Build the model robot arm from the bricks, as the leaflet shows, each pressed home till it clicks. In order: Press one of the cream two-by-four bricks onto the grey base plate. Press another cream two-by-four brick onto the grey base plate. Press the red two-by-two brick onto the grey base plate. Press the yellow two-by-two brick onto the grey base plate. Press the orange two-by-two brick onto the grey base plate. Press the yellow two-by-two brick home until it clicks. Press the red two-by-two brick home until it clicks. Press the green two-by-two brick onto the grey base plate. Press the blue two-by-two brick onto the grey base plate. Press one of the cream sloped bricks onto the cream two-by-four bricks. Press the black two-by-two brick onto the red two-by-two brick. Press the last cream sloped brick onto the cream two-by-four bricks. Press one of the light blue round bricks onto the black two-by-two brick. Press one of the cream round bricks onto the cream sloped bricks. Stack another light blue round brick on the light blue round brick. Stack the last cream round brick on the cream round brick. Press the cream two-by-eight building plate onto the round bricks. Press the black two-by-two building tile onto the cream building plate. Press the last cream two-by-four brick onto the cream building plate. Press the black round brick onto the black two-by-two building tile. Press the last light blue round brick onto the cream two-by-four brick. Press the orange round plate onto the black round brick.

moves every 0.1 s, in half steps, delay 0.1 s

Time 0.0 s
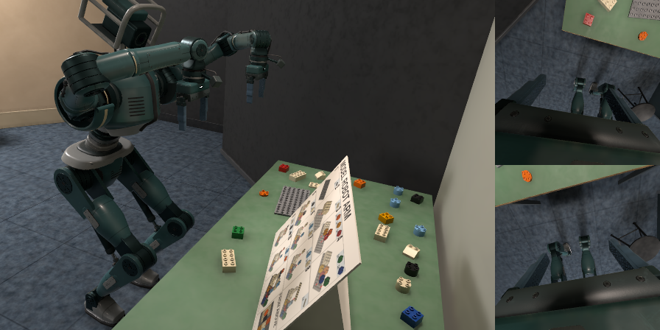C523 R464587510501600500461500408110e410545461 L512584590499600500461500408110e481541657

hold
R488500488500506500500
R468500469502516499500
R447500450504526498500
R432500435503534501500
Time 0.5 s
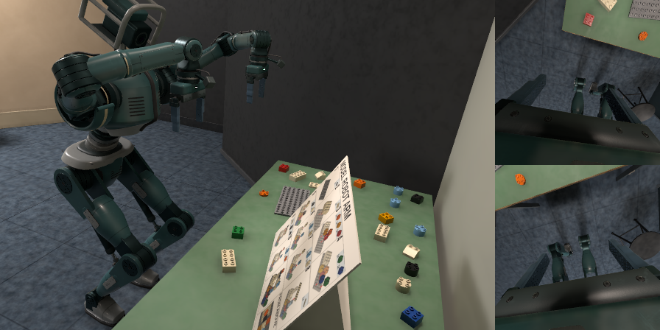C523 R460587505501600501453501412110e405546458 L512584590499600500461500408110e481541657

R424510432504538505500
R424526434508538512500e412534469
R438548448511536519500
R456564468515532526500
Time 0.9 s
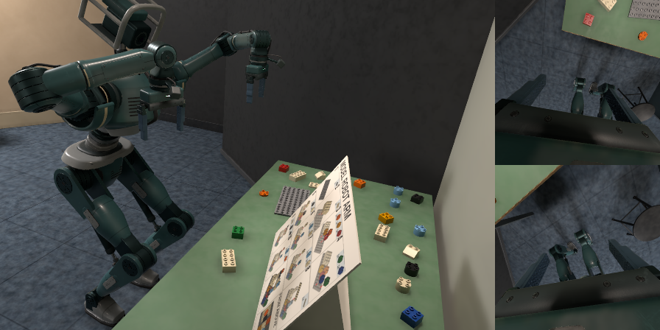C523 R442593490495600508428501431110e383556448 L512584590499600500461500408110e481541657

R473564484516526525500
R487550495514520520500
R496530500508512512500
R498512501
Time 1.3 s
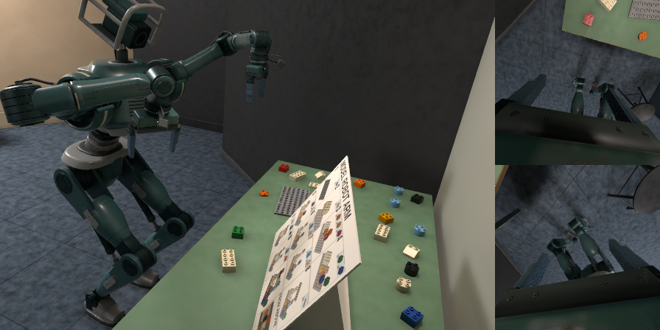C523 R438604488482596519418496443110e381562446 L512584590499600500461500408110e481541657

hold
R500500500500500500500
hold
R500494500 L500494500
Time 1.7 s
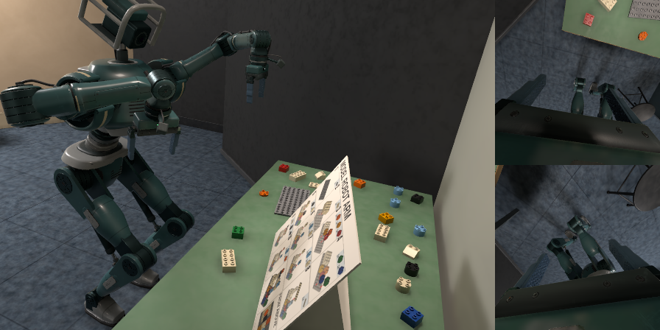C523 R438604488482596520418496443110e381562446 L512584590499600500461500408110e481541657

R500480500e500478500 L500480500e500482500
R500464500e500460500 L500466500e500464500
R500458500e500456500 L500460500e500456500
R500464500e500460500 L500462500e500460500
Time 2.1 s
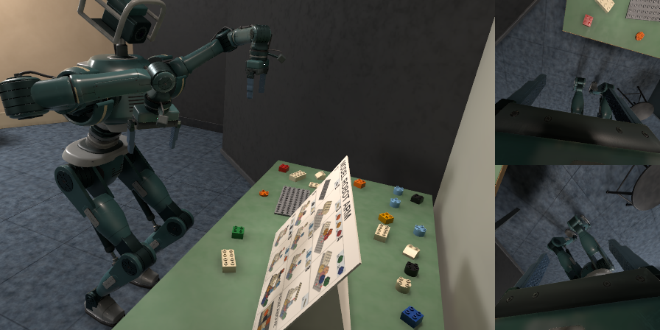C523 R438597488482596519418496443110e381555446 L512577590499600500461500408110e481535657

R500474500e500470500 L500472500e500470500
R500488500
hold
hold
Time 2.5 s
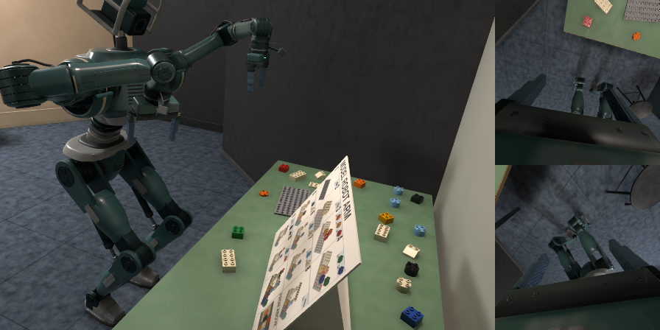C523 R438594488481596519418496443110e381551446 L512574590499600500461500408110e481531657

hold
hold
L500498500 B501500500
B507499500
B517497500
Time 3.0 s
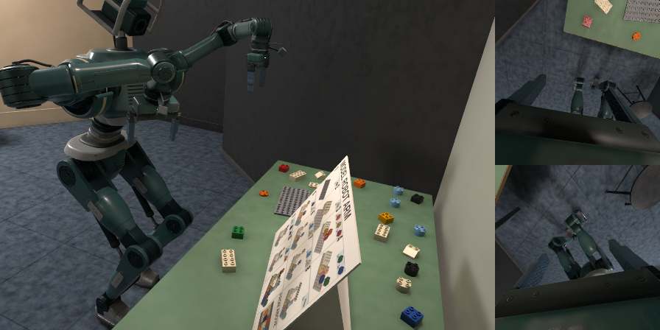C523 R438594488482596519418496443110e381551446 L513574590499600500461500408110e481531657

B528496500
B538494499
B547492499
B555491499
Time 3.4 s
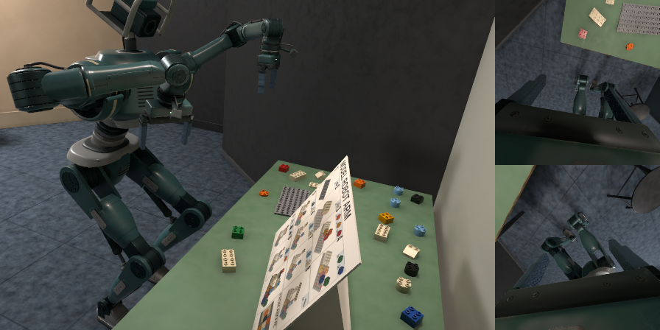C523 R452594479482596519418496443110e395551437 L527573581500600500460500408110e496531648

B560491499
B562491499
B563490500
B563490500
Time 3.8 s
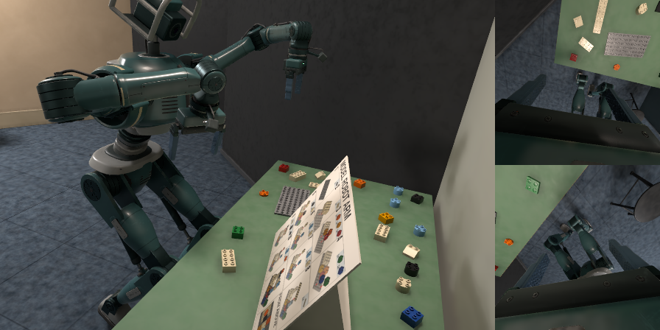C523 R476594464482596520418496443110e419551422 L551574566499600500460500408110e520531633

B560491499
B554492499
B548492499
B540494499
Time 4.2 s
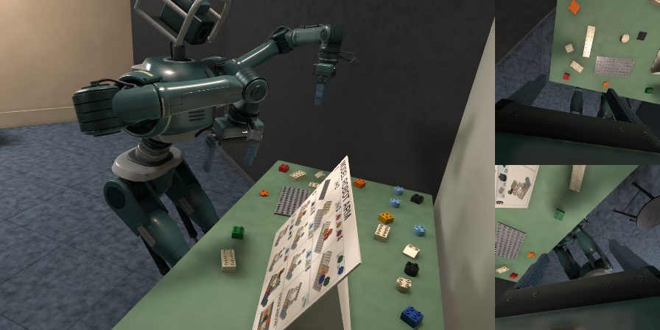C523 R497594450482596520418496444110e440551409 L572574552499600500460500408110e541531619

B530495500
B520497500
B509499500
hold
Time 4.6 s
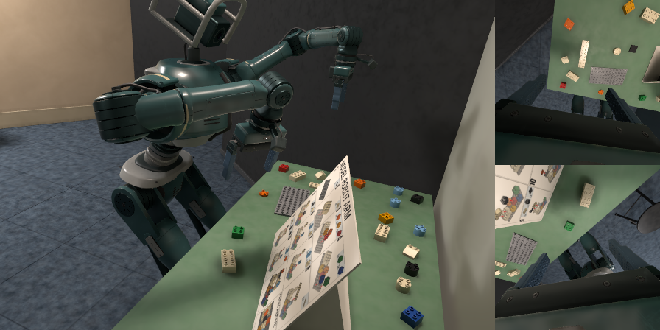C523 R506594445481596520417496444110e448551404 L581574546499600500460500408110e550531614

hold
hold
hold
hold
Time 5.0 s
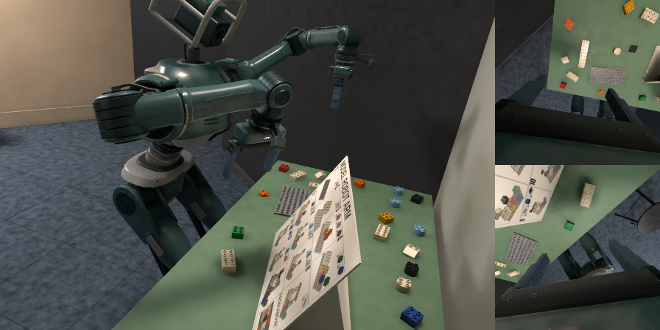C523 R505594445482596520417496444110e448551404 L580574547499600500460500408110e549531614

hold
L479500512505516493460
L456500524511532486460
L436502533515546481460
L427510537519556484460
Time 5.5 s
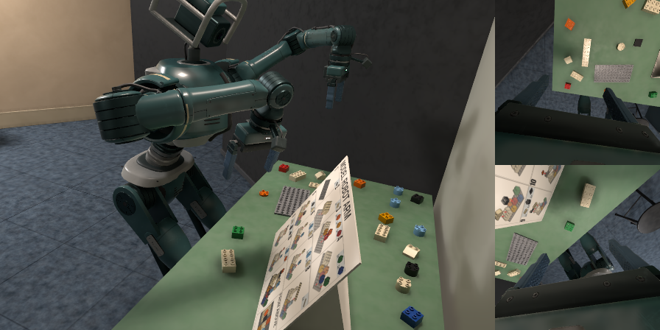C523 R505594445482596520417496444110e448551404 L574574550507600505446508416092e547531620

L432536535522560494460e487508528
L445564529523562507468e499516516
L460584519520566519500e513528505
L473592513518566527500
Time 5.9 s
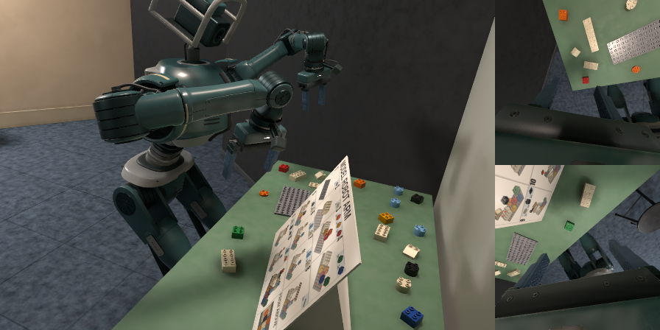C523 R505594445482596520417496444110e448551404 L560584557514598515414520453056e546535624

L483596506512566530500
L488596503506566530500
L494596501499566521500
L501596497488566508500e506546517
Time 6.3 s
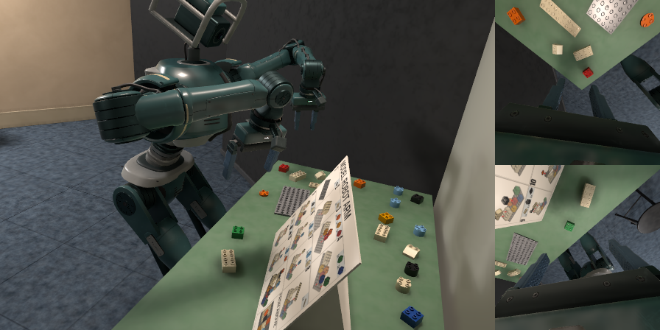C523 R505594445482596520417496444110e448551404 L557605559501598518400501503046e552546624

L502596495484566503500e501544520
L500594496485564505500e501546520
L498586496487560506500
L499576498489554505500
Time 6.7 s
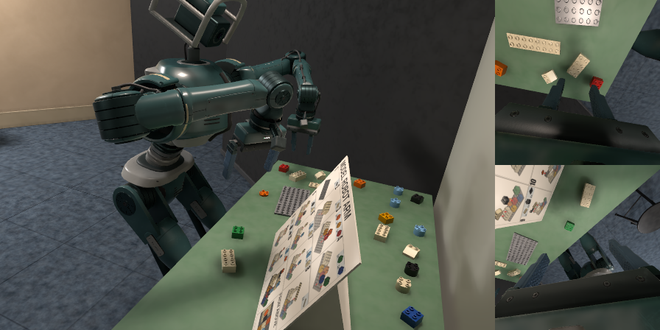C523 R505594445482596520417496444110e448551404 L557627558503600506414499551046e552555628

L499560498491540504500
L499540498494528505500
L499520498496514502500
hold
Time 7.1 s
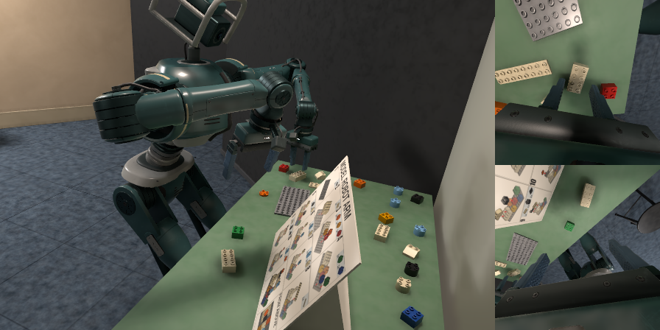C523 R505594445482596520417496444110e448551404 L556638557500600500431500573046e552560629

L500500500500500500500
hold
hold
L504518503
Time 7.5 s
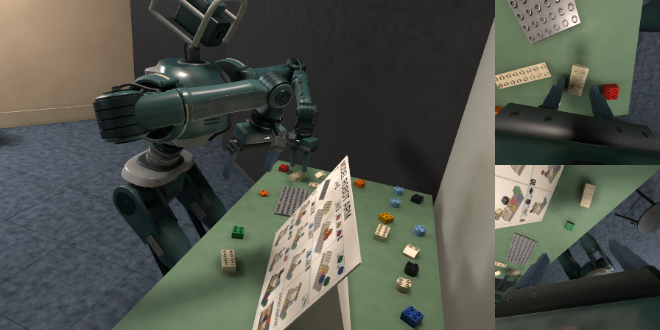C523 R505594445482596520417496444110e448551404 L556639557500600500432500573046e552560629

L504536505
L502536504
L500526500
L500514500
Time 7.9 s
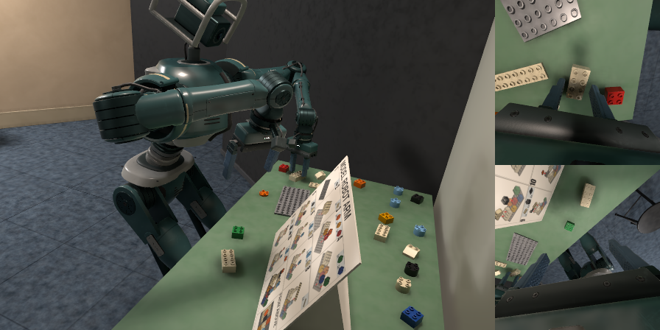C523 R505594445482596520417496444110e448551404 L557644558500600500431500573046e553563628

hold
hold
L500500500500502500460
L500500500500502500460
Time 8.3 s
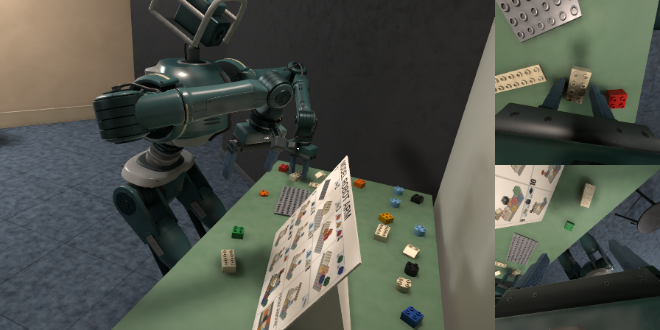C523 R505594445482596520417496444110e448551404 L557646558500600500432500573042e553563628

L500500500500500500460
L500500500500500500467
hold
hold
L500496500500498500500
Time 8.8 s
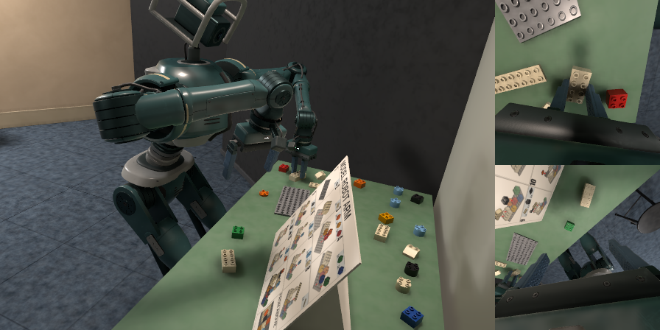C523 R505594445482596520417496444110e448551404 L557646558500600500432500573031e553563628

L499474498500494500500e497484499
L497452490500486500500
L489446463500474500500
L479452434500464500500
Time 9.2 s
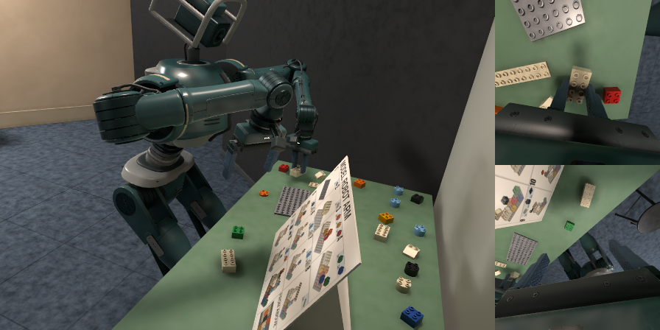C523 R505594445482596520417496444110e448551404 L556638554500600500424500565031e554559626

L473470417500460500500
L471490412500458500500e540482403
L471504416500462500500e533488402
L475510425498466501500e523498414
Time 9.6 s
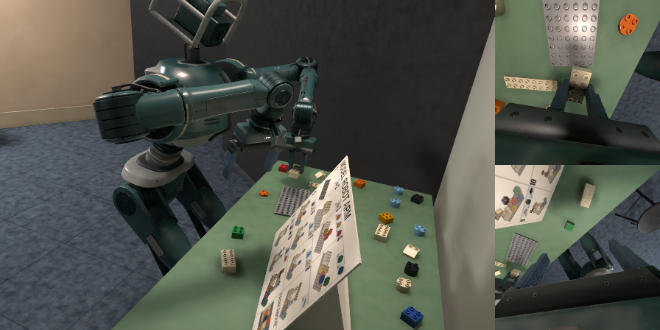C523 R505594445482596520417496444110e448551404 L550634536501600501408500539031e562555605

L484520448498474501500
L491524471498482501500
L497516488498490501500
hold
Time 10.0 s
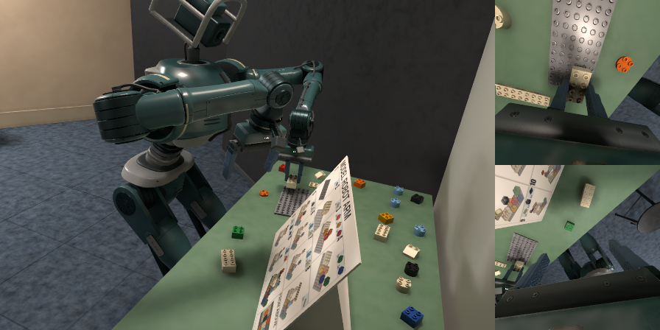C523 R505594445482596520417496444110e448551404 L547638528500600500403500525031e565557596

hold
hold
L500502500
L500506500
L500510500
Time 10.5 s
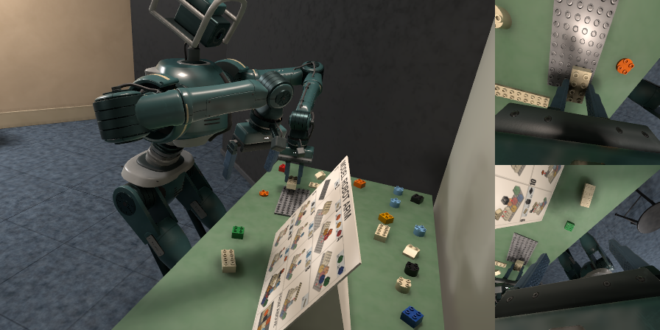C523 R505594445482596520417496444110e448551404 L547639528500600500403500525031e565558596

L501512502
L499512503
L498512501499500498500
L500510500
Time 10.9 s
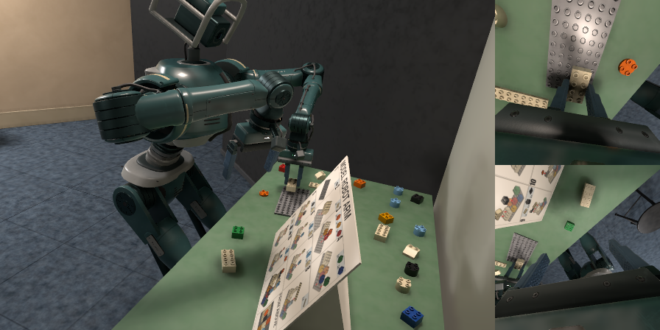C523 R505594445482596520417496444110e448551404 L547642528500600500403501525031e565559596

L500510500
L500510500
L500506500
L500504500
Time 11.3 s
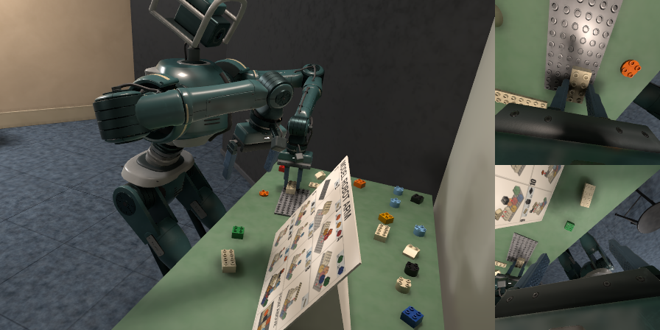C523 R505594445482596520417496444110e448551404 L547643528501600500403501525031e565560595

L500504500
L500506500
L500510500
L498514501
L498520501
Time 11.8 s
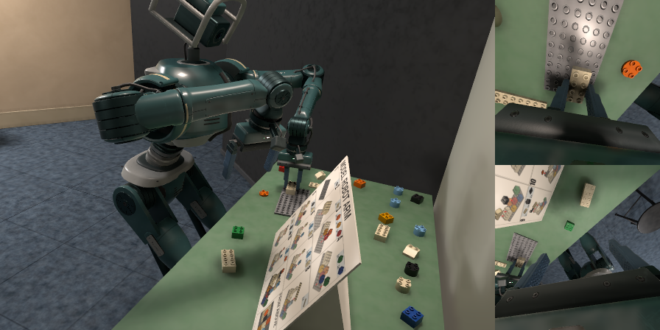C523 R505594445482596520417496444110e448551404 L547644528501600500403501525031e565561595

L498524501
L497528504
L497530504
L497528504
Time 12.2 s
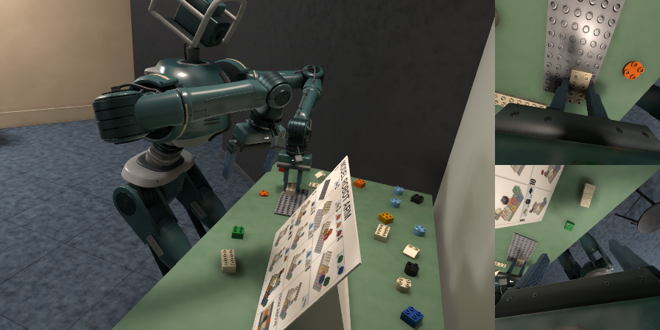C523 R505594445482596520417496444110e448551404 L547646528501600499403502525031e565562595

L495528504
L495532504
L496536506
L500500500
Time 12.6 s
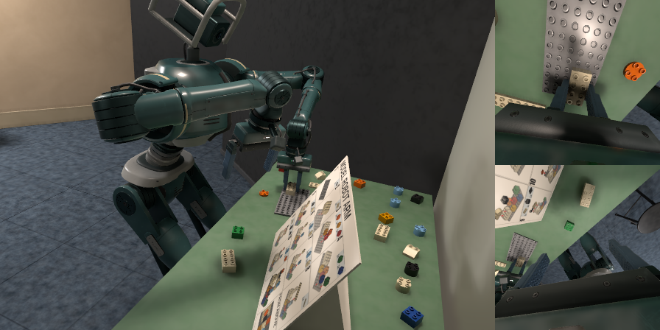C523 R505594445482596520417496444110e448551404 L547646528501600499403502525031e565562595

hold
L500502500
hold
hold
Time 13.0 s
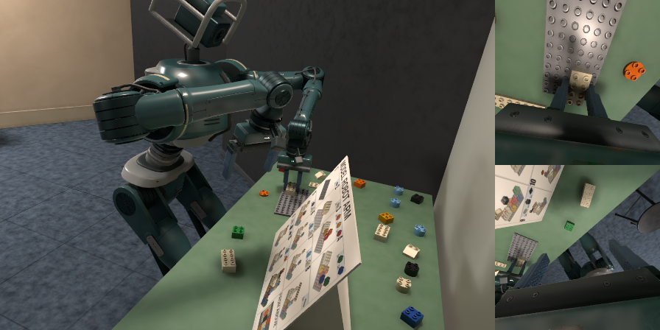C523 R505594445482596520417496444110e448551404 L547646528501600500403501525031e565562595

hold
L499500503502500499540
L499500503502500499540
L500500500500500500540
L500500500500500500537
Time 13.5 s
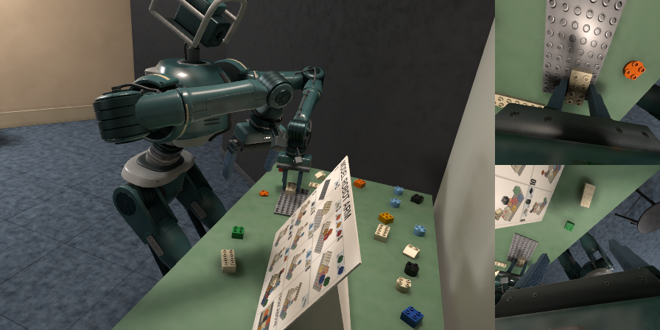C523 R505594445482596520417496444110e448551404 L547646528501600500403501525041e565562595

L500500500
hold
hold
hold
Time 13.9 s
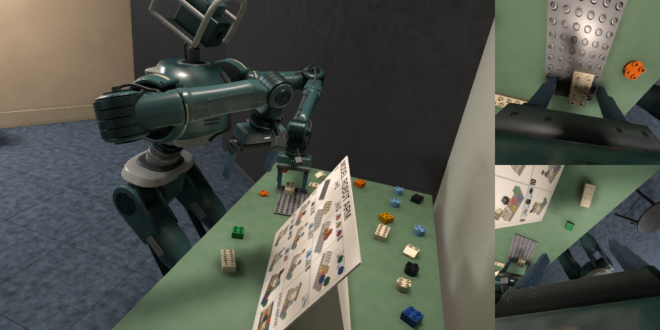C523 R505594445482596520417496444110e448551404 L547646528501600500403501525078e565562595

L500490500500502500500
L500468500500504500500
L509450491504512498500
L531450472512534497500
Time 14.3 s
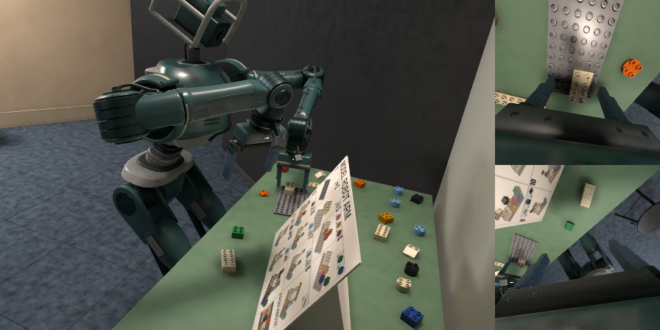C523 R505594445482596520417496444110e448551404 L547641528501600501404501527078e565559595

L551460453517550494500
L562478444518556491500e499480425
L568490438516558488500e497486424
L570496437514558487500
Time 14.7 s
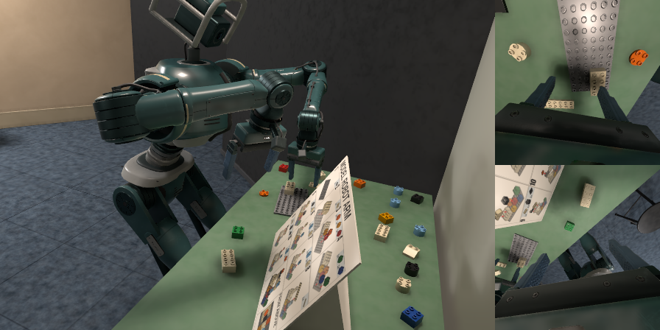C523 R505594445482596520417496444110e448551404 L559634518509599511421500561078e565554580

L569500436513558485500
L569500436512558483500
L571500435509558482500
L572500434507558481500e487502451
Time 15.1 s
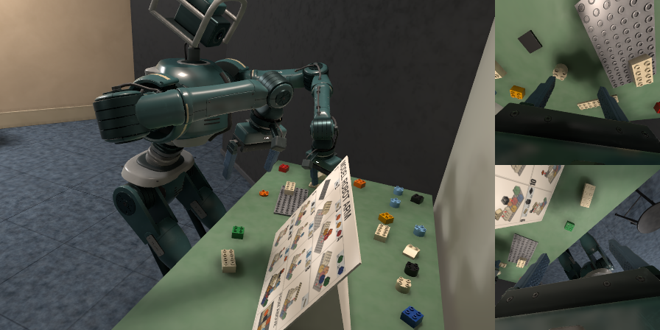C523 R505594445482596520417496444110e448551404 L574634503525596513455499589078e563556566

L572500432504558480500
L570498429503558479500
L570500429501558479500
L570498429499558480500
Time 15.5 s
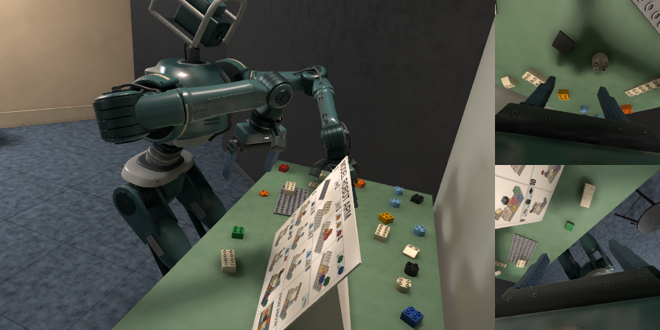C523 R505594445482596520417496444110e448551404 L590633488541591502498499600078e560559557

L566500430497556479500
L560506436494552483500e496522487
L548514448493544486500e498526487
L532520465494534487500e501526497
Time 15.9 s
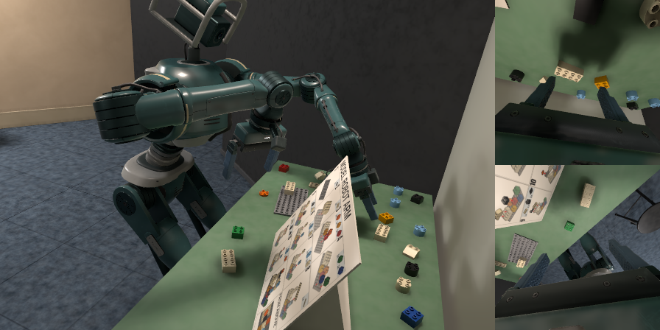C523 R505594445482596520417496444110e448551404 L603634473549585481537499593078e559564553

L515522480497522493500e500518504
L507512492498510496500
hold
hold
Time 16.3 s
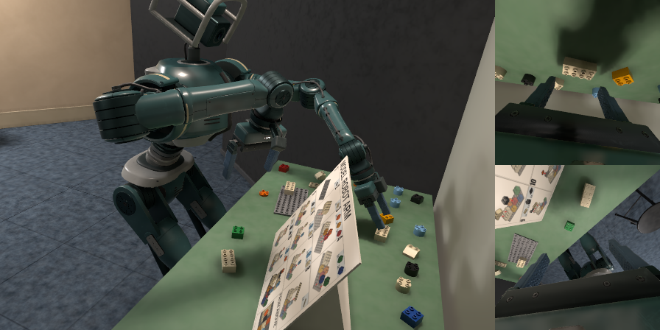C523 R505594445482596520417496444110e448551404 L607637469550582473550499587078e559567552

L502522499498502501500
L503540496496502502500
L503540496
L501528497
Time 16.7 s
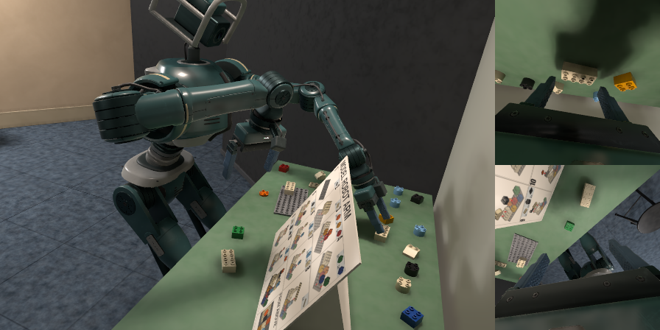C523 R505594445482596520417496444110e448551404 L607642469549582471550500586078e559570552

L500516500
hold
hold
hold
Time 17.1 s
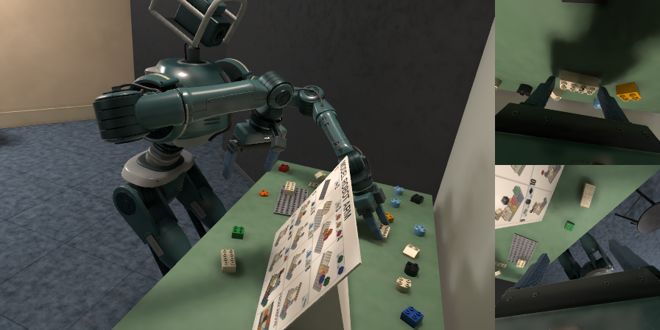C523 R505594445482596520417496444110e448551404 L607646469549582471550501586078e559572551

L500500500500500500460
L500500500500500500460
L500500500500500500460
L500500500500500500460
L500500500500500500490
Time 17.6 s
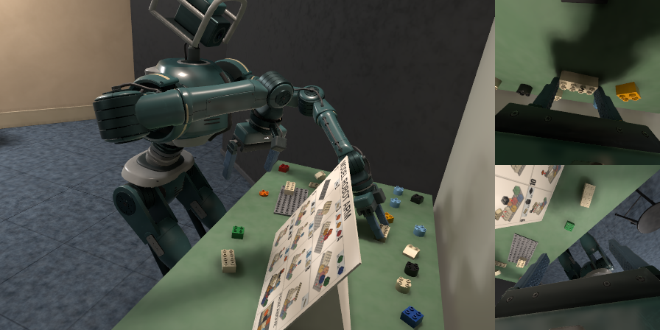C523 R505594445482596520417496444110e448551404 L607646469549582471550501586063e559572551

L500500500500500500490
L498496501500500500490
L497474504500498500500
L492452511
L470450534500494500500e516446541
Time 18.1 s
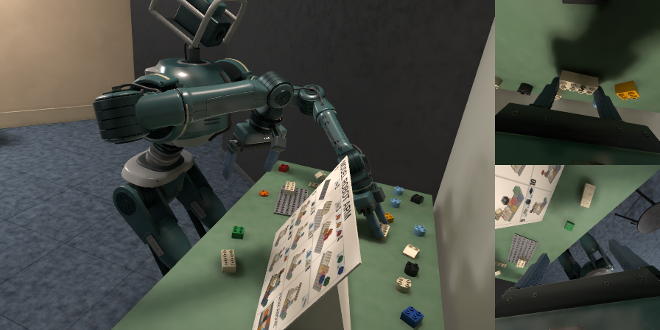C523 R505594445482596520417496444110e448551404 L607642469550582471550501587063e560568554

L450460557500490500500e517438554
L438474570500490500500e515448559
L434486574501490502500e512460561
L433496577501490502500e508470554
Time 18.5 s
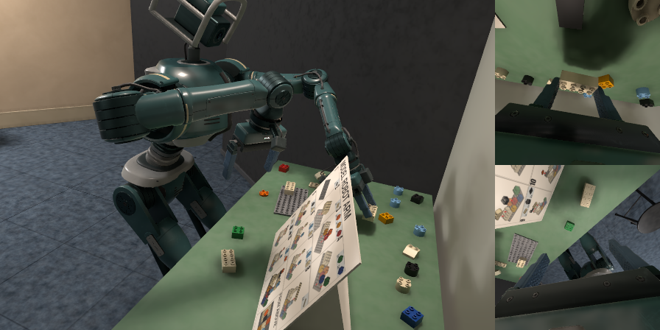C523 R505594445482596520417496444110e448551404 L595634482552581474544501590063e563557567

R500500500 L433500577501490502500e506476548
L433502577501490502500
L433504577501490502500
L434502574502488499500
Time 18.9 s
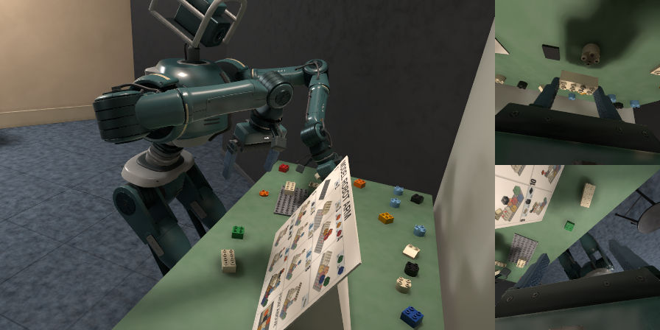C523 R505594445482596520417496444110e448551404 L580633499553582478538501593063e564553578

L432502575502488499500
L432504575501490502500
L435506576501490502500
L442514568500490500500e501504515
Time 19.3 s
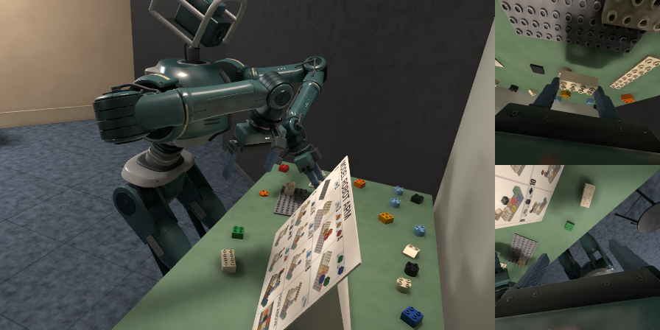C523 R505594445482596520417496444110e448551404 L565633516555582482530501595063e565552585

L453526554502492499500
L473534531503494501500
L490536511
L499522503
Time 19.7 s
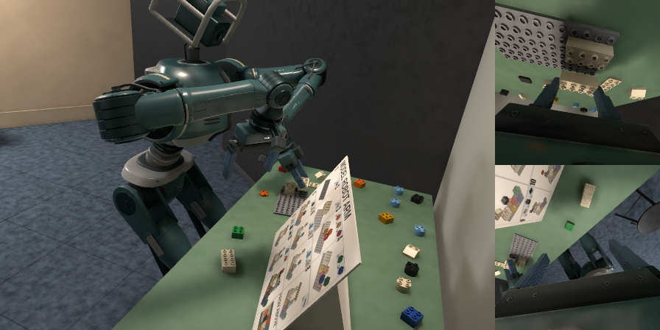C523 R505594445482596520417496444110e448551404 L557639525556582486525500597063e565556585

L500508500
hold
hold
hold
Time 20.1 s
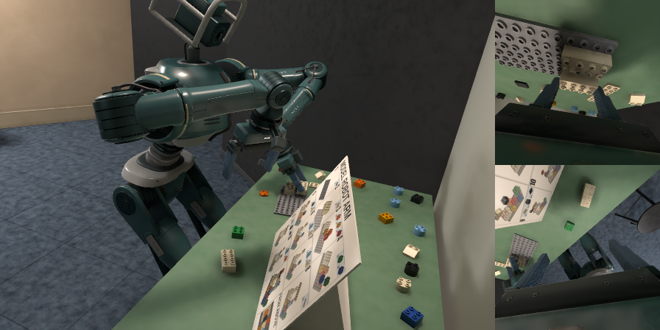C523 R505594445482596520417496444110e448551404 L557641526556582486525500597063e566557585

L496500500
L490502503498498501500
L489504505498496501500
L491504504500496500500
L495504503
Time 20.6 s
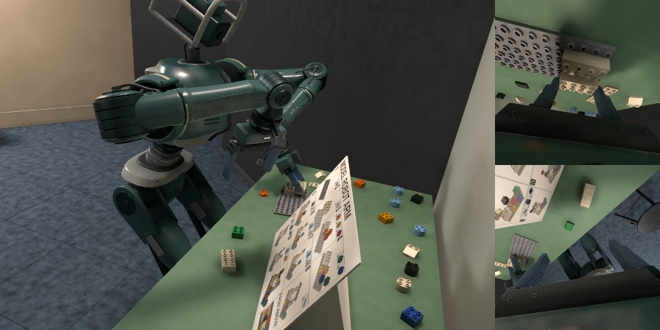C523 R505594445482596520417496444110e448551404 L555642526556582486523501597063e566558584

L496506502
L498506501
L500504500
L500504500
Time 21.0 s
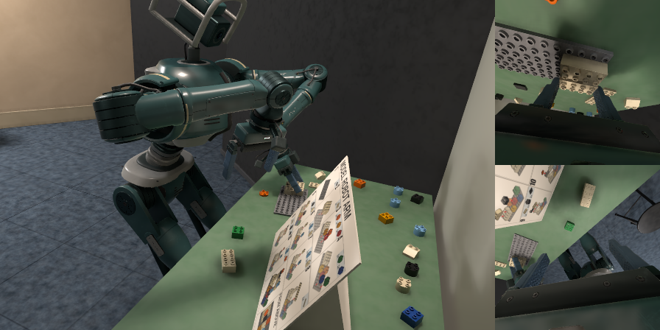C523 R505594445482596520417496444110e448551404 L554643527556582487523501597063e566559583

L500504500
L500508500
L500512500
L498518501
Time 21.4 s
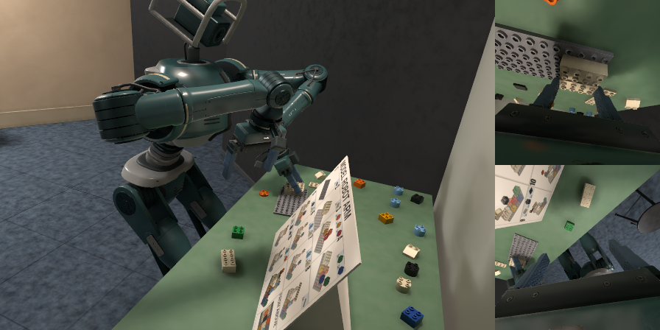C523 R505594445482596520417496444110e448551404 L554643527556582487522500597063e566559583

L498522501
L498526501
L499530503
L497530504
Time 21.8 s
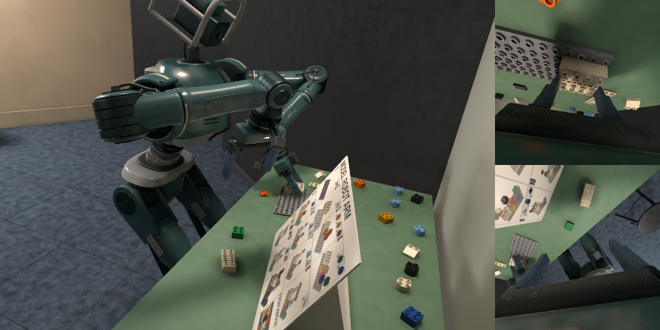C523 R505594445482596520417496444110e448551404 L554644527557581486522501597063e566561582

L497530504
L497532504
L497536504
L500500500502500504500
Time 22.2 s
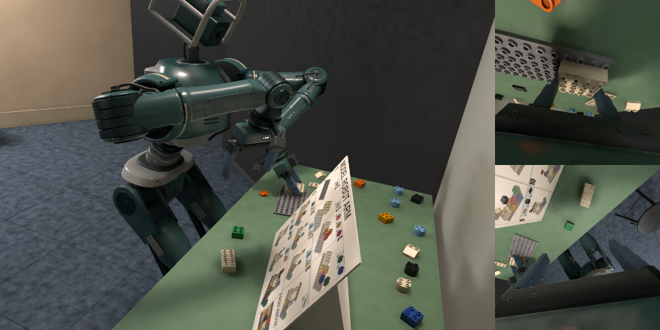C523 R505594445482596520417496444110e448551404 L554645527558580486522501597063e566562582

hold
hold
hold
L501500502
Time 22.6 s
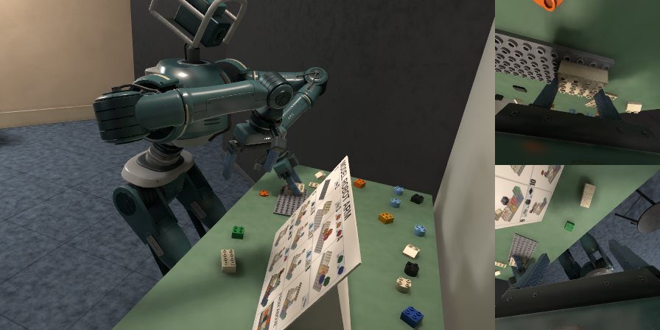C523 R505594445482596520417496444110e448551404 L554645526557581486522501597063e566562582

hold
L499500503501500502515
hold
hold
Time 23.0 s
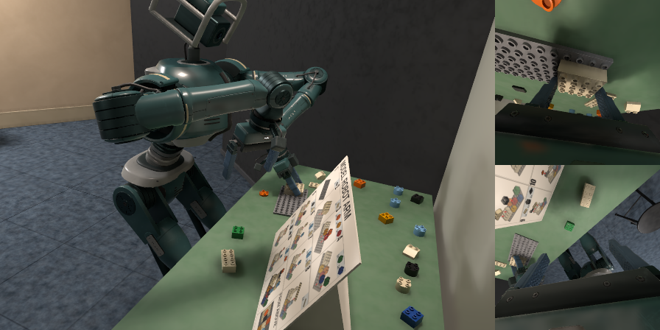C523 R505594445482596520417496444110e448551404 L554645527556582486522501597078e566561583

hold
L502496499503500507500
L502490499508500521500
L500484500508500530500
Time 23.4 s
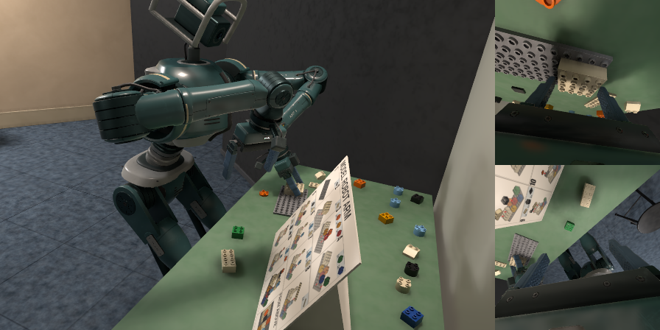C523 R505594445482596520417496444110e448551404 L554644527550586489522500597078e566559585

L500480500507500532500
L500482500509500531500
L500488500509500531500
L500494500508500530500
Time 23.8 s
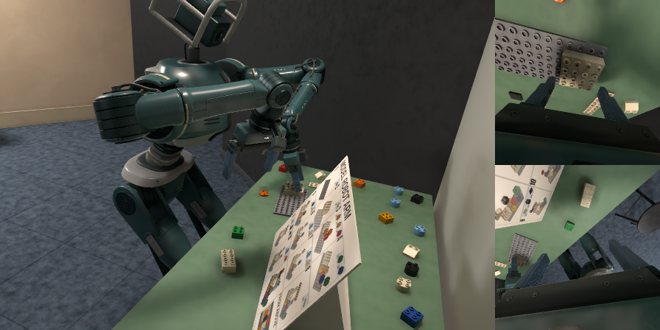C523 R505594445482596520417496444110e448551404 L554640527530595493522500597078e565554591

L498498501508498530500
L498500501509498531500
L498500501507500532500
L497500499505500524500
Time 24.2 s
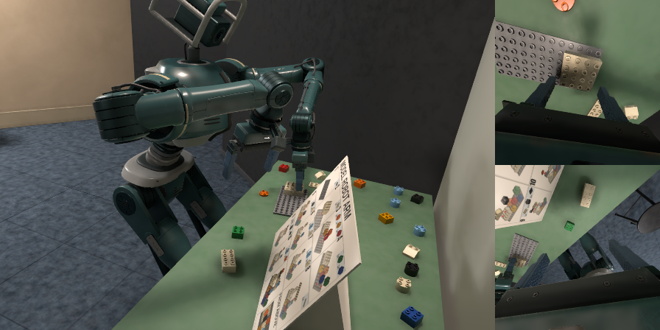C523 R505594445482596520417496444110e448551404 L554640527504600500522500598078e565555595

L500500500503500512500
hold
hold
L500502500499500498460
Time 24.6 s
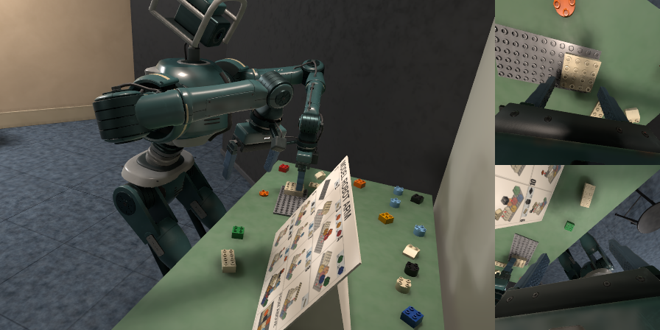C523 R505594445482596520417496444110e448551404 L554640527498600501522499598078e565556595

L500502500499500498460
L497502499498500496460
L497500499498500496460
L500500500499500498468
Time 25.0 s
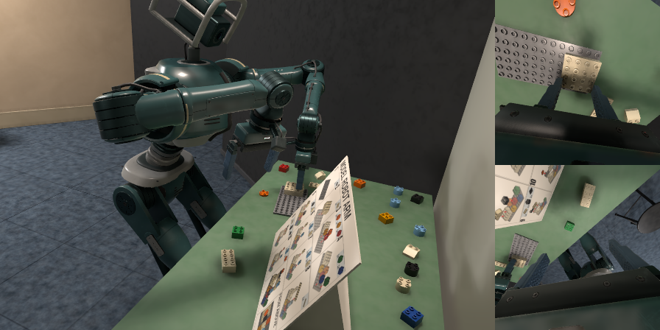C523 R505594445482596520417496444110e448551404 L554640526501600500522500598045e565556595

L502504499
L500510500
L500512500
L500512500
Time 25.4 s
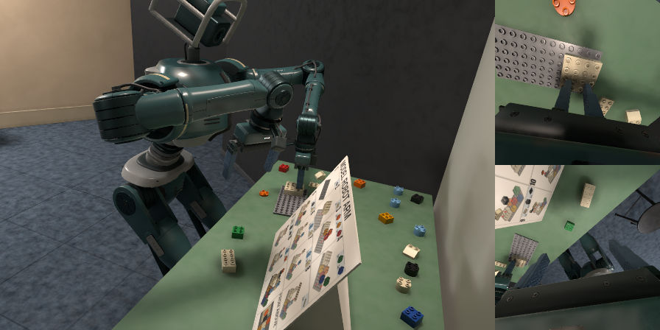C523 R505594445482596520417496444110e448551404 L554641526501600500522500598022e565557595

L500514500
L500518500
L500524500
L500528500e502506490
L500534500
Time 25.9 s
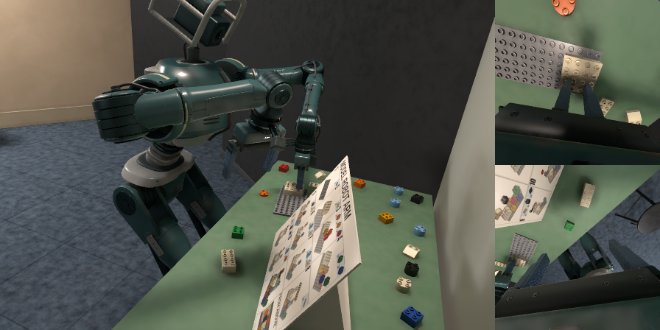C523 R505594445482596520417496444110e448551404 L554641526501600500522500598022e565556594

L500538500
L502502499
hold
hold
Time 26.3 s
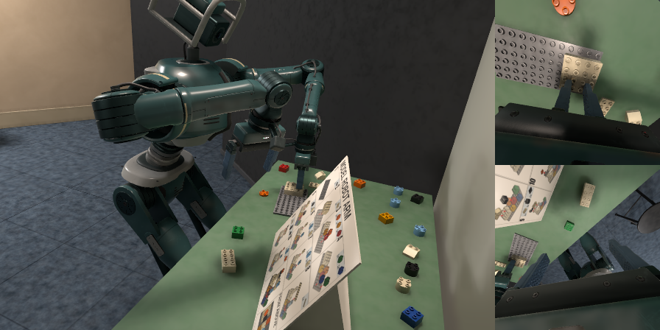C523 R505594445481596520417496444110e448551404 L554641526500600500522500598022e565556594

hold
L498502501
hold
L498496505501500502524
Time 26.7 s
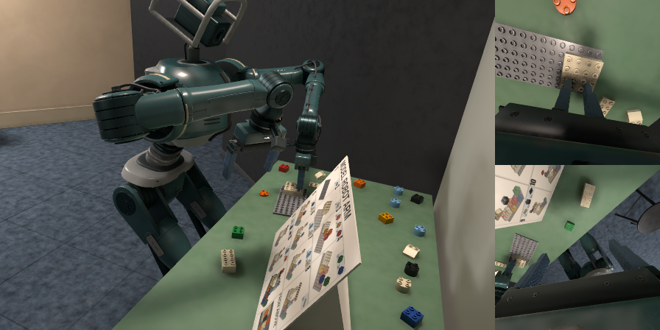C523 R505594445482596520417496444110e448551404 L554641526501600500522500598022e565556594

L495476513501504506500
L494458529502508508500
L488462562504512513500
L484476590506514517500
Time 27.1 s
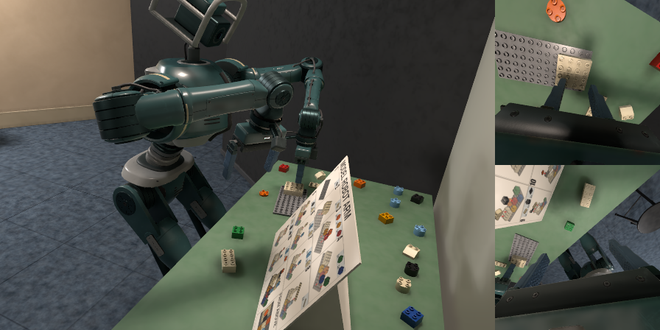C523 R505594445482596520417496444110e448551404 L552635534494600502528500596046e563554603

L482488602507516519500e470502594
L482496604508518521500e465506588
L482498604508518521500
L481502603509516518500
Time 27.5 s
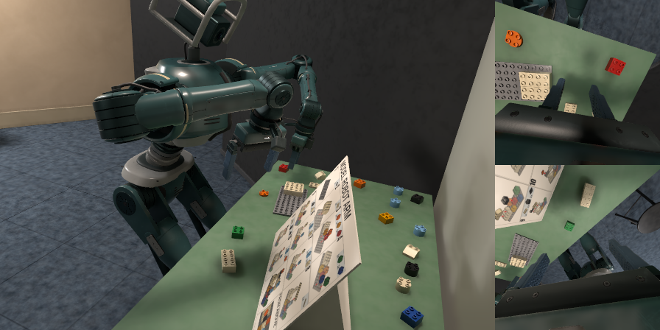C523 R505594445482596520417496444110e448551404 L549633554482598507538501592046e557555619

L483508593510514515500
L486514578509514514500
L490522554508510512500
L494522529506506508500e494518512
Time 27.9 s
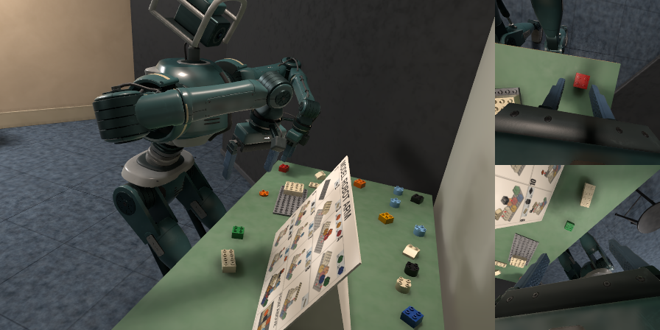C523 R505594445482596520417496444110e448551404 L545636573471594515548501588046e547561635

L499514512e498516505
Le499508503
L500500500
hold
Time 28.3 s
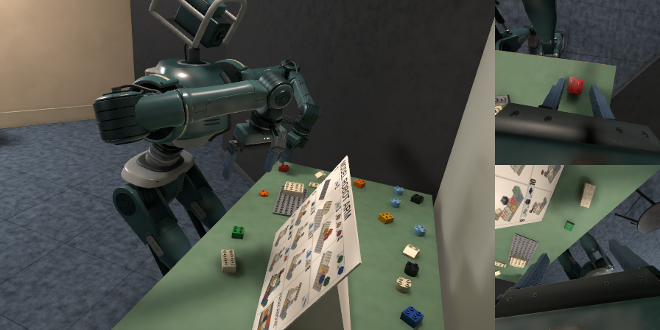C523 R505594445482596520417496444110e448551404 L545638575470594517549500587046e547563636

L500506500
L501524497
L501536497499500498500
L501534497
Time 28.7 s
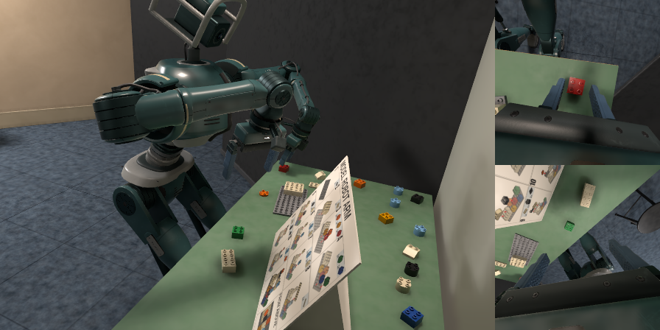C523 R505594445482596520417496444110e448551404 L545642575470594517549500587046e548564635

L499524498
L500512500
hold
hold
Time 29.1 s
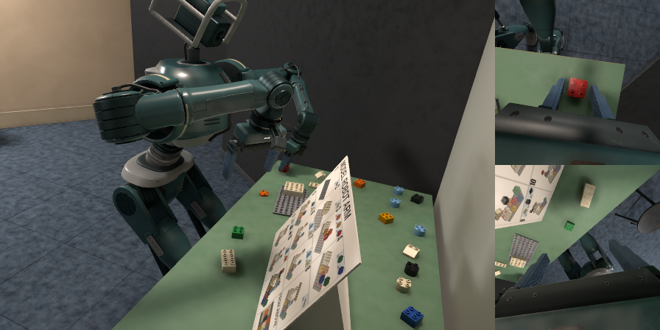C523 R505594445482596520417496444110e448551404 L545645574471594517549500587046e549565634

L500500500500500500460
L500500500500500500460
L500500500500500500460
L500500500500500500466
L500498500
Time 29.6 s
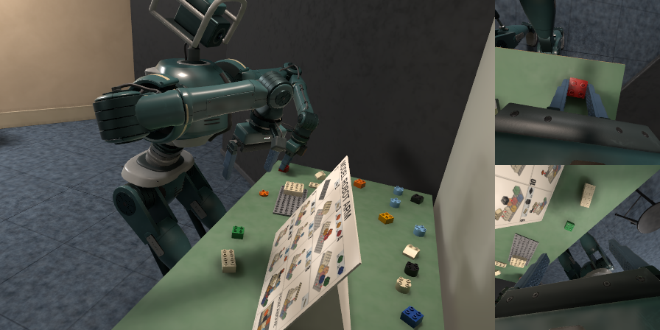C523 R505594445482596520417496444110e448551404 L545645574471594517549500587031e549565634

L501482497500494500500
L500458491500484500500e493482508
L498448468500466500500
L495450440500448500500
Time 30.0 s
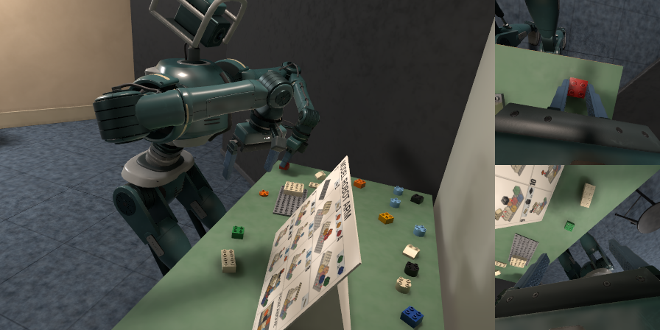C523 R505594445482596520417496444110e448551404 L545639573469594514541500591031e548562634

L497460419500438500500
L496474409498436501500e527482460
R500500500 L496486404498436501500e530484452
L496492404498436501500e528488449
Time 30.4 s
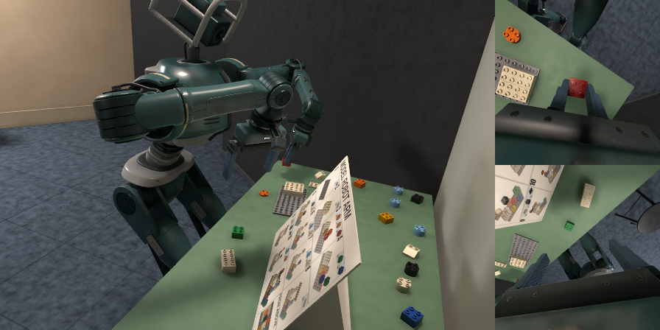C523 R505594445482596520417496444110e448551404 L544632557466594501501500600031e552560628

L498496403498436501500
L498498403498436501500
L499502405500436500500
L500504404499436498500e523484433
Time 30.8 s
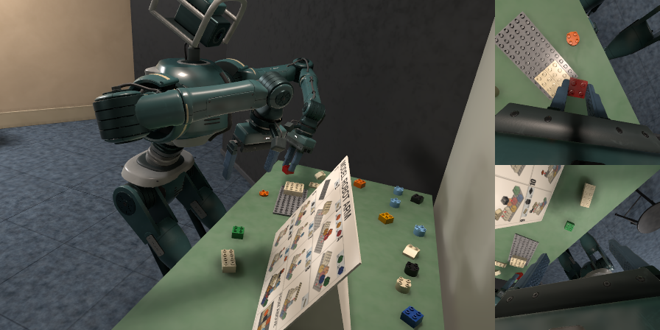C523 R505594445482596520417496444110e448551404 L543631533470594483449499586031e560557612

L500508404497436499500e520484426
L502514408497436499500e516486423
L502524417497440499500e513494421
L501532428497446499500e509496427
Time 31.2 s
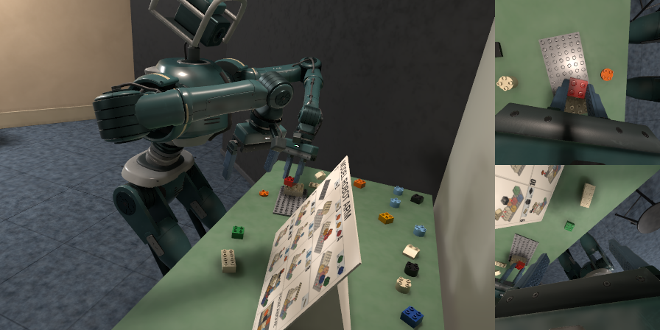C523 R505594445482596520418496444110e448551404 L543633512482594471414500552031e564554595

L502536453500458500500
L504534476500470500500
L503524492499482498500
hold
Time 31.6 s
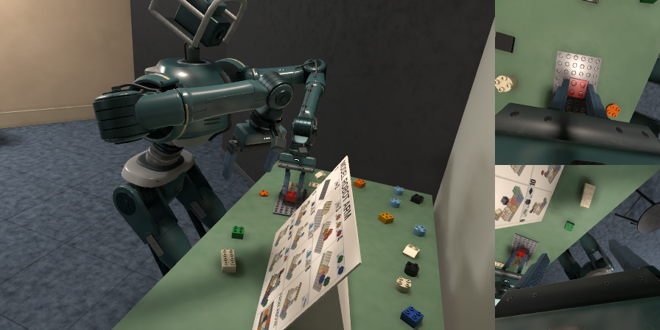C523 R505594445482596520417496444110e448551404 L544640503491594467403500525031e565555586

L500502500500498500500
L500500500
hold
hold
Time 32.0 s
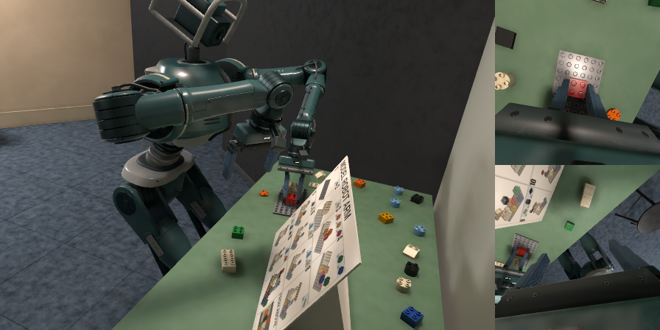C523 R505594445482596520417496444110e448551404 L544641503492594467403500523031e565555586

L500504500
L500508500501500502500
L501510502502500504500
L501508502
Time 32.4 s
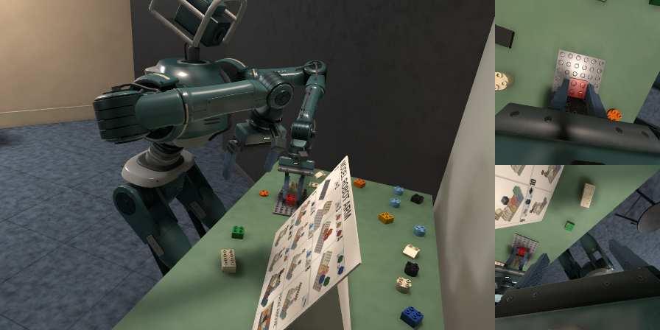C523 R505594445482596520417496444110e448551404 L544642503491594467403498523031e565556586

L500504500
L500504500
L500506500
L500508500
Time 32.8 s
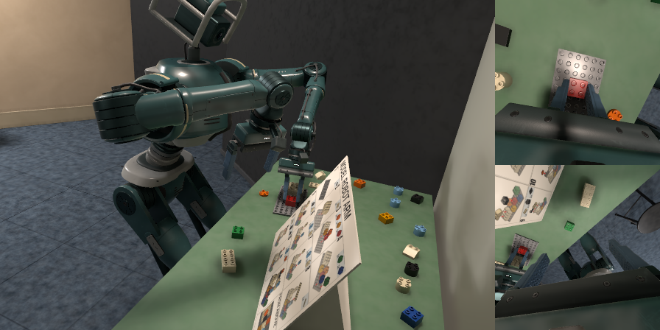C523 R505594445482596520417496444110e448551404 L544643503491594467403498523031e566557586

L498514501
L499518503
L499520503
L497522504
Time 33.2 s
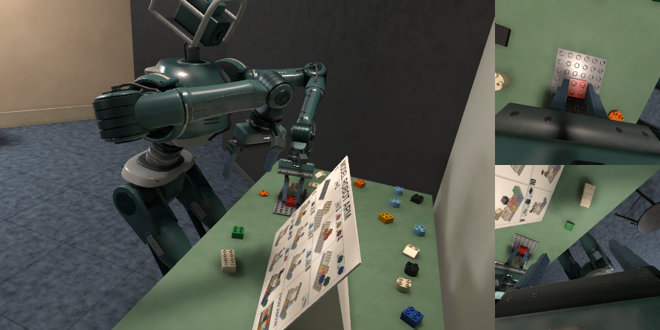C523 R505594445482596520417496444110e448551404 L544644503491594467403499523031e566558586

L497526504
L497530504
L496532506
L496532506
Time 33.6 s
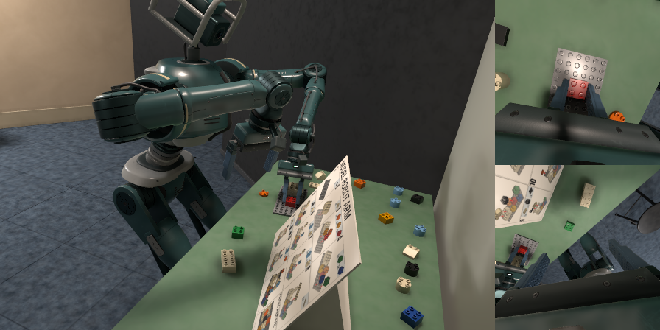C523 R505594445482596520417496444110e448551404 L544646503491594466403499523031e566559586

L496534506e501510484
L501502502503500501500e500498500
hold
hold
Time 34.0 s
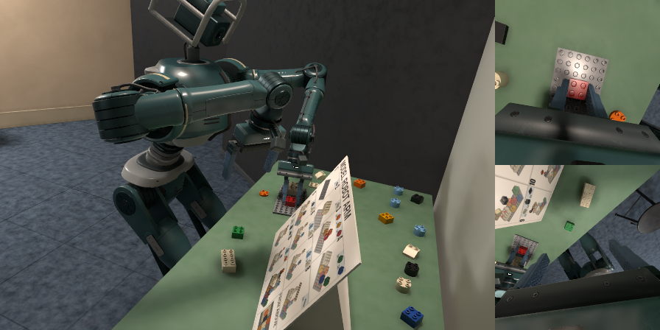C523 R505594445482596520417496444110e448552404 L544646503491594467403499523031e566559586

hold
hold
R500502500
L498502501503500501515
hold
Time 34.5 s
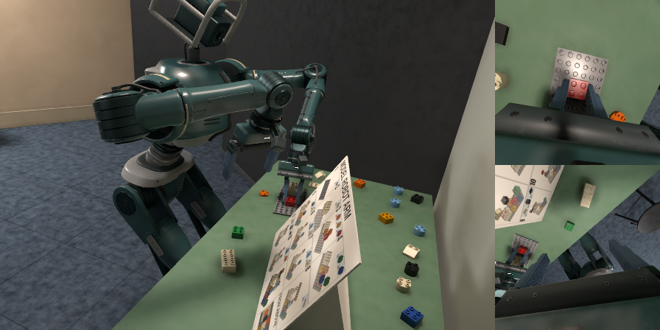C523 R505594445482596520417496444110e448551404 L544646503491594467403499523031e566559586

L498502501
hold
hold
hold
L501486502
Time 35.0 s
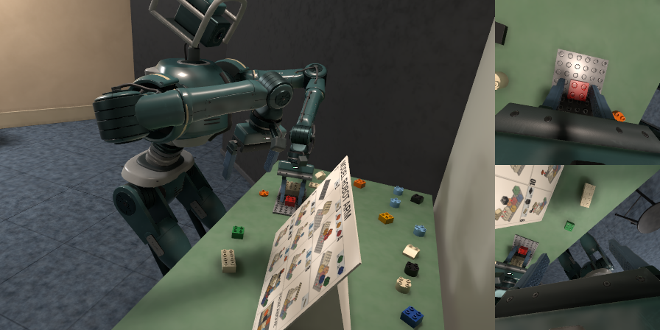C523 R505594445482596520417496444110e448551404 L544646503491594468403498523046e566558586

L504460500500496500500
L528446493500490500500
L566454486500482500500
L597470480500476500500e498490501
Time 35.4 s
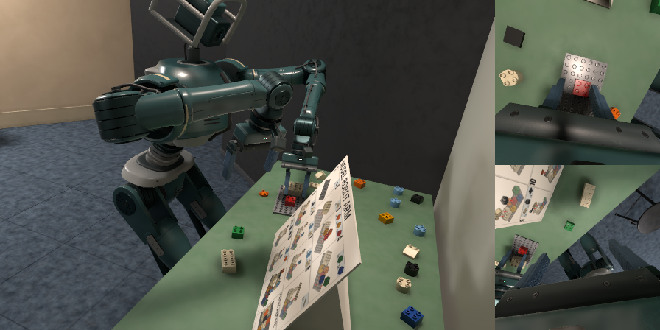C523 R505594445482596520417496444110e448551404 L551636502494594467401498515046e565555589

L608486479500474500500
L609496478501474497500
L608502479501474497500
L609502478499474498500e502514472
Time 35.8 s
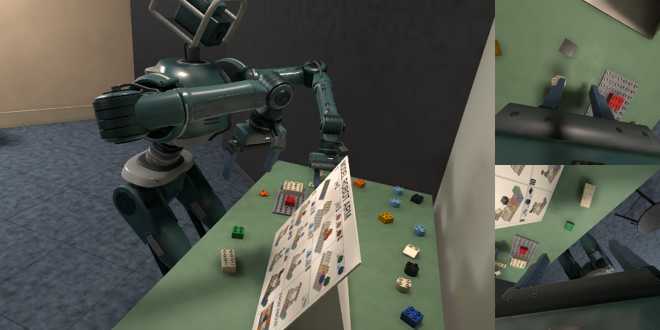C523 R505594445482596520417496444110e448551404 L575634497501594467400499495046e566557586

L609500478499474498500
L610500480499474498500
L609502481501474497500
L603502479501476497500
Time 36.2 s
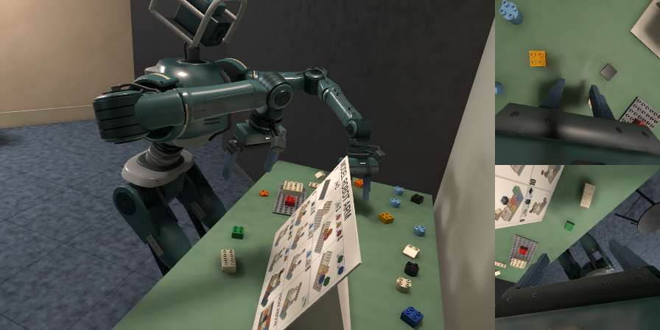C523 R505594445482596520417496444110e448551404 L599635493507594468403499475046e566562576

L595504481499478498500e492530437
L574512487499482498500e490526443
L549520492501486497500
L527520496501492497500
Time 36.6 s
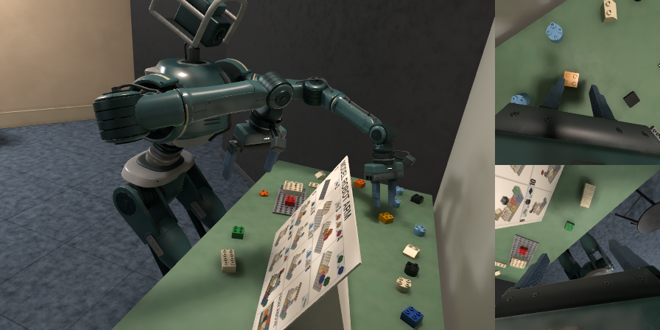C523 R505594445482596520417496444110e448551404 L616637490512594469407500462046e564569564

hold
hold
L500500500500498500500
hold
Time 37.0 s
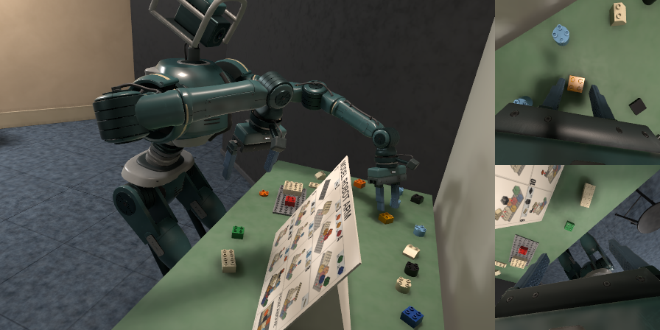C523 R505594445482596520417496444110e448551404 L617638490513594470408500461046e563570563

hold
L501518497499500498500
L503536496497498499500
L504538498
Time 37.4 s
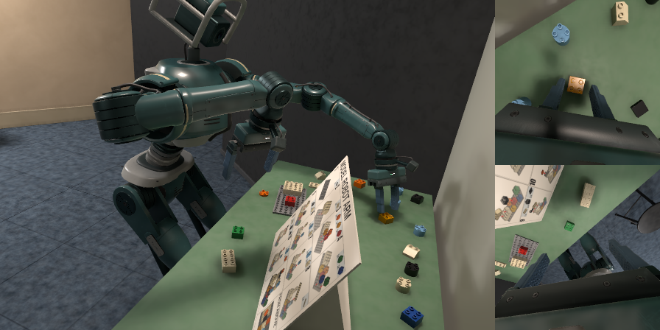C523 R505594445482596520417496444110e448551404 L617642489513594469408500460046e563573562

L502524499
L500512500
L500504500
hold
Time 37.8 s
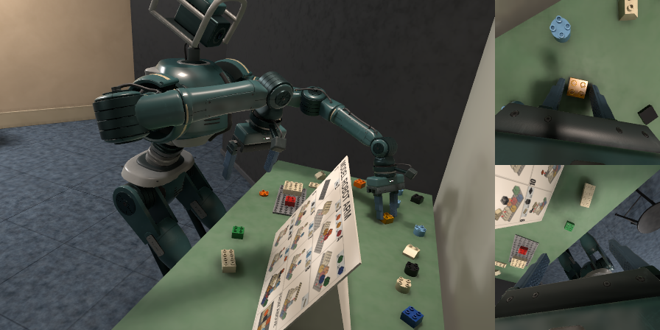C523 R505594445482596520417496444110e448551404 L618646489514594469409500460046e563575561

hold
L500500500500500500460
L500500500500500500460
L500500500500500500460
L500500500500500500464
hold
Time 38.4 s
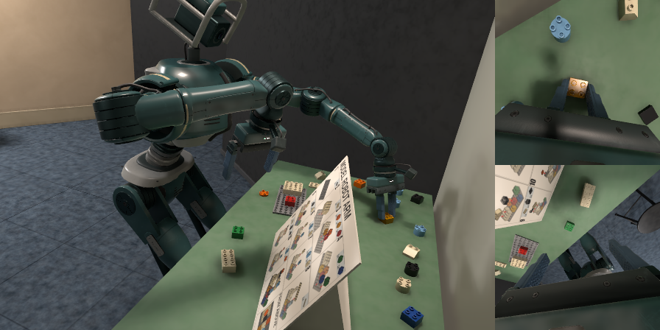C523 R505594445482596520417496444110e448551404 L618646489514594469409500460031e563575561

hold
L497486499
L492464502500504500500
L475450508500510500500
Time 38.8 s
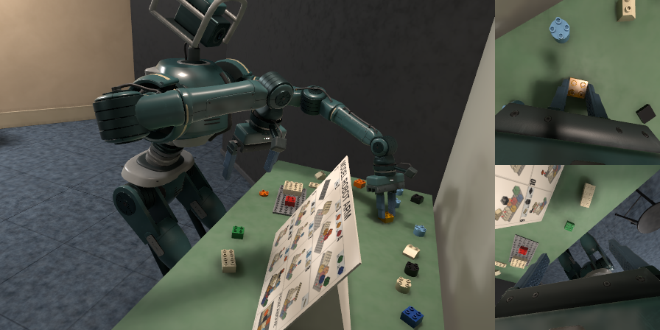C523 R505594445482596520417496444110e448551404 L617642489513594469408500461031e563572563

L444452518500516500500e513442565
L420466528500518500500e513444574
L408480531500520500500e508458572
L406490530501522502500e503468561
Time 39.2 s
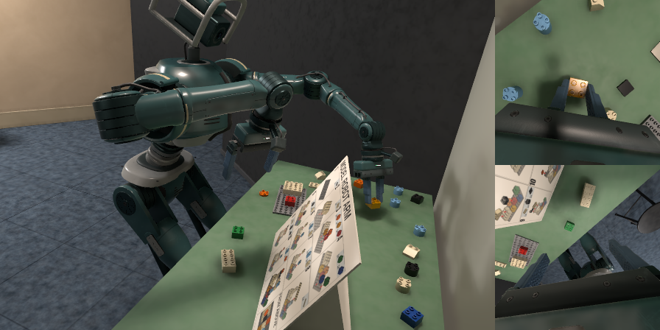C523 R505594445482596520417496444110e448551404 L601634494510594467404501473031e566561578

L406496530501522502500e499474554
L406500530501520502500e497478548
L406502530499520503500e496480542
L405502528501522502500
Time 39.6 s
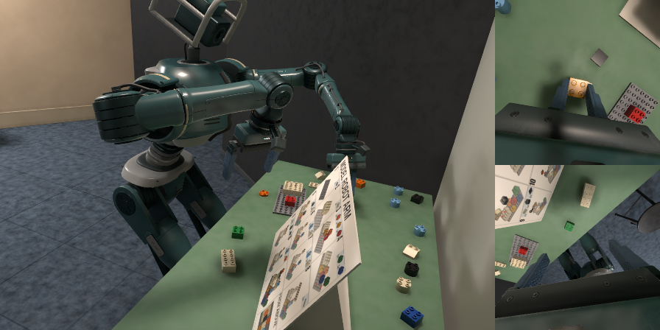C523 R505594445482596520417496444110e448551404 L580634501504594466401500489031e565555589

L406502530500522500500
L406502530500520500500
L406500530501520502500e494486525
L406502530501520502500e494484516
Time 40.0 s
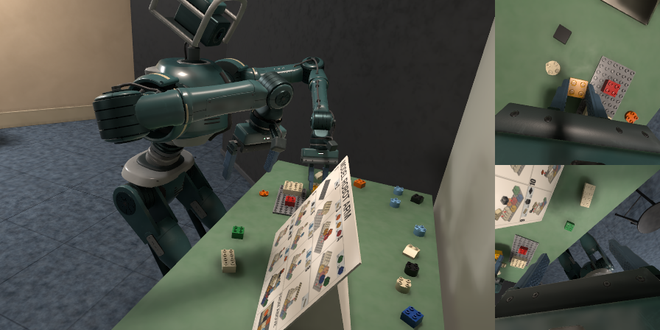C523 R505594445482596520417496444110e448551404 L559634508499594465400501505031e564553596

L406502530501520502500e495486513
L411508527501520502500
L425520523500518500500
L448530516500514500500
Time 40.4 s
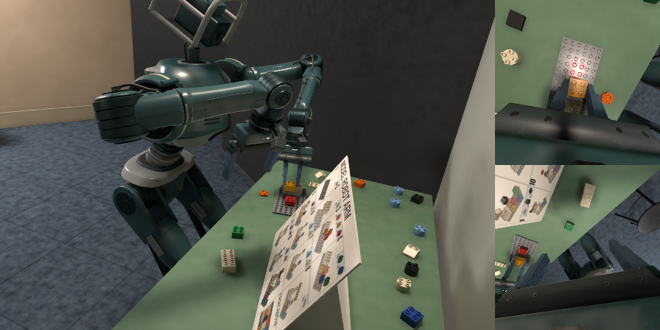C523 R505594445482596520417496444110e448551404 L540636514494594466402501520031e563552597

L477534507
L495528503501502502500
hold
L500502500
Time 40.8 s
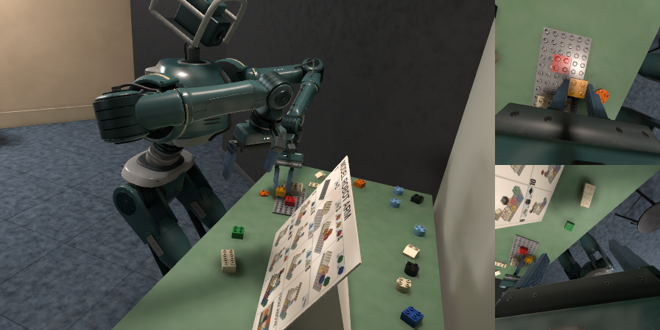C523 R505594445482596520417496444110e448551404 L537641515492594467403500523031e564555596

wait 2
L502502499
L503504496500498500500
L505506496500496500500
L505506496
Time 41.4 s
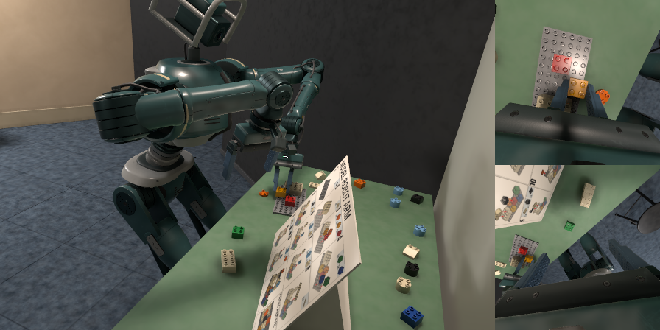C523 R505594445482596520417496444110e448551404 L537642514493594467402500522031e565556595

L501506497
L499504498
L500504500
L500504500
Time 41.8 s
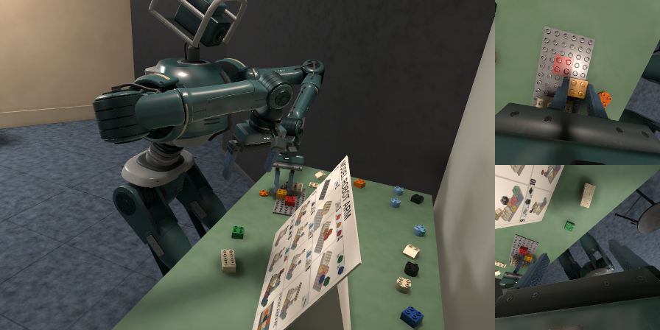C523 R505594445482596520417496444110e448551404 L537643514493594466402500521031e565557595

L500506500
L501510502
L499514503
L499518503
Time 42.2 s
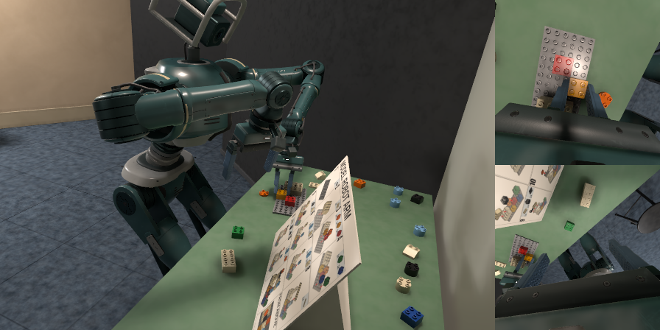C523 R505594445482596520417496444110e448551404 L537644514493594466402500521031e565557595

L499520503
L499522503
L497528504
L498530505e502510486
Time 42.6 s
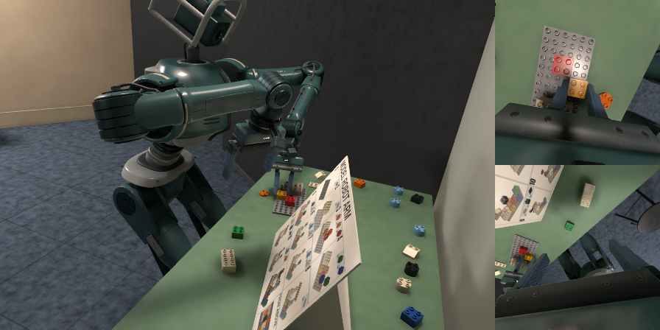C523 R505594445482596520417496444110e448551404 L537645514493593465402501521032e565558595

R502500499 L498530505
L496530506
L502500499500500500500
L501500502504500503500
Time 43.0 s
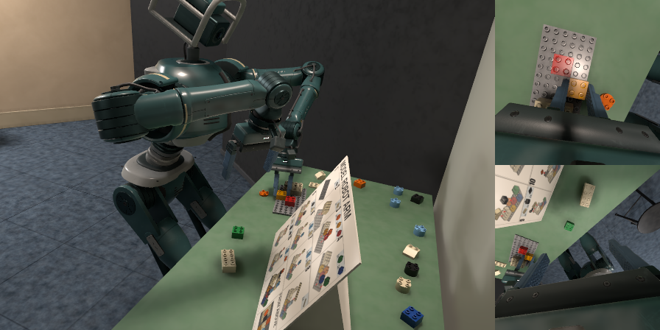C523 R505594445482596520417496444110e448551404 L537646514494593465402502521031e565558595

R500500500
hold
R500500500
hold
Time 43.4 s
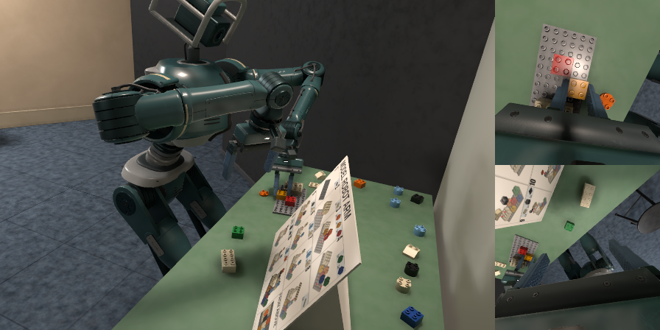C523 R505594445482596520417496444110e448551404 L537646514494594466402501521031e565558594

L498502501501500502515
hold
hold
hold
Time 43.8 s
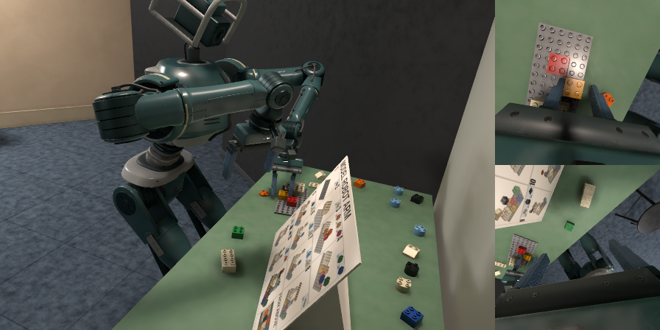C523 R505594445482596520417496444110e448551404 L537646514493594466402500521046e565558594

L501500502
L503480501503502501500
L505454502503504501500
L534448515505510497500
L568458531510516497500
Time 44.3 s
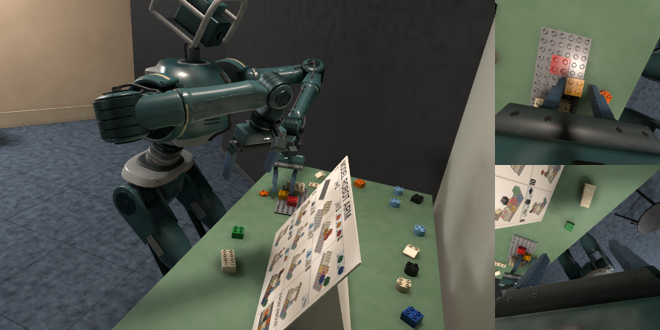C523 R505594445482596520417496444110e448551404 L539639515492594468403500524046e564552598

L589474541512520497500
L595490545512522497500
L598500546512522497500
L598502546513522494500e497504512
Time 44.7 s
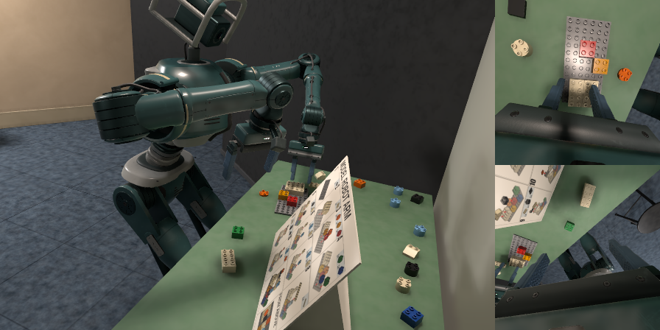C523 R505594445482596520417496444110e448551404 L558634524490597477408500538046e561553607

L597502544513524494500
L600500545513524494500
L598502546512522492500
L598502546511522490500
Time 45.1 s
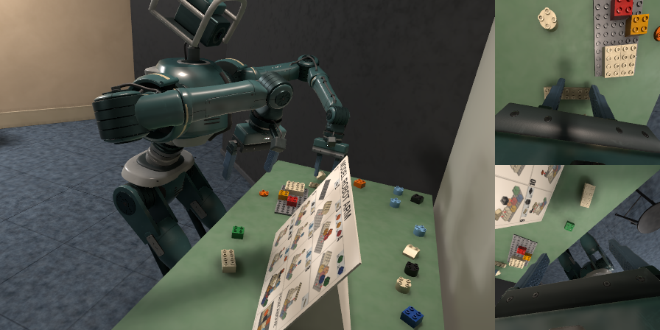C523 R505594445482596520417496444110e448551404 L580635534491599488416499554046e562555607

L600502545512522492500e506506484
L599500543510522493500e507502477
L592504540509520491500
L582510536509518491500
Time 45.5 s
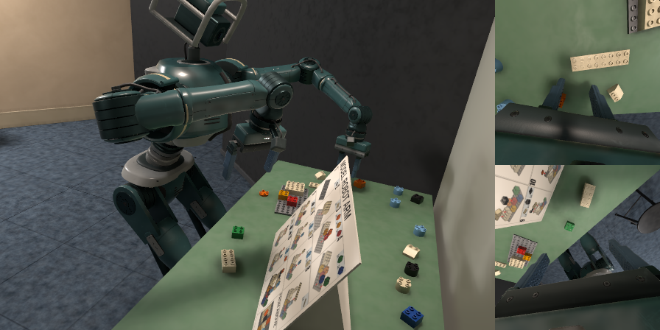C523 R505594445482596520417496444110e448551404 L599635543494600495424498565046e563556604

L561516526507516492500
L537522518504512494500
L517516507
L505508502
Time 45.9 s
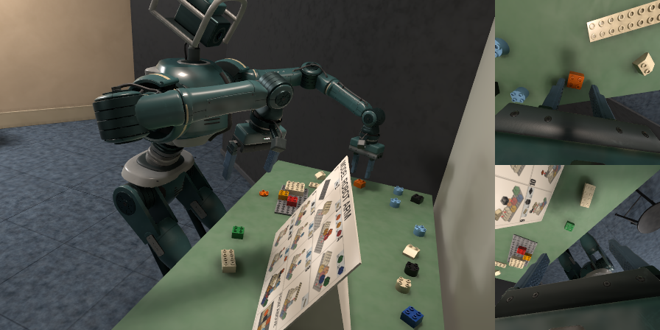C523 R505594445482596520417496444110e448551404 L614639549498600500433499574046e564560600

hold
L500500500502500499500
hold
hold
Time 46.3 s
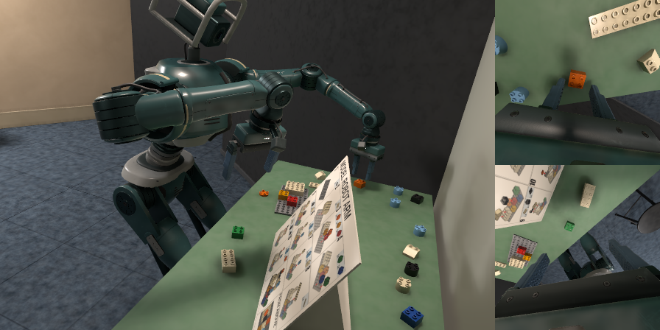C523 R505594445482596520417496444110e448551404 L614639549499600501433499574046e564560600

L502514499
L502532499499500498500
L501536497
L500528500499498498500
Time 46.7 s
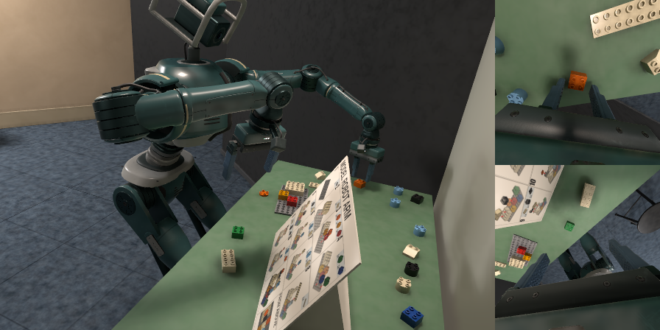C523 R505594445482596520417496444110e448551404 L614644549500600501433499574046e565563599

L500516500
hold
hold
L500500500500500500460
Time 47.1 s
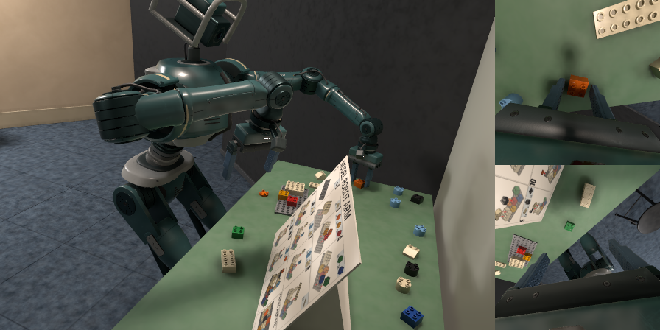C523 R505594445482596520417496444110e448551404 L614647549500600500432500574046e565564599

L500500500500500500460
L500500500500500500460
L500500500500500500463
hold
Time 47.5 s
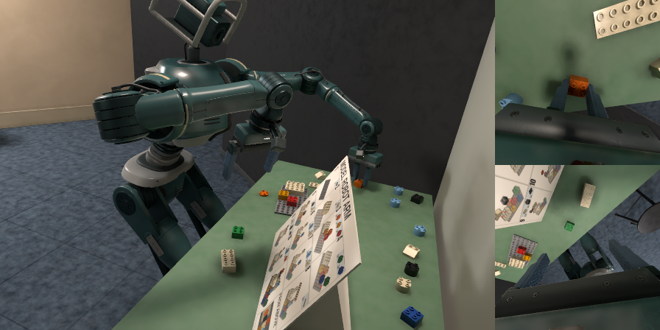C523 R505594445482596520417496444110e448551404 L614647549500600500432500574031e565564599

hold
L500498500
L496478497500498500500
L490454494500494500500e496470506
L463448478498486501500e494458510
L433458457498478501500
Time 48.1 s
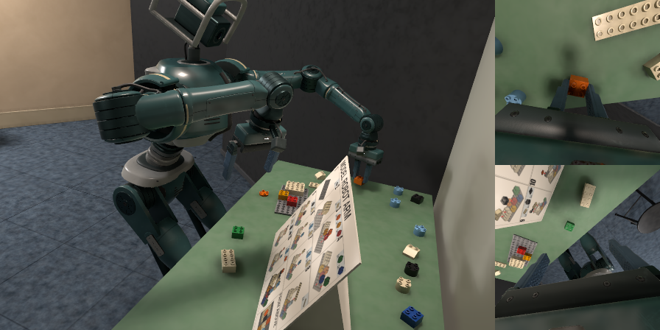C523 R505594445482596520417496444110e448551404 L612640548501600500430500571031e564558601

L415472448501474502500
L409486444501474502500
L408494442498476501500e499476480
L410498442498476501500e499474471
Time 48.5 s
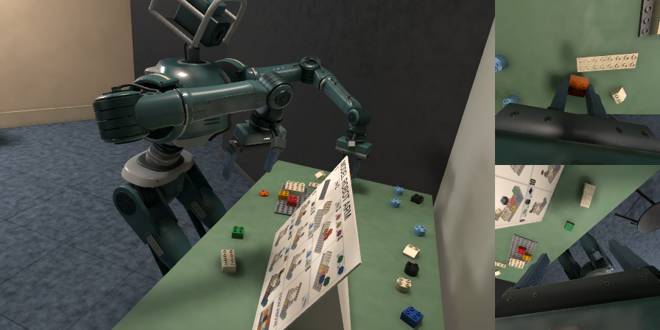C523 R505594445482596520417496444110e448551404 L593635536500600500417500556031e563552599

L408500442499474503500
L408500442499474503500
L410500443500476500500
L410500443500476500500e499484443
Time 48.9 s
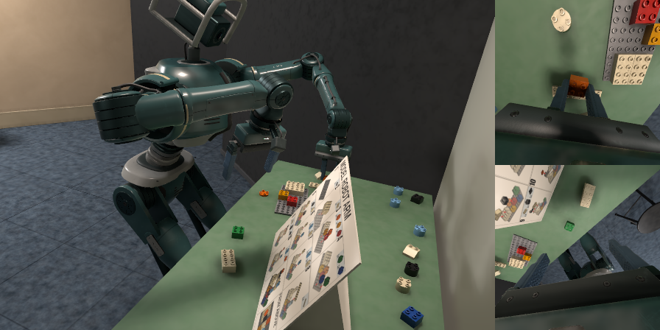C523 R505594445482596520417496444110e448551404 L573634524500600500408500540031e564548590

L417508447498476501500e497486444
L428520457498478501500e498496445
L454532473499486503500e501510460
L484536490499494503500
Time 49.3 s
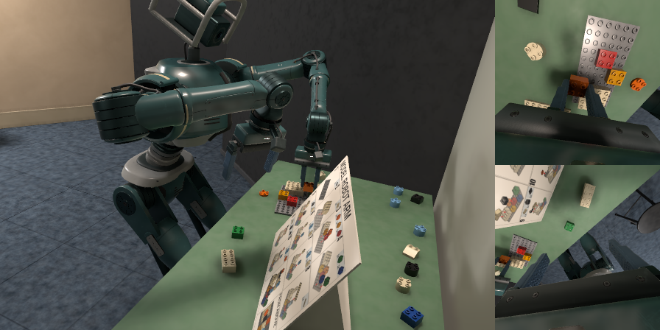C523 R505594445482596520417496444110e448551404 L556637513500600500403500524031e563547578

L499526498
L500510500
L500500500499500498500
hold
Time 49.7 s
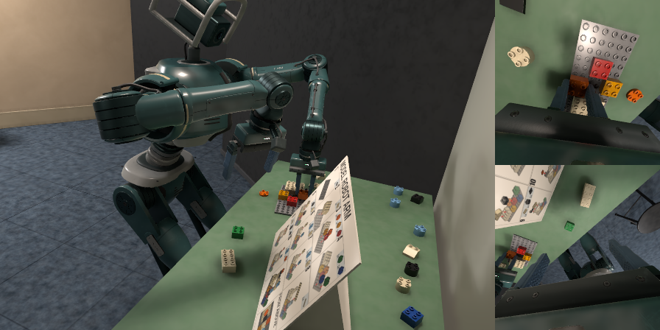C523 R505594445482596520417496444110e448551404 L555642512499600500402499522031e564549577

hold
hold
L501502497502500499500
L501506493504498500500
L501508493504498500500
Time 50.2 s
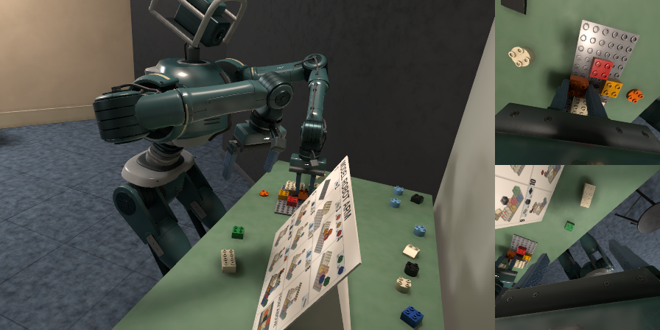C523 R505594445482596520417496444110e448551404 L555642512500600500402500522031e564550576

L500506496
L497506499
L497504499
L499504498
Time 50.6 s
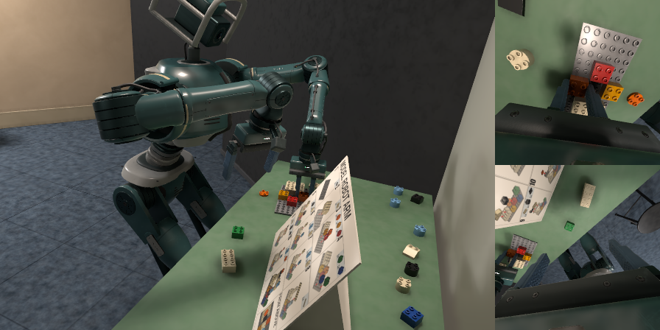C523 R505594445482596520417496444110e448551404 L555644511500600502402500521031e564550574

L500504500
L500506500
L500508500
L499512503
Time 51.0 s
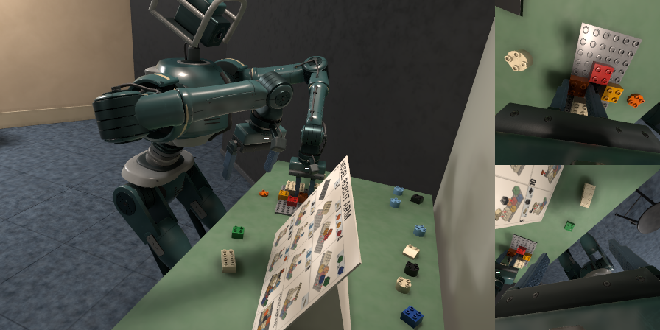C523 R505594445482596520417496444110e448551404 L555644511500600502402500521031e564551574

L499516503
L499520503
L497520504
L497526504
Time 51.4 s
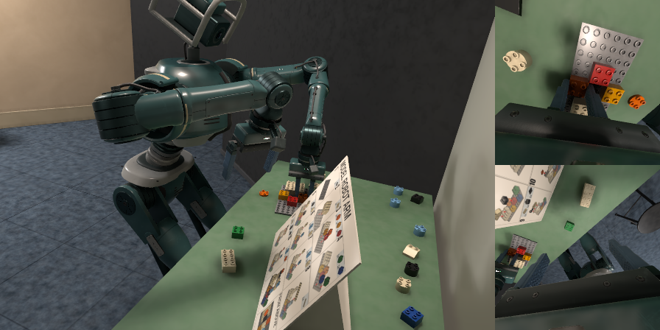C523 R505594445482596520417496444110e448551404 L555645511501600501402500521031e564551574

L497530504
L495532504
L496530506
L500500500500500500500
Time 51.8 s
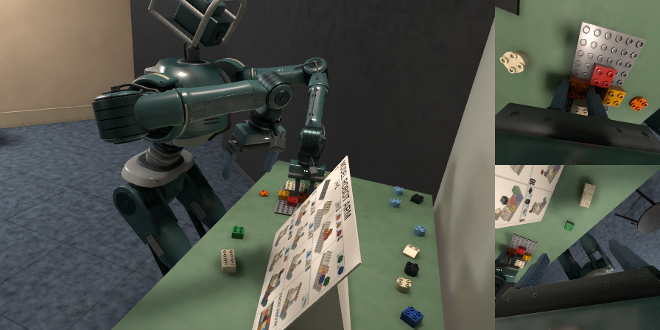C523 R505594445482596520417496444110e448551404 L555646511500600501402500521031e564552574

hold
L500502500
hold
hold
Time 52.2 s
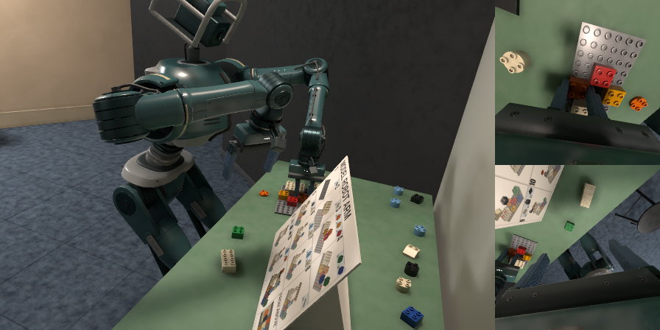C523 R505594445482596520417496444110e448551404 L554646511500600501402500521031e564553574

hold
R500502500 L501500502501500502515
hold
hold
hold
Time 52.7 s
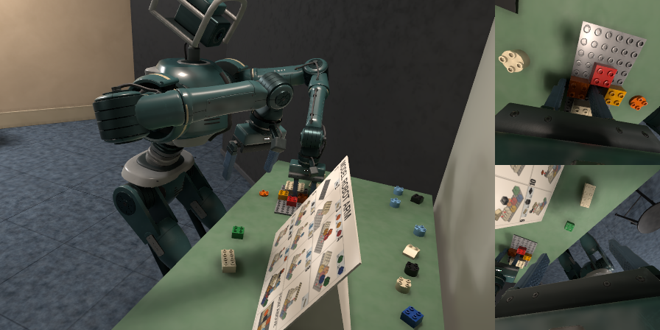C523 R505594445482596520417496444110e448551404 L555646511500600501402499521046e564553574

hold
hold
L500474500499500498500
L499450498497500499500
L499462498
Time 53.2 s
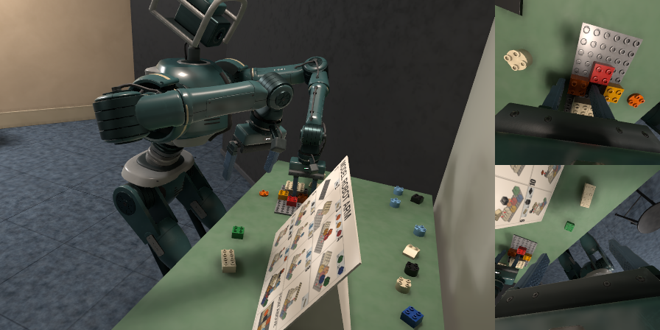C523 R505594445482596520417496444110e448551404 L555641511500600500402500521046e564550576

hold
hold
hold
L470502508500500500460
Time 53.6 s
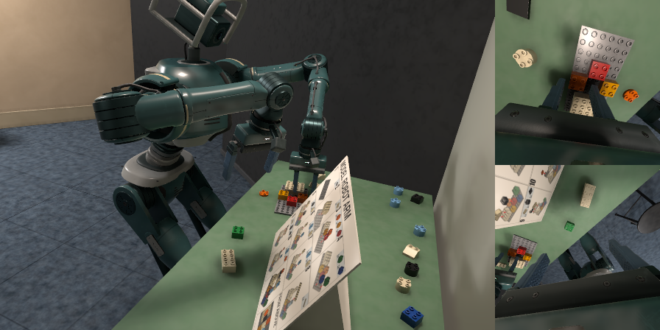C523 R505594445482596520417496444110e448551404 L554639511500600500402500521046e563549577

L440504513500500500460e495484494
L428502517500500500460e494478492
L434502516500500500467
L461502510
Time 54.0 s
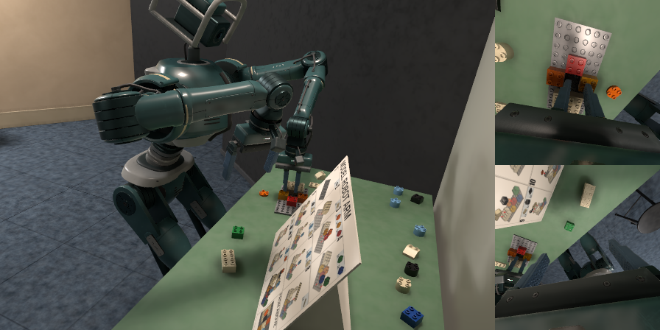C523 R505594445482596520417496444110e448551404 L542640514500600500402500521019e563546576

hold
L498500501
hold
hold
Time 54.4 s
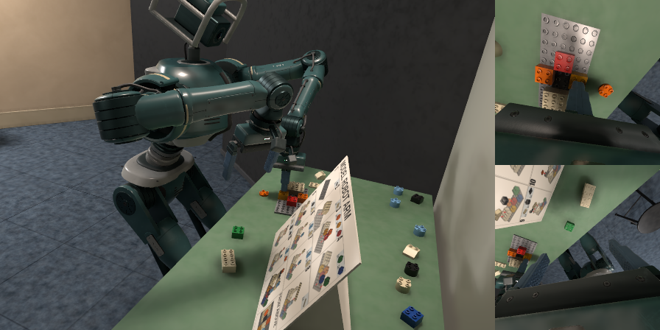C523 R505594445482596520417496444110e448551404 L539640515500600500402500521000e562546575

hold
L500504500
L500508500
L499510498
L499510498
L500512500
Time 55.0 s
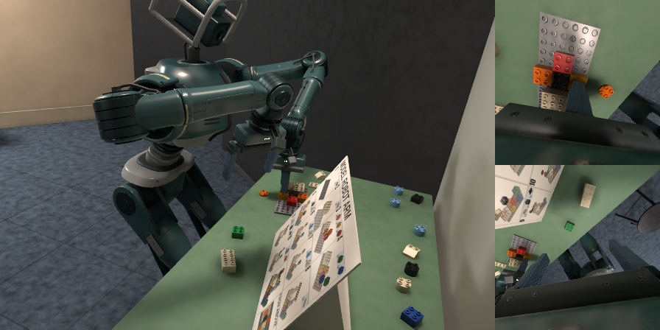C523 R505594445482596520417496444110e448551404 L539641515500600500402500521000e563547574

L500516500
L502520499
L500526500
L500530500
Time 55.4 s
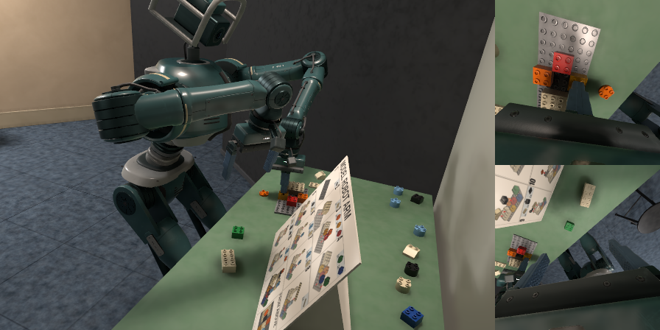C523 R505594445482596520417496444110e448551404 L539642515500600500402500521000e563547574

L502502499
hold
hold
hold
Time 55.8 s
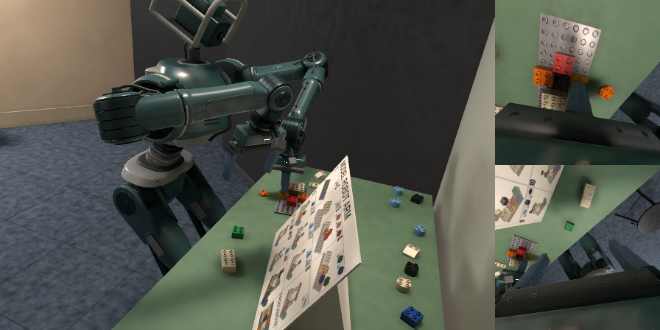C523 R505594445482596520417496444110e448552404 L539642515500600500402500521000e563547574

hold
hold
L498494501
L501488497
L511490481
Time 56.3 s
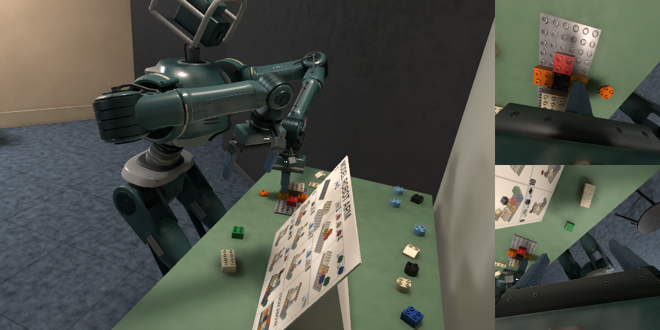C523 R505594445482596520417496444110e448551404 L539641515500600500402500521000e563547575

L521496465
L527500458
L526502461
L516502477
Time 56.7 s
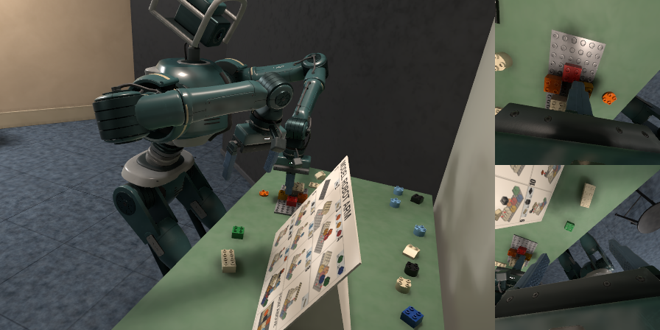C523 R505594445482596520417496444110e448551404 L543640507500600500402500521000e562549570

hold
hold
hold
L500502500
L500508500
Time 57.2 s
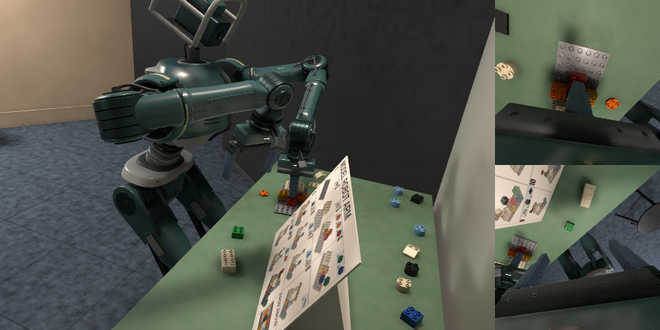C523 R505594445482596520417496444110e448551404 L545640505500600500402500521000e562549569

L500512500
L502512499
L502512499e500500496
L502516499
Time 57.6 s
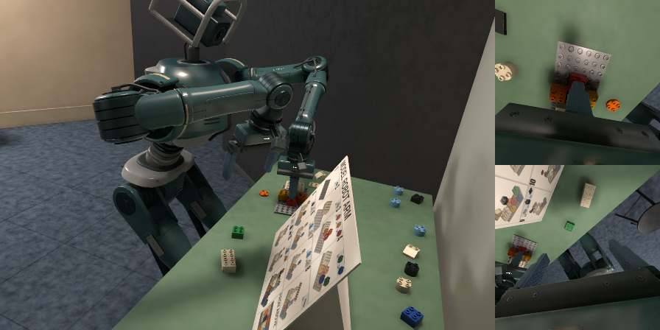C523 R505594445482596520417496444110e448551404 L545642505500600500402500521000e562550569

L502522499
L502526499
L502530499
L502502499
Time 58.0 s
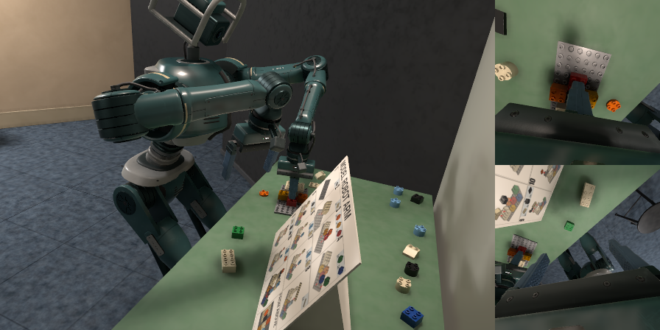C523 R505594445482596519417496444110e448551404 L545642505500600500402500521000e562550568

hold
hold
hold
hold
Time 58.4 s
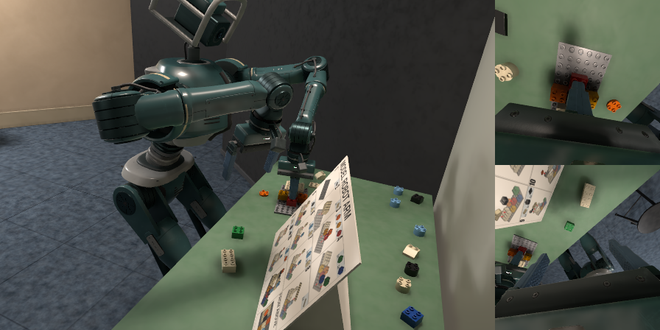C523 R505594445482596520417496444110e448551404 L545642505500600500402500521000e562550568

hold
L492480493496498500540
L480458481492498502540
L459458456490496503540
L438472432486496502539e484486452
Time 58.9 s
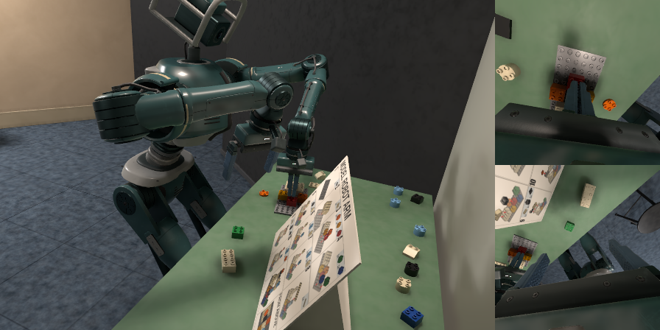C523 R505594445482596520417496444110e448551404 L542636502499600496402500520012e561547567

L429486421484496503500e479492439
L426494420484494503500e478502435
L427500422484494503500e475508434
L426498420484496503500e470508434
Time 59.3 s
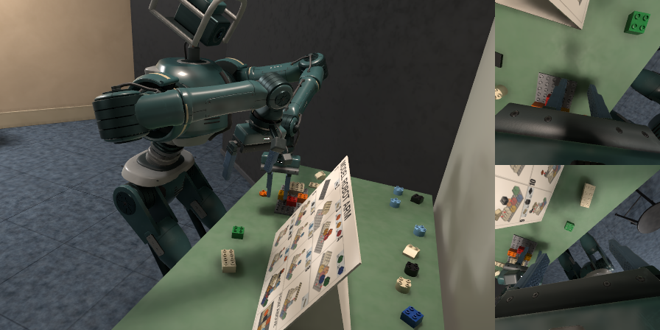C523 R505594445482596520417496444110e448551404 L526633485498599485401500516046e556547553

L426498420484496503500e466508434
L427500422483494502500e462510436
L435506429483494502500e463512442
L444514438486496502500e464516449
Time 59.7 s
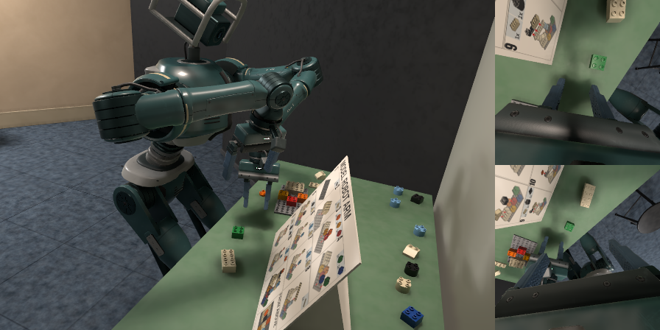C523 R505594445482596520417496444110e448551404 L510633467497596473401500512046e548549538

L461522457489498501500
L478524477492498502500
L491516491
hold
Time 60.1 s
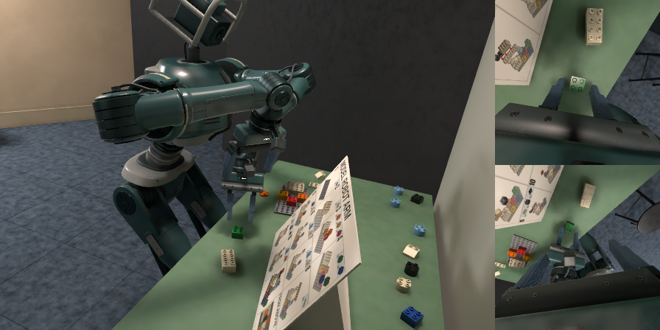C523 R505594445482596520417496444110e448551404 L502638459496594466400500510046e544553532

hold
hold
L501520502e503522496
L501538502499502498500e507544497
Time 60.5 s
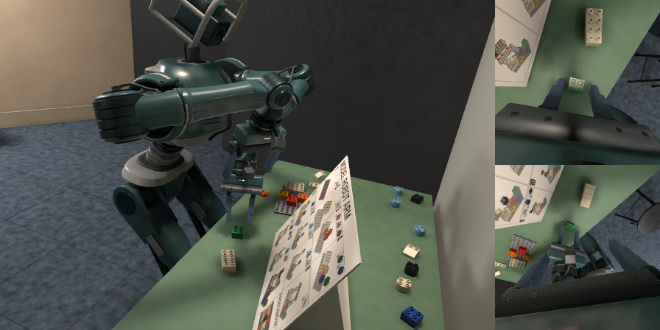C523 R505594445482596520417496444110e448551404 L502638459496594466400500510046e544553532

L501538502e509546500
L501526502e504532500
L500514500e502520499
hold
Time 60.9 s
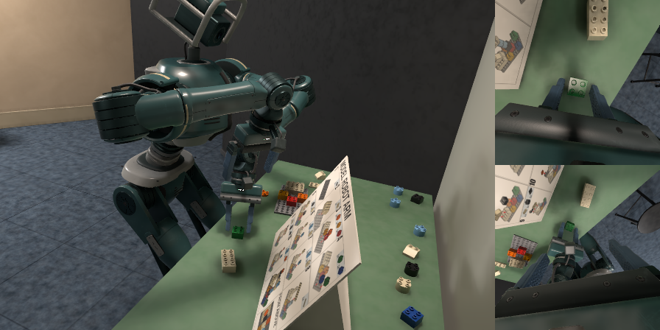C523 R505594445482596520417496444110e448551404 L502646459497594466401500511046e546562532

hold
hold
L500500500500500500460
L500500500500500500460
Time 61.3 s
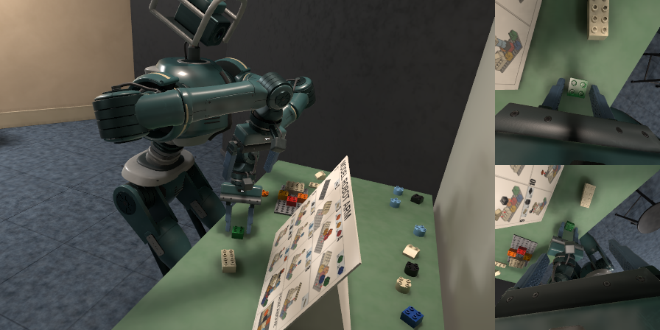C523 R505594445482596520417496444110e448551404 L502646459497594465401501510044e546563532

L500500500500500500460
L500500500500500500465
hold
hold
L500496500
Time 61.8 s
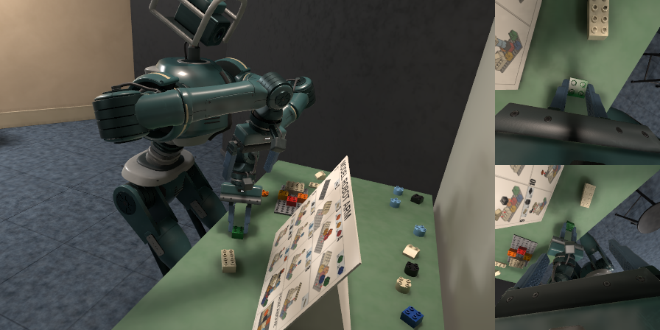C523 R505594445482596520417496444110e448551404 L502646459497594465401501511031e546563532

L506474504
L516452510500502500500
L543450528500504500500
L569460547503506501500
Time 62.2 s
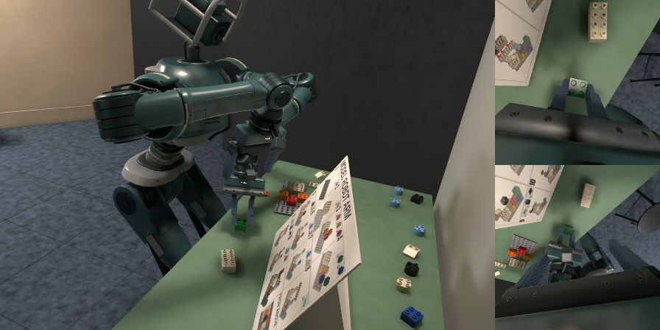C523 R505594445482596520417496444110e448551404 L507638462497594465401501512031e550558538

L584474555503506501500e547476579
L588488558500506500500e545486585
L589496559500506500500e540494587
L591500560503504501500
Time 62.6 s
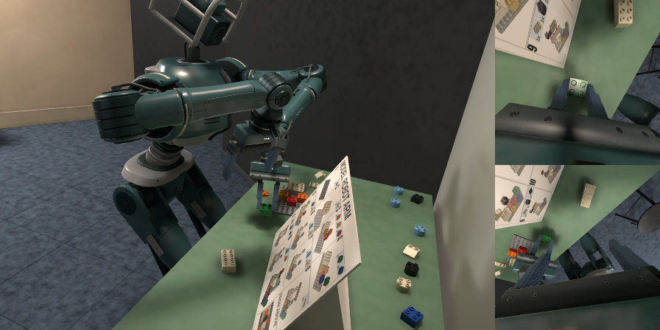C523 R505594445482596520417496444110e448551404 L526634475494594466401500517031e560554557

L590500559503504501500
L588502558500506500500
L579514553500506500500
L566524544502504499500e510514553
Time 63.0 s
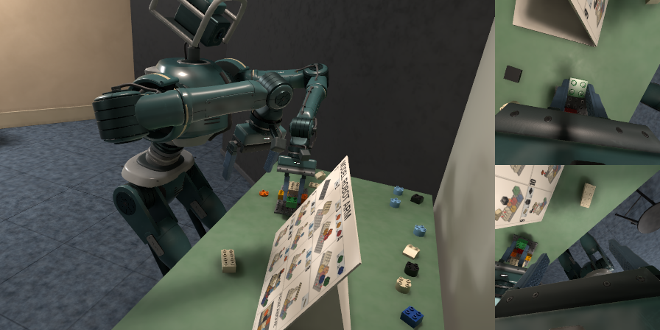C523 R505594445482596520417496444110e448551404 L545635488492594466402499521031e565558575

L539532526e505514524
L512534507e502516499
L500524500
hold
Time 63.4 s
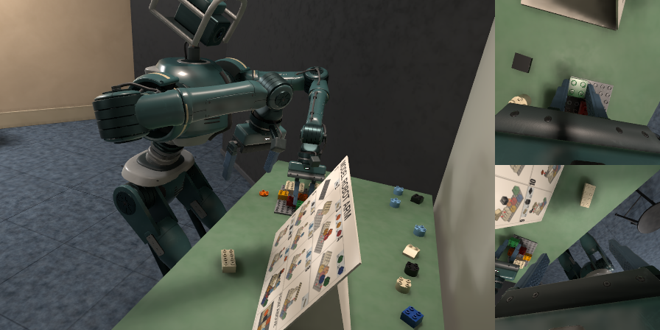C523 R505594445482596520417496444110e448551404 L550641491492594467402500522031e566560578

hold
L500500500
hold
L500504500498502501500
L498508501497502499500
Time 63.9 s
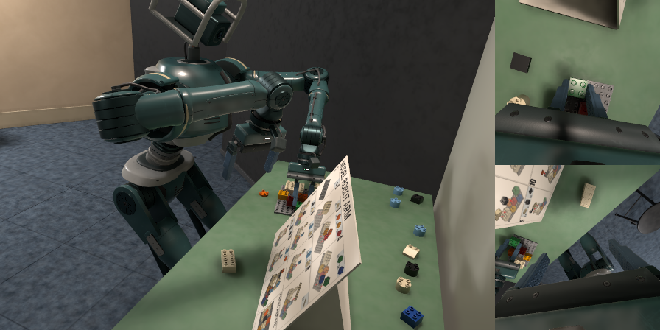C523 R505594445482596520417496444110e448551404 L550642491492594467402500522031e566561578

L498508501497500499500
L500506500
L501506502
hold
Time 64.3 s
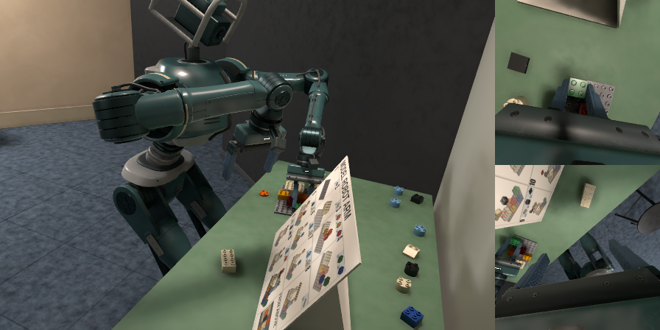C523 R505594445482596520417496444110e448551404 L550643491492594466402500522031e566562578

L500506500
L500510500
L498514501
L498520501
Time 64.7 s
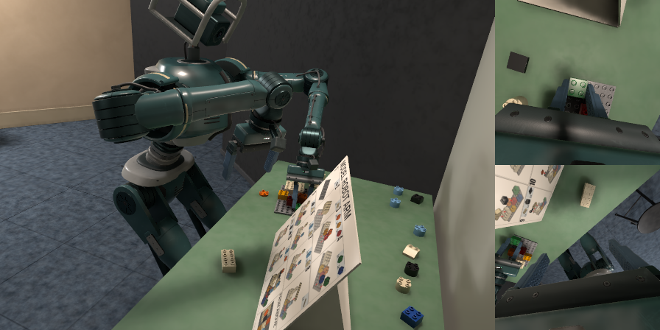C523 R505594445482596520417496444110e448551404 L550644491493593465402501522031e566562578

L499522503
L500500500500500500500
hold
hold
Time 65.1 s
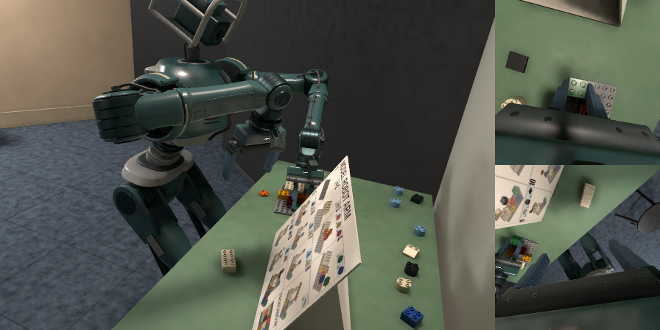C523 R505594445482596520417496444110e448551404 L550644491493593465402501522031e566563579

hold
hold
hold
L500500500501500502515
hold
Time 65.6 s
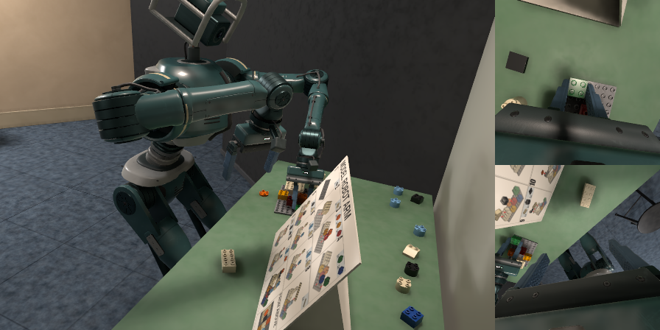C523 R505594445482596520417496444110e448551404 L550644491493593465402501522031e566563578

hold
L500500500502502499500
hold
L500480500500500500500
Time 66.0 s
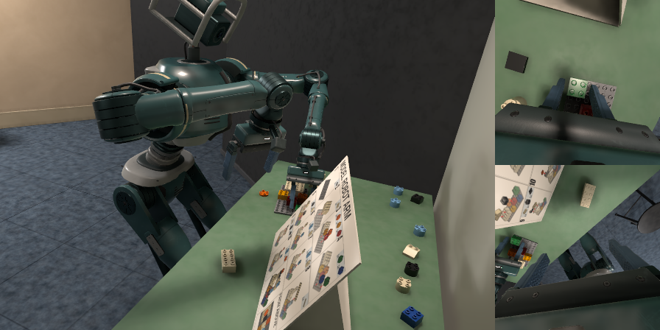C523 R505594445482596520417496444110e448551404 L550644491492594466403500523046e566563578

L500452500
L500426500
L500410500e494450514
L502400499e491446513
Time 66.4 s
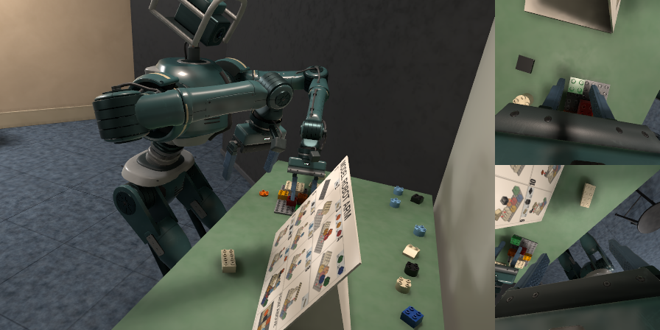C523 R505594445482596520417496444110e448551404 L550635491492594466403500523046e566558580

L501398497e490450516
L500400500
L501400502500500500500
L505400502488500493500
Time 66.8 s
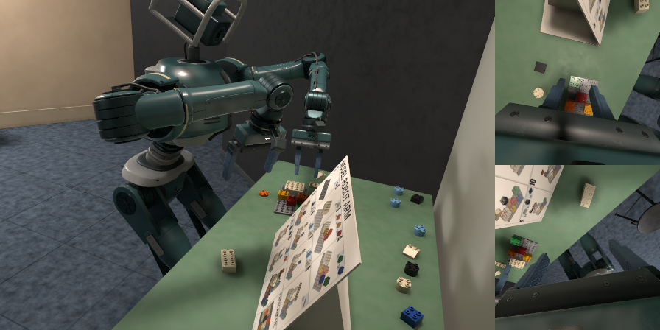C523 R505594445482596520417496444110e448551404 L550612491492594466403500523046e563547584

L512400503473500482500e483460553
L520402515469500477500e480464570
L526406527470500475500
L537420544475500476500
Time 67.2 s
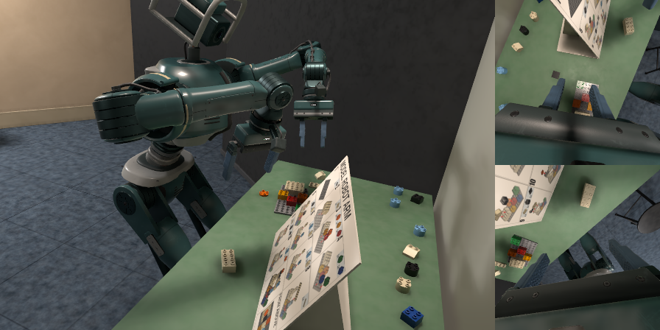C523 R505594445482596520417496444110e448551404 L553587494505586449404518521046e559538599

L545438561483498479500
L551460573492498484500
L554478580500498487500e474516575
L556490584506498488500e471516569
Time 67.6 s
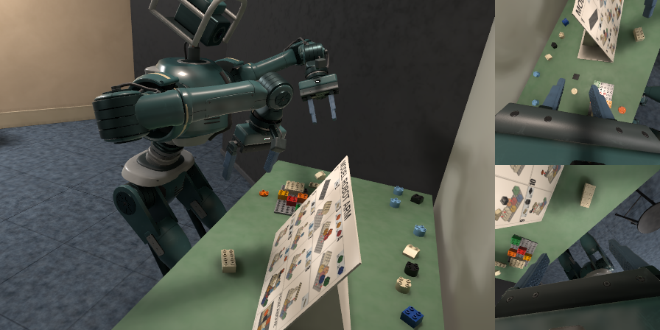C523 R505594445482596520417496444110e448551404 L564575508518578440408534517046e553541618

L554498585509498491500
L553502581510498493500
L546502573509498496500
L537502558507498497500
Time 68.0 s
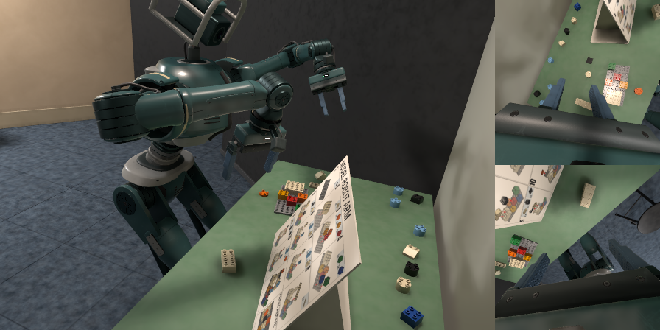C523 R505594445482596520417496444110e448551404 L574574524523580444410539518046e549545628

L526502541505498497500
L515500522504498498500
hold
L500500500
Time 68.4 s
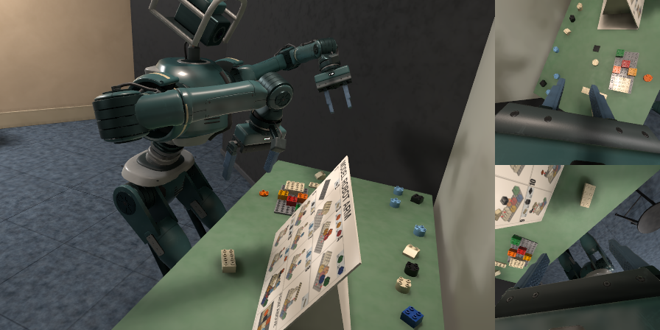C523 R505594445482596520417496444110e448551404 L580574534526581448410540519046e546548633

hold
hold
B500500496
B499500486
B497500475
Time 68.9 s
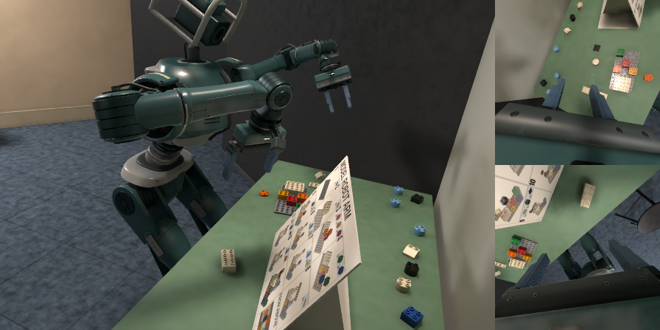C523 R504594445482596520417496444110e445551404 L580574533525581447411540519046e548548631

B496500464
B495500454
B494501445
B493501438
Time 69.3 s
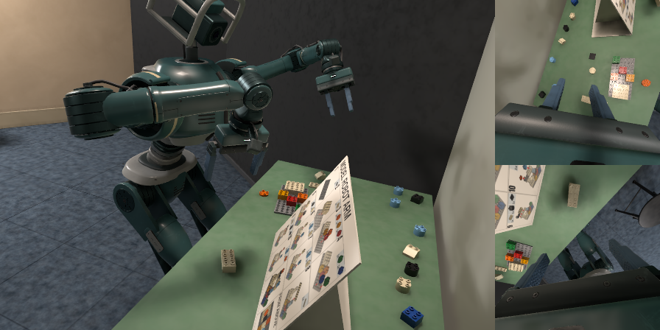C523 R491594440484596522411496455110e425551408 L577575518519581445414540530046e558548619

B493501432
B492500427
B492500424
B492501424
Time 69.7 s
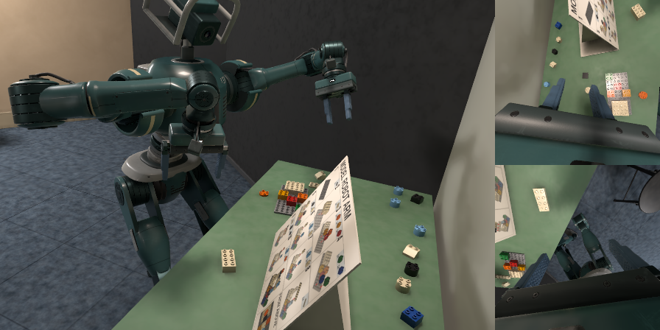C523 R466594436490596525403496475110e394551419 L567575494506581442422540548046e570548595

B492501425
B492501427
B493501431
B494501437
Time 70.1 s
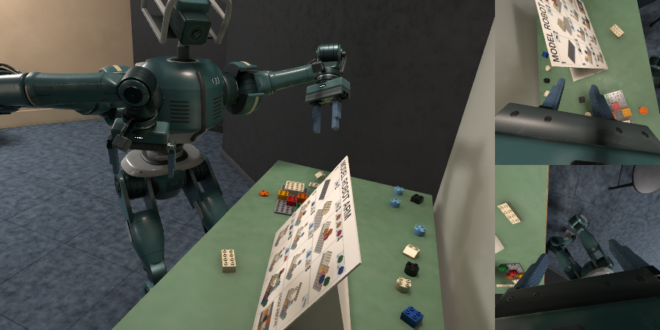C523 R440594438496596526400496498110e366551438 L551574471493581442435540565046e578548569

B494500445
B495500453
B496500462
B497500473
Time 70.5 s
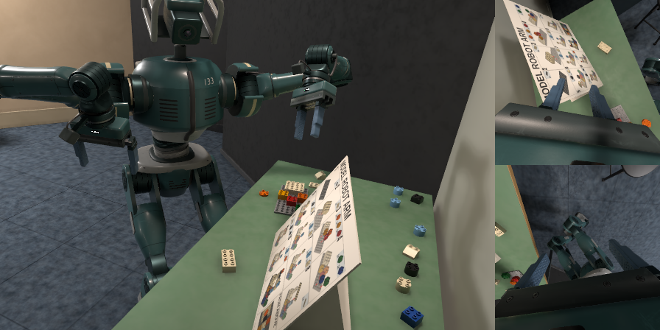C523 R422594443500596527401496515110e350551453 L537574458484581444447540574046e579548552

B498500485
B500501493
B501502492
B501503483
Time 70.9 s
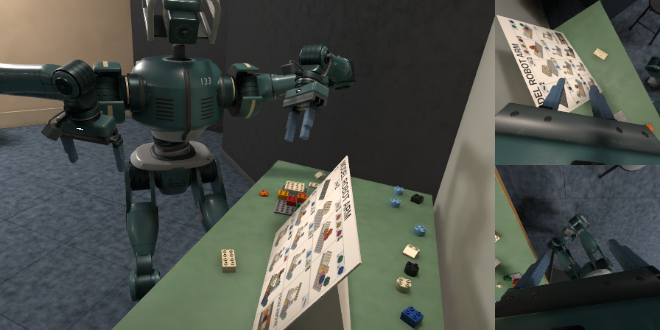C523 R417594445501596527402496519110e347551457 L533574454481581445450540577046e580548547

B501505471
B501507459
B501509450
B502510442
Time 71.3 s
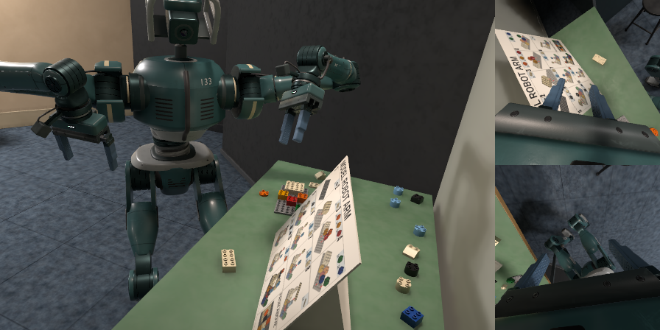C523 R410594449504596527404496529110e340551470 L526574446475581447458540581046e582548532

B503511435
B503512430
B503513426
B503513424
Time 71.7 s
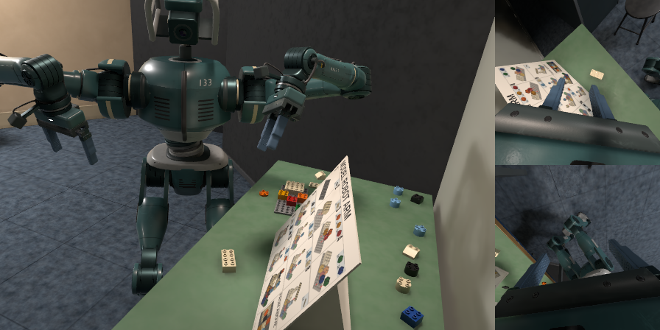C523 R396594459509596525412496548110e332551495 L509575433465581453476540588046e581548504

B503513424
B503513426
B503513429
B503512433
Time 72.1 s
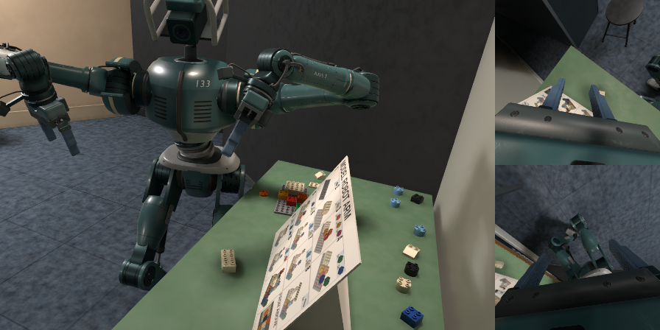C523 R383594474515596522426496567110e330551524 L487574422455581463497540592046e574548475

B503510440
B502509448
B501507457
B501506466
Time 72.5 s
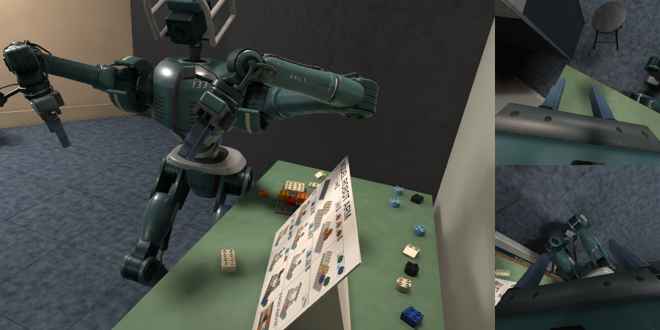C523 R376594487519596519439496579110e332551544 L469575417449581471513540591046e565548455

B501504477
B500502489
hold
hold
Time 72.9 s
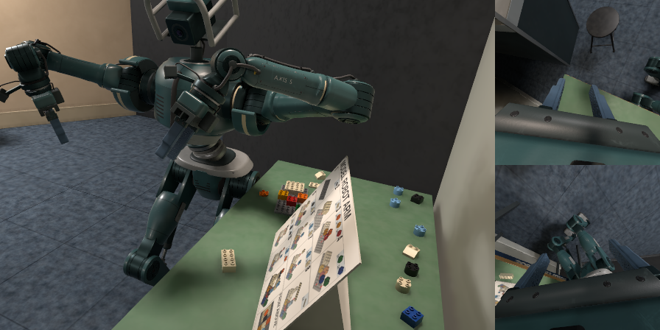C523 R374594491520596518444496583110e333551549 L463574417448581474519540590046e562548450

hold
hold
hold
L519482493494490505500
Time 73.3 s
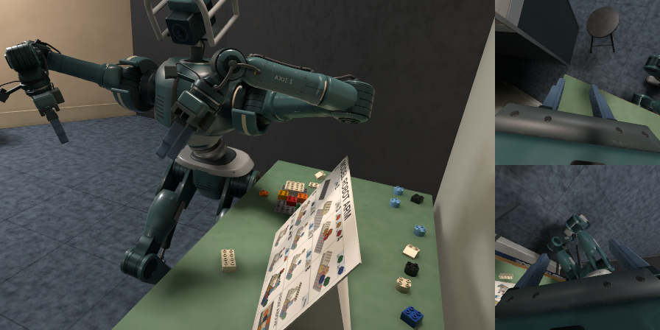C523 R374594491520596518444496582110e333551549 L463574417448581474518540590046e562548451

L542468486489480510500
L573472480493470508500
L597486475498464505500
L607496473500462504500
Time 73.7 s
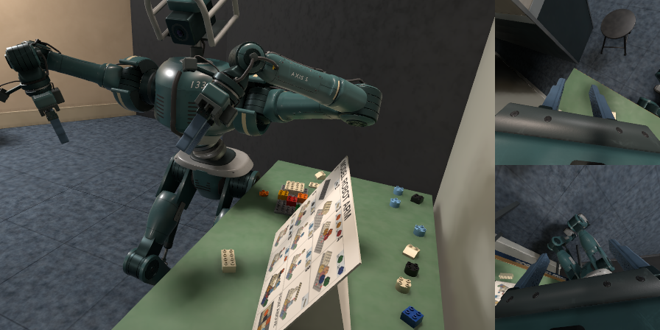C523 R374594491520596518444496583110e333551549 L478569412450577459497546589046e572553459

L607500473500462504500
L608500475500460504500
L610500474502460504500
L609500474502462504500
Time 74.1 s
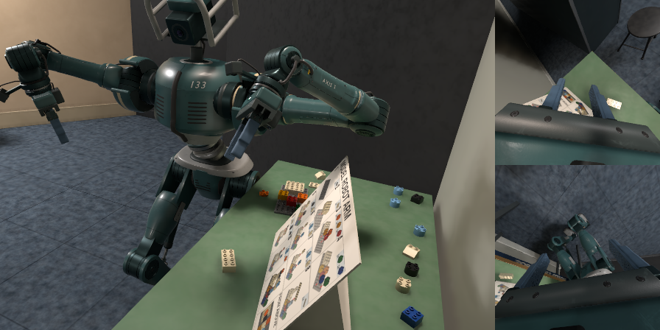C523 R374594491520596518444496583110e333551549 L502569407462575446469545584046e581563470

L608500475501462502500
L609500476499462503500
L609500476500460504500
L610500476500460504500e509528529
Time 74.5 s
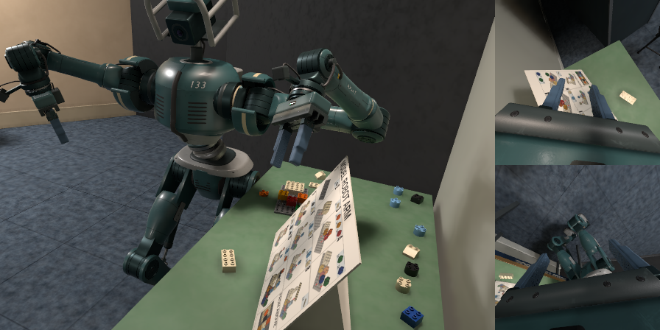C523 R374594491520596518444496583110e333551549 L527569401477574437444543571046e586569479

L608500475498462505500e508528525
L609500476499462507500e506524522
L609500476499462507500
L609500476498462505500
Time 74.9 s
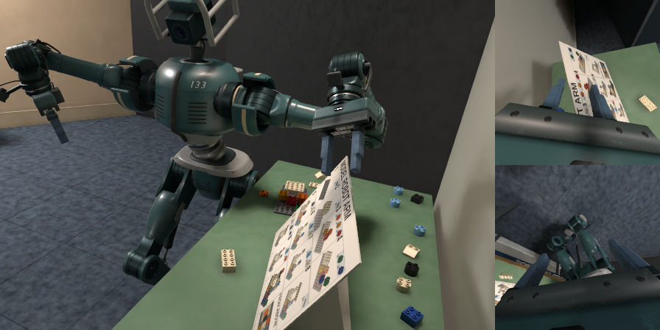C523 R374594491520596518444496582110e333551549 L551569396492573432424540551046e587575484

L608502479496462506500
L608508479498462510500
L606518480503462512500
L598534482509462514500e499504498
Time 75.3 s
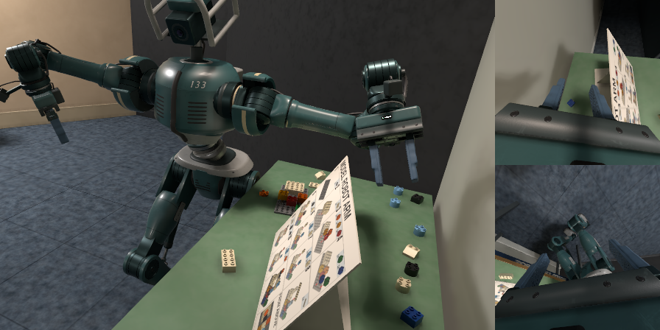C523 R374594491520596518444496583110e333551549 L575571391507573432410533526046e588576486

L589552486513462518500
L575572490520462524500
L557588495526462527500
L535600499532462529500
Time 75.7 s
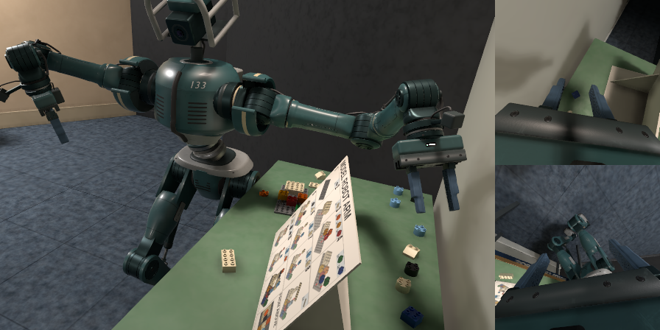C523 R374594491520596518444496583110e333551549 L592586389511584447401514502046e587575485

L520606504532460529500
L511606504523460520500
L504606505511462510500
L502606504504462505500
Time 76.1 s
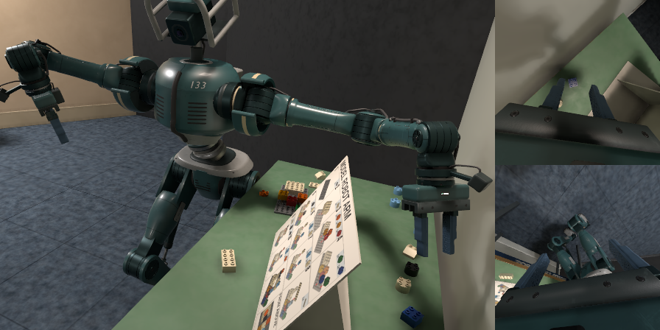C523 R374594491520596518444496583110e333551549 L595610390510594466404500473046e587573482

L504602503501460502500e498508501
L503594501500464500500
L501584502500470500500
L502566504500476500500
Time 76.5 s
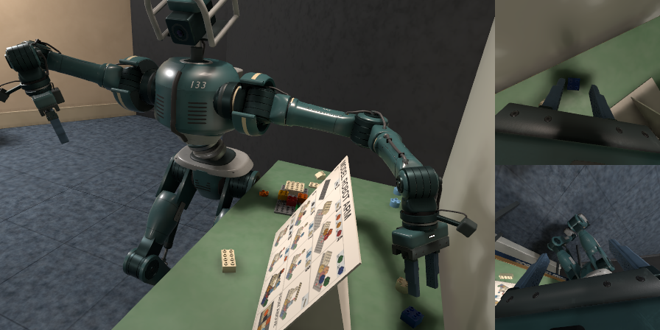C523 R374594491520596518444496582110e333551549 L596632390518594471415500448046e586573481

L500542500498482501500
L500520500
L500506500500498500500
hold
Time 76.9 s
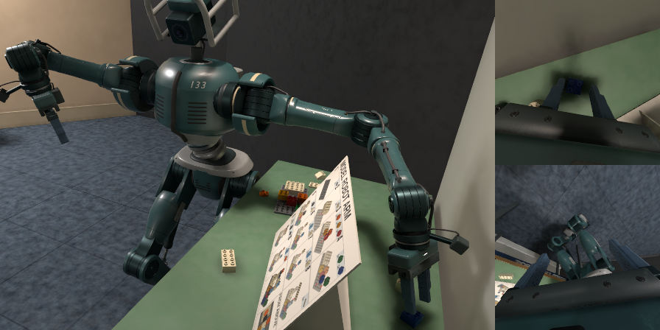C523 R374594491520596518444496582110e333551549 L596638390520594472420500441046e586572479

L500500500
L500502500
L500520504500502500500
L499536507
L500536504500502500500
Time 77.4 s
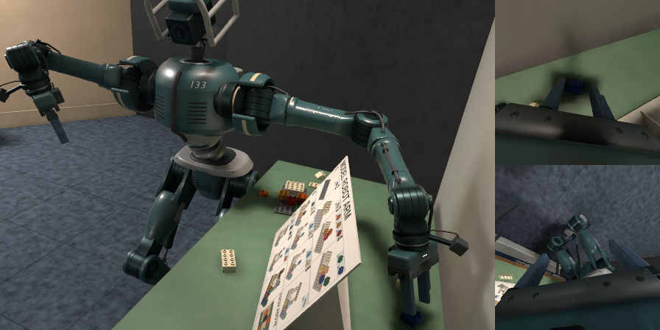C523 R374594491520596518444496583110e333551549 L596640391520594472419500441046e586572479

L501526502
L500514500
hold
L500500500
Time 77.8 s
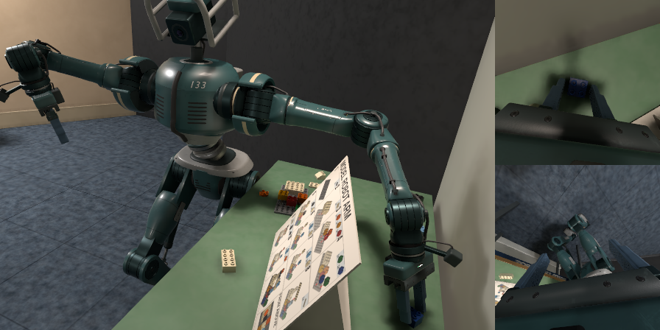C523 R374594491520596518444496583110e333551549 L596646391520594472419500442046e585572478

hold
L500500500500500500460
L500500500500500500460
L500500500500500500460
L500500500500500500464
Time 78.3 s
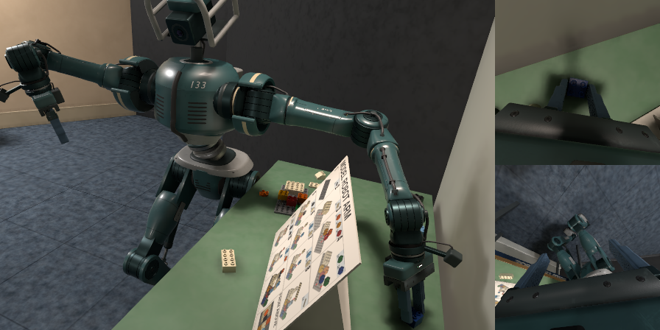C523 R374594491520596518444496583110e333551549 L596646391520594472419500442031e585572478

hold
hold
L500496500500502500500
L500472500500508500500
L497446499500516500500
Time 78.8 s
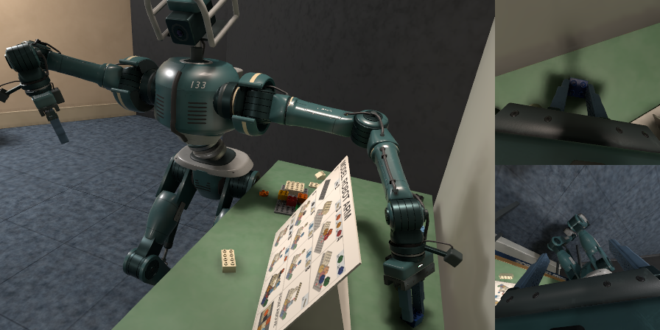C523 R374594491520596518444496583110e333551549 L596643391519594471417500444031e586572480

L497422499503530501500
L496404497502542499500
L496398497500546500500
L496396497500548500500
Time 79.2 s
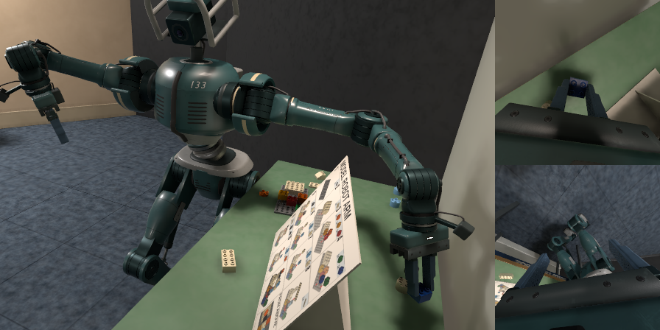C523 R374594491520596518444496583110e333551549 L595623391510594467405500470031e587573484

L496396497502548499500
L495396498499548498500
L495396498488550488500
L492396497475548476500e502512514
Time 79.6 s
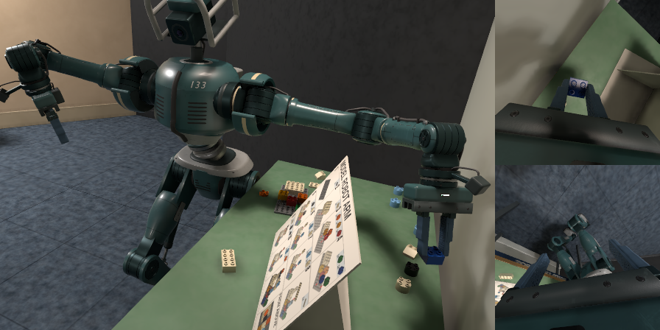C523 R374594491520596518444496583110e333551549 L594599390500592462400504508031e587572483

L481398502470548470500e505518520
L468402511471548467500e505518520
L450416522476546469500
L435430531482546473500
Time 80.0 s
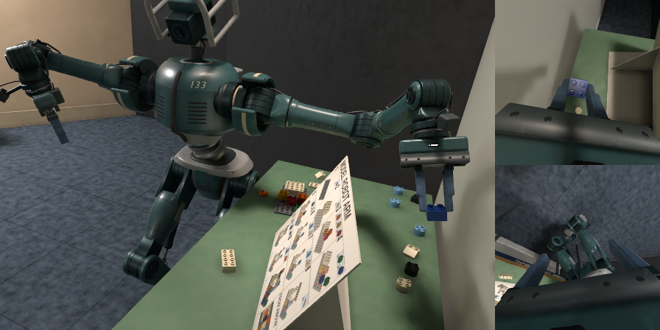C523 R374594491520596518444496582110e333551549 L587578393503581442413531539031e588576487

L421448538491546476500
L413466544497544479500
L408484549501544484500
L405496552506546486500e499504498
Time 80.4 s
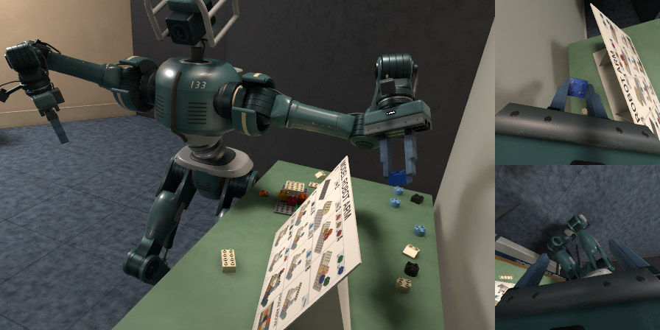C523 R374594491520596518444496583110e333551549 L568569403496578438438547563031e589577490

L404500553509546487500e498500492
L401502552507546488500e497498488
L402502554507546488500
L404504555507546488500
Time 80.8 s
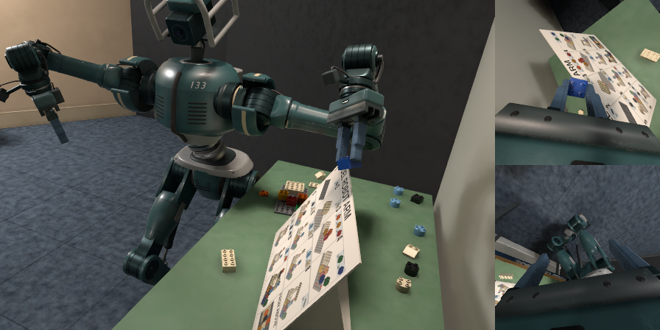C523 R374594491520596518444496583110e333551549 L547569415485582445469549582031e588577488

L404504553506546490500
L402504554505546493500
L403506556507546492500
L403512556507546492500
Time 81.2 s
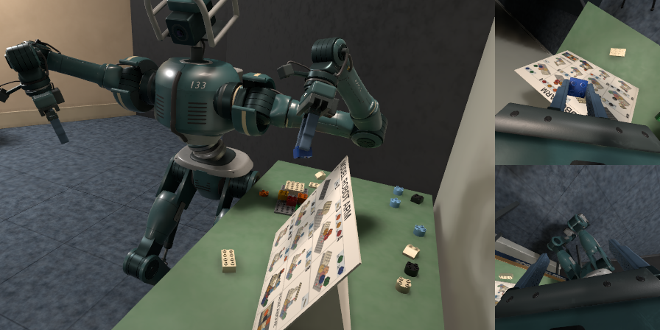C523 R374594491520596518444496582110e333551549 L529570426475585453499548588031e588574485

L407524556513548494500
L412538556520548495500
L422560551529548495500
L438576546534548492500
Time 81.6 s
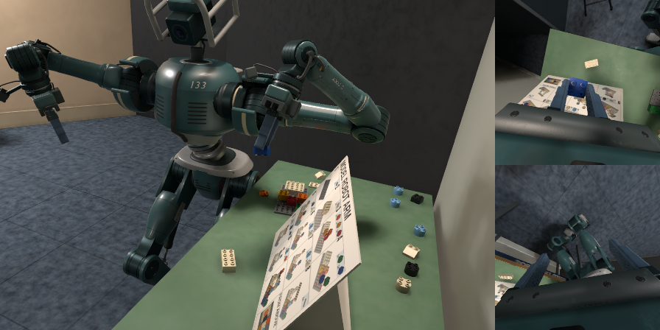C523 R374594491520596518444496582110e333551549 L507578439467592478538534586031e585567476

L457582536536544492500
L475580527535538490500
L490564516527528491500
L497544508520520495500
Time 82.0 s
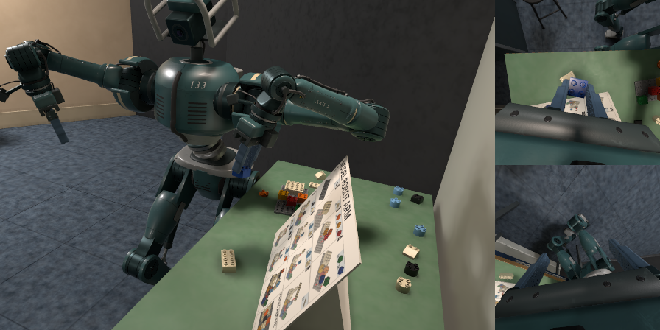C523 R374594491520596518444496582110e333551549 L501595445472595511564510576031e581565470

L500522504510510497500
hold
hold
L500500500500500500500 B500500501
L500500500 B498499511
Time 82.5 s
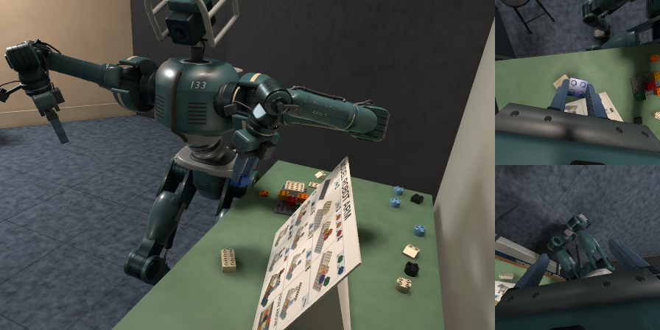C523 R374594491520596518444496582110e333551549 L501598446473595516567506574031e581565469

B496496527
B494494544
B492492555
B491492558
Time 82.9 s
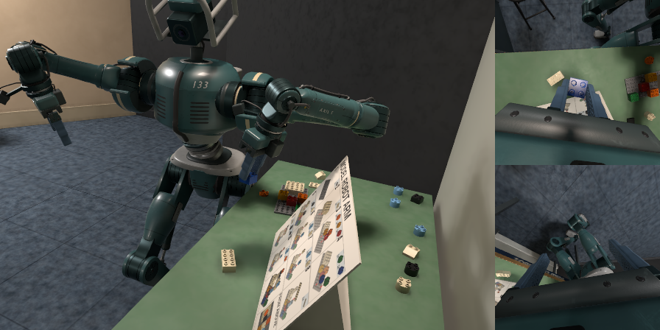C523 R379594485518596520436496577110e332551536 L509598452472595514560506580031e588565487

B492493554
B494494544
B496496528
B498499512
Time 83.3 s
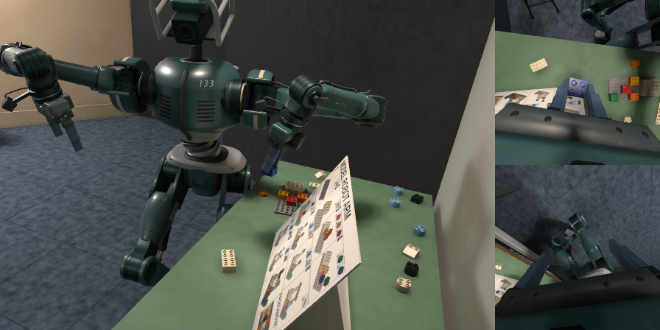C523 R387594477514596523425496566110e333551521 L521598464470595509547507588031e593565508

B498499513
B495498529
B492496546
B490495556
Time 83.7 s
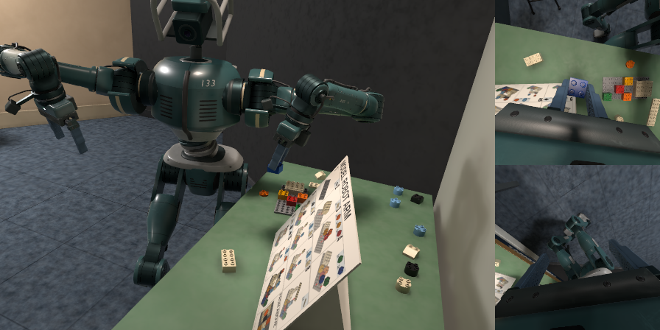C523 R391594473513596524420496560110e335551513 L526598470470595507541506591031e595565521

B490494559
B491495554
B493496542
B495498525
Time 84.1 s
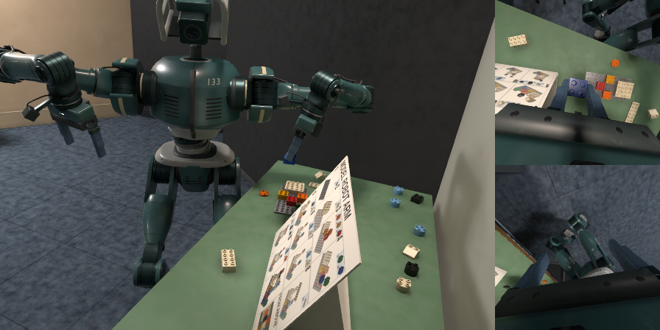C523 R404594467509596526411496546110e341551497 L537598487469595502525506597031e596565547

hold
hold
hold
hold
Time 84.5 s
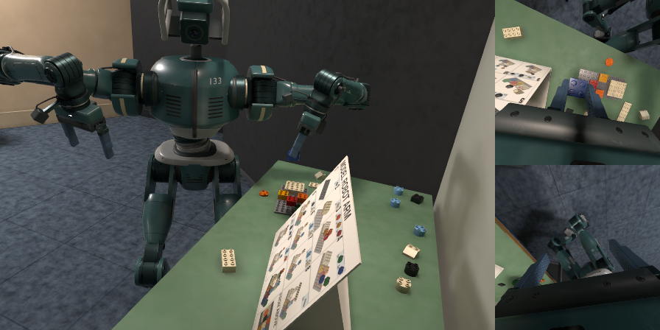C523 R406594466508596526410496544110e341551495 L538598489469595501522506597031e596565549

hold
L487506517502500500500
L476518530506500502500
L480546529510500505500
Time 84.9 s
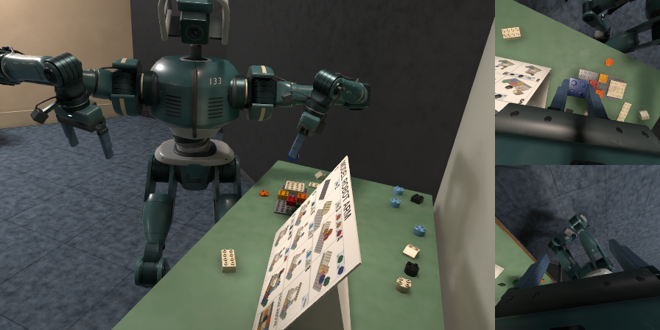C523 R406594466508596526410496544110e341551495 L536599492469595502522505597031e596566550

L489572519512500505500
L493586510
L496588506
L498588504
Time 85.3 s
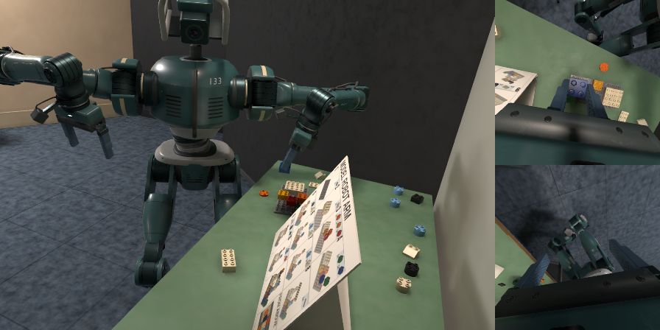C523 R406594466508596526410496544110e341551495 L534615496466594508522500598031e596568552

L500586502
L502578500
L502568500
L500554500
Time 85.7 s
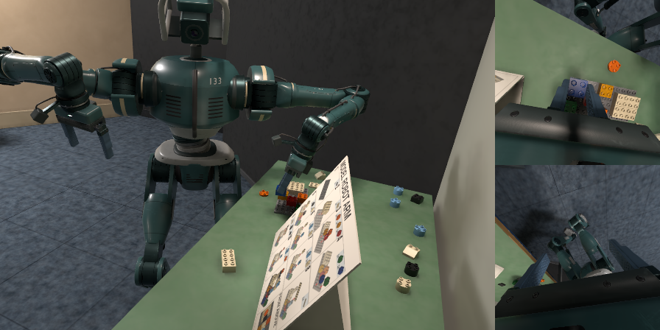C523 R406594466508596526410496544110e341551495 L534633496466594508522500598031e596570551

L500538500500502498500
L500518500
hold
L500500500
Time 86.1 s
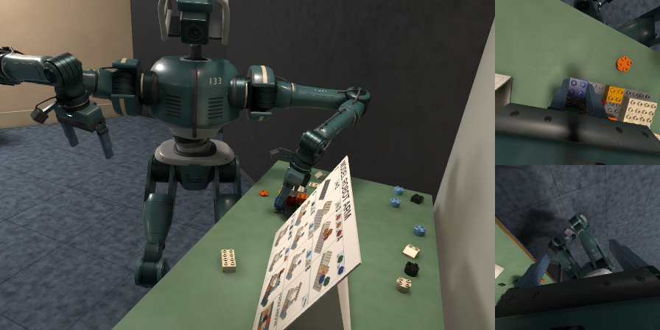C523 R406594466508596526410496544110e341551495 L534640496467594508523500597031e596570549

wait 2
L502504500500500502500
L502508500
L502510500500498502500
L502510500
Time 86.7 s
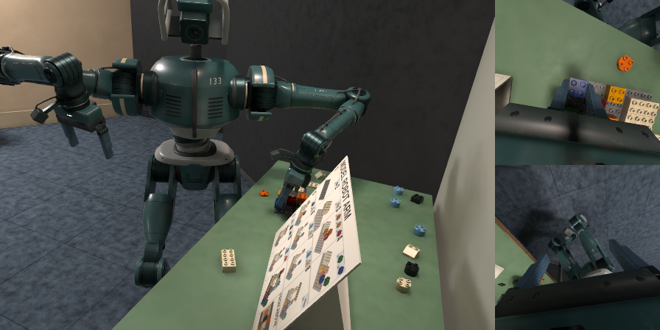C523 R406594466508596526410496544110e341551495 L534642496466594508523500597031e596571550

L502506500
L500504498
L500504498
L500506500
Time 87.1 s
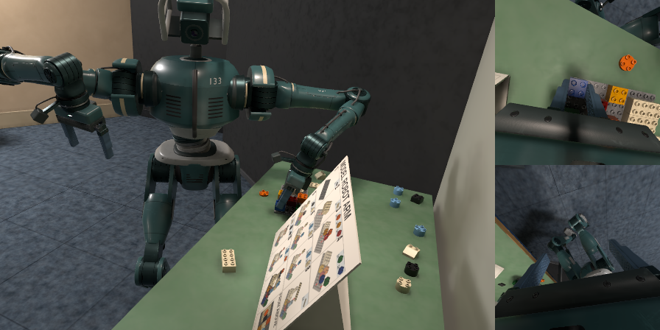C523 R406594466508596526410496544110e341551495 L534643496465594508522500598031e596571550

L500510502
L500516502
L500520502
L500496500500500500500
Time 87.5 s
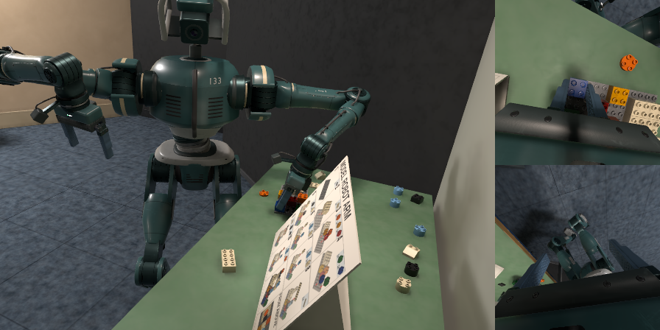C523 R405594466508596526410496544110e341551495 L534644496465593507522500598031e596571550

hold
hold
hold
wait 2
L500500500500500500515
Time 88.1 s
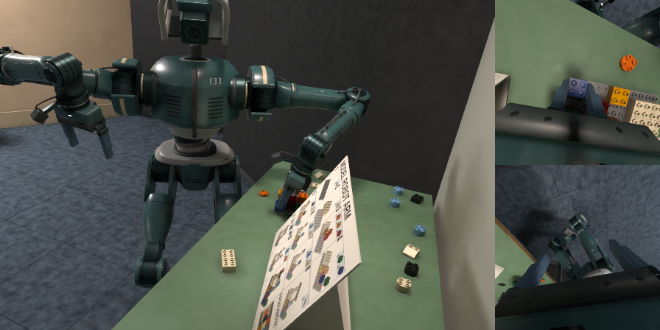C523 R406594466508596526410496544110e341551495 L534643496465593507522501598031e596571550

hold
hold
hold
L502490498
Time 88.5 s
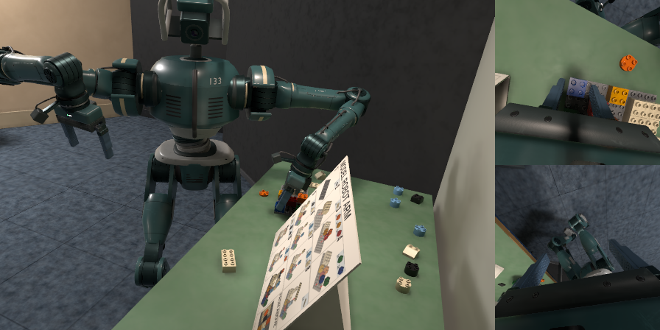C523 R406594466508596526410496544110e341551495 L534643496465593507522501598046e596571550

L506466494500496498500
L523452486500488494500
L556460468499480492500
L582474452499474490500
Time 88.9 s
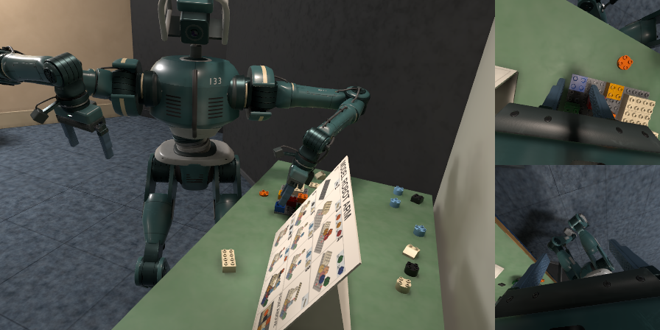C523 R406594466508596526410496544110e341551495 L538636493467594505516500599046e596570553

L592488446501472490500
L594496447501470488500
L596500447501470488500
L596500447501472488500
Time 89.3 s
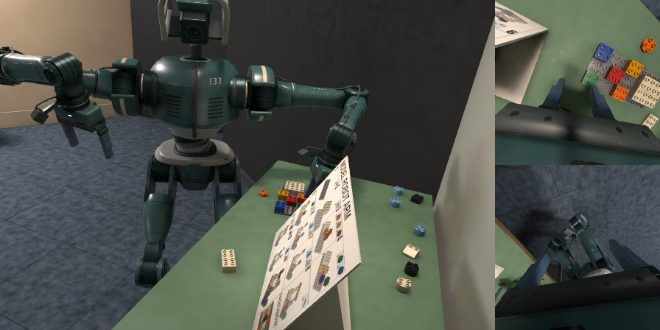C523 R406594466508596526410496544110e341551495 L559633481475597499493500600046e596569552

L594502447501472488500
L594502447501470488500
L596500447503470488500
L596500447503472488500
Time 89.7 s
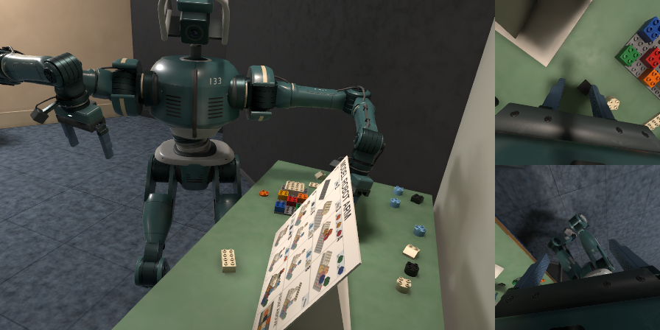C523 R406594466508596526410496544110e341551495 L580633470483598495471500596046e596570545

Re500500500 L594502447503472486500e494492445
L594502449505472486500
L596498449505470488500
L592504450505472490500
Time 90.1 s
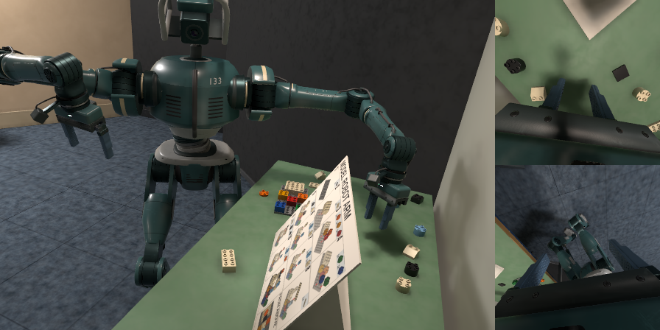C523 R406594466508596526410496544110e341551495 L601633458493600496451499587046e594569532

L583510454505474490500
L569516463505478490500
L544524477505484492500
L523526488502490494500
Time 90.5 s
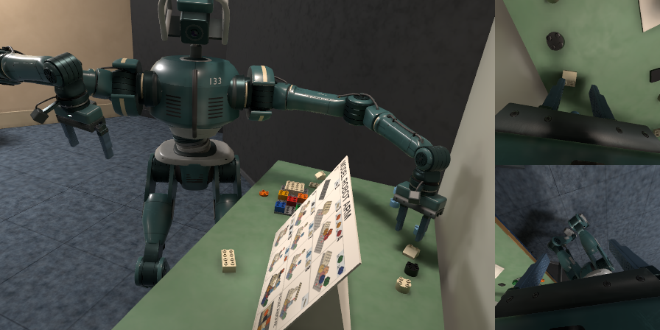C523 R406594466508596526410496544110e341551495 L618636449498600500436499576046e589571517

L510516495
hold
hold
L500520502
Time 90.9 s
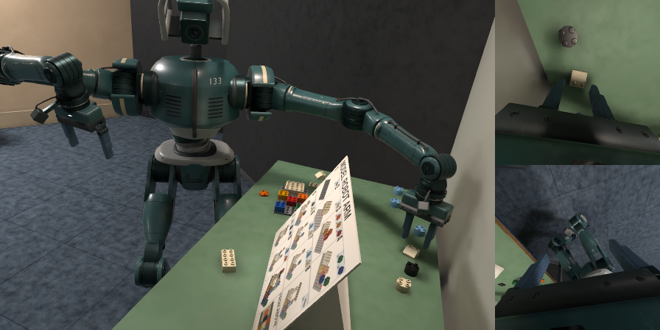C523 R406594466508596526410496544110e341551495 L620639448500600500433500575046e588572515

L502536504
L502536504
L500526502
L500514500
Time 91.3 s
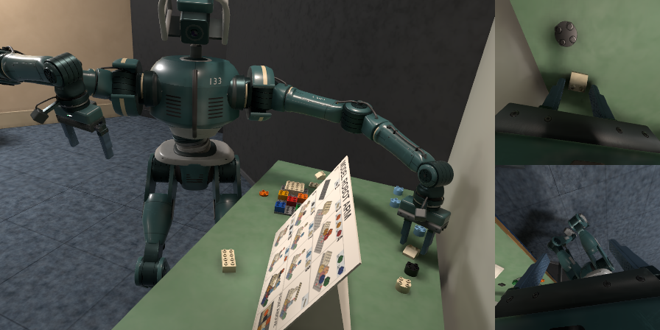C523 R406594466508596526410496544110e341551495 L620645449500600500433500575046e587575515

hold
hold
hold
L500500500500498500460
L500500500500498500460
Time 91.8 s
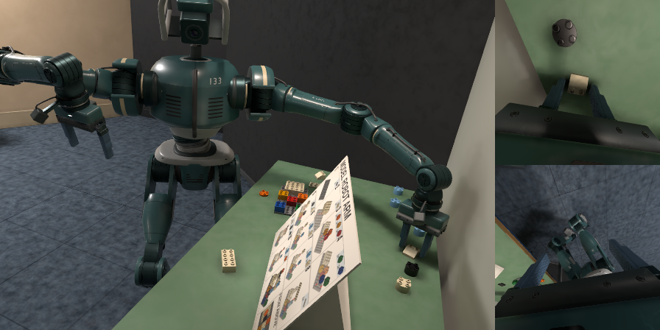C523 R406594466508596526410496544110e341551495 L620646449500600500433500575046e587575514

L500500500500500500460
L500500500500500500466
hold
hold
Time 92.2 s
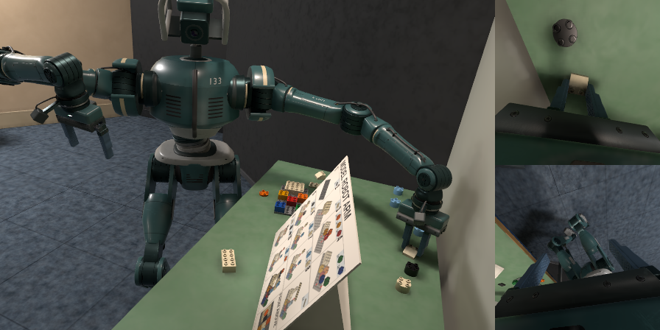C523 R406594466508596526410496544110e341551495 L620646449500600500433500574031e587575514

L498484500500502500500
L498458502
L489438517500504500500e519466537
L473432544500508500500
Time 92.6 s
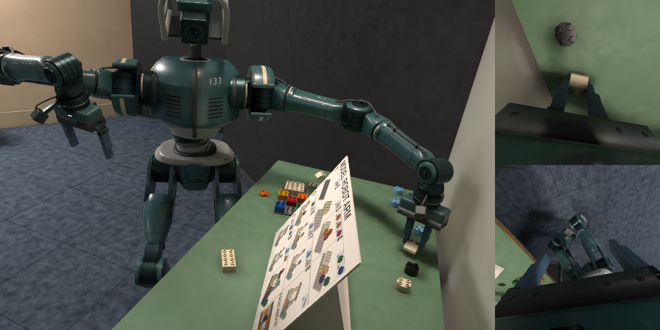C523 R406594466508596526410496544110e341551495 L619640449501600500434500575031e588573516

L455448565500508502500
L440474576500508502500
L426492575502508502500
L413500564502508502500
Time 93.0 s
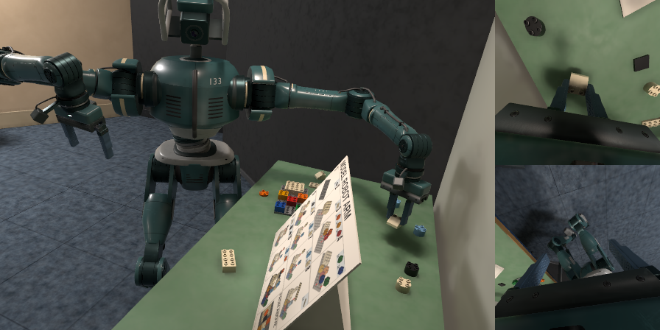C523 R406594466508596526410496544110e341551495 L606631466501600500439501579031e595568540

L402502551500510502500
L397502543500510502500
L397502537502508502500
L396502531502508502500
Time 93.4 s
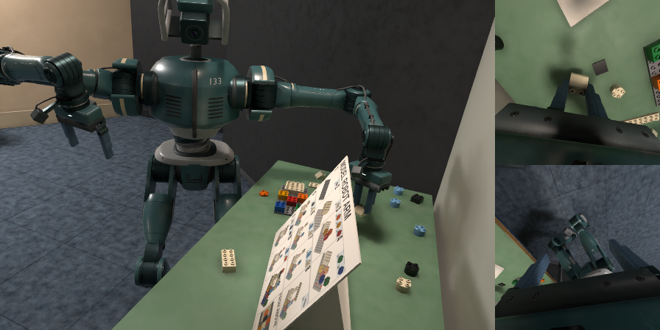C523 R406594466508596526410496544110e341551495 L587631475501600499444501583031e596569549

L394500527500510500500
L392500524500510500500
L390502524502508502500
L390502522502508502500e501496460
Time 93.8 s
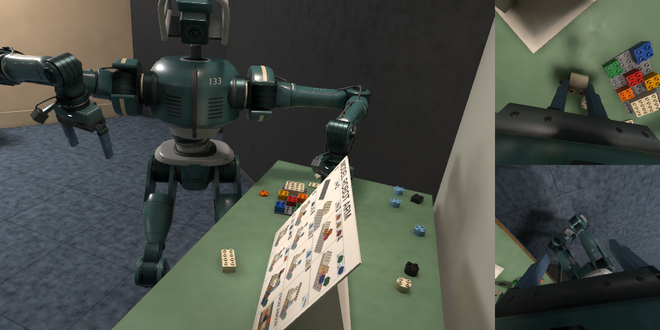C523 R406594466508596526410496544110e341551495 L561631482501600500451501587031e596569547

L390500518500510502500e498492446
L391500516500510502500e493492433
Re502498500 L391502514500508502500e486494419
L391502512500508502500e478494408
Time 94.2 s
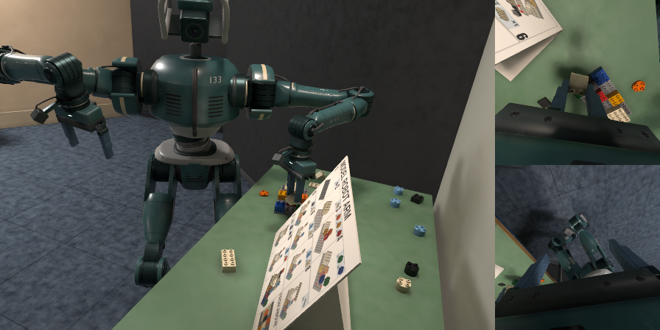C523 R406594466508596526410496543110e341550496 L536631485501600499457501590031e594568533

L391500508502510502500
L391498504502510500500
L390500500500508500500
L390500494500508502500
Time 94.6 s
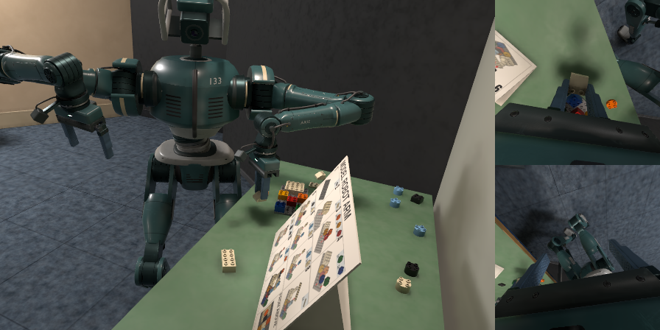C523 R406594466508596526410496544110e341551496 L512631486501600500463501593031e583567507

L397500489500508502500e417496400
Re500504498 L407500489500508502500e420496418
L422502490500506502500e428498439
L442500492500504502500e451500460
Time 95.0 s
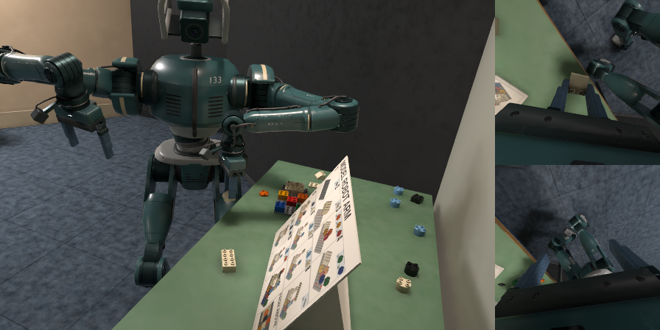C523 R406594466508596526410496544110e341551495 L491631484501600500468500595031e566567488

L466498496e470504478
L486500499e488504493
hold
hold
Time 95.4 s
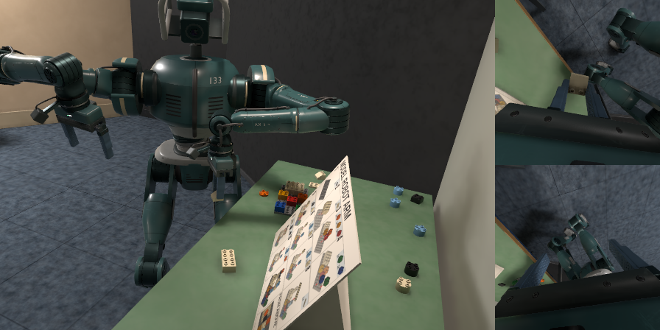C523 R406594466508596526410496544110e341552495 L487631484500600500469500595031e562567485

hold
hold
B500500501
B501500508
B502500520
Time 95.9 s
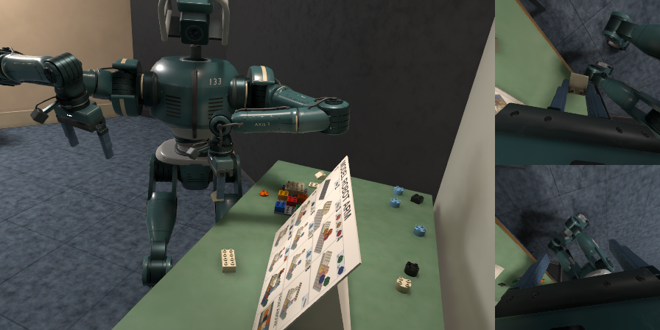C523 R406594466508596526410496543110e342552494 L487631484500600500469500595031e562567486

B502499535
B503499548
B504499558
B505499565
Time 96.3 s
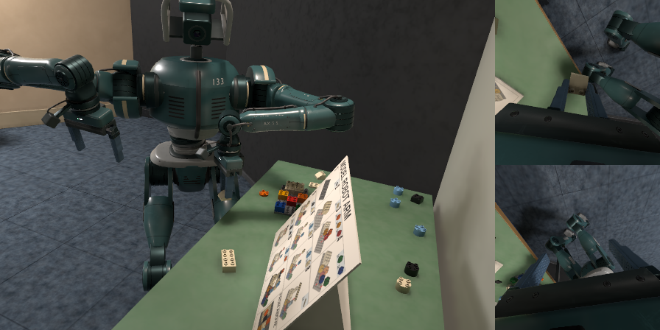C523 R417594459505596526405496532110e351552477 L495631486500600500458500591031e571567500

B505499569
B505498570
B505498569
B505499564
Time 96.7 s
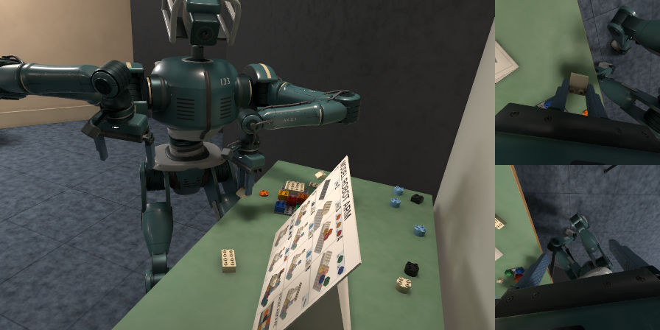C523 R438594449499596527401496511110e371552453 L509631493500600500439500580031e580567522

B504499556
B503499545
B503499533
B502500519
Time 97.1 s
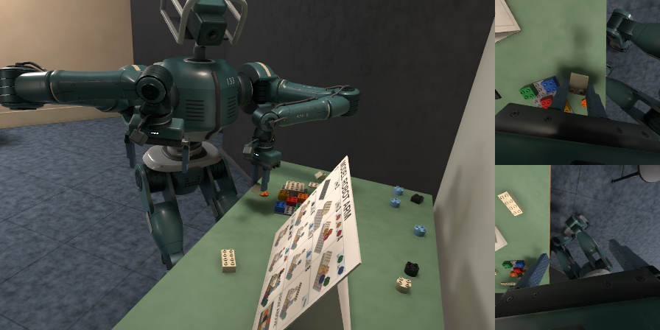C523 R456594445494596526400496495110e386552439 L518631500500600500427500569031e583567538

B501500509
B502500511
B506500523
B510500538
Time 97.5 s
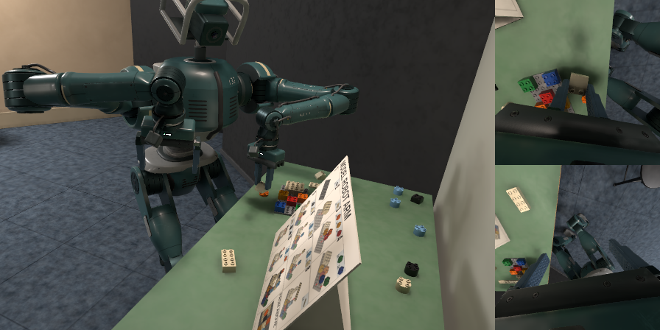C523 R461594444494596526401496491110e392552435 L521631502500600500424500565031e585567543

B513500551
B515501561
B516501567
B517501570
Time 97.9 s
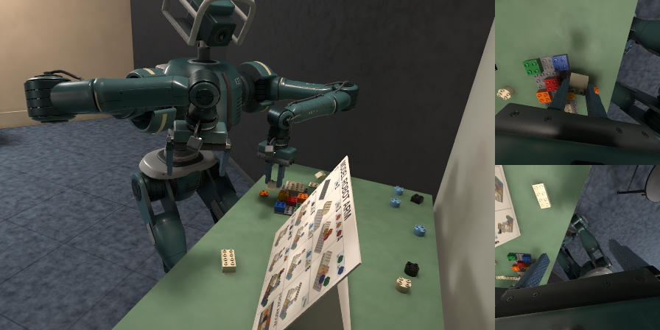C523 R482594441489596525403496474110e418552420 L532631508500600500415500552031e588567561

B517501571
B516501568
B515501562
B513500554
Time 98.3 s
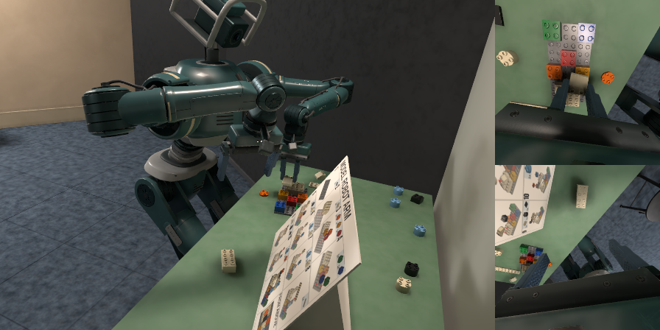C523 R510594443484596522411496454110e451552408 L544631519500600500405500533031e588567582

B510500543
B507500530
B504500516
hold
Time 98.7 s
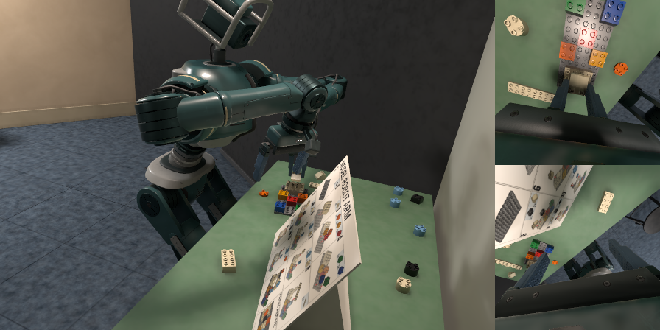C523 R525594446481596520417496444110e468552405 L550631526500600500402500521031e586567591

hold
hold
hold
hold
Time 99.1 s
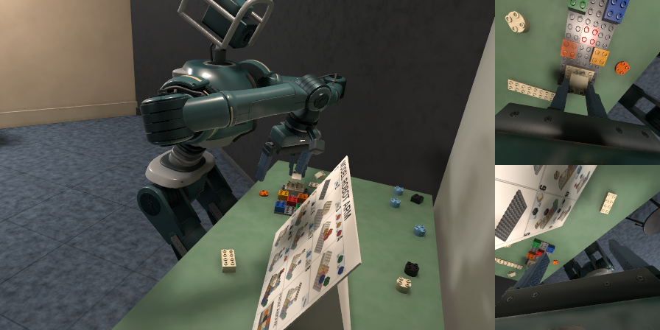C523 R525594446482596520417496444110e467552405 L550631526500600500402500521031e586567591

L500518500500502500500
L497532499
L499524498500502500500
hold
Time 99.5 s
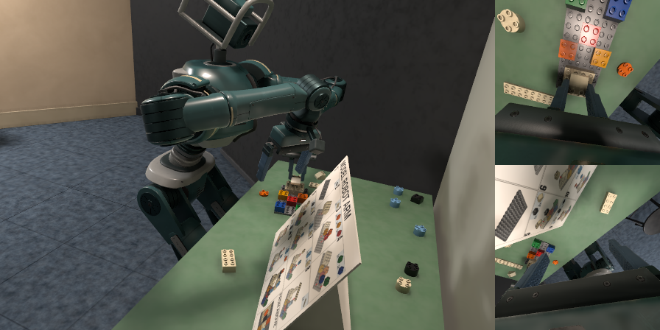C523 R525594446482596520417496444110e467552405 L550635526500600500402500522031e586570591

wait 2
L499502503
L498506501502500499500
L498510501
L498512501503500501500
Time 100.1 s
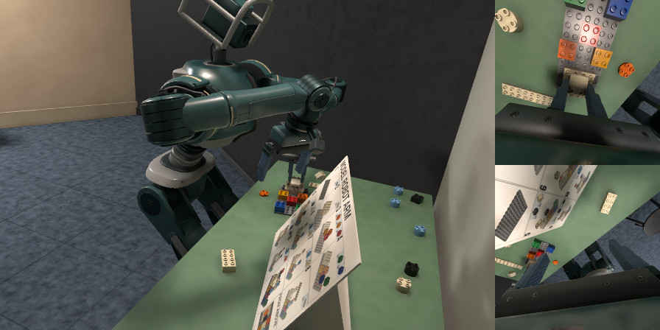C523 R525594446482596520417496444110e467552405 L550636526500600500403500522031e586570590

L498512501503498501500
L500510500
L500506500
L500504500
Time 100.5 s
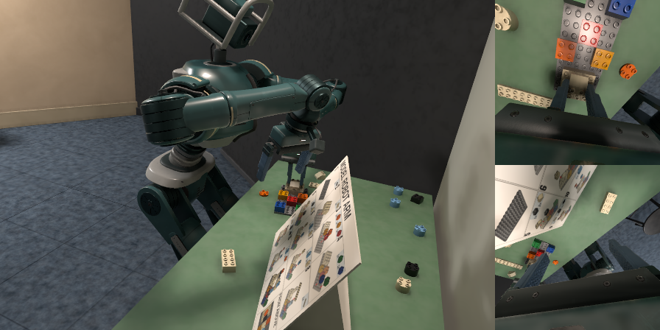C523 R525594446482596520417496444110e467552405 L550639526500600502402500522031e586572589

L500504500502500499500
L500506500
L498512501
L499516503
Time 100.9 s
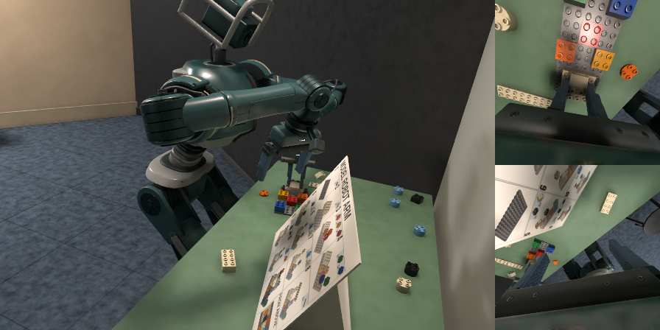C523 R525594446482596520417496444110e467552405 L550639526501600502402500522031e586572589

L499518503
L499520503
L500500500500500500500
hold
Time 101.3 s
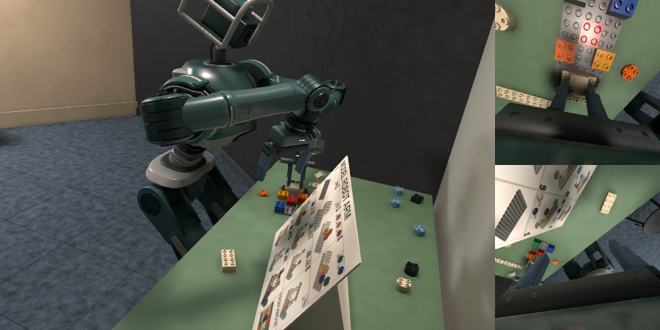C523 R525594446482596520417496444110e467551405 L550640526501600502402500522031e586572589

hold
hold
hold
hold
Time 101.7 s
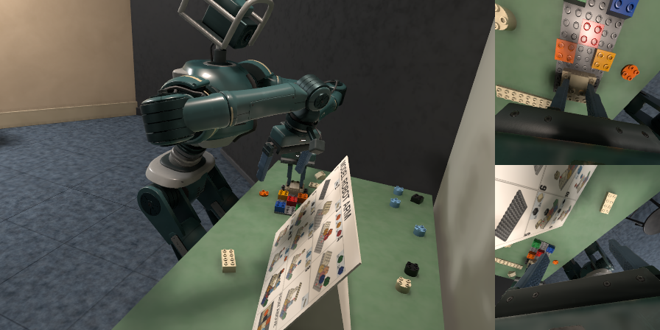C523 R525594446482596520417496444110e467552405 L550640526501600502402500522031e586572589

L500498500500500500515
hold
hold
hold
L500492500
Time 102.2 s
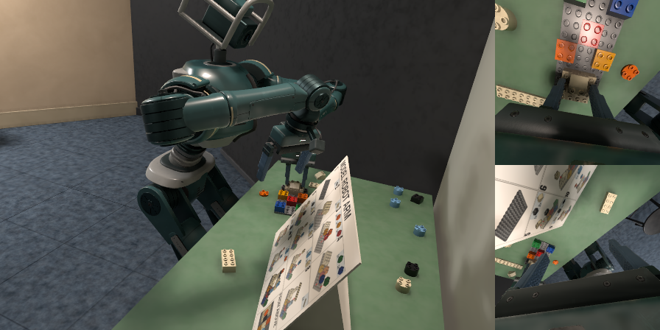C523 R525594446482596520417496444110e467552405 L550640526501600502402500522046e586572589

L504468500498498501500
L520452499496492502500
L557456499494482501500
L590468498492476502500
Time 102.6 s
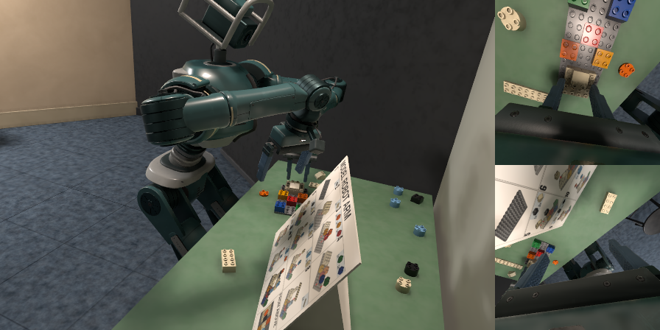C523 R525594446482596520417496444110e467552405 L553632526500600500401500517046e586568594

L604482499490474503500
L606494500491474500500
L608500499490474498500e492500530
L610502498490474498500e495502522
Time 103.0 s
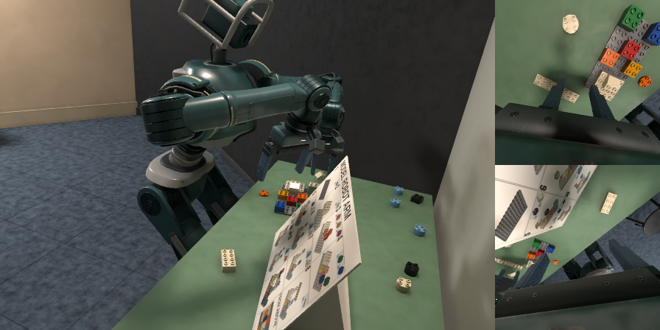C523 R525594446482596520417496444110e467552405 L576629525500600493400499497046e584568604

L608500499490474498500e496504515
L608500499490474498500e498504510
L608502499489474496500e500506500
L608500499489474496500e501508493
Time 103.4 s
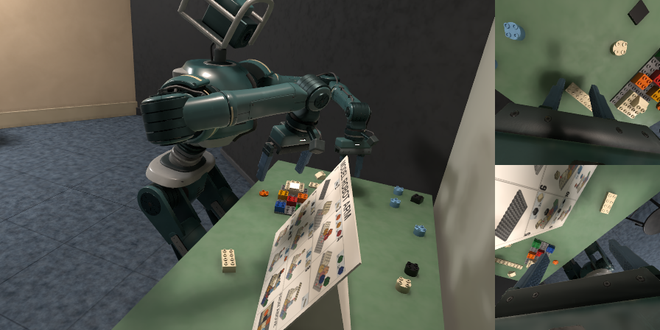C523 R525594446482596520417496444110e467552405 L601629525503599486403499477046e584569606

L610500498491474495500e504504485
L610500498490474494500
L610500498490474494500
L610502498490474494500
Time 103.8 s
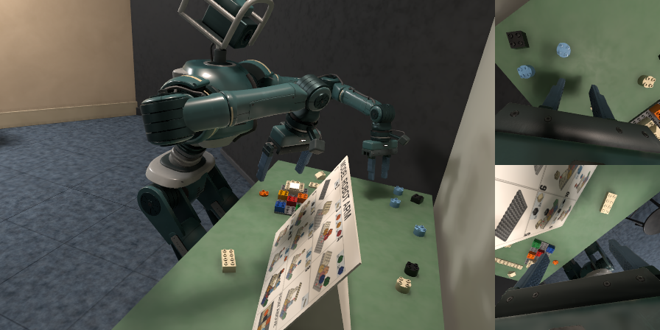C523 R525594446482596520417496444110e467552405 L622629525508598480408499460046e584570603

L608506499492474493500
L606512498492474493500
L594522497492476493500
L574532497495480494500
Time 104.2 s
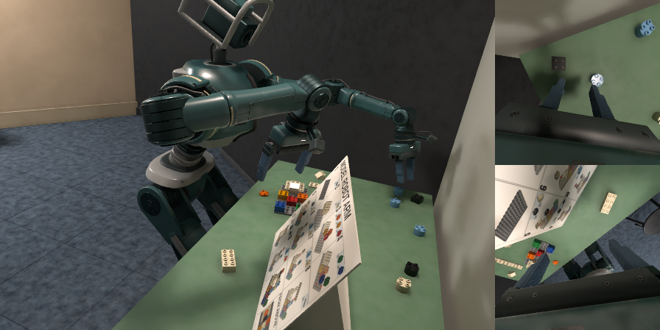C523 R525594446482596520417496444110e467552405 L649631525517595475419499441046e586574590

L547534497496484495500
L522532496496490495500
L509518496498496496500
L501506497
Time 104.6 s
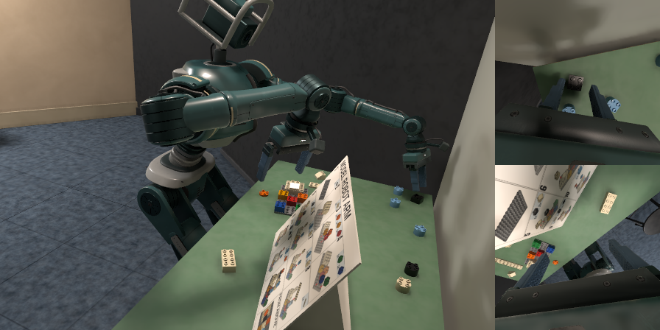C523 R525594446482596520417496444110e467552405 L658638525522594474426499433046e586578583

L499500498
hold
L500506500
L502524499
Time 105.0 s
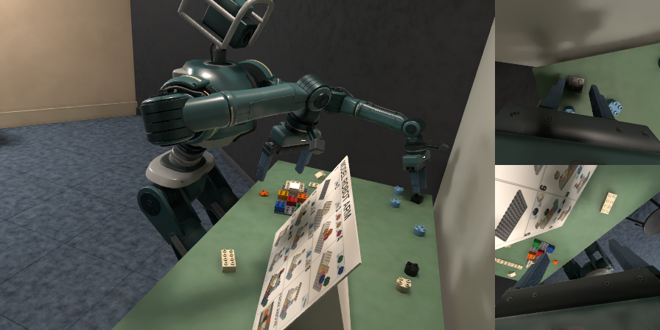C523 R525594446482596520417496444110e467552405 L658638525523594475426500433046e586578583

L502538499e498510487
L502536499e496508491
L500522500e497510495
L500512500
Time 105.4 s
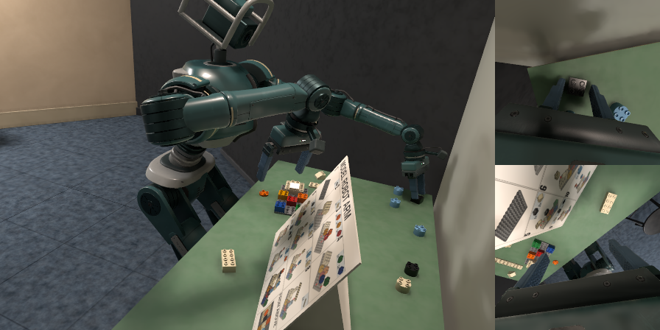C523 R525594446482596520417496444110e467551405 L659645525523594475426500433046e585581581

hold
L500500500502500499500
hold
hold
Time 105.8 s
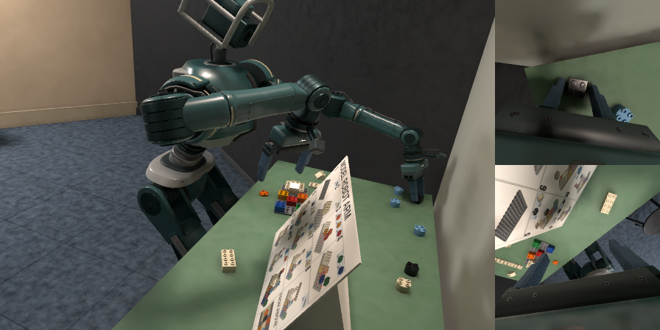C523 R525594446482596520417496444110e467551405 L659646525523594475426500433046e585581581

L500500500500500500460
L500500500500500500460
L500500500500500500460
L500500500500500500464
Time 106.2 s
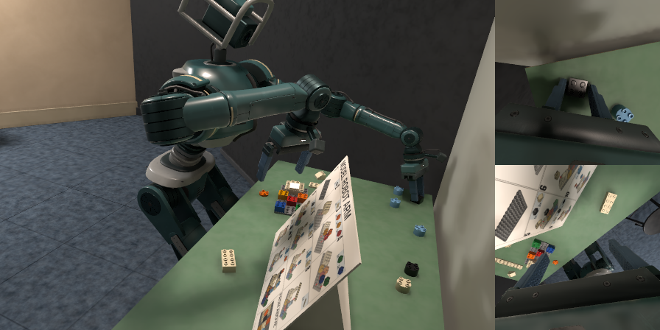C523 R525594446482596520417496444110e467551405 L659646525523594475426500433032e585581581

hold
hold
L497492499
L495470498500504500500
L482450495500510500500
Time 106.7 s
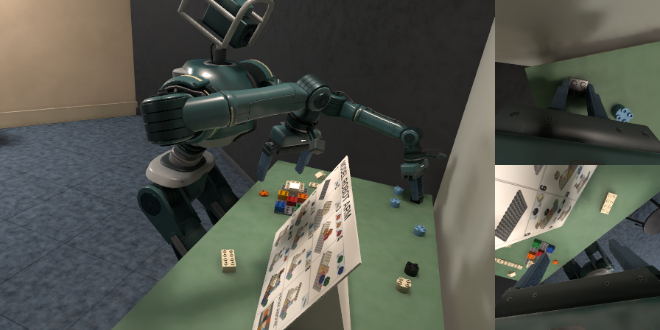C523 R525594446482596520417496444110e467551405 L658645525523594475426501433031e586580582

L451446490498516501500
L421454487498522501500
L405470484500524500500
L400484482501524502500e493482554
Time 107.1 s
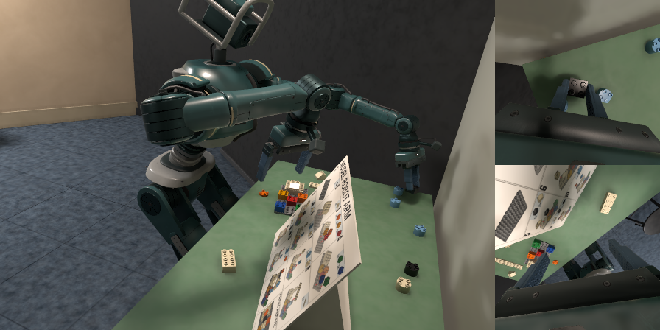C523 R525594446482596520417496444110e467551405 L645634522520594472417501444031e585575596

L397494481501524502500
L397498481499524503500
L396500482499524503500
L397500481501524502500
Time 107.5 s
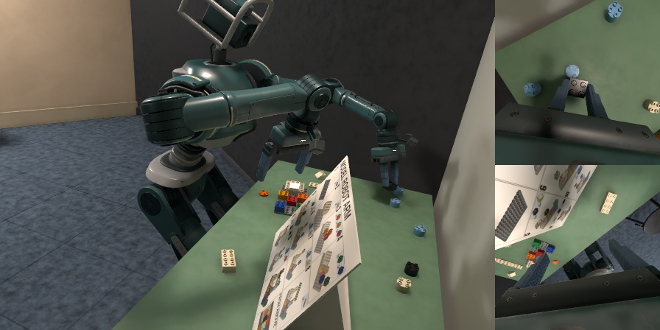C523 R525594446482596520417496444110e467551405 L623632518514594469409501460031e584573605

L397502481500524500500e497494512
L397502481500524500500
L396500484499524503500
L396502484501524502500
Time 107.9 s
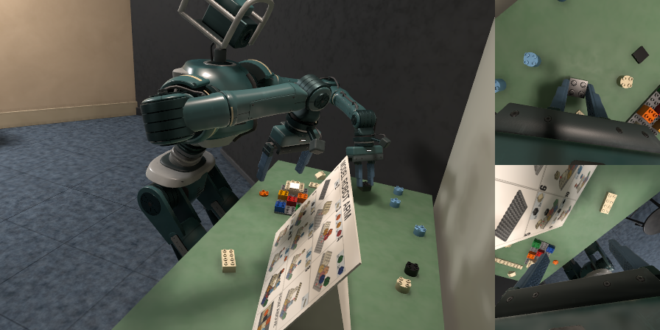C523 R525594446482596520417496444110e467551405 L600632514509594467403501477031e584573607

L398502483500524500500
L397500481501524502500e506496484
L397500481501524502500
L398500483500524500500
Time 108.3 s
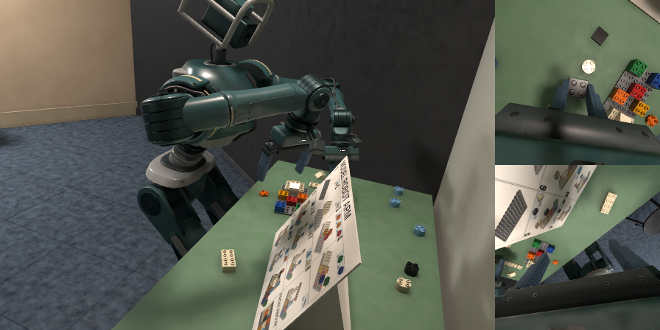C523 R525594446482596520417496444110e467552405 L577632510502594466400501495031e585573603

L396502484498522501500
L401502484499522503500
L410506484501522502500
L425512487500518500500
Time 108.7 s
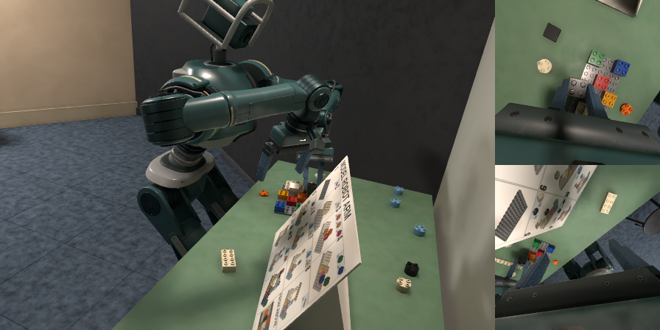C523 R525594446482596520417496444110e467552405 L555632507496594466401500513031e586575593

L449520491500514500500e501506466
L471522496500510500500e499510480
L488514499e499508494
hold
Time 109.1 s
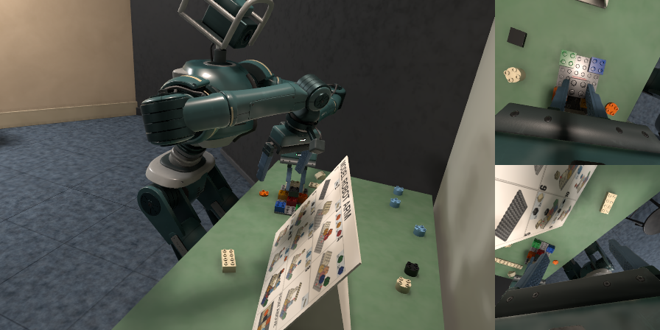C523 R525594446482596520417496444110e467551405 L545636505493594467402500522031e586577588

hold
hold
L502502499
L501508497
L499510498
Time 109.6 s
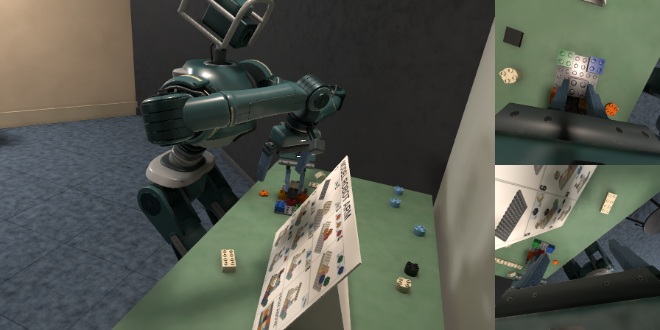C523 R525594446482596520417496444110e467551405 L545637505493594466402501522031e586577588

L500506500
L500504500
L500504500
L500506500
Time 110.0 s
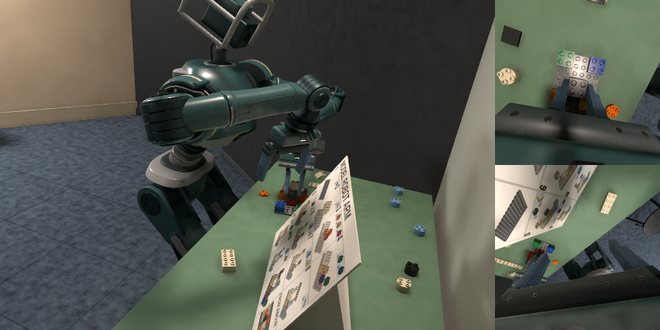C523 R525594446482596520417496444110e467551405 L545638505493594466402501522031e586578588

L501510502
L501514502
L499520503503500501500
L499522503
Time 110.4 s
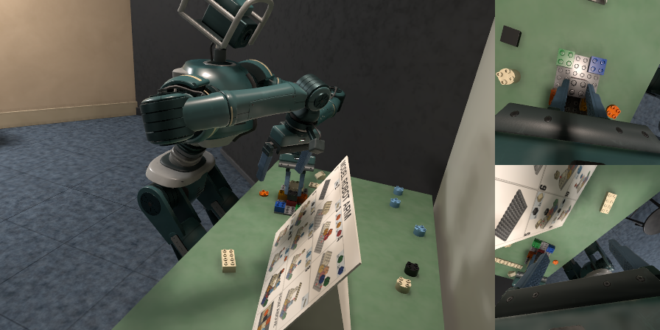C523 R525594446482596520417496444110e467551405 L545639505493594466402501522031e586579588

L500500500500500500500
hold
hold
L500500500
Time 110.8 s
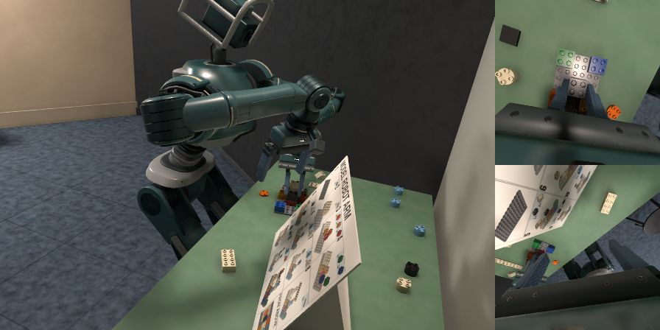C523 R525594446482596520417496444110e467551405 L545639505493594466402501522031e586579589

hold
hold
L500500500503500501515
hold
hold
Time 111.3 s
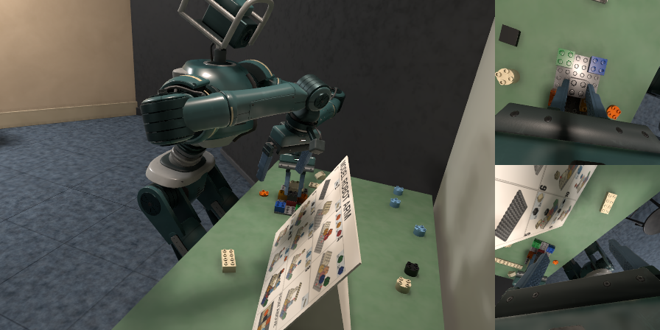C523 R525594446482596520417496444110e467551405 L545639505493594467402500522038e586579588

L501500502
L501496502
L502478504502494499500
L506458508504484498500
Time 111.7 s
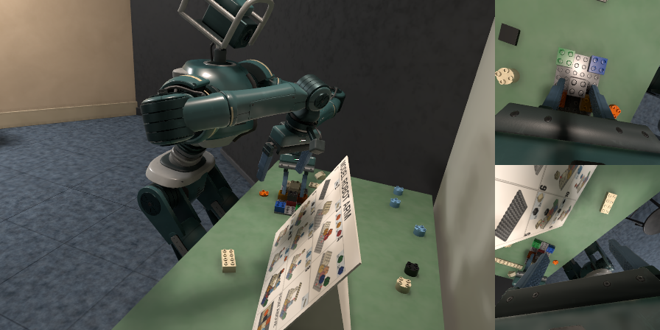C523 R525594446482596520417496444110e467551405 L545638505493594467402500521046e586577588

L519458526506464499500
L535468550509448500500
L543480561511442499500
L545488565512440501500
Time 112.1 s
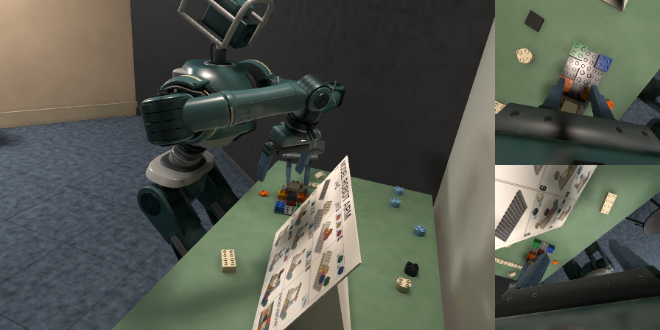C523 R525594446482596520417496444110e467551405 L551630513503596472400500491046e586573595

L543496566511440504500e492486553
L544500568511440504500e490486552
L544500568511440504500
L539500568510440506500
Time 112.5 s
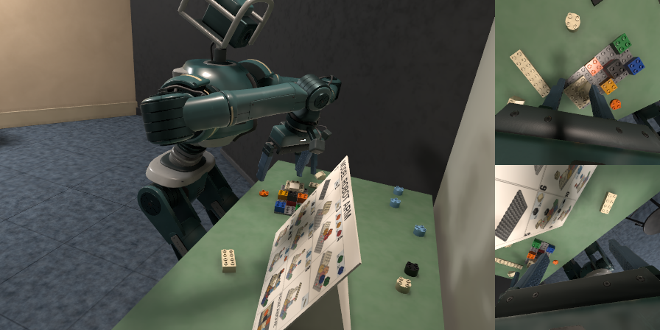C523 R525594446482596520417496444110e467552405 L560629528512598483415501447046e583570608

L539500568508440507500
L539500568506442508500
L541502567506442508500
L539506566506440508500
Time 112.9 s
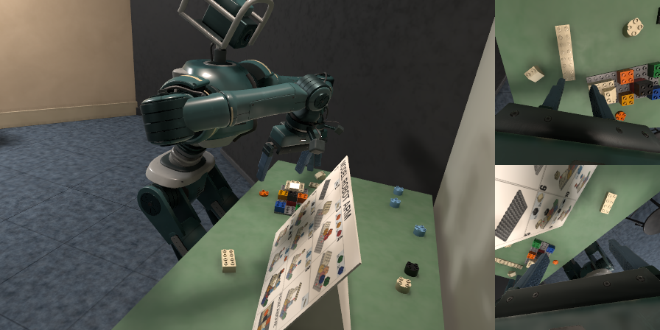C523 R525594446482596520417496444110e467551405 L569629543511599494448500415046e578570621

L539510566504440509500
L537514562503442510500e468498549
L533522555502446508500
L525528543502452508500
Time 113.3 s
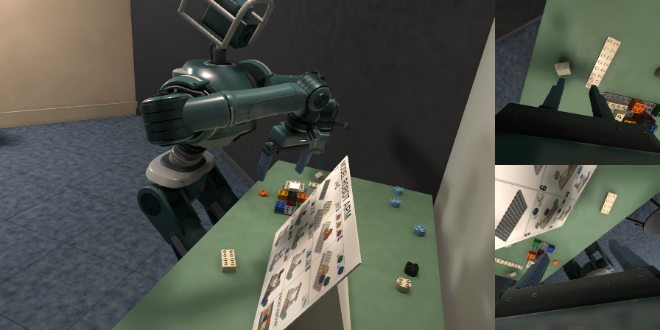C523 R525594446482596520417496444110e467551405 L577632557504600501491501400046e571571633

L516530528501464506500
L506526513499476503500
L503514505498486501500
L501504502
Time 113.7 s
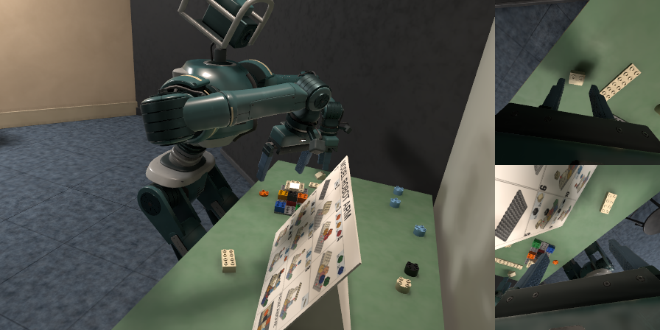C523 R525594446482596520417496444110e467551405 L580638562500600501516501401046e568573636

hold
L499500498
hold
hold
L498522501500502500500
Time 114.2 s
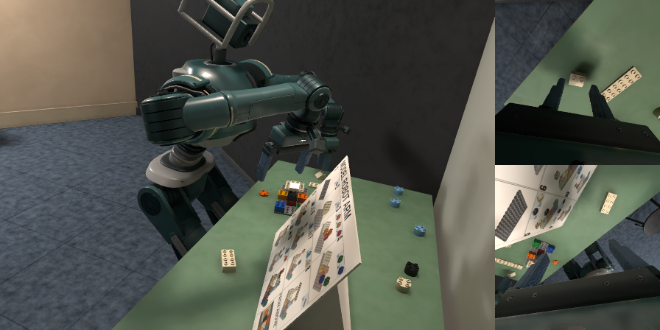C523 R525594446482596520417496444110e467551405 L580638562500600501517501401046e568573635

L496542500
L497540499
L500528500
L499516503
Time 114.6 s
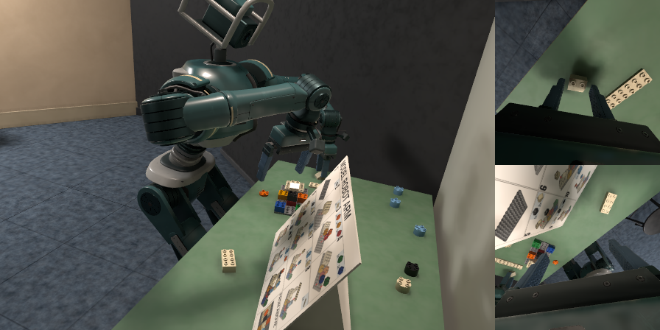C523 R525594446482596520417496444110e467551405 L580646562500600501516501401046e569576635

hold
L500500500
hold
L500500500498500501460
L500500500500500500460
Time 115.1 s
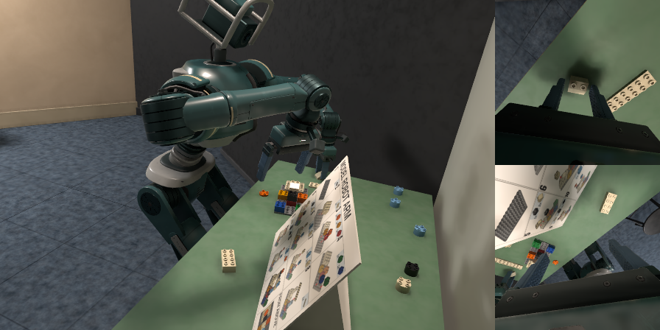C523 R525594446482596520417496444110e467551405 L580646562500600501516501401045e569576635

L500500500500500500460
hold
L500496500500502500500
L500480500500510500500
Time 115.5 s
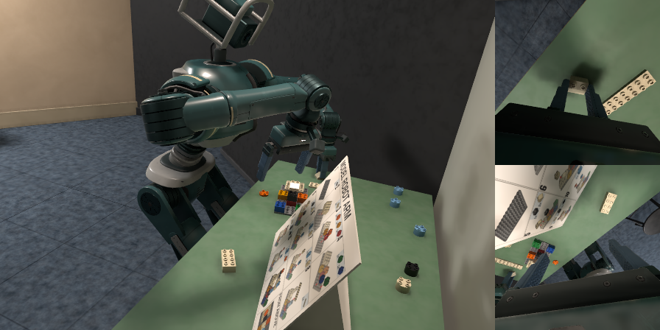C523 R525594446482596520417496444110e467551405 L580646562500600500516500401031e569576635

L499462498500520500500
L495454494500538500500
L487452486500554500500e507478492
L479458479501560502500
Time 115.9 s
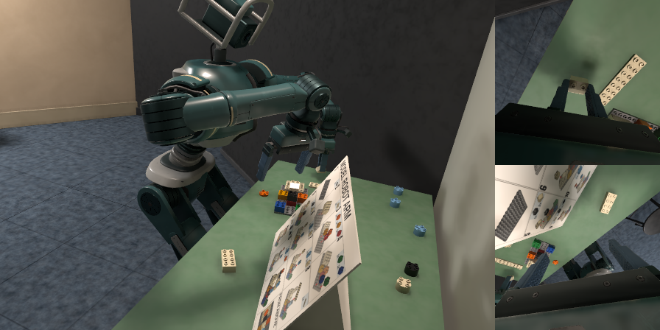C523 R525594446482596520417496444110e467551405 L578637561500600500488500401031e569572635

L474466473501562502500
L469474468500562500500
L465482464500560500500
L464488462500560500500
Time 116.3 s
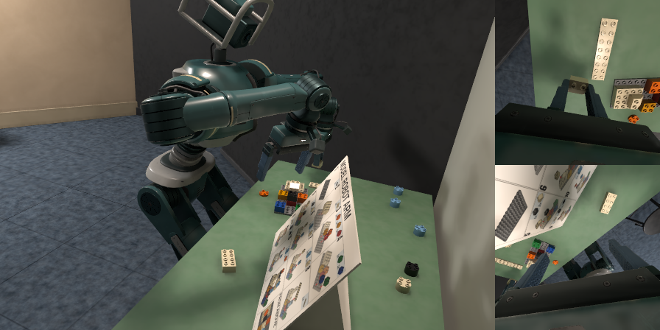C523 R525594446482596520417496444110e467551405 L572631554500600500443500418031e573570629

L463492460500560500500
L461496461500560500500e527492454
L462500463498562501500
L462500463498562501500
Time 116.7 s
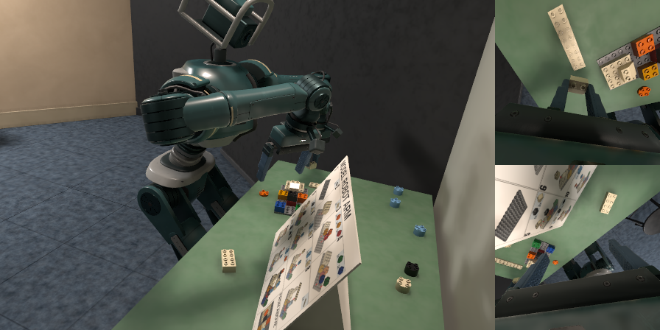C523 R525594446482596520417496444110e467551405 L563630546500600500412500453031e579570619

L463500460500560500500
L463502460500560500500
L464506462500560500500
L467514469500556500500
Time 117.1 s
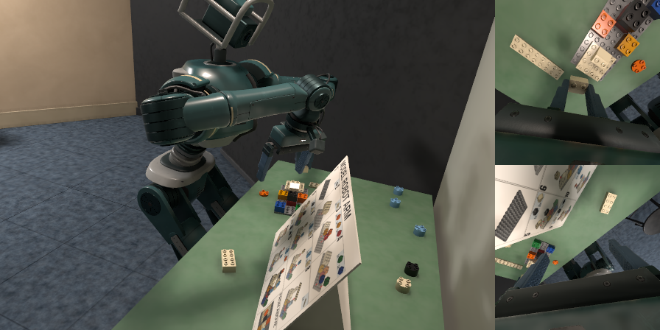C523 R525594446482596520417496444110e467551405 L555630537500600500400500499031e584571606

L476522478500548500500
L488530488498528501500
L496532495498510501500e500508491
L500520500500502500500e500502496
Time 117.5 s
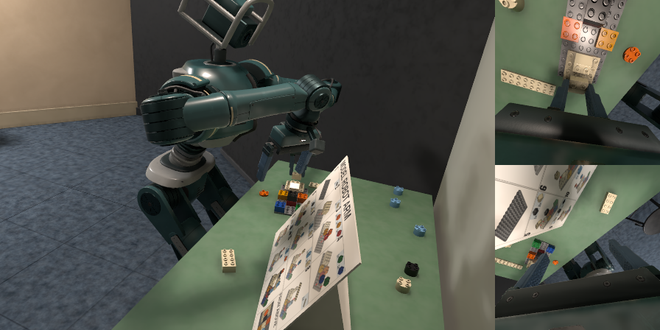C523 R525594446482596520417496444110e467552405 L551636534499600499402500522031e585573601

Le499502498
hold
hold
L500502500
L498504496
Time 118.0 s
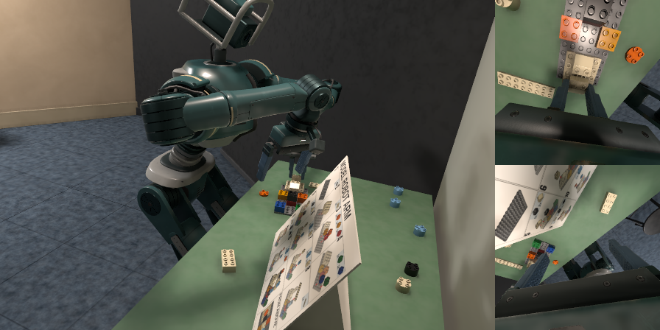C523 R525594446482596520417496444110e467551405 L552637534500600500403500522031e585574601

L497506495
L496508495
L498506496
L499504498
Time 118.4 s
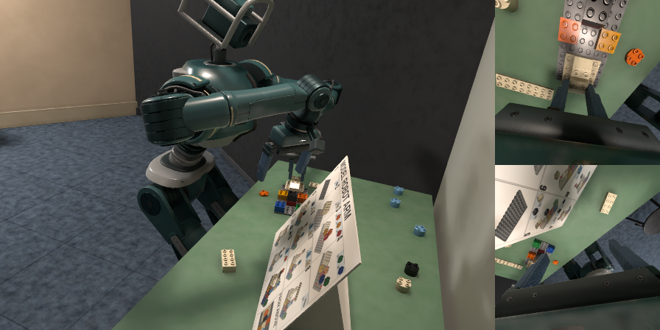C523 R525594446482596520417496444110e467551405 L551638533500600500403500522031e585574600

L499504498
L499504498
L500504500
L500506500
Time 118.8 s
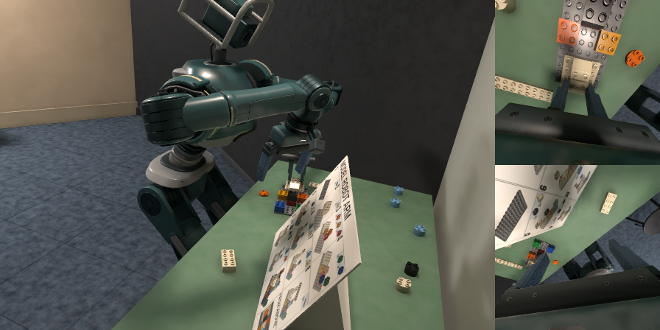C523 R525594446482596520417496444110e467551405 L551639532500600500402500522031e585575599

L501510502
L499514503501502502500
L499518503
L499520503
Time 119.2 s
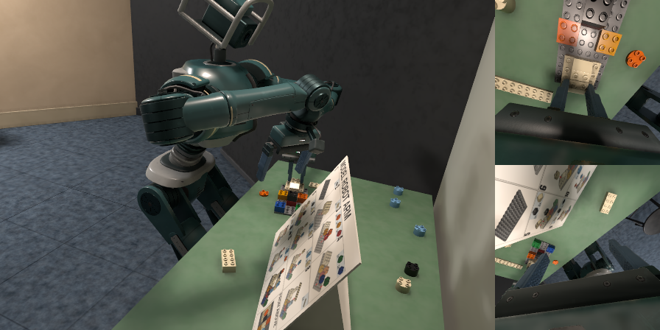C523 R525594446482596520417496444110e467551405 L551640532500600499403500523031e585576599

L500500500500500500500
hold
hold
hold
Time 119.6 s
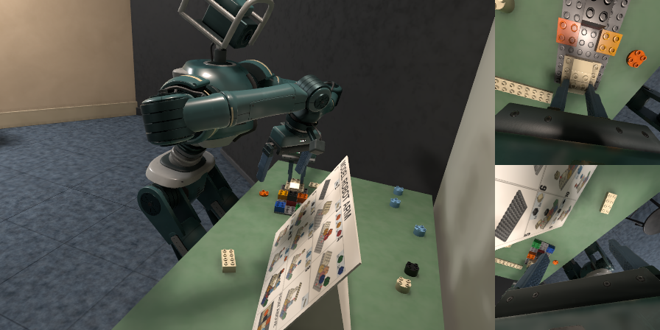C523 R525594446482596520417496444110e467552405 L551640532500600499403500523031e585576599

hold
hold
L500500500500500500515
hold
hold
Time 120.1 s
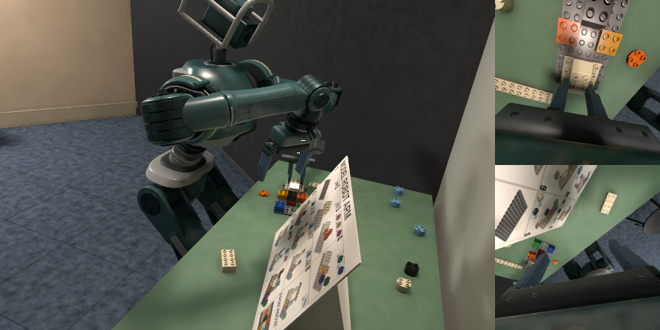C523 R525594446482596520417496444110e467551405 L551640532500600499403500523035e585576599

hold
L501492502
L504466500500502500500
L521448501500504500500
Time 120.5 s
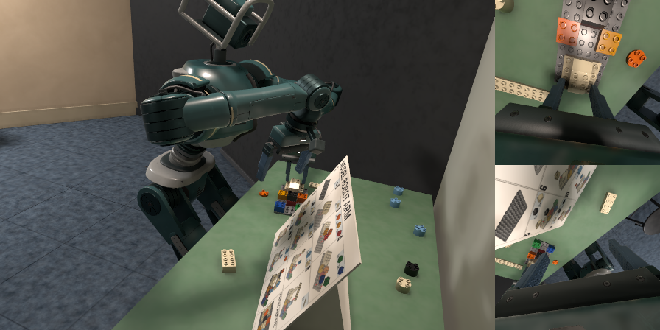C523 R525594446482596520417496444110e467551405 L551640533499600499403500523046e585575600

L555452504500510500500
L589468506500514500500
L605484507501516502500
L608494508502516499500
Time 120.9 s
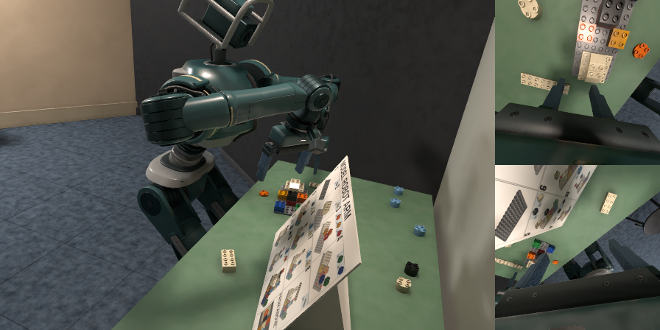C523 R525594446482596520417496444110e467551405 L565629533499600499405499531046e583570608

L610498507501516497500
L610500507499516498500e499494507
L608502508500516500500e500494500
L608502508502516499500e504498489
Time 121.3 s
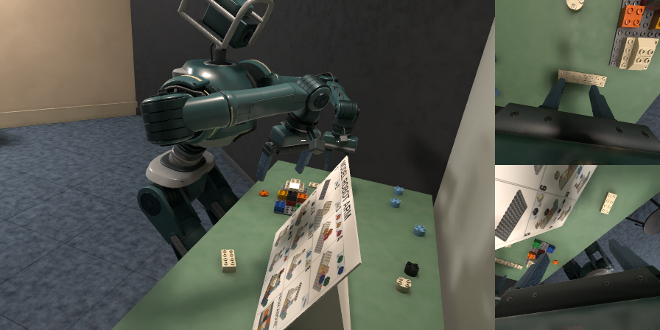C523 R525594446482596520417496444110e467551405 L590629535499600499409499542046e583569610

L610502507501516497500e506500481
L610502507501516497500
L609502505501516497500
L607504506499516498500
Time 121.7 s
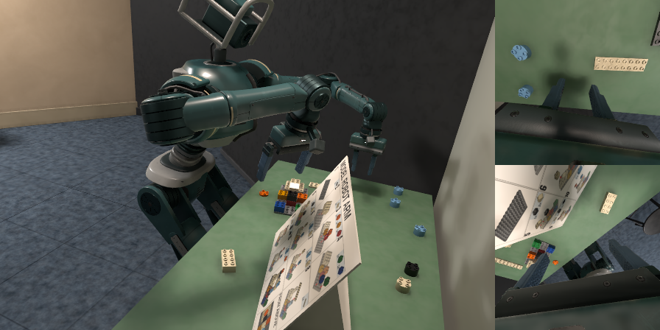C523 R525594446482596520417496444110e467551405 L614629537499600500415499553046e584569604

L607508506499516498500
L605516505501516497500
L593528504501516497500
L574536502501514497500
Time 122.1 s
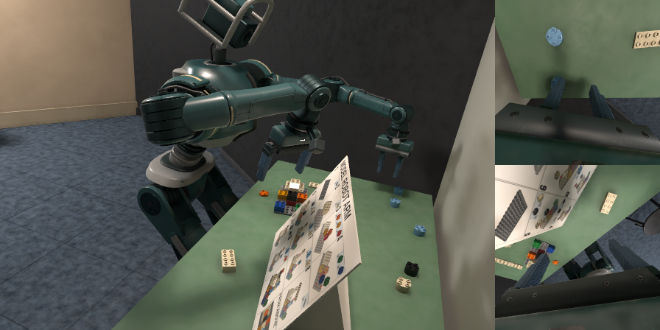C523 R525594446482596520417496444110e467551405 L635631538499600500421499562046e586571594

L545538501501510497500
L521534498
L508520498501502497500
L502506499
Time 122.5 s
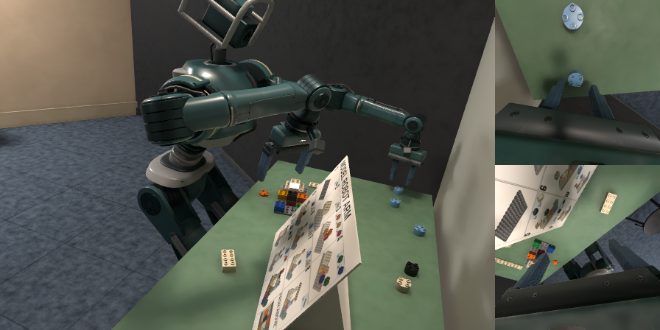C523 R525594446482596520417496444110e467551405 L646639539499600500426499567046e586576582

hold
hold
L501520497
L501536497
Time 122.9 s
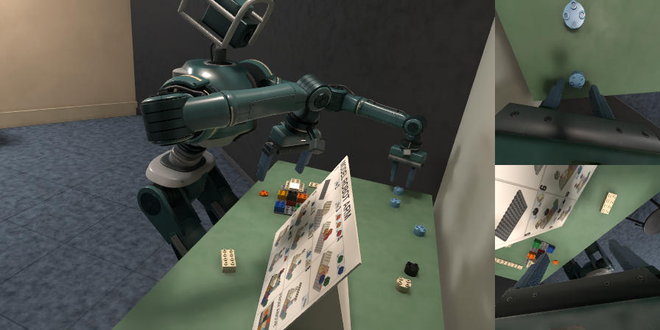C523 R525594446482596520417496444110e467551405 L647640539500600500426500568046e586577582

L501536497
L502526499
L500514500
hold
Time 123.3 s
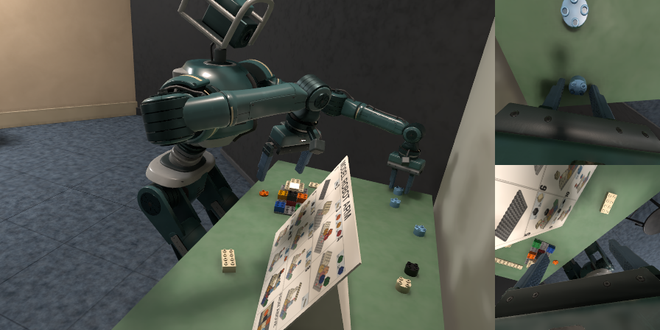C523 R525594446482596520417496444110e467551405 L647646538500600500426500568046e585579580

hold
hold
L500500500500500500460
L500500500500500500460
L500500500500500500460
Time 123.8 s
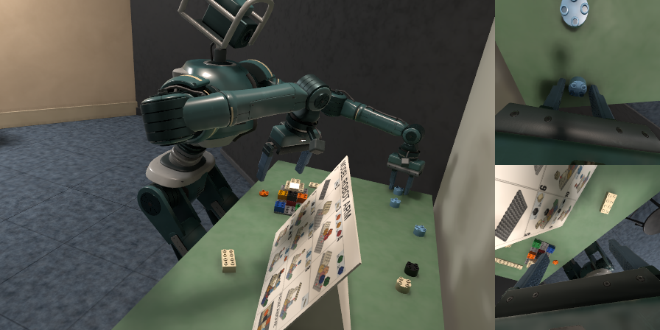C523 R525594446482596520417496444110e467551405 L647647538500600500426500568035e585580580

L500500500500500500465
hold
hold
L499484498e501484506
L496458497500498500500
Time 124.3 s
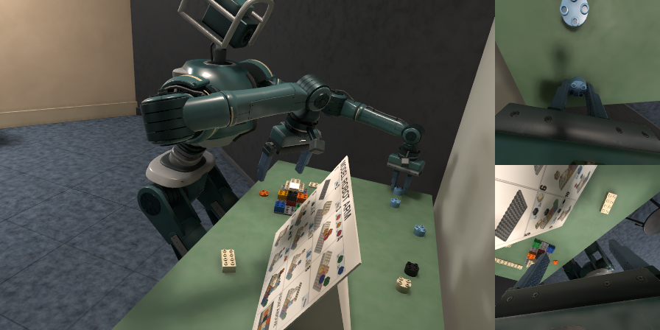C523 R525594446482596520417496444110e467552405 L647647538500600500426500568030e586578580

L479436494500492500500
L450428484498488501500
L424438477500486500500
L408458471500486500500
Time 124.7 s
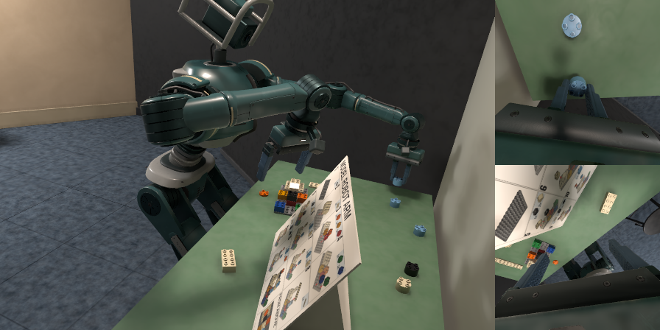C523 R525594446482596520417496444110e467552405 L639633536501600500422501563030e586571591

L400478468499486503500e499482538
L395490467499486503500
L393496467501486502500
L395500467501486502500
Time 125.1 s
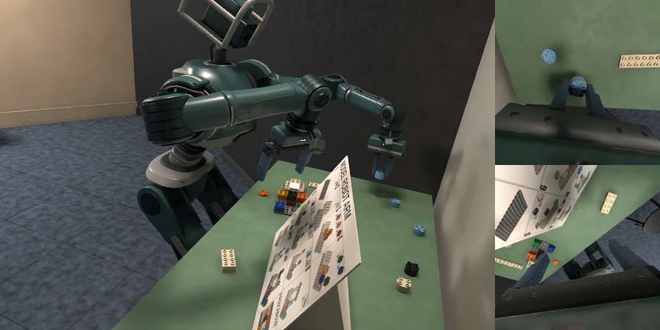C523 R525594446482596520417496444110e467551405 L620628530501600500417501555030e586568597

L394500465499486503500
L392502466499486503500e499494489
L394502465499486503500
L394500465500486500500
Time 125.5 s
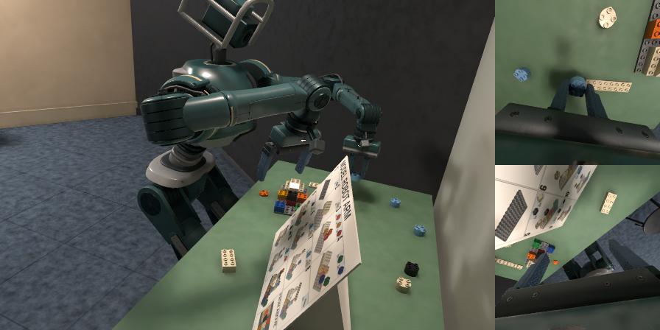C523 R525594446482596520417496444110e467551405 L593628522500600500410500545030e586568595

L395502467500486500500
L395500467499486503500
L395500467499486503500
L395502467500486500500e501498437
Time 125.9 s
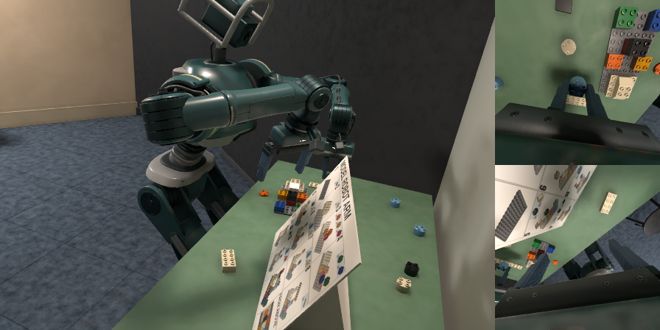C523 R525594446482596520417496444110e467551405 L573628515500600500407500536030e586568589

L400504468500486500500e496498433
L410508470499488503500e494504436
L431514478499490503500
L455522486500492500500
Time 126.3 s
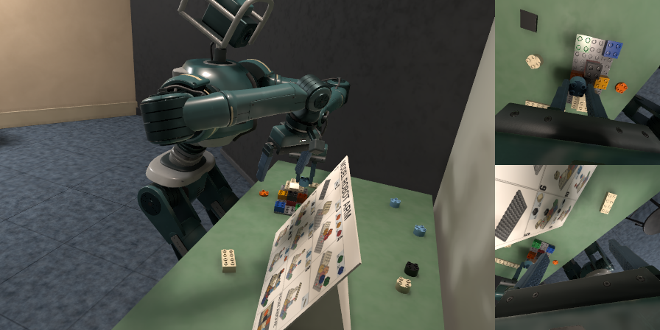C523 R525594446482596520417496444110e467551405 L549629507500600500403500525030e585569572

L477520493
L492510497
hold
hold
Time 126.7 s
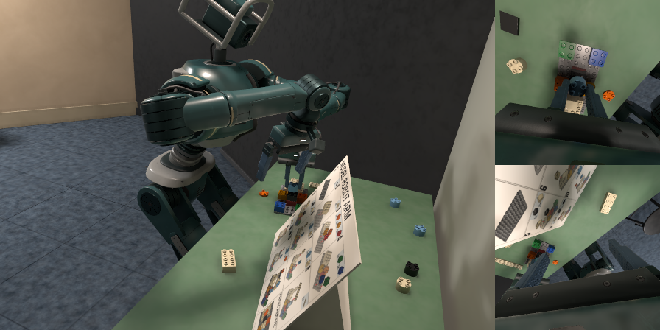C523 R525594446482596520417496444110e467551405 L545632506500600500403500523030e585571569

hold
L502504499501498502500
L501510497
L501510497503498501500
L500506500
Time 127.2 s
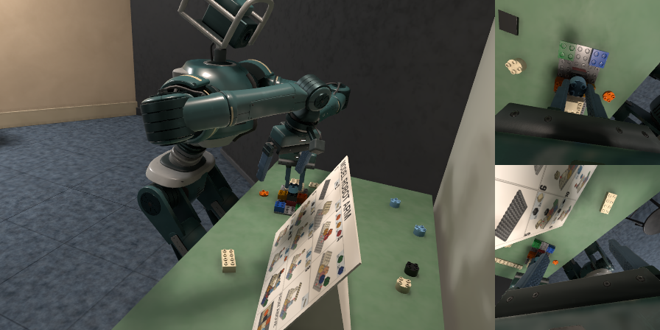C523 R525594446482596520417496444110e467551405 L545634506499600501402499522030e584572569

L500504500
L500504500
L500506500
L500510500
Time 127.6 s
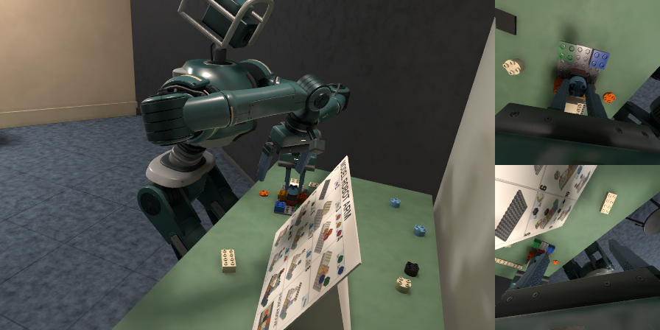C523 R525594446482596520417496444110e467551405 L545635506499600502402499521030e584572568

L499514503
L499518503
L499518503501500502500
L500500500500500500500
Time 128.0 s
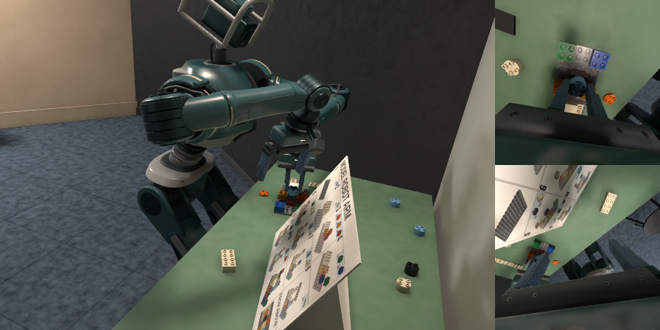C523 R525594446482596520417496444110e467551405 L545635506500600501402500521030e584573569

hold
hold
hold
L500500500501500502500
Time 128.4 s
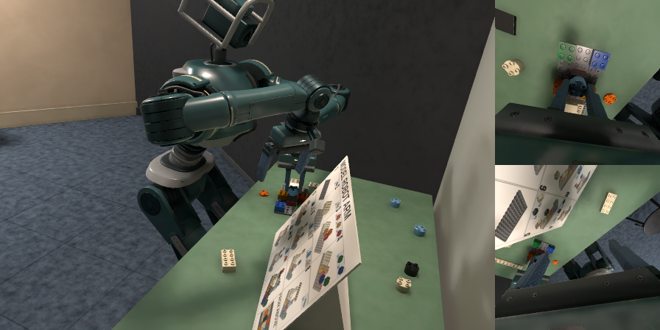C523 R525594446482596520417496444110e467551405 L545635506500600501402500521030e584573569

hold
L500500500501500502516
hold
hold
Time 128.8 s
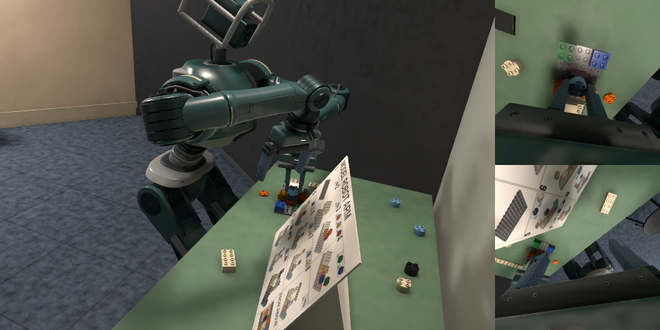C523 R525594446482596520417496444110e467551405 L545635506499600501402499521037e584573569

hold
L500492500
L500472500500498500500
L513454498499490498500
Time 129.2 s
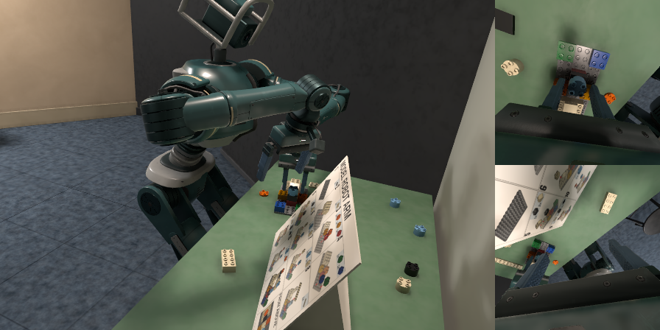C523 R525594446482596520417496444110e467551405 L545635506499600502402498521046e584572569

L544454494500478500500
L572464487500468500500
L587480487500464500500
L589498486500464500500
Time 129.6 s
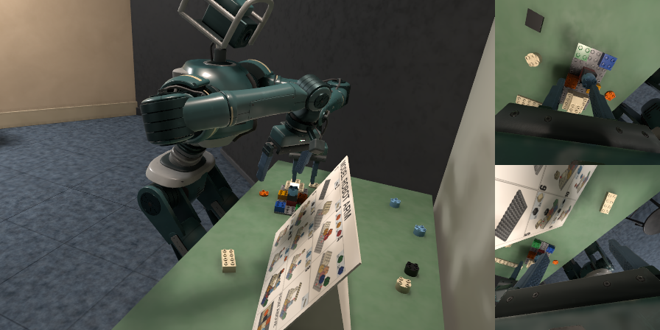C523 R525594446482596520417496444110e467551405 L556625504499600501400499503046e585568573

L589516486499462498500
L581530488499464498500e501510506
L563546492499468498500e500514500
L539556494499472498500
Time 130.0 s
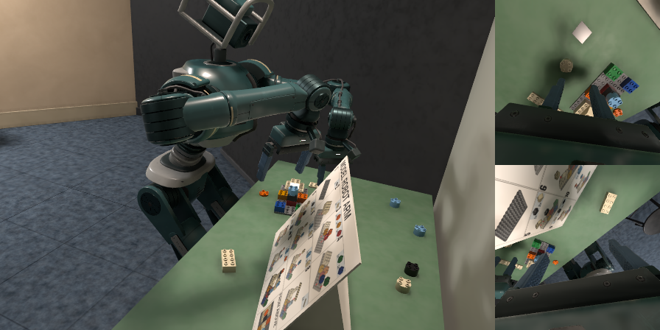C523 R525594446482596520417496444110e467552405 L575629501499600501403499475046e586570575

L519550498499478498500
L506534499499486498500
L502516499
L500504500500498500500
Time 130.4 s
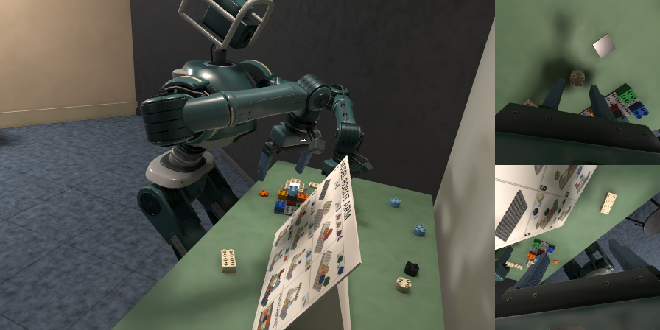C523 R525594446482596520417496444110e467552405 L578639500499600500408500461046e585574574

hold
hold
L500518500
L500536500
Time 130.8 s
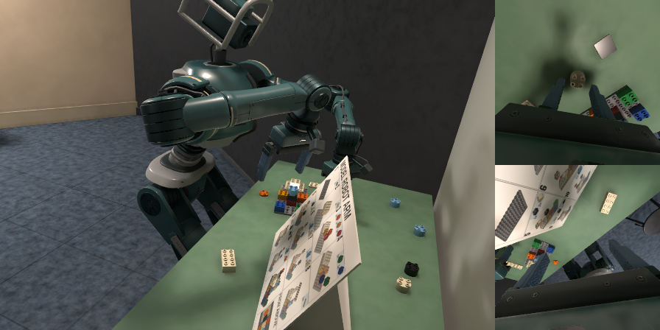C523 R525594446482596520417496444110e467552405 L578639500499600500408500461046e585574575

L499536498499500498500
L497526499
L498512501
hold
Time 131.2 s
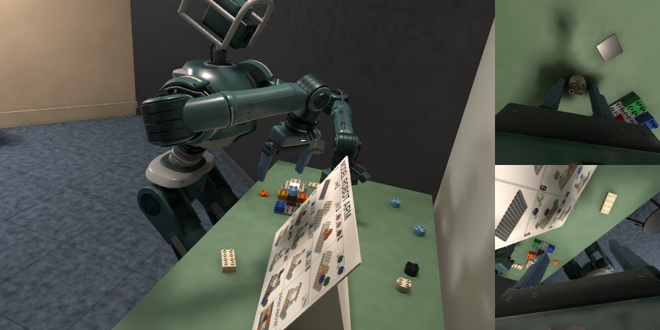C523 R525594446482596520417496444110e467552405 L578646500500600500408500461046e585578574

L500500500
hold
L500500500500502500460
L500500500500502500460
L500500500500500500460
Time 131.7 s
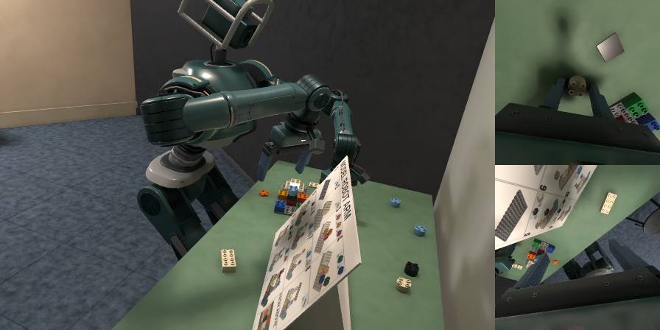C523 R525594446482596520417496444110e467552405 L578646500500600500408500461040e585578574

L500500500500500500465
hold
hold
L500496500
L498474501500504500500
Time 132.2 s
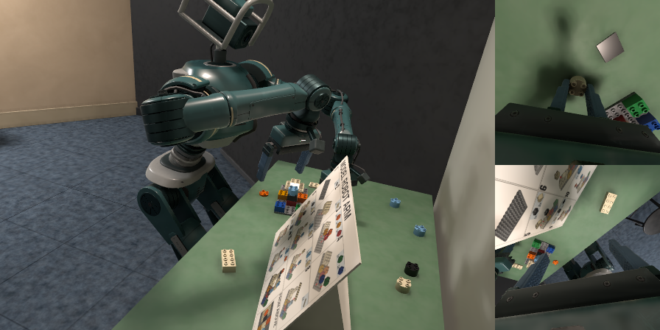C523 R525594446482596520417496444110e467552405 L578646500500600500408500461030e585578574

L495448504500510500500
L483430519500522500500
L466426536500532500500e506456530
L450444553500536500500e505462542
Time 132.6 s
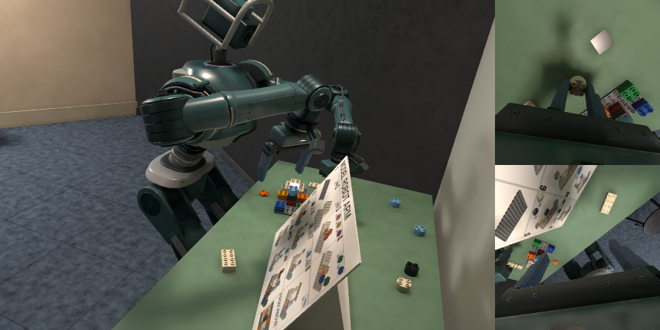C523 R525594446482596520417496444110e467552405 L575634503500600499404500473030e586571579

L437468564501536502500
L432486571503534501500
L430498572503534501500
L435506567500534500500
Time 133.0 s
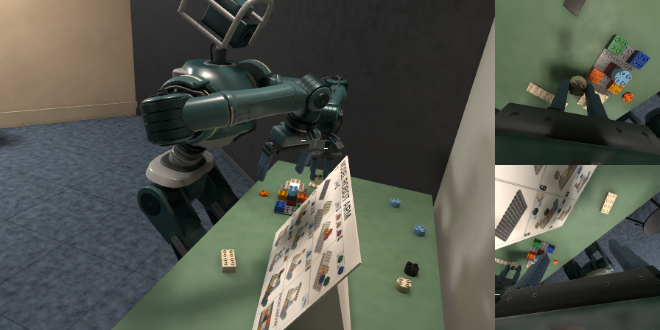C523 R525594446482596520417496444110e467551405 L562627518501600500400501500030e586568590

L444512558500530500500
L462520541501522502500
L477524522501514502500
L489516510501508502500
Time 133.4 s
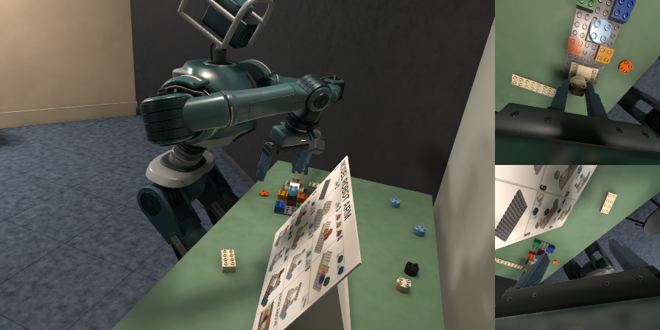C523 R525594446482596520417496444110e467551405 L551631529501600499402501520030e586571596

hold
L500502500
hold
hold
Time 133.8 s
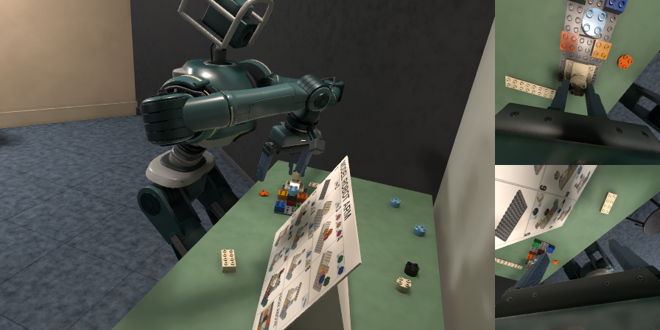C523 R525594446482596520417496444110e467551405 L550632529500600499403500522030e586571596

hold
L500502500
L500506500
L499510498502500499500
L499508498
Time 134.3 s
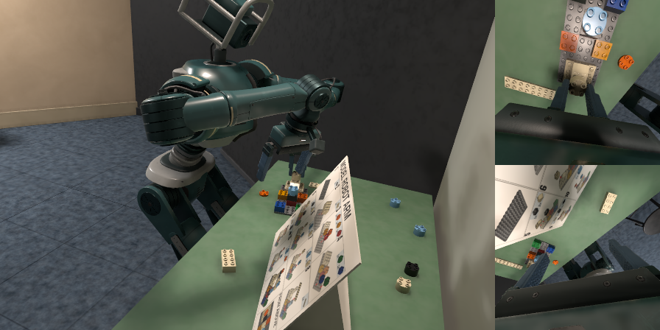C523 R525594446482596520417496444110e467551405 L550633529500600500403500522030e586572595

L500504500
L500504500
L498506501
L498508501
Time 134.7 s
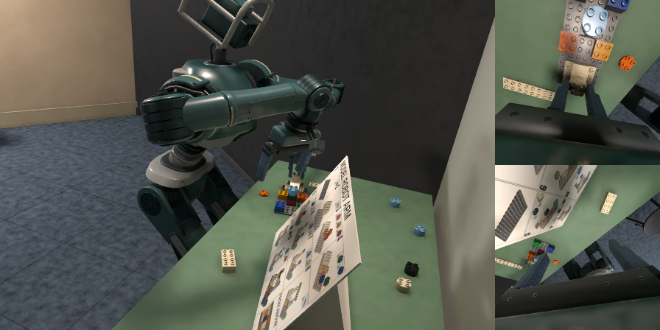C523 R525594446482596520417496444110e467551405 L550634529500600500403500522030e586572595

L499512503
L499516503
L499518503e499504498
L500500500500500500500
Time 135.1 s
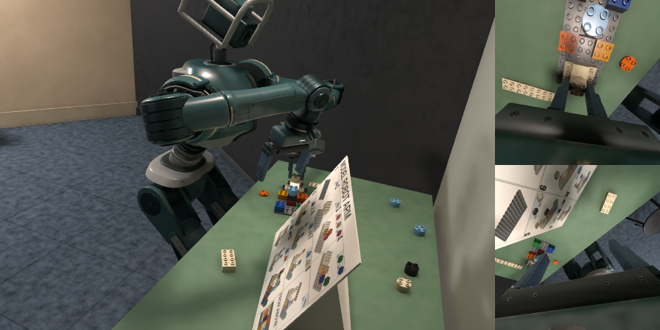C523 R525594446482596520417496444110e467551405 L550635529501600500403501522030e586572595

hold
hold
hold
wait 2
L500500500500500500516
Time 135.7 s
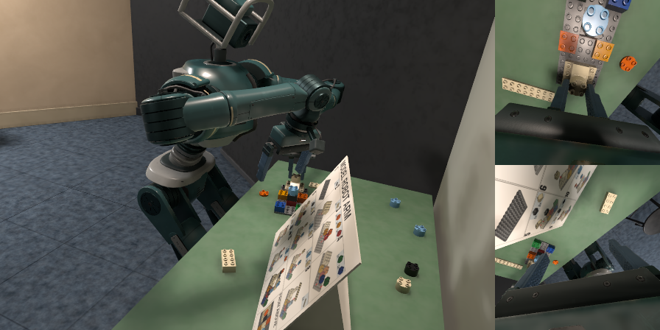C523 R525594446482596520417496444110e467551405 L550635529501600500403501522030e586572595

L498500501
hold
hold
L502496499
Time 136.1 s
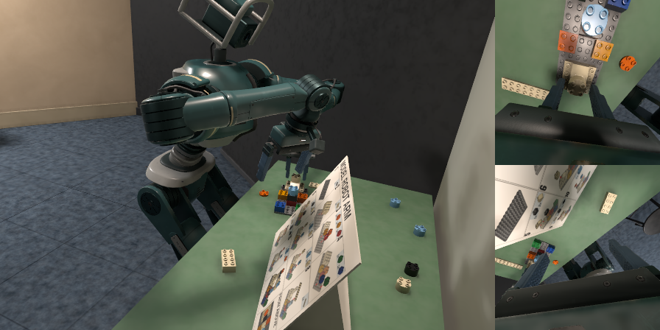C523 R525594446482596520417496444110e467551405 L550635529501600500403501522046e586572595

L502476499501498502500
L508450498500494500500
L538440495500490500500
L568444489500486500500
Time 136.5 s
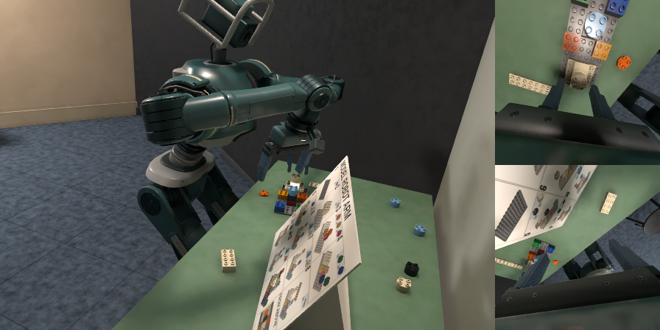C523 R525594446482596520417496444110e467551405 L552628529501600500402501519046e586569595

L591460485500484500500
L601476484500484500500
L606488484502484499500
L606494484502484499500
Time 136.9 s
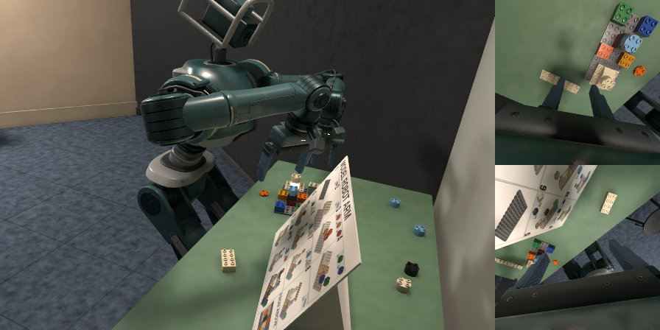C523 R525594446482596520417496444110e467551405 L575620525500600500400500506046e585565600

L605498482500484500500
L605502483499482498500
L605504482499482498500e504500471
L605504483501484497500e504496462
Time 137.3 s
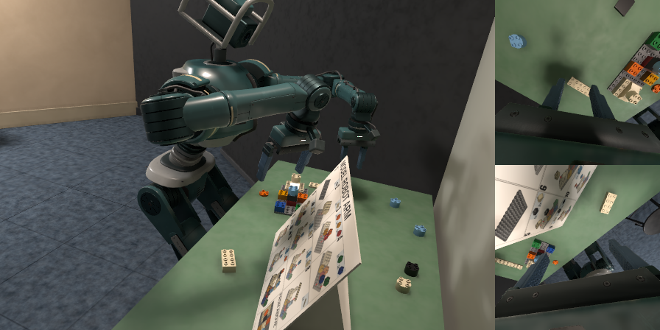C523 R525594446482596520417496444110e467551405 L599619521499600500400499492046e586566595

L606508484501484497500e503498456
L605516483499484498500
L600528482499484498500
L592542484501484497500
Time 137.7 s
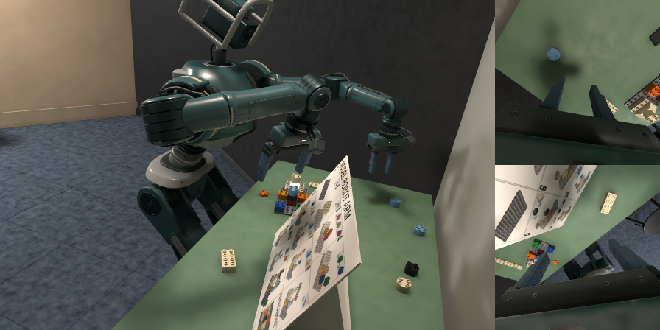C523 R525594446482596520417496444110e467552405 L622623518499600500402499480046e586567584

L574560488501484497500
L551570491501486497500
L529562495499490498500
L512548497499494498500
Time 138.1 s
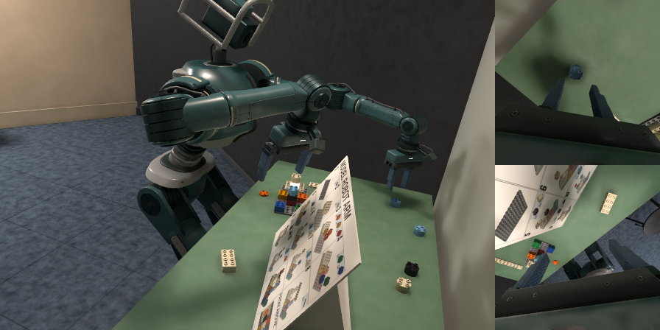C523 R525594446482596520417496444110e467552405 L634636516499600500405499470046e585574573

L504528498501496497500
hold
hold
hold
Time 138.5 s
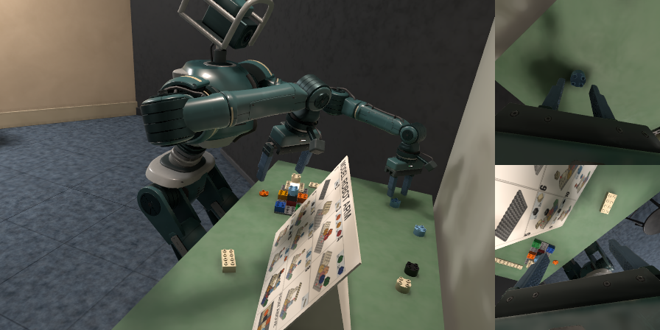C523 R525594446482596520417496444110e467552405 L634639516500600500405500468046e585576572

L501520497
L500536496498502501500
L498536496
L500524500
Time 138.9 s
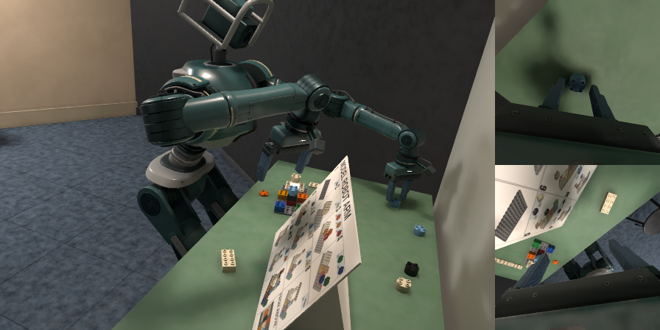C523 R525594446482596520417496444110e467552405 L634645515500600500405499469046e584579570

L500512500
hold
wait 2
L500500500500500500460
L500500500500500500460
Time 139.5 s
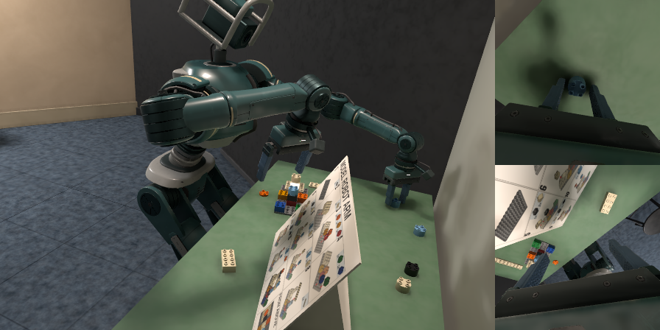C523 R525594446482596520417496444110e467552405 L634647515500600500405500469046e584580570

L500500500500500500460
L500500500500500500463
hold
hold
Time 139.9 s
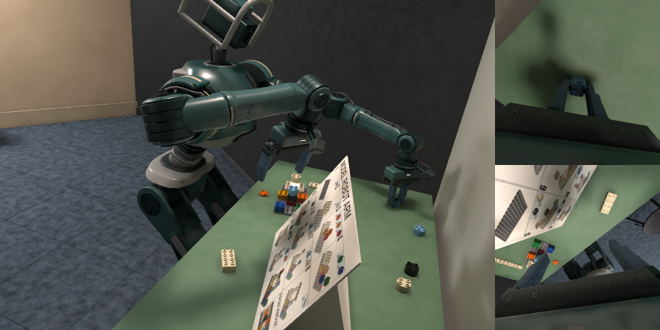C523 R525594446482596520417496444110e467552405 L634647515500600500405500469031e584580570

L500486500500502500500e504484498
L498460501500504500500
L486432498500508500500
L462418496500512500500
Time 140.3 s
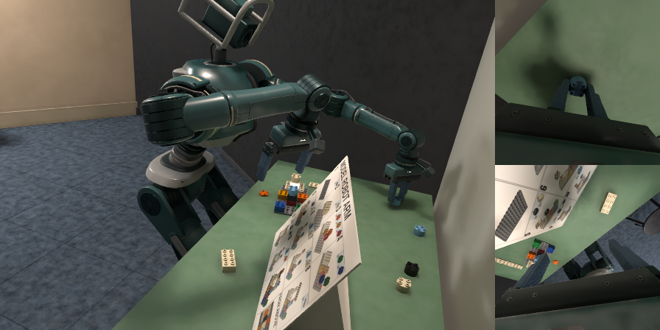C523 R525594446482596520417496444110e467551405 L634641515500600500404500471030e585575573

L438422492500514500500
L418440491501516502500
L404462489501516502500
Re500500500 L396478488501516502500e501484530
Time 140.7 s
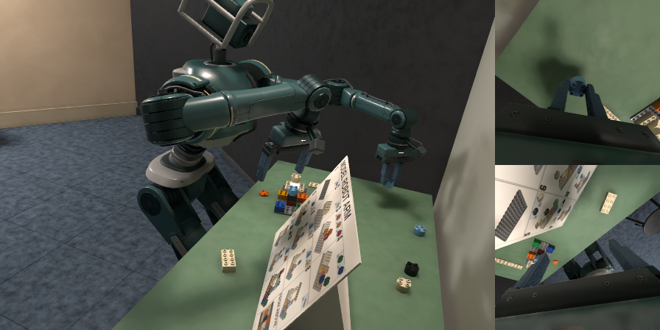C523 R525594446482596520417496444110e467551405 L619625513501600500402501482030e586569582

L393490490501516502500e501486520
L390496489501516502500
L392500488499518503500
L392502488499518503500
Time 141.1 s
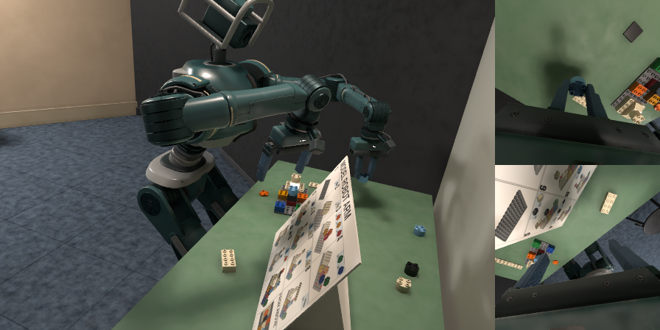C523 R525594446482596520417496444110e467552405 L595623511501600500400501495030e586567586

L390502489501516502500
L391502486501516502500e499498476
L391502486501516502500e499492470
L392500488501516502500
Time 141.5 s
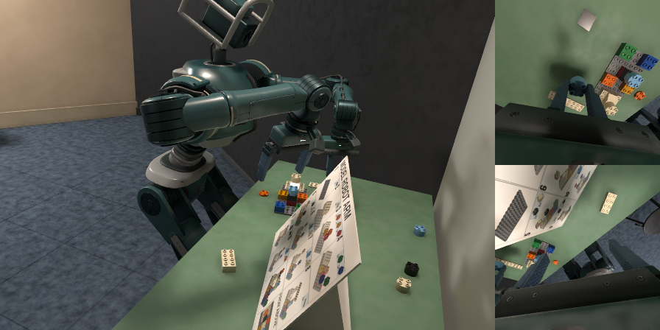C523 R525594446482596520417496444110e467552405 L571623508500600500400500508030e586566581

L397504490501516502500
L408508489498514501500
L428516493498512501500
L454522496501510502500
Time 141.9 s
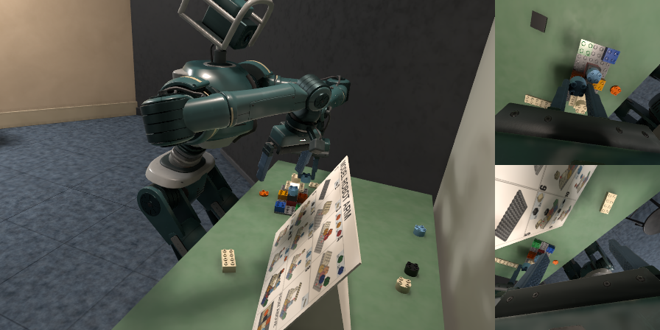C523 R525594446482596520417496444110e467552405 L550624506501600500402501519030e585567572

L477520498
L492510497
hold
L500500500
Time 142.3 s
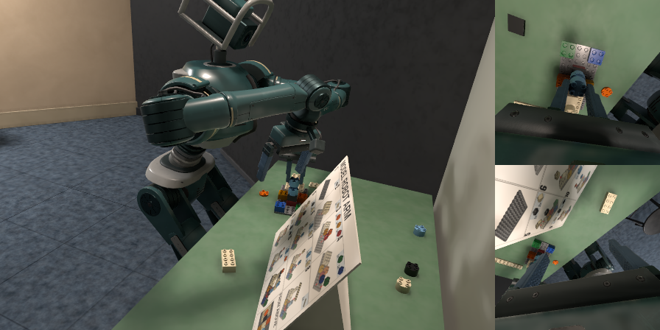C523 R525594446482596520417496444110e467552405 L545628506500600500403500522030e585569569

hold
L500502500
L502508499
L502510499
L500506500
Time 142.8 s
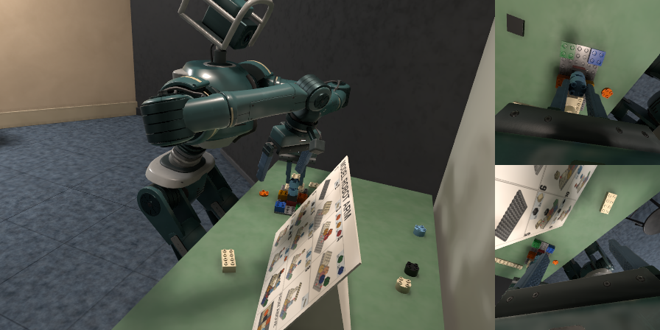C523 R525594446482596520417496444110e467552405 L545629506500600500403500522030e585570569

L500504500
L500504500
L500506500
L499510503
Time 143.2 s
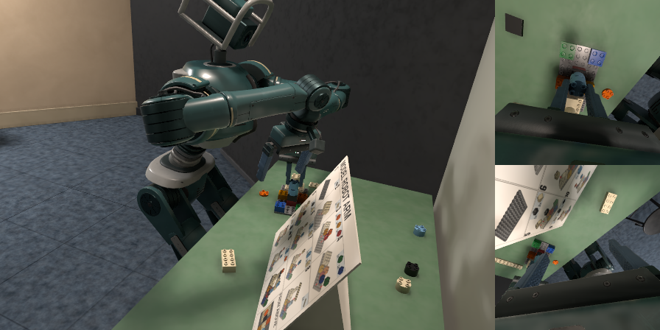C523 R525594446482596520417496444110e467552405 L545630506500600500402500522030e585570569

L499514503
L499518503
L499518503
L499520503
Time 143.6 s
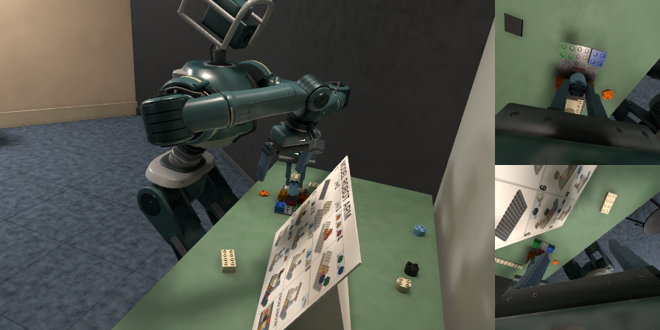C523 R525594446482596520417496444110e467552405 L545630506500600500403500522030e585571570

L500500500
hold
hold
hold
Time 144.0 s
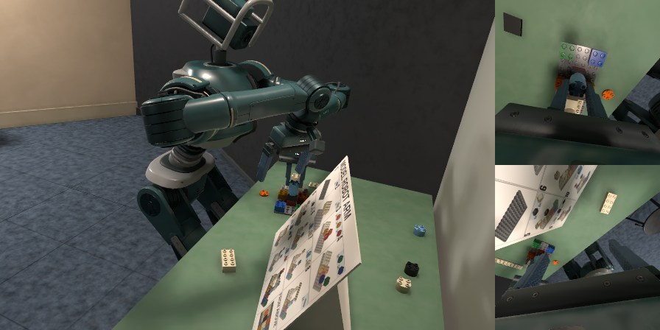C523 R525594446482596520417496444110e467552405 L545631506500600500403500522030e585571569

hold
hold
L501498502500500500516
hold
L500500500
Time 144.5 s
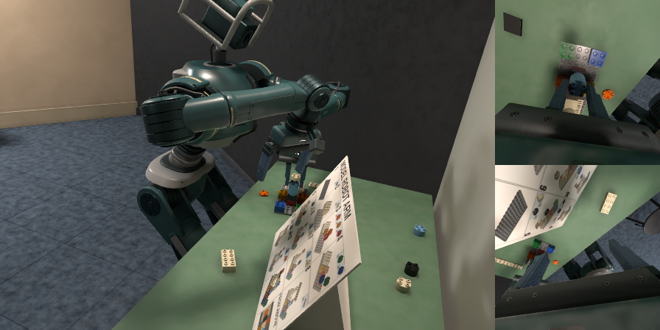C523 R525594446482596520417496444110e467552405 L545630506500600500403500522038e585571570

hold
L500488500500498500500
L500462500502492499500
L502434504504476498500
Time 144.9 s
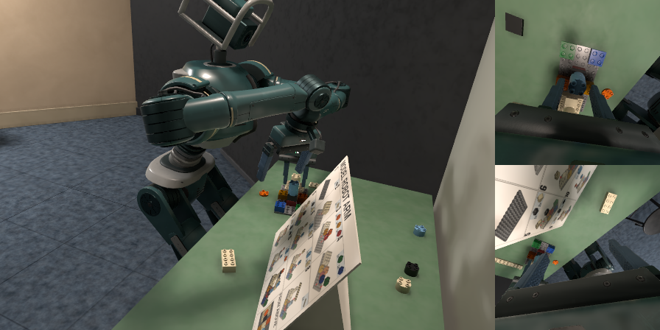C523 R525594446482596520417496444110e467552405 L545627506500600501402500520046e585569569

L503414507506454499500
L511404513509440500500
L520404519504436500500e496442520
L531412527497434499500e499444549
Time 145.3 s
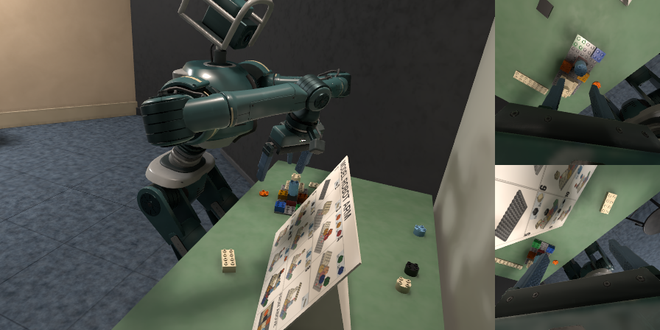C523 R525594446482596520417496444110e467552405 L548606509499600505402500478046e584557572

L547424537490434498500
L558440547488436497500
L567456556491436500500
L571472563495436504500
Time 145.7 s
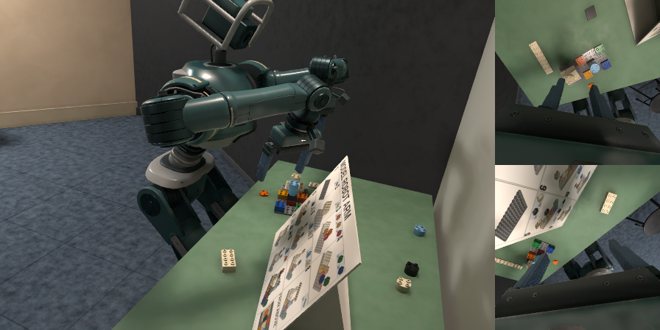C523 R525594446482596520417496444110e467552405 L560592519500600497425498433046e584551590

L573486564497436508500
L574494566499438512500
L573500567500438513500e483514579
L574502566500438513500e479512572
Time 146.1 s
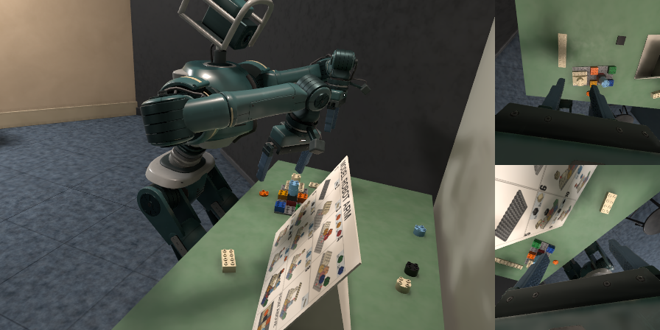C523 R525594446482596520417496444110e467552405 L576590534494600494466492406046e581554610

L573500564498436514500e477514567
L573500564495436513500e475518563
L575500564493438512500e474516557
L575500564491438513500e473512551
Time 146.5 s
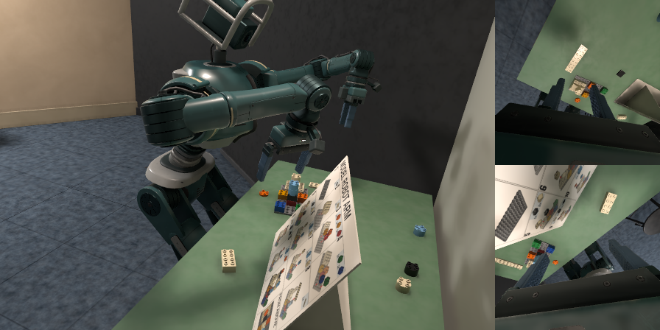C523 R525594446482596520417496444110e467552405 L593590548487598485516487402046e575557624

L575500564489438514500
L577498563488438512500
L578498560487438511500
L578498560484438508500
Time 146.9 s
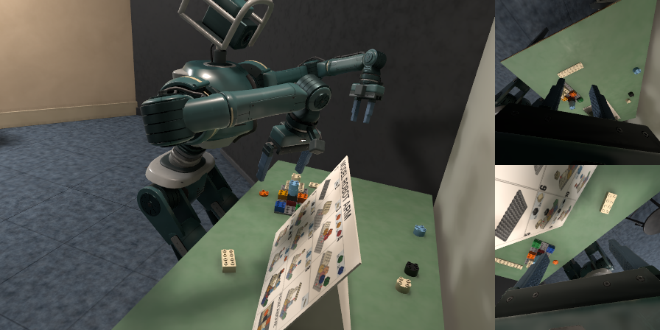C523 R525594446482596520417496444110e467552405 L610590562488595470561483422046e570560633

L579500562484438508500
L580500564483440506500
L582498563482440504500
L582498563479438503500
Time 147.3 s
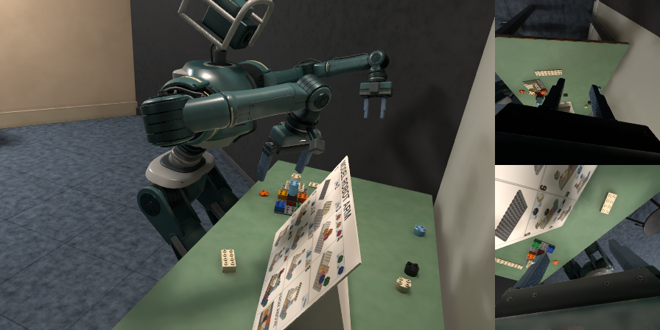C523 R525594446482596520417496444110e467552405 L628590576501589454590480462046e566563638

L583498562479438502500
L581496561480442501500e489500510
L574496557482446500500e493498508
L561496548485454496500
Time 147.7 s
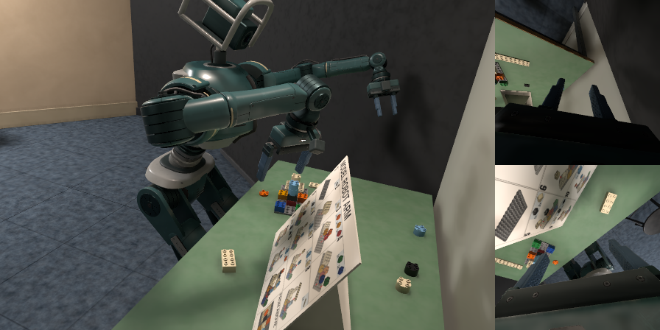C523 R525594446482596520417496444110e467552405 L646589589522581446597479508046e564564640

L546500535489466496500
L531500523493480499500
L512498507497492499500
hold
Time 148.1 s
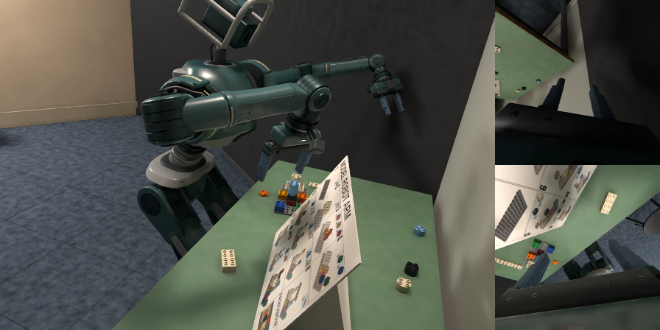C523 R525594446482596520417496444110e467552405 L653589595532578446594479527046e564564641

hold
hold
B499499497
L500500500 B497494487
B494486473
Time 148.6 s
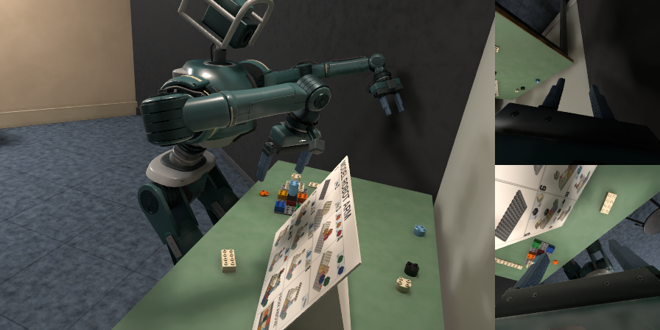C523 R524594446482596520417496444110e464552405 L653589593532578446594479526046e564564639

B490479459
L498498496 B487474448
B485471441
B484470438
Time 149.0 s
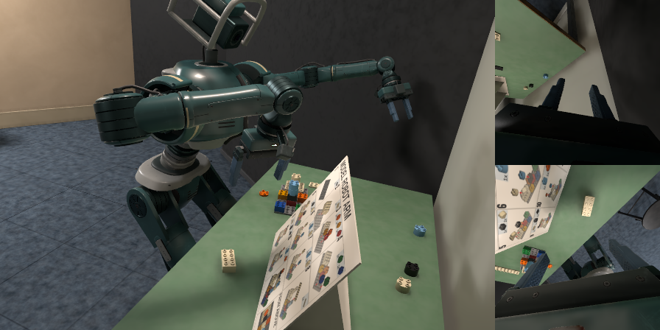C523 R503594433485596522410496456110e435552400 L650589562525578442597479513046e569564616

B484470438
B486472442
B488476450
B491481461
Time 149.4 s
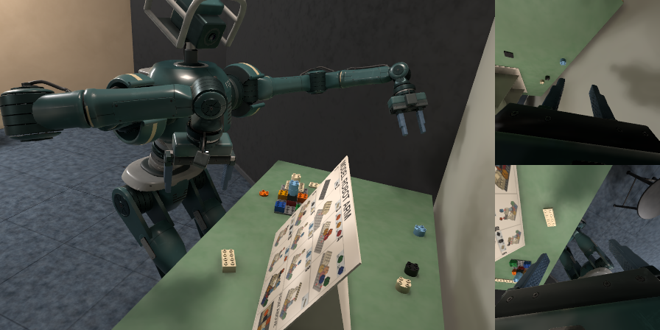C523 R471594421489596525404496474110e399552401 L639589520514578439598479494046e570564590

B494487475
B498494489
B501497491
B505493479
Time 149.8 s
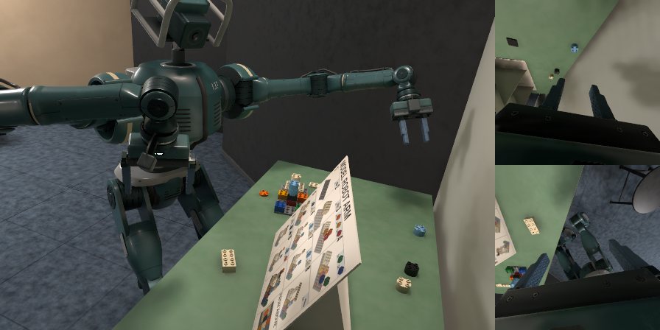C523 R459594418491596525402496480110e389552402 L634589505510578438597479488046e570564581

B508485462
L497498495500500500500 B510478448
B511474439
B512473434
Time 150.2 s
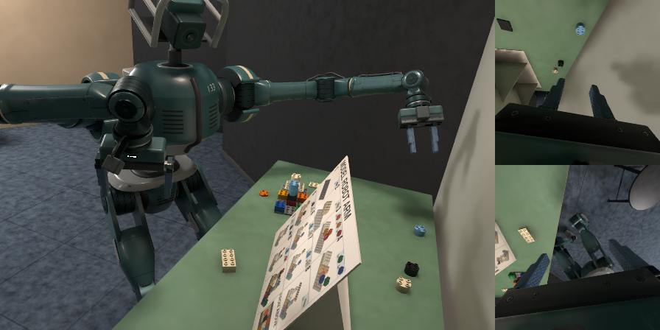C523 R443594410494596526400496493110e369552404 L627589474501578437595479476046e574564554

B512473434
B511475438
B509478447
B507483459
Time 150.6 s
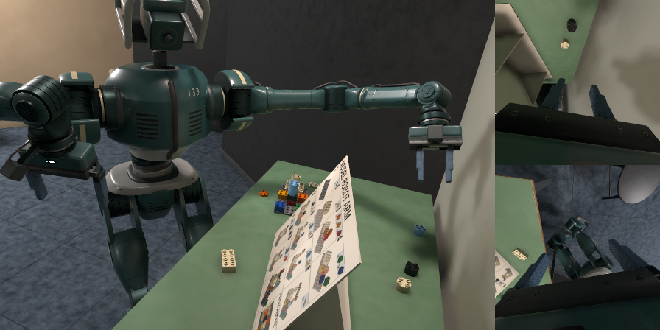C523 R418594402499596527401496511110e348552408 L611589433490578438589479459046e573564525

B505490475
L502500501 B502497490
hold
hold
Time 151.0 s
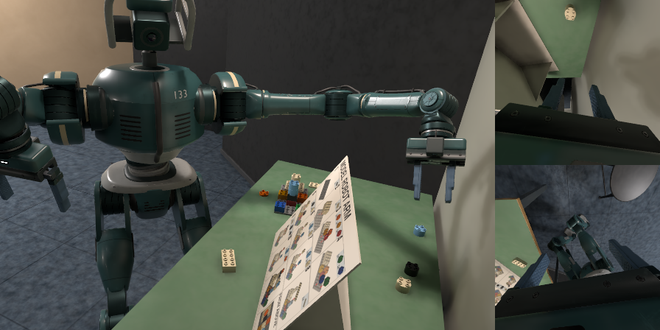C523 R406594400501596527402496519110e336552412 L601589414485578439585479452046e571564510

hold
hold
hold
L500504500
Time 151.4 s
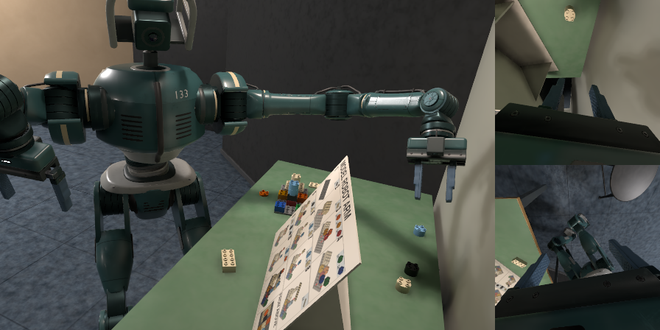C523 R406594400501596527402496519110e336552412 L601589414485578439585479452046e571564510

L498522499506500508500
L494546500514500515500
L494570500518500521500
L495586502518500521500
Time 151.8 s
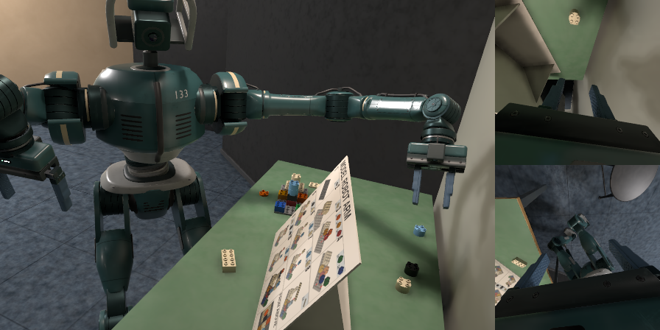C523 R406594400501596527402496519110e336552412 L600596414479580444586489451046e571566505

L497592501513500513500
L500592500
L500590500
L499588502
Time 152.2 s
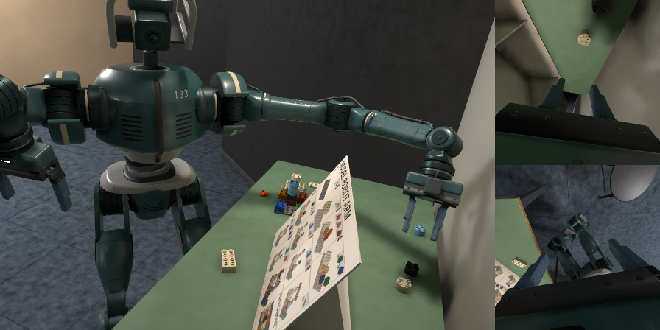C523 R406594400501596527402496519110e336552412 L600614414472582450587500451046e571571502

L500582500e497522497
L500572500e499518489
L500556500500500500500
L502540501
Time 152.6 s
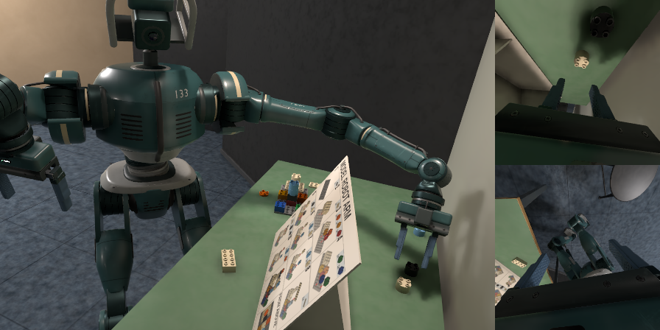C523 R406594400501596527402496519110e336551412 L600632414472582450587500451046e570576501

L500518500
hold
hold
L502500501
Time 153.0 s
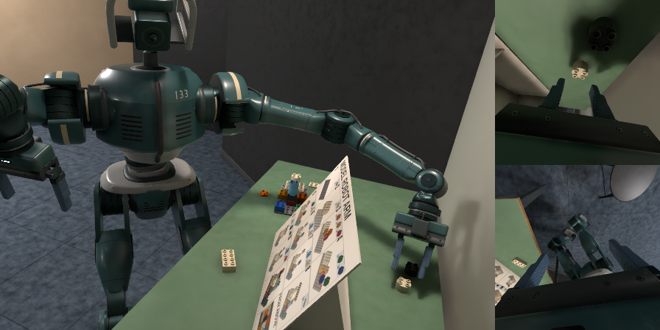C523 R406594400501596527402496519110e336552412 L600637414472582450587500451046e570578500

hold
L500504500
L498518499
L499534497
L501536498
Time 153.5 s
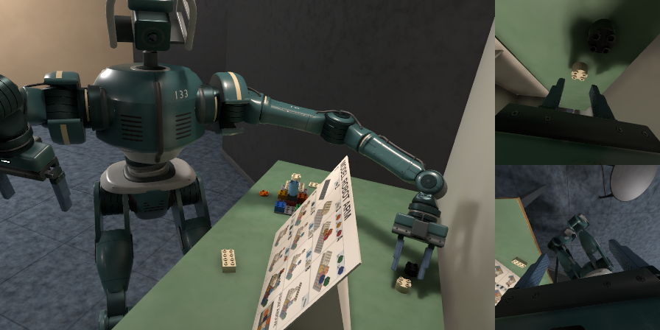C523 R406594400501596527402496519110e336552412 L600640414472582450587500451046e570580499

L500528500
L499514502
hold
hold
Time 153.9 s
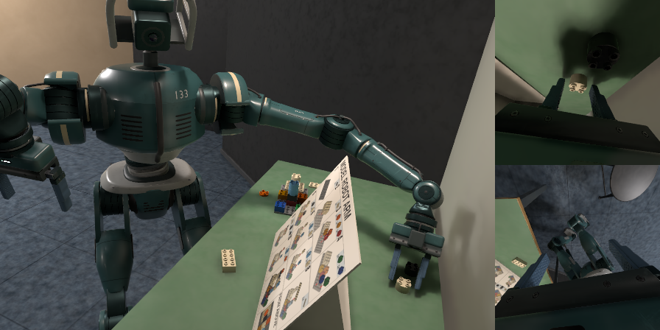C523 R406594400501596527402496519110e336552412 L600645414472582450587500451046e569582498

hold
L500500500500500500460
L500500500500500500460
L500500500500500500460
L500500500500500500463
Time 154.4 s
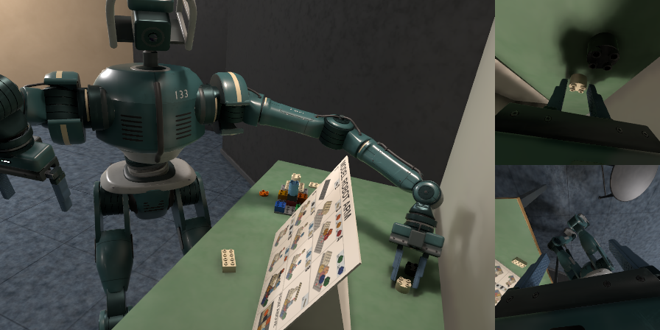C523 R406594400501596527402496519110e336552412 L600645414472582450587500451031e569581498

hold
hold
L500496500
L500480500
L500460500
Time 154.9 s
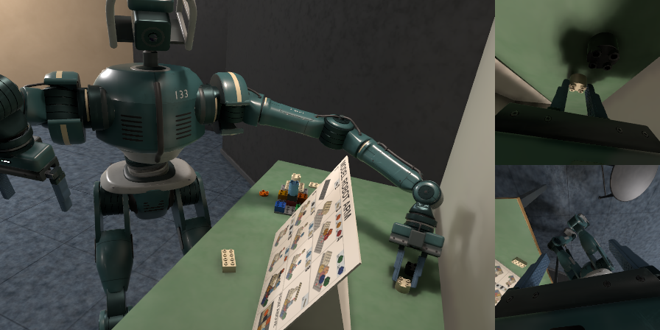C523 R406594400501596527402496519110e336552412 L600645414472582450587500451030e569581498

L500440500
L501430498
L500430500
L498438499
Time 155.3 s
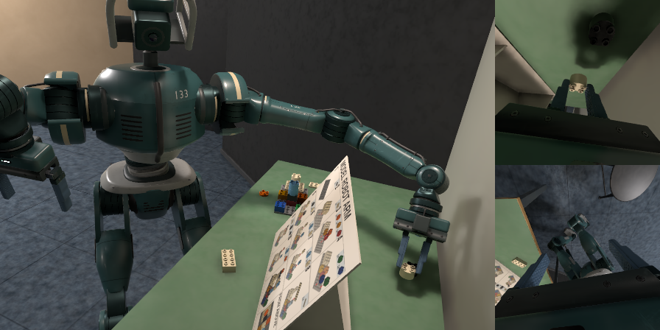C523 R406594400501596527402496519110e336552412 L600631414472582450587500451030e571576502

L500452500e504478499
L500468500
L500482500
hold
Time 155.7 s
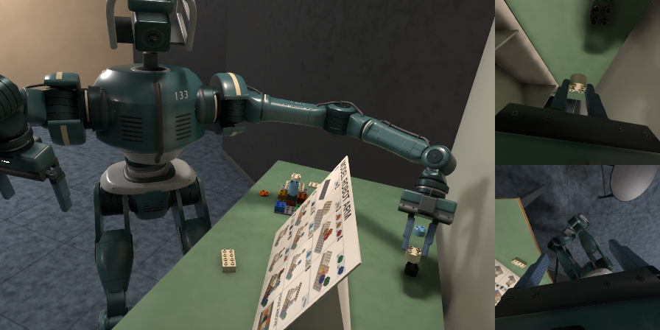C523 R406594400501596527402496519110e336552412 L600621414472582450587500451030e571572502

hold
hold
B499502504
B495506514
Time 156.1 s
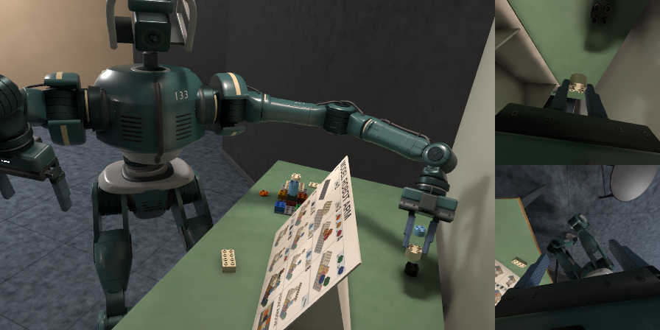C523 R407594400501596527402496519110e337552412 L600621415472582450587500451030e571572503

B490511528
B484517541
B480522553
B477526562
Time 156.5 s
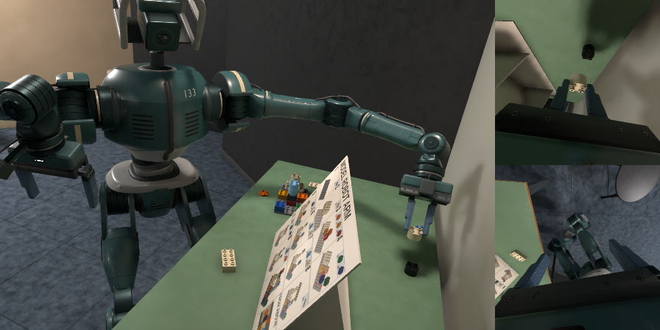C523 R423594406498596527400496507110e352552409 L613621444478582447592500462030e574572528

B474527568
L500500500 B473528570
B473528570
B475527567
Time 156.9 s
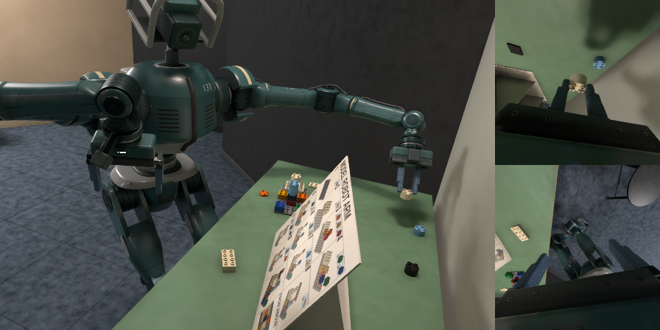C523 R450594421492596526401496485110e381552409 L628621499490582443598500482030e571572572

B477524560
B481520551
B485516539
B491511526
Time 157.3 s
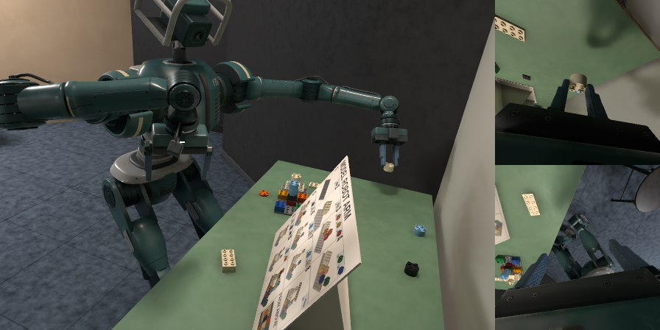C523 R467594435488596524405496471110e398552412 L631621539499582442600500497030e565572600

B496505512
hold
hold
hold
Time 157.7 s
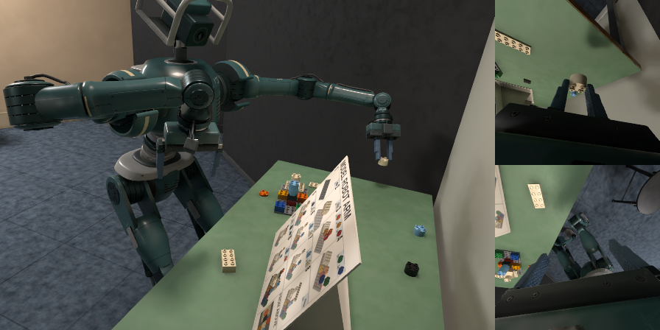C523 R470594438487596524406496468110e404552414 L631621547500582443600500501030e562572609

hold
hold
hold
L475500493500516500500
L444500485500532500500
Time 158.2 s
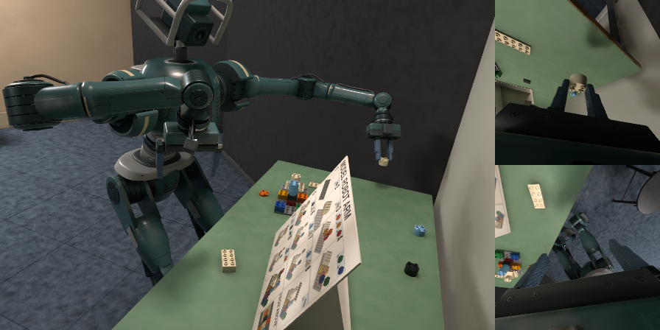C523 R470594438487596524406496467110e404552414 L630621547500582443600500499030e562573609

L422500481500546500500
L408500477501556502500
L401500475500560503500
L400500476500560503500
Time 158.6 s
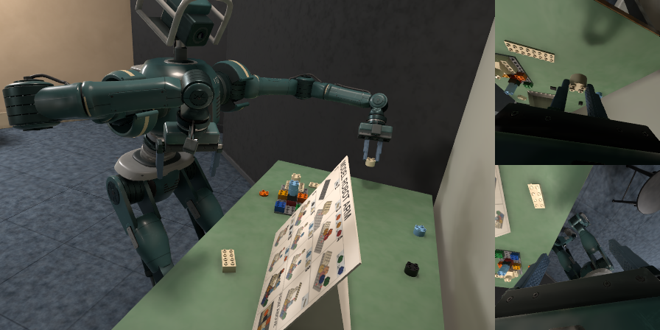C523 R470594439487596524406496468110e404552414 L612621542479582447593500463030e560573612

L401500478501560502500
L404500478500560500500
L404500478498562501500e505496490
L404500478500562503500
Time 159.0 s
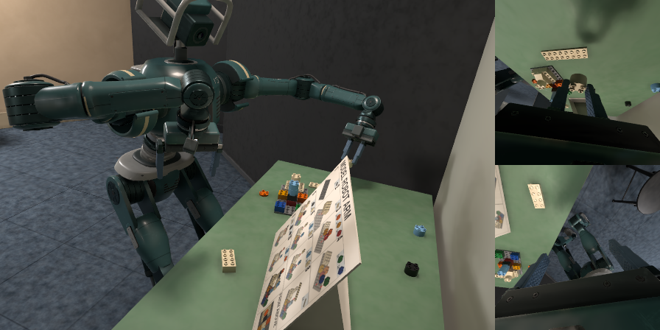C523 R470594438487596524406496467110e404552414 L590621538458582462566500425030e561573611

L404498478501560502500
L405498479501558502500
L406500481501560502500
L410502483500560500500
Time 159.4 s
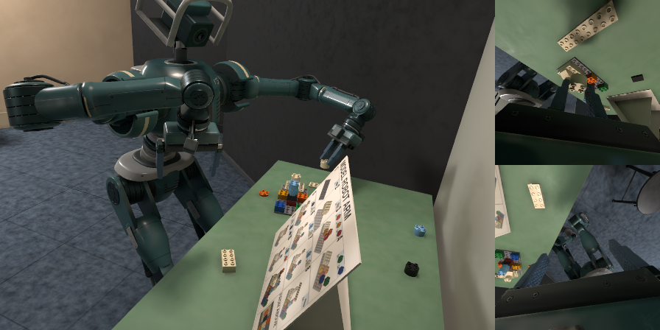C523 R470594439487596524406496467110e404552414 L569621533445582486526500403030e563573606

L419506483500554500500
L429512485501546502500
L451518490501536502500
L473522497498526501500e506502476
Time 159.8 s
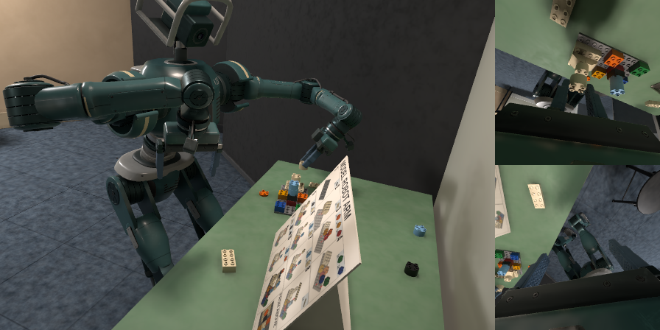C523 R470594438487596524406496467110e404552414 L552623530443582509486501401030e566575597

L489514499498514501500
L497504500
hold
hold
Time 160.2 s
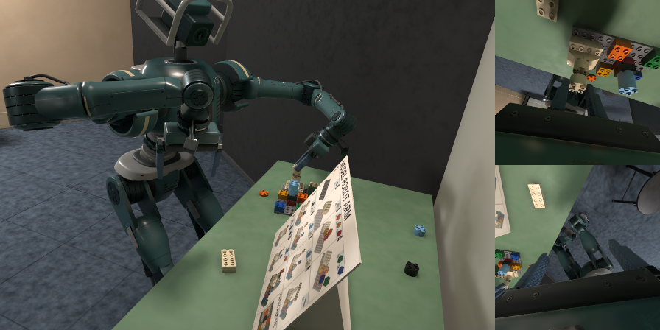C523 R470594439487596524406496467110e404552414 L550625529444582513477500403030e566575596

hold
L500504497500498500500
L500510497
L500512497498498501500
L500510497
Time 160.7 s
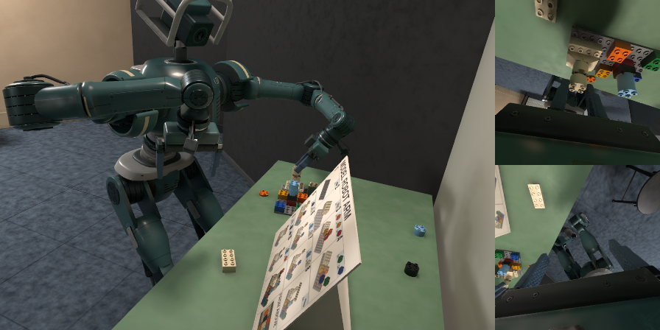C523 R470594438487596524406496467110e404552414 L550627529443581512479500402030e566576596

hold
L500504500
L500504500
L500506500
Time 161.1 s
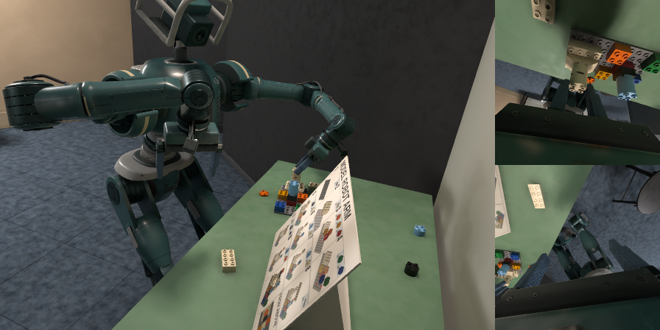C523 R470594438488596524406496467110e404552414 L550628529443581512479499402030e566576596

L498510501
L498514501
L498518501
L498520501
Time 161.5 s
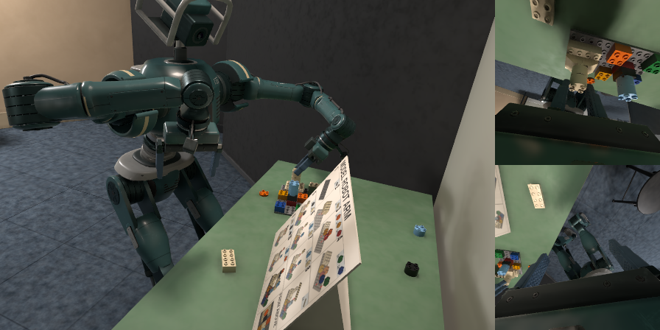C523 R470594439488596524406496467110e404552414 L550629529443581512479499402031e566577596

L497520503
L497520503
L500500500
hold
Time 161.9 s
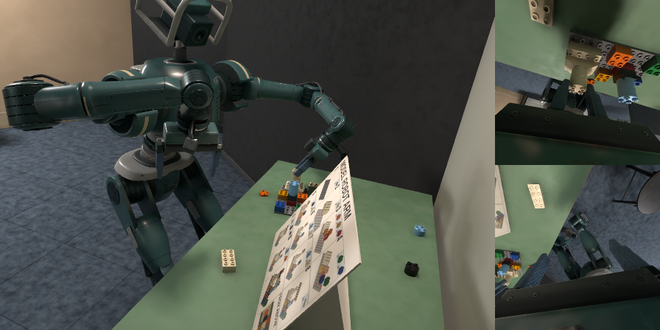C523 R470594439488596524406496467110e404552414 L550630529443581512479499402030e566577595

hold
hold
hold
hold
L500498500500500500516
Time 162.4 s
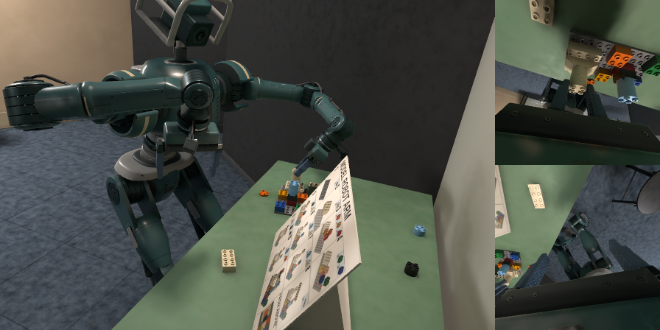C523 R470594438487596524406496468110e404552414 L550629529443581512479499402030e566577596

hold
hold
hold
hold
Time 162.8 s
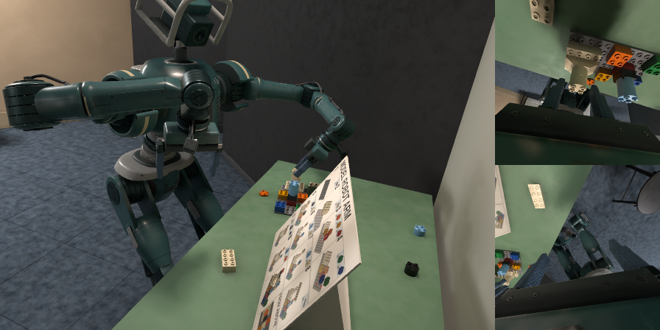C523 R470594438488596524406496467110e404552414 L550629529443581512479499402046e566577596

hold
L500490500
L503470500499500496500
L519456507498502486500
L551460519495506476500
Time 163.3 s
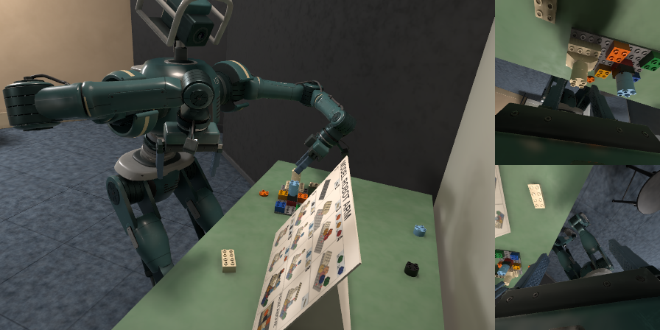C523 R470594438487596524406496467110e404552414 L551624529448584511478500402046e566574597

L577474528494508468500
L589492532491508465500
L589512532491508465500
L582536530491508465500
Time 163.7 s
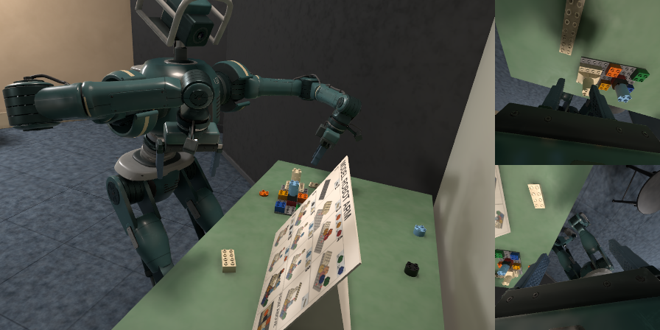C523 R470594439488596524406496467110e404552414 L570621536471595508472500404046e564571604

L565556523491508465500
L543566513491506468500e488506529
L525562505490506474500
L513548502494504481500
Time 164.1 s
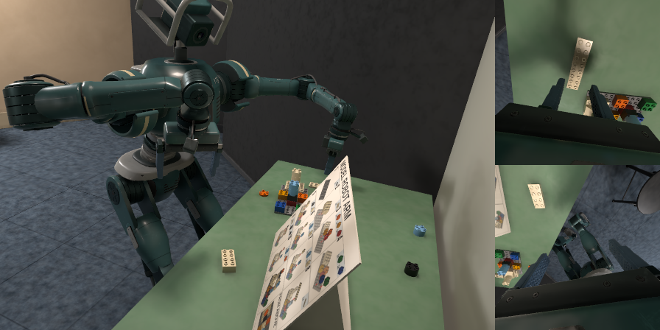C523 R470594438488596524406496468110e404552414 L581634539494600502467500405046e562573610

L504532502497502487500
L502514499
hold
L500500500
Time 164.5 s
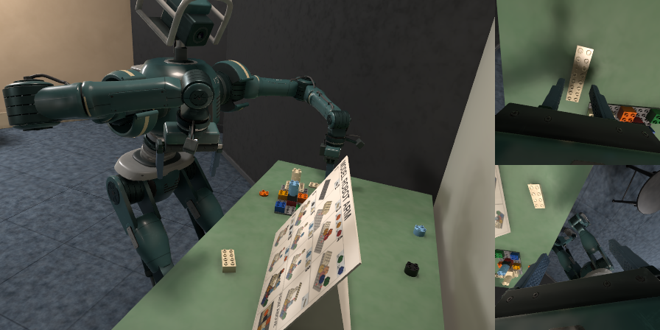C523 R470594438487596524406496467110e404552414 L581639539500600500467500406046e561574611

hold
L500512500
L499534498
L499546498
L500542500
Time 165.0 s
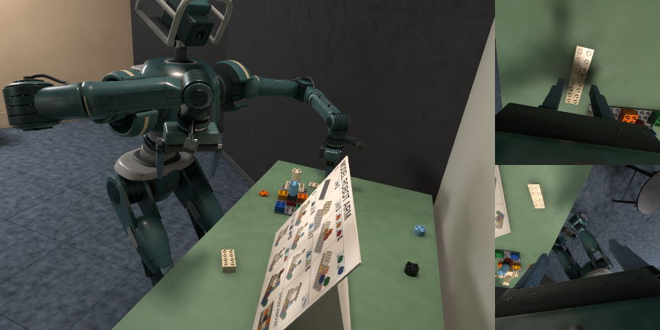C523 R470594438487596524406496467110e404552414 L581644539500600500467500406046e561576610

L500528500
L500512500
hold
hold
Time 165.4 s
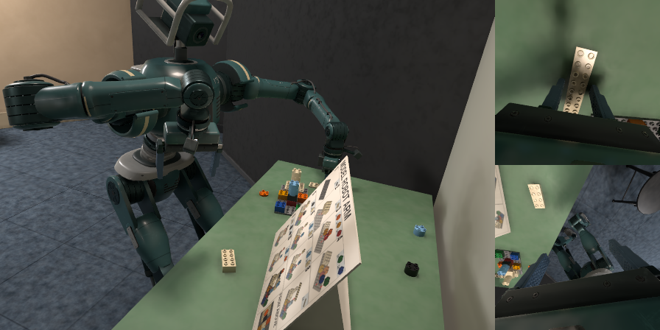C523 R470594438488596524406496467110e404552414 L581649539500600500467500406046e561577610

hold
L500498500500500500460
L500500500500500500460
L500500500500500500460
L500500500500500500467
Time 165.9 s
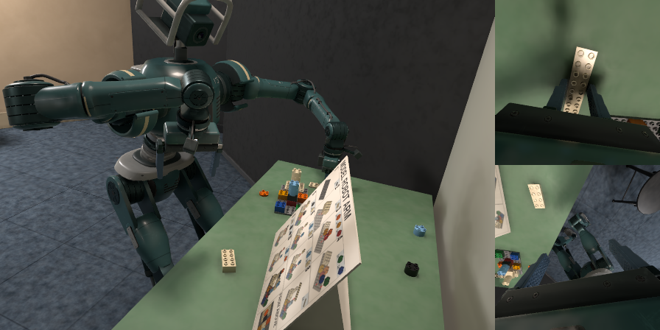C523 R470594438488596524406496467110e404552414 L581649539500600500467500406031e561577610

hold
hold
L500490500500504500500
L500468500500512500500
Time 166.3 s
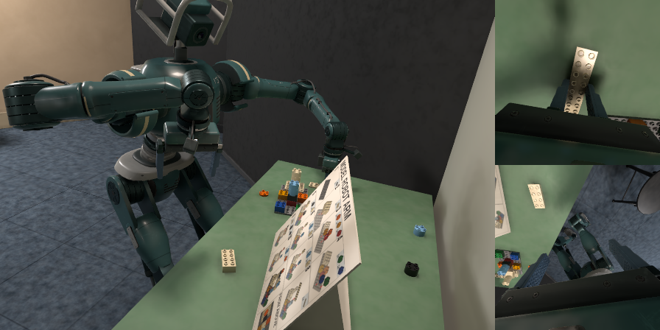C523 R470594438487596524406496467110e404552414 L581648539500600500466500406031e561577610

L496444498500524500500
L492428497500542500500
L484422490500554500500
L474424485500556500500
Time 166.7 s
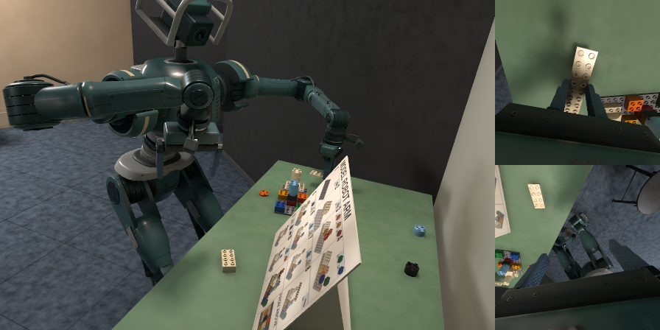C523 R470594439487596524406496467110e404552414 L579633538500600500440500420031e561573611

L461434476501556502500e508478488
L448448468501558502500e512480477
L437464462500558500500e513488470
L430480460500556500500e512496465
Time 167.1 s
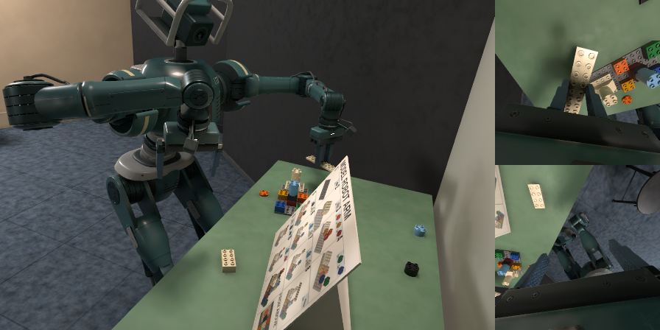C523 R470594438487596524406496467110e404552414 L570622533500600500414500449031e562570609

L426492458500556500500e514494458
L426498458500558500500
L430502460500556500500
L437508462500550503500
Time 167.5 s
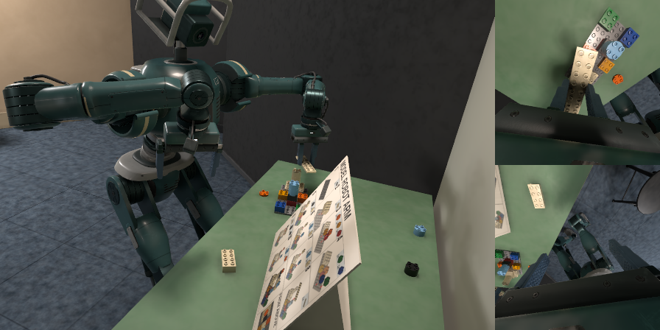C523 R470594438487596524406496467110e404552414 L552620523501600500400501497031e566569596

L450516470500540503500
L469522482500530500500
L485520492499520498500
L495510497
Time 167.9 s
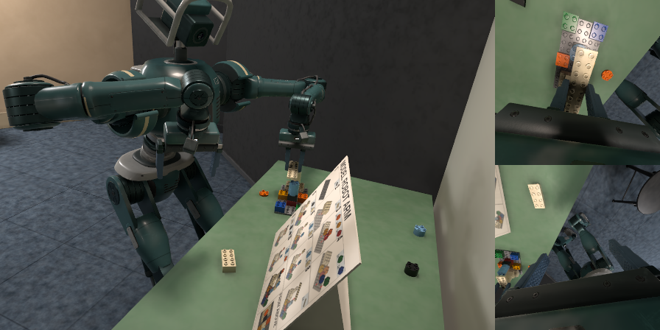C523 R470594438487596524406496467110e404552414 L544624518500600500402500521031e568571590

hold
L500500500
hold
L503500500
L507502499501500502500
L509504498
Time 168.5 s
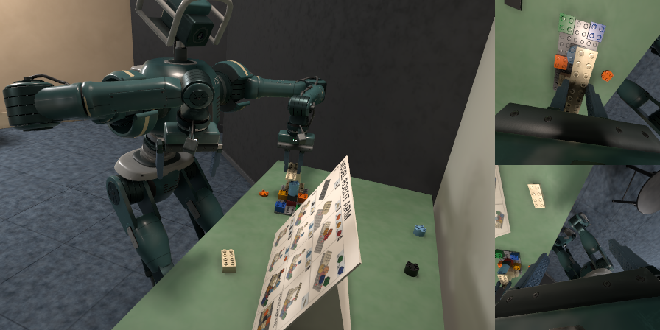C523 R470594439488596524406496467110e404552414 L545624518500600500402500522031e568571590

L509506498
L510504499
L510504499
L510504499
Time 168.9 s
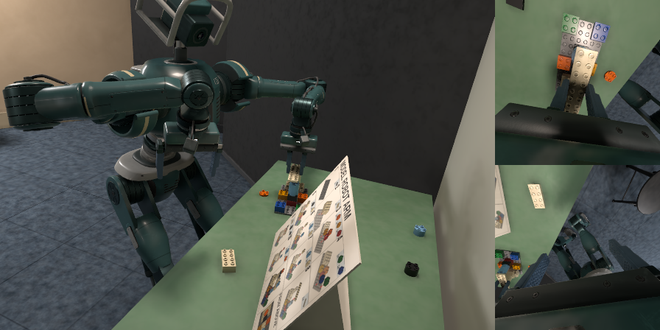C523 R470594439487596524406496467110e404552414 L547625517499600500402500522031e568571590

L507506499
L502506499
hold
L500502500
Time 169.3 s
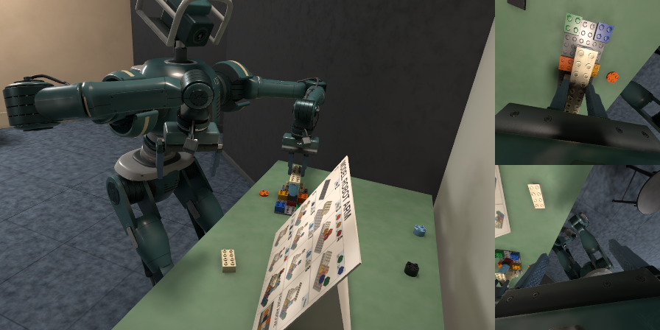C523 R470594438487596524406496467110e404552414 L548627517500600500402500522031e568572590

L500504500
L500506500
L498508501
L498514501
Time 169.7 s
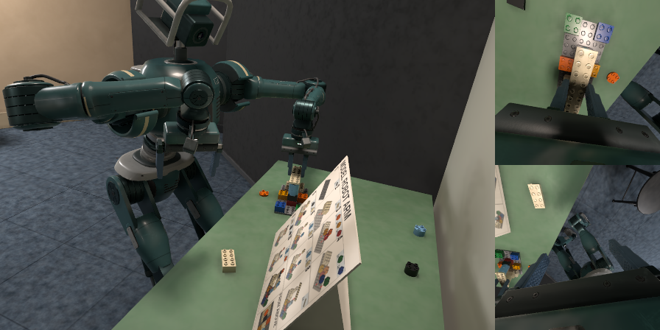C523 R470594439488596524406496467110e404552414 L548627517500600500402500522031e568572590

L498518501
L497522503
L497526503
L502500499501500502500
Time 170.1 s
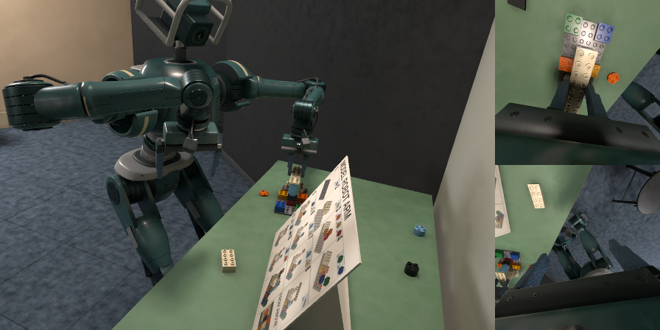C523 R470594439488596524406496467110e404552414 L548628517501600499402501522031e568573590

L500496500
hold
hold
hold
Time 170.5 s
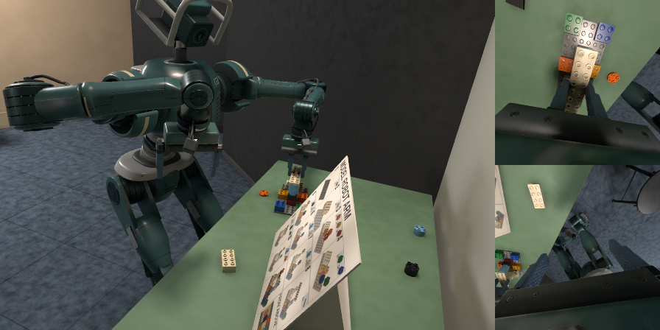C523 R470594438487596524406496468110e404552414 L548627517500600500402500522031e568573590

hold
L500498500500500500515
hold
hold
hold
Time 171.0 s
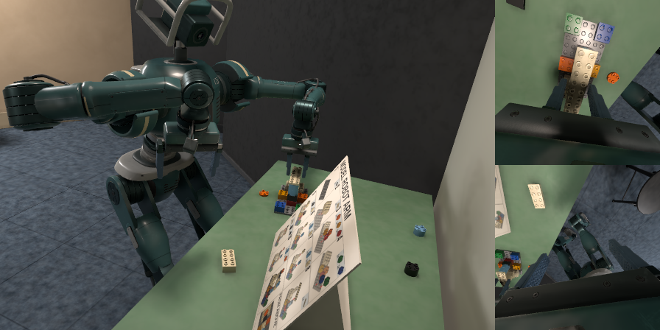C523 R470594438488596524406496467110e404552414 L548627517500600500402500522046e568572590

L500498500
L500492500
L500486500
L500482500
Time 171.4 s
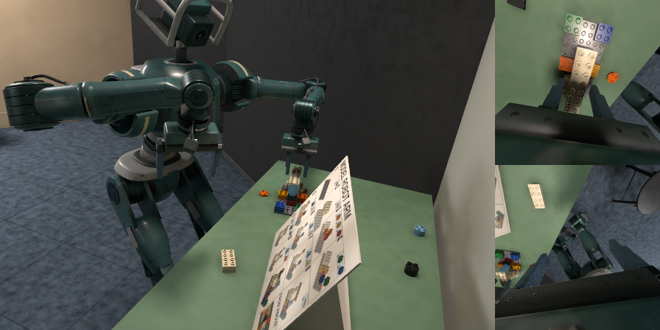C523 R470594438487596524406496467110e404552414 L548626517500600500402500522046e568572590

L500482500
hold
hold
L500500500500500500460
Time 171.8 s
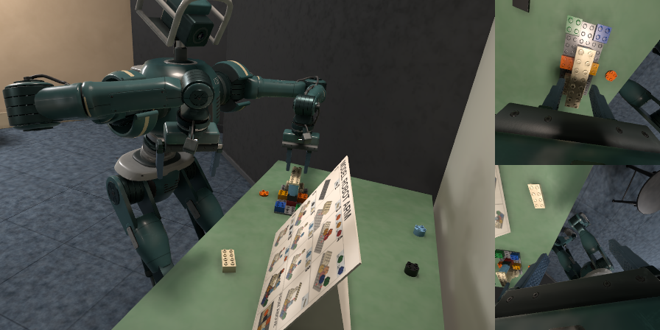C523 R470594438487596524406496467110e404552414 L548623517500600500402500522046e568571590

L498502501500500500460
L498502501500500500460
L500506500501500502464
L500508500
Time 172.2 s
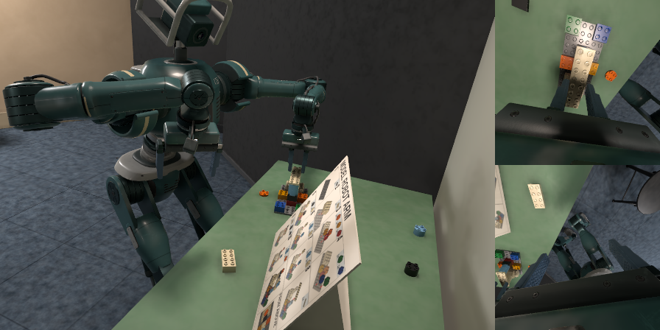C523 R470594439487596524406496467110e404552414 L548623517500600500402500522022e568571590

L500510500
L500512500
L500512500
L500512500
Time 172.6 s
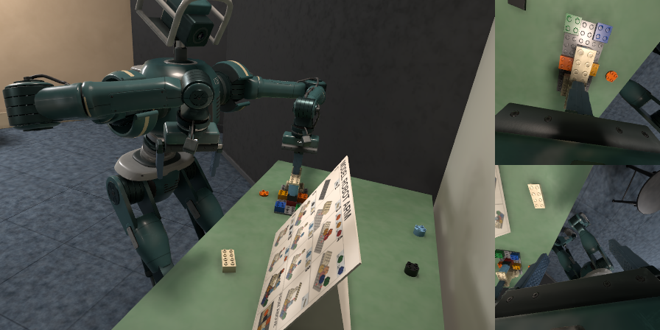C523 R470594439488596524406496467110e404552414 L547625517499600500402499522000e568572590

L500518500
L500522500
L500528500
L500532500
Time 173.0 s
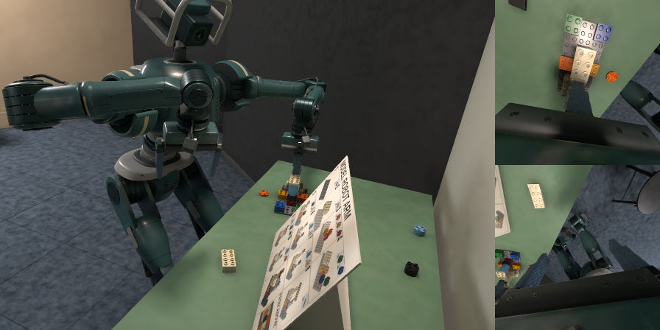C523 R470594439488596524406496467110e404552414 L547625517500600500402500522000e568572590

L500536500
L502502499500500500500
hold
hold
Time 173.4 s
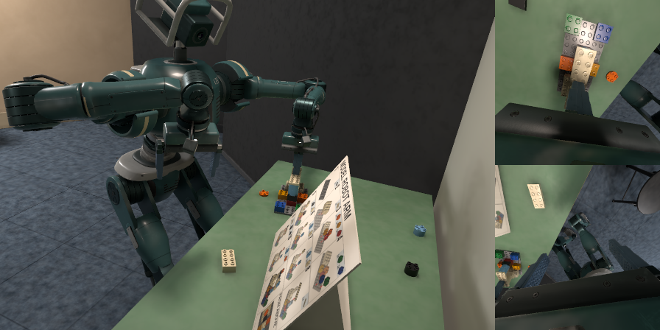C523 R470595438487596524406496468110e404552414 L548625517500600500402500522000e568572590

hold
hold
hold
L498498501501498502540
L503480495501486502540
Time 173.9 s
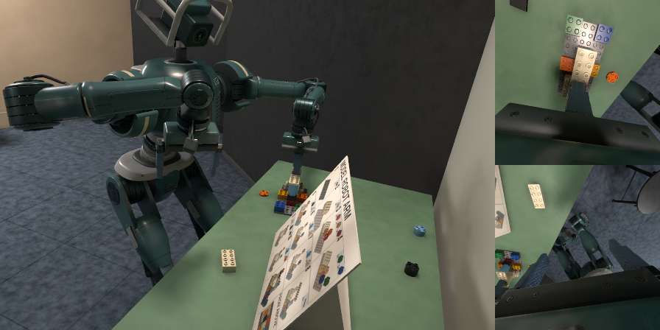C523 R470594438488596524406496468110e404552414 L548625517500600500402500522000e568572589

L515460481500472500540
L537462457500456500535
L554474434500442500500
L561486423500434500500
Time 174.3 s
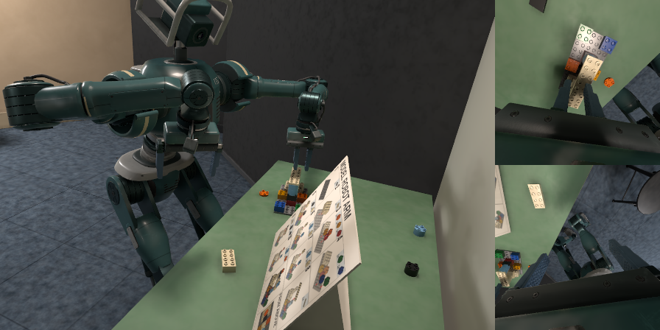C523 R470594439488596524406496467110e404552414 L553619510499600500400499495034e569570582

L562496422499432498500e499490429
L563508424499432498500
L563518426499434498500
L557540432502434499500
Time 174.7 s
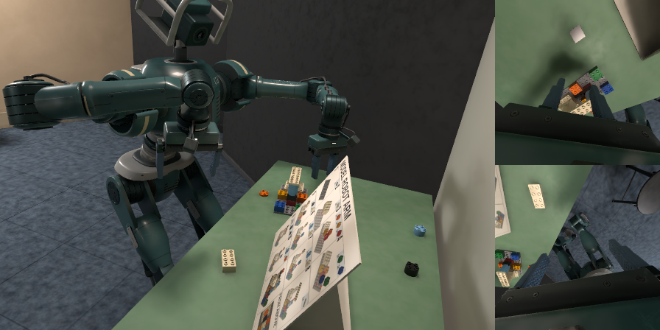C523 R470594439488596524406496467110e404552414 L567619493499600500416499446046e568569566

L548556439500434497500
L534568457499438498500
L521574476499446498500e490530474
L511562488499460498500e494524487
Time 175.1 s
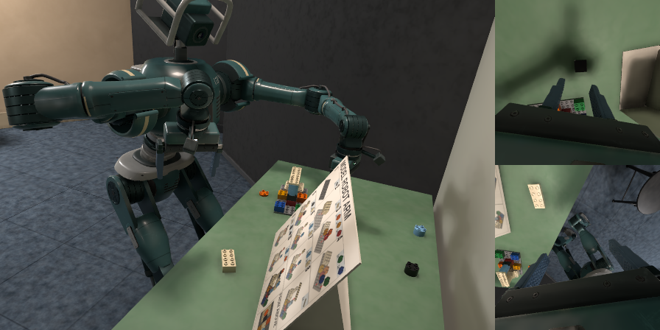C523 R470594438487596524406496467110e404552414 L576631482498600501451500413046e565575555

L505544496499472498500e497518497
L500524500499484498500
hold
R500500500
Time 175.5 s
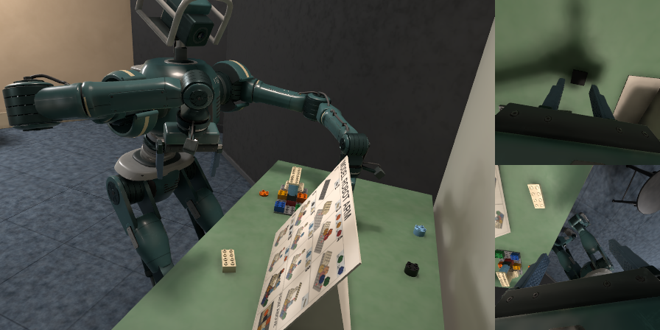C523 R470594438487596524406496467110e404552414 L577639481499600500468500405046e565578554

hold
L500504500
L500524497500502500500
L502542496
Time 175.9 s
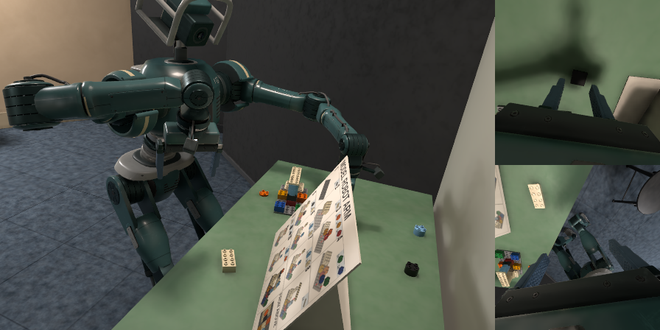C523 R470594438488596524406496467110e404552414 L577641481499600500467500405046e565579554

L500542497
L500532500500502497500
L500518500
L499504498500500500500
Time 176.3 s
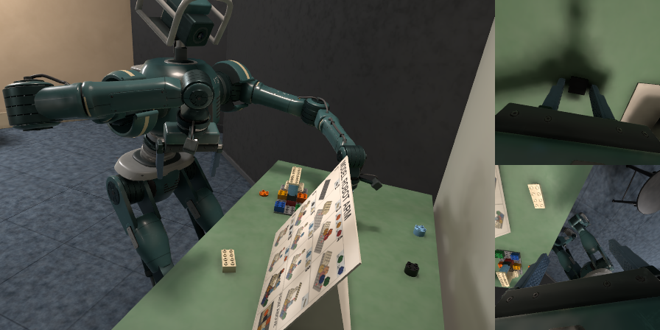C523 R470594438487596524406496467110e404552414 L577648480500600500466500406046e564583553

L500500500
hold
L500500500500500500460
L500500500500500500460
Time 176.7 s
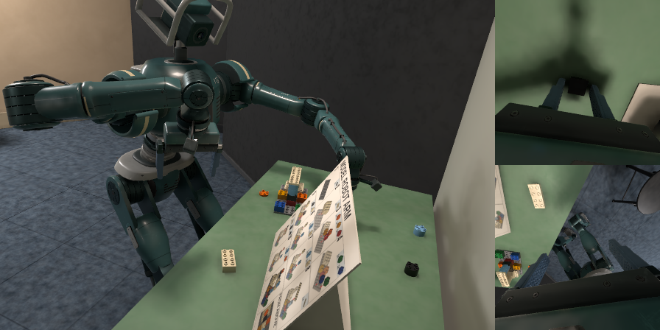C523 R470594438487596524406496467110e404552414 L577648480500600500467500406045e564583553

L500500500500500500460
hold
L500496500
L500476500500508500500
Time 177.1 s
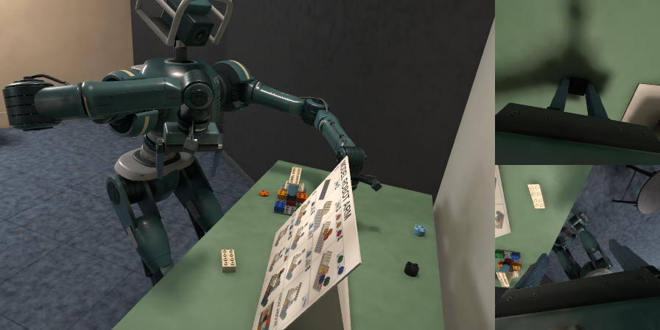C523 R470594438487596524406496467110e404552414 L577648480500600501467500406031e564582553

L498450501500518500500
L494428508500534500500
L488416516500550500500e513452524
L481416530500556500500e513456536
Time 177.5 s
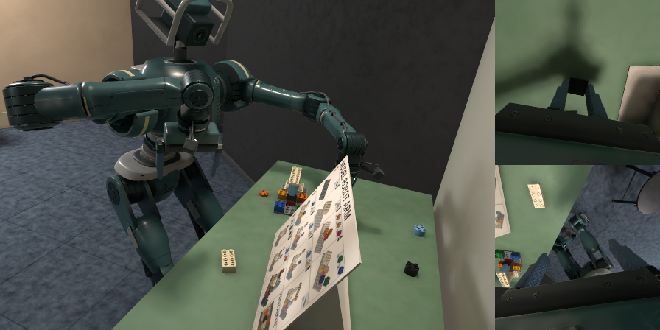C523 R470594438487596524406496467110e404552414 L576634482501600500444500417031e566575557

L472424543501558502500e513466545
L461442555501558502500e513474558
L452460566501558502500e510484563
L447478573501558502500e507490568
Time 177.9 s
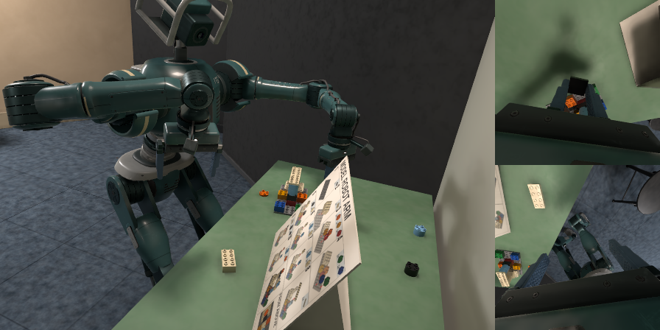C523 R470594438487596524406496467110e404552414 L567620494500600499413500450031e568569569

L448490577501556502500
L445500580501556502500
L445502577501558502500
L450508570501554502500
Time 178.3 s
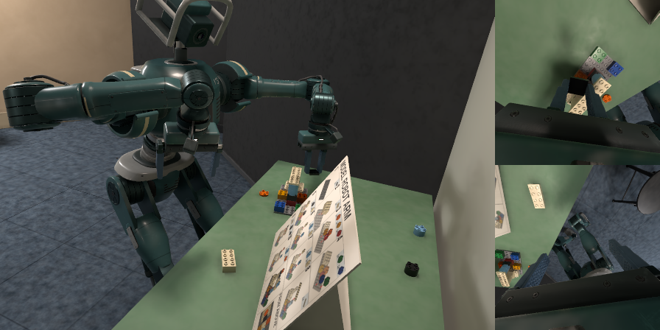C523 R470594438488596524406496467110e404552414 L556619511500600499400500492031e568569585

L456514559501546502500
L469522543501536502500
L481524524500524500500
L492516509500512500500
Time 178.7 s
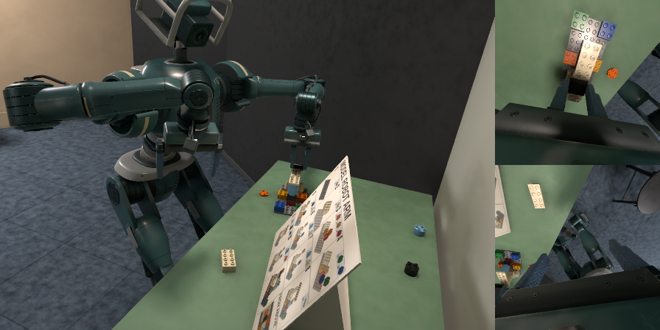C523 R470594438488596524406496467110e404552414 L549622521500600499402500519031e567571593

hold
hold
hold
L500502500
L498506501503500500500
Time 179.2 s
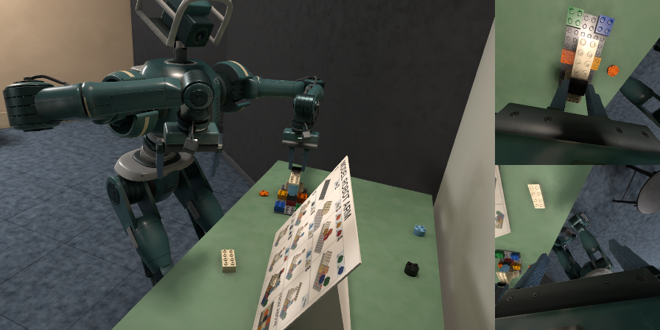C523 R470594438487596524406496467110e404552414 L548624521500600499402500522031e567572594

L500508503
L501506502
L500506500
hold
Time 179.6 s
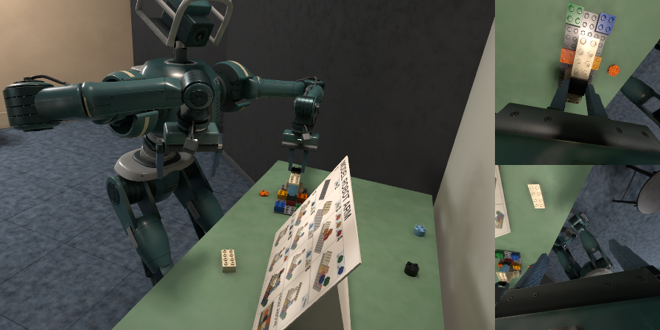C523 R470594438487596524406496467110e404552414 L548625522500600500402500522031e567572594

L500506500
L500512500
L498516501501500502500
L498520501
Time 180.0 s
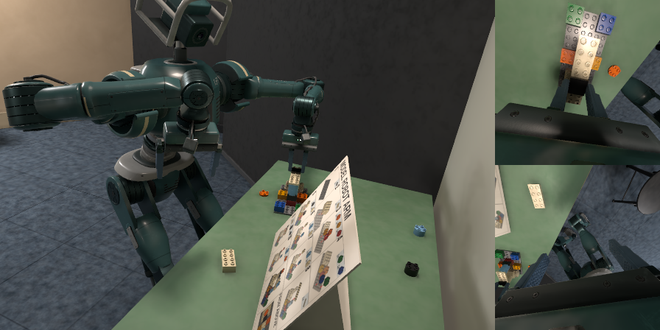C523 R470594439488596524406496467110e404552414 L548625522500600500402500522031e567572594

L498522501
L500500500500500500500
hold
hold
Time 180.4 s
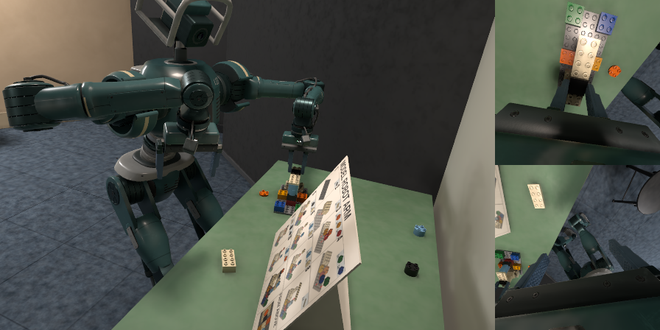C523 R470595438487596524406496467110e404552414 L548626521500600501402500522031e567573594

hold
hold
hold
L500500500501500502515
hold
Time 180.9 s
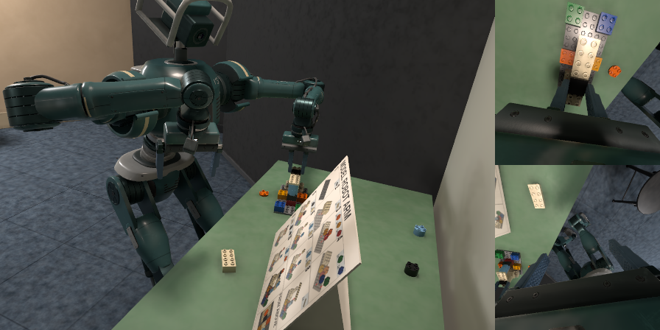C523 R470594438488596524406496468110e404552414 L548626521500600501402499522032e567573594

hold
hold
R500498500499500498500 L500498500
R502478499493500492500 L500476500
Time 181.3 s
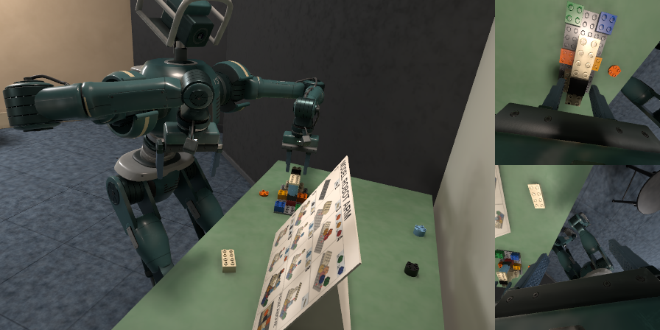C523 R470594438488596523406496467110e404552414 L548626522499600501402499522046e567573594

R505454496485500486500 L500450500
R506434495479500479500 L500450500
R506428495477500477500 L500462500
R506438495480500480500 L500478500
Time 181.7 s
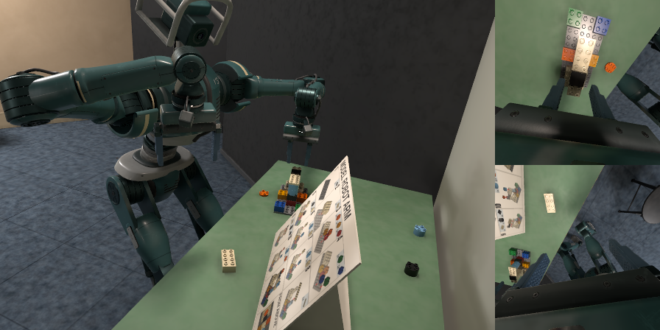C523 R471581437502600509406505467110e401549416 L548616522499600501402499522046e567569593

R505456496485500486500
R503478497493500492500
hold
hold
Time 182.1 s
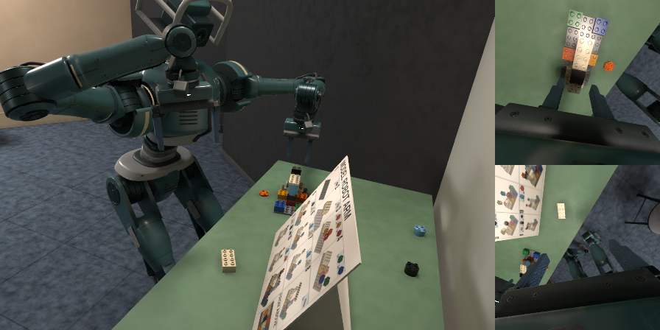C523 R472575437509600503406510467110e400547417 L548615522499600501402499522046e567569593

R500500500 B500500499
B502501491
B507503475
B511504458
B514505446
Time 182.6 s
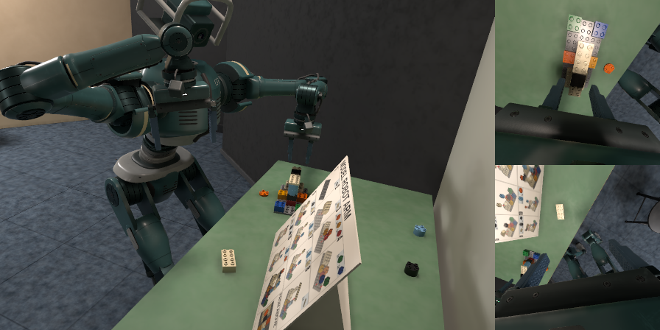C523 R469575436509600502405510470110e397547418 L549615518499600501403499526046e570569589

B516505441
B515505444
B512505454
B508503470
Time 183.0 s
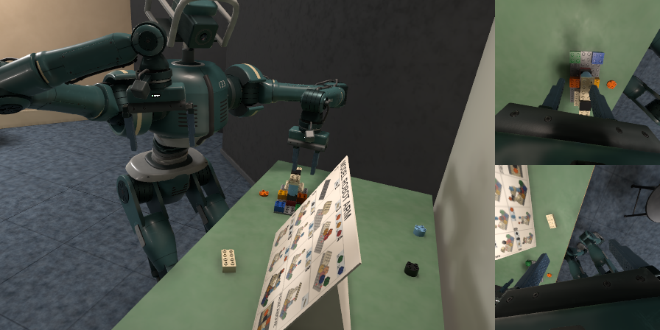C523 R456575430509600501401510489110e380547427 L550615495500600501410499543046e585569559

B503501487
hold
hold
hold
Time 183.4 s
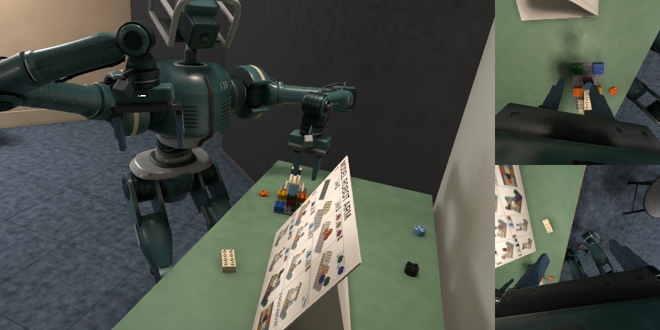C523 R453575429510600500401510493110e378547429 L549615491500600501412499547046e586569556

hold
hold
L481500478500494500500
L461500454500490500500
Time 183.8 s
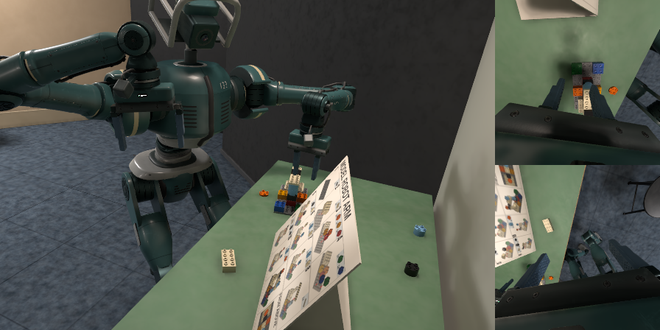C523 R454575430509600500401509493110e379547429 L549615491500600501411499546046e586569556

L445500434500486500500
L436500423500480500500
L429500419498480499500
L430500417497480501500e459490403
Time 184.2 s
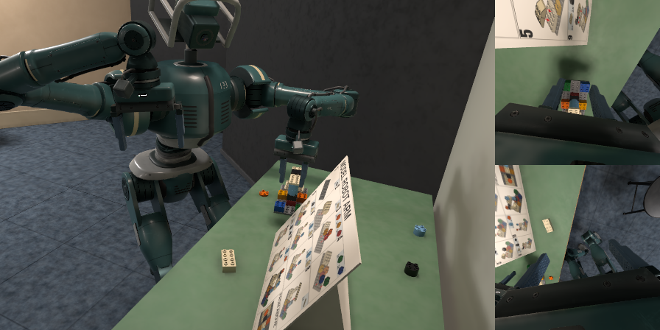C523 R454575429509600500401509493110e379547428 L534615473500600501406500533046e581569531

L430500417497480501500
L430498417498480499500
L429500416500480500500
L430504417499480502500
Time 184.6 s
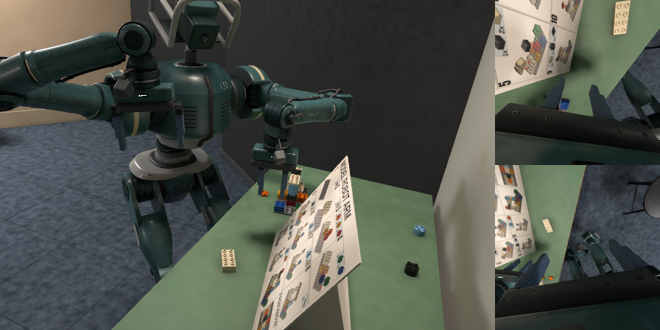C523 R454575429509600500401509493110e379548429 L518615455500600502402500518046e568567510

L432512418497480501500
L434522419497480501500e424500434
L437538424497482501500e424512442
L445554432497482501500e429528455
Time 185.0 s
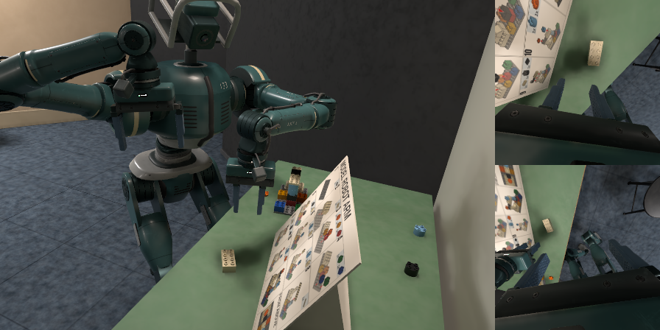C523 R453575429509600500401509493110e379547429 L503620437500600501400500503046e551569495

L460570452497482501500e443534467
L476576467498484499500
L490562483497488501500
L497546493497492501500
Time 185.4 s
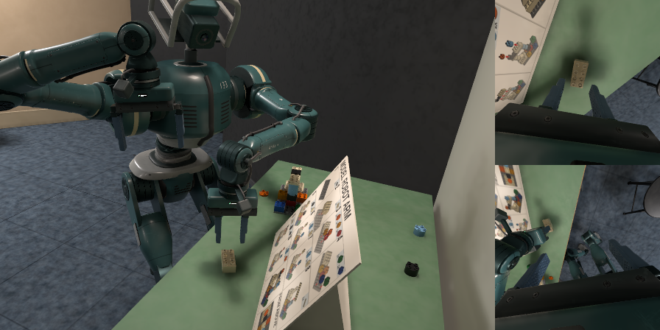C523 R453575429509600500401509493110e379547429 L497635429500600501400500491046e541576490

L501524498
L500508500498498499500
L500500500
hold
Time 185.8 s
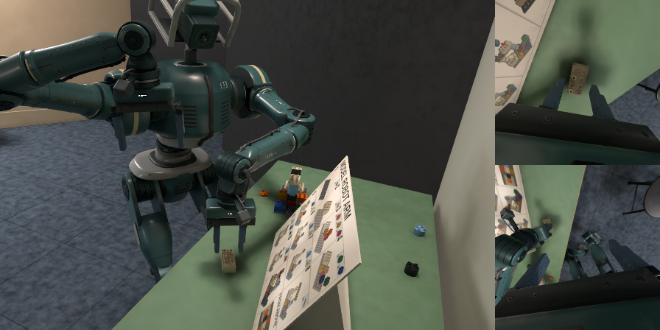C523 R454575429509600500401509493110e379547429 L497639429500600500401500488046e541578490

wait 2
L500518500
L501538503502502501500
L501538503
L499526502
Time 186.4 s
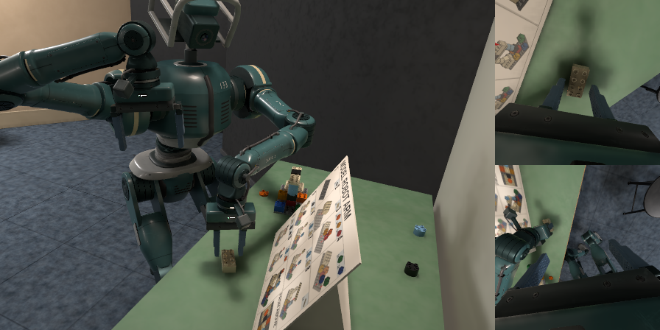C523 R454575429509600500401509493110e379547429 L497644430500600501401500489046e540581490

L499514502
L500506500
hold
hold
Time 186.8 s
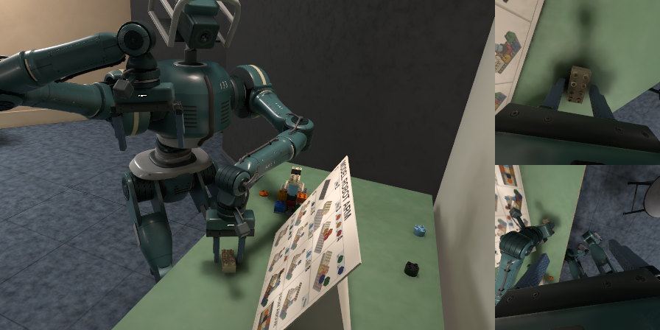C523 R454575429509600500401509493110e378547429 L497646430500600500401500489046e540582490

L500498500500500500460
L500498500500500500460
L500500500500500500460
hold
hold
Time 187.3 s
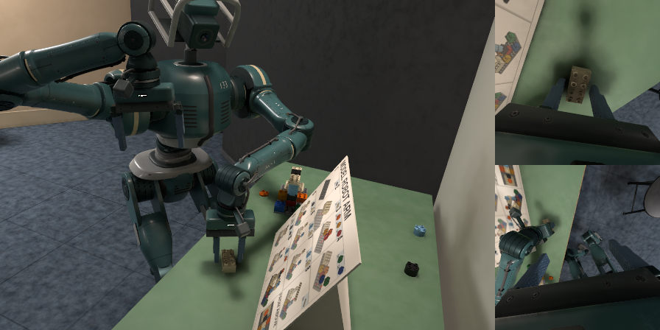C523 R454575429509600500401509493110e378547429 L497646430500600500401500489039e540582490

L500500500500500500461
hold
hold
L500496500
L500474500
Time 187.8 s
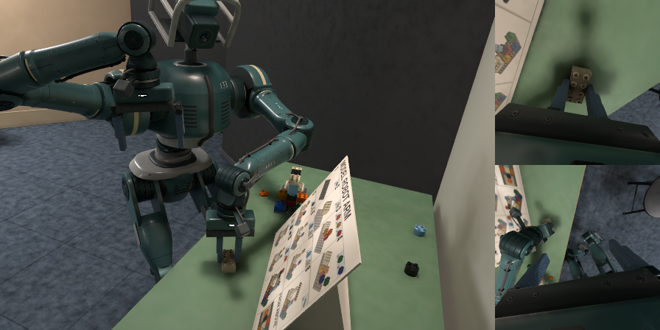C523 R454575429509600500401509493110e379547429 L497646430500600500401500489031e540582490

L502446504500502500500
L508422513500506500500e524452507
L516410523500508500500
L524414540500508500500
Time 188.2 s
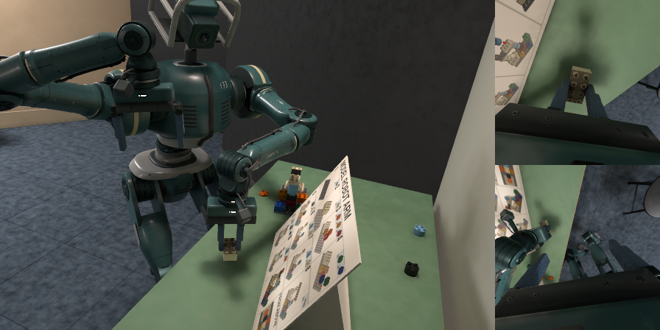C523 R454575429509600501401509493110e379547429 L498633431500600500400500492031e545573492

L533426558502508501500
L543446572502508501500
L550464579502510501500
L551480585503510499500
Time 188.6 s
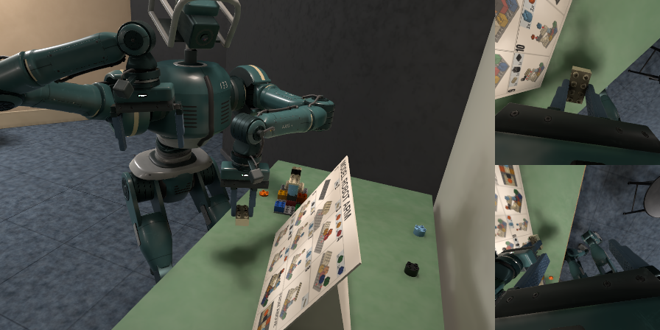C523 R454575429510600501401510493110e378547429 L506618445500600499400499499031e560568502

L553490586503508499500e569492570
L554496589502508501500
L555500590502510501500
L555504590501510498500
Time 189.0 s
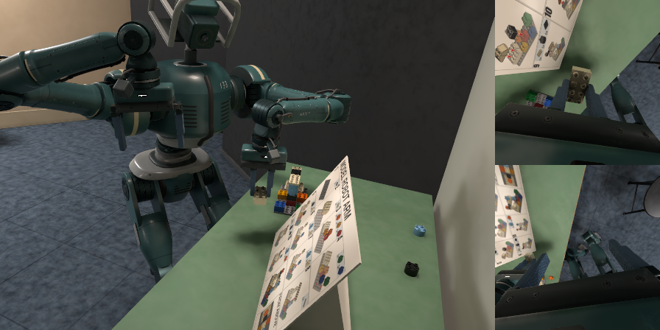C523 R454575429510600501401510493110e378547429 L518616464499600499400499506031e574568519

L555504590501508498500
L554502589503508499500
L554502589502510501500
L555502590502510501500
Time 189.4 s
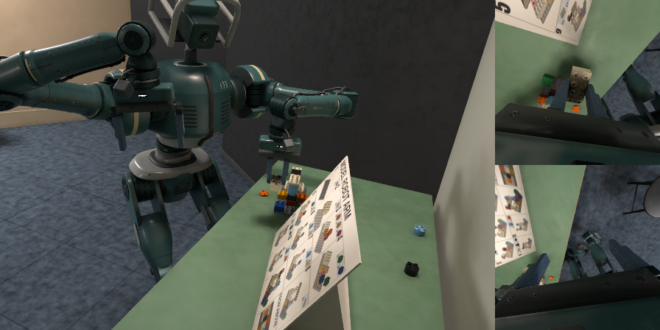C523 R454575429510600501401510493110e378547429 L530616484500600499401500513031e584569541

L555502587503508499500e520496617
L550506579503508499500
L543512569502508501500
L529520551500506500500
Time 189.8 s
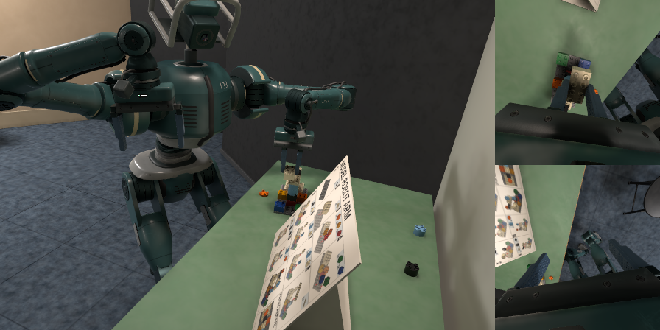C523 R453575429510600501401510493110e378547429 L541617502500600500402500520031e586569566

L517524528
L508516513501502498500
L502506504
hold
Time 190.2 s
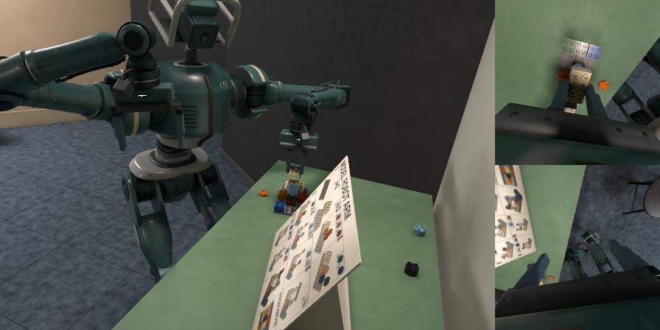C523 R454575429509600501401510493110e379547429 L545620508500600500402500522031e585571571

hold
L502502501
L503506502
L504508505
L504506508
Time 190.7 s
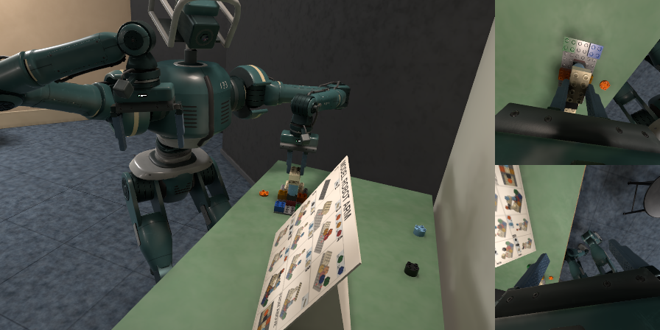C523 R454575429509600500401509493110e379547429 L545622509500600500402500522031e585571573

L503506507
L501506503
hold
L500504500
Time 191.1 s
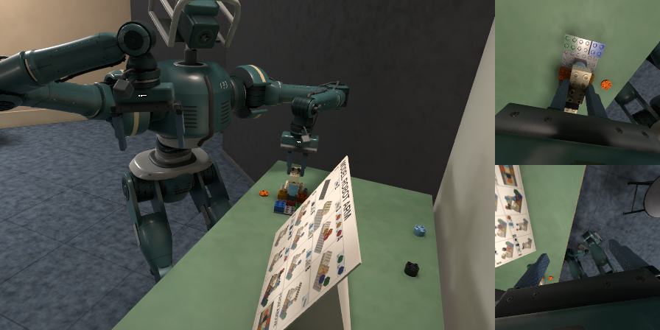C523 R454575429509600500401509493110e379547429 L546623510500600500402500522031e585571574

L502504501
L502506501
L499510502
L499514502
L499520502
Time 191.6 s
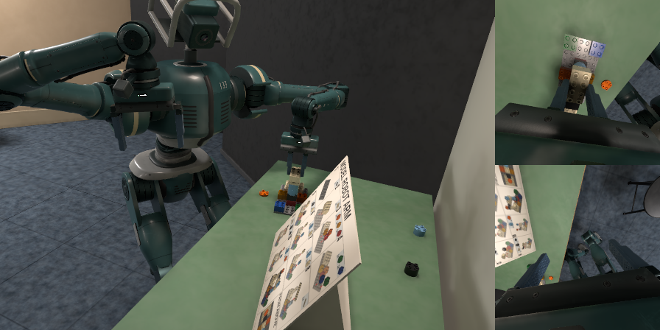C523 R453575429510600500401510493110e379547429 L546623510500600500402501522031e585572574

L498524503502500501500
L498528503
L498526503
hold
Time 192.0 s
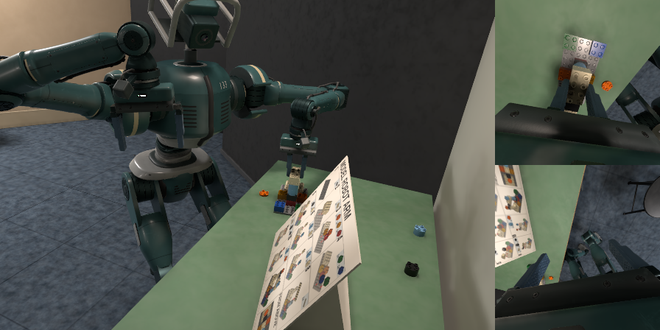C523 R453575429510600500401510493110e379547429 L546625510501600500402501522031e585572574

hold
hold
L498510503
L498502503
hold
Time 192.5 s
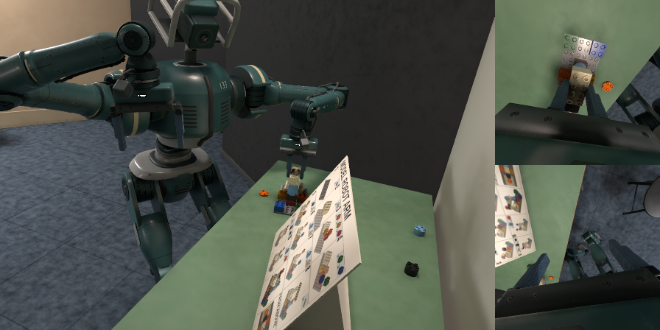C523 R453575429509600500401509493110e379548429 L546625510501600499402501522031e585573574

L499500502
hold
hold
L500502500502500501515
hold
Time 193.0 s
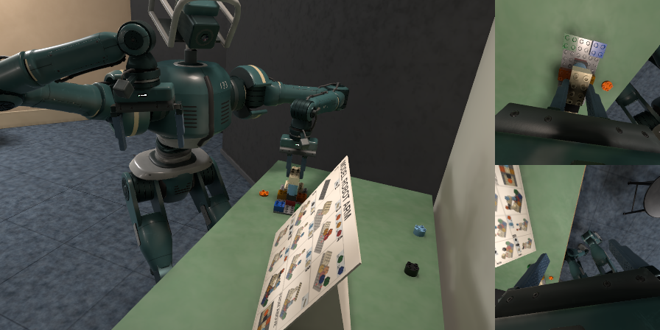C523 R453575429509600500401509493110e379547429 L545625510500600500402500522032e585573574

hold
hold
hold
hold
L500484500
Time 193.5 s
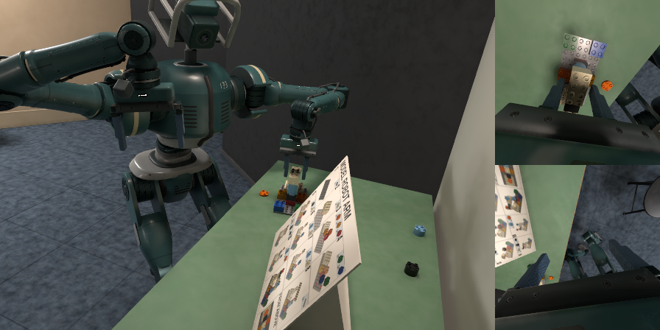C523 R454575429509600500401509493110e379547429 L545625510500600500402500522046e585573574

L501460498
L515448481494496501500
L538454451489488502500
L557468430489484502500
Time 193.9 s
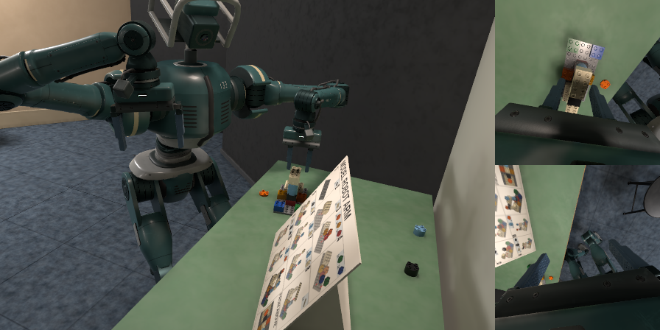C523 R453575430509600500401509493110e379547429 L549616505499600496402500518046e585570573

L563484420487484501500e503494473
L565494418486484500500e505498472
L566500416486484500500e503502466
L567502418486484500500
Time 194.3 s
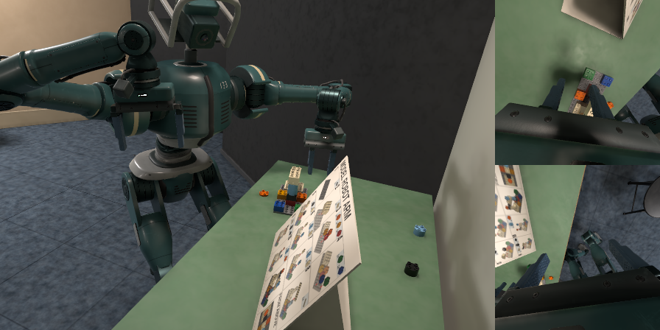C523 R454575429509600500401509493110e378547429 L564613487499599486400500505046e586569566

L567502418486484500500
L567502418484486499500
L567502418485484497500
L567500418485484497500
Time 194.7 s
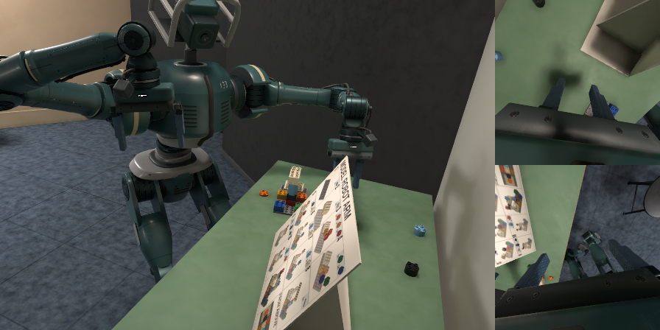C523 R454575429509600500401509493110e378547429 L577614471500597477400499495046e586571559

L567500418485484497500e495500446
L567502418485484497500e492498447
L568504416483484496500e490502440
L567514418484484494500
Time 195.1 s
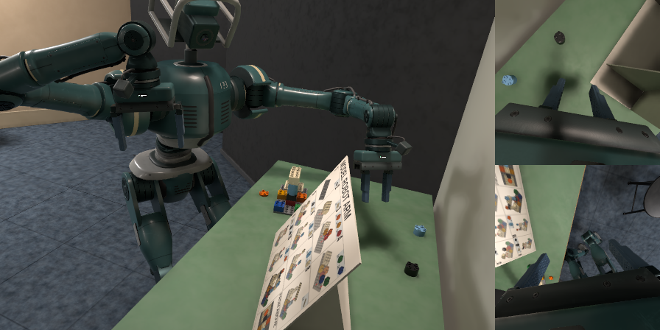C523 R454575429509600500401509493110e379547429 L594614450506594466402499481046e584571543

L567524422486484496500
L562540426486484496500
L555558433486484493500
L542570449486486493500
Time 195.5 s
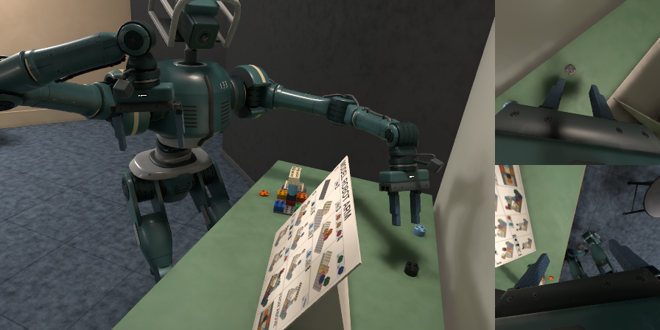C523 R454575429509600500401509493110e379547429 L607622434513590458405499469046e580576529

L529574467487486494500
L518568481489488495500
L508554491492492494500e497520501
L502534497495496497500
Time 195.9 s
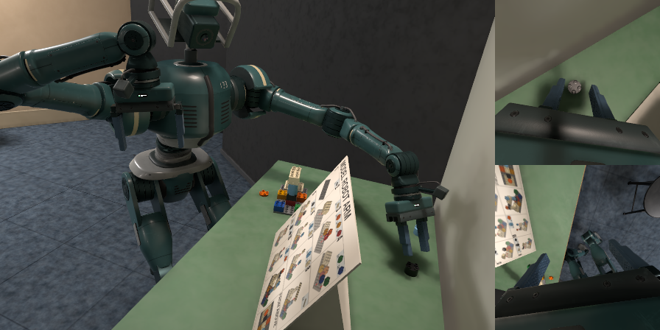C523 R454575429509600500401509493110e379547429 L612635429519586453408500462046e577582526

L501512498
L500504500
hold
hold
L499518502500498500500
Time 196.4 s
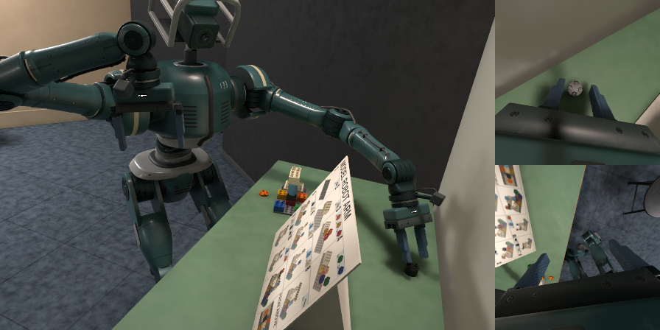C523 R454575429509600500401509493110e379547429 L612638429521585452408500461046e577584526

L499536504
L499536504
L500524500498500499500
L500514500
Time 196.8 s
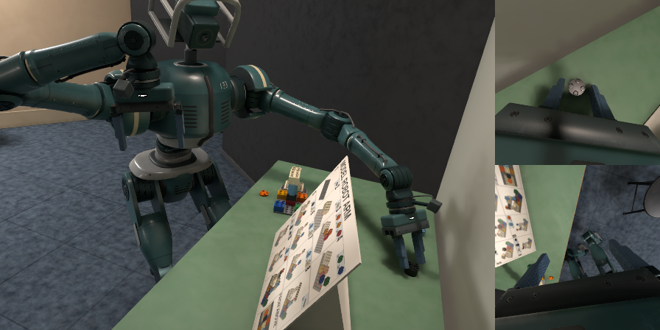C523 R454575429509600500401509493110e379547429 L612644429521585452408500460046e577587526

hold
hold
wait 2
L500500500500500500460
L500500500500500500460
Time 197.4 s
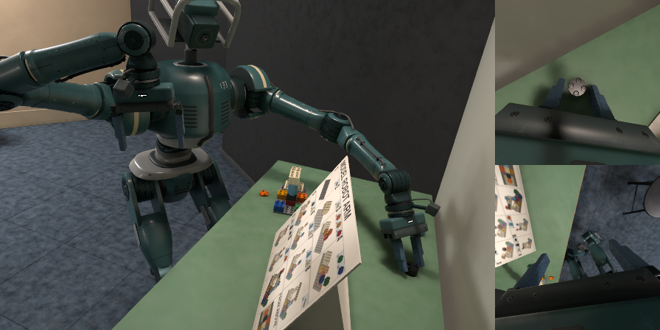C523 R454575429509600500401509493110e379547429 L612646429521585452408500460046e576587527

L500500500500500500460
L500500500500500500466
hold
hold
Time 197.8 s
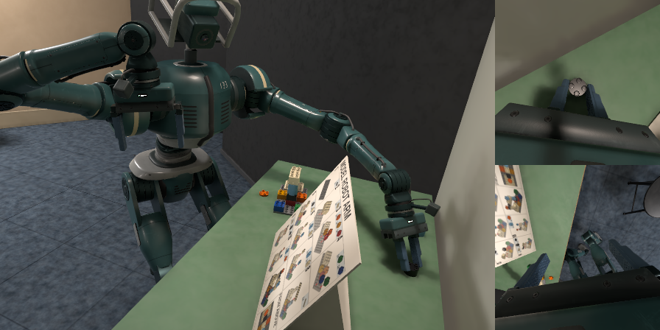C523 R454575429509600500401509493110e379547429 L612646429521585452408500460031e576587527

L500484500500502500500
L500458500500508500500
L495430504500516500500
L487410513502524501500
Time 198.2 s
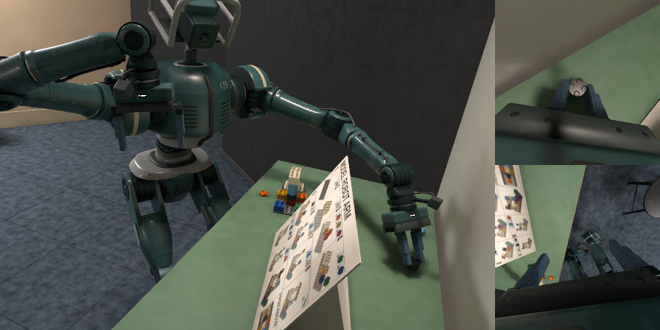C523 R454575429509600501401509493110e379547429 L611637430518585450406500466031e578584528

L481402525500530500500
L472408542500532500500e525462556
L463424559502532501500e524470572
L453440574501532503500e523478580
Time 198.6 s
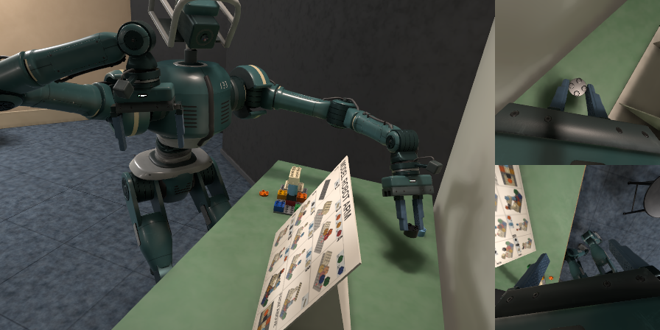C523 R454575429509600501401509493110e379547429 L605617439507585447401501489031e583576540

L448460585501532503500
L444478590502532501500
L442490594502534501500
L441498595502534501500
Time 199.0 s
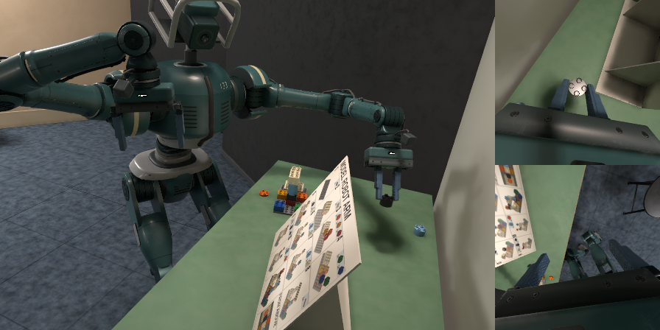C523 R454575429510600501401510493110e379548429 L593610458494585447401501513031e586575561

L443502596501532503500
L443504596501532503500
L441502595502534501500
L440502597502534501500
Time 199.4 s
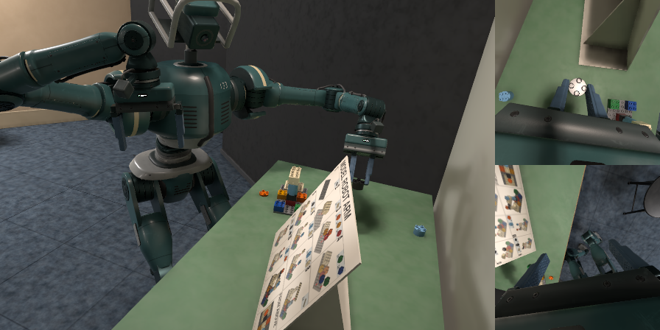C523 R454575429509600501401509493110e379548429 L580610480481585450407501537031e583575581

L442502598502532501500
L443502596502532501500
L443502596501532503500
L442502598501534503500
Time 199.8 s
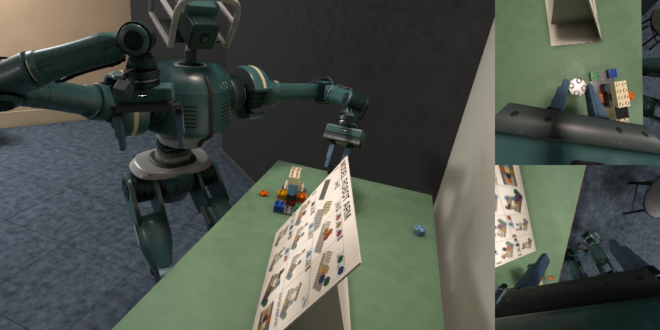C523 R454575429509600501401509493110e379548429 L568610501470585456419501558031e576571599

L442504598502534501500
L444508598500532500500e444478573
L448518593502530501500
L453528581501528503500
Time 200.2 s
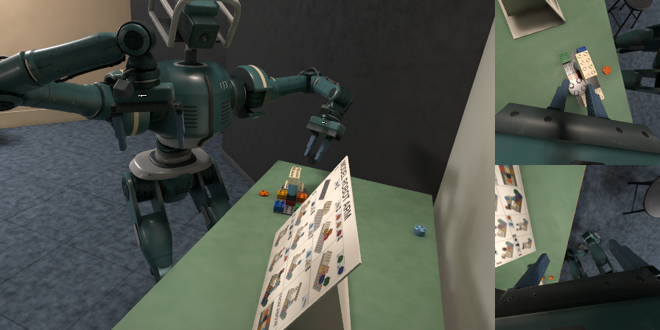C523 R453575430509600500401509493110e379547429 L555612522460585465435501576031e563566615

L464536560501524503500
L479538534502518501500
L493530514501510498500
hold
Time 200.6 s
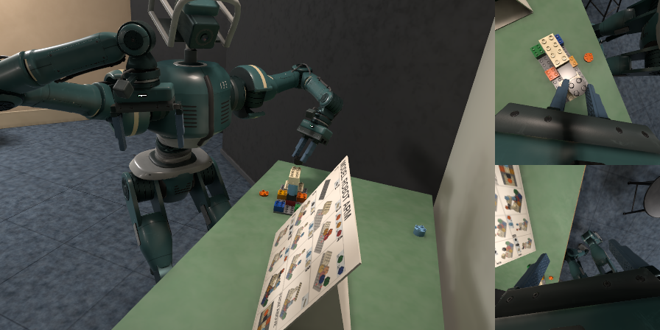C523 R454575429509600501401509493110e378547429 L550620531455585471446501584031e558564620

L499502502500500500500
hold
hold
L499502497
L499504494
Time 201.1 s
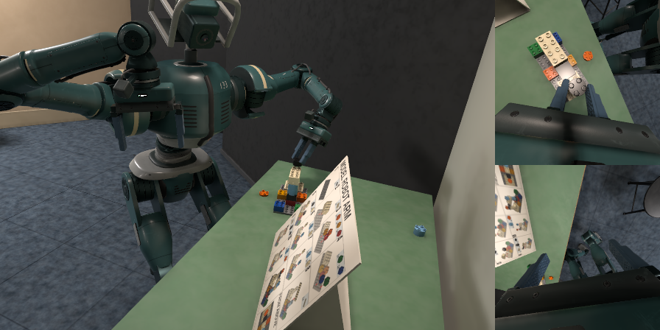C523 R454575429509600500401509493110e379547429 L550620531455585471446501584031e558564620

L498506492
L498506492
hold
L500504500
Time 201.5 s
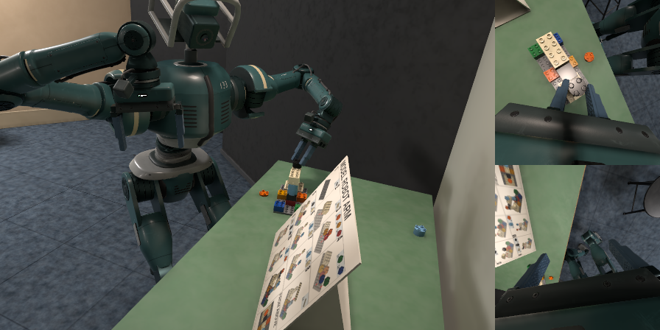C523 R454575429509600500401509493110e379547429 L550621529455585471446501584031e560564618

L500506500
hold
L500504500
L500506500
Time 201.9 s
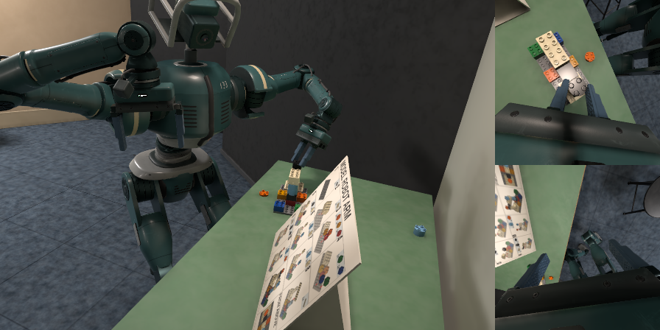C523 R454575429509600500401509493110e379547429 L550622529455585471446501584031e560564618

L499512502502500501500
L497516501
L497518501
L497518501
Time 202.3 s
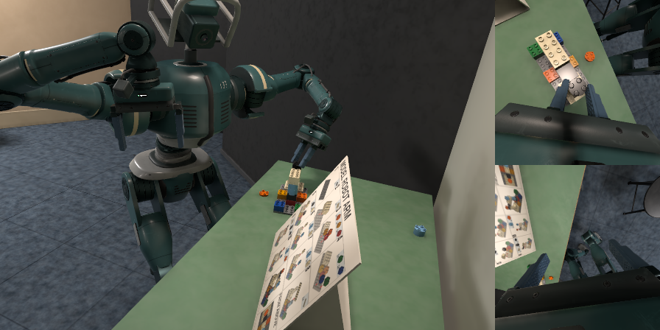C523 R453575429509600500401510493110e379547429 L549623529455584471446500584031e560564618

L500500500500500500500
hold
hold
hold
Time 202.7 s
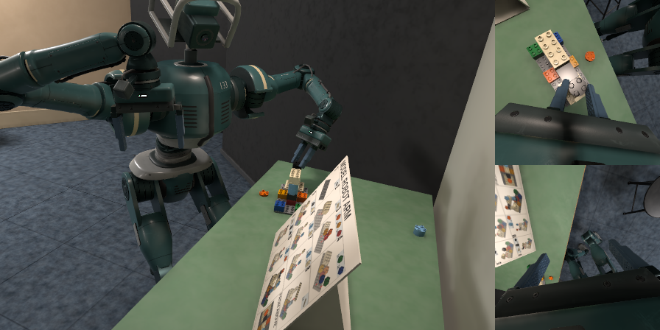C523 R454575429509600501401509493110e379547429 L550623529455584471446501584031e560564618

hold
hold
L500500500500500500515
hold
hold
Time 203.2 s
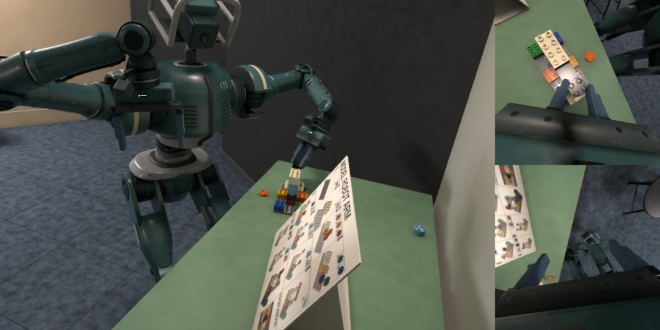C523 R454575429509600500401509493110e379547429 L549623529455584471446500584042e560564618

hold
L500498500
L504480498500498500500
L509456494501496498500
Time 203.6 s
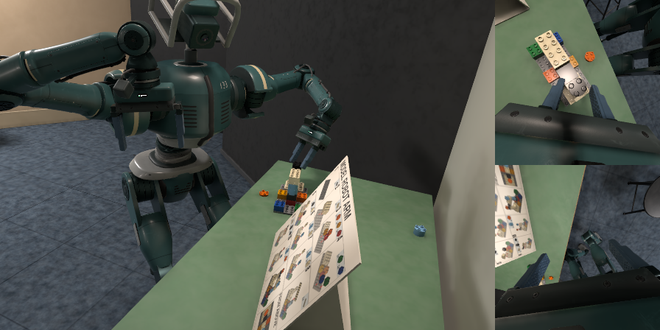C523 R454575429509600500401509493110e379547429 L550621529455584471446500584046e560564618

L534454477502488497500
L563464456502480497500
L580480445504476498500
L586492444504476498500
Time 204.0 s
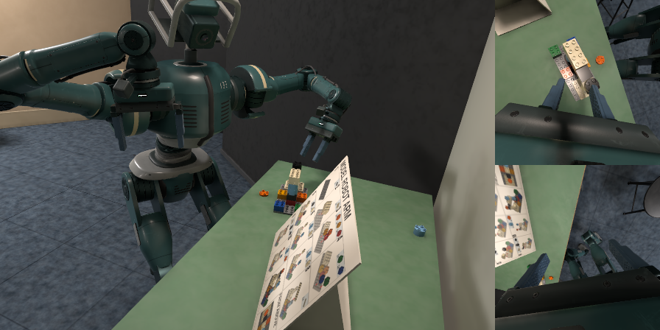C523 R454575429509600500401509493110e379547429 L562613521461586467435500576046e566566612

L586498444503476495500
L587502443503474495500
L587502443503474495500
L587502443503476495500
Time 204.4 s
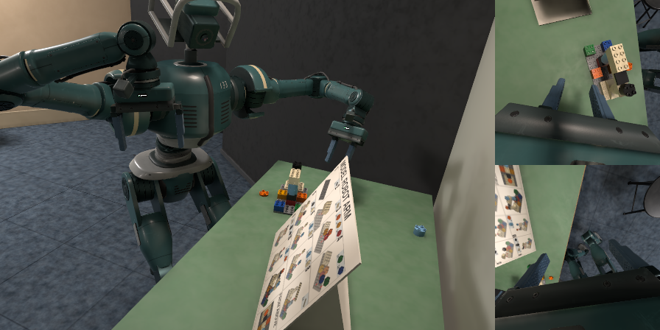C523 R454575429509600500401509493110e378547429 L581613508470588463422500563046e575570600

L588502444505476496500
L588502444505474496500
L588502444503474495500e526506436
L587502445503474495500
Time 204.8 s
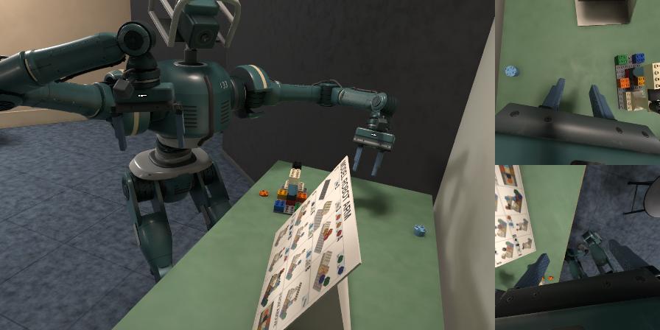C523 R454575429509600500401509493110e379547429 L601613496479590461412499547046e582574585

L587502445506474494500
L587508445505476496500
L587516445505476496500
L585526449505474496500
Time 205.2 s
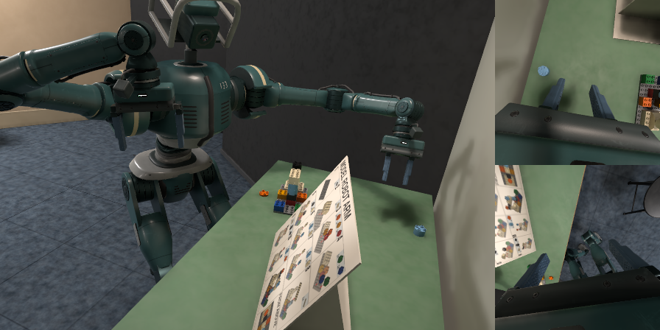C523 R454575429509600500401509493110e379547429 L620615484487592462404499529046e586575567

L577544453505474496500
L568560459507476497500
L552572470507478497500
L534574482505480496500
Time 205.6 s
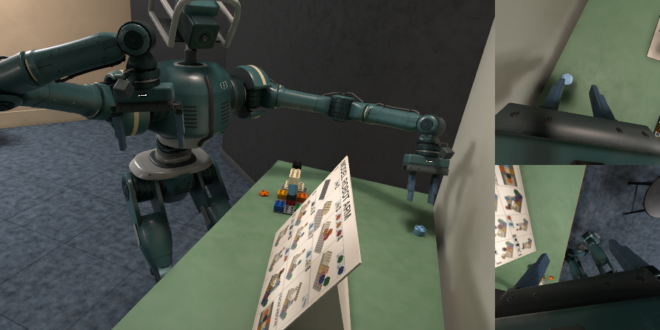C523 R454575429509600500401509493110e379547429 L634627474494593464401498511046e585578548

L522564493503484495500
L511548498502488497500
L506526499501492498500
L501510498
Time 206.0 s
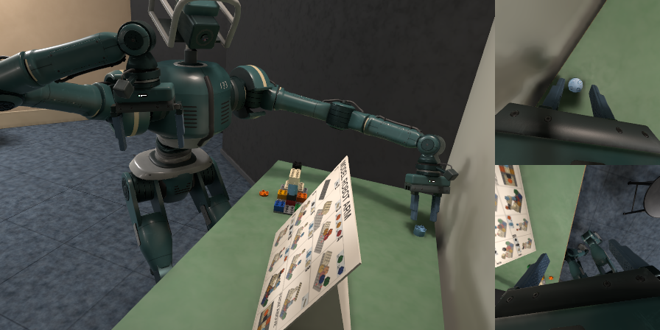C523 R454575429509600500401509493110e379547429 L637638473499594466400500502046e584582544

hold
hold
L501518503e499500502
L499536504
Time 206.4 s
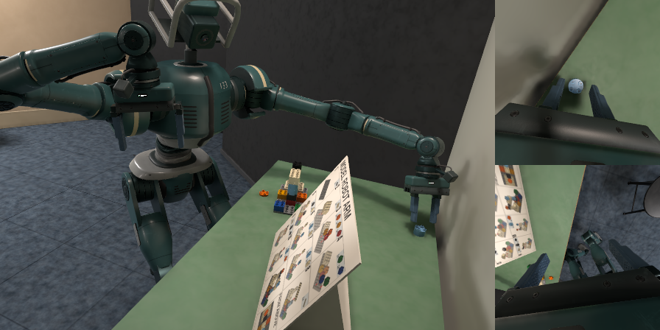C523 R453575429509600500401509493110e379547429 L637639473499594466400500501046e584582544

L501538503
L500528500
L500514500
hold
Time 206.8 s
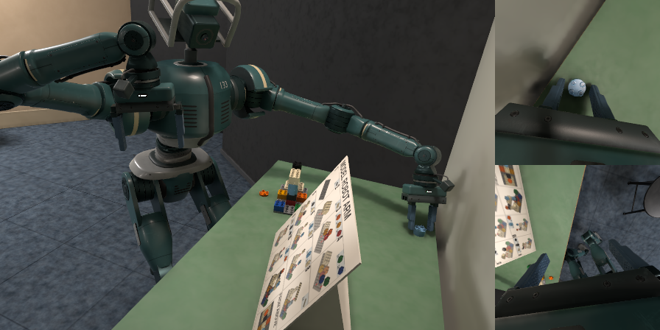C523 R454575429509600501401509493110e378547429 L637645474499594466400500501046e583584544

hold
hold
L500500500500500500460
L500500500500500500460
L500500500500500500460
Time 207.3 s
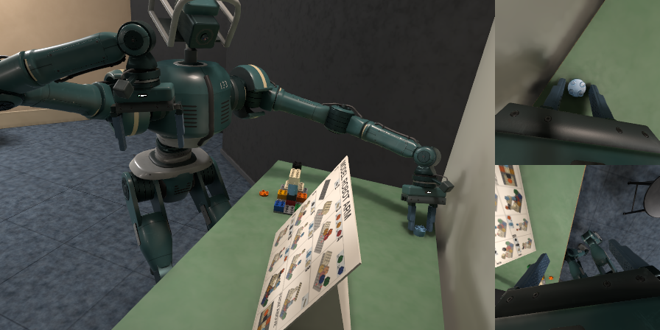C523 R454575429509600500401509493110e378547429 L637646474500594466400500501035e583585544

L500500500500500500465
hold
hold
L500484500
L500458500500502500500
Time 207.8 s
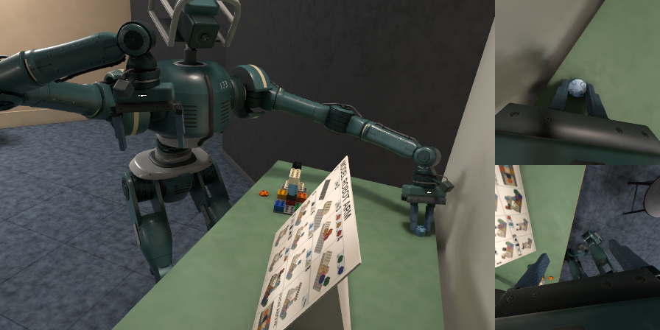C523 R454575429509600500401509493110e378547429 L637646474500594466400500501030e583585544

L494432501500506500500
L489410502500510500500
L477402506500512500500
L458406508500512500500e511458541
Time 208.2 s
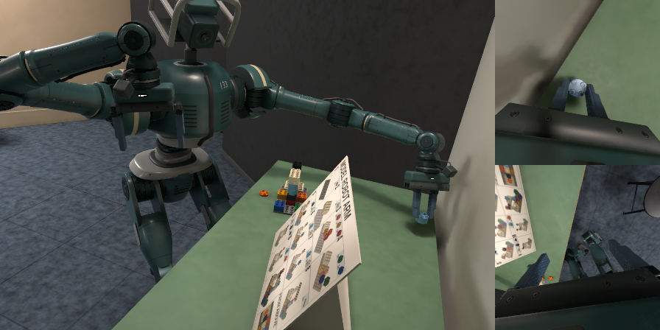C523 R454575429509600501401509493110e378547429 L635629474498594466400500507030e585577549

L442418512500512500500e508468553
L424436516501512503500e504480558
L410458516501512503500e500490560
L401478518502512501500
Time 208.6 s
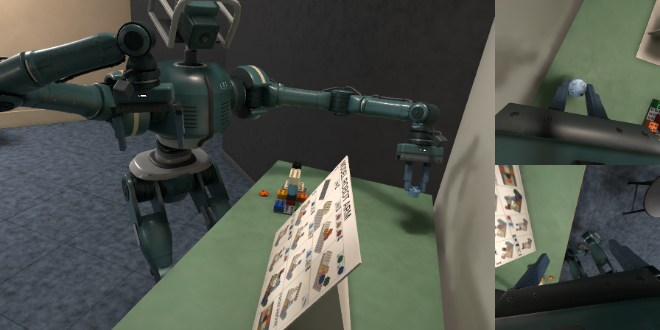C523 R454575429509600501401509493110e379547428 L621612477495594466401501516030e586572562

L394492518502512501500
L392498514499512502500
L393502508499512502500
L392502503501512503500
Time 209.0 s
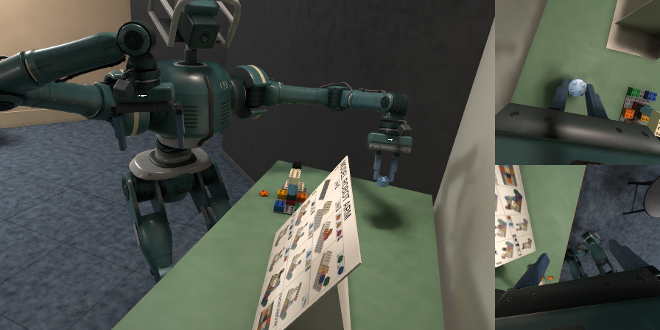C523 R454575429509600501401509493110e379547428 L600610480493594467403501523030e586572570

L391502497501512503500
L393502491501512503500
L395502485499514502500
L394502479500514500500e504496462
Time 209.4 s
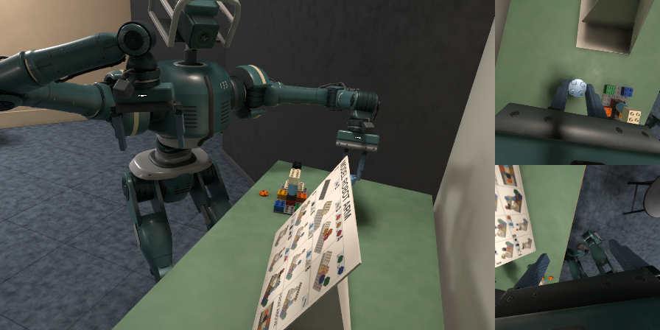C523 R454575429509600501401509493110e379547429 L574610480489594468406501533030e586573570

L394500475502512501500e505494450
L396500471499512502500
L402502470499512502500
L411500474500510500500
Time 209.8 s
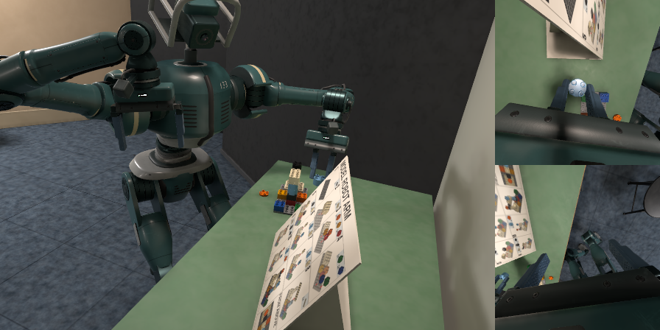C523 R453575429509600500401509493110e379547428 L553610475487594469409501541030e586572561

L427498480500508500500
L445500485499506502500
L468500490499504502500
L488500497
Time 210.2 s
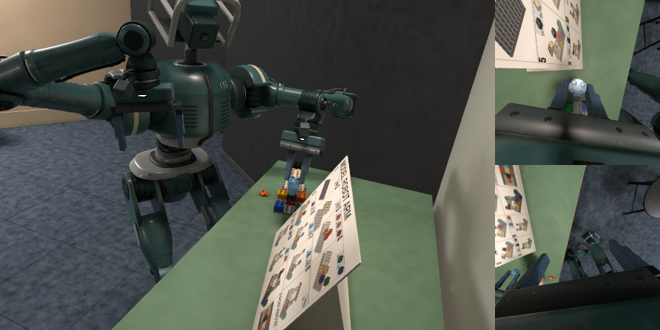C523 R453575429509600500401509493110e379547428 L536610470485594470412501547030e585573548

L498500499
hold
hold
B498501505
B493502518
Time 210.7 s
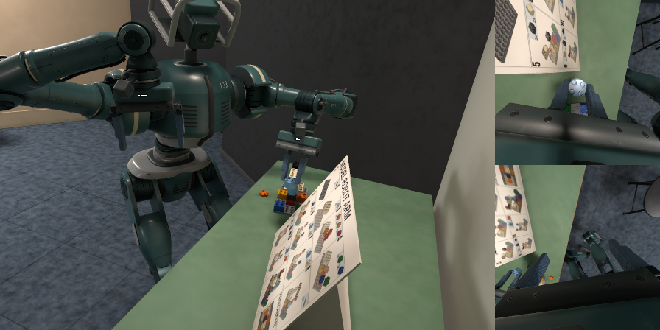C523 R454575429509600500401509493110e378547429 L535610470484594470412501547030e585573548

B487505535
B481506550
L500500503500500500500 B478507557
B478507557
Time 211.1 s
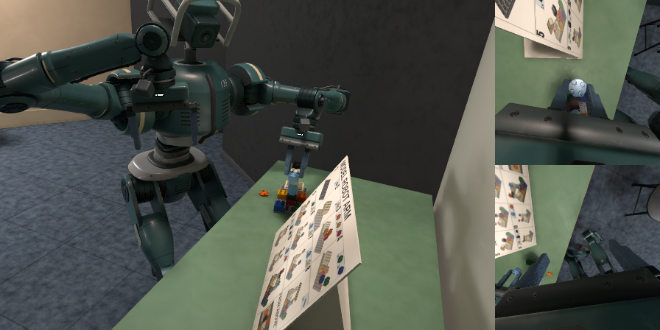C523 R464575437509600502402509481110e392547426 L541610486488594468407500536030e579573574

B482506549
B487504534
L500500497 B494502516
hold
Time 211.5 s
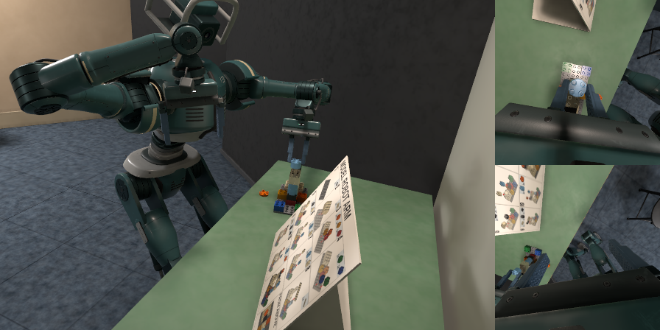C523 R475575446509600503406509468110e403547426 L544610506492594467403501524030e572573594

hold
hold
hold
hold
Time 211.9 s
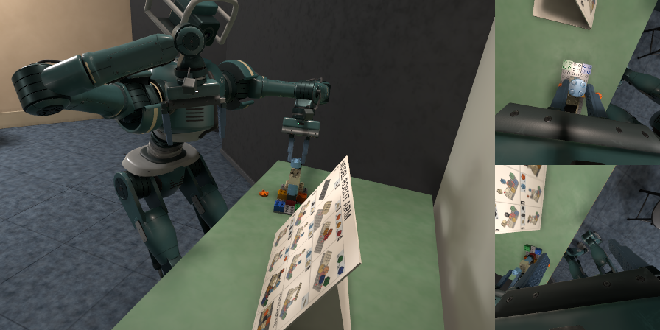C523 R475575446509600503406509468110e402547426 L544610505492594467403500524030e573573593

L501518501
L502532506500498500500
L501524504
hold
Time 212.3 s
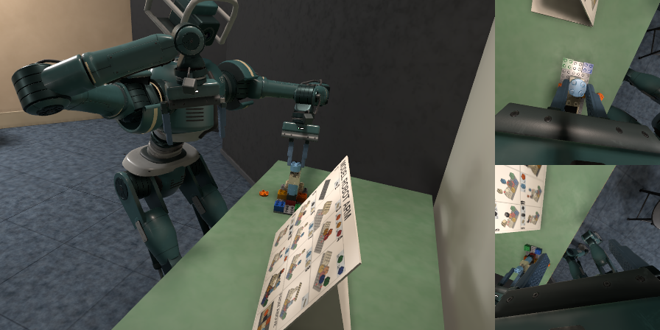C523 R475575446509600503406509468110e402547426 L544615506493594467403500523030e572575594

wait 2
L500500500
L500504500
L500510503501500501500
L500512503
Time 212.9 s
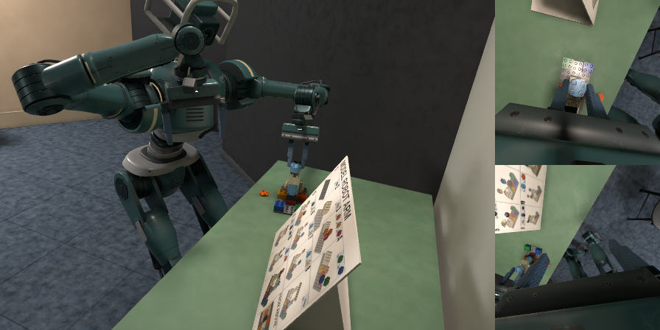C523 R475575446509600503406509468110e402547426 L544615506493594467403500523030e572576594

L500510500
L500506500
L500504500
L500504500
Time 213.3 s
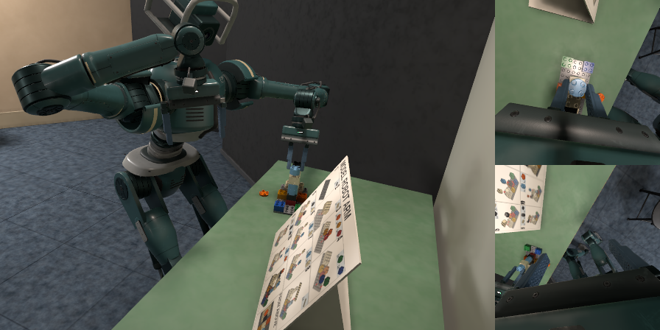C523 R475575446509600503406509468110e402547426 L544617506492594467403500523030e572576594

L500506500
L499510501
L499514501
L500518503
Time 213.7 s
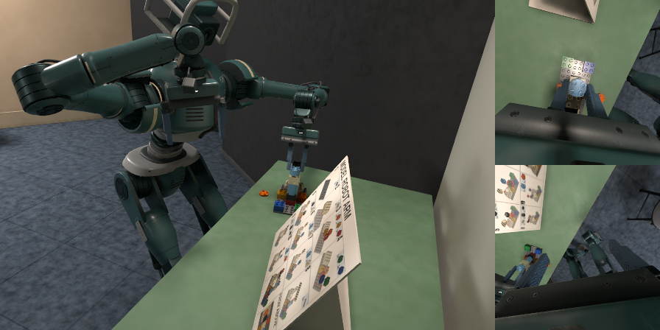C523 R475575446509600503406510468110e402547426 L544618506492594467403500523030e572577595

L500522503
L498520504
L498520504
L500500500503500500500
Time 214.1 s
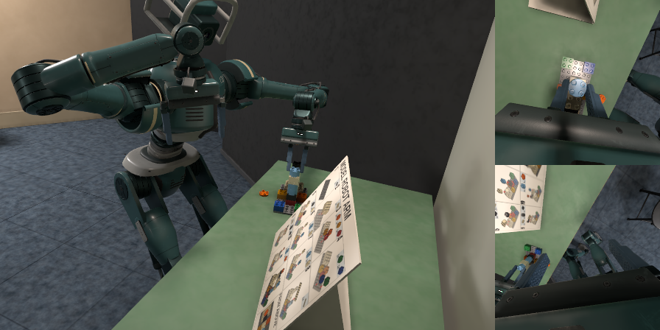C523 R475575446509600503406510468110e402547426 L544619506492594466403500523030e572577595

hold
hold
hold
hold
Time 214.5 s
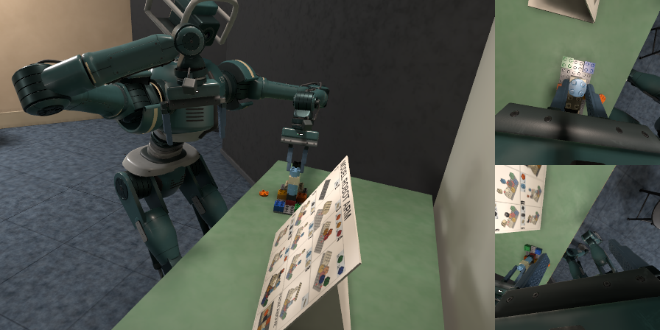C523 R475575446509600503406509468110e402547426 L544619506492594467403500523030e572577595

hold
L500500500501500501516
hold
hold
hold
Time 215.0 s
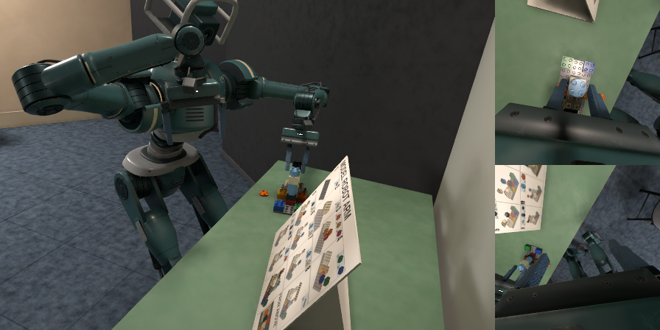C523 R475575446509600503406509468110e402547426 L544619506492594467403499523043e572577595

L499492501501502499500
L496468504504504499500
L482450513506508498500
L451456533513516497500
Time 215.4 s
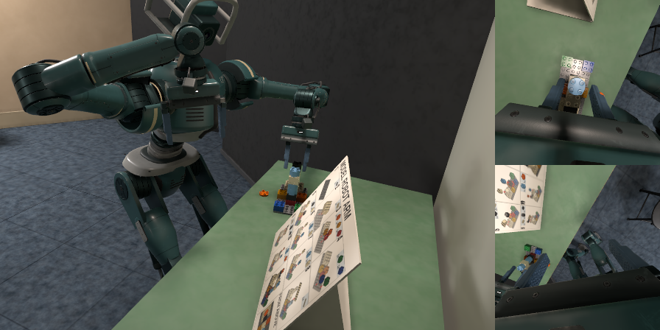C523 R475575446509600503406509468110e402547426 L544616506492595469403499524046e572576594

L428480548519522494500
L425514551519522494500
L434548546519522494500
L454576536519524491500e498520464
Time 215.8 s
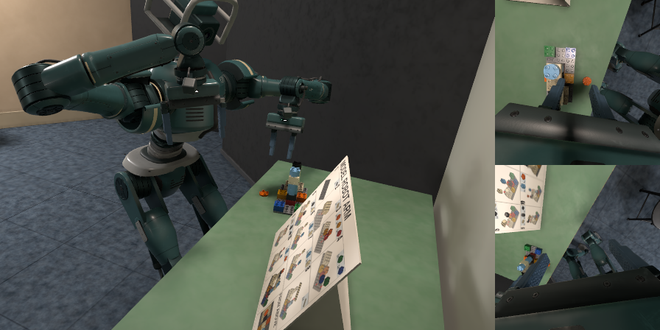C523 R475575446509600503406509468110e402547426 L529613517492598483408500540046e573573587

L473590524518524490500e496530466
L486590515516522491500e497536473
L494578508513518494500
L498558504509512495500
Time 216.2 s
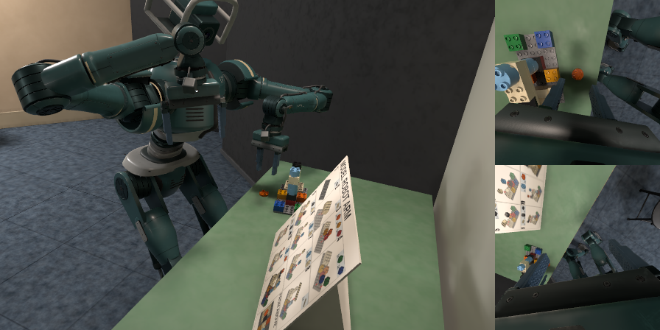C523 R475575446509600503406509468110e402547426 L523632522498600497417500555046e572580581

L500536503506508495500
L499516501
hold
hold
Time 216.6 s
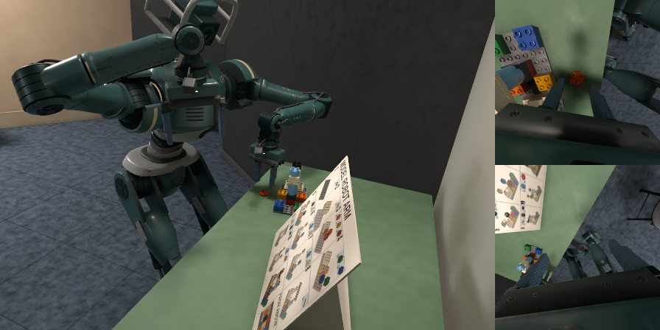C523 R475575446509600503406509468110e402547426 L523639522500600501420500559046e572582579

L503524500499500501500
L503546500
L503546500
L501534499
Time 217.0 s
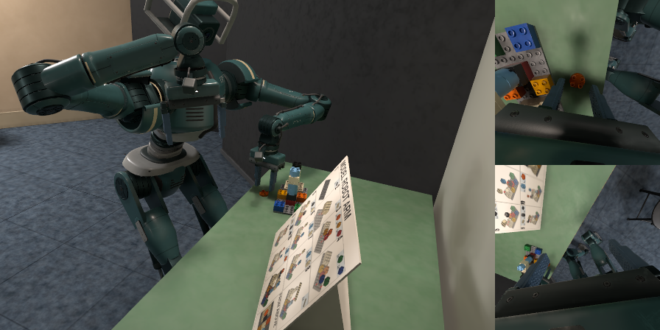C523 R475575446509600503406509468110e402547426 L523645522500600500420500559046e571586580

L500518500
hold
hold
L500500500500500500460
L500500500500500500460
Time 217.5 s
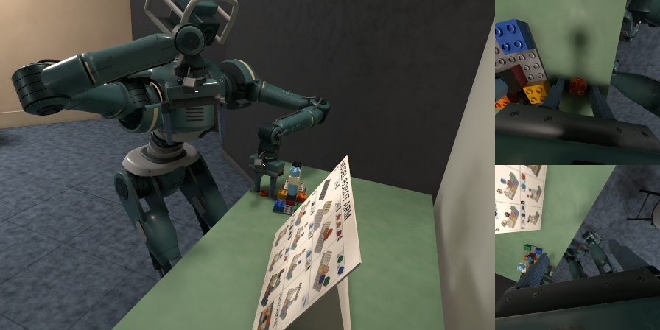C523 R475575446509600503406509468110e402547426 L523648522500600500420500559046e571588580

L500500500500500500460
L500500500500500500463
hold
hold
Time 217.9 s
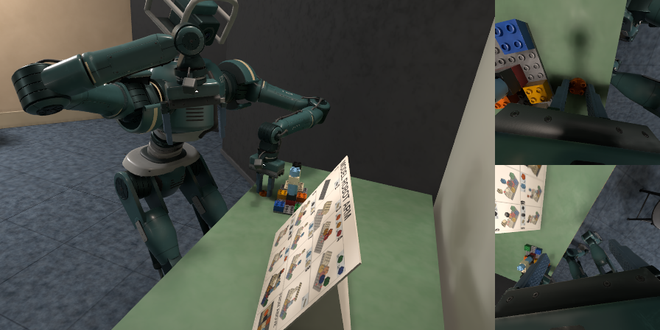C523 R475575446509600503406509468110e402547426 L523648522500600500420500559031e571588580

L500496500
L500472500500496500500
L501444501500492500500
L505418503500486500500
L510402502500480500500
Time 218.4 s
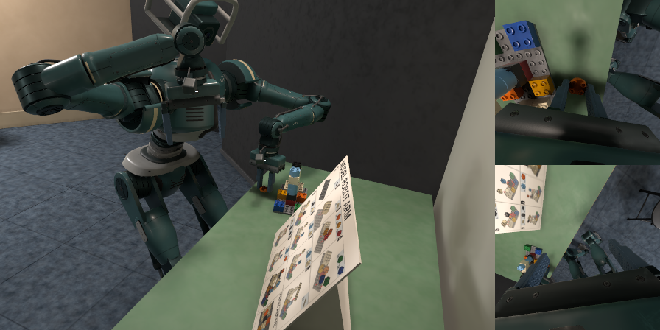C523 R475575446509600503406509468110e402547426 L524640522500600500417500556031e572582580

L519400507501478501500e509444516
L533406510501476501500e507442529
L558426518500476500500
L579452523500478500500
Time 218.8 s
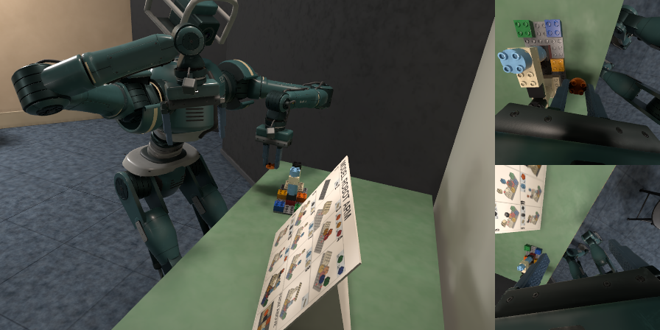C523 R475575446509600503406509468110e402547426 L530618524500600500409500541031e573571587

L585482526500480500500
L578504524501482499500
L556520517501486499500
L533526510500490500500
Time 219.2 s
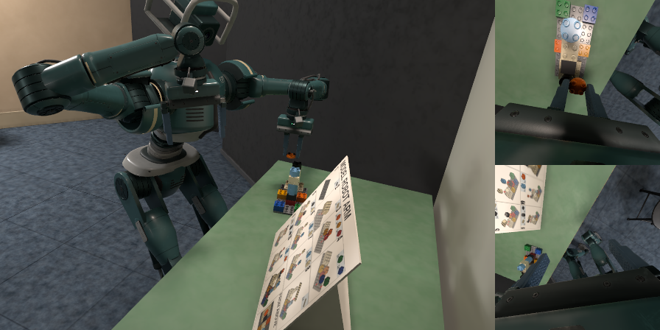C523 R475575446509600503406510468110e402547426 L547615529499600500404499527031e572571600

L515516505500494500500
hold
hold
hold
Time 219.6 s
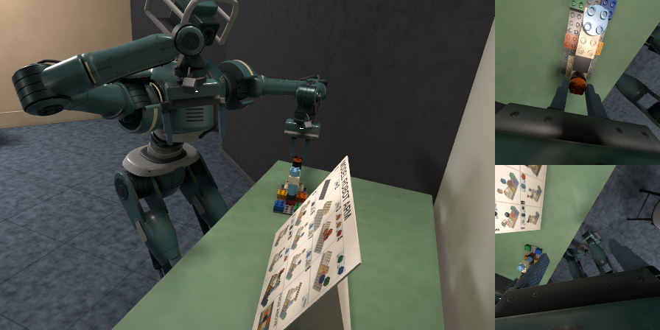C523 R475575446509600503406509468110e402547426 L550618530499600500403499523031e571572602

L499502499
L499508499
L499510499501498499500
L499508499
hold
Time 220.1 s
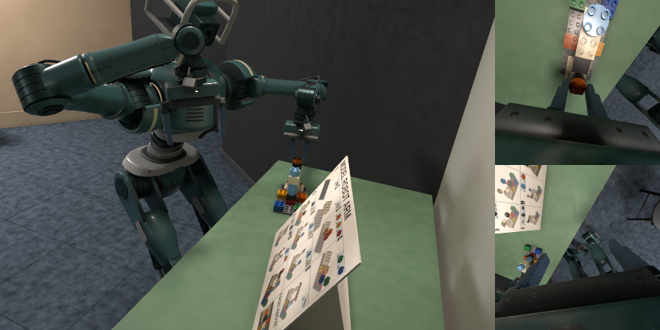C523 R475575446509600503406509468110e402547426 L550620530500600501402500522031e572573601

L500504500
L500506500
L500508500
L500512500
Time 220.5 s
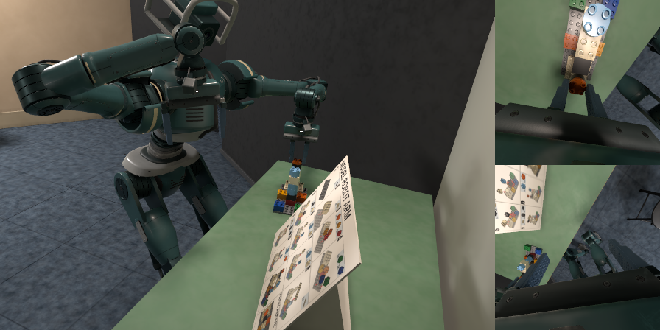C523 R475575446509600503406510468110e402547426 L550620530500600500403500522031e572573601

L499516501
L499520501
L499520501
hold
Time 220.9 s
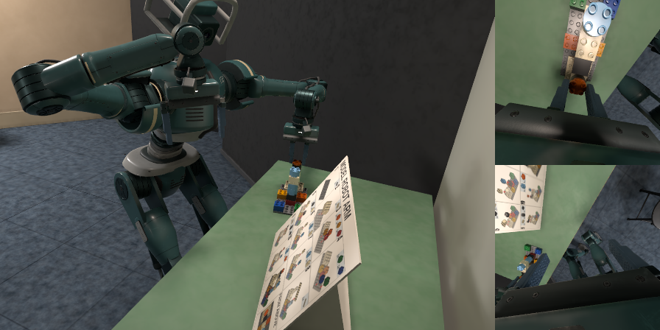C523 R475575446509600503406510468110e402547426 L550622530501600500402501522031e571574601

L501500499500500500500
L500500500
hold
hold
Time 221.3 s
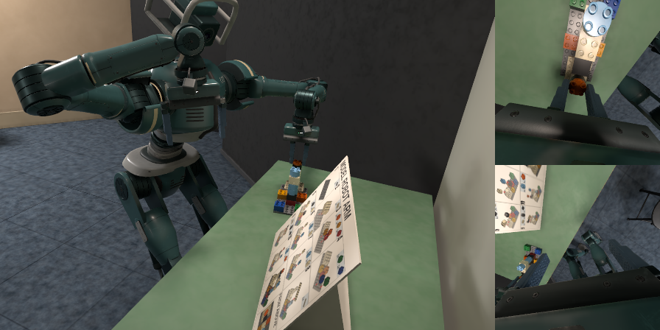C523 R475575446509600503406509468110e402547426 L550622530501600500402501522031e571574601

hold
hold
L500500500501500501529
hold
hold
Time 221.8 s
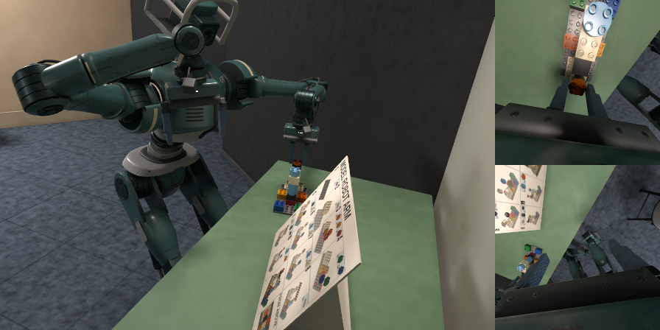C523 R475575446509600503406509468110e402547426 L550622530500600501402500522041e572574601

hold
hold
hold
L500498500
L499480501
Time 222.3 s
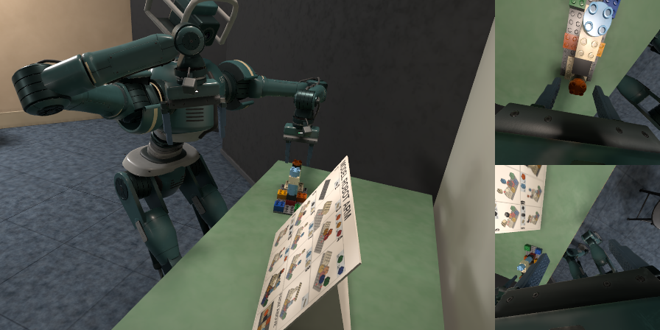C523 R475575446509600503406509468110e402547426 L550622530500600501402500522060e572574601

L499454501
L497430508500500503500
L493414519501500504500
L485422540499500499500
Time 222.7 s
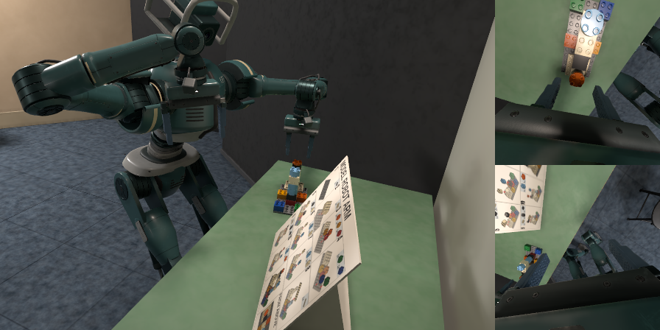C523 R475575446509600503406509468110e402547426 L549612531499600500402499522060e572570601

L475444559495500494500
L470470572
L469490573501500501500
L474500561
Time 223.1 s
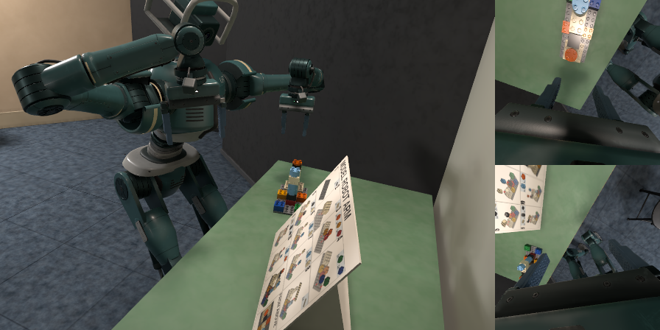C523 R475575446509600503406509468110e402547426 L544599543501600498403502522060e569565611

L480500544504500502500
L489500526
hold
hold
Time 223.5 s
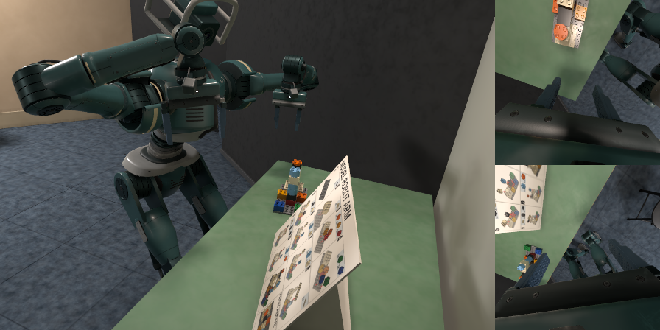C523 R475575446509600503406510468110e402547426 L540599553500600500403500522060e565565620

hold
hold
hold
hold
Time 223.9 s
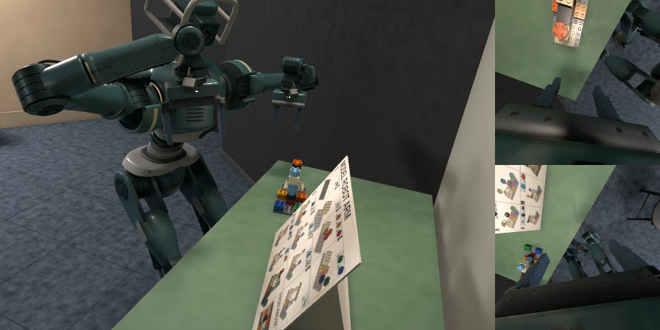C523 R475575446509600503406509468110e402547426 L540599553500600500403500522060e565566620

hold
hold
hold
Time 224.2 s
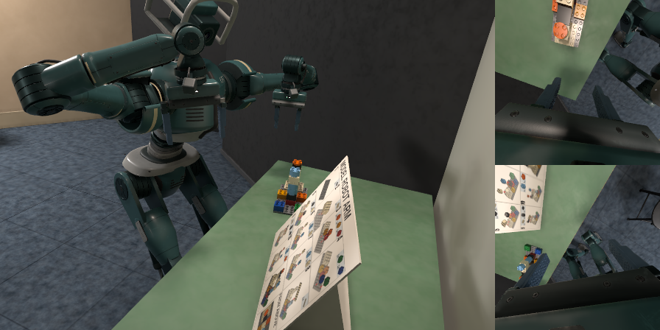C523 R475575446509600503406509468110e402547426 L540599553500600500403500522060e565566620

hold
hold
hold
hold
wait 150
done
